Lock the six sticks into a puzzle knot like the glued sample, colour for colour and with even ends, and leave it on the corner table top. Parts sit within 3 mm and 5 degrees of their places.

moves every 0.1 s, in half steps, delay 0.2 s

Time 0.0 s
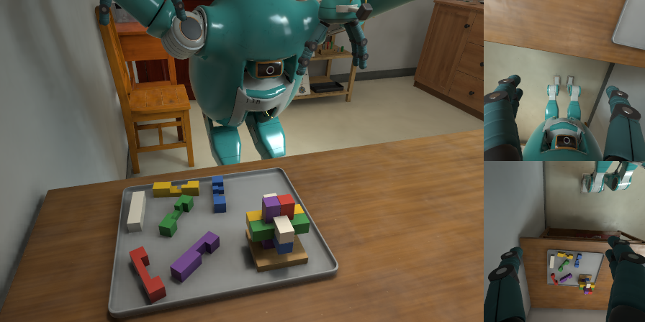C533 R452529426500600500594500535126t500425646i512574647m488574647e403497476 L549556431500600500406500465126t500575645i512426647m488426647e612513469

hold
B503502499
B511508495
B521516490
B531523485
B538528482
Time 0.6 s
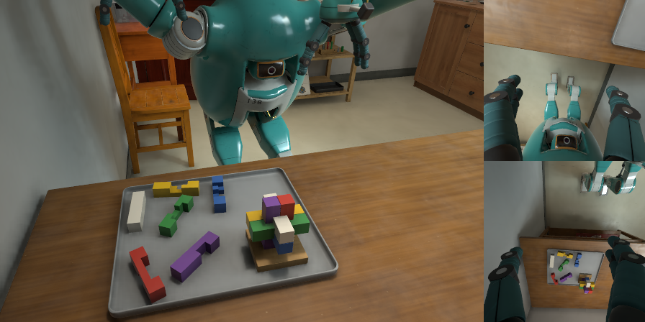C533 R456529424500600500594500533126t500425646i512574647m488574647e407497475 L553555427500600500406500467126t500575645i512426647m488426647e616513464

B542531481
B542531481
B539528482
B533524484
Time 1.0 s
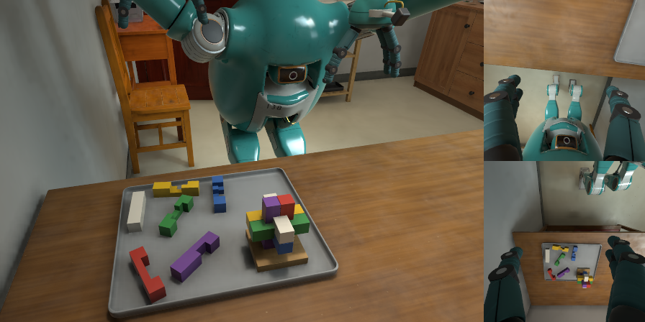C533 R467529415500600500596500528126t500425646i512574647m488574647e421497468 L564556413500600500404500472126t500575645i512426647m488426647e629513447

B524517489
B513510494
hold
hold
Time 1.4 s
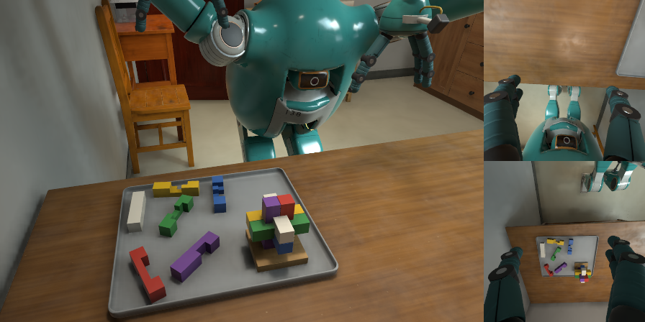C533 R475529408500600500597500525126t500425646i512574647m488574647e431497464 L572556403500600500403500475126t500575645i512426647m488426647e638513435

hold
hold
hold
hold
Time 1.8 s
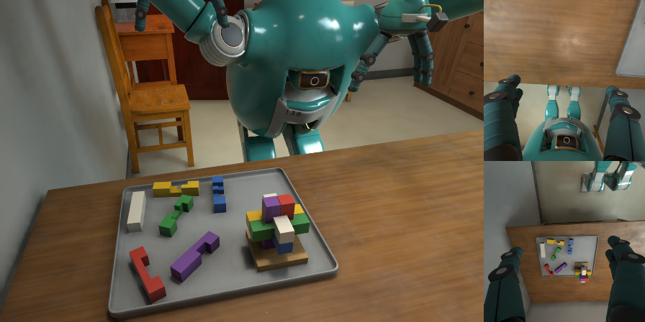C533 R474529409500600500597500525126t500425646i512574647m488574647e430497464 L571556404500600500403500475126t500575645i512426647m488426647e637513435

hold
R485522483495486508500t500503500i500497500m500497500 L497516493492518512500t500497500i500504500m500504500
R470548466491472518500t500512500i500489500m500489500 L494534487484538525500t500488500i500512500m500512500
R459570457488458526500i500488500m500488500 L492548483474552536500t500488500i500512500m500512500
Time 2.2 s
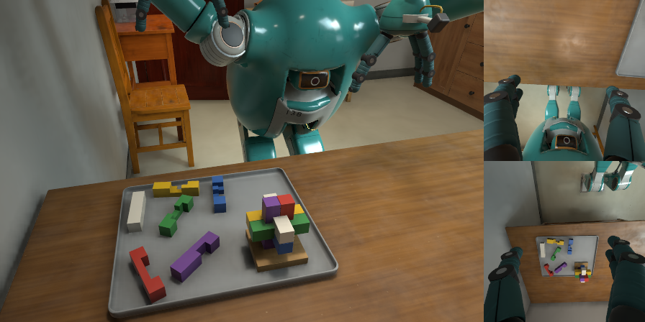C533 R473531408498600498596503528126t500426646i512573647m488573647e430498463 L571557404497600498402496480126t500575646i512427647m488427647e639514435

R456584454486446529500t500510499i500489499m500489499 L489554481467560540500t500489500i500511500m500511500
R466590449492436526500t500501500i500499500m500499500 L487558480458564539500t500493500i500511500m500511500
R485590447500428522500t500511502i500493502m500493502 L484560480450564539500t500494500i500511500m500511500
R513592444508422513500t500499500i500499500m500499500e489524473 L484564480444562538500t500495500i500511500m500511500e570590546
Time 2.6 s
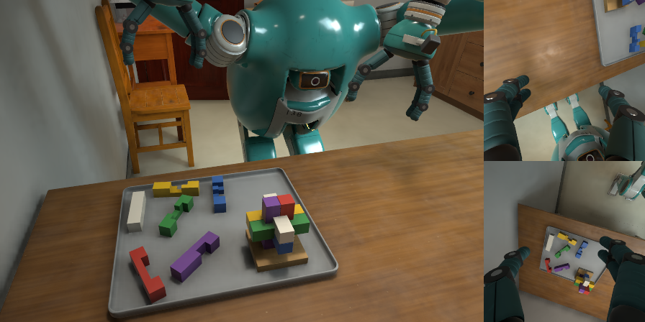C533 R463550396481597486571523566107t500437646i512561647m488561647e423508457 L567569398461590481411469533099t500560646i512443647m488443647e654530439

R537588448514424504500t500501499e488580409 L486562481442556534500t500494500i500511500m500511500
R548578455517436499500t500501500i500498500m500498500 L488556485444546528500t500493500i500511500m500511500
R555568460517448492500t500517501i500488501m500488501 L486548481450534522500t500492500i500511500m500511500
R554562466518454490500t500503500i500498500m500498500e518604411 L488546482454530520500t500491500i500512500m500512500
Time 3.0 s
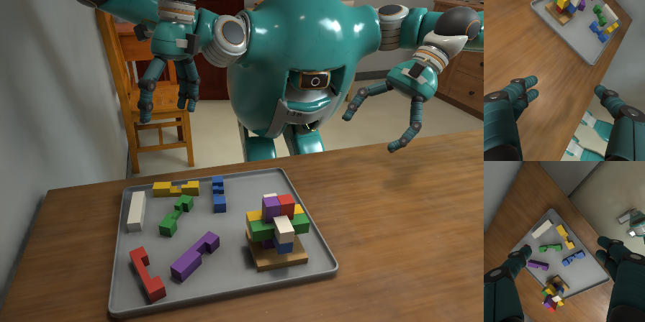C533 R470566387486598486532518593101t500440646i512558647m488558647e420524439 L563580395435570469436472572082t500554646i512455647m488455647e667548448

R560560467518454490500t500496499i500503499m500503499e528570428 L491550485455528518500t500491500i500512500m500512500
R564564468517456489500e532552440 L495558485455524518500t500491500i500505500m500505500
R555558471511466490500e531538453 L498554489465516513500t500491500i500505500m500505500
R539548480507476493500e520528470 L499544494480508506500t500490500
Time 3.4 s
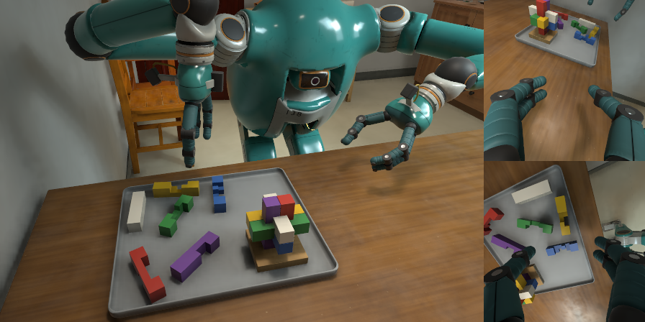C533 R483580379496600497499503600098t500442646i512557647m488557647e426542422 L561591391420548464456493589059t500544646i512467647m488467647e670563454

R521526490503488495500 L497524498492504502500t500498499i500504499m500504499
R507510497 Lt500490498i500510498m500510498
L500500500t500498500i500501500m500501500
Lt500489498i500506499m500506499
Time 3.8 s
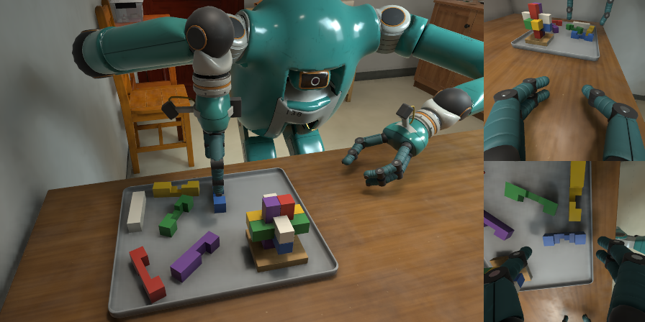C533 R488587377500600500488500599101t500440646i512558647m488558647e429546418 L560596390417543464460500591047t500536645i512471646m488471646e669569456

Lt500499501i500495501m500495501
hold
Lt500503501
Li500498500m500498500
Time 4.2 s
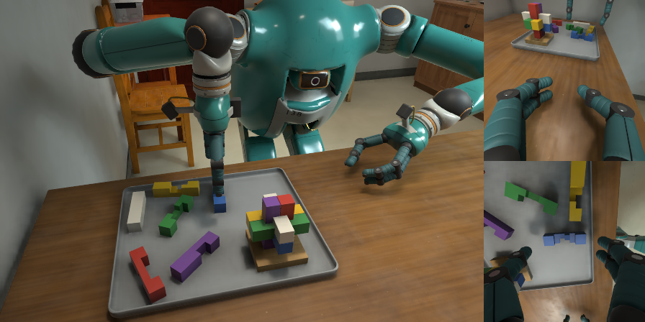C533 R488587377500600500488500599101t500440646i512558647m488558647e429546418 L561596390417543464460500591042t500530645i512472646m488472646e670569456

R500502500
R503516499
R504534501
R502540501
R500534500
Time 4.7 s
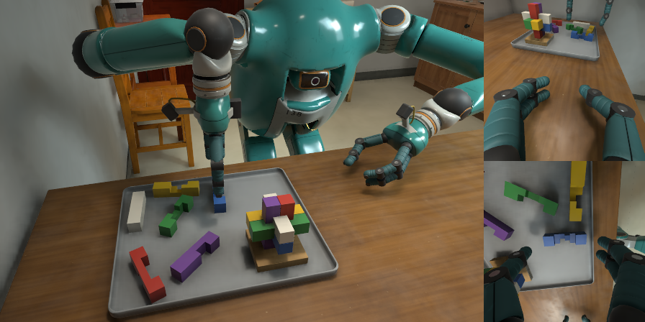C533 R489589377500600500489500599101t500440646i512558647m488558647e428547418 L561596390417543464460500591045t500532646i512470647m488470647e670569456

R500528500
R501522498
R500514493
R501506484
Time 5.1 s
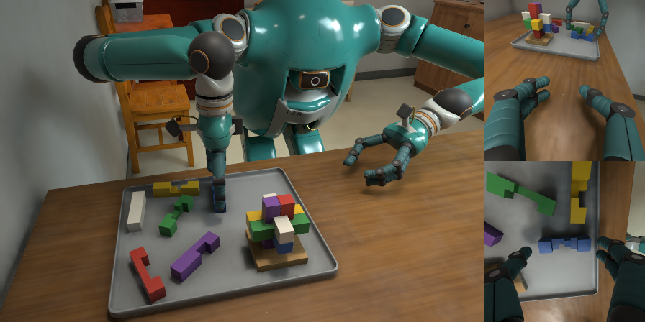C533 R489596377500600500489500599101t500440646i512558647m488558647e428549418 L561596390417543464460500591045t500532646i512470647m488470647e670569456

R501500479
R502500482
R502500482
R504498483
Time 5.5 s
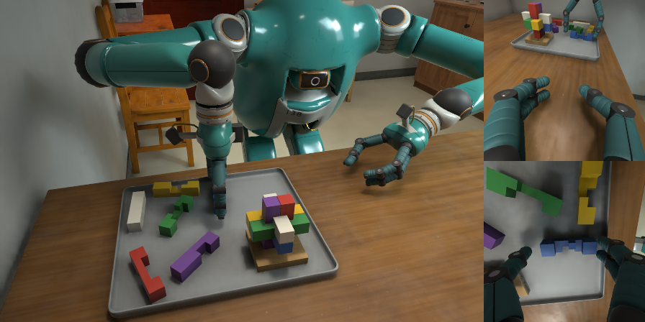C533 R489597373500600500489500599101t500440646i512558647m488558647e430551416 L561596390417543464460500591045t500532646i512470647m488470647e670569456

R503496492
R501494503
R499488509
R499482509
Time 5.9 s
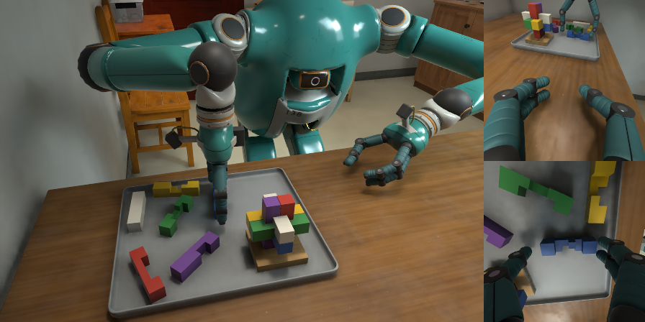C533 R489597371500600500489500599101t500440646i512558647m488558647e431551415 L561596390417543464460500591045t500532646i512470647m488470647e670569456

R499486504
hold
hold
R500500500
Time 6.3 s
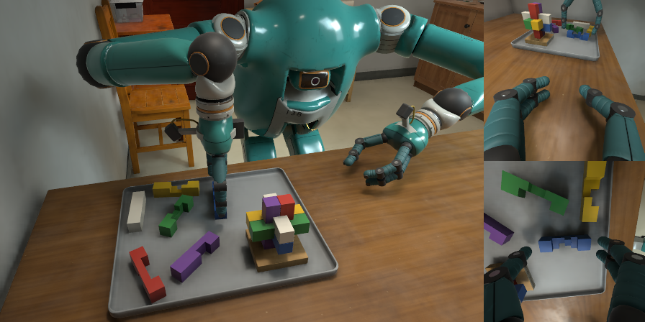C533 R489594372500600500489500599101t500440646i512558647m488558647e430550416 L561596390417543464460500591045t500532646i512470647m488470647e670569456

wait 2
R499510502
R499520502500498500500
R499526502
R500524500
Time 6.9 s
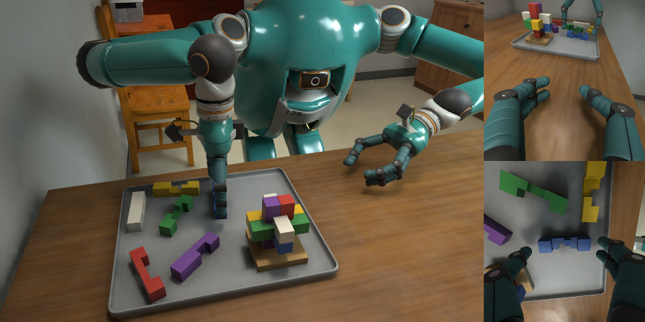C533 R489596373500600500488500599101t500440646i512558647m488558647e430551416 L561596390417543464460500591045t500532646i512470647m488470647e670569456

R501514498
hold
hold
hold
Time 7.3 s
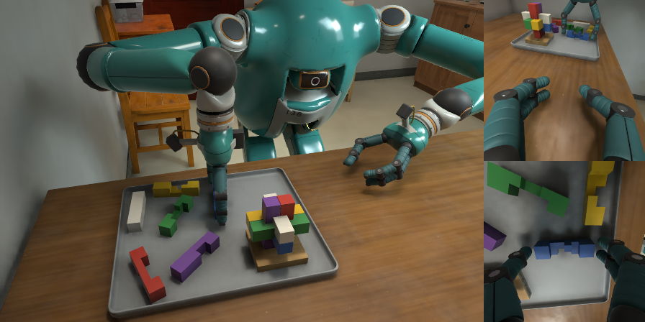C533 R489599372500600500488500599101t500440646i512558647m488558647e430552416 L561596390417543464460500591045t500532646i512470647m488470647e670569456

hold
Rt500506500i500495500m500495500
hold
Ri500495500m500495500
Ri500495500m500495500
Ri500495500m500495500
Rt500501500
Rt500503500
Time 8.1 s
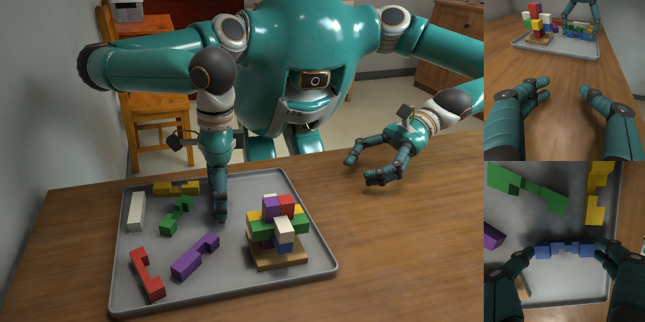C533 R489599372500600500488500599089t500446646i512552647m488551647e430552416 L561596390417543464460500591045t500532646i512470647m488470647e670569456

Rt500504500
Rt500505500i500495500m500495500
Rt500515500i500487500m500487500
Rt500524498i500480499m500480499
Rt500520499i500484499m500485499
Rt500516499i500487499m500487499
Rt500511500i500490500m500491500
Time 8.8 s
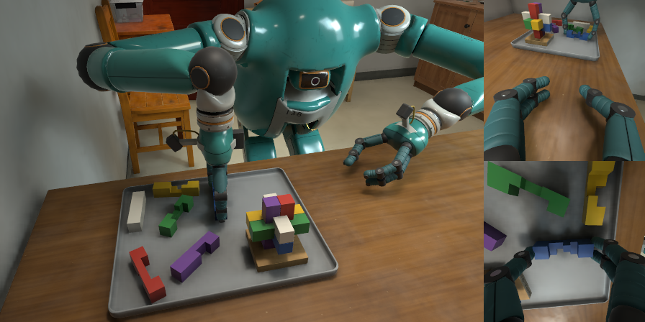C533 R489599372500600500488500599082t500448646i512548647m488547647e430552416 L561596390417543464460500591045t500532646i512470647m488470647e670569456

R500494500t500508500i500493500m500493500
R500484500t500506500i500495500m500495500
R502468501t500505500i500496500m500497500
R505448503t500504500i500497500m500498500
R505434503t500503500i500498500
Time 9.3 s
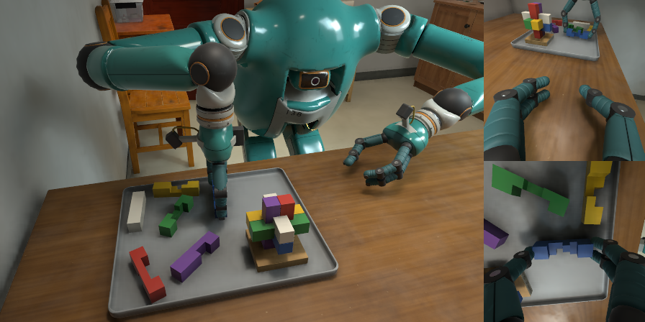C533 R489594373500600500488500599084t500447645i512548647m488548647e430551416 L561596390417543464460500591045t500532646i512470647m488470647e670569456

R501428498m500498500e511466490
R499444497i500498500e506464494
R499474497t500502501
R500496500m500498500
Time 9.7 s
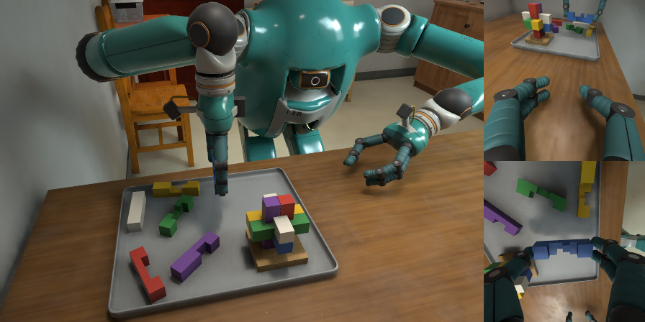C533 R490582372500600500488500599084t500447645i512548646m488548647e432545415 L561596390417543464460500591045t500532646i512470647m488470647e669569456

Ri500498500m500499500
hold
R515500503500490500500e504498493
R538502508500472500500t500502500e516496482
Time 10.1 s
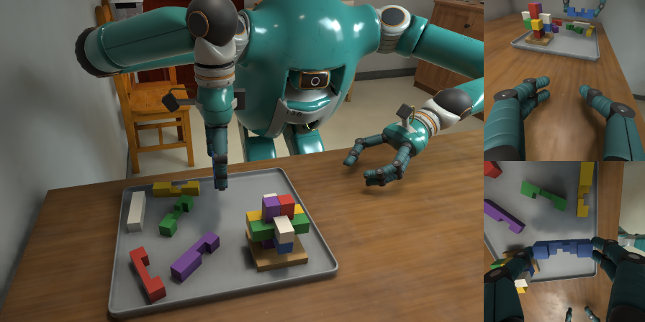C533 R490581373500600500488500599085t500446646i512548646m488548647e432544414 L561596390417543464460500591045t500532646i512470647m488470647e670569456

R565506514500452500500e532496469
R588508519500438500500e550500456
R600508522500430500500i500499500e563496451
R606510521500424500500e571492451
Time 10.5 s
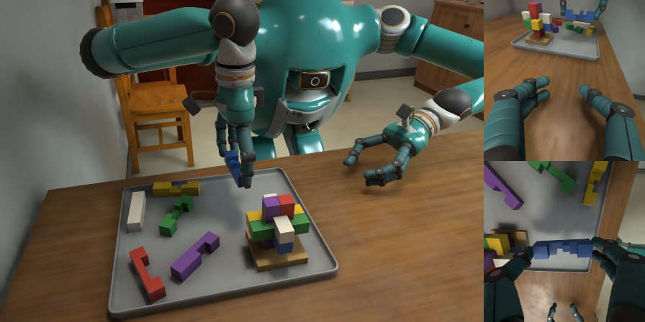C533 R503582375500600500457500590085t500446646i512548646m488548646e439544408 L561596390417543464460500591045t500532646i512470647m488470647e670569456

R607510520501424498500e579496452
R610506522501422498500e588504453
R606504521501426498500e587488462
R598506519500432500500e585490469
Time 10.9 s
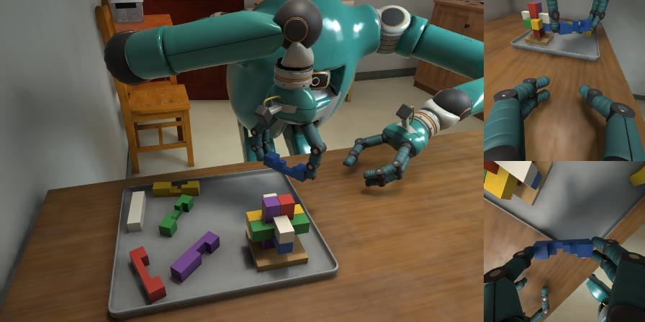C533 R526584379500600501415499553085t500446646i512548646m488548646e456543397 L561596390417543464460500591045t500532646i512470647m488470647e670569456

R581508515500444500500e570502477
R559514512501458498500
R535512509499472497500
R515504503
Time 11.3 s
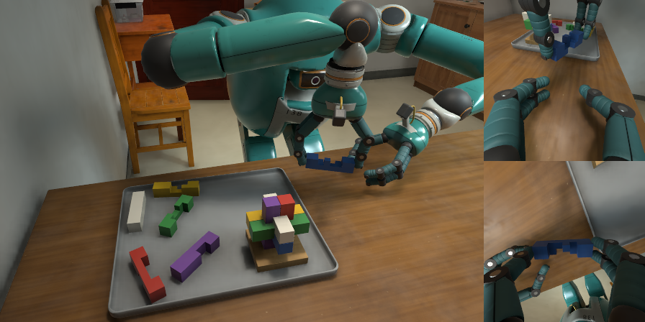C533 R544586383499600501401499512085t500446646i512548646m488548646e472543392 L561597390417543464460499591045t500532646i512470647m488470647e670569456

hold
hold
hold
hold
R503500502500488500500
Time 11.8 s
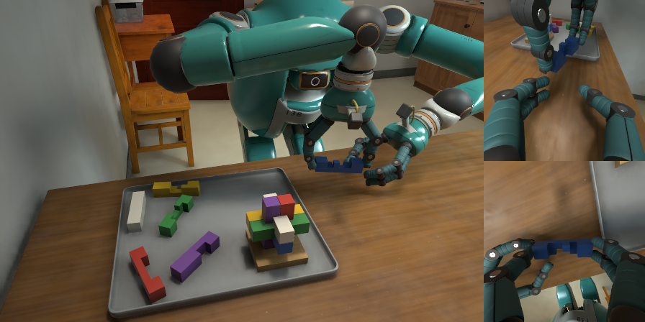C533 R546587383500600500400500507085t500446646i512548646m488548646e473544392 L561596390417543464460500591045t500532646i512470647m488470647e670569456

R507500504500476500500
R510500507500468500500
R512500508498464499500
R512500508499462497500
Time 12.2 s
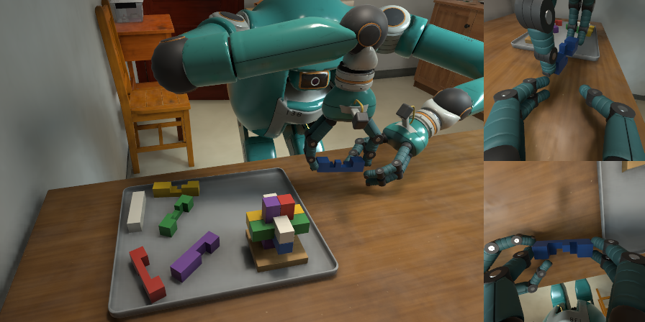C533 R547587384500600500400500492085t500446646i512548646m488548646e474544391 L561596390417543464460500591045t500532646i512470647m488470647e670569456

R510500507499464497500
R508506505500468500500
R508514505500474500500
R505524503500486500500
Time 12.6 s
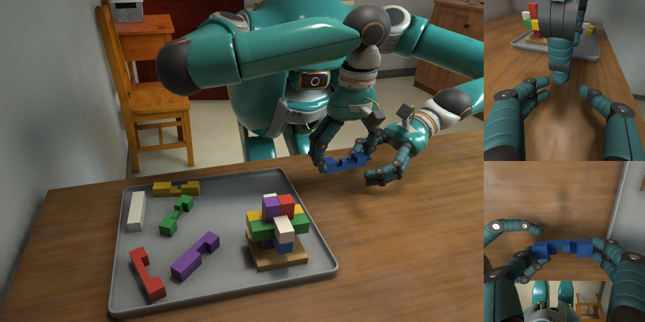C533 R549588386501600500407501464085t500446646i512548646m488548646e476545391 L561596390417543464460500591045t500532646i512470647m488470647e670569456

R503528502
R502526501
R501518498
R501510498
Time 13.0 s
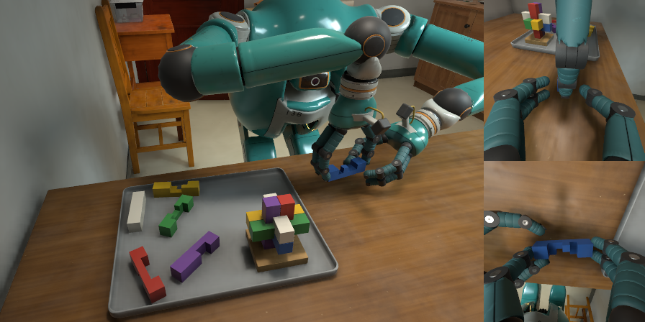C533 R550593386501600500408501460085t500446646i512548646m488548646e476548391 L561596390417543464460500591045t500532646i512470647m488470647e670569456

hold
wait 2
Lt500491500i500508500m500508500
Lt500488500i500512500m500512500
Lt500488500i500512500m500512500
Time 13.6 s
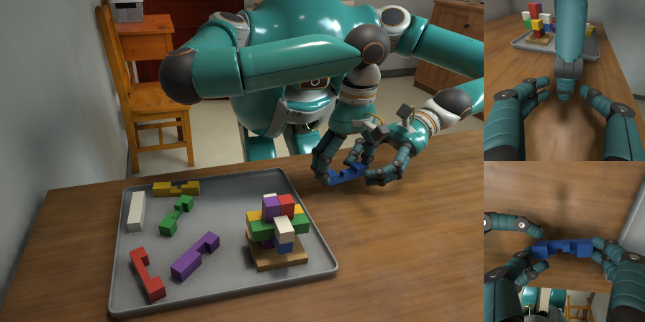C533 R550594386501600500408501460085t500446646i512548646m488548646e476549391 L561596390417543464460500591045t500532646i512470647m488470647e670569456

Lt500497499i500502499m500502499
Lt500488496i500509497m500509497
Lt500498500i500501500m500501500
Lt500488496i500509498m500509498
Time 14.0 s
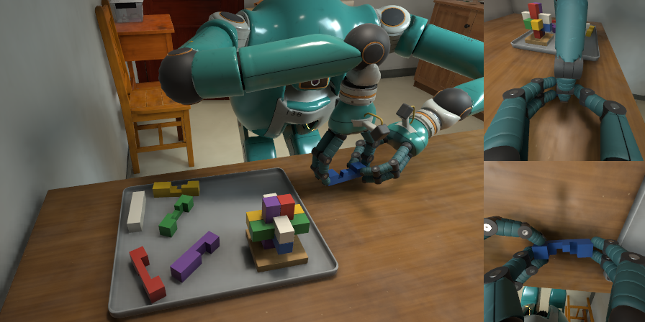C533 R550594386501600500408501460085t500446646i512548646m488548646e476549391 L561596390417543464460500591023t500521645i512480646m488480646e670569456

Lt500481492i500515495m500515495
Ri500498500 Lt500475487i500520492m500520492
Lt500477488
Lt500478489
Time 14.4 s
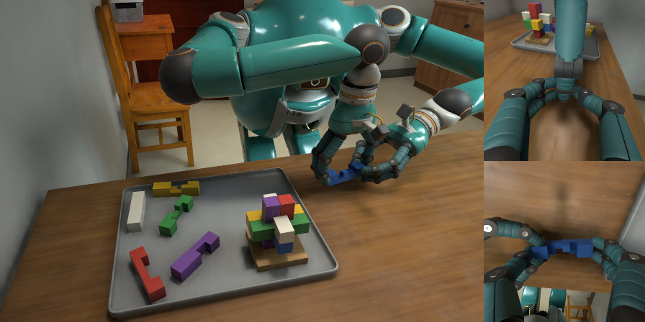C533 R550594386501600500408501460085t500446646i512549646m488548646e476549391 L561596390417543464459500591015t500516644i512483646m488483646e670569456

Lt500479490i500518493m500517493
Li500517493
Lt500480491i500517494m500516494
hold
Lt500481491i500516494
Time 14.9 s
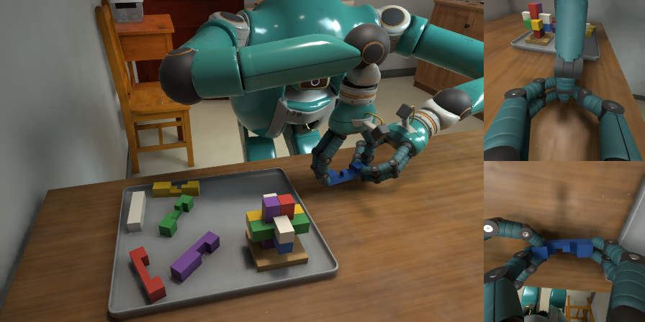C533 R550594386501600500408501460085t500446646i512548646m488548646e476549391 L561596390417543463459500591015t500516644i512483646m488484646e670569456

hold
Rt500501500i500499500m500499500
Rt500501500i500500501m500501500 Li500515494m500515494
Rt500498500i500502500m500502500 Lt500482492
Rt500497500i500503500m500503500
Rt500495500i500504500m500504500
Rt500493500i500509500m500509500
Rt500496500
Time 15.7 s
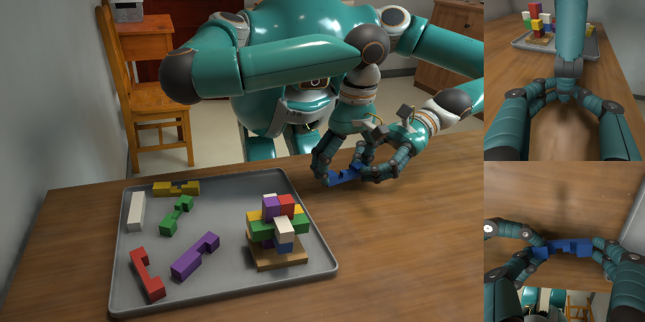C533 R550594386501600500408501460092t500442646i512552647m488552647e476549391 L561596390417543464460500591015t500516644i512483646m488484646e670569456

hold
hold
hold
hold
hold
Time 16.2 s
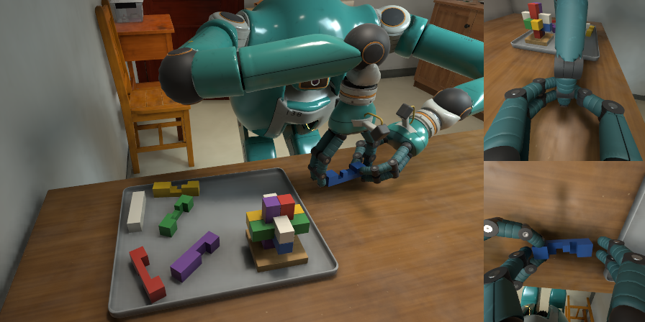C533 R550594386501600500408501460102t500440646i512559647m488558647e476549391 L561596390417543464460500591015t500516644i512483646m488484646e670569456

R500492500
R500476500
R497464501500504500500
R488460500498514499500
R472466499498532499500
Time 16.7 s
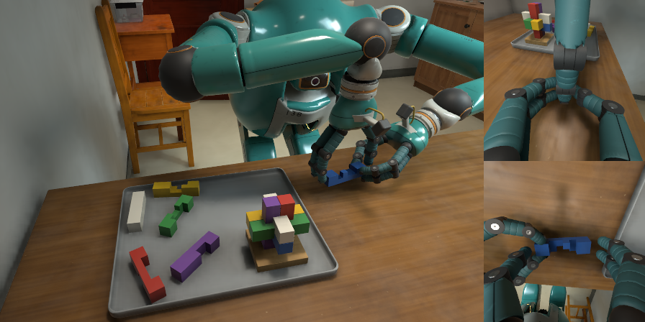C533 R550589386501600500407501462102t500439646i512559647m488558647e476546391 L561596390417543464460500591015t500516644i512483646m488484646e670569456

R453478498498554499500
R438490496498572499500e439482517
R431498493497584498500
R425502494497588498500
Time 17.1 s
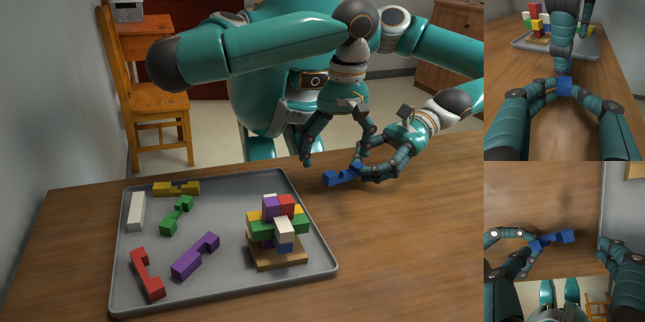C533 R539584385502600497400502506102t500439646i512559647m488558647e467543393 L561596390417543464460500591015t500516644i512483646m488484646e670569456

R422502495498590496500
R422500495496592495500
R424500496496592495500
R424500496497592493500
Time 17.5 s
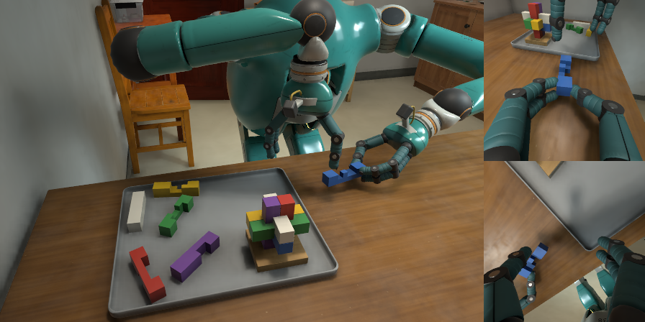C533 R524585384502600494420505560102t500439646i512559647m488558647e451540400 L561596390417543464460500591015t500516644i512483646m488484646e669569456

R424498496498590492500e434478553
R423498497498592492500e436474558
R426502497497592491500
R427504498497590491500
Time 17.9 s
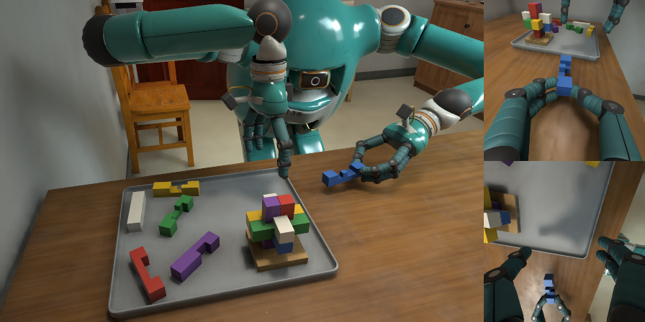C533 R506584383502599489485511598102t500439646i512559647m488558647e436536412 L561596390417543464460500591015t500516644i512483646m488484646e670569456

R426504497497590491500
R426502497496592488500
R426502497496590488500
R427502495497590486500
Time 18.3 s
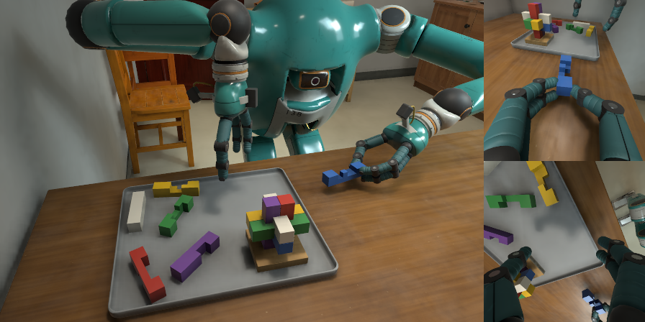C533 R492585383502599486544512589102t500439646i512559647m488558647e425532426 L561596390417543464460500591015t500516644i512483646m488484646e670569456

R426502492495590485500
R429504492495586485500
R435508493497580486500
R447512497499566487500e489486543
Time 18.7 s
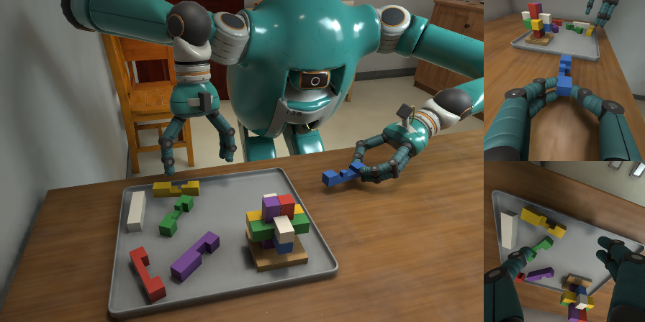C533 R476586381502598481590507543102t500439646i512559647m488558647e419526441 L561596390417543464460500591015t500516644i512483646m488484646e670569456

R462514499498546492500e492494531
R479512499497528493500 L500502500501500496500
R493508500499512497500 L498506499504500491500
R497502501 L498510499507500486500
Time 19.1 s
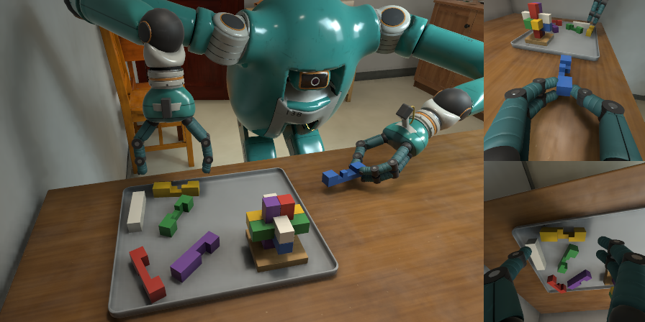C533 R468589381502598479600500506102t500439646i512559647m488558647e417523448 L561597390418544464460500591015t500516644i512483646m488484646e669569455

L498512499507500486500
L498508499505500489500
L500506500504500491500
hold
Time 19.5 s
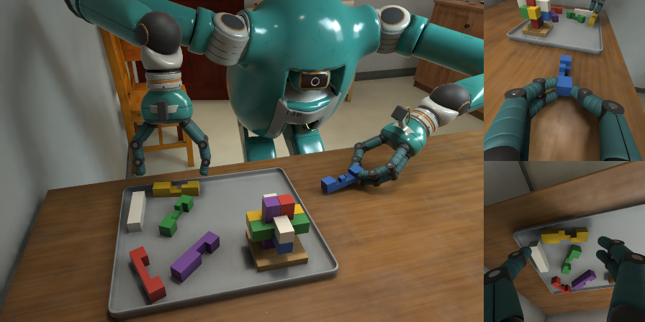C533 R467589381502598479600499505102t500439646i512559647m488558647e417523448 L560599390422553466460500591015t500516644i512483646m488484646e668566452

hold
hold
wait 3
R502512501
R502526501
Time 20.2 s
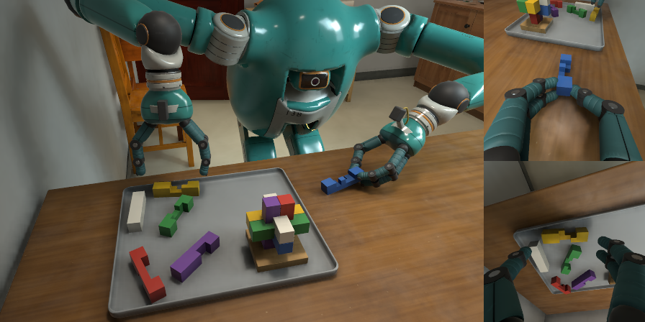C533 R467589381502598480600500505102t500439646i512559647m488558647e417523448 L560599390424555466460500591015t500516644i512484646m488484646e667566452

R503532499
R501530498
R500528500
R499526502
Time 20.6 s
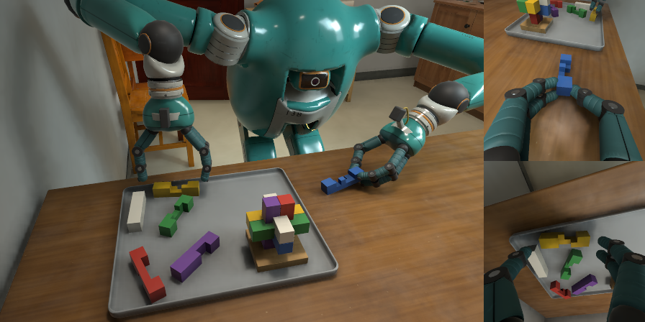C533 R468594381502598480600500505102t500439646i512559647m488558647e417524447 L560599390424555466460500591015t500516644i512484646m488484646e667566452

R500522500
R500518500
R502510501
hold
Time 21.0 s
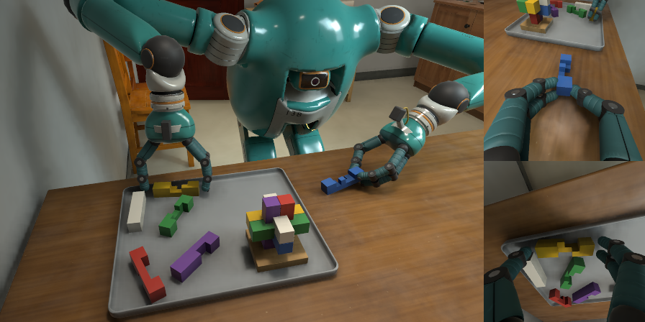C533 R468599381502598480600500505102t500439646i512559647m488558647e417524446 L560599390424555466460500591015t500516644i512484646m488484646e667566452

hold
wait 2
Rt500506500i500495500m500495500
hold
R500502500499500502500m500495500
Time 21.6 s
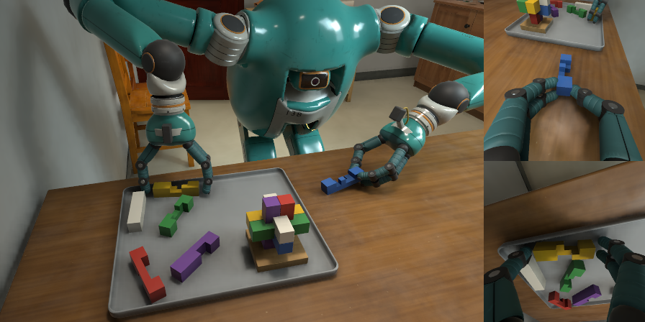C533 R468600381502598480600499505101t500440646i512558647m488558647e417524446 L560599390424555466460500591015t500516644i512484646m488484646e667566452

Ri500495500m500495500
Rt500501500i500494500m500495500
Rt500502500
Rt500503500i500494500
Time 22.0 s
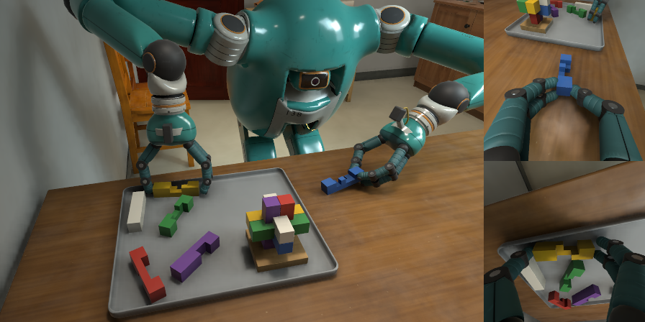C533 R468600381502598479600499505089t500446646i512554646m488550646e417524446 L560599390424555466460500591015t500516644i512484646m488484646e667566452

Rt500503500
Rt500501500i500498501
Rt500509500i500491501m500491500
Rt500521499i500483500m500482499
Rt500526498i500478500m500478499
R498502499t500520499i500484500m500480499
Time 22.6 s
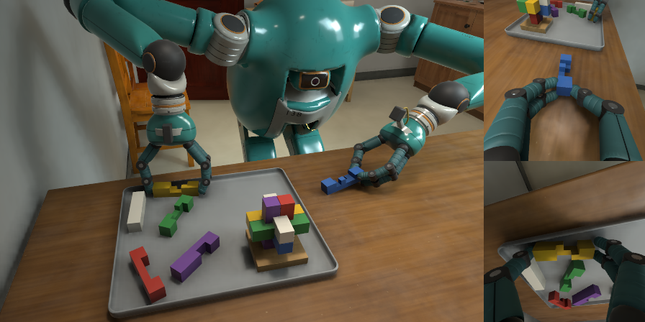C533 R468600381502598479600499505083t500449646i512550646m488549646e417524446 L560599390424555466460500591015t500516644i512484646m488484646e667566452

Rt500517499i500486500m500483499
R498496499t500512500i500491500m500487500
R498486499t500509500i500494500m500490500
R501466498t500506500i500496500m500492500
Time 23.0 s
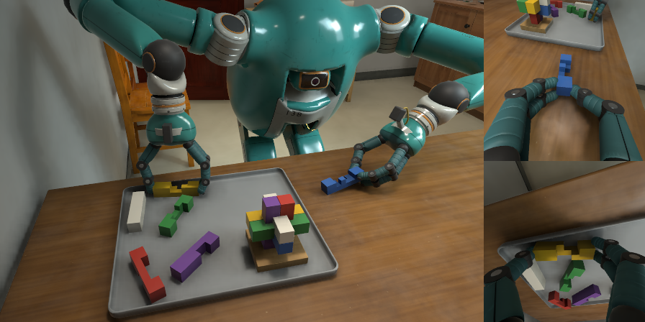C533 R468600381502598479600499505082t500449646i512548646m488549646e417524446 L560599390424555466460500591015t500516644i512484646m488484646e667566452

R501446498t500505500i500498500m500494500
R501436498t500504500i500499500m500495500
R499428497t500503500m500496500
R498444499t500502500i500500501
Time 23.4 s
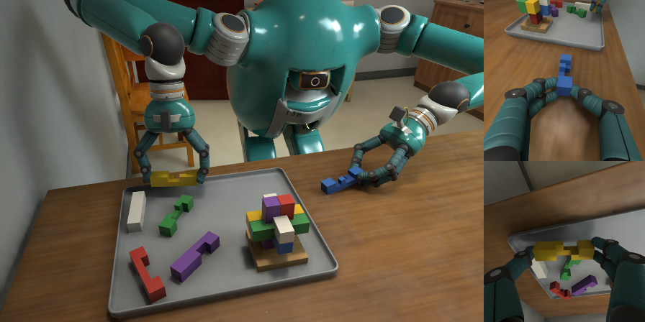C533 R468590381501598479600500505084t500448645i512549646m488549646e417523448 L560599390424555466460500591015t500516644i512484646m488484646e667566452

R500472500
Rt500502500m500497500
Ri500499500
Rt500503500i500497499m500496500
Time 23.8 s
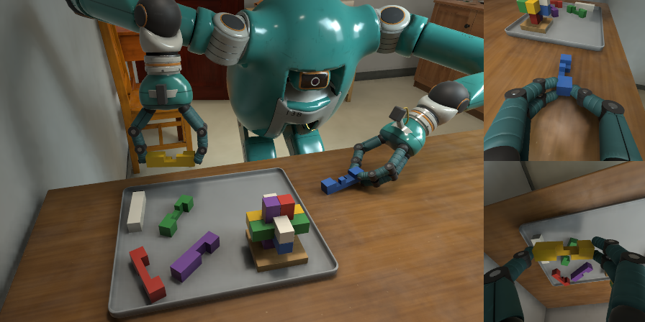C533 R468582381501598479600500505085t500447645i512549647m488549646e417523449 L560599390424555466460500591015t500516644i512484646m488484646e667566452

R516502501502488501500t500505500m500495500
R548506500504468501500i500497500
R579506499506448502500t500504500i500498500
R605506500509432501500t500503500m500496500
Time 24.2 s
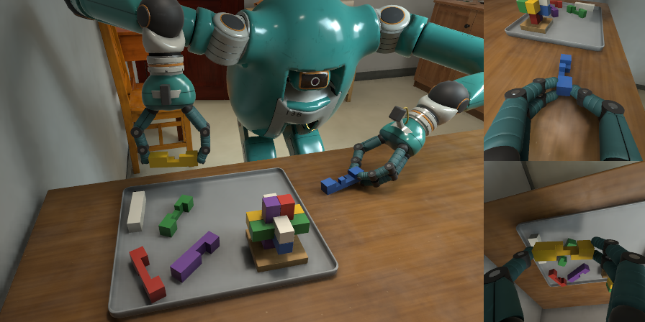C533 R472583381503598481599500516084t500447645i512549646m488549646e418524445 L560599390424555466460500591015t500516644i512484646m488484646e667566452

R620506502507422500500i500499500m500497500e539538401
R622508503507418497500t500502500
R619508504505418496500 Lt500483493i500516494m500516494
R623508502504418493500
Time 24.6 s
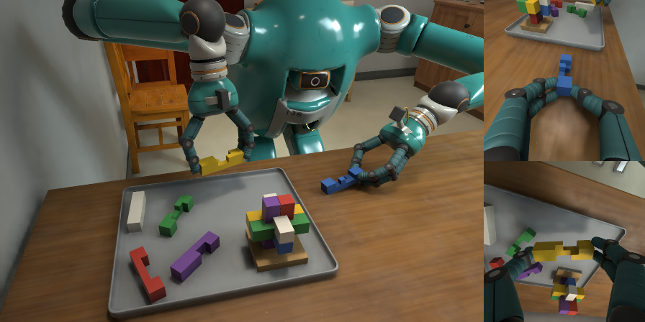C533 R496584381511599490576498565084t500447645i512549646m488549646e426532425 L560599390424555466460500591015t500516644i512484646m488484646e667565452

R623504502501418491500
R620502507499418490500e580528428
R617504507497418486500m500498500 Lt500483493i500514494m500514494
R619508508497418483500 Lt500484494i500514495m500513495
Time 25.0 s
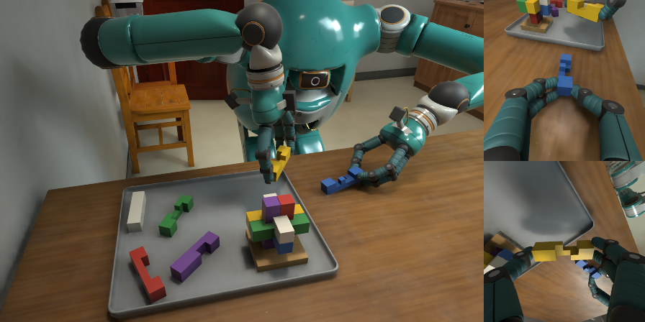C533 R526585382520598503516494599085t500447645i512549646m488549646e442540406 L560599390424555466460500591015t500516645i512484646m488484646e667565452

R611514506497426483500t500502500 Li500513495
R593520501495440485500
R568528499495456490500 Lt500485494i500512496m500512495
R534534499497476493500 Lt500486494
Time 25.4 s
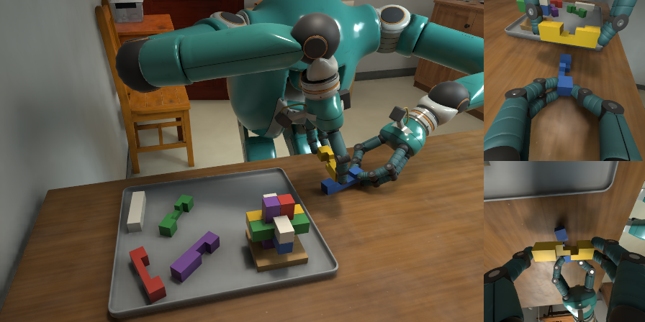C533 R547588383526596512469497595085t500447645i512549646m488549646e460547395 L560599390424555466460500591015t500517645i512484645m488484646e667565452

R514526500498490496500 Li500511496m500511496
R504512501 L500500500t500487495
Lm500510496
hold
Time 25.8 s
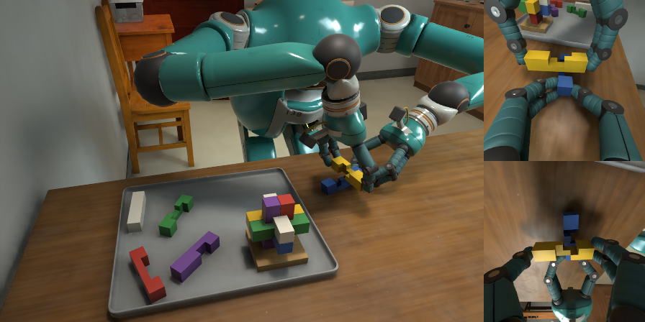C533 R552593383528595513458499591085t500447645i512549646m488549646e464551394 L560599390424555466460500591016t500517645i512484646m488484646e667565452

Li500510496
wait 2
R500504500494496494500
R502508501490494489500
R503504502493496493500
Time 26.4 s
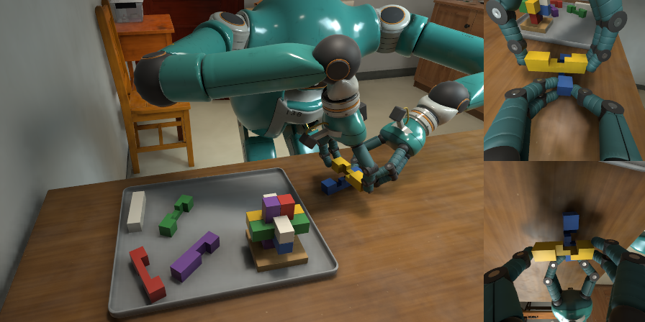C533 R552593383529595512457502590085t500447645i512549646m488549646e463551394 L561599390424555466460500591016t500517645i512484645m488484646e667565452

hold
R505498503
hold
R502498504
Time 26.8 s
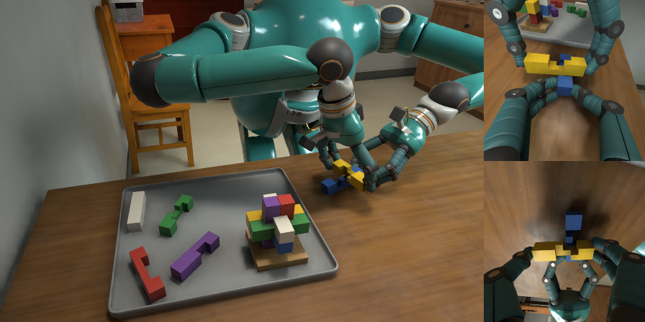C533 R553594384532594510456506589085t500447645i512549646m488549646e462552395 L560599390424555466460500591016t500517645i512484645m488484646e667565452

R498498506
R497498508
R497500505
hold
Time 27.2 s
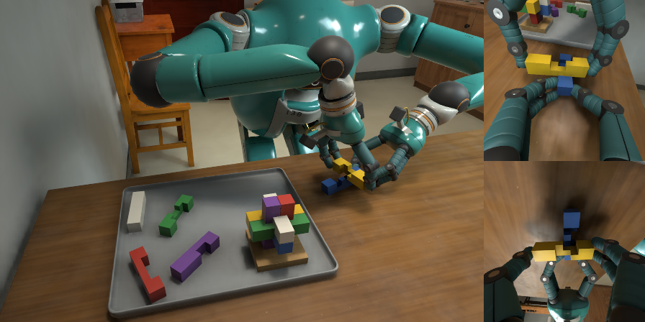C533 R552594385532594510456506589085t500447645i512549646m488549646e462552395 L560599390424555466460500591016t500517645i512484645m488484646e667565452

hold
R500500500
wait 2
R498504506498504499500
R497510512497506498500
R496512509497504498500
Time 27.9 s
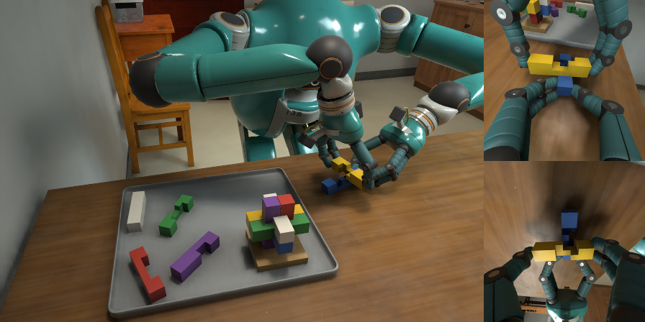C533 R552594385532594509457506590085t500447645i512549646m488549646e461552395 L560599390424555466460500591016t500517645i512484645m488484646e667565452

R499510502
R501506498
R503506499
hold
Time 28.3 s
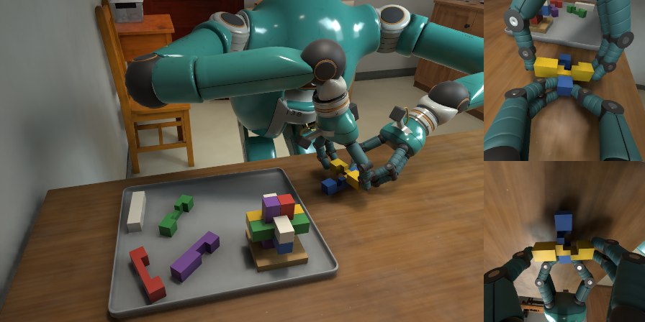C533 R552596386533594507458508591085t500447645i512549646m488549646e460553395 L560599390424555466460500591016t500517645i512484645m488484646e667565452

hold
hold
R500500500
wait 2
Rt500501500i500500501m500499500
Rt500501500i500500501m500500501
Rt500498500i500501500m500502500
Rt500497500i500503499m500503500
Rt500495500i500504499m500504499
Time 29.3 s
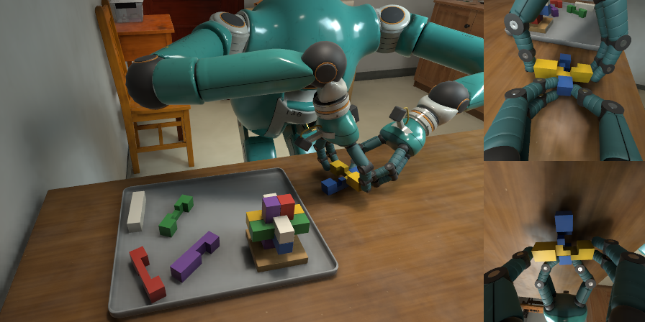C533 R552596386533594507458508591086t500446645i512549647m488550647e460553395 L560599390424555466460500591016t500517645i512484645m488484646e667565452

Rt500493500i500509500m500508500
Ri500509500m500509500
hold
Lt500486494i500510497
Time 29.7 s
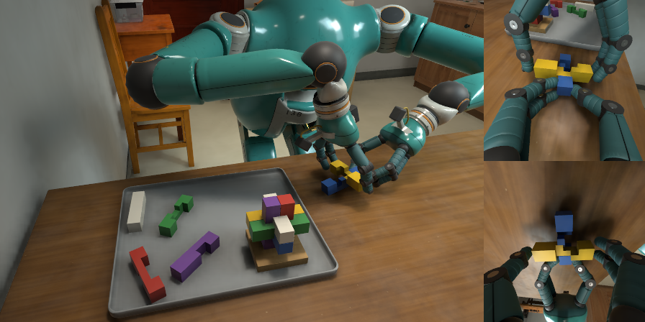C533 R552596386533594507458508591100t500440645i512557647m488557647e460553395 L560599390424555466460500591016t500517645i512484645m488484646e667565452

Rm500501500
hold
hold
R500492500
R500478500
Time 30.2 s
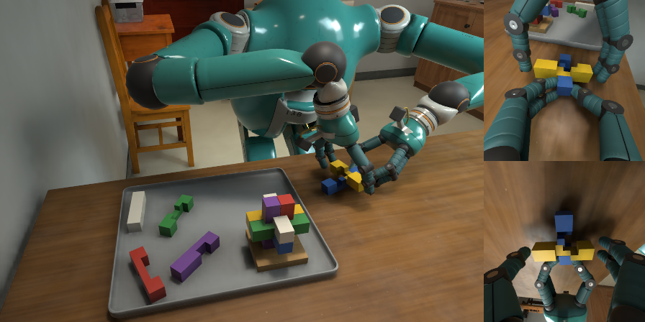C533 R552596386533594507458508591104t500438645i512560646m488560647e460553395 L560599390424555466460500591016t500517645i512484646m488484646e667565452

R500462500
R500448500e504468498
R498454499
R500476500
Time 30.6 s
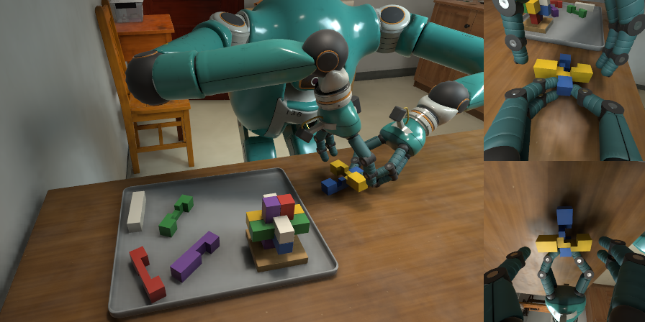C533 R552589386533594507458508591104t500438645i512560646m488560647e460549395 L560599390424555466460500591016t500517645i512484646m488484646e667566452

hold
hold
hold
R490474493499496502500t500510500i500491500m500491500 L501498498506498499500
R478446486497492505500t500513500i500487500m500488500 L499496497511498498500
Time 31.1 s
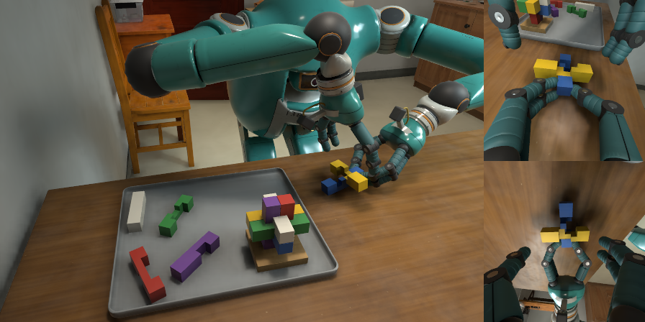C533 R552586386533594507458508591104t500438645i512560646m488560647e461547395 L560599390424555466460500591016t500517645i512484646m488484646e668566452

R463432476496490507500i500487500m500488500 L498494499511500498500
R451434468495488508500t500507500i500487500m500488500 L498494499508500498500
R437446454493486510500i500487500m500488500 L500496500507500497500
R426462445493484510500t500504500i500488500m500488500 L500498500504500498500
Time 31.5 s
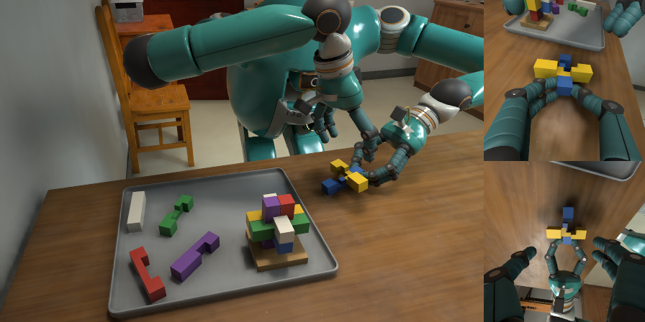C533 R546575383529595506453509588081t500450645i512548646m488549647e459541396 L560599390424558469459494591016t500516645i512484646m488484646e666564450

R414480434493484510500t500506500i500488500m500488500
R407494430493484510500t500509500i500488500m500488500
R406502429495486511500t500510500i500495500m500490500
R405502426495486511500t500512500i500495500m500495500
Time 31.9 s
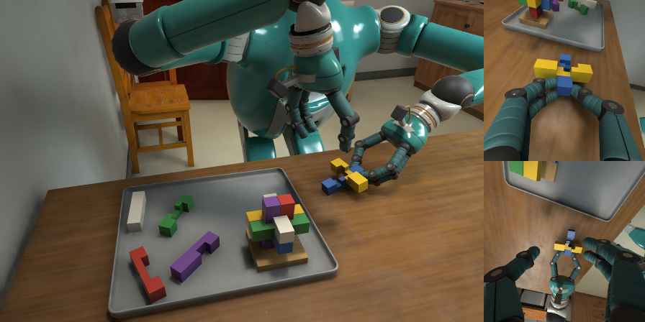C533 R529568370522597505442509581062t500455645i512534646m488535647e453538399 L560598390425559471459493591016t500516645i512484646m488484646e666564449

R408502425495484511500t500512500i500497500m500497500e486488510
R408502425493484510500t500502500i500496500m500497500e491490506
R409502431493484510500t500510498i500489498m500489498e495494504
R408508435495484511500t500501500i500499500m500499500
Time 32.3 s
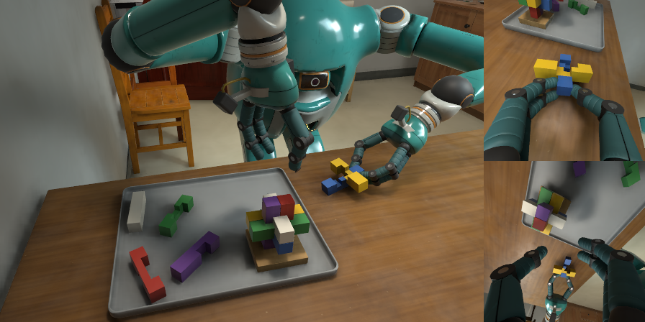C533 R508568354514599504433507574042t500468645i512528646m488528647e450537401 L560598390425559471459493591016t500516645i512484646m488484646e666563449

R419524442495484511500t500511498i500494498m500493498
R429544448495484511500t500500501i500505501m500505501
R439566458495486511500i500504501
R451578465496488509500m500505501
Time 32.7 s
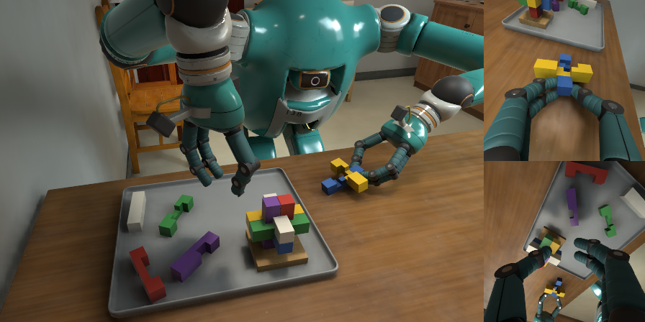C533 R489572341507600502424504565030t500474644i512522645m488522646e450538401 L560598390425559471459493591016t500516645i512484646m488484646e666563449

R468570476497490508500
R483552486497494505500
R492528495498496503500
R498510499
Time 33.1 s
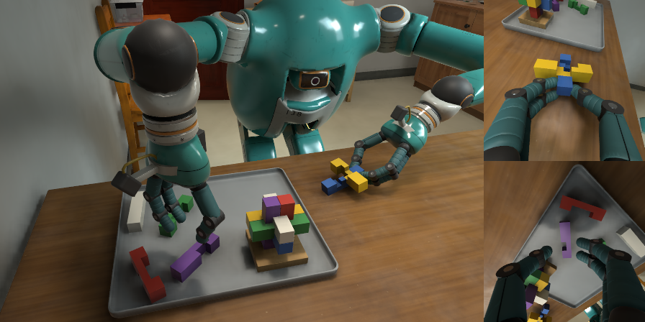C533 R480586334501600501419500558037t500473645i512526647m488526647e449543401 L560598390425559471459493591016t500516645i512484646m488484646e666563449

hold
R500500500
hold
R500500500
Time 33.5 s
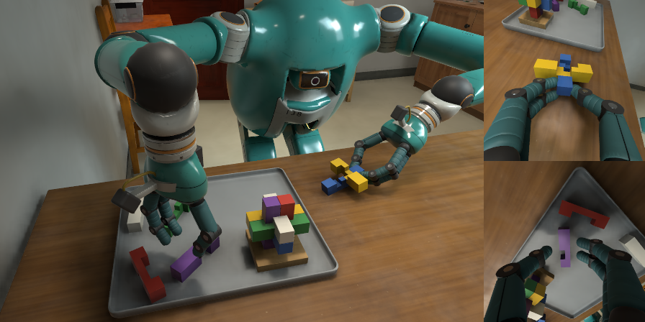C533 R479589334500600500418500558037t500473645i512526647m488527647e449543401 L560598390425559471459493591016t500516645i512484646m488484646e666563449

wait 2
R500512500
R497526501
R497536501500502500500
R500538500
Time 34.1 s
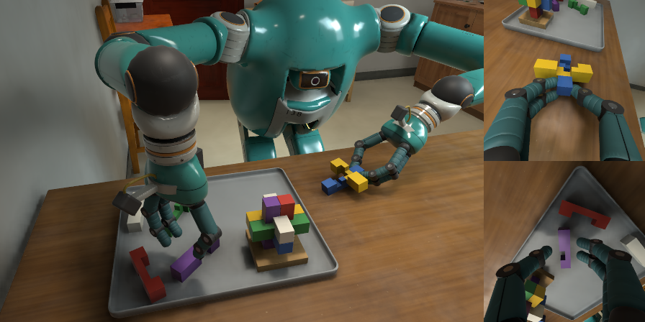C533 R479591334500600500418500558037t500472645i512526647m488527647e448544401 L560598390425559471459493591016t500516645i512484646m488484646e666563449

R502532501
R502526501
R500520500
R500516500
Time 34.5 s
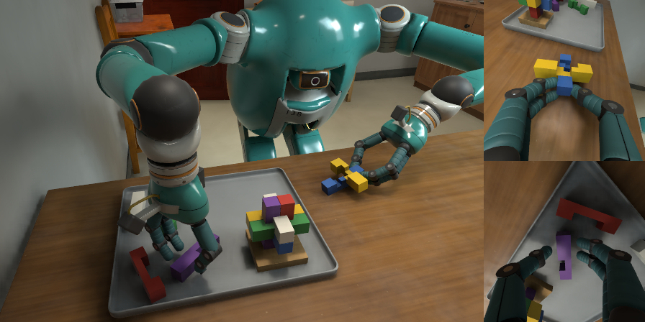C533 R479599334500600500419500558037t500472645i512526647m488527647e448547402 L560598390425559471459493591016t500516645i512484646m488484646e666563449

R500510500
hold
hold
hold
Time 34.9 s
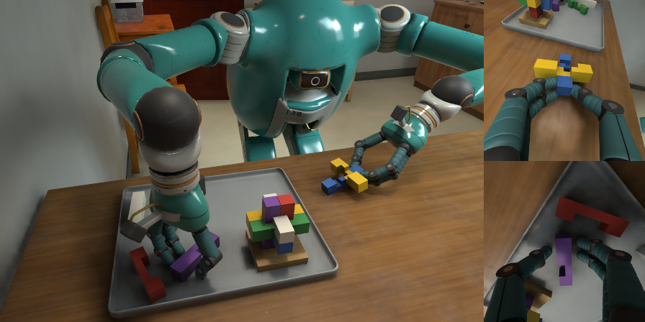C533 R479600334500600500419500558037t500472645i512526647m488526646e448548402 L560598390425559471459493591016t500516645i512484646m488484646e666563449

hold
Rt500508500i500495500m500492500
Rt500510500m500490500
Rt500504500m500495500
Rt500504500i500495500m500495500
Ri500495500
Rt500503500i500495500
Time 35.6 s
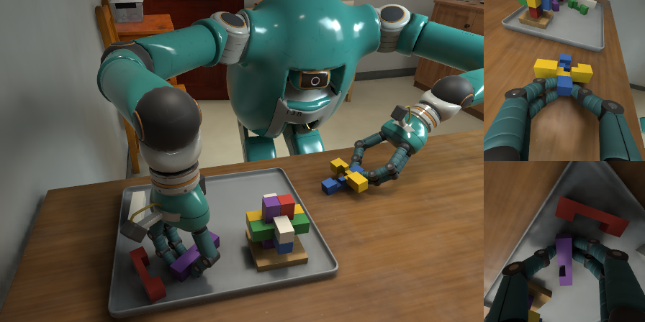C533 R479600334500600500419500558024t500480645i512522646m488519646e448548402 L560598390425559471459493591016t500516645i512484646m488484646e666563449

R500496500t500505499i500496499m500496499
R500486500t500514494i500491496m500489496
R501468498t500521490i500485494m500483493
R501448496t500517492i500488495m500486494
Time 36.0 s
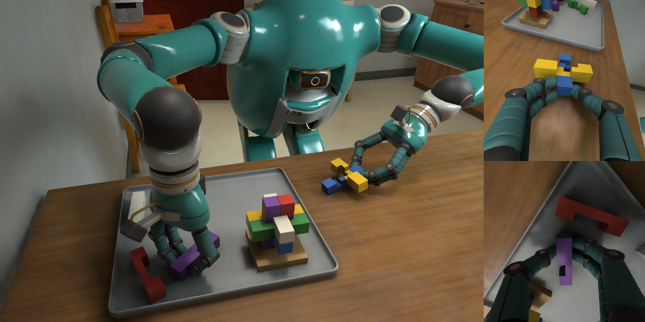C533 R479599334500600500419500558018t500483645i512518646m488517646e448548402 L560598390425559471459493591016t500516645i512484646m488484646e666563449

R501436496t500515494i500488496m500486495
R502428497
R501444498
R501472498i500489496
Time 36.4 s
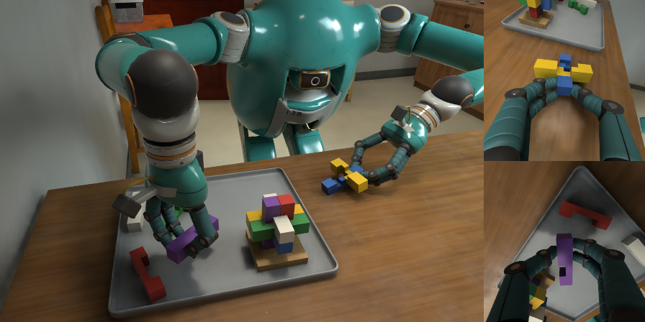C533 R479586334500600500419500558016t500484644i512517646m488517646e450543401 L560598390425559471459493591016t500516645i512484646m488484646e666563449

Rt500514494m500487495
Ri500490497m500488496
hold
R509484504
R522454510
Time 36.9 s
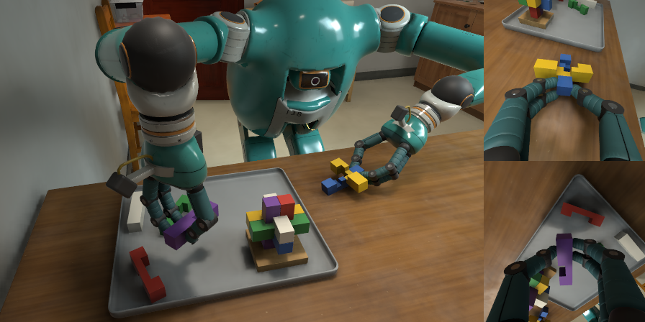C533 R480583333500600500419500558016t500483644i512517646m488517646e451541400 L560598390425559471459493591016t500516645i512484646m488484646e666563449

R536428514t500513495
R547414516502502501500i500490497e532446495
R562422519503502499500e535436497
R579438525503502499500t500512495i500491497m500489496e537442498
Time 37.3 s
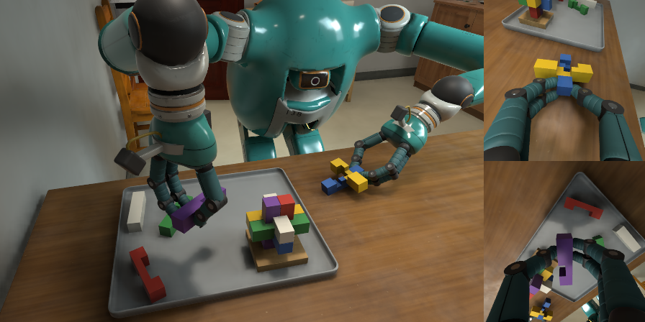C533 R487570336500600501419499559016t500483644i512517646m488517646e455534399 L560598390425559471459493591016t500516645i512484646m488484646e666564449

R599462531e538456496
R613486536502502501500e547472490
R616502535503504499500t500512496e549490487
R612516530e553500485
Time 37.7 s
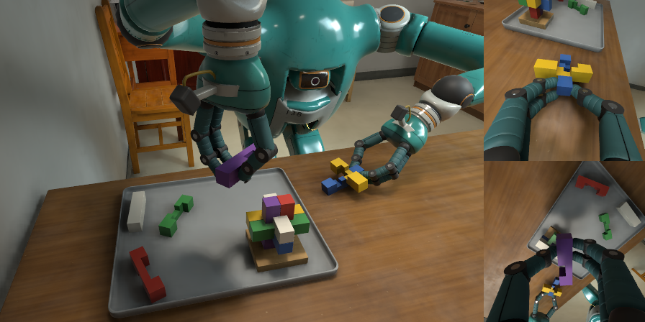C533 R504561341500600501420499559017t500483644i512517646m488517646e464524398 L560598390425559471459493591016t500516645i512484646m488484646e666563449

R601534525501502498500
R585556524i500492497
R571580520503502499500t500511496m500490497
R563604517t500510496i500493498m500491497
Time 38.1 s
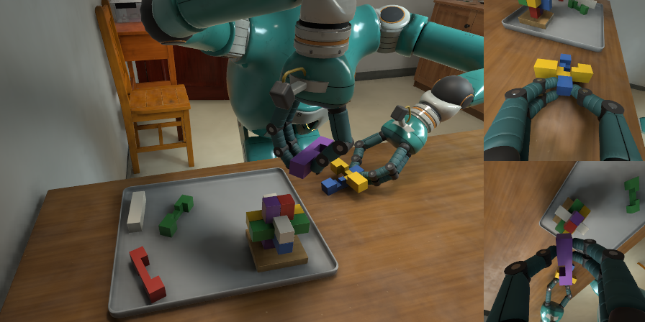C533 R529568348500600503421498561017t500483645i512517646m488517646e474526394 L560598390425559471459493591016t500516645i512484646m488484646e666563449

R553610513501502498500t500509496
R542602513t500509497i500494498
R528582509500502500500m500492497
R516562505
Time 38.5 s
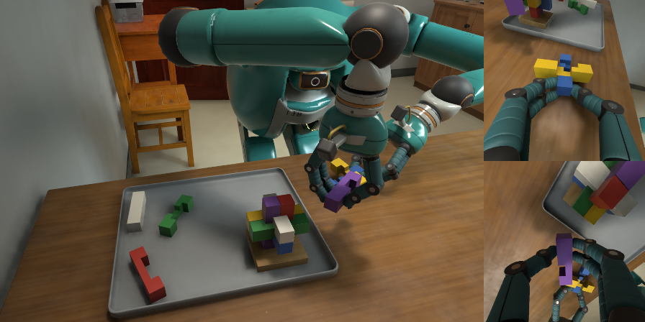C533 R539587351500600504422497562017t500483645i512517646m488517646e479537391 L560598390425559471459493591016t500516645i512484646m488484646e666563449

R506540502
R502518501
hold
Rt500508497i500495498
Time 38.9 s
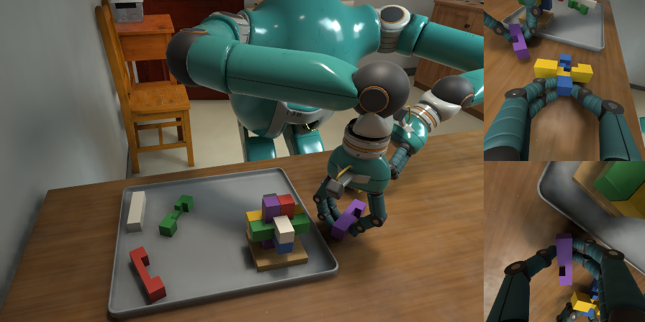C533 R543599352499600504422497563017t500483645i512517646m488517646e480541391 L560598390425559471459493591016t500516645i512484646m488484646e666563449

hold
Rm500493498
hold
hold
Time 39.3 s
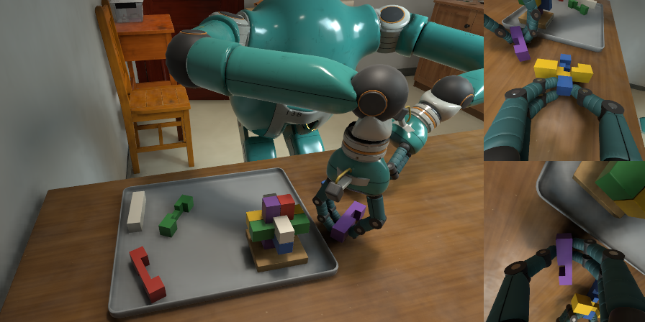C533 R543599352500600504422497563017t500483645i512517646m488517646e480541391 L560598390425559471459493591016t500516645i512484646m488484646e666563449

R501506503499500497500t500509496i500494498m500491497
R501514506
R501516506498500499500
R501510503t500510497i500493498
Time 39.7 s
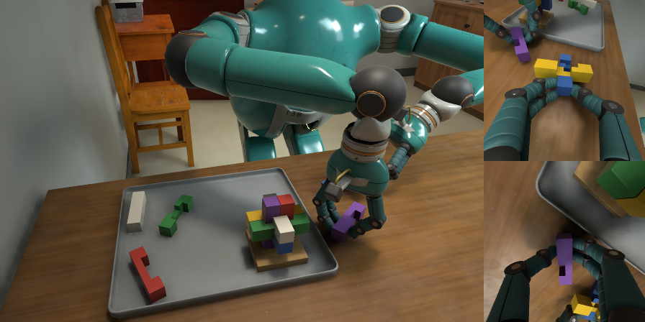C533 R543601353501600503422499563017t500483645i512518646m488517646e479542391 L560598390425559471459493591016t500516645i512484646m488484646e666564449

R499506502t500511496i500492497m500490496
Rt500512496i500491497m500489496
hold
hold
Rt500506498i500496499m500495498
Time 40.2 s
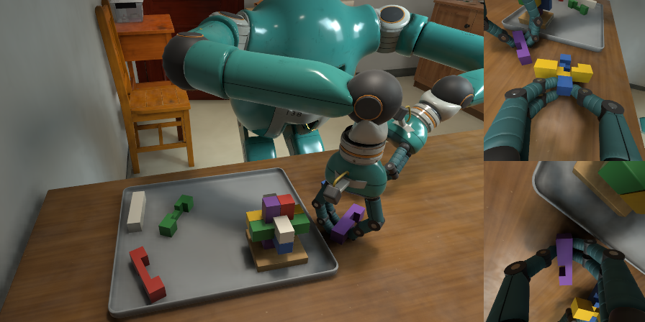C533 R543602353501600502422499563017t500483645i512517646m488517646e478542391 L560598390425559471459493591016t500516645i512484646m488484646e666563449

Rt500499500i500499500m500499500
Rt500498500i500502500m500501500
Rt500497500i500503500m500503500
Rt500496500i500505500m500504500
Rt500491500i500509500m500509500
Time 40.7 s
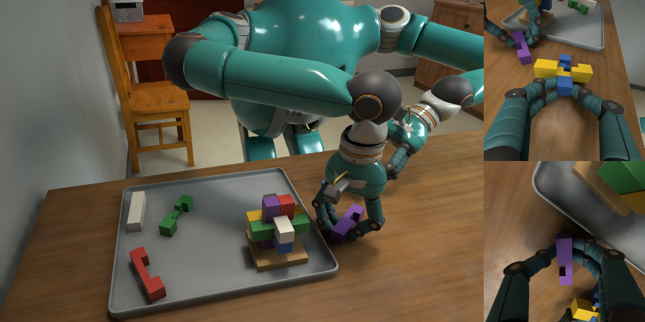C533 R543602353501600502422499563020t500481644i512519646m488518646e478542391 L560598390425559471459493591016t500516645i512484646m488484646e666564449

Rt500486501i500514501m500513500
Rt500485501i500514501m500514500
Rt500487501i500513501m500512500
Rt500490501i500510501m500504500
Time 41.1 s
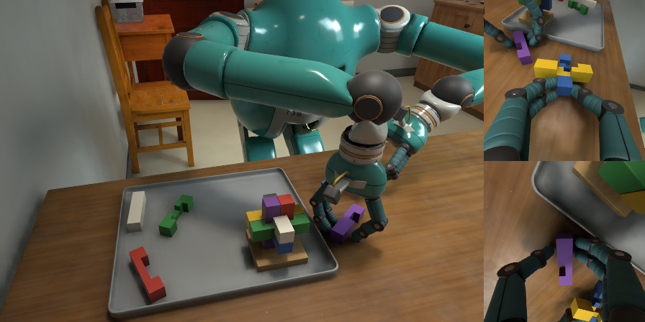C533 R543602353501600503422499563043t500470645i512530646m488531646e478542391 L560598390425559471459493591016t500516645i512484646m488484646e666563449

R500498500t500497501i500503501m500498501
R501484503500498500500t500509499i500494500m500493500
R506468509492500505500t500522495i500483497m500485497
R516456520481502514500t500530490i500476494m500479494
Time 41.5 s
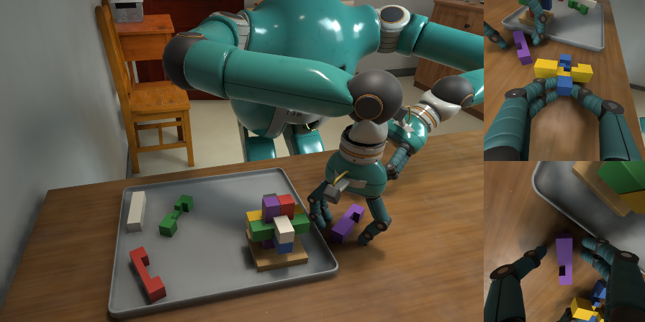C533 R543600353501600503422499562050t500466645i512534647m488531647e478542391 L560598390425559471459493591016t500516645i512484646m488484646e666564449

R527454532471502522500t500496501i500501500m500502500
R536460540464502529500i500509502
R534474539463502531500m500513504
R525490531470502524500e554470505
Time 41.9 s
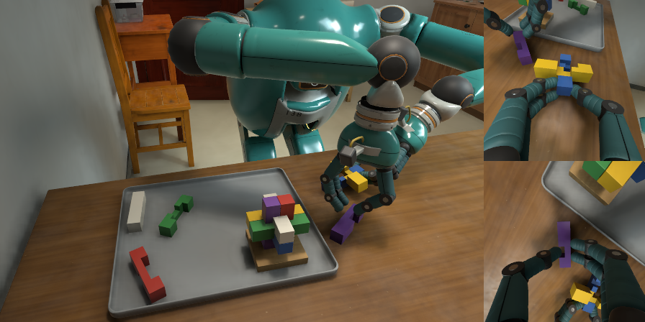C533 R548591359486598483423500563030t500477644i512524645m488524645e484534391 L560598390425559471459493591016t500516645i512484646m488484646e666563449

R514500519481500514500i500502501e536480504
R506500509491500506500e516496501 L500500500
R501500503e506504499
Re500500500
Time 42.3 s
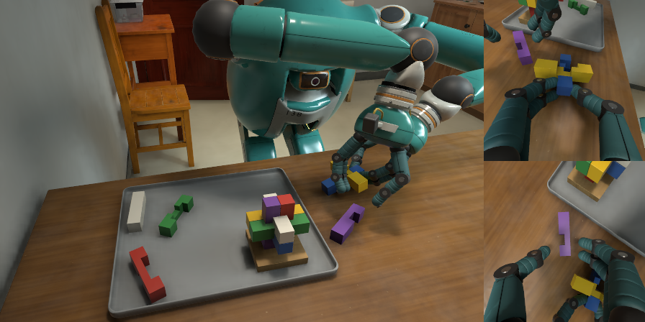C533 R551589363474591468423500564043t500469645i512530647m488530647e492530392 L560598390425559471459493591016t500516645i512484646m488484646e666563449

hold
hold
hold
hold
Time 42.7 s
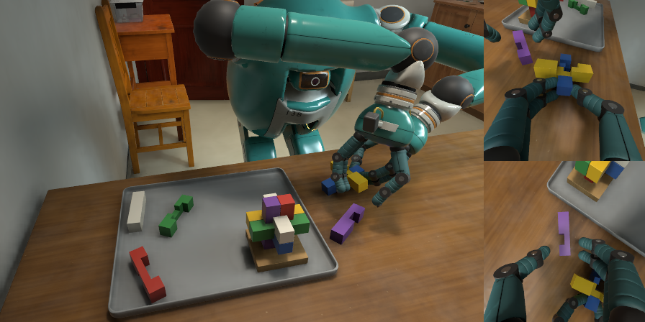C533 R551590363474591468423500564043t500469645i512530647m488530647e492530392 L560598390425559471459493591016t500516645i512484646m488484646e666563449

R500514500t500502500i500498500m500497500
R500526500t500511498i500491498m500490498
R500534500t500504499i500496499m500496499
R503534499t500513496i500489497m500489497
R502530501t500497501i500502501m500503501
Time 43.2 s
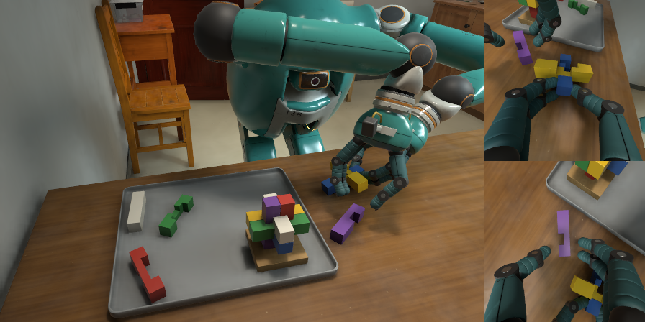C533 R551593363474591469423500564034t500474645i512526646m488525646e492532391 L560598390425559471459493591016t500516645i512484646m488484646e666563449

R502522501t500496502
R502518501
R500518500
hold
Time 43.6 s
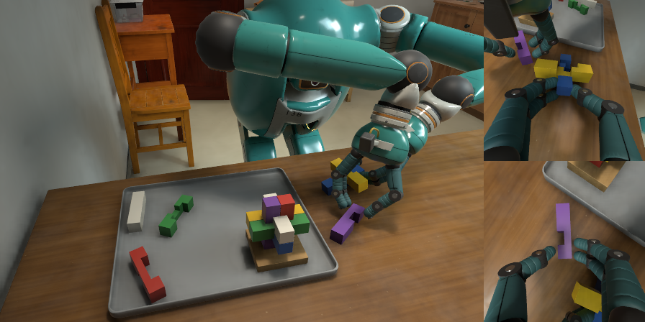C533 R551599363474591469423500564033t500474645i512525646m488525646e493535391 L560598390425559471459493591016t500516645i512484646m488484646e666563449

hold
R500506500
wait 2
Rt500505500i500495500m500493501
Rm500491501
Rt500505500i500495500m500496500
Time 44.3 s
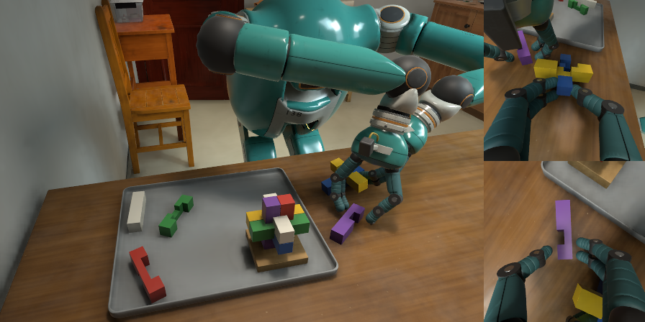C533 R551600363474591469423500564036t500473646i512526647m488526646e493535391 L560598390425559471459493591016t500516645i512484646m488484646e666563449

R501508498500500500500t500505500i500495500m500494500
Rt500505500i500495500m500493499
Rm500494500
hold
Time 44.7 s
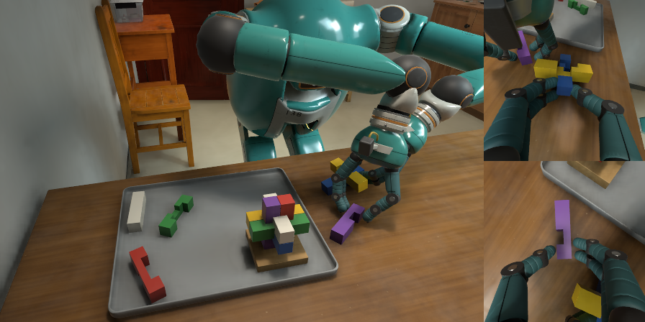C533 R551600364473591469423499564024t500480646i512519647m488523647e494535391 L560598390425559471459493591016t500516645i512484646m488484646e666563449

Rt500504499i500497499m500497499
Rt500512495i500491497m500491497
Rt500519491i500485494m500485494
Rt500516493m500488496
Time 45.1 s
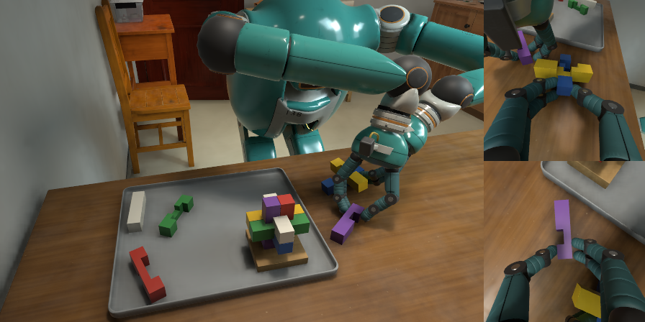C533 R551600364474591469423499564020t500482646i512518647m488521647e494535391 L560598390425559471459493591016t500516645i512484646m488484646e666563449

Rt500514494m500489497
R498498499t500515494i500485495m500489497
R498488499
R498470499t500513495i500487496m500491498
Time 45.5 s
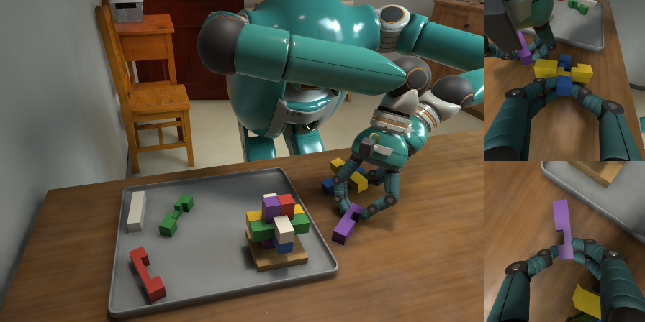C533 R551600363474591469423500564016t500484644i512517646m488519645e493535391 L560598390425559471459493591016t500516645i512484646m488484646e666563449

R500448500t500510496i500490496m500494498
R501434498t500509497i500490497m500494499
R499430497i500491497m500495499
R498444496t500508497
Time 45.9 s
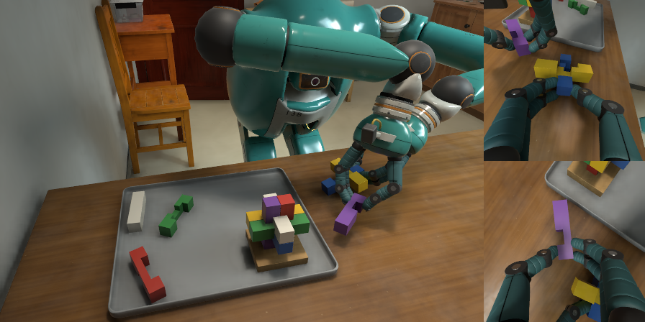C533 R551591363474591469423500564017t500484645i512517646m488519646e493531391 L560598390425559471459493591016t500516645i512484646m488484646e666563449

R498474499m500496499
Rt500507497i500492497
hold
Rt500506498m500497499
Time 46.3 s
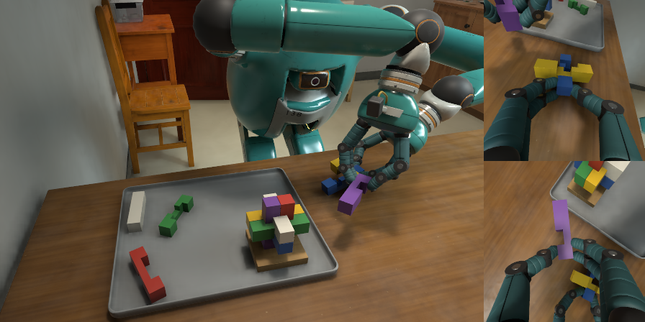C533 R551583363474591469423500564017t500484645i512517646m488519646e492527392 L560598390425559471459493591016t500516645i512484646m488484646e666563449

R495498504505504489500i500493498
R490492512514508468500t500507498m500496499
R482486520522510448500
R477484523530514432500t500508497i500492497
R474484526538518424500i500491497e357530528
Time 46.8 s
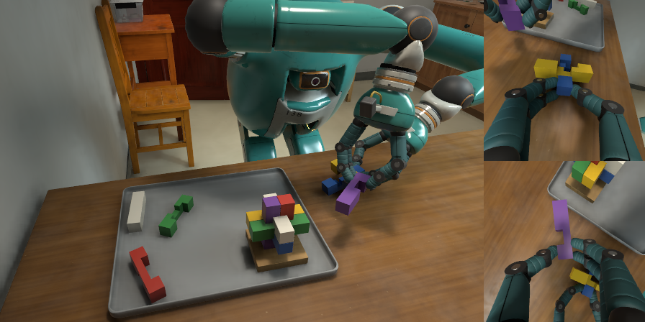C533 R550582365488596476426508567018t500483645i512517647m488519646e480529393 L561598390425559471459493591016t500516645i512484646m488484646e666563449

R474484526543518423500t500510497i500490497m500494499
R475486527548516424500
R477488528552514424500
R479488529558510426500t500508497i500492497m500495498
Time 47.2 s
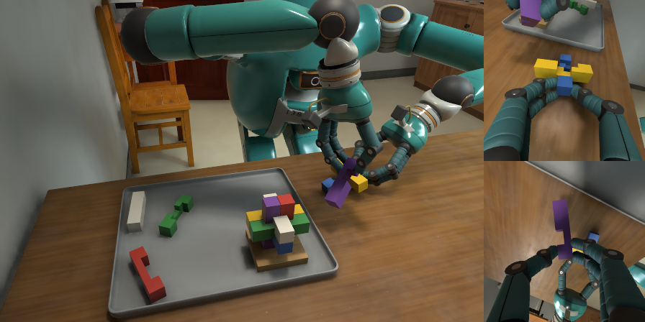C533 R546579371539592501444523580017t500484645i512517647m488519646e452537400 L560598390425559471459493591016t500516645i512484646m488484646e666563449

R480490527562508428500t500506498i500494498m500497499
R480494523560504434500t500504498i500495498m500499499
R483498522558500440500t500503499i500496499m500499500
R487504520550500449500m500499500
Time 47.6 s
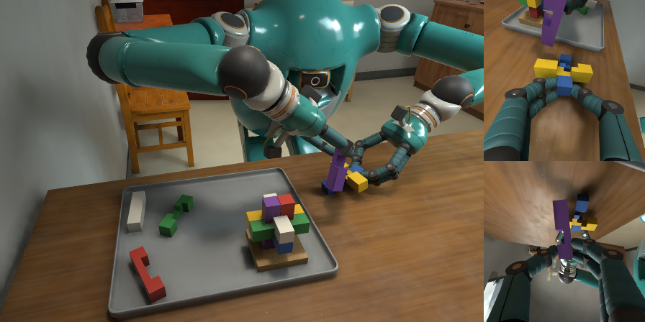C533 R542576378580553528461511591017t500484645i512517647m488519646e437550410 L560598390425559471459493591016t500516645i512484646m488484646e666563449

R492512516536498464500t500505498i500494498m500498499e493550510
R496512509521498478500
Rt500503499i500495498m500498500
R499502502t500504499i500494498m500498500
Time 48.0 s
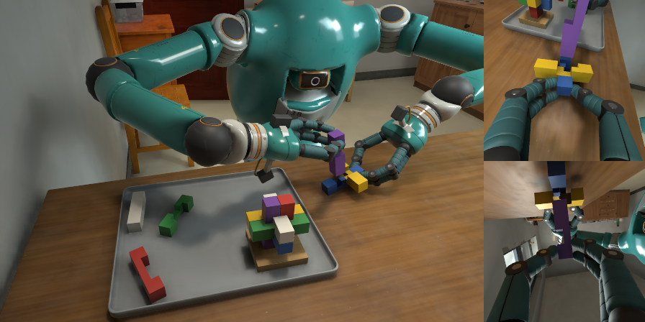C533 R540576382591515539461495592018t500483645i512518647m488520646e434560412 L560598390425559471459493591016t500516645i512484646m488484646e666563449

Rt500505498m500497499
Rm500497499
Rt500505498m500498499
hold
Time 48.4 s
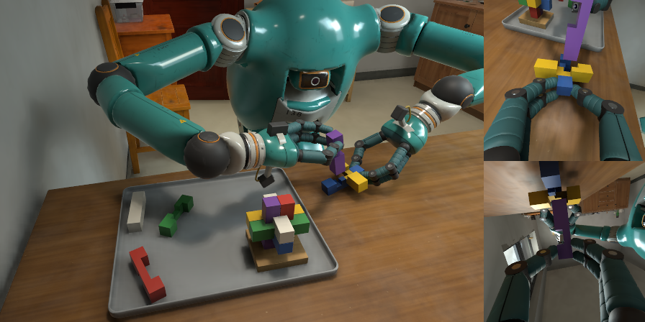C533 R540576383591512539461493592018t500483645i512517646m488519646e434561412 L560598390425559471459493591016t500516645i512484646m488484646e666563449

hold
R504502501500498500500t500506498i500493498m500497499 L500502500501500503500
R508504503 L500506500499500504500
R508504503 L501506498497500505500
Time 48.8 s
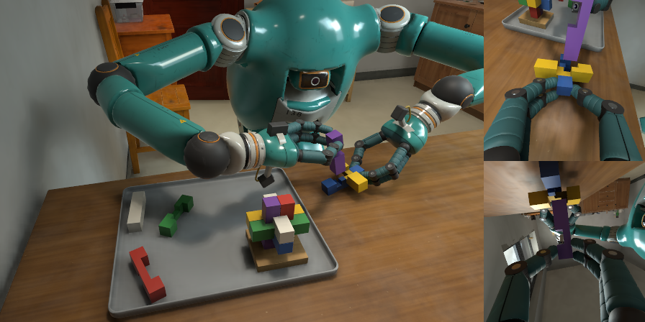C533 R540577383591512540461494592018t500483645i512517646m488519646e435561412 L560598390425559471459492591016t500516645i512484646m488484646e666564450

R506504502499498502500 L501504498498500503500
R506504502 L500504500499500502500
R505504503501500503500 L500502500499500502500
hold
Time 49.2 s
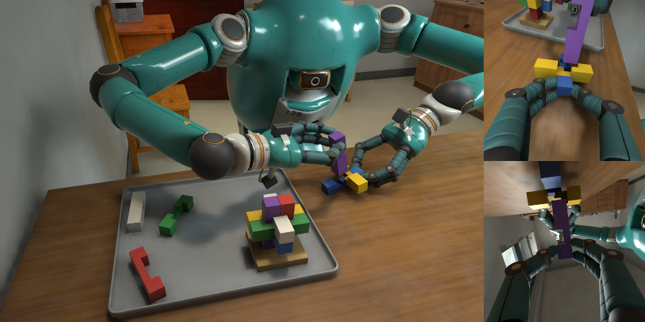C533 R542578383590513541460494591018t500483645i512517646m488519646e436562411 L560599390423556470459492591016t500516645i512484646m488484646e667565451

hold
hold
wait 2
R501504498499498502500
R501506498
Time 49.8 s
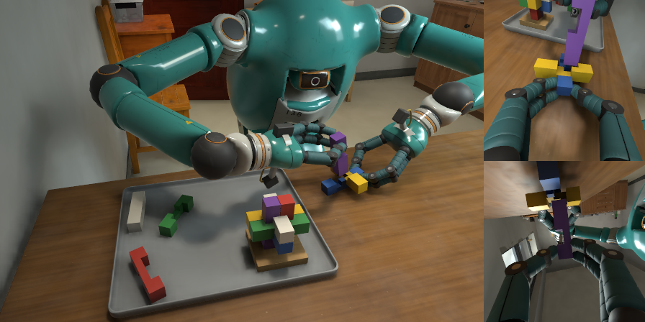C533 R542578383590513541460493591018t500483645i512517646m488519646e436562411 L561599390423556470459492591016t500516645i512484646m488484646e667566451

R503506499499498502500
R501506498
R499504502499500502500
R498504506
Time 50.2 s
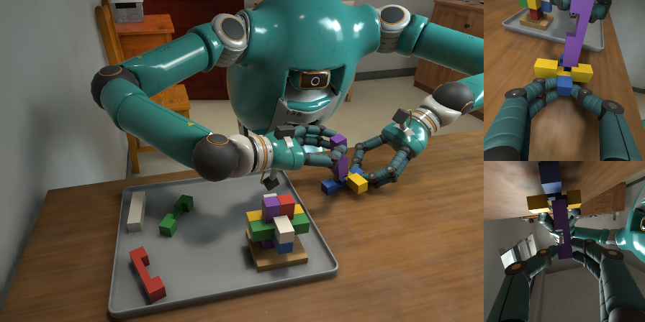C533 R542579383590515542459493591018t500483645i512517646m488519646e437562411 L561599390423556470459492591016t500516645i512484646m488484646e667566451

R498502506
R500500507
R501502506
R502504504
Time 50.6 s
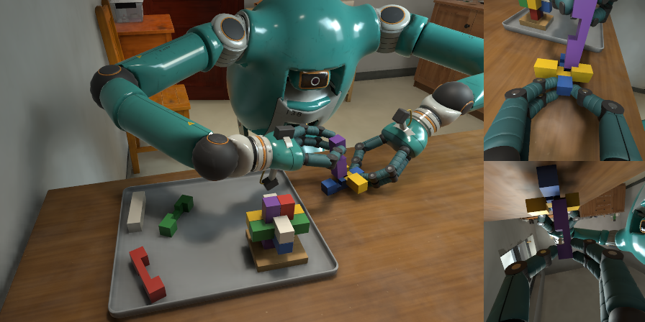C533 R542580385590515542459493591018t500483645i512517646m488519646e436562411 L560599390423556470459492591016t500516645i512484646m488484646e667566451

R502508504
R502508504
hold
R500502500
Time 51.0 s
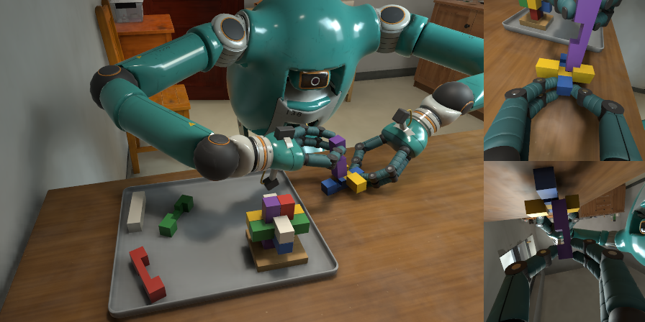C533 R543581385590515542459493591018t500483645i512517646m488519646e436562411 L560599390423556470459492591016t500516645i512484646m488484646e667566451

hold
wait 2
R500504500
R499510502
R501512503
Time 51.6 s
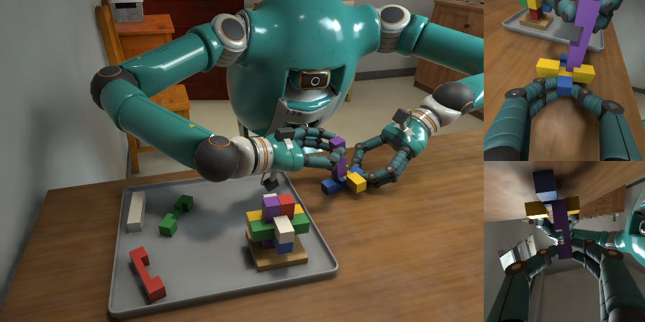C533 R543581385590515542459493591018t500483645i512517646m488519646e436563411 L561599390423556470459492591016t500516645i512484646m488484646e667566451

R502508501
R503504499
R500504500
R498502499
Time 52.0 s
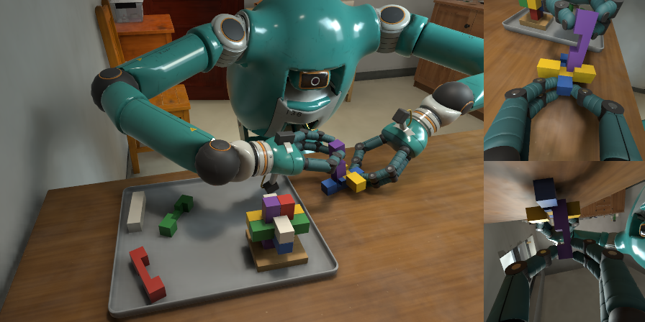C533 R543583386590515542459493591018t500483645i512517646m488519646e436564411 L561599390423556470459492591016t500516645i512484646m488484646e667566451

R498502499
R502500501497500505500
R508502503496500509500
R506500502497500508500
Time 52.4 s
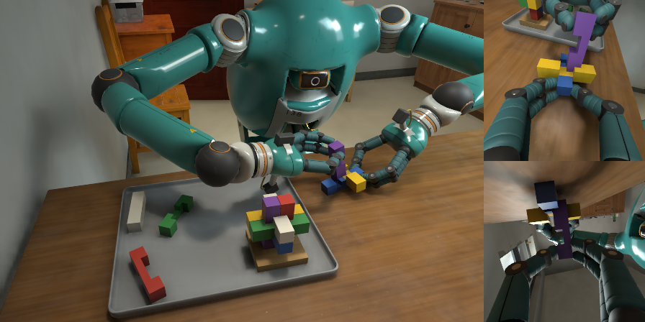C533 R543584386589517541459493591018t500483645i512517646m488519646e436563411 L560599390423556470459492591016t500516645i512484646m488484646e667566451

hold
hold
hold
hold
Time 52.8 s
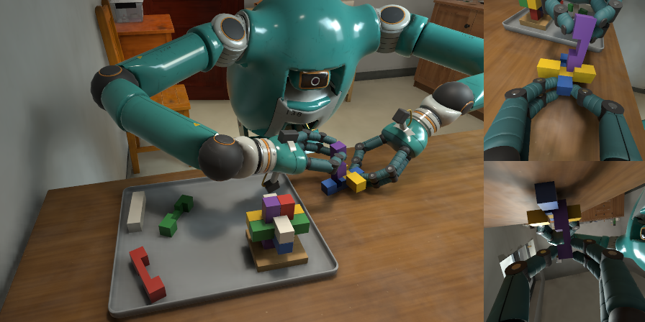C533 R544584386589520541459493591018t500483645i512517646m488519646e436562411 L560599390423556470459492591016t500516645i512484646m488484646e667566451

R503502502497500505500
R508504503496502507500
R506506502497502505500
R503508499
R501508498
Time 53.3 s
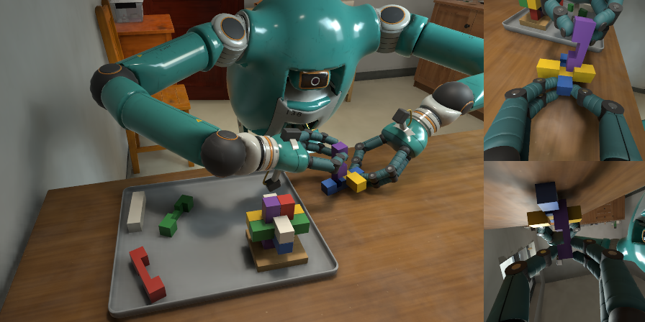C533 R545585386588524540460494592018t500483645i512517646m488519646e436561411 L561599390423556470459492591016t500516645i512484646m488484646e667566451

R503508499
hold
R500502500i500493497m500498500
hold
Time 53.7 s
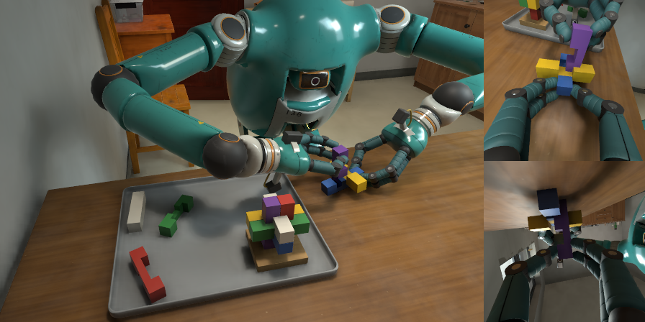C533 R545586386588524540460494592018t500483645i512517646m488519646e437562410 L561599390423556470459492591016t500516645i512484646m488484646e667566451

hold
Rt500504499i500495499m500498500
Rt500501500i500498500m500499500
Rt500499500i500501500m500501500
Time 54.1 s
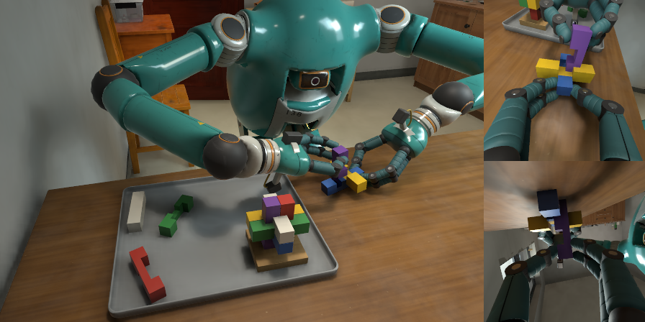C533 R545586386588524540460494592018t500483645i512517646m488519647e437562410 L561599390423556470459492591016t500516645i512484646m488484646e667566451

Rt500498500i500502500m500502500
Rt500497500i500503500m500504500
Rt500496500i500504500m500505500
Rt500489500i500510500m500510500
Rm500507500
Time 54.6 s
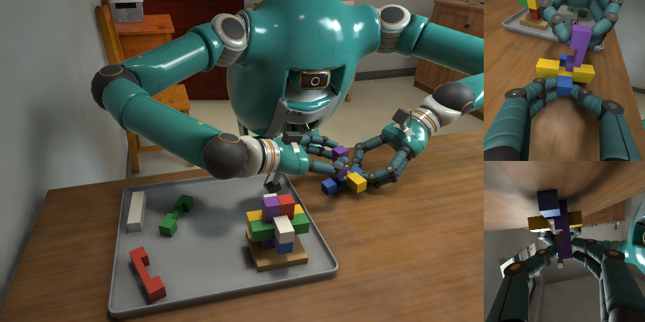C533 R545586386588524540460494592025t500480646i512520647m488523647e437562410 L560599390423556470459492591016t500516645i512484646m488484646e667566451

Rt500492500i500507500
hold
Ri500502500
hold
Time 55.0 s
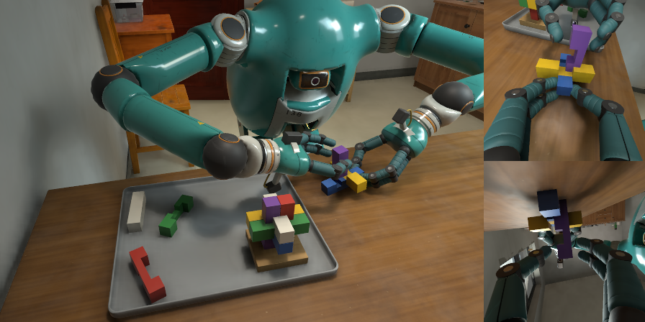C533 R545586386588524540460494592042t500470646i512529647m488529647e437562410 L561599390423556470459492591016t500516645i512484646m488484646e667566451

R498498499
R491488496
R482476491497498501500
R474460485491496503500
R468448479481494504500
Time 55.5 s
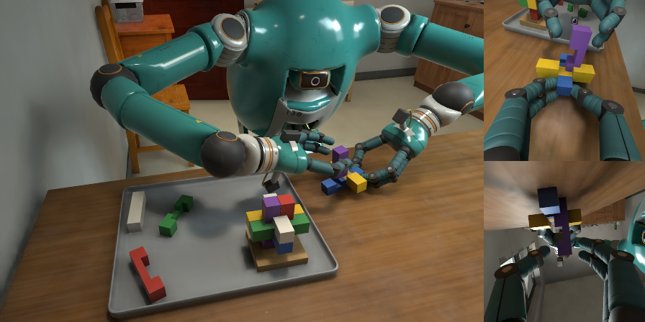C533 R542583385588525540459495591043t500469646i512530647m488530647e436560411 L560599390423556470459492591016t500516645i512484646m488484646e667566451

R455444470466490509500
R444450458452484512500
R430466442444478513500
R420482429440472515500e516468487
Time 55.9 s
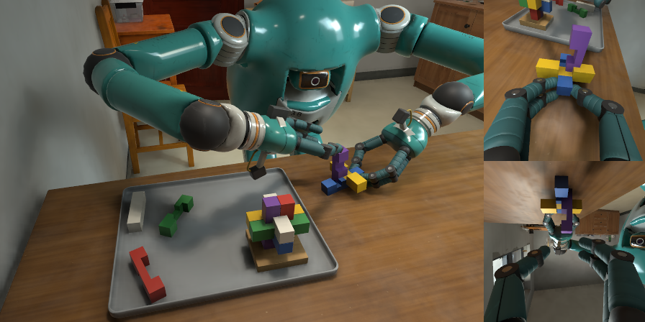C533 R531572377582543538451518585043t500469646i512530647m488530647e435552411 L561599390423556470459493591016t500516645i512484646m488484646e667566451

R416492424440468518500
R418496425441466521500
R419498423443462522500
R422498422445458522500
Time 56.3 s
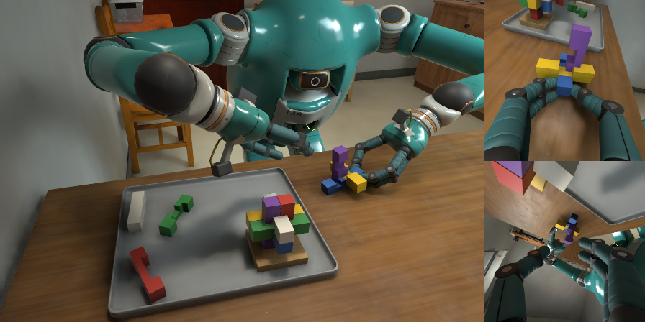C533 R515571363568566532432540562043t500469646i512530647m488530647e439546408 L561599390423556470459492591016t500516645i512484646m488484646e667566451

R421498424449454524500
R418500427452450526500
R416502428455448528500
R414506427457448529500
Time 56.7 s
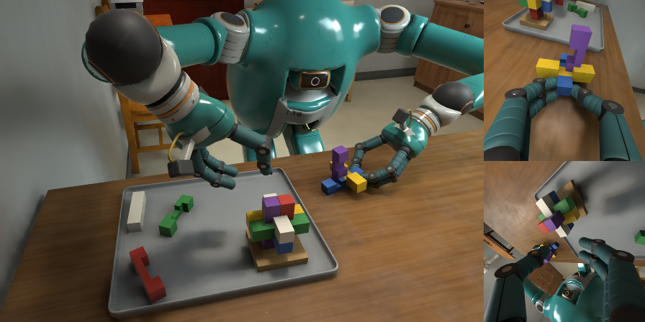C533 R497571346546586522412543519043t500469646i512530647m488530647e448542402 L561599390423556470459493591016t500516645i512484646m488484646e667566451

R417516426462444533500
R422528432466444533500
R436546441472448532500
R448560452478452531500
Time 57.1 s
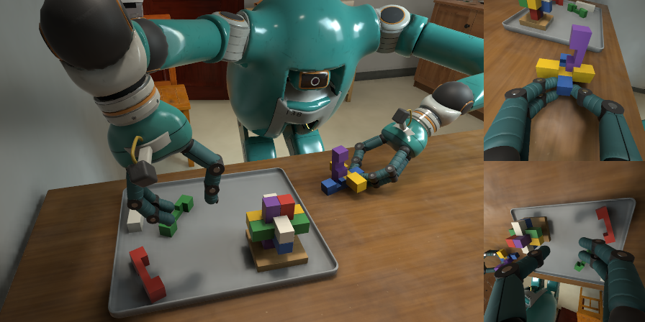C533 R476575330517598508407518468043t500469646i512530647m488530647e459537397 L561599390423556470459493591016t500516645i512484646m488484646e667566451

R469562468485464523500
R483554482489476517500
R493530493492488509500
hold
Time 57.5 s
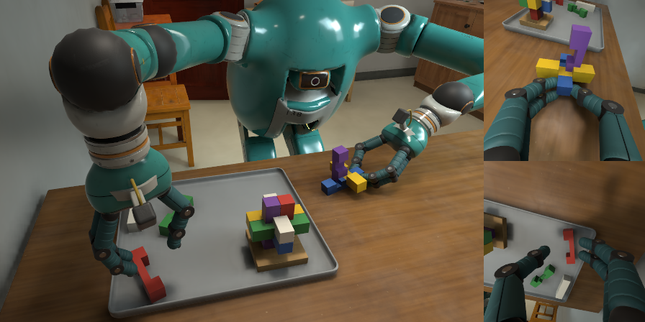C533 R470586324501600501415502447043t500469646i512530647m488530647e459541396 L561599390423556470459492591016t500516645i512484646m488484646e667566451

R500502500500500500500
hold
hold
hold
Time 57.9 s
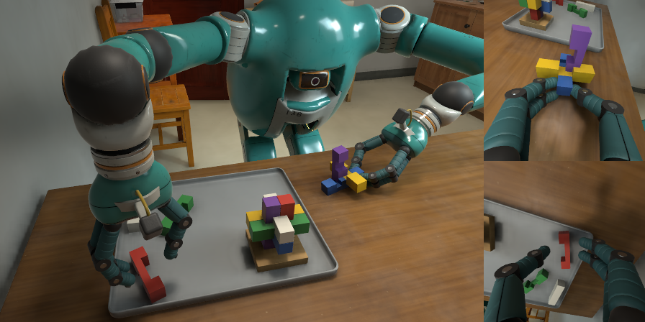C533 R469587323500600500416500445043t500469646i512530647m488530647e458541396 L561599390423556470459492591016t500516645i512484646m488484646e667566451

R478496531t500506500i500495500m500494500
R459494559
R456502560i500495500
R472514544t500503499m500497499
R489512521t500510497i500492498m500492498
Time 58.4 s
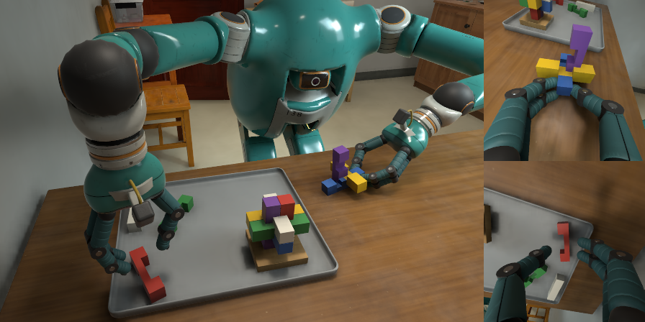C533 R463587333500600499416499445033t500474646i512526647m488525647e445541404 L560599390423556470459493591015t500516645i512484646m488484646e667566451

R496504507t500501500i500498500m500499500
hold
hold
hold
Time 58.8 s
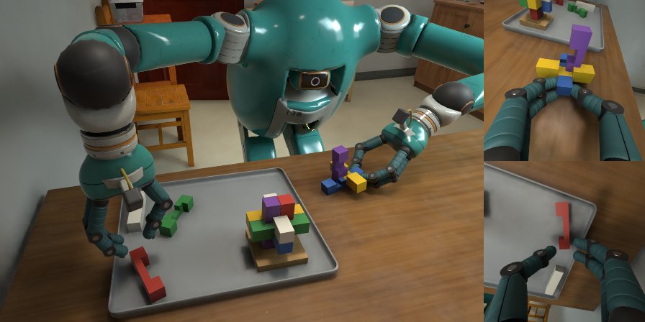C533 R461588335500600500416500445025t500479645i512521646m488521646e441542407 L561599390423556470459492591015t500516645i512484646m488484646e667566451

hold
R500514500500498500500e496498502
R502526501
R500532500
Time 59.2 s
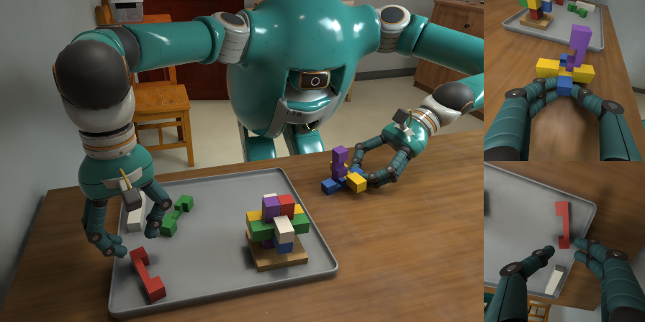C533 R461589335500600500417500445029t500476646i512522647m488523647e441541407 L561599390423556470459492591015t500516645i512484646m488484646e667565451

R498534499
R499528497
R500524500
R500518500
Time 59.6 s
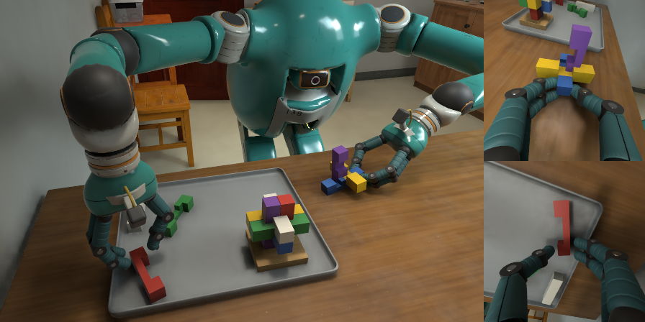C533 R461597335500600500417500445029t500476646i512522647m488523647e440544407 L560599390423556470459492591015t500516645i512484646m488484646e667565451

R500514500
R502510501
hold
hold
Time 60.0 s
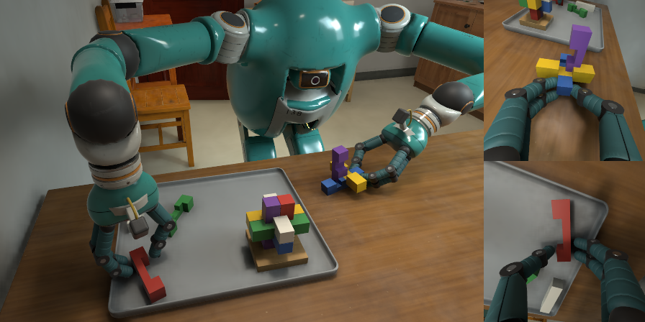C533 R462599335500600500417500444029t500476646i512522647m488523647e440545407 L560599390423556470459492591015t500516645i512484646m488484646e667565451

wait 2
Rt500505500i500495500m500495500
hold
Rt500505500i500495500m500495500
Rt500504499i500497499m500497499
Rt500510496i500492497m500492497
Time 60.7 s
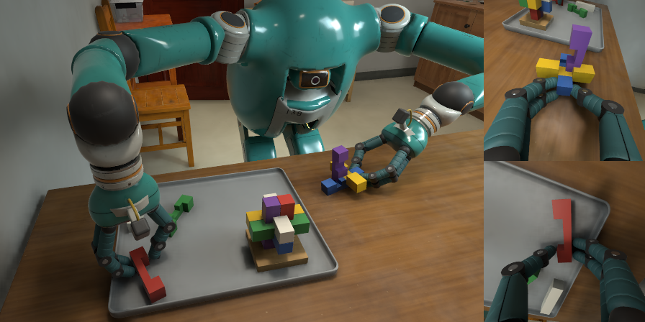C533 R462599335500600500417500445022t500480646i512519647m488519647e440545407 L561599390423556470459493591015t500516645i512484646m488484646e667565451

Rt500516493i500488495m500488495
Rt500514494i500489496m500489496
Rt500514494
R501494498t500515494i500488496m500488496
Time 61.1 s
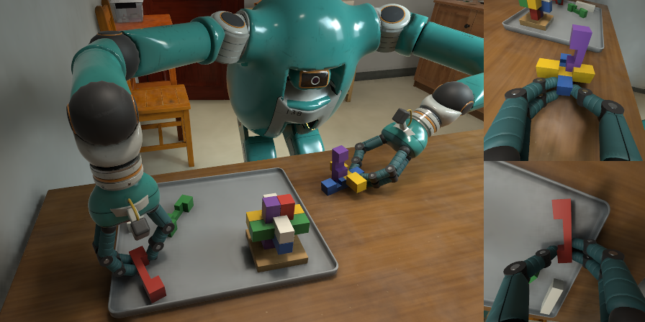C533 R462599335500600500417500445017t500483644i512517646m488517646e440545407 L561599390423556470459492591015t500516645i512484646m488484646e667565451

R501484498i500487496
R500466500m500487496
R498448503
R499436502
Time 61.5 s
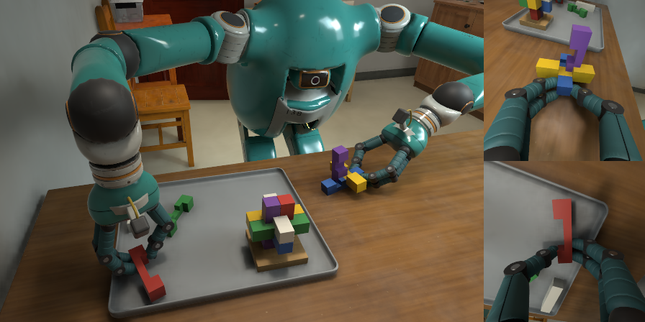C533 R462596335500600500417500445016t500483644i512517646m488517646e440543407 L561599390423556470459492591015t500516645i512484646m488484646e667565451

R499432502t500514494i500489496m500489496
R502446501t500513495i500490496m500490496
R502474501t500512496m500491497
Ri500491497
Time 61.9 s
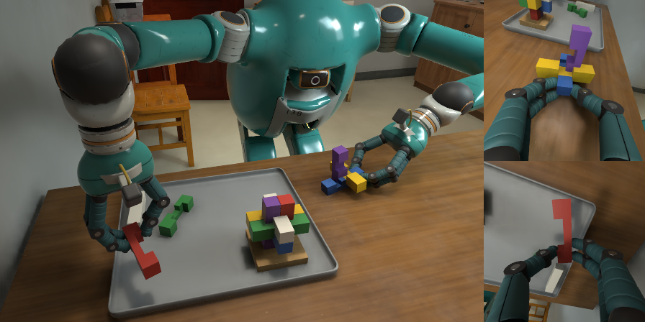C533 R461583336500600500417500445016t500483644i512516646m488516646e442539407 L561599390423556470459493591015t500516645i512484646m488484646e667565451

hold
Rt500511495m500492497
R510504511500498500500t500510496i500492497
R527510535500494500500i500493497m500493497
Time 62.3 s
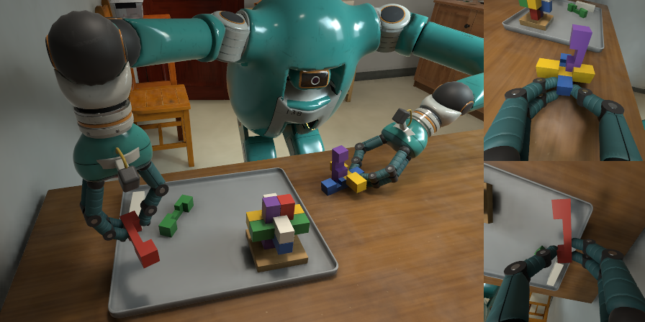C533 R462582336500600500417500445017t500483645i512517646m488516646e442539406 L561599390423556470459492591015t500516645i512484646m488484646e667565451

R549512556500490500500m500493498
R565514569500488500500i500492497
R573514579500486500500t500511496i500491497m500491497
R575514587498486499500t500512496
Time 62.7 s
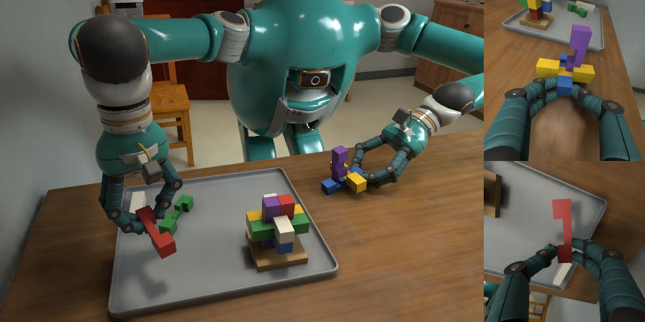C533 R469584344500600499420499440017t500483645i512517646m488517646e436539411 L560599390423556470459492591015t500516645i512484646m488484646e667565451

R574512591498486499500i500490497m500490497e481490521
R576514593501486498500e488490514
R575516590501486498500m500491497e497494505
R573516586501484498500t500510496i500491497m500492497
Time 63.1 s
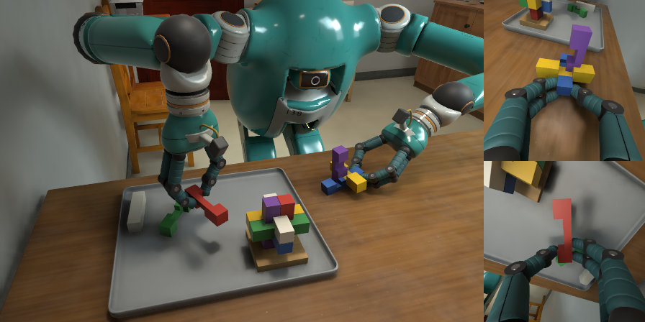C533 R485587363499600498427498432017t500483645i512517646m488517646e432537416 L560600390423556470459492591015t500516645i512484646m488484646e667566451

R566520579501486498500t500509497i500493498
R554526564500490500500t500508497m500493498
R541532543500492500500m500494498
R524532525i500494498
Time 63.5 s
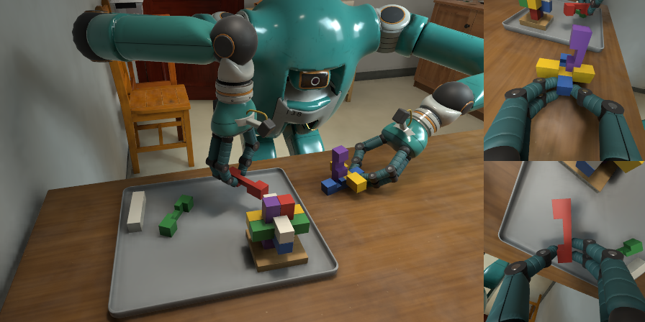C533 R500591381500600498434498425017t500483645i512517646m488517646e433538414 L561599390423556470459492591015t500516645i512484646m488484646e667566451

R511524512t500507497
R502512504501500498500m500495498
hold
R500500500t500508497m500494498
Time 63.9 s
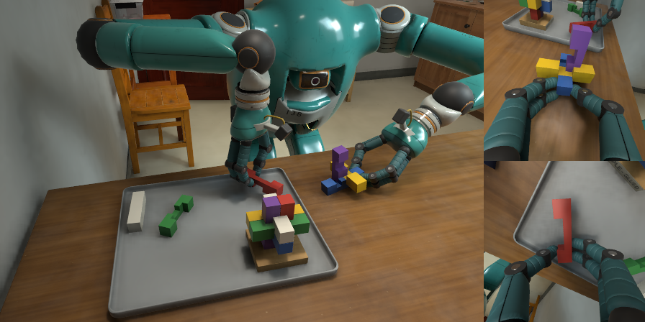C533 R505597385500600498436498423017t500482645i512517646m488517646e434540412 L561599390423556470459492591015t500516645i512484646m488484646e667566451

Rt500509497i500492498m500493498
Rt500510496i500492497m500492497
Rt500511496i500491497
hold
Rt500510496i500492497m500492498
R501504498
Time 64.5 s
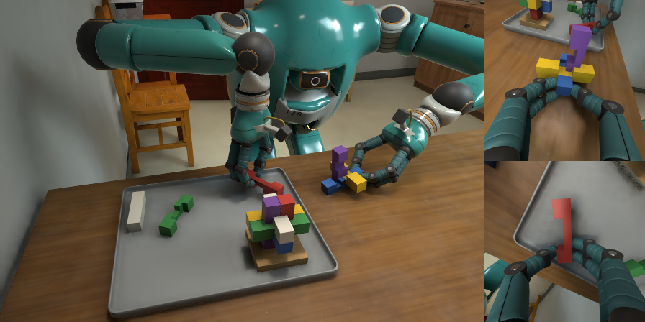C533 R505597386500600498436498423017t500483645i512517646m488517646e434540413 L561599390423556470459493591015t500516645i512484646m488484646e667566451

R501510498
R501514498498500499500
R500514500
R500510500t500509497
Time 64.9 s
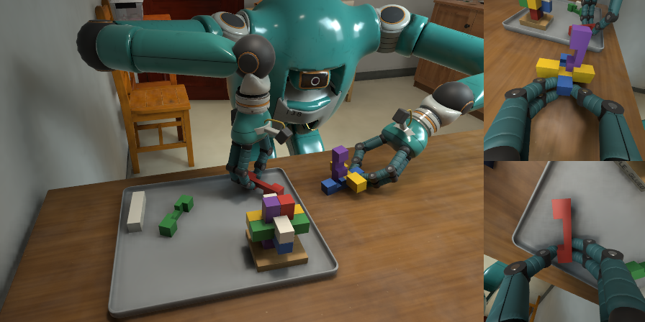C533 R505599385501600497436498423017t500483645i512517646m488517646e434541412 L561599390423556470459492591015t500516645i512484646m488484646e667566451

Rm500493498
Ri500493498
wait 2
Rt500505499i500496499m500496499
Rt500499500i500499500m500499500
Rt500498500i500501500m500502500
Rt500497500i500503500m500503500
Rt500497500i500504500m500504500
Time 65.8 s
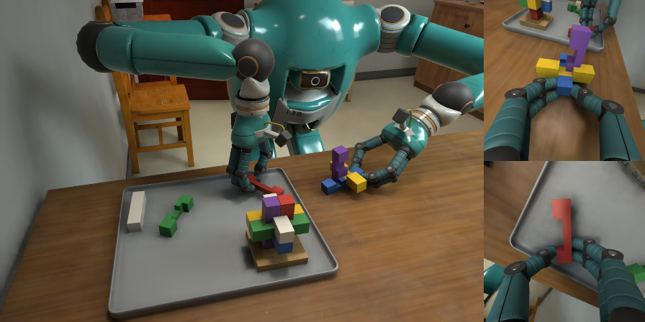C533 R505600385501600497436498423019t500481645i512517646m488517647e434541413 L561599390423556470459493591015t500516645i512484646m488484646e667566451

Rt500493500i500508500m500508500
Ri500507500
Rt500495500
Ri500503500
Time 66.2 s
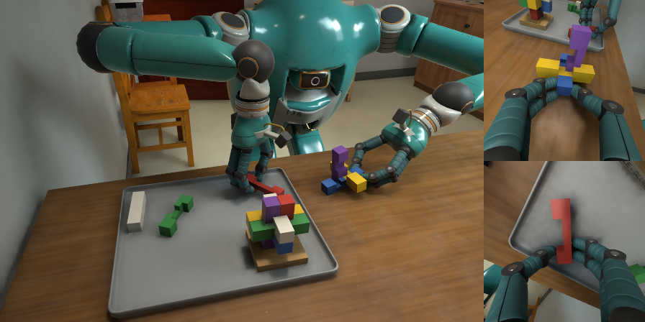C533 R505600385501600497436498423029t500476645i512522646m488523647e434541412 L561599390423556470459492591015t500516645i512484646m488484646e667566451

hold
R500492500m500501500
R503478499502500501500
R510466492507500507500
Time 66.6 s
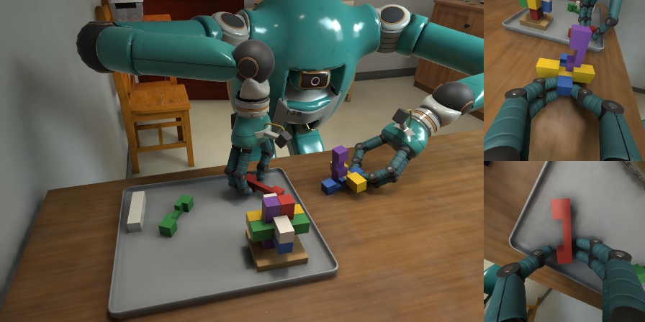C533 R505599385500600497436498423037t500473645i512526647m488526647e434541413 L561599390423556470459493591015t500516645i512484646m488484646e667566451

R522458481515500517500
R535458468523500527500e594500430
R547468461530500534500e620488426
R547480464529500536500e624482438
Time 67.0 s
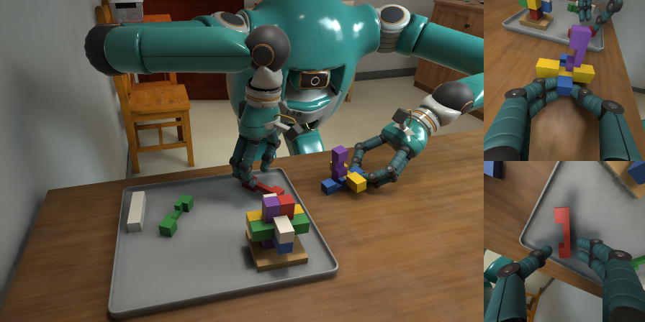C533 R509591382489599508436499423037t500473645i512526647m488527647e446541403 L560599390423556470459493591015t500516645i512484646m488484646e667566451

R537494472524500530500e601482459
R521504483514500519500e567488477
R507504493 L499500502
hold
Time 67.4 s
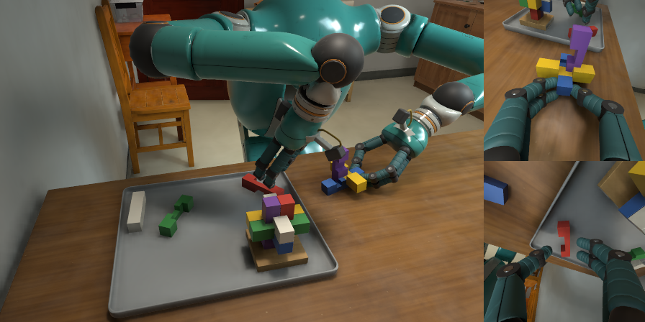C533 R517589376469592526436500423037t500473645i512526647m488527647e467538394 L561600390423556470459492591015t500516645i512484646m488484646e667566451

R500500500500500500500
hold
hold
hold
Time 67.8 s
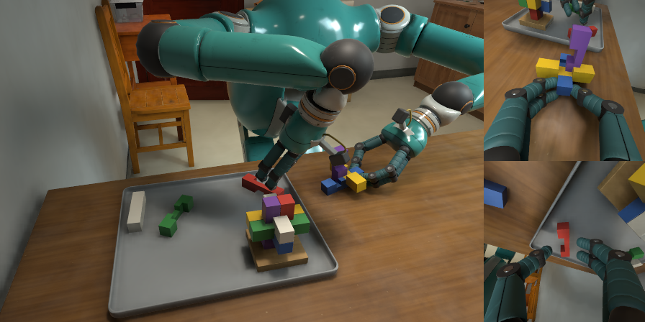C533 R517589376468591526436500423037t500473645i512526647m488527647e468538393 L560599390423556470459493591015t500516645i512484646m488484646e667566451

R499516502e496496499
R501532503e497494501
R501536503e500492500
R500534500500498500500e502492501 Le500496500
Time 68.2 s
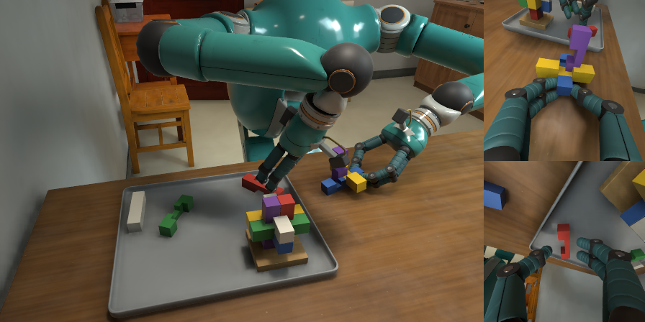C533 R517593376468591526436500423037t500473645i512526647m488527647e468537394 L560599390423556470459493591015t500516645i512484646m488484646e667566451

R498530499e502496501
R498524499
R499512497
hold
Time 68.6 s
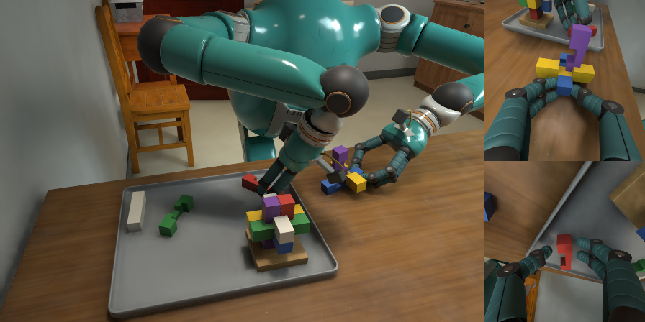C533 R516599376468591526437500422037t500473645i512526647m488527647e468536394 L560600390423556470459492591015t500516645i512484646m488484646e667565451

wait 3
Rt500505500i500492500m500492500
Ri500490500m500490500
Rt500505500i500495500m500495500
Rt500505500i500495500m500495500
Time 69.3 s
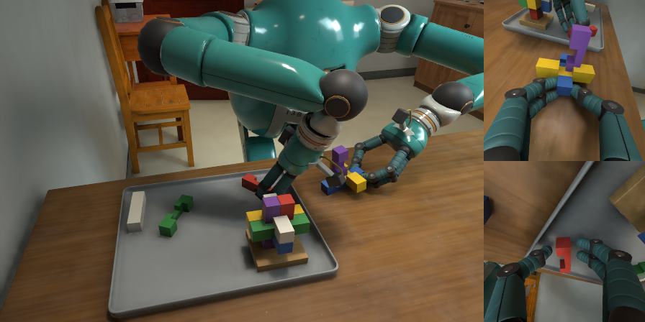C533 R516599376468591525437500422032t500475645i512524646m488524647e468537394 L560599390423556470459493591015t500516645i512484646m488484646e667565451

Rt500505500
Rt500502500i500498500
Rt500510496i500492497m500491497
Rt500512495i500490496m500490496
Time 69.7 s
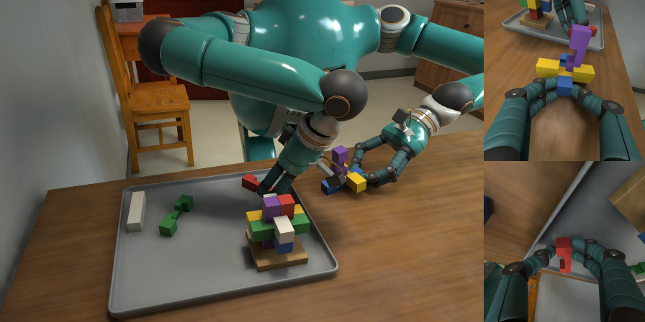C533 R516599376468591525437500422020t500480645i512518646m488518647e468537393 L560599390423556470459493591015t500516645i512484646m488484646e667565451

Rt500510496i500491497m500491497
Rt500510497
R500494500t500511496i500491498m500491497
R499484502
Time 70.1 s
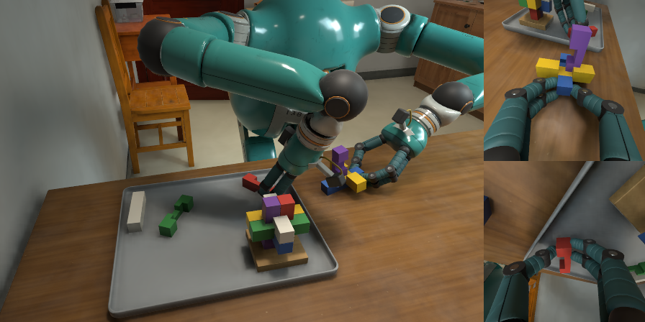C533 R516599376468591525437500422017t500482645i512516646m488516646e468537393 L560599390423556470459492591015t500516645i512484646m488484646e667565451

R499468502t500510496e501468506
R499452502e502444511
R502436501t500509497i500493498m500493498e504444512
R503430502t500508497e506448513
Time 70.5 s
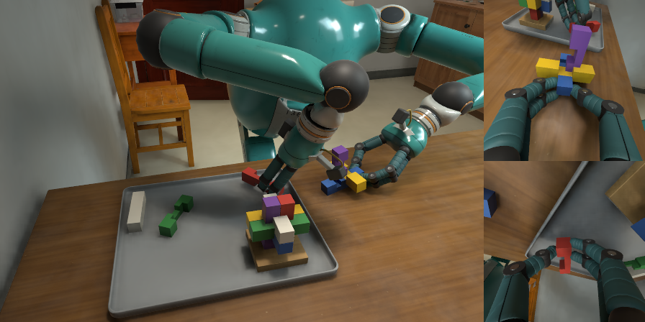C533 R516593376468591525437500422017t500482645i512516646m488516646e468530395 L560599390423556470459493591015t500516645i512484646m488484646e667565451

R502444501i500494498e507456512
R500470500t500507498m500493498e506476506
Rm500494498
hold
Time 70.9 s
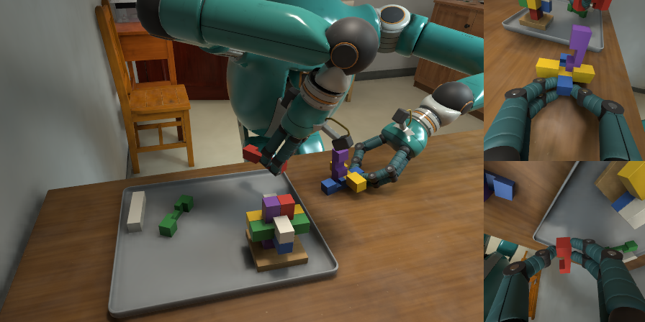C533 R517582376468591525437500422017t500482645i512516646m488516646e470522397 L560599390423556470459493591015t500516645i512484646m488484646e667565451

Rt500507498i500495498
Rt500506498m500495498
R500500500497512501500
R498498499494534501500i500496499m500496499
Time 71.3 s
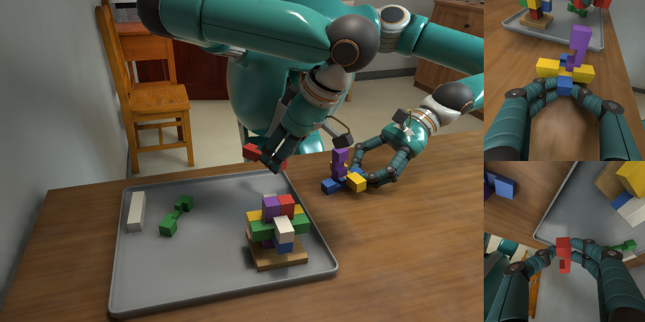C533 R517582376468591526437500422018t500481645i512516646m488516646e470522397 L560599390423556470459492591015t500516645i512484646m488484646e667565451

R496498499492556502500
R493498503489574502500
R493496503488584504500m500495498e466490516
R493494503490588505500
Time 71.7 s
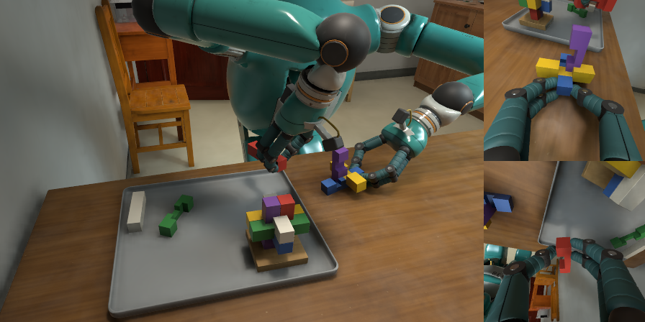C533 R516581377480593531409494459018t500481645i512516646m488516647e466522398 L560599390423556470459492591015t500516645i512484646m488484646e667565451

R493494503494588506500
R492494502498590506500t500507498i500494498e465494518
R492496502502590508500t500508497m500494498
R493496503506590509500t500507498
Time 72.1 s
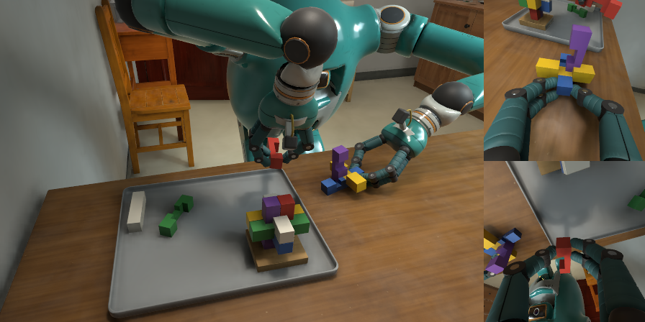C533 R515580377495594535402489515018t500481645i512516646m488516646e458520402 L560599390423556470459492591015t500516645i512484646m488484646e667565451

R493496503511588509500t500508497e469496518
R493496503514588512500i500493498m500493498
R493496503518588512500t500509497
R493498503521586511500
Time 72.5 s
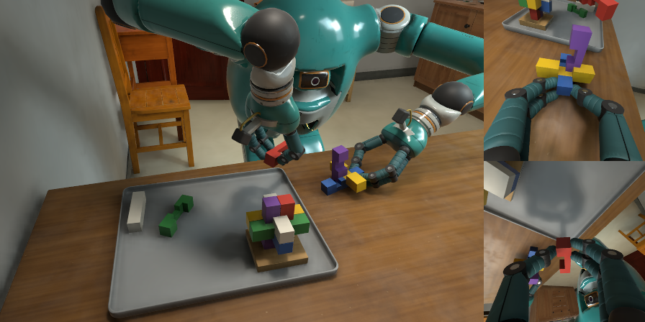C533 R514579378515591539439478576017t500482645i512516646m488516646e451519406 L560599390423556470459493591015t500516645i512484646m488484646e667565451

R492498502525584514500e474498519
R493498503529584514500
R494496501532584514500
R493498503535582513500t500507498
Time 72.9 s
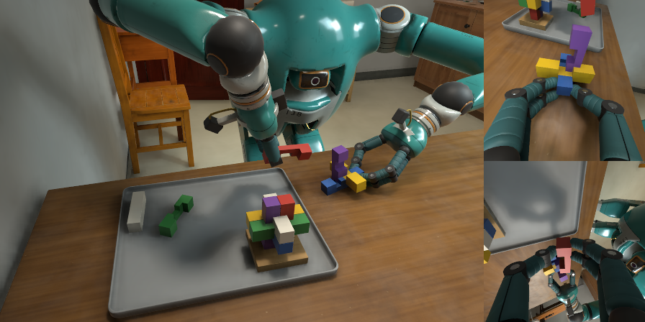C533 R513579378530586541491460591017t500482645i512516646m488516646e445520410 L560599390423556470459493591015t500516645i512484646m488484646e667565451

R492498502539578514500m500494498
R492498502544578512500i500494498e479502517
R494498501546576513500t500507498
R494498501551574514500t500506498i500495498m500495498
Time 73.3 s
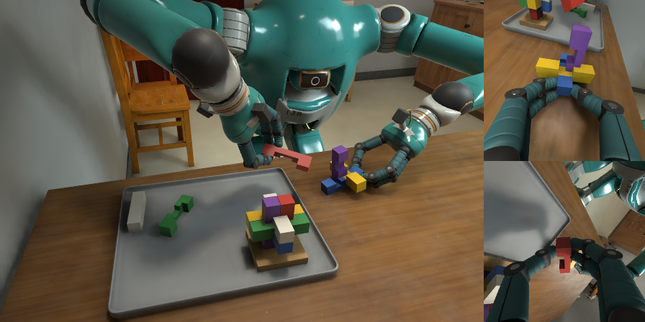C533 R512578379547578541545439565017t500481645i512516646m488516646e440521414 L560600390423556470459492591015t500516645i512484646m488484646e667565451

R493498503553570513500
R493498503556568513500m500496499
R493498503558566514500
R493498503562564514500m500495499
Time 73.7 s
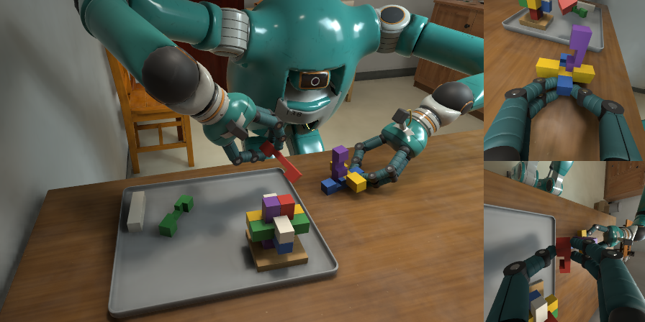C533 R511577379562567541572430506018t500481645i512516646m488516646e435522417 L560599390423556470459492591015t500516645i512484646m488484646e667565451

R493498503565560514500
R495500504568558513500
R495502504571556513500
R495500504570550510500
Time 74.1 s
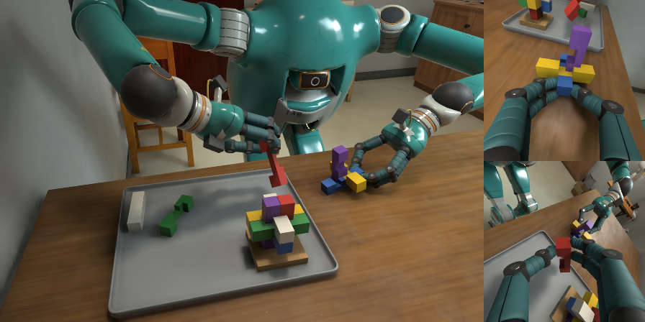C533 R510577380576553539563456437018t500481645i512516646m488516647e432524420 L560599390423556470459492591015t500516645i512484646m488484646e667565451

R493508503562542507500t500505498i500496498m500496498
R496518502551534507500i500496499
R496528502534524506500t500504499i500497499m500497499
R500532500519512503500t500505498i500496499
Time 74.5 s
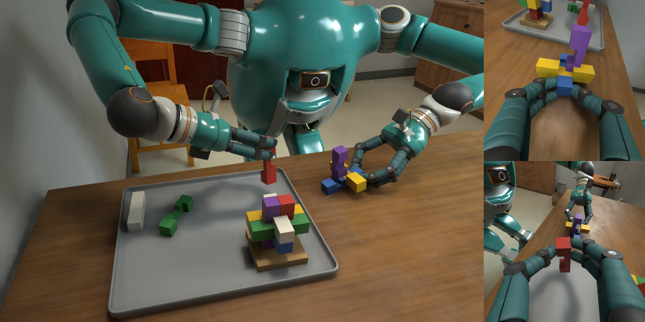C533 R509578381583542536544489411018t500481645i512516646m488516646e429527422 L560599390423556470459493591015t500516645i512484646m488484646e667565451

R500526500507504500500t500507498i500495499m500495499
hold
R500502500
R500500500499500502500t500506498i500495498
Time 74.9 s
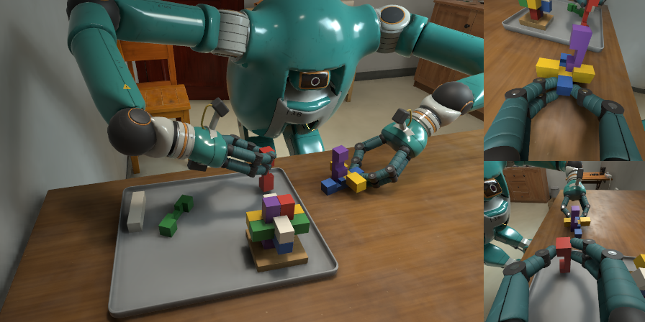C533 R509583381585540535539497408018t500482645i512516647m488516647e430528421 L560599390423556470459492591015t500516645i512484646m488484646e667565451

Rt500504498m500496498
Rt500504499i500496499
Rt500503499i500497499m500497499
Rt500506498i500496499m500496499
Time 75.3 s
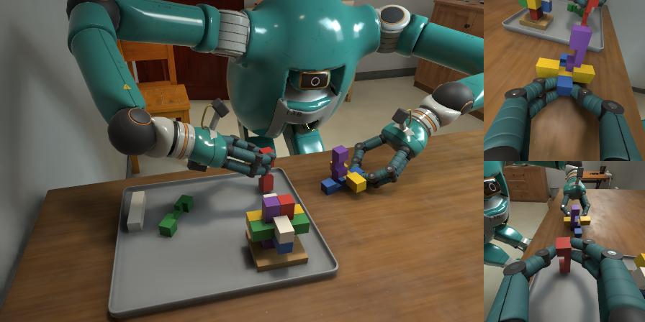C533 R509583381585541534539497408018t500481645i512516646m488516646e430528421 L560599390423556470459493591015t500516645i512484646m488484646e667565451

Rt500507498i500495498
R500502500
R500506500t500506498
R497510501
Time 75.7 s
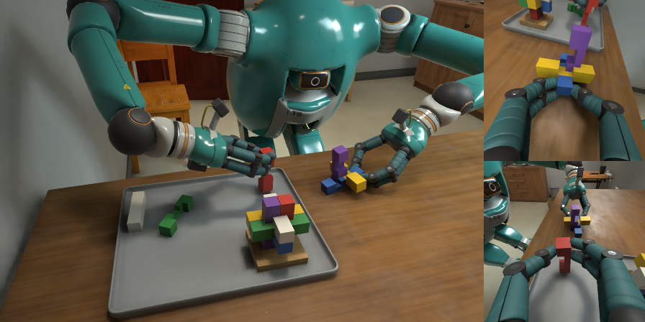C533 R509583381585541534539497408018t500481645i512516646m488516647e430528421 L560599390423556470459493591015t500516645i512484646m488484646e667565451

R497512501501502503500
R499508502i500496499
R500504500500500500500
hold
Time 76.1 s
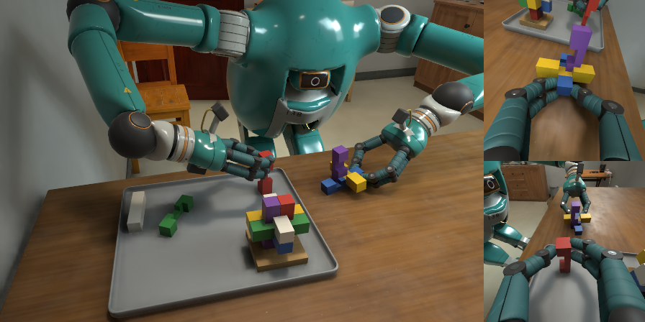C533 R509585381585541534538498407018t500481645i512516646m488516647e430528421 L560599390423556470459493591015t500516645i512484646m488484646e667565451

Ri500495498m500495498
Rt500507498i500494498m500494498
Rt500503499i500497499m500497499
Rt500500499i500500501m500501500
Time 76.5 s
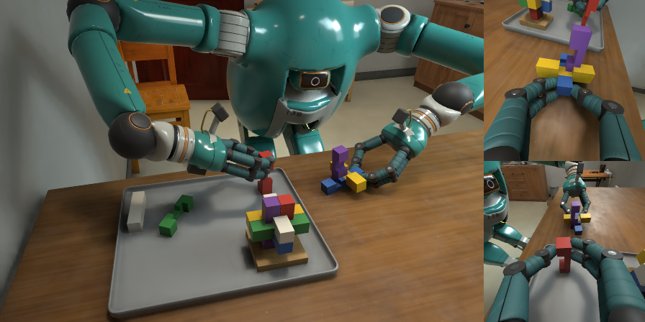C533 R509585381585541534538498408018t500481645i512516646m488516646e430528421 L560599390423556470459493591015t500516645i512484646m488484646e667565451

Rt500498500i500502500m500502500
Rt500497500i500503500m500503500
Rt500496500i500504499m500504500
Rt500492500i500509500m500509500
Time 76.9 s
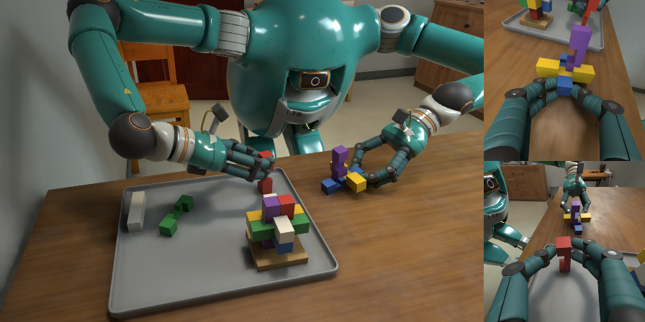C533 R509585381585541534538498408021t500479645i512518647m488518647e430528421 L560599390423556470459492591015t500516645i512484646m488484646e667565451

Rt500489500i500513500m500513500
hold
hold
hold
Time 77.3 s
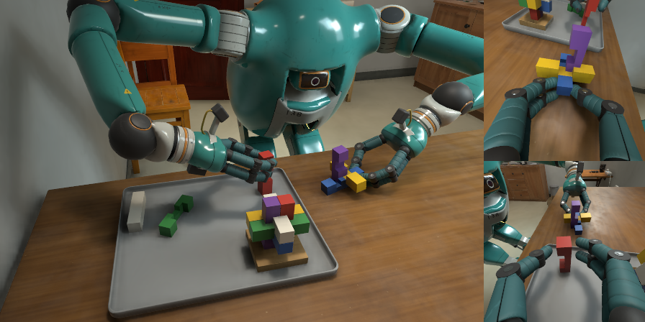C533 R509585381585541534538498408045t500469645i512530647m488530647e430528421 L560599390423556470459493591015t500516645i512484646m488484646e667565451

hold
hold
R496490499
R489472498
R487450494
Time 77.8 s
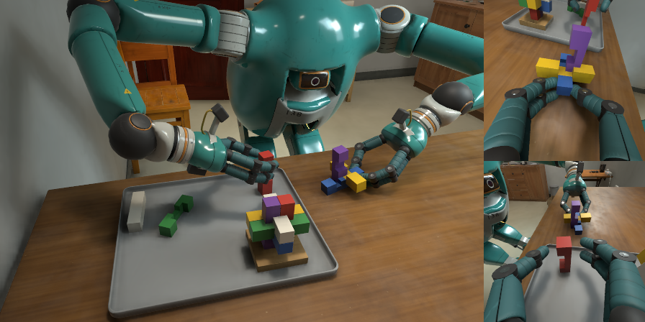C533 R509585381584541534538498408047t500467645i512532647m488532647e430528421 L560599390423556470459492591015t500516645i512484646m488484646e667565451

R487432494
R489440495
R494470498
hold
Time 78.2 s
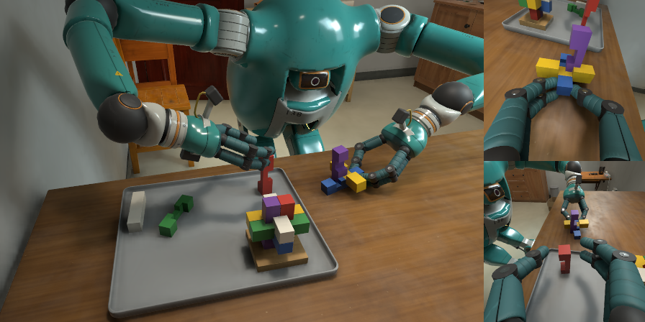C533 R506574380585541534538498408047t500467645i512532647m488532647e427527425 L560599390423556470459493591015t500516645i512484646m488484646e667565451

hold
R500500500
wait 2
R506492499481490497500t500491500i500508500m500508500
R511482498458478494500t500483500i500517500m500517500
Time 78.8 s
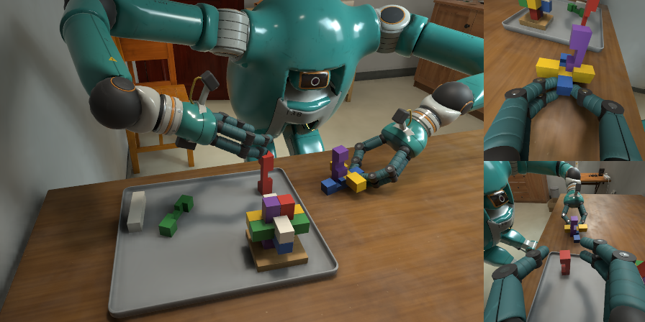C533 R506572380585541534538498408047t500467645i512532647m488532647e427527425 L560599390423556470459492591015t500516645i512484646m488484646e667565451

R516476498442468491500t500476500i500524500m500524500e507486497
R519474500431462488500t500479500i500521500m500521500e506486499
R522474503427458488500t500487500e504488501
R523478505425454487500e504490501
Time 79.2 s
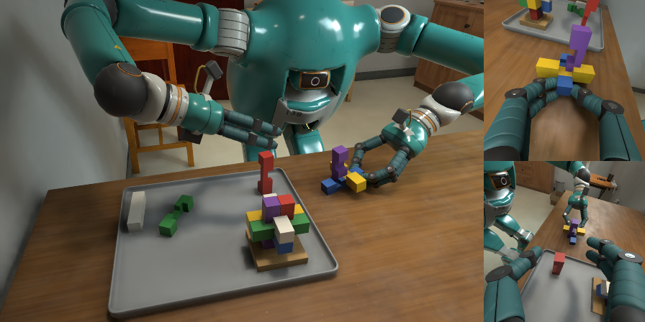C533 R508568379581548534553467422084t500449646i512550647m488550647e428525425 L560599390423556470459493591015t500516645i512484646m488484646e667565451

R530484505425450487500
R536492507428448489500
R541498507430446490500
R540500505433444489500
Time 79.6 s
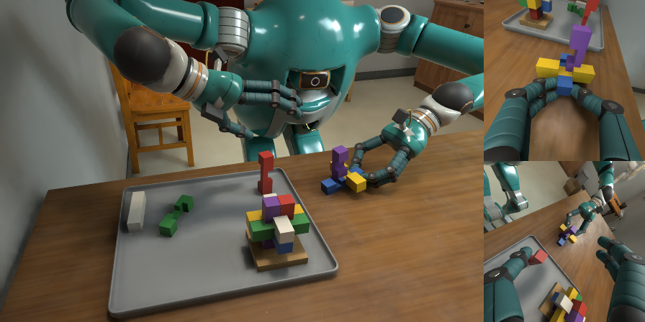C533 R514564380574559531567430474101t500440646i512559647m488559647e430522424 L560599390423556470459492591015t500516645i512484646m488484646e667565451

R538500504434442491500
R538498504436440492500
R539498506436436492500e526480481
R538498508439436494500
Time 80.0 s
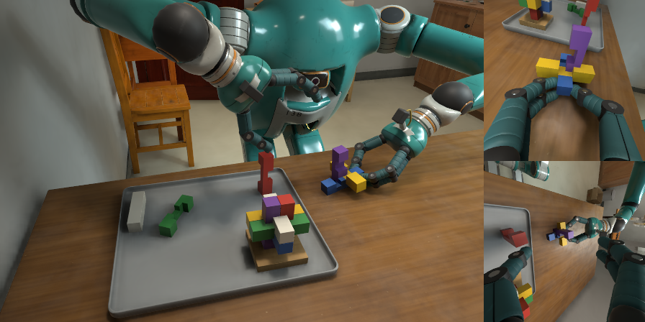C533 R522565381566570528559429539101t500440646i512559647m488559647e434520419 L560599390423556470459493591015t500516645i512484646m488484646e667565451

R541498507441434492500
R541500507444432494500
R539500506446430495500
R537500505447428497500
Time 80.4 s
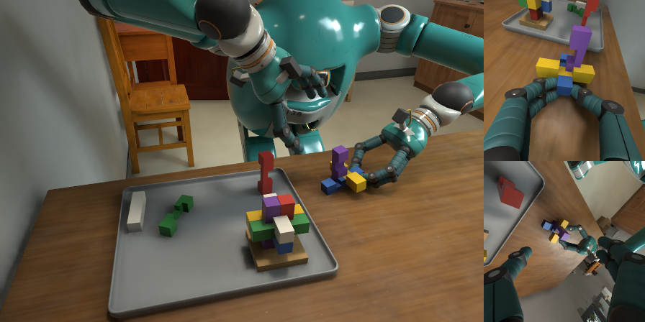C533 R530564383556579525523456587101t500440646i512559647m488559647e441517415 L560599390423556470459493591015t500516645i512484646m488484646e667565451

R533506505452426497500
R528514504453424498500e535490480
R523522501455424499500
R522526503457422500500
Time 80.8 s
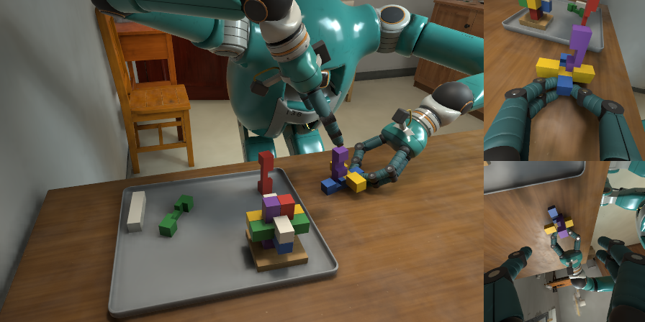C533 R538566383545587521471492595101t500440646i512559647m488559647e448515410 L560599390423556470459493591015t500516645i512484646m488484646e667565451

R519532503460422503500
R519534503463420502500
R521534504465418503500e534502481
R521532504466416504500e538500482
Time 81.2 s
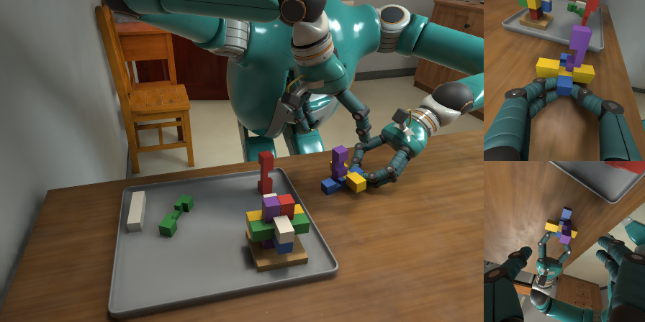C533 R542572384534593516423517562101t500440646i512559647m488559647e455517405 L560599390423556470459493591015t500516645i512484646m488484646e667565451

R521530504471416505500e539504480
R518536505474418507500e538512479
R518538502478430505500e534514481
R515540503482444505500e529512485
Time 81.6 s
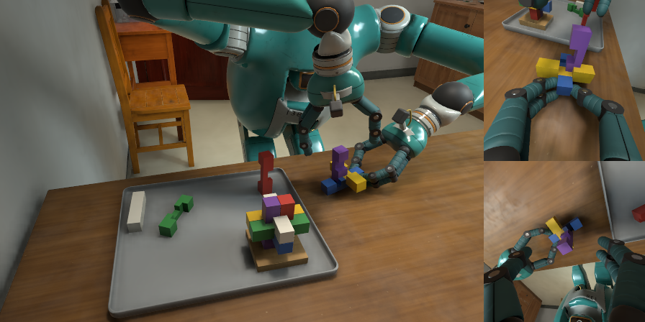C533 R546579384522597511402522500101t500440646i512559647m488559647e463518401 L560599390423556470459493591015t500516645i512484646m488484646e667565451

R510538499491466503500
R504538498496482502500
R501522498
R502506501498498499500
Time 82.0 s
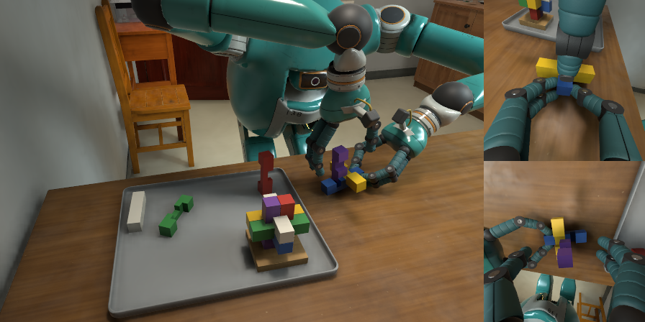C533 R549588385515599507408517463101t500440646i512559647m488559647e468521398 L560599390423556470459492591015t500516645i512484646m488484646e667565451

hold
hold
R498500499
hold
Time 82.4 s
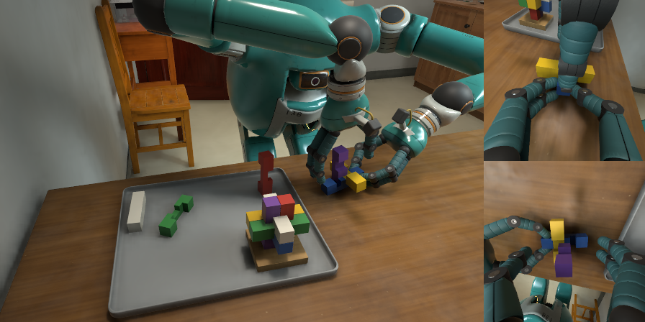C533 R549589385515599507409517461101t500440646i512559647m488559647e468521398 L560599390423556470459493591015t500516645i512484646m488484646e667565451

hold
hold
R502510501497502501500
R502520501
R502526504497502501500
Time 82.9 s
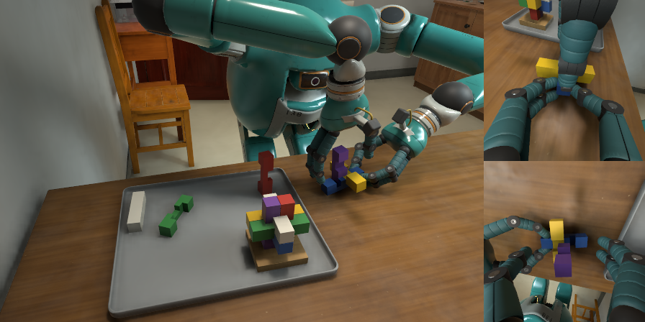C533 R549590384515599506409517462101t500440646i512559647m488559647e468521398 L560599390423556470459493591015t500516645i512484646m488484646e667565451

R504526505
R502524504497500501500
R501522503
R501518503
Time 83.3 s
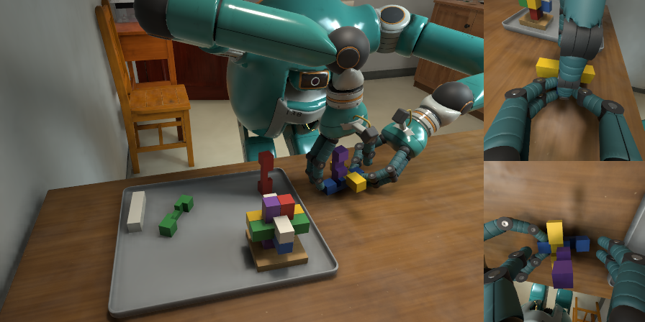C533 R550595385515599504409515462101t500440646i512559647m488559647e469523397 L560599390423556470459492591015t500516645i512484646m488484646e667565451

R502514501
R502508501
hold
hold
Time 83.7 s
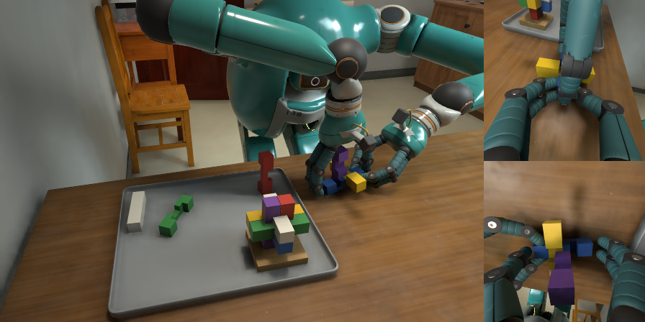C533 R550599386515599504409515462101t500440646i512559647m488559647e469524396 L560599390423556470459492591015t500516645i512484646m488484646e667565451

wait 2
R501500498501500498500
R504500498
hold
R502500501
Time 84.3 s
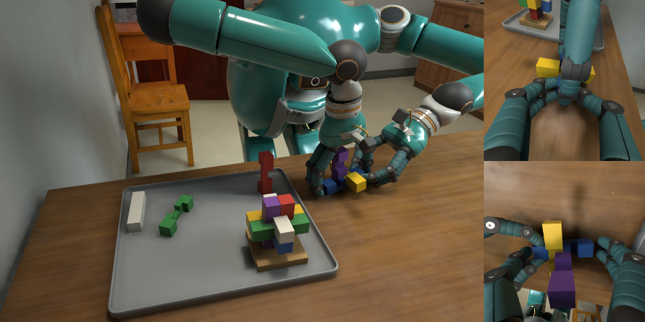C533 R550599385515599504409516462101t500440646i512559647m488559647e469525396 L560599390423556470459493591015t500516645i512484646m488484646e667565451

hold
hold
Rt500506500i500496500m500497500
Ri500489500m500489500
Ri500490500m500490500
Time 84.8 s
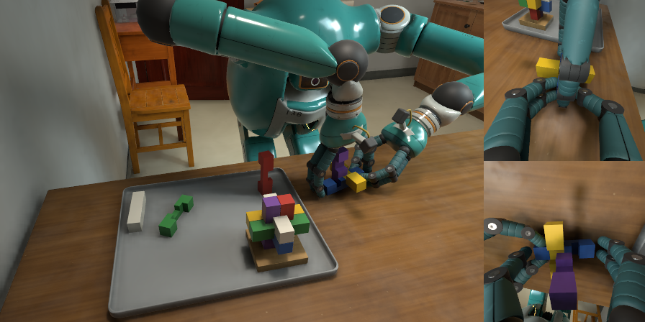C533 R550599386515599504409516462098t500443646i512557647m488557647e469525396 L560599390423556470459492591015t500516645i512484646m488484646e667565451

Ri500495500m500496500
Ri500500499m500497500
Rt500501500i500501500m500501500
Rt500503500 Lt500485494i500511496m500510497
Rt500505500
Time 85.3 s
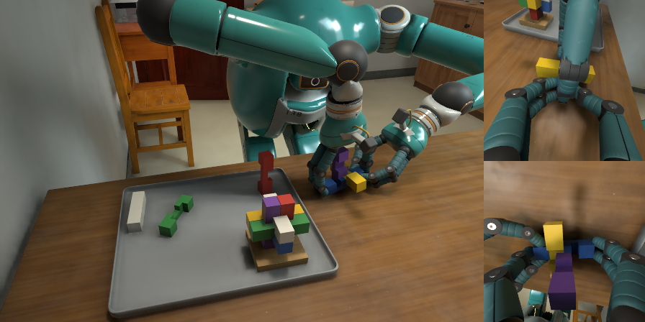C533 R550599386515599504409516462088t500446646i512551646m488551647e469525396 L560599390423556470459493591015t500516645i512484646m488484646e667565451

Rt500507500i500493500m500494500
Rt500518500i500484500m500485500
Rt500528497i500476498m500477498 Lt500487494
Rt500529496i500477498m500477498
Rt500527496m500478498 Lt500488495i500510497m500509497
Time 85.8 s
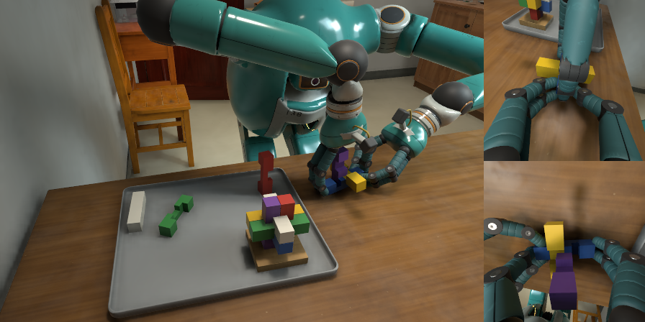C533 R550599386515599504409516462082t500450646i512549647m488549647e469525396 L560599390423556470459492591015t500516645i512483646m488484646e667565451

Rt500523498i500481499m500482499
Rt500518499i500485499m500486499
Rt500513500i500489500m500489500
Rt500509500i500492500m500492500 Lt500491496i500508497m500507497
Rt500506500i500494500m500494500 Lt500493497i500507498m500505498
Rt500505500i500495500m500496500
Rt500505500i500496500 Lt500494498i500505499m500504499
Ri500495500 Lt500498499i500502499m500502499
Rt500508500i500494500m500494500 Lt500501500i500499500m500499500
Rt500510500i500492500m500493500 Lt500502500i500498500m500498500
Ri500491500m500492500 Lt500503500i500497500m500497500
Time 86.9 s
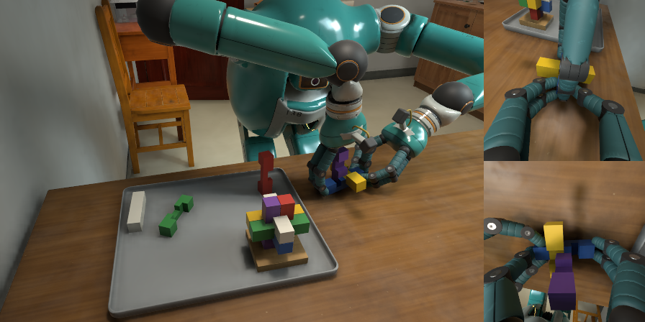C533 R550599386515599504409516462083t500449645i512549646m488549647e469525396 L561599390423556470459492591019t500518645i512482646m488482646e667565451

Rt500511500 Lt500504500i500496500m500496500
Lt500512500i500489500m500488500
Rt500510500
hold
Li500496500
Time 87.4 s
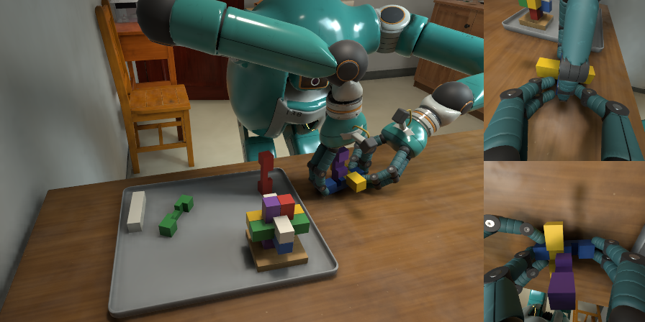C533 R550599386515599504409516462083t500449645i512549646m488549647e469525396 L560599390423556470459493591040t500529645i512472646m488472646e667565451

hold
Lt500501500
Rt500509500i500493500m500493500
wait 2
R500496500499500502500 L502498501498500503500
R501492498499498504500 L502496501497500505500
R503492499498498506500 L503494502495500504500
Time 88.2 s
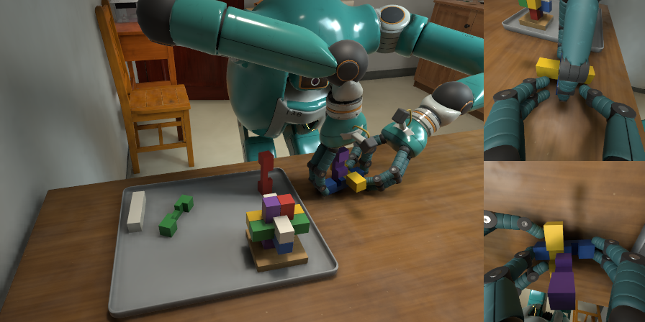C533 R550599386515599504409516462083t500449645i512549646m488549647e470524396 L560599390423556470459493591044t500531645i512470646m488470646e667566451

R504494501498500506500 L502494501495500504500
R502494501498500506500 L502494501494498506500
R502494501498498506500 L502496501494498506500
R502494501498498506500 L502496501495500504500
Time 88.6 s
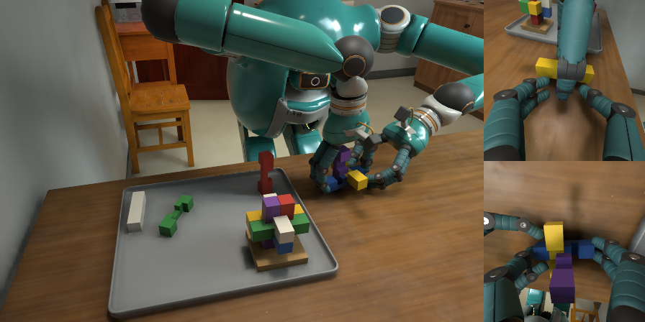C533 R551597386511599503408511461083t500449645i512549646m488549647e472523396 L561598390421552468459494591044t500531645i512470646m488470646e668566453

R502492501498500506500 L500496500495500504500
R502492501498500506500 L502496501494500506500
R503492502498498506500e516488501 L503496502494500506500
R502492501498498506500e513488502 L503494499495500504500
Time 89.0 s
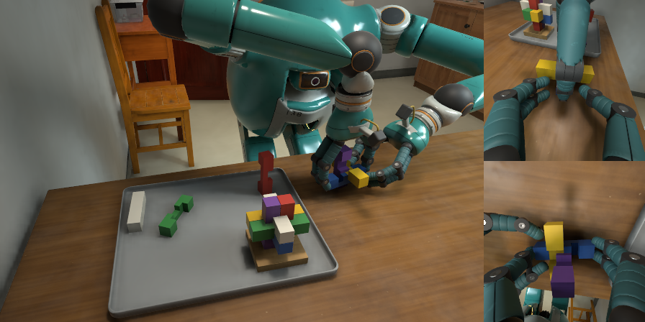C533 R551596386507600502408507461083t500449645i512549646m488549647e475522396 L561597390419548465459497591044t500531645i512470646m488470646e669568455

R502492501498498506500e513488502 L501494498495500504500
R502494501498500506500 L501494498494500506500
R502494501498500506500 L502494501494500506500
hold
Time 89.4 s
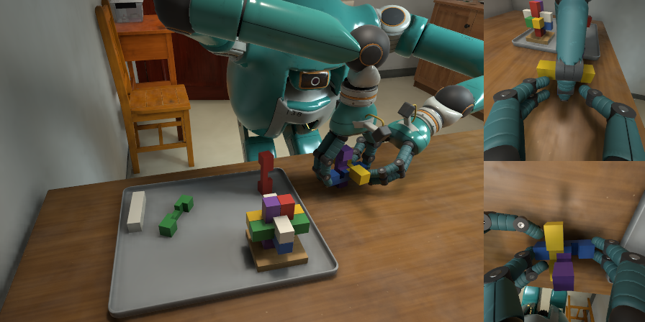C533 R551594386502600501409502459083t500449645i512549646m488549647e478519396 L562596390418543463459499591044t500531645i512470646m488470646e670568456

R500498500
hold
hold
hold
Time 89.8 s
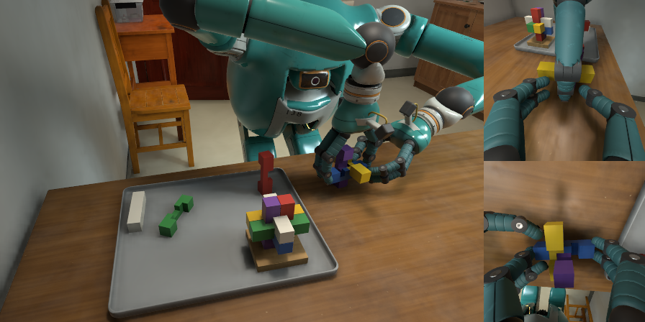C533 R551594386500600500409500459083t500449645i512549646m488549647e479519396 L562595390417541462459500591044t500531645i512470646m488470646e670569457

Lt500493500i500508500m500508500
Lt500489500i500511500m500511500
Lt500489500i500511500m500511500
Lt500496500i500503500m500503500
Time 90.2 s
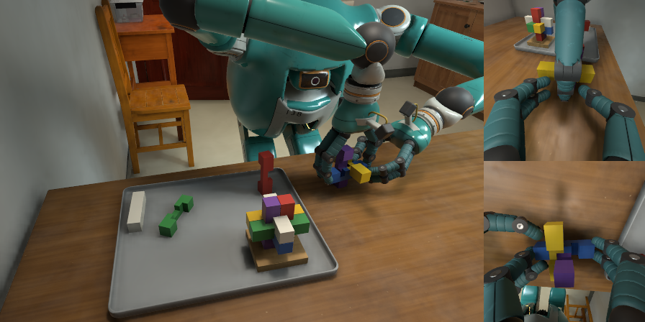C533 R551593386500600500409500459083t500449645i512549646m488549647e479519396 L562595390417541462459500591030t500524645i512477646m488477646e670569457

Lt500494499i500505499m500505499
Lt500498500i500503500m500503500
Lt500497500i500504500m500504500
Lt500497500i500502500m500502500
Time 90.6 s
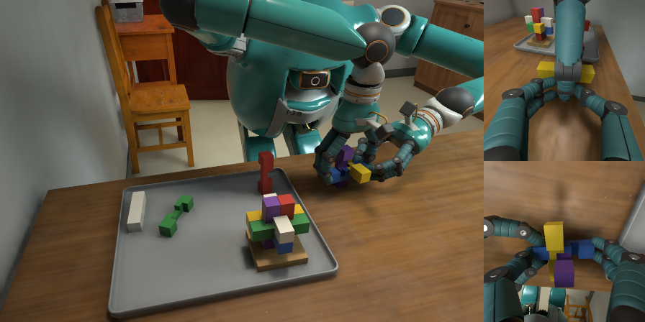C533 R551593386500600500409500459083t500449645i512549646m488549647e479519396 L562595390417541462459500591021t500519645i512482646m488481646e670569457

Lt500487495i500509497m500509497
Lt500478489i500516493m500516493
Lt500477488i500517492m500518492
Lt500477489i500518493m500518493
Lt500477489i500518493m500518493
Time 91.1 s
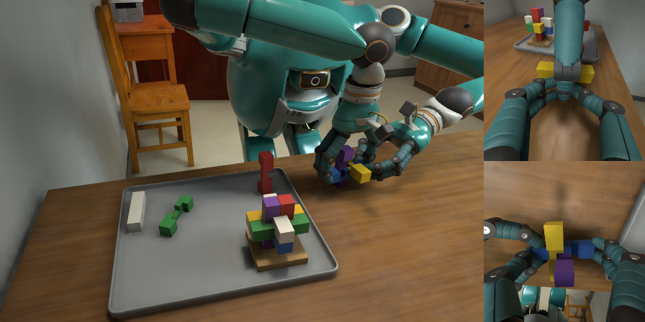C533 R551593386500600500409500460083t500449645i512549646m488549647e479519396 L562595390417541462459500591016t500517644i512484645m488484645e670569457

Lt500476489i500519493m500519493
Lm500519492
Rt500508500m500494500
hold
Rt500504500i500497500m500497500 Lt500479490i500516493m500517493
Rt500501500i500500501m500499500 Lt500480491i500516494m500516494
Rt500499500i500502500m500502500 Li500515494m500515494
Rt500497500i500503500m500503500 Lt500481491
Rt500496500i500504500m500504500
Rt500492500i500508500m500508500 Lt500481492
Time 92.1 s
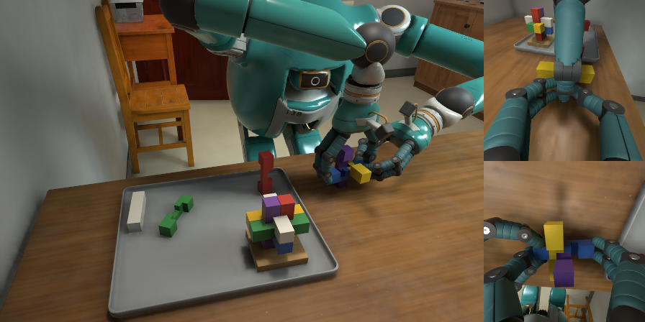C533 R551593386500600500409500459088t500446645i512551647m488551647e479519396 L562595390417541462459500591016t500517644i512484646m488484646e670569457

Rt500493500i500508500m500508500 L500500500
hold
hold
Lt500482492i500514495m500514495
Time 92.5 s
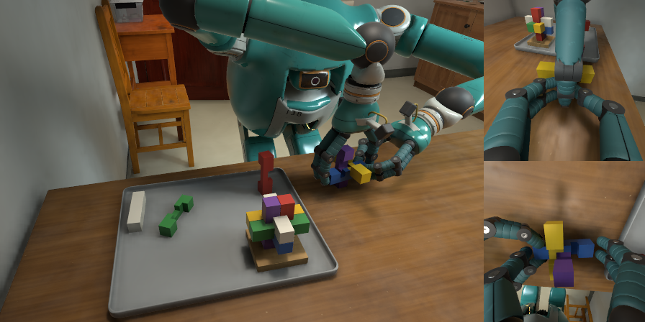C533 R551593386500600500409500459102t500439645i512559647m488559647e479519396 L562595390417541462459500591016t500517644i512484646m488484646e670569457

hold
hold
R502492501
R502476501
R502462501 Lt500483493i500513495
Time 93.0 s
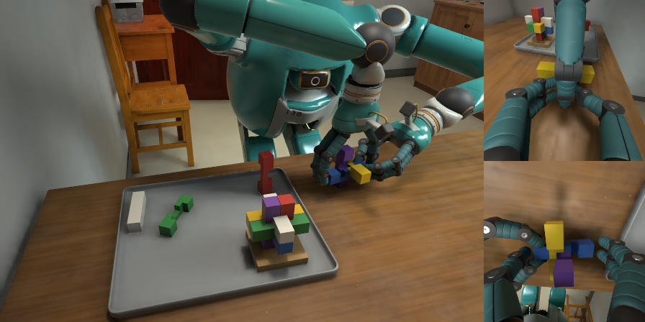C533 R551593386500600500409500459103t500439645i512559647m488559647e479519396 L562595390417541462459500591016t500517644i512484646m488484646e670569457

R499454502 Lm500513495
R498446499
R498436499
R498446499
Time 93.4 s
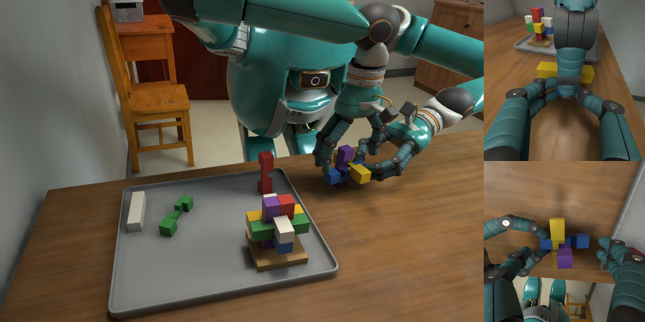C533 R551581386500600500409500459103t500439645i512559647m488559647e478515398 L562595390417541462459500591016t500517644i512484646m488484646e670569457

R500472500
hold
hold
R476498496t500506500i500496500m500496500
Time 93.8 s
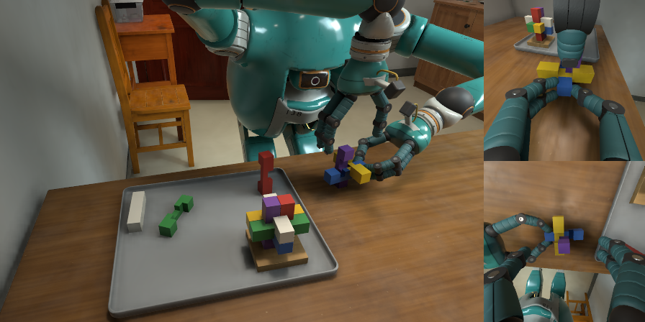C533 R551576386500600500409500459103t500439645i512559647m488559647e478513399 L562595390417541462459500591016t500517644i512484646m488484646e670569457

R448494492t500514500i500488500m500488500e451496513
R420490491m500488500e428494522
R406488491i500488500m500488500
R397490490t500504500i500488500m500488500
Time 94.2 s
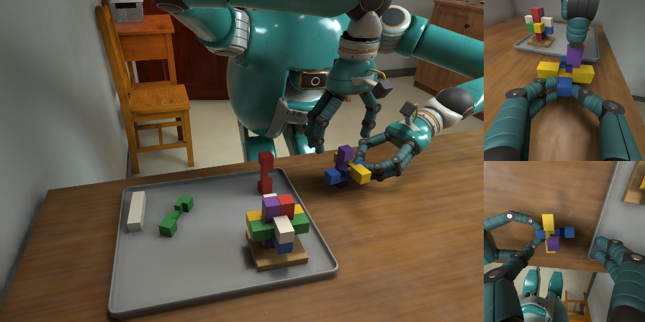C533 R539574385500600500409500459081t500451645i512549647m488549647e468512401 L562595390417541462459500591016t500517644i512484646m488484646e670569457

R393492488t500503500i500488500m500488500
R407494489t500505500i500488500m500488500
R423498493t500507500i500494500m500495500
R446506495t500508500i500495500m500495500
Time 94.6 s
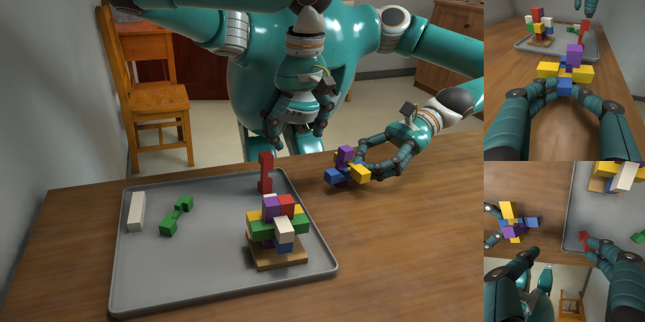C533 R518573382500600500409500459064t500455645i512536647m488536647e449515409 L562595390417541462459500591016t500517644i512484646m488484646e670569457

R463510495t500511500i500496500m500496500
R481508497t500506499i500494499m500494499
Rt500502500i500497500m500497500
Rt500504500i500497500m500497500
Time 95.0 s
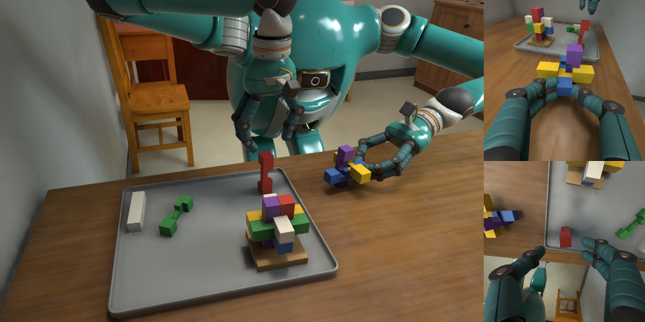C533 R511574382500600500409500459050t500465645i512532647m488532647e443518413 L562595390417541462459500591016t500517644i512484646m488484646e670569457

Rt500514497i500491498m500491498
Rt500502500i500499500m500499500
Rt500499500i500502500m500502500
Rt500495502
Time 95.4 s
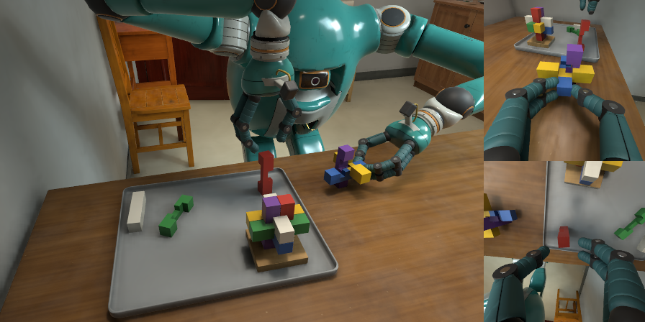C533 R511574382500600500409500459035t500473644i512526645m488526645e443518413 L562595390417541462459500591016t500517644i512484646m488484646e670569457

hold
R500502500
R501516498e503498499
R503532499500498500500
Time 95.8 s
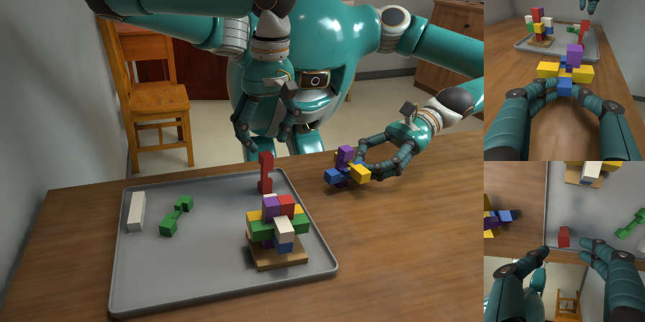C533 R511575382500600500409500459045t500468646i512530646m488530646e443518413 L562595390417541462459500591016t500517644i512484646m488484646e670569457

R504532501
R502526501
R500522500
R500520500
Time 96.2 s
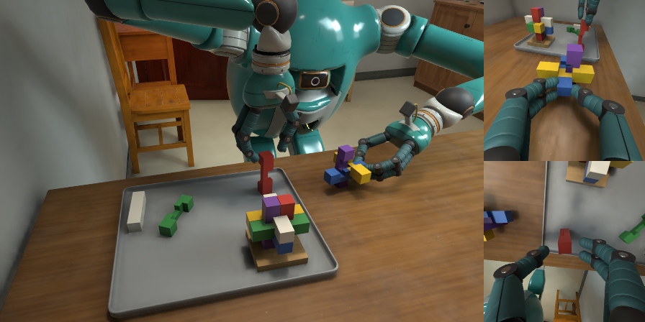C533 R512580382500600500409500459045t500468646i512530646m488530646e443519412 L562595390417541462459500591016t500517644i512484646m488484646e670569457

R500514500
hold
hold
hold
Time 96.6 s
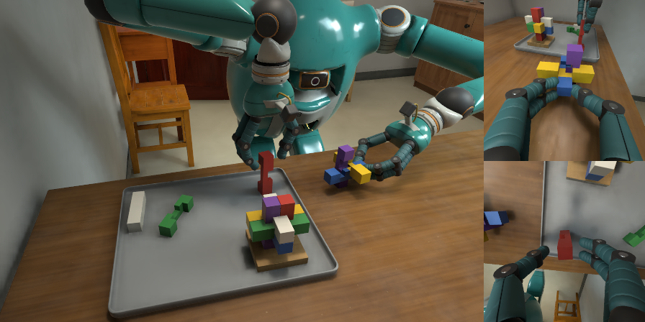C533 R512583382500600500409500459045t500468646i512530646m488530646e443520411 L562595390417541462459500591016t500517644i512484646m488484646e670569457

hold
Rt500509500i500492501m500492501
Rt500512500i500489501m500489501
Rt500513500i500488500m500488500
Rt500504499i500497499m500497499
Rt500513496i500490497m500490497
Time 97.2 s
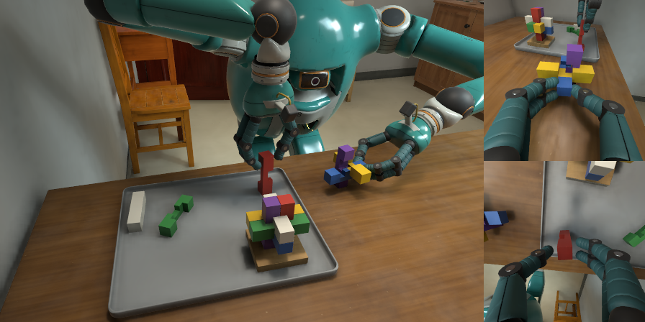C533 R512583382500600500409500459026t500478646i512522647m488522647e443520411 L562595390417541462459500591016t500517644i512484646m488484646e670569457

Rt500504499i500497499m500497499
Rt500513495i500490497m500490497
Rt500520491i500483494m500484494
Rt500523489i500481493m500481493
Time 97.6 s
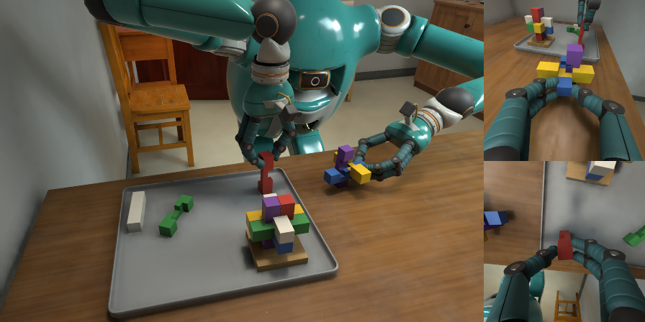C533 R512583382500600500409500459018t500483645i512518646m488518646e443520411 L562595390417541462459500591016t500517644i512484646m488484646e670569457

Rt500520491i500483494m500483494
R500490500t500519491i500484494m500485494
R500472500t500513494i500489496m500489496
R503468499t500510496i500491497m500492497
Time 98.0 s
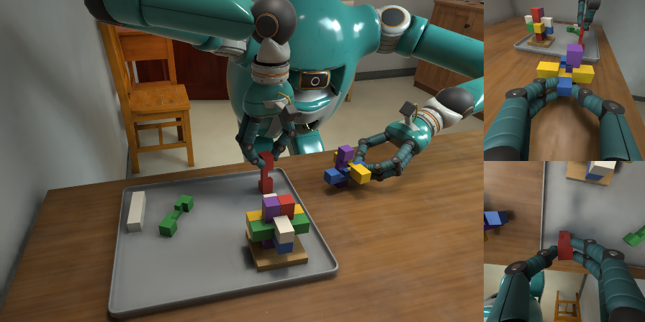C533 R512583382500600500409500459016t500484644i512517646m488517646e443519411 L562595390417541462459500591016t500517644i512484646m488484646e670569457

R503482499i500492498m500492498
Rt500510497
hold
Rt500509496m500492497
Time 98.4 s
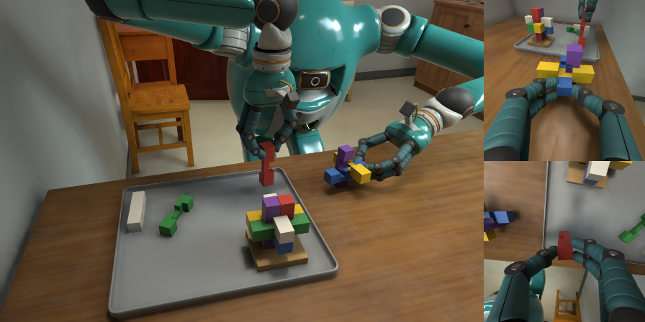C533 R512578382500600500409500459017t500484644i512518646m488517646e443518412 L562595390417541462459500591016t500517644i512484646m488484646e670569457

R506484499t500508497i500493498m500493498
R516456498t500507497i500494498m500494498
R525430498499500497500t500506498m500495498e520472499
R529410495501500496500e526464500
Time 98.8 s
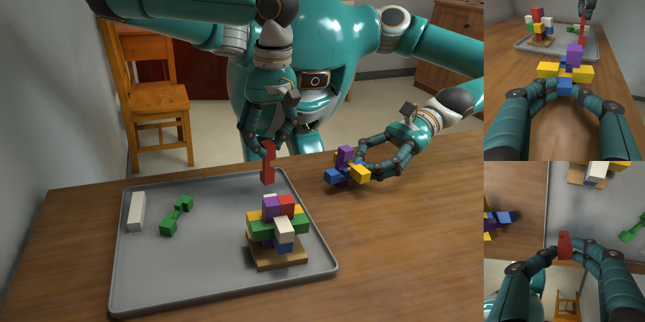C533 R513574381500600500409500459017t500483645i512518646m488517646e445517411 L562595390417541462459500591016t500517644i512484646m488484646e670569457

R534408491502500497500i500495498
R546414487502498497500
R563436484
R576464483501500496500
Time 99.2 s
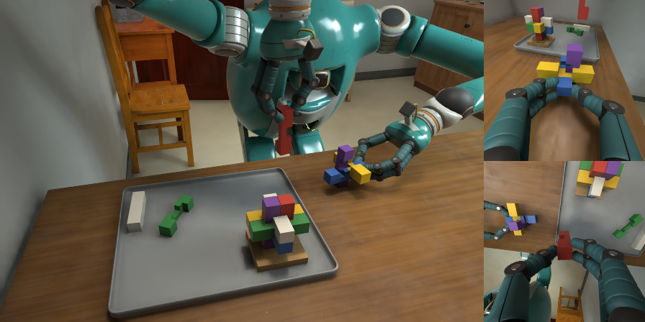C533 R521555379503600501409503458017t500483645i512518646m488517646e453510410 L562595390417541462459500591016t500517644i512484646m488484646e670569457

R576504483501500496500t500508497i500493498m500494498
R570544484501500496500e551504476
R560576489501500496500t500509497
R547598497501498496500t500510497i500492498m500493498
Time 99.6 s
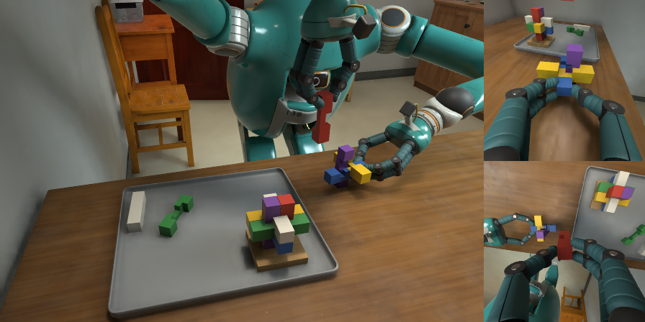C533 R537555376506600502409506458017t500483645i512517646m488517646e466508404 L562595390417541462459500591016t500517644i512484646m488484646e670569457

R535604501501498496500t500511496i500491497m500492498
R531592504501500496500t500512495m500491497
R531570508t500510496e516520487
R526550512499500497500t500507497i500493498m500494498
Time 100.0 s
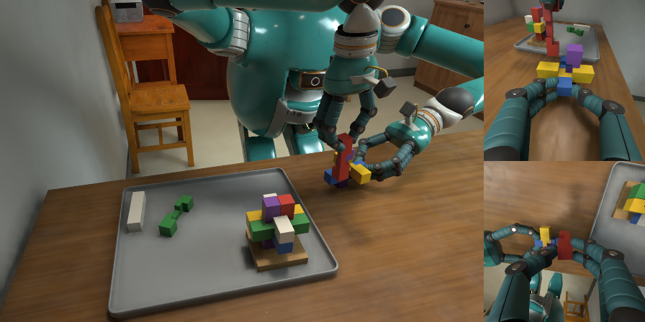C533 R546575376508600503410509457017t500484645i512518646m488517646e471516399 L562595390417541462459500591016t500517644i512484646m488484646e670569457

R517530511t500506498i500494498m500495499
Rt500505498i500495498m500496499
hold
hold
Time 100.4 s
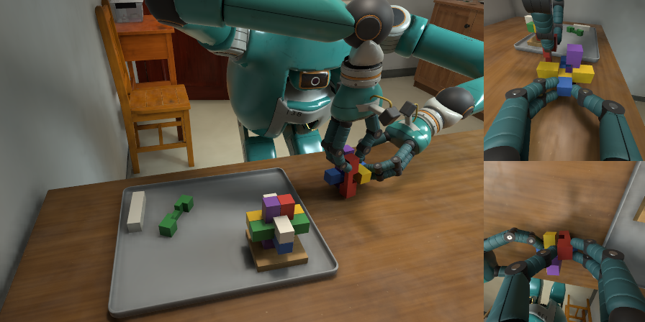C533 R550583378509600503410509457017t500483645i512518646m488518646e473518398 L562595390417541462459500591016t500517644i512484646m488484646e670569457

hold
hold
R498502503501502498500
R493506507501504498500
R493504510501504498500t500507497m500495498
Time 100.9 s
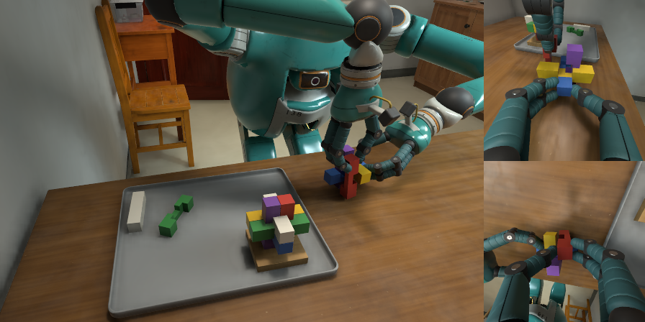C533 R550583378510599503410510458017t500483645i512518646m488518646e472518398 L562595390417541462459500591016t500517644i512484646m488484646e670569457

R495500511
R497498512i500494498
R497498512m500494498
R499498509t500509497i500493498m500493498
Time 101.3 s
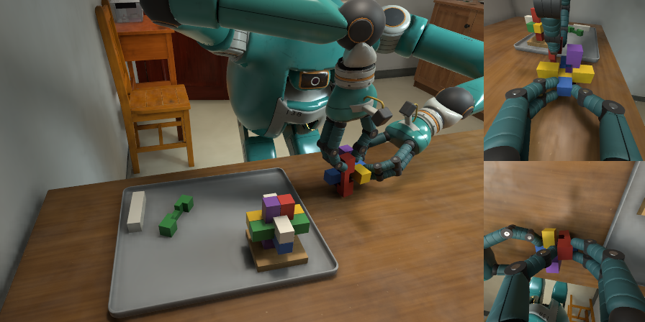C533 R548583380510599503409511459017t500483645i512518646m488517646e470518398 L562595390417541462459500591016t500517644i512484646m488484646e670569457

R501498506i500492498
R505498503
R505498503
Ri500493498
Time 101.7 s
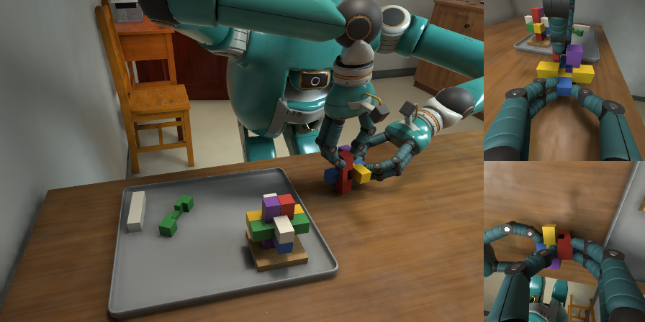C533 R549583381510599503409511459017t500483645i512517646m488517646e470517398 L562595390417541462459500591016t500517644i512484646m488484646e670569457

R502496501t500508497m500494498
R500496500t500507497i500494498m500495498
R500496500t500507498
R505496503496500507500
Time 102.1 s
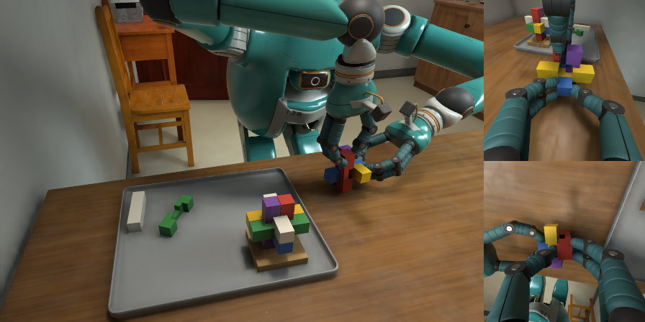C533 R549583382510599503409511459017t500483645i512517646m488517646e471517398 L562595390417541462459500591016t500517644i512484646m488484646e670569457

R511496505494500513500m500495499
R509498504496500509500t500508497
Rt500507497i500495498m500496499
Rt500506498i500496499
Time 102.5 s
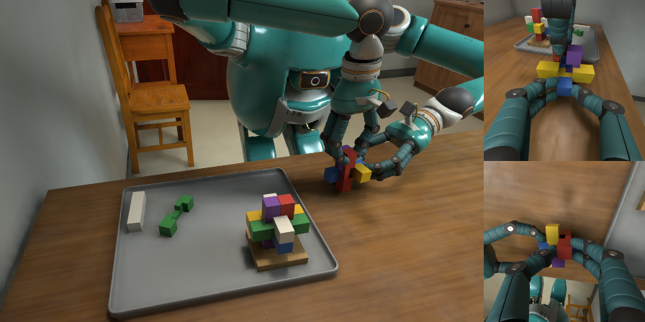C533 R550582382504600500409504459017t500483645i512517646m488517646e475516398 L562595390417541462459500591016t500517644i512484646m488484646e670569457

Rm500497499
Rt500505498
Ri500496499
hold
Ri500497499m500497499
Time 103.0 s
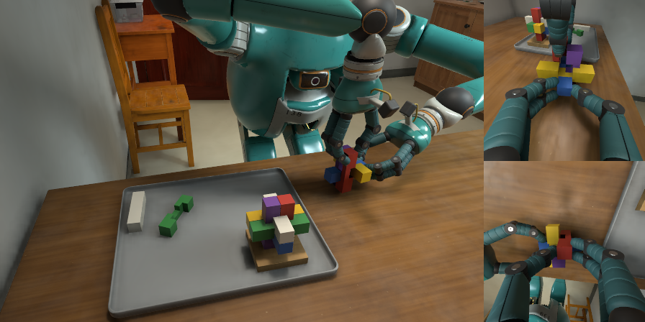C533 R550582382504600500409504459018t500482645i512518646m488517646e475516398 L562595390417541462459500591016t500517644i512484646m488484646e670569457

hold
R494500498503500492500
R489500498506500487500
R489502498504500491500
R496506499t500506498i500495499m500496499
R496506499
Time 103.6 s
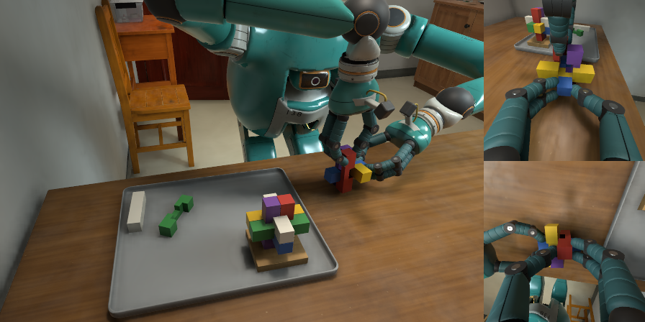C533 R549583382510599503409511459018t500483645i512518646m488518646e470517398 L562595390417541462459500591016t500517644i512484646m488484646e670569457

R493502496
hold
hold
Rt500505498
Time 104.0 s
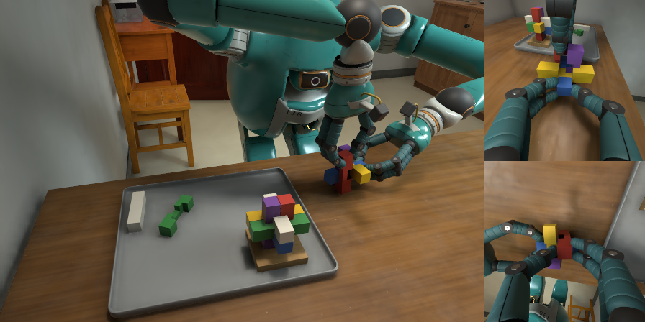C533 R548583381511599503409511459018t500483645i512518647m488518646e469518398 L562595390417541462459500591016t500517645i512484646m488484646e670569457

Ri500496498
Rm500497499
hold
Rm500496499
Rt500507498i500494499m500495499
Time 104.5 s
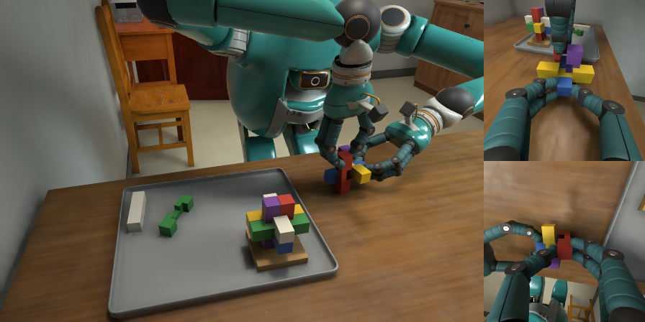C533 R548583381511599503409511459018t500483645i512518646m488518646e469518398 L562595390417541462459500591016t500517645i512484646m488484646e670569457

R499500497i500494498
R504504486502500497500
R509506479i500494498m500495498
R506504487502500497500t500506498i500495499
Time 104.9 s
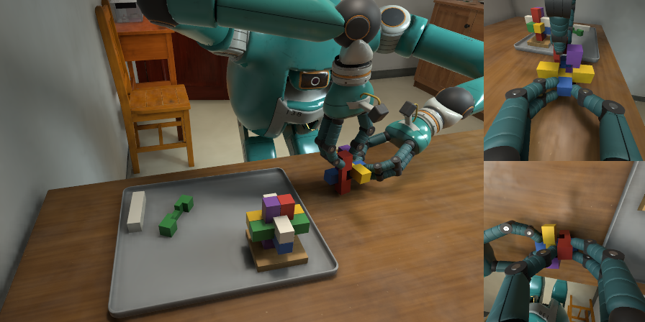C533 R548583380511599503409512459017t500483645i512518646m488517647e470518398 L562595390417541462459500591016t500517645i512484646m488484646e670569457

R501500503t500505498i500496499m500496499
R497500512m500497499e495494504
R496500514t500504498e494490506
R498500511i500496499
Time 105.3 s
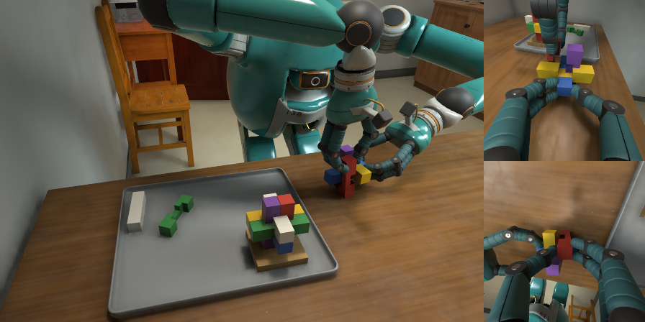C533 R549584379513599504410513459018t500483645i512518646m488517646e470519398 L562595390417541462459500591016t500517645i512484646m488484646e670569457

R502498504
R506498502t500506499i500495499m500496499
R506498502t500507498i500494498m500495498
hold
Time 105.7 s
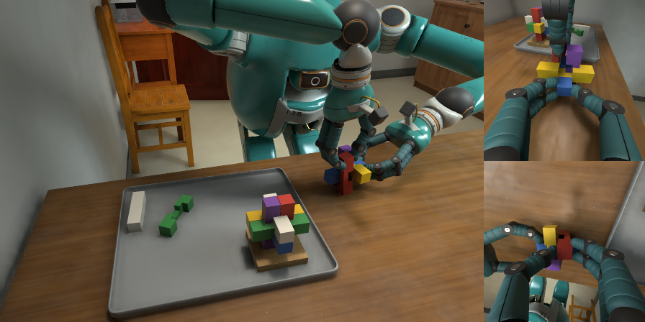C533 R549584381513599504410513459018t500483645i512518646m488517646e470518398 L562595390417541462459500591016t500517645i512484646m488484646e670569457

R500498500i500495498
R500496500t500505498i500496499m500497499
R502494501499500502500
R506496502496500507500
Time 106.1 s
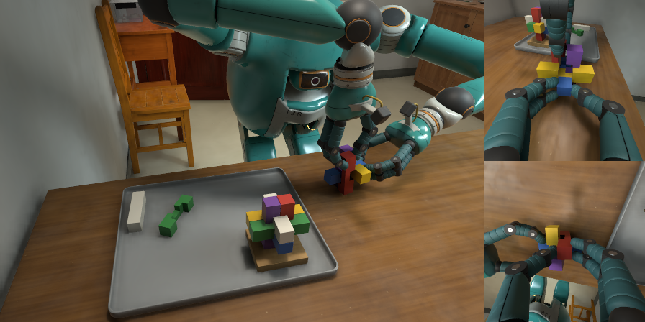C533 R549584381513599504410513459017t500483645i512517646m488517646e470518398 L562595390417541462459500591016t500517645i512484646m488484646e670569457

R509498504494500513500
hold
R503500502
hold
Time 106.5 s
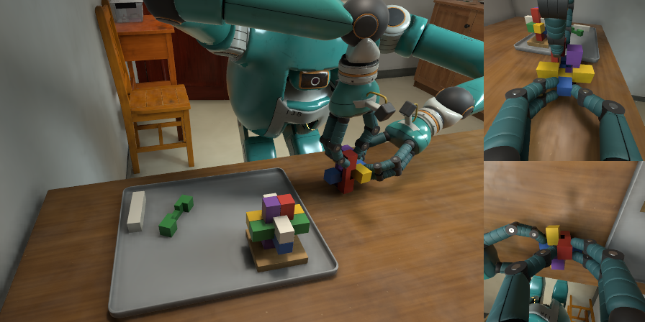C533 R551583382507600501409507459018t500483645i512518647m488517646e474516398 L562595390417541462459500591016t500517645i512484646m488484646e670569457

hold
hold
R507500504497500505500
R512502508495498508500
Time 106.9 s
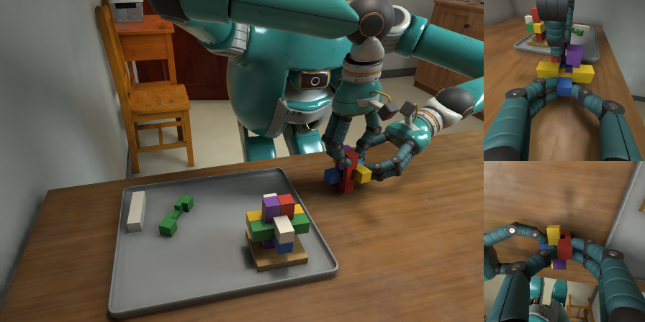C533 R551583382507600501409507459018t500483645i512518647m488518646e474516398 L562595390417541462459500591016t500517645i512484646m488484646e670569457

R510502507
R506500506
R502502504 L498502499
R502504501 L498506499
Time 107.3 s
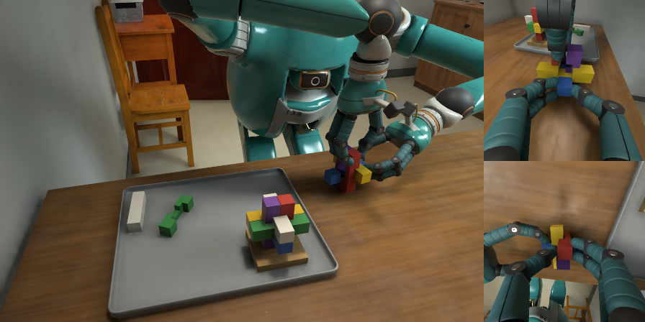C533 R553583383503600499409502458018t500483645i512518647m488518646e478515398 L562595390417541462459500591016t500517645i512484646m488484646e670569457

R502506501 L500508500
R502506501 L499508502
L499504502
hold
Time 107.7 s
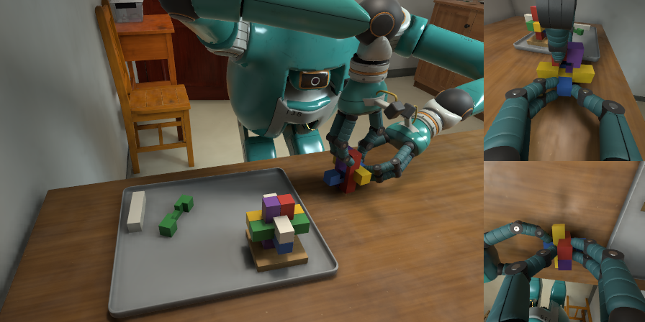C533 R553584384503600499409502458018t500483645i512518647m488518646e478515397 L562596390417541462459500591016t500517644i512484646m488484646e670570457

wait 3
Rt500503499i500498499m500498500 Lt500487495i500511496m500510497
Rt500501500i500499500m500499500 Lt500489496i500508497m500508498
Rt500498500i500502500m500502500 Lt500491497i500507497m500506498
Rt500497500i500503500m500503500 Lt500493498i500506498m500505499
Rt500496500i500504500m500504500 Lt500494498i500505498
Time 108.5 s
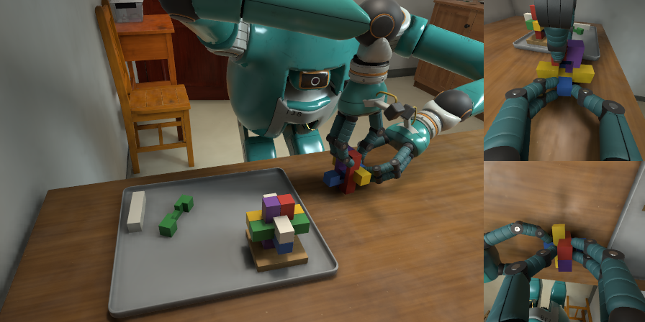C533 R553584384503600499409502458019t500482645i512518647m488518647e478516397 L562597391417541462459500591017t500517645i512484646m488483646e670570457

Rt500492500i500508500m500508500 Lt500494498m500504499
Rt500484500i500515500m500515500 Lt500495498i500504499
Rt500477500i500522500m500522500 Lm500503499
Rt500473500i500526500m500527500 Lt500496499i500503499
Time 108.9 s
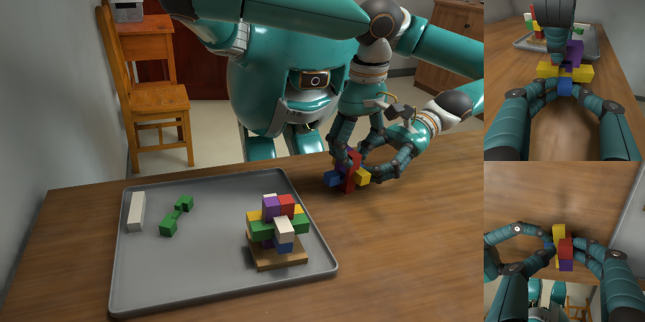C533 R553584384503600499409502458030t500476646i512524647m488524647e478516397 L562597391417541462459500591018t500518645i512483646m488483647e670570457

Rt500473500i500526500m500527500
hold
Ri500510499m500510499
hold
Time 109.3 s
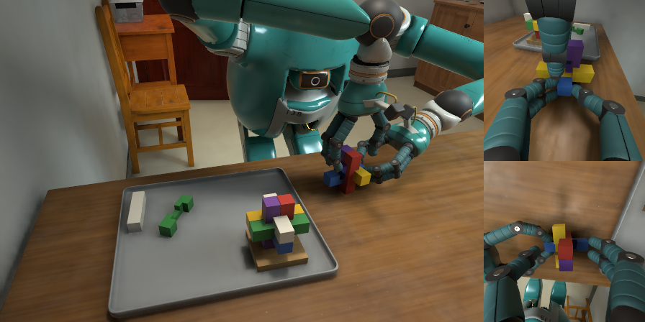C533 R553584384503600499409502458090t500446646i512553647m488553647e478516397 L562597391417541462459500591018t500518645i512483646m488483647e670570457

Lt500496499i500503499m500502499
hold
Li500502499
R497492501
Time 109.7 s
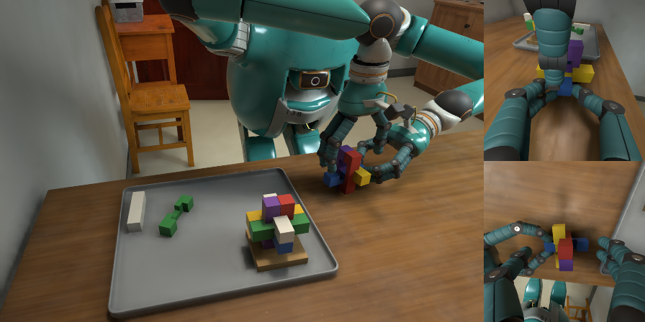C533 R553584384503600499409502458102t500440646i512559647m488559646e478516397 L562597391417541462459500591018t500518645i512483646m488483646e670570457

R497478501500504500500
R487466498498514499500
R471460493499528497500 Lt500496498i500504499m500504499
R448462485502544497500 Lt500495498
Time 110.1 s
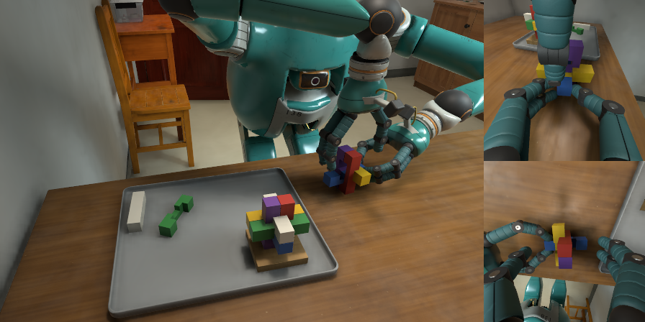C533 R552581384503600499408503461102t500440646i512559646m488559646e476514398 L562597391417541462459500591019t500518645i512482646m488482646e670570457

R423470476503562495500e428490527
R405482469504574493500e412492536 Lt500494498i500505499m500505499
R393492466504578493500 Lt500493498i500506499
R387498469504580493500
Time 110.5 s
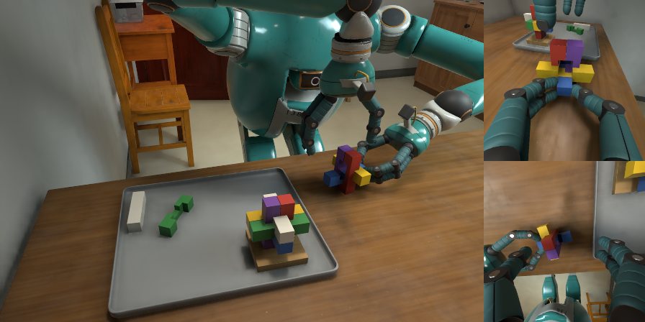C533 R539574380506600498400506497102t500440646i512559646m488559646e462512404 L562597391417541462459500591018t500518645i512483646m488482646e670570457

R387500472505580492500 Lt500494498
R387498472507580493500 Lt500495499i500504499m500504499
R389500468509580494500 Lt500497499i500503499m500503499
R392500468507580493500 Lt500498499i500502499m500502499
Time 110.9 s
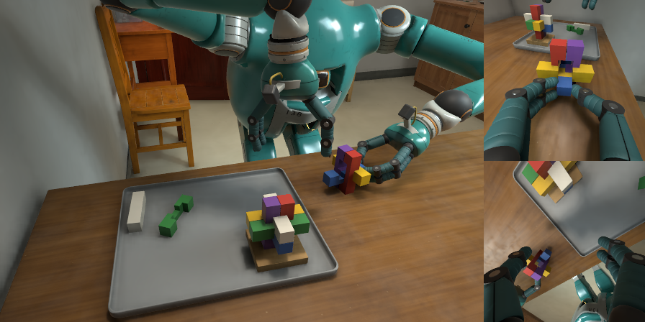C533 R515573373511599497417511555102t500440646i512559646m488559646e442516414 L562597391417541462459500591018t500518645i512483647m488483647e670570457

R392498468508580491500e448518547 Lt500498499i500501499
R395504470510580492500e454518544 Lt500498499m500501499
R404518471511580490500e463522535 Lt500497499m500502499
R414538477513576492500e468524531 Lt500495498i500504499m500504499
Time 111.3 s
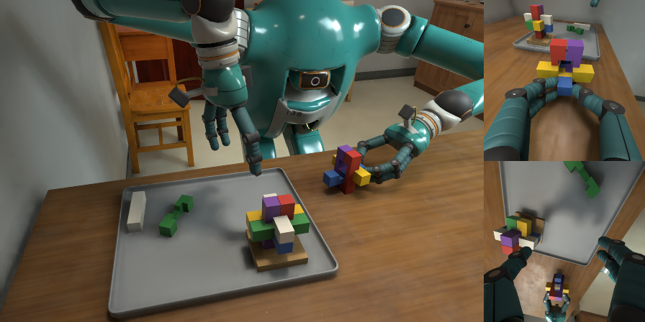C533 R489573366516599495470509595102t500440646i512559646m488559646e430521424 L562597391417541462459500591019t500519645i512483646m488482646e670570457

R428552486510568492500e474520529 Lt500492497i500506498m500506498
R447558494509556494500e479520522 Lt500492497i500507498m500507498
R464554496505540496500e487516513 Lt500492497
R479542496504522498500
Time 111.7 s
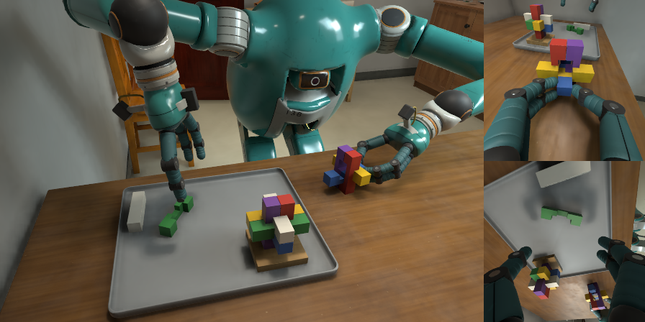C533 R474582363519598494517503599102t500440646i512559646m488559646e424525430 L562597391417541462459500591018t500518645i512483646m488483646e670570457

R494518498501508498500
R499506502500502500500
hold
hold
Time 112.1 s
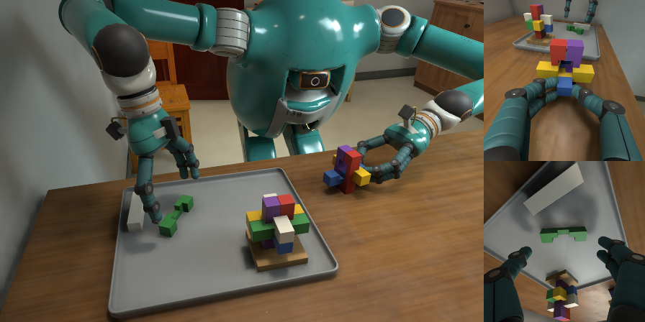C533 R471589362520598494531500595102t500440646i512559646m488559646e423527431 L562597391417541462459500591017t500518645i512483646m488483646e670570457

hold
R501510498
R499524497
R498532496
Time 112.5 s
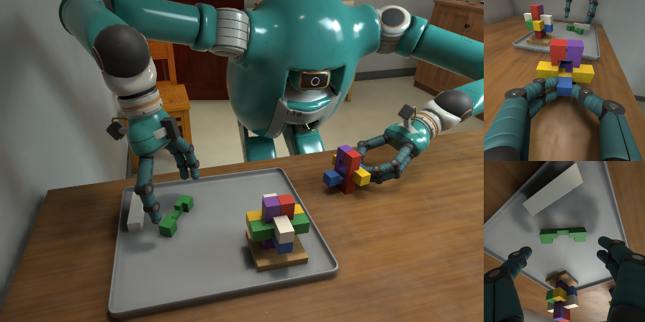C533 R471590362520598494531500595102t500440646i512559646m488559646e423527431 L562597391417541462459500591017t500518645i512483646m488483646e670570457

R498532499
R498528499
R498524499
R498520499
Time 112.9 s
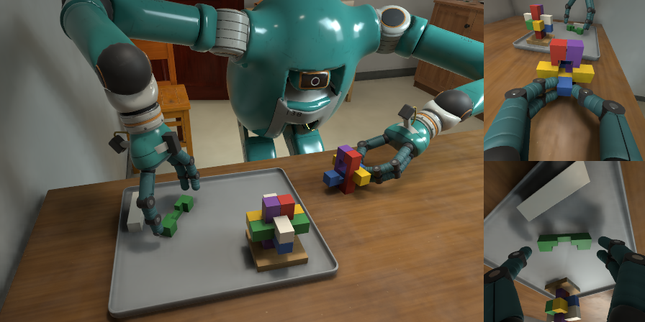C533 R470596362520598494531500595102t500440646i512559646m488559646e423527430 L562597391417541462459500591017t500518645i512483646m488483646e670570457

R498516499
hold
R500502500
R500500500
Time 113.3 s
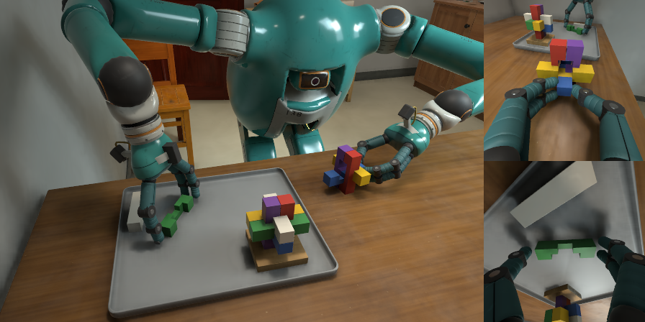C533 R470600361520598494531500595102t500440646i512559646m488559646e424528430 L562597391417541462459500591017t500518645i512483646m488483646e670570457

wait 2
Rt500506500i500495500m500494500
hold
Ri500495500m500494500
Ri500494500m500494500
Ri500495500
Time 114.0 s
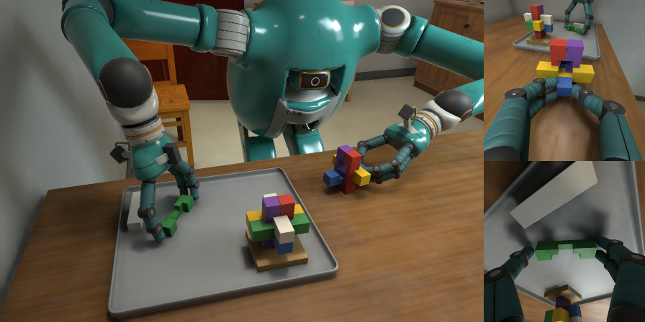C533 R470600361520598494531500595092t500445646i512555646m488554646e424528430 L562597391417541462459500591017t500518645i512483646m488483646e670570457

Rt500501500i500496500
Rt500503499
Rt500504499
Rt500504500i500496500m500495500
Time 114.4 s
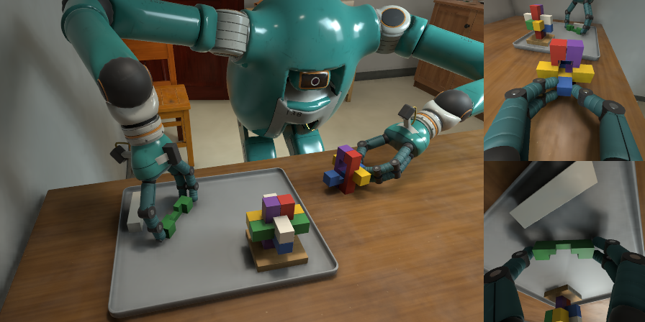C533 R470600361520598494531500595087t500446646i512550646m488550646e424528430 L562597391417541462459500591017t500518645i512483646m488483646e670570457

Rt500512501i500488500m500488500
Rt500519500i500483500m500482500
Rt500515500i500487500m500487500
Rt500513500i500490500m500489500
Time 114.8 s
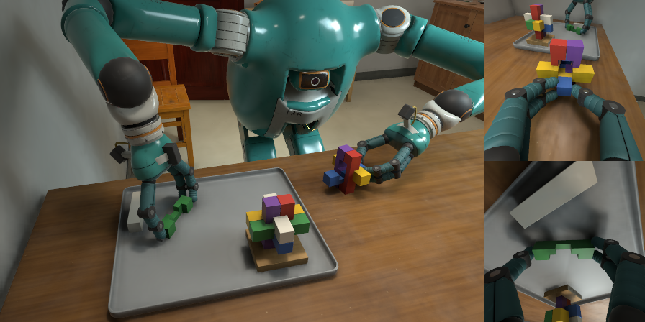C533 R470600361520598494531500595082t500448646i512547647m488548646e424528430 L562597391417541462459500591017t500518645i512483646m488483646e670570457

Rt500509500i500493500m500493500
R500496500t500507500i500495500m500494500
R500484500t500505500i500497500m500496500
R501468498t500504500i500498500m500497500
R501450498t500504500
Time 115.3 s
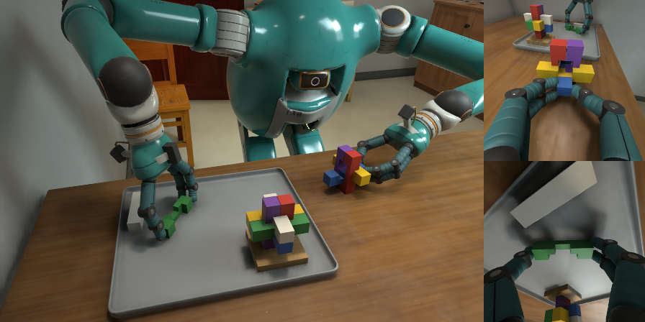C533 R470598361520598494531500595083t500447645i512547647m488547647e424528430 L562597391417541462459500591017t500518645i512483646m488483646e670570457

R501438498t500503500i500498500m500498500
R501432498
R501448498
R501474498t500503500i500499500
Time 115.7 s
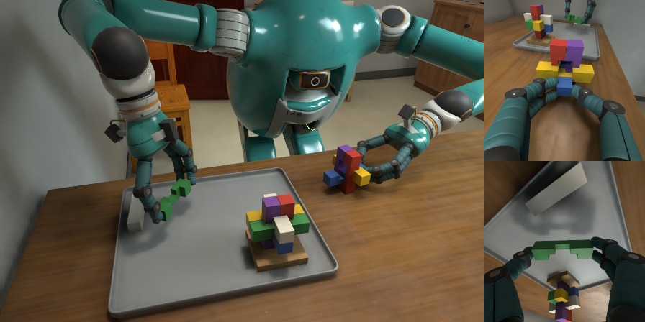C533 R470586361520598493531500595084t500446645i512548647m488548646e423527431 L562597391417541462459500591017t500518645i512483646m488483646e670570457

hold
Rt500502500
Rm500498500
R512492503500496500500
R532478509499486502500
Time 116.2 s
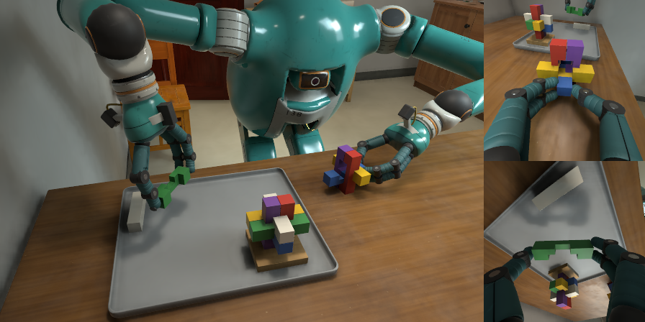C533 R470582361520598494531500595085t500446645i512548647m488548646e424526431 L562597391417541462459500591017t500518645i512483646m488483646e670570457

R560470518501478503500
R585472524501470503500e527476473
R603482529500466500500e535474465
R612494530500466500500e543472459
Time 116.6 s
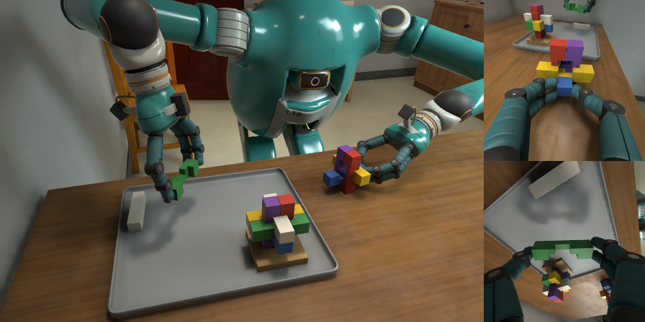C533 R480578364519598496520500598085t500446645i512548647m488548646e427523427 L561597391417541462459500591017t500518645i512483646m488483646e670570457

R617502533502466501500
R616500535500466500500
R617500536500464500500
R618500534501464498500
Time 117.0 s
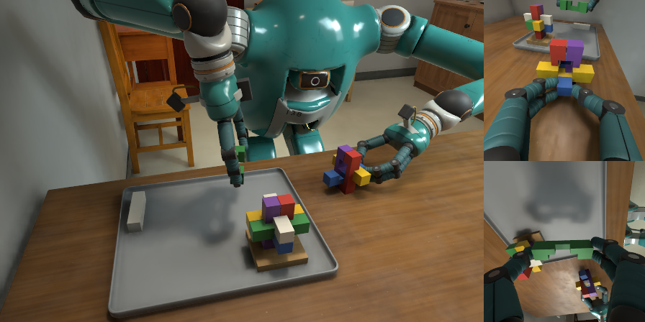C533 R507577371519598502491500600085t500446645i512548647m488548646e438518417 L562597390417541462459500591017t500518645i512483646m488483646e670570457

R615504530501466498500e578480453
R608510528501466498500e581484457
R596520525499468497500e572494463
R575536520501474496500e559506469
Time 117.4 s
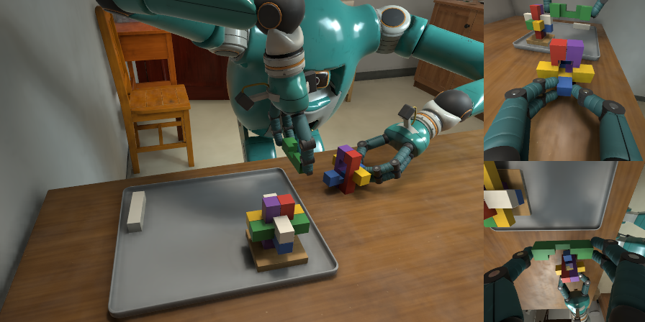C533 R529577377518598506468500595085t500446645i512548647m488548646e455514407 L562597390417541462459500591017t500518645i512483646m488483646e670570457

R549546513499482497500
R523548508501490498500
R508536505501496498500
R502516501
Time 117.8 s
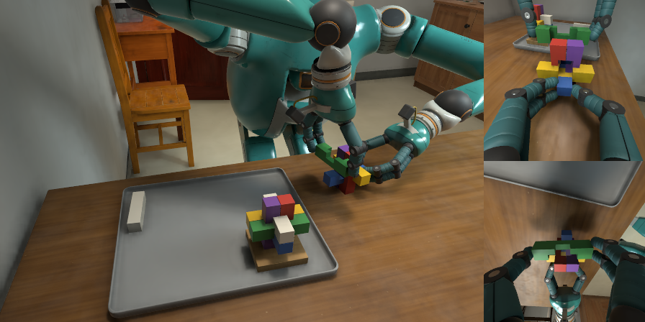C533 R543585381518598510452500588085t500446645i512548647m488548646e464516401 L562597391417541462459500591017t500518645i512483646m488483646e670570457

R500504500
hold
hold
hold
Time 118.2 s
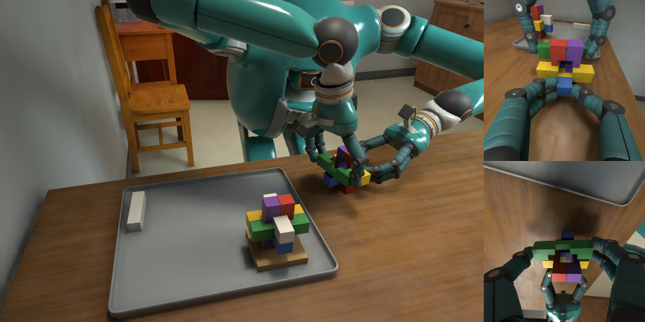C533 R544589382518598510451500587085t500446645i512548647m488548646e464517401 L562597391417541462459500591017t500518645i512483646m488483646e670570457

R504502505497500501500
R508502510
R509502508499500502500
R507500504
R506498502
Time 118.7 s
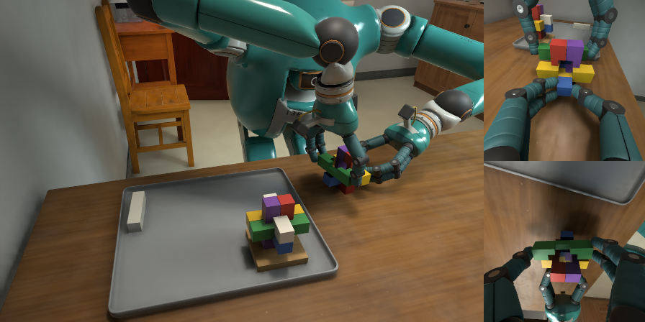C533 R545589383518598509451501587085t500446645i512548647m488548646e465516400 L562597391417541462459500591017t500518645i512483646m488483646e670570457

R505498503
R502498504
R499500504
R498500503
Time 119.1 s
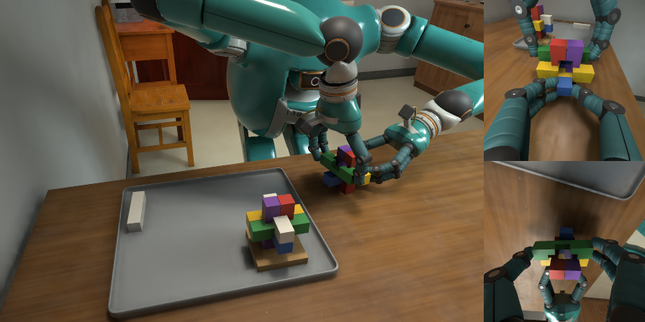C533 R546589384517598509451501587085t500446645i512548647m488548646e466516400 L562597391417541462459500591017t500518645i512483646m488483646e670570457

R499500504
R501500506500504500500
R502500504500508500500
R502500501500508500500
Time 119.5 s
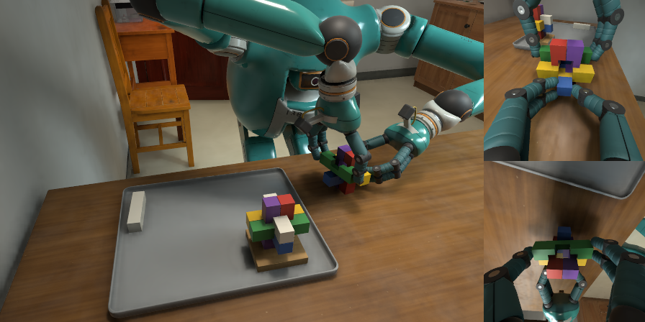C533 R546589384517598509452501588085t500446645i512548647m488548646e466516400 L562597391417541462459500591017t500518645i512483646m488483646e670570457

R502500501500506500500
R502500501500504500500
hold
hold
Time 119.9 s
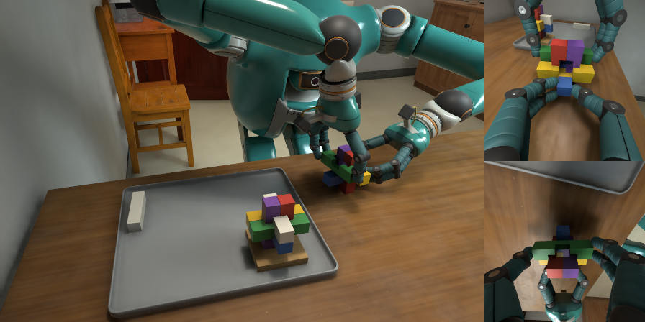C533 R546589385518598508456501590085t500446645i512548647m488548646e466516401 L562597391417541462459500591017t500518645i512483646m488483646e670570457

hold
Lt500493498i500505499
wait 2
R502500501501502498500
R503498502503504495500 Lt500494498i500504499m500505499
R505498503503504492500
R505500503502502494500 Lt500495499m500504499
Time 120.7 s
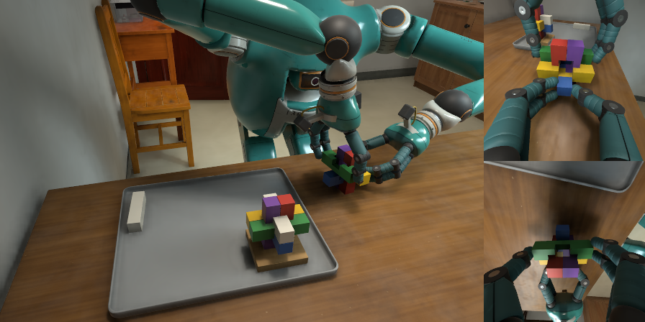C533 R547589385519598508457501591085t500446645i512548647m488548646e465516401 L562597391417541462459500591018t500518645i512483646m488483646e670570457

R503504502502502497500 Lt500496499i500503499
R502508501
Lt500497499i500502499m500503499
R498504499 Lt500498499i500501499m500502499
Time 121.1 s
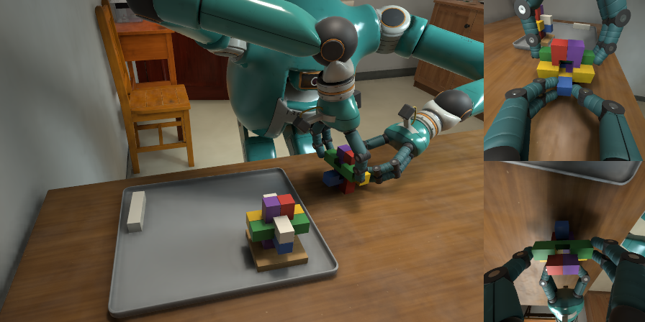C533 R548589386523597509460501591085t500446645i512548647m488548646e464517401 L562597391417541462459500591018t500518645i512483646m488483647e670570457

Li500501500
hold
R501502498497500505500 Lt500495499i500503500m500504499
R503504499495500511500 Lt500494498i500505499m500505499
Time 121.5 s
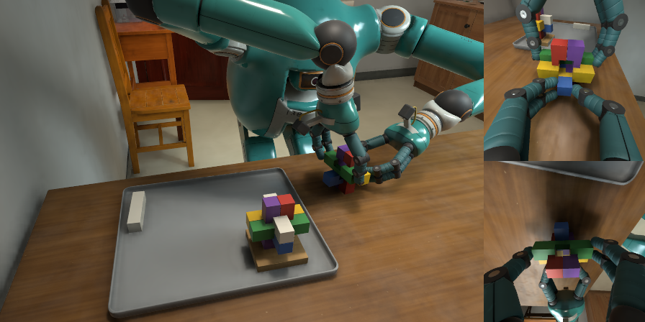C533 R547590385523597510459501591085t500446645i512548647m488548646e464517401 L562597391417541462459500591019t500518645i512482646m488482646e670570457

hold
Li500504499
Lt500497499i500502499m500503499
hold
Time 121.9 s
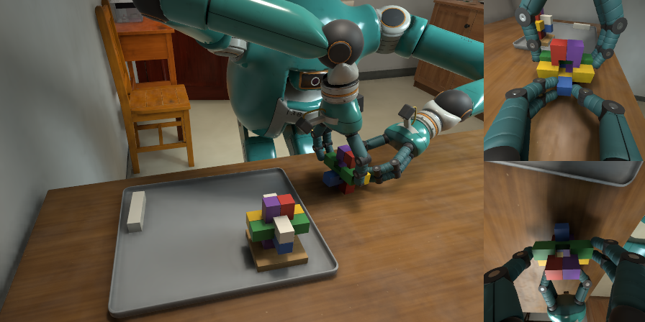C533 R548591385518598508459500591085t500446645i512548647m488548646e467516400 L562597390417541462459500591018t500518645i512483647m488483647e670570457

Lt500498499i500501499m500502499
Lt500498500
hold
Lt500495499i500504499m500504499
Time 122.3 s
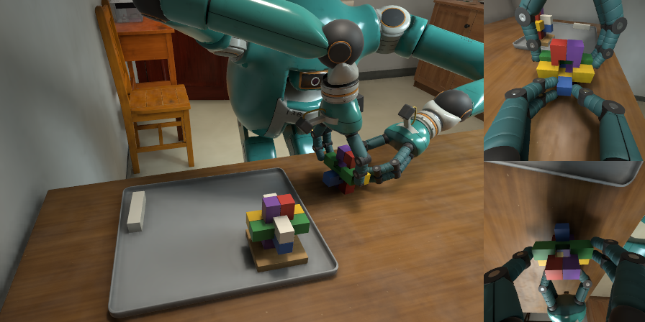C533 R548591385518598507459500591085t500446645i512548647m488548646e467516400 L562597391417541462459500591019t500518645i512482647m488482647e670570457

hold
R500504500499500502500 Lt500496498
R500510500501500503500 Lt500497499i500502500m500503500
R500512500501498503500 Lt500498499i500501500m500502499
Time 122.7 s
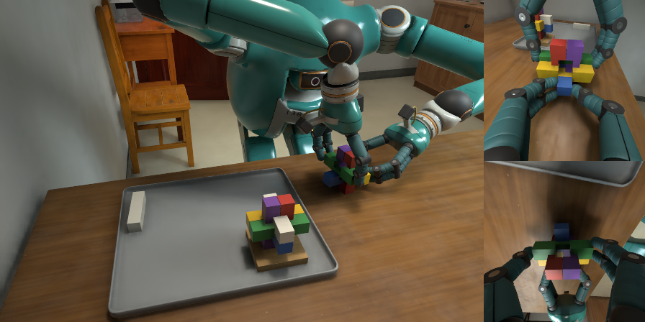C533 R548591385518598507459501591085t500446645i512548647m488548646e467516400 L562597391417541462459500591018t500518646i512483646m488482646e670570457

R500510500501498503500
Lm500502499
R500502500 Lt500498500
Lt500497499i500502499
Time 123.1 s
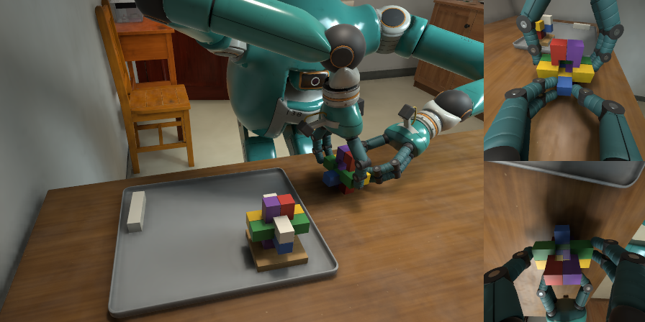C533 R548593385516598508458499591085t500446645i512548647m488548646e468517399 L562597391417541462459500591019t500518645i512482647m488482646e670570457

Lm500503499
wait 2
Rt500501500i500499500m500499500
Rt500501500i500500501m500500501 Lt500496498i500503499
Rt500498500i500502500m500502500
Rt500497500i500503500m500503500 Lt500496499m500504499
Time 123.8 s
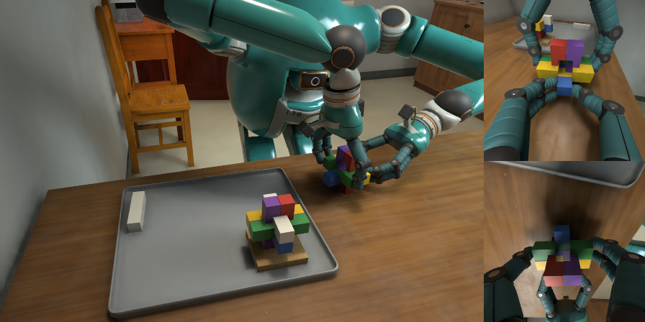C533 R548593385516598508459499591085t500446645i512548647m488548646e468517399 L562597391417541462459500591019t500518645i512482646m488482646e670570457

Rt500495500i500504500m500504500 Lt500494499i500505499m500505499
Rt500493500i500509500m500509500 Lt500493497i500506498m500507498
Ri500510500m500509500 Lt500493497m500506498
Lt500495498i500504499m500504499
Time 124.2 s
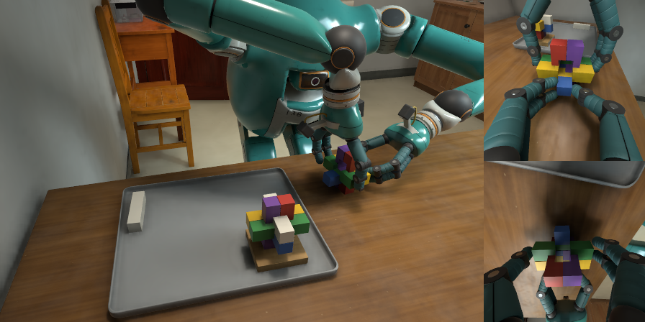C533 R548593385516598508459499591094t500441645i512553647m488553647e468517399 L562597391417541462459500591018t500518645i512483646m488483646e670570457

Rt500499501 Lt500496499i500503499
Lt500495499
Rt500501500m500501500
hold
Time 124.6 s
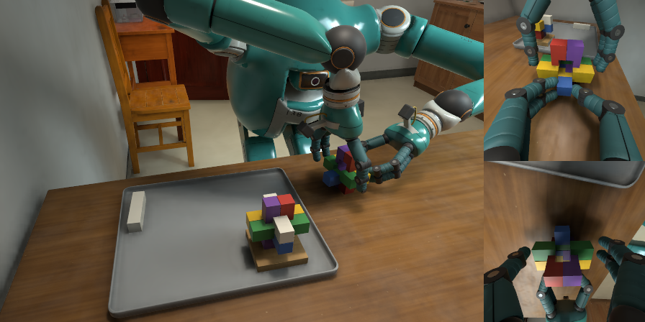C533 R548593385516598508459499591104t500438646i512560647m488559647e469517399 L562597391417541462459500591018t500518645i512483646m488483647e670570457

R500490500 Lt500496499m500503499
R499474502 Lt500497499i500502500
R499458502e498478511 Lt500498499i500501500m500502499
R501444503
R502450501 Lm500501500
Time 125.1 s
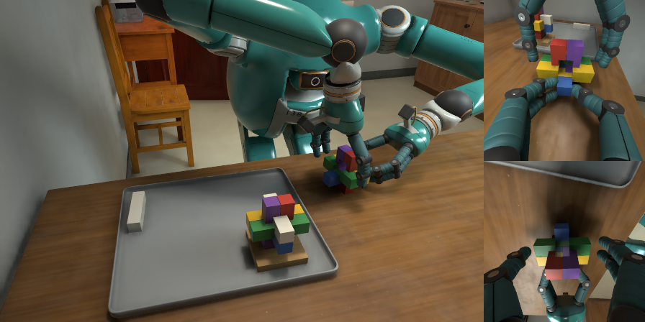C533 R548588386516598508458499591104t500439645i512560647m488560647e468514400 L562597391417541462459500591019t500518645i512482647m488482647e670570457

R500474500
Lt500496499i500503499m500503499
Lm500504499
hold
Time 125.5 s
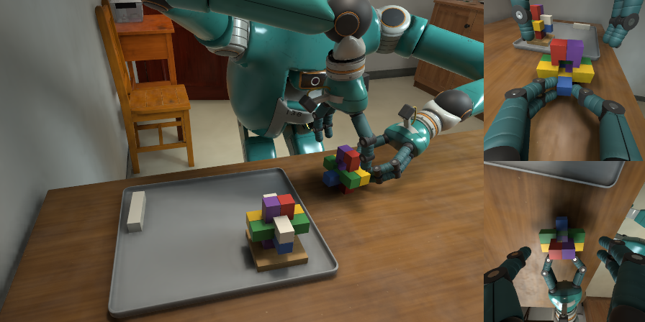C533 R548581386516598508459499591104t500439645i512560647m488560647e468512402 L562597390417541462459500591019t500518645i512482647m488482647e670570457

R485502497502510501500t500509500i500492500m500492500 Lt500497499
R457502493502524504500t500512500i500489500m500489500 Li500502499m500502499
R426502490503540507500t500511500i500489500m500489500 Lt500498499
R403500487505550508500t500507500i500489500m500489500 Li500501500
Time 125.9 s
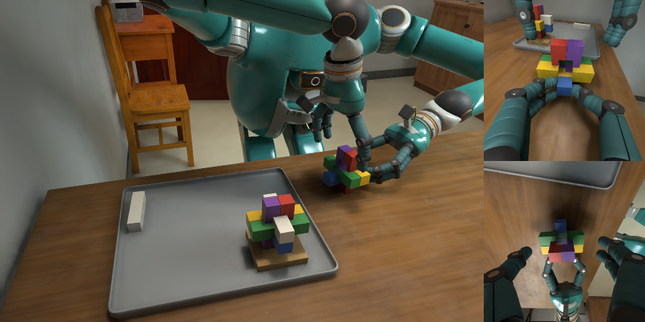C533 R544582385515599507466498594092t500445645i512554647m488554647e464512403 L562597391417541462459500591019t500518645i512483647m488482647e670570457

R390500485506558509500t500504500i500489500m500488500e420502541 Lt500497499i500502499m500503499
R388498484506562509500t500504500i500488500m500488500e422504547 Lt500495498i500504499m500504499
R387498486505562510500t500506500i500488500m500488500e423522545 Lt500493498i500505499m500505499
R383502485503562509500t500508500i500488500m500488500 Li500505499m500506499
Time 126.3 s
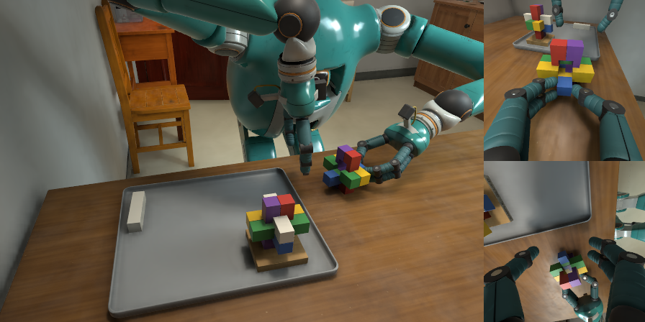C533 R521581382512599505508494599072t500452645i512542647m488541647e447513411 L562597391417541462459500591019t500518645i512483646m488482646e670570457

R383506485503562509500t500508500i500488500m500489500
R383506485503564509500t500511500i500495500m500495500 Lt500495498m500505498
R384504484503564509500t500512500i500495500m500496500 Lt500496499i500503499m500503499
R383502481502564508500t500501500i500498500 Lt500497499i500502499
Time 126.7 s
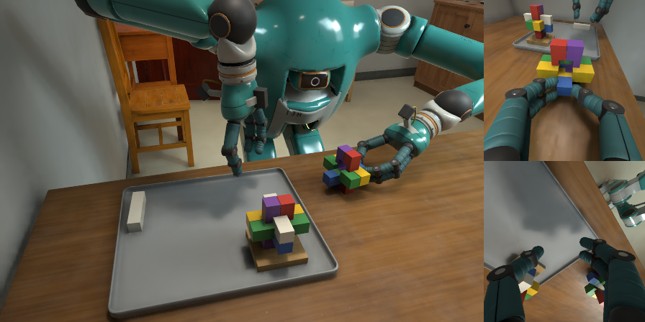C533 R492582379508600503558493581048t500464645i512529647m488529647e432520423 L562597391417541462459500591018t500518645i512483647m488483647e670570457

R385502482500562507500t500506499i500492499m500492499 Lt500498499m500502499
R383500481499564509500t500503500i500499500m500499500 Li500501500
R389502483499560509500t500508499i500495499m500495499 Lm500501500
R402506486500554507500t500517496i500490497m500490497 Lt500496499i500502499m500503499
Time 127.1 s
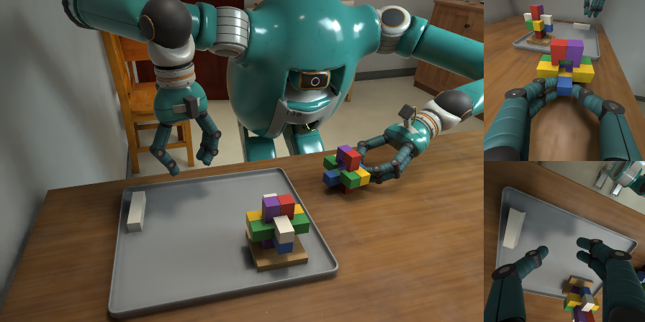C533 R470583375504600501586496550038t500469645i512524647m488524646e422526434 L562597391417541462459500591019t500518645i512483647m488483646e670570457

R418514490499544504500t500501500i500502500m500502500 Lt500494499i500504499m500504499
R441518492499532504500
R467516495499518504500 Lt500495499
R488508497499508502500t500497501 Lt500497499i500503499m500503499
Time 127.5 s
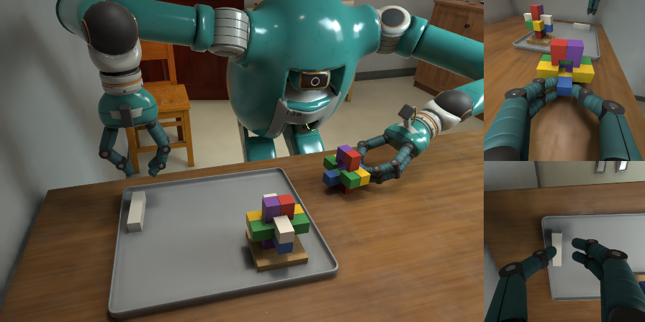C533 R452585373501600500598499519030t500475644i512523646m488523646e418529440 L562597391417541462459500591018t500518645i512482647m488482647e670570457

Lt500498499i500502499
Lm500502499
Lt500498499i500501500
Lt500499499m500501500
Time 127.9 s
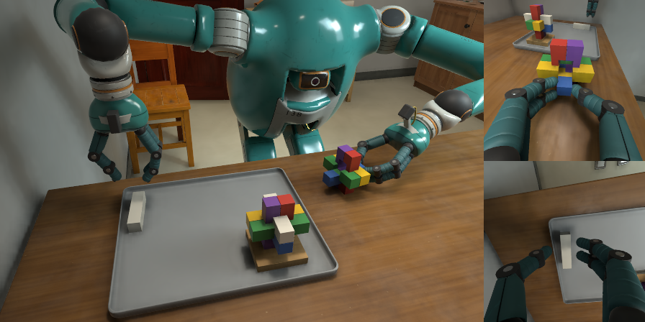C533 R451586373500600500599500515037t500472645i512526646m488526646e418530440 L562597391417541462459500591019t500518646i512482647m488482647e670570457

Lt500498500m500502500
Lt500497499i500503499
Lt500496499m500504499
R501510498 Lt500497499m500503499
R504526498 Li500502499m500502499
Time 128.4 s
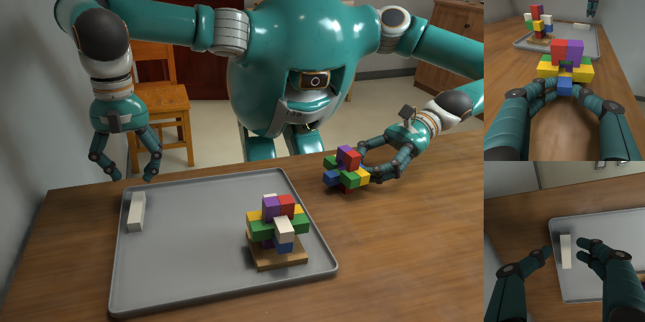C533 R451586373500600500599500516037t500472645i512526646m488526646e418530440 L562597391417541462459500591019t500518645i512482647m488482647e670570457

R504538498500498500500 Lt500498499
R504538498 Li500501500
R503534499
R501526498 Lt500497499i500502499m500503499
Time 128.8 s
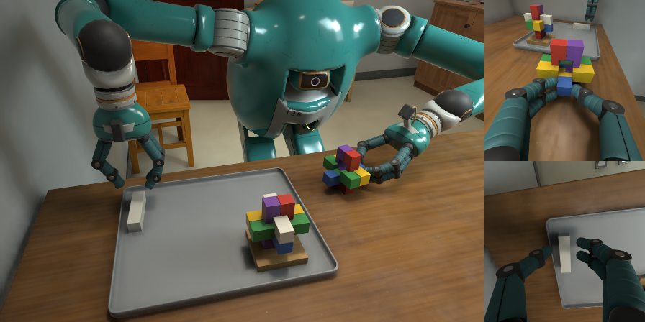C533 R451592372500600500599500516037t500472645i512526646m488526646e418530439 L562597391417541462459500591019t500518645i512482646m488482647e670570457

R504518501 Lt500495499i500504499m500504499
R512508500
R517500504
R519498503 Li500503499m500503499
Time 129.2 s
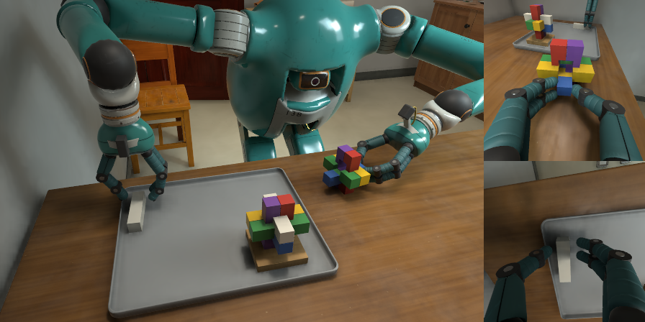C533 R452597372500600500599500516037t500472645i512526646m488526646e419530438 L562597391417541462459500591018t500518645i512483646m488482646e670570457

R513498502 Lt500497499i500502500
R503496499 Lt500498499m500502500
R494494501488504500500 Li500501500
R492492502463514498500 Lt500499499
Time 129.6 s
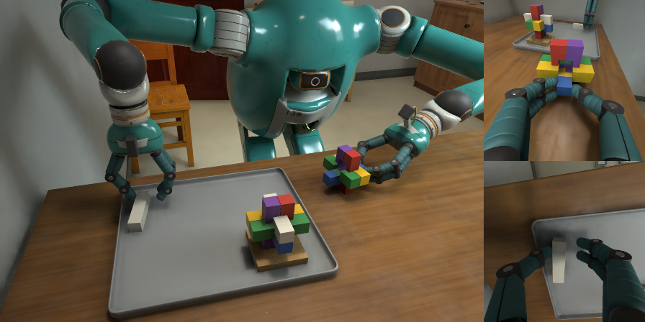C533 R455597373500600500599500516037t500472645i512526646m488526646e419530438 L562597391417541462459500591018t500518646i512482647m488482647e670570457

R492490505447522494500e460532594 Lm500501499
R494488506442522493500e465542597 Lt500499500
R499492504454516497500
R501496503478508497500 Lt500497499i500502499m500502499
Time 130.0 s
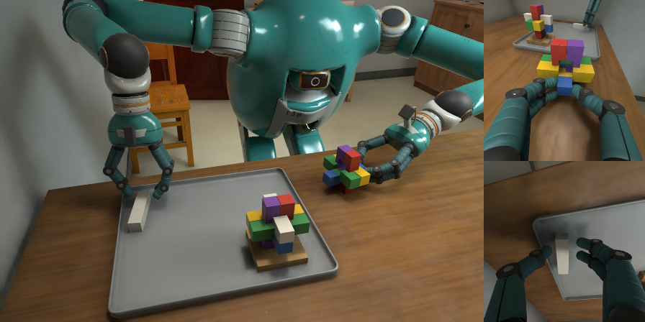C533 R454595373501596472600501505037t500472645i512526646m488526646e412536454 L562597391417541462459500591019t500519645i512482647m488482647e670570457

Lt500496499i500503499m500503500
Li500502499
Li500502499
hold
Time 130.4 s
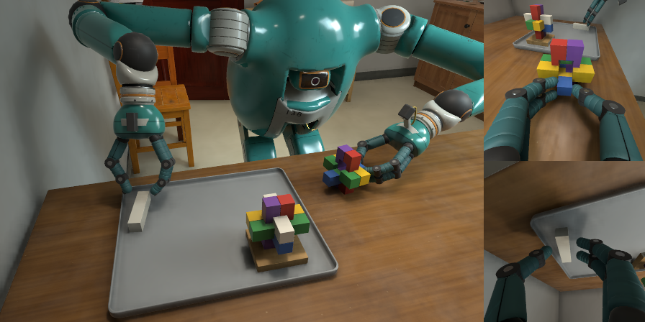C533 R454594373500591457600500500037t500472645i512526646m488526646e411538459 L562597390417541462459500591019t500518645i512483647m488482647e670570457

Lt500498499m500502499
Li500501499m500501499
Li500501500
R499506502500496500500
R498518503500490500500 Lt500495499i500504499m500504499
R496528502500488500500 Lt500494498i500506498m500506499
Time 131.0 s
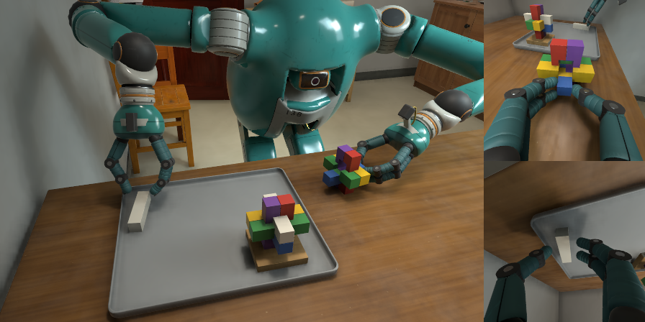C533 R454594373500591458600500500037t500472645i512526646m488526646e411538459 L562597391417541462459500591019t500518645i512482647m488482646e670570457

R496530502
R499522502 Lt500495498i500504499m500504499
Lt500496499i500503499m500503499
R500506500 Lt500497499i500502499m500502499
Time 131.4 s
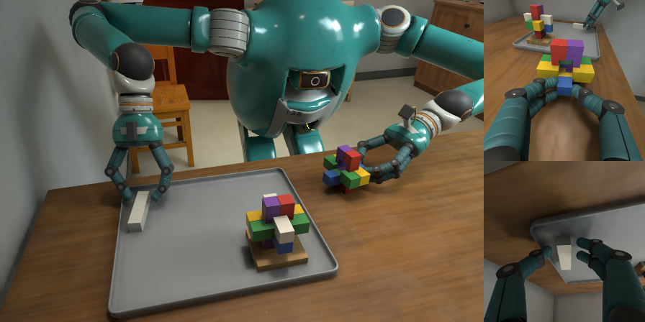C533 R453599373503590457600500506036t500472645i512526646m488526646e411538460 L562597391417541462459500591018t500518645i512483646m488483647e670570457

Lt500498499
Ri500502501 Li500501500m500501500
Li500502500m500502500
Ri500503501 Lt500495499i500503499m500503499
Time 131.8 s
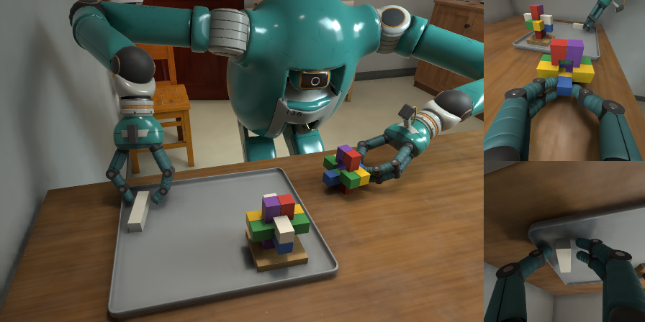C533 R453599373503590457600499506036t500472645i512525646m488526646e411538460 L562597391417541462459500591019t500518645i512483646m488482647e670570457

Ri500503502 Li500504499m500505499
Ri500504502 Lm500504499
Rt500508500i500494501m500492500 Lt500497499i500503499m500503499
Rt500503500i500499501m500498500 Lt500498499i500502499m500502499
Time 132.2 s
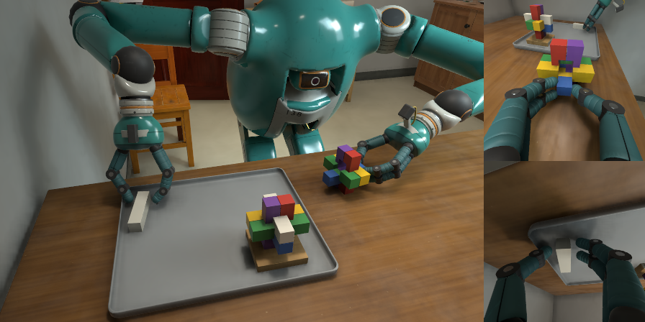C533 R453599373503590457600499506036t500472645i512525646m488526646e411538460 L562597391417541462459500591018t500518645i512483647m488482647e670570457

Rt500511497i500492498m500491498
Rt500520492i500483495m500484495 Li500501500m500501500
Rt500526488i500478492m500479492
R497504501i500482494 Lt500497499i500502499m500502499
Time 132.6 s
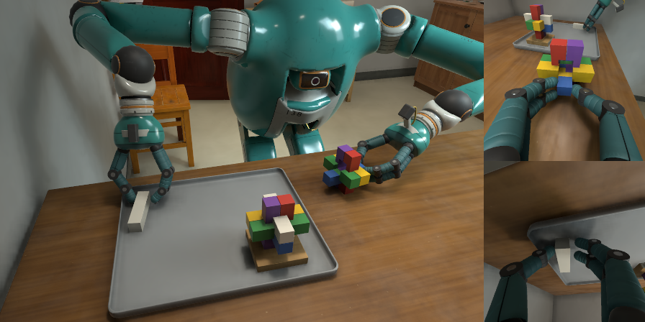C533 R454600373503591458600499506018t500483643i512519645m488518645e411538460 L562597391417541462459500591019t500518645i512483646m488482647e670570457

Rt500520490i500482494m500482493 Li500503499m500503499
Rt500520491
R498498499
R498488499 Lt500496499m500503499
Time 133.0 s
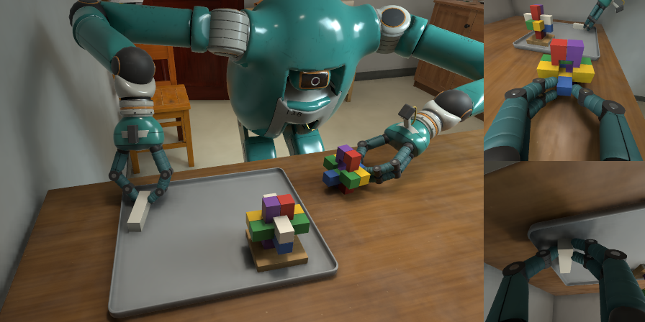C533 R453600373503590457600499506016t500484643i512518645m488517645e411538460 L562597391417541462459500591019t500518645i512482646m488482647e670570457

R498468499t500518492i500484495m500484494
R500446500t500513495i500489496m500489496e499508502
R502432501
R499428502
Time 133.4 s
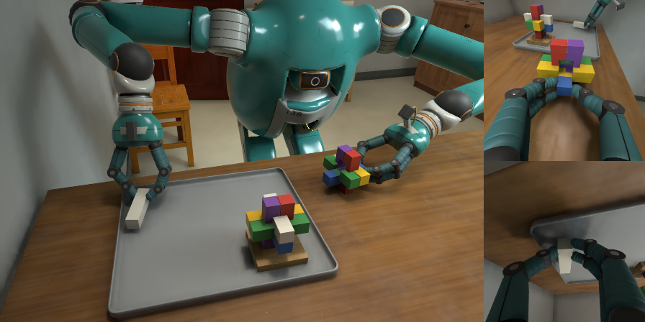C533 R453595373503591458600500506016t500484643i512517645m488517645e411538460 L562597391417541462459500591018t500518645i512482647m488482647e670570457

R499444502i500489496 Lt500497499
R500472500
Rt500515494i500488496m500488496
hold
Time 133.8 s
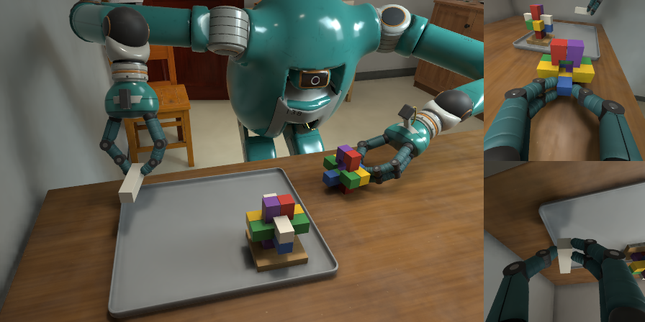C533 R453582373503591458600500506016t500484643i512517645m488517645e411538460 L562597391417541462459500591019t500518645i512482647m488482647e670570457

hold
R525502502504480505500 Lt500498499
R554504505511460509500
R579504504514444512500e516478443
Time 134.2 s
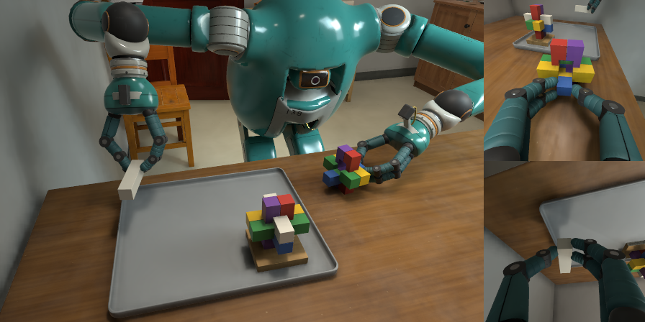C533 R455582374504591459599501511016t500484644i512517645m488517645e411537459 L561597391417541462459500591019t500518645i512482647m488482647e670570457

R592504503514432512500e522478430 Lt500496499
R597502501513426509500 Lt500494498i500503499m500504499
R600500501513422506500 Li500504499
R599500502511422505500
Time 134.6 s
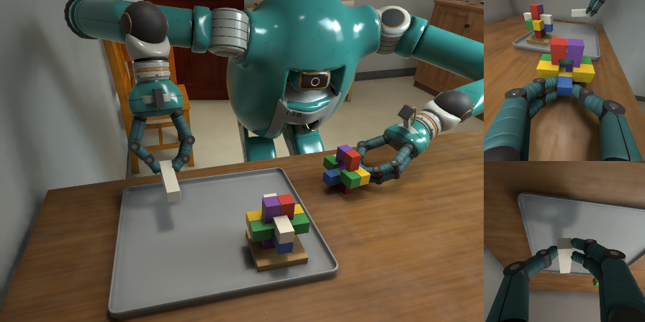C533 R471583374511595470586505550016t500484644i512517645m488517645e416531445 L562596391417541462459500591019t500518645i512483646m488482646e670570457

R604494501511418502500
R605496500508418498500 Lt500495499
R605500500507420493500 Li500503499
R603500503505422489500t500516493i500486495m500487495 Lt500496499
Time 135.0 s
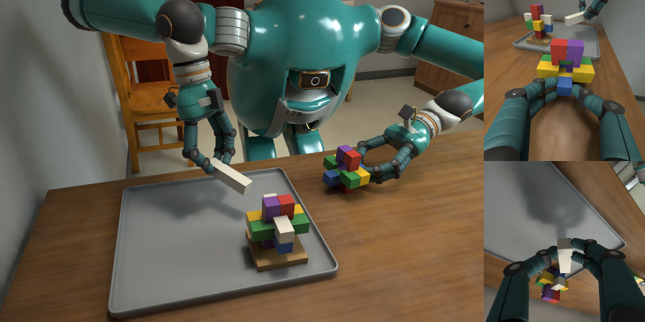C533 R493582375521597489543501590016t500484644i512517645m488517645e426524428 L562597391417541462459500591018t500518645i512483647m488482647e670570457

R600502504502424487500t500515494i500487496m500488496e565482437 Lm500503499
R590508504500434488500 Lt500497499i500502500
R573516505500450488500t500516493m500487495 Lt500498500i500501500m500502500
R553520506501466491500t500515494m500488496
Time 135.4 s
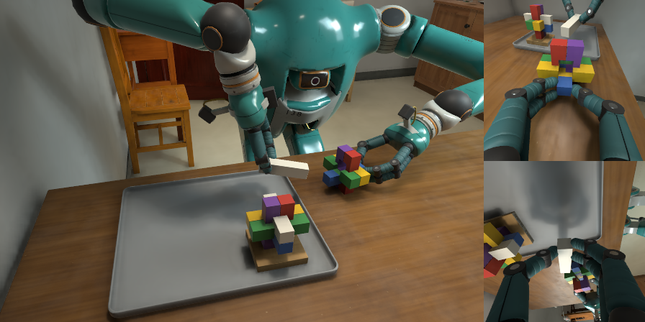C533 R516583376529595507487497599016t500484644i512517645m488517645e440520414 L562597391417541462459500591018t500518645i512483647m488482647e670570457

R536520504499482494500t500514494i500488496 Lt500499500m500501500
R518512502499492497500 Lt500499499
Rm500489496
Rt500513495
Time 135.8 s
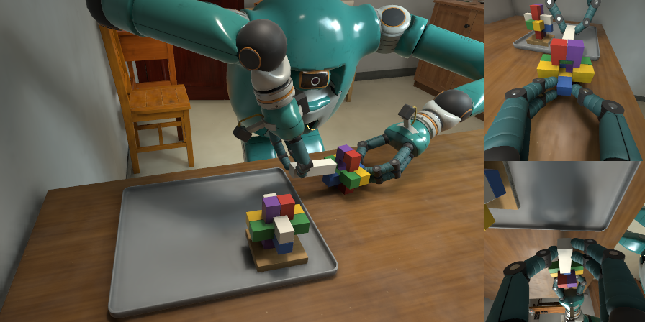C533 R526587377532594513466498594016t500484644i512517646m488517646e446521409 L562597391417541462459500591019t500518646i512482647m488482647e670570457

Ri500489496 Li500501500
hold
hold
R500502500 Li500502499m500502499
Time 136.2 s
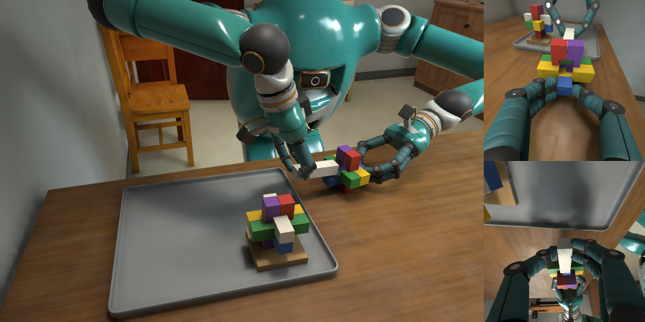C533 R526587377532594514465498594016t500484644i512517646m488517646e446521409 L562597390417541462459500591020t500519645i512482647m488482647e670570457

R502504501501500498500t500512495m500490497
R506504502
R506500502 Lt500497499
R505498503 Lt500495499i500502499m500503499
Li500503499
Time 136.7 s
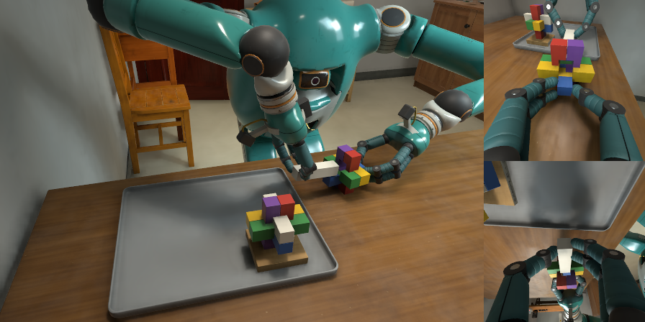C533 R527588377532593514465498594017t500484644i512517646m488517646e446522408 L562597391417541462459500591019t500519645i512483647m488483647e670570457

R503500502
R503500502502498501500
R506500502502496501500 Lt500497499i500502500
R510502499500494500500 Lt500498499m500502500
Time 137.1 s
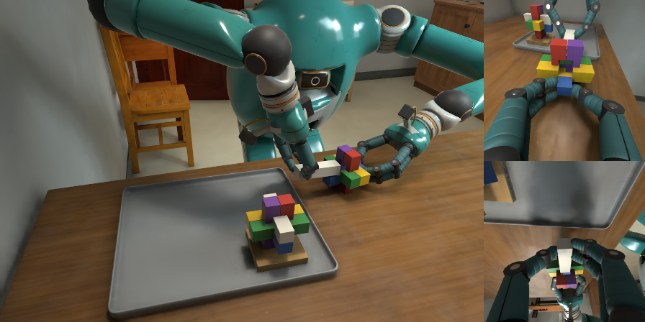C533 R528588378532593515465498594016t500483644i512517646m488517646e446522408 L562597391417541462459500591018t500518645i512483646m488482647e670570457

Rt500511496i500490497m500491497 Li500501500
R503500499500498500500 Lm500501500
Lt500499499
Lt500499500
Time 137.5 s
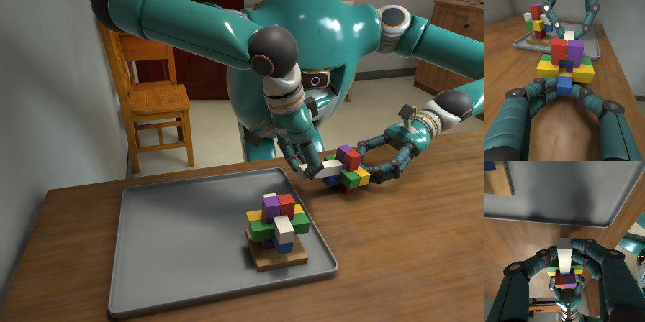C533 R529588378532594516462497592017t500483644i512517646m488517646e448522407 L562597391417541462459500591019t500518645i512482647m488482647e670570457

Ri500491497
Lt500497499i500502499m500502499
Rt500511496 Lt500497499
Rm500492497 Li500501499
hold
R503502499501500498500 Lt500497499i500502499
R504504501501502498500 Lt500496499i500503499m500503499
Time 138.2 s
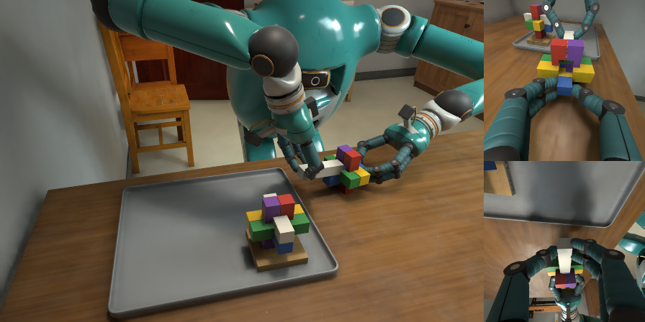C533 R529588378532594516462497592017t500483644i512517646m488517646e448522407 L562597391417541462459500591019t500518645i512482646m488482647e670570457

R503504502 Lt500495498i500504499m500504499
R503502502 Lt500494498
R503500502 Lt500495498
R501498503
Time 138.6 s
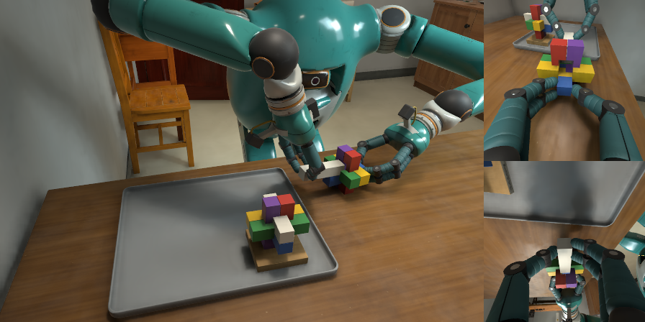C533 R530588378532593516462497593017t500483644i512517646m488517646e448522407 L562597391417541462459500591018t500518645i512483646m488482647e670570457

hold
R502498501
R506502499502496494500
R508508495502494489500
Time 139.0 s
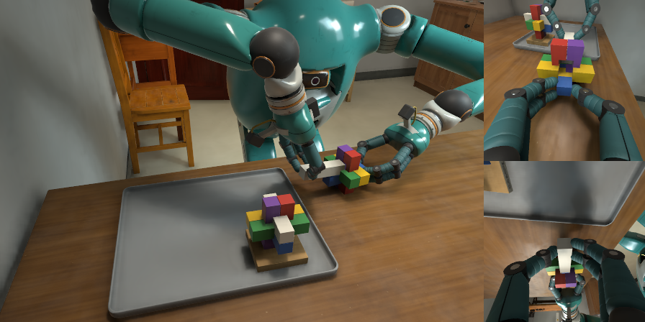C533 R530588378532593516463497593017t500483644i512517646m488517646e448522407 L562597391417541462459500591018t500518645i512483646m488482647e670570457

R503508495503496492500
hold
hold
hold
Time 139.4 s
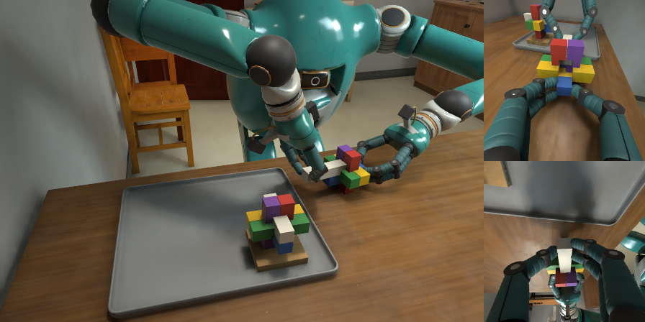C533 R531589378537591519460498591017t500483644i512517646m488517646e448524406 L562597391417541462459500591018t500518645i512482646m488482647e670570457

hold
R506500506
R511500509501502498500
R510500507
R506500502
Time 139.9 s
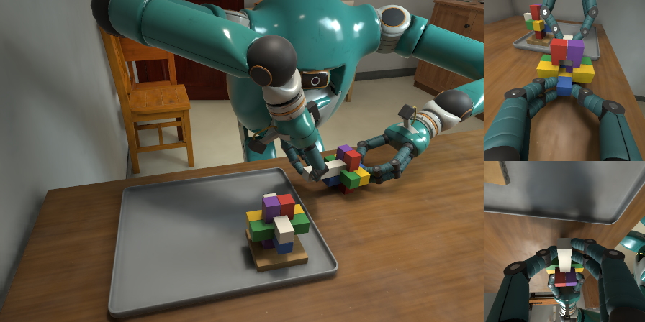C533 R533589379537591519460498592017t500483644i512517646m488517646e448523406 L562597391417541462459500591018t500518645i512482646m488482647e670570457

R506500502
R506500502
R503500502
R502500501
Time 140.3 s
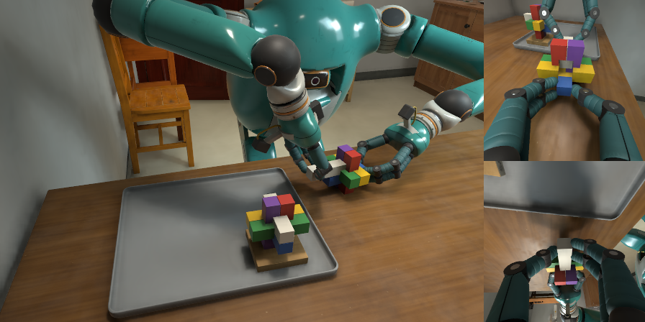C533 R534589379537591519460497592017t500483644i512517646m488517646e449523406 L562597391417541462459500591018t500518645i512482646m488482647e670570457

hold
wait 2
R503500502502500501500
R505500503e508492498
R506500502 Lm500505498
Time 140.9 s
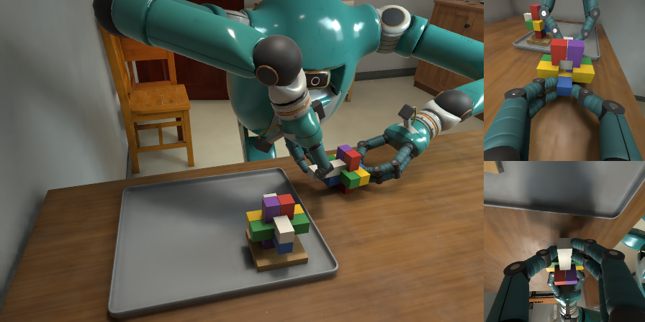C533 R535589380537591519460497592017t500483644i512517646m488517646e449523405 L562597391417541462459500591018t500518645i512482646m488482647e670570457

R506502502501500498500
R507502504
R507502504 Li500504499
R505500503 Lt500494498
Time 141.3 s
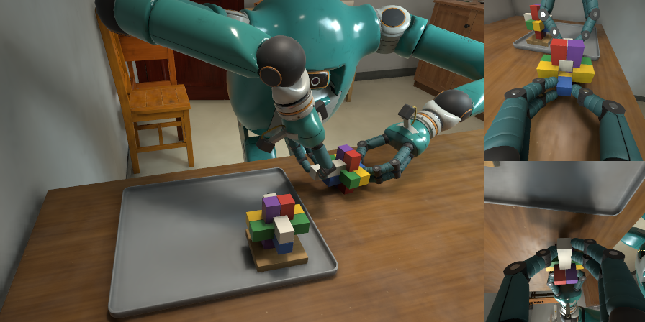C533 R536590380538591520460496592017t500483644i512517646m488517646e450523405 L562597391417541462459500591018t500518645i512483646m488483646e670570457

hold
Li500504499
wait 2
R506500502499498502500 Lt500497499i500502499m500503499
R511500502499498504500 Lt500499500i500499500m500501500
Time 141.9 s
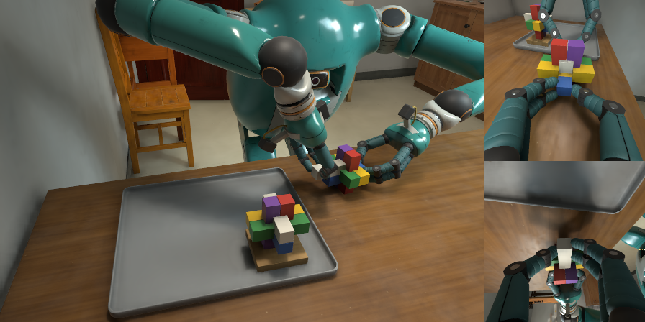C533 R536590380538591520460496592017t500483644i512517646m488517646e450523405 L562597391417541462459500591018t500518645i512483646m488483646e670570457

R512500503 Lt500501500m500499500
R509500504
R508500503
R508500503
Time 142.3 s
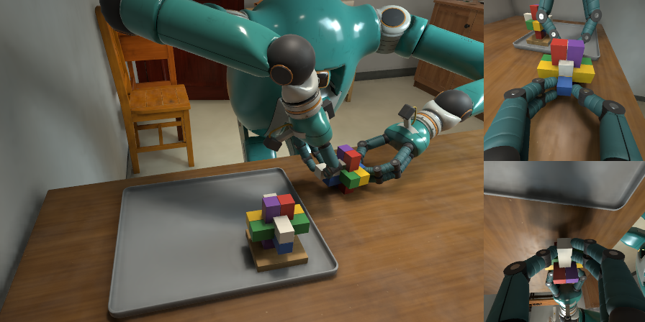C533 R538589381536591520460496591017t500483644i512517646m488517646e453522404 L562597391417541462459500591020t500519645i512482646m488481647e670570457

R511498502
R509498504
Lt500499500
hold
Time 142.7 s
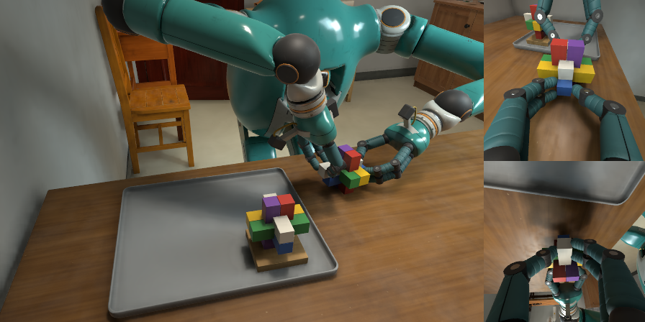C533 R541589382536591520460496591017t500483644i512517646m488517646e454522403 L562597391417541462459500591021t500519645i512482646m488481646e670570457

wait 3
R508500503499500497500 Lt500499499
R513500506
R513500506
R509498504
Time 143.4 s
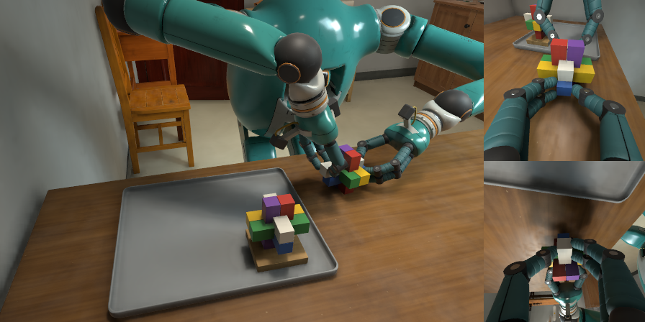C533 R542589382537591520460497591017t500483644i512517646m488517646e454522403 L562597391417541462459500591020t500519645i512482646m488481646e670570457

Lm500501500
Lt500499500
R501500498
Li500501500
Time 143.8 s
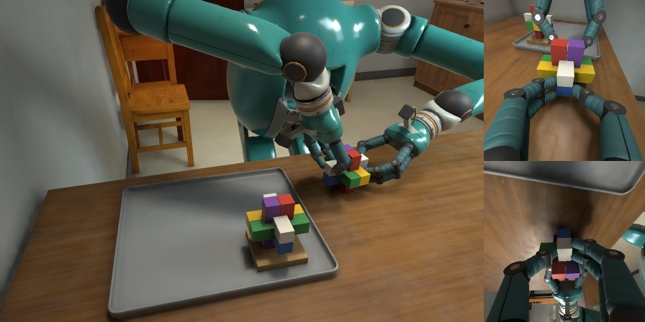C533 R543589383537591520460497591017t500483644i512517646m488517646e455522403 L562597391417541462459500591020t500519645i512482646m488481646e670570457

R500500500
hold
Rt500510496i500492497m500493498 Lm500501499
hold
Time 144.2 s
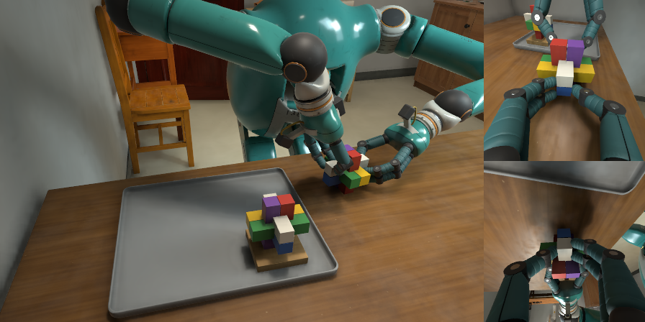C533 R543589383537591520460497591017t500483644i512517646m488517646e455522403 L562597391417541462459500591020t500519645i512482647m488481647e670570457

Rt500508497i500494498m500495499 Lt500503500i500497499m500497499
Rt500503499i500498499m500498499 Lt500514501i500486500m500487500
Rt500499500i500501500m500501500 Lt500517500i500485500m500485500
Rt500498500i500502500m500502500 Lt500512500i500489500m500489500
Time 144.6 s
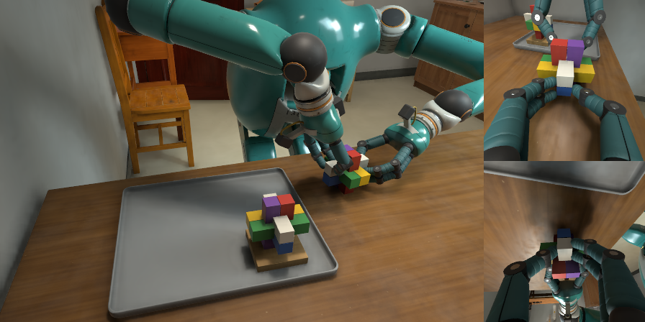C533 R543589383537591520460497591018t500483644i512518646m488518646e455522403 L562597391417541462459500591033t500526645i512475646m488475646e670570457

Rt500497500i500503500m500503500 Lt500504500m500495500
Rt500496500i500504500m500504500 Li500499500
Rt500491500i500508500m500508500
Rt500491501m500508500
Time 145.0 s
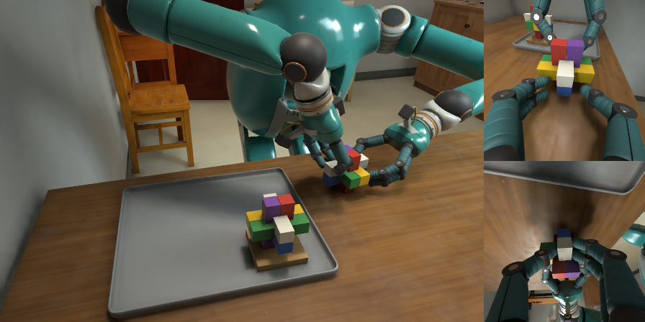C533 R543589383537591520460497591024t500480644i512521646m488521646e455522403 L562597391417541462459500591048t500533645i512468646m488468646e670570457

Ri500506500
hold
Rt500498500 L502500501
R494494498 L508496503
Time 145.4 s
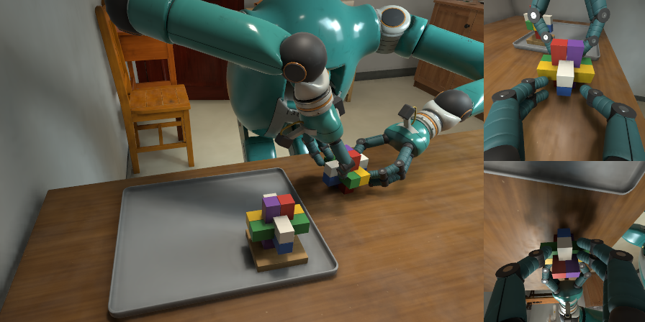C533 R543589383537591520460497591039t500471645i512528646m488528646e455522403 L562597391417541462459500591048t500533645i512468646m488468646e670570457

R486484493t500499500 L516490508
R476468489 L526478515
R467456488 L537468520
R459442485 L547456523
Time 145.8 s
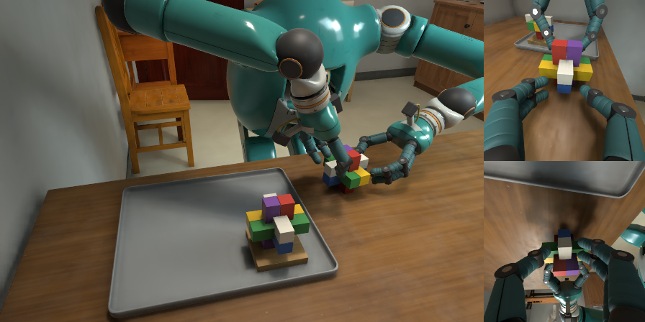C533 R539584381537591520460497591041t500470645i512529646m488528646e453521404 L566593393417541462459500591048t500533645i512468646m488468646e673568460

R455436480 L553448525
R460442484500500500500 L550446523
R468454486e488486514 L540454519
R483474493 L522472510
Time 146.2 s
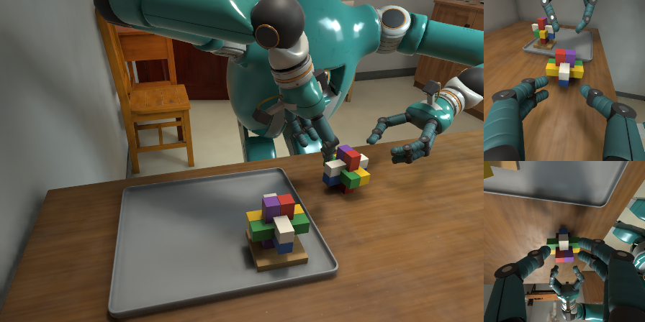C533 R531573378537591519460497592041t500470645i512529646m488528646e448519408 L576584397417541462459500591048t500533645i512468646m488468646e679561470

L508492503
hold
R501500498
hold
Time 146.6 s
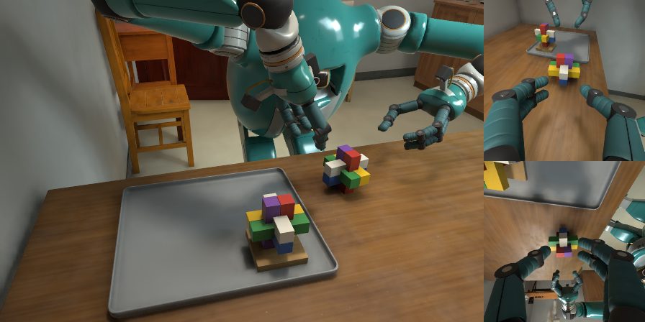C533 R529570377537591519460497591041t500470645i512529646m488528646e447518410 L579580399417541462459500591048t500533645i512468646m488468646e680559473

hold
hold
hold
hold
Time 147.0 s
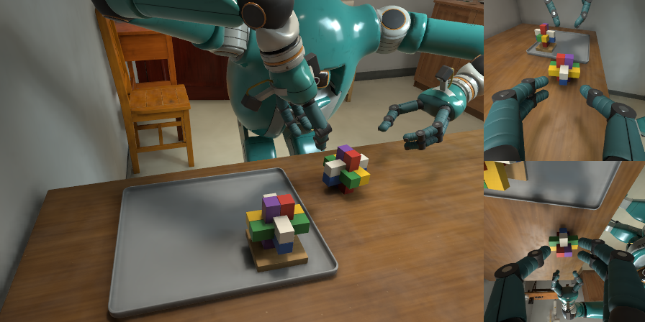C533 R529570377537591519460497591041t500470645i512529646m488528646e447518409 L579580398417541462459500591048t500533645i512468646m488468646e680559473

hold
hold
hold
hold
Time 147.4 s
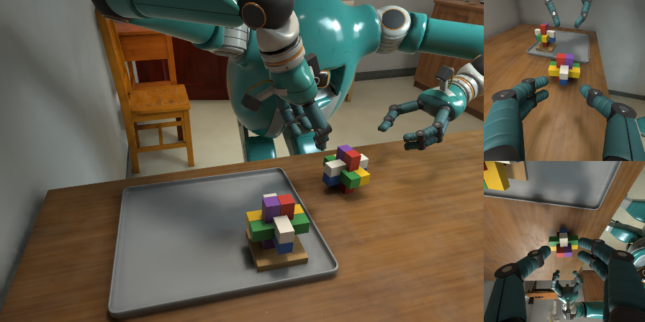C533 R529570377537591519460497591041t500470645i512529646m488528646e447518409 L578580398417541462459500591048t500533645i512468646m488468646e680559473

done
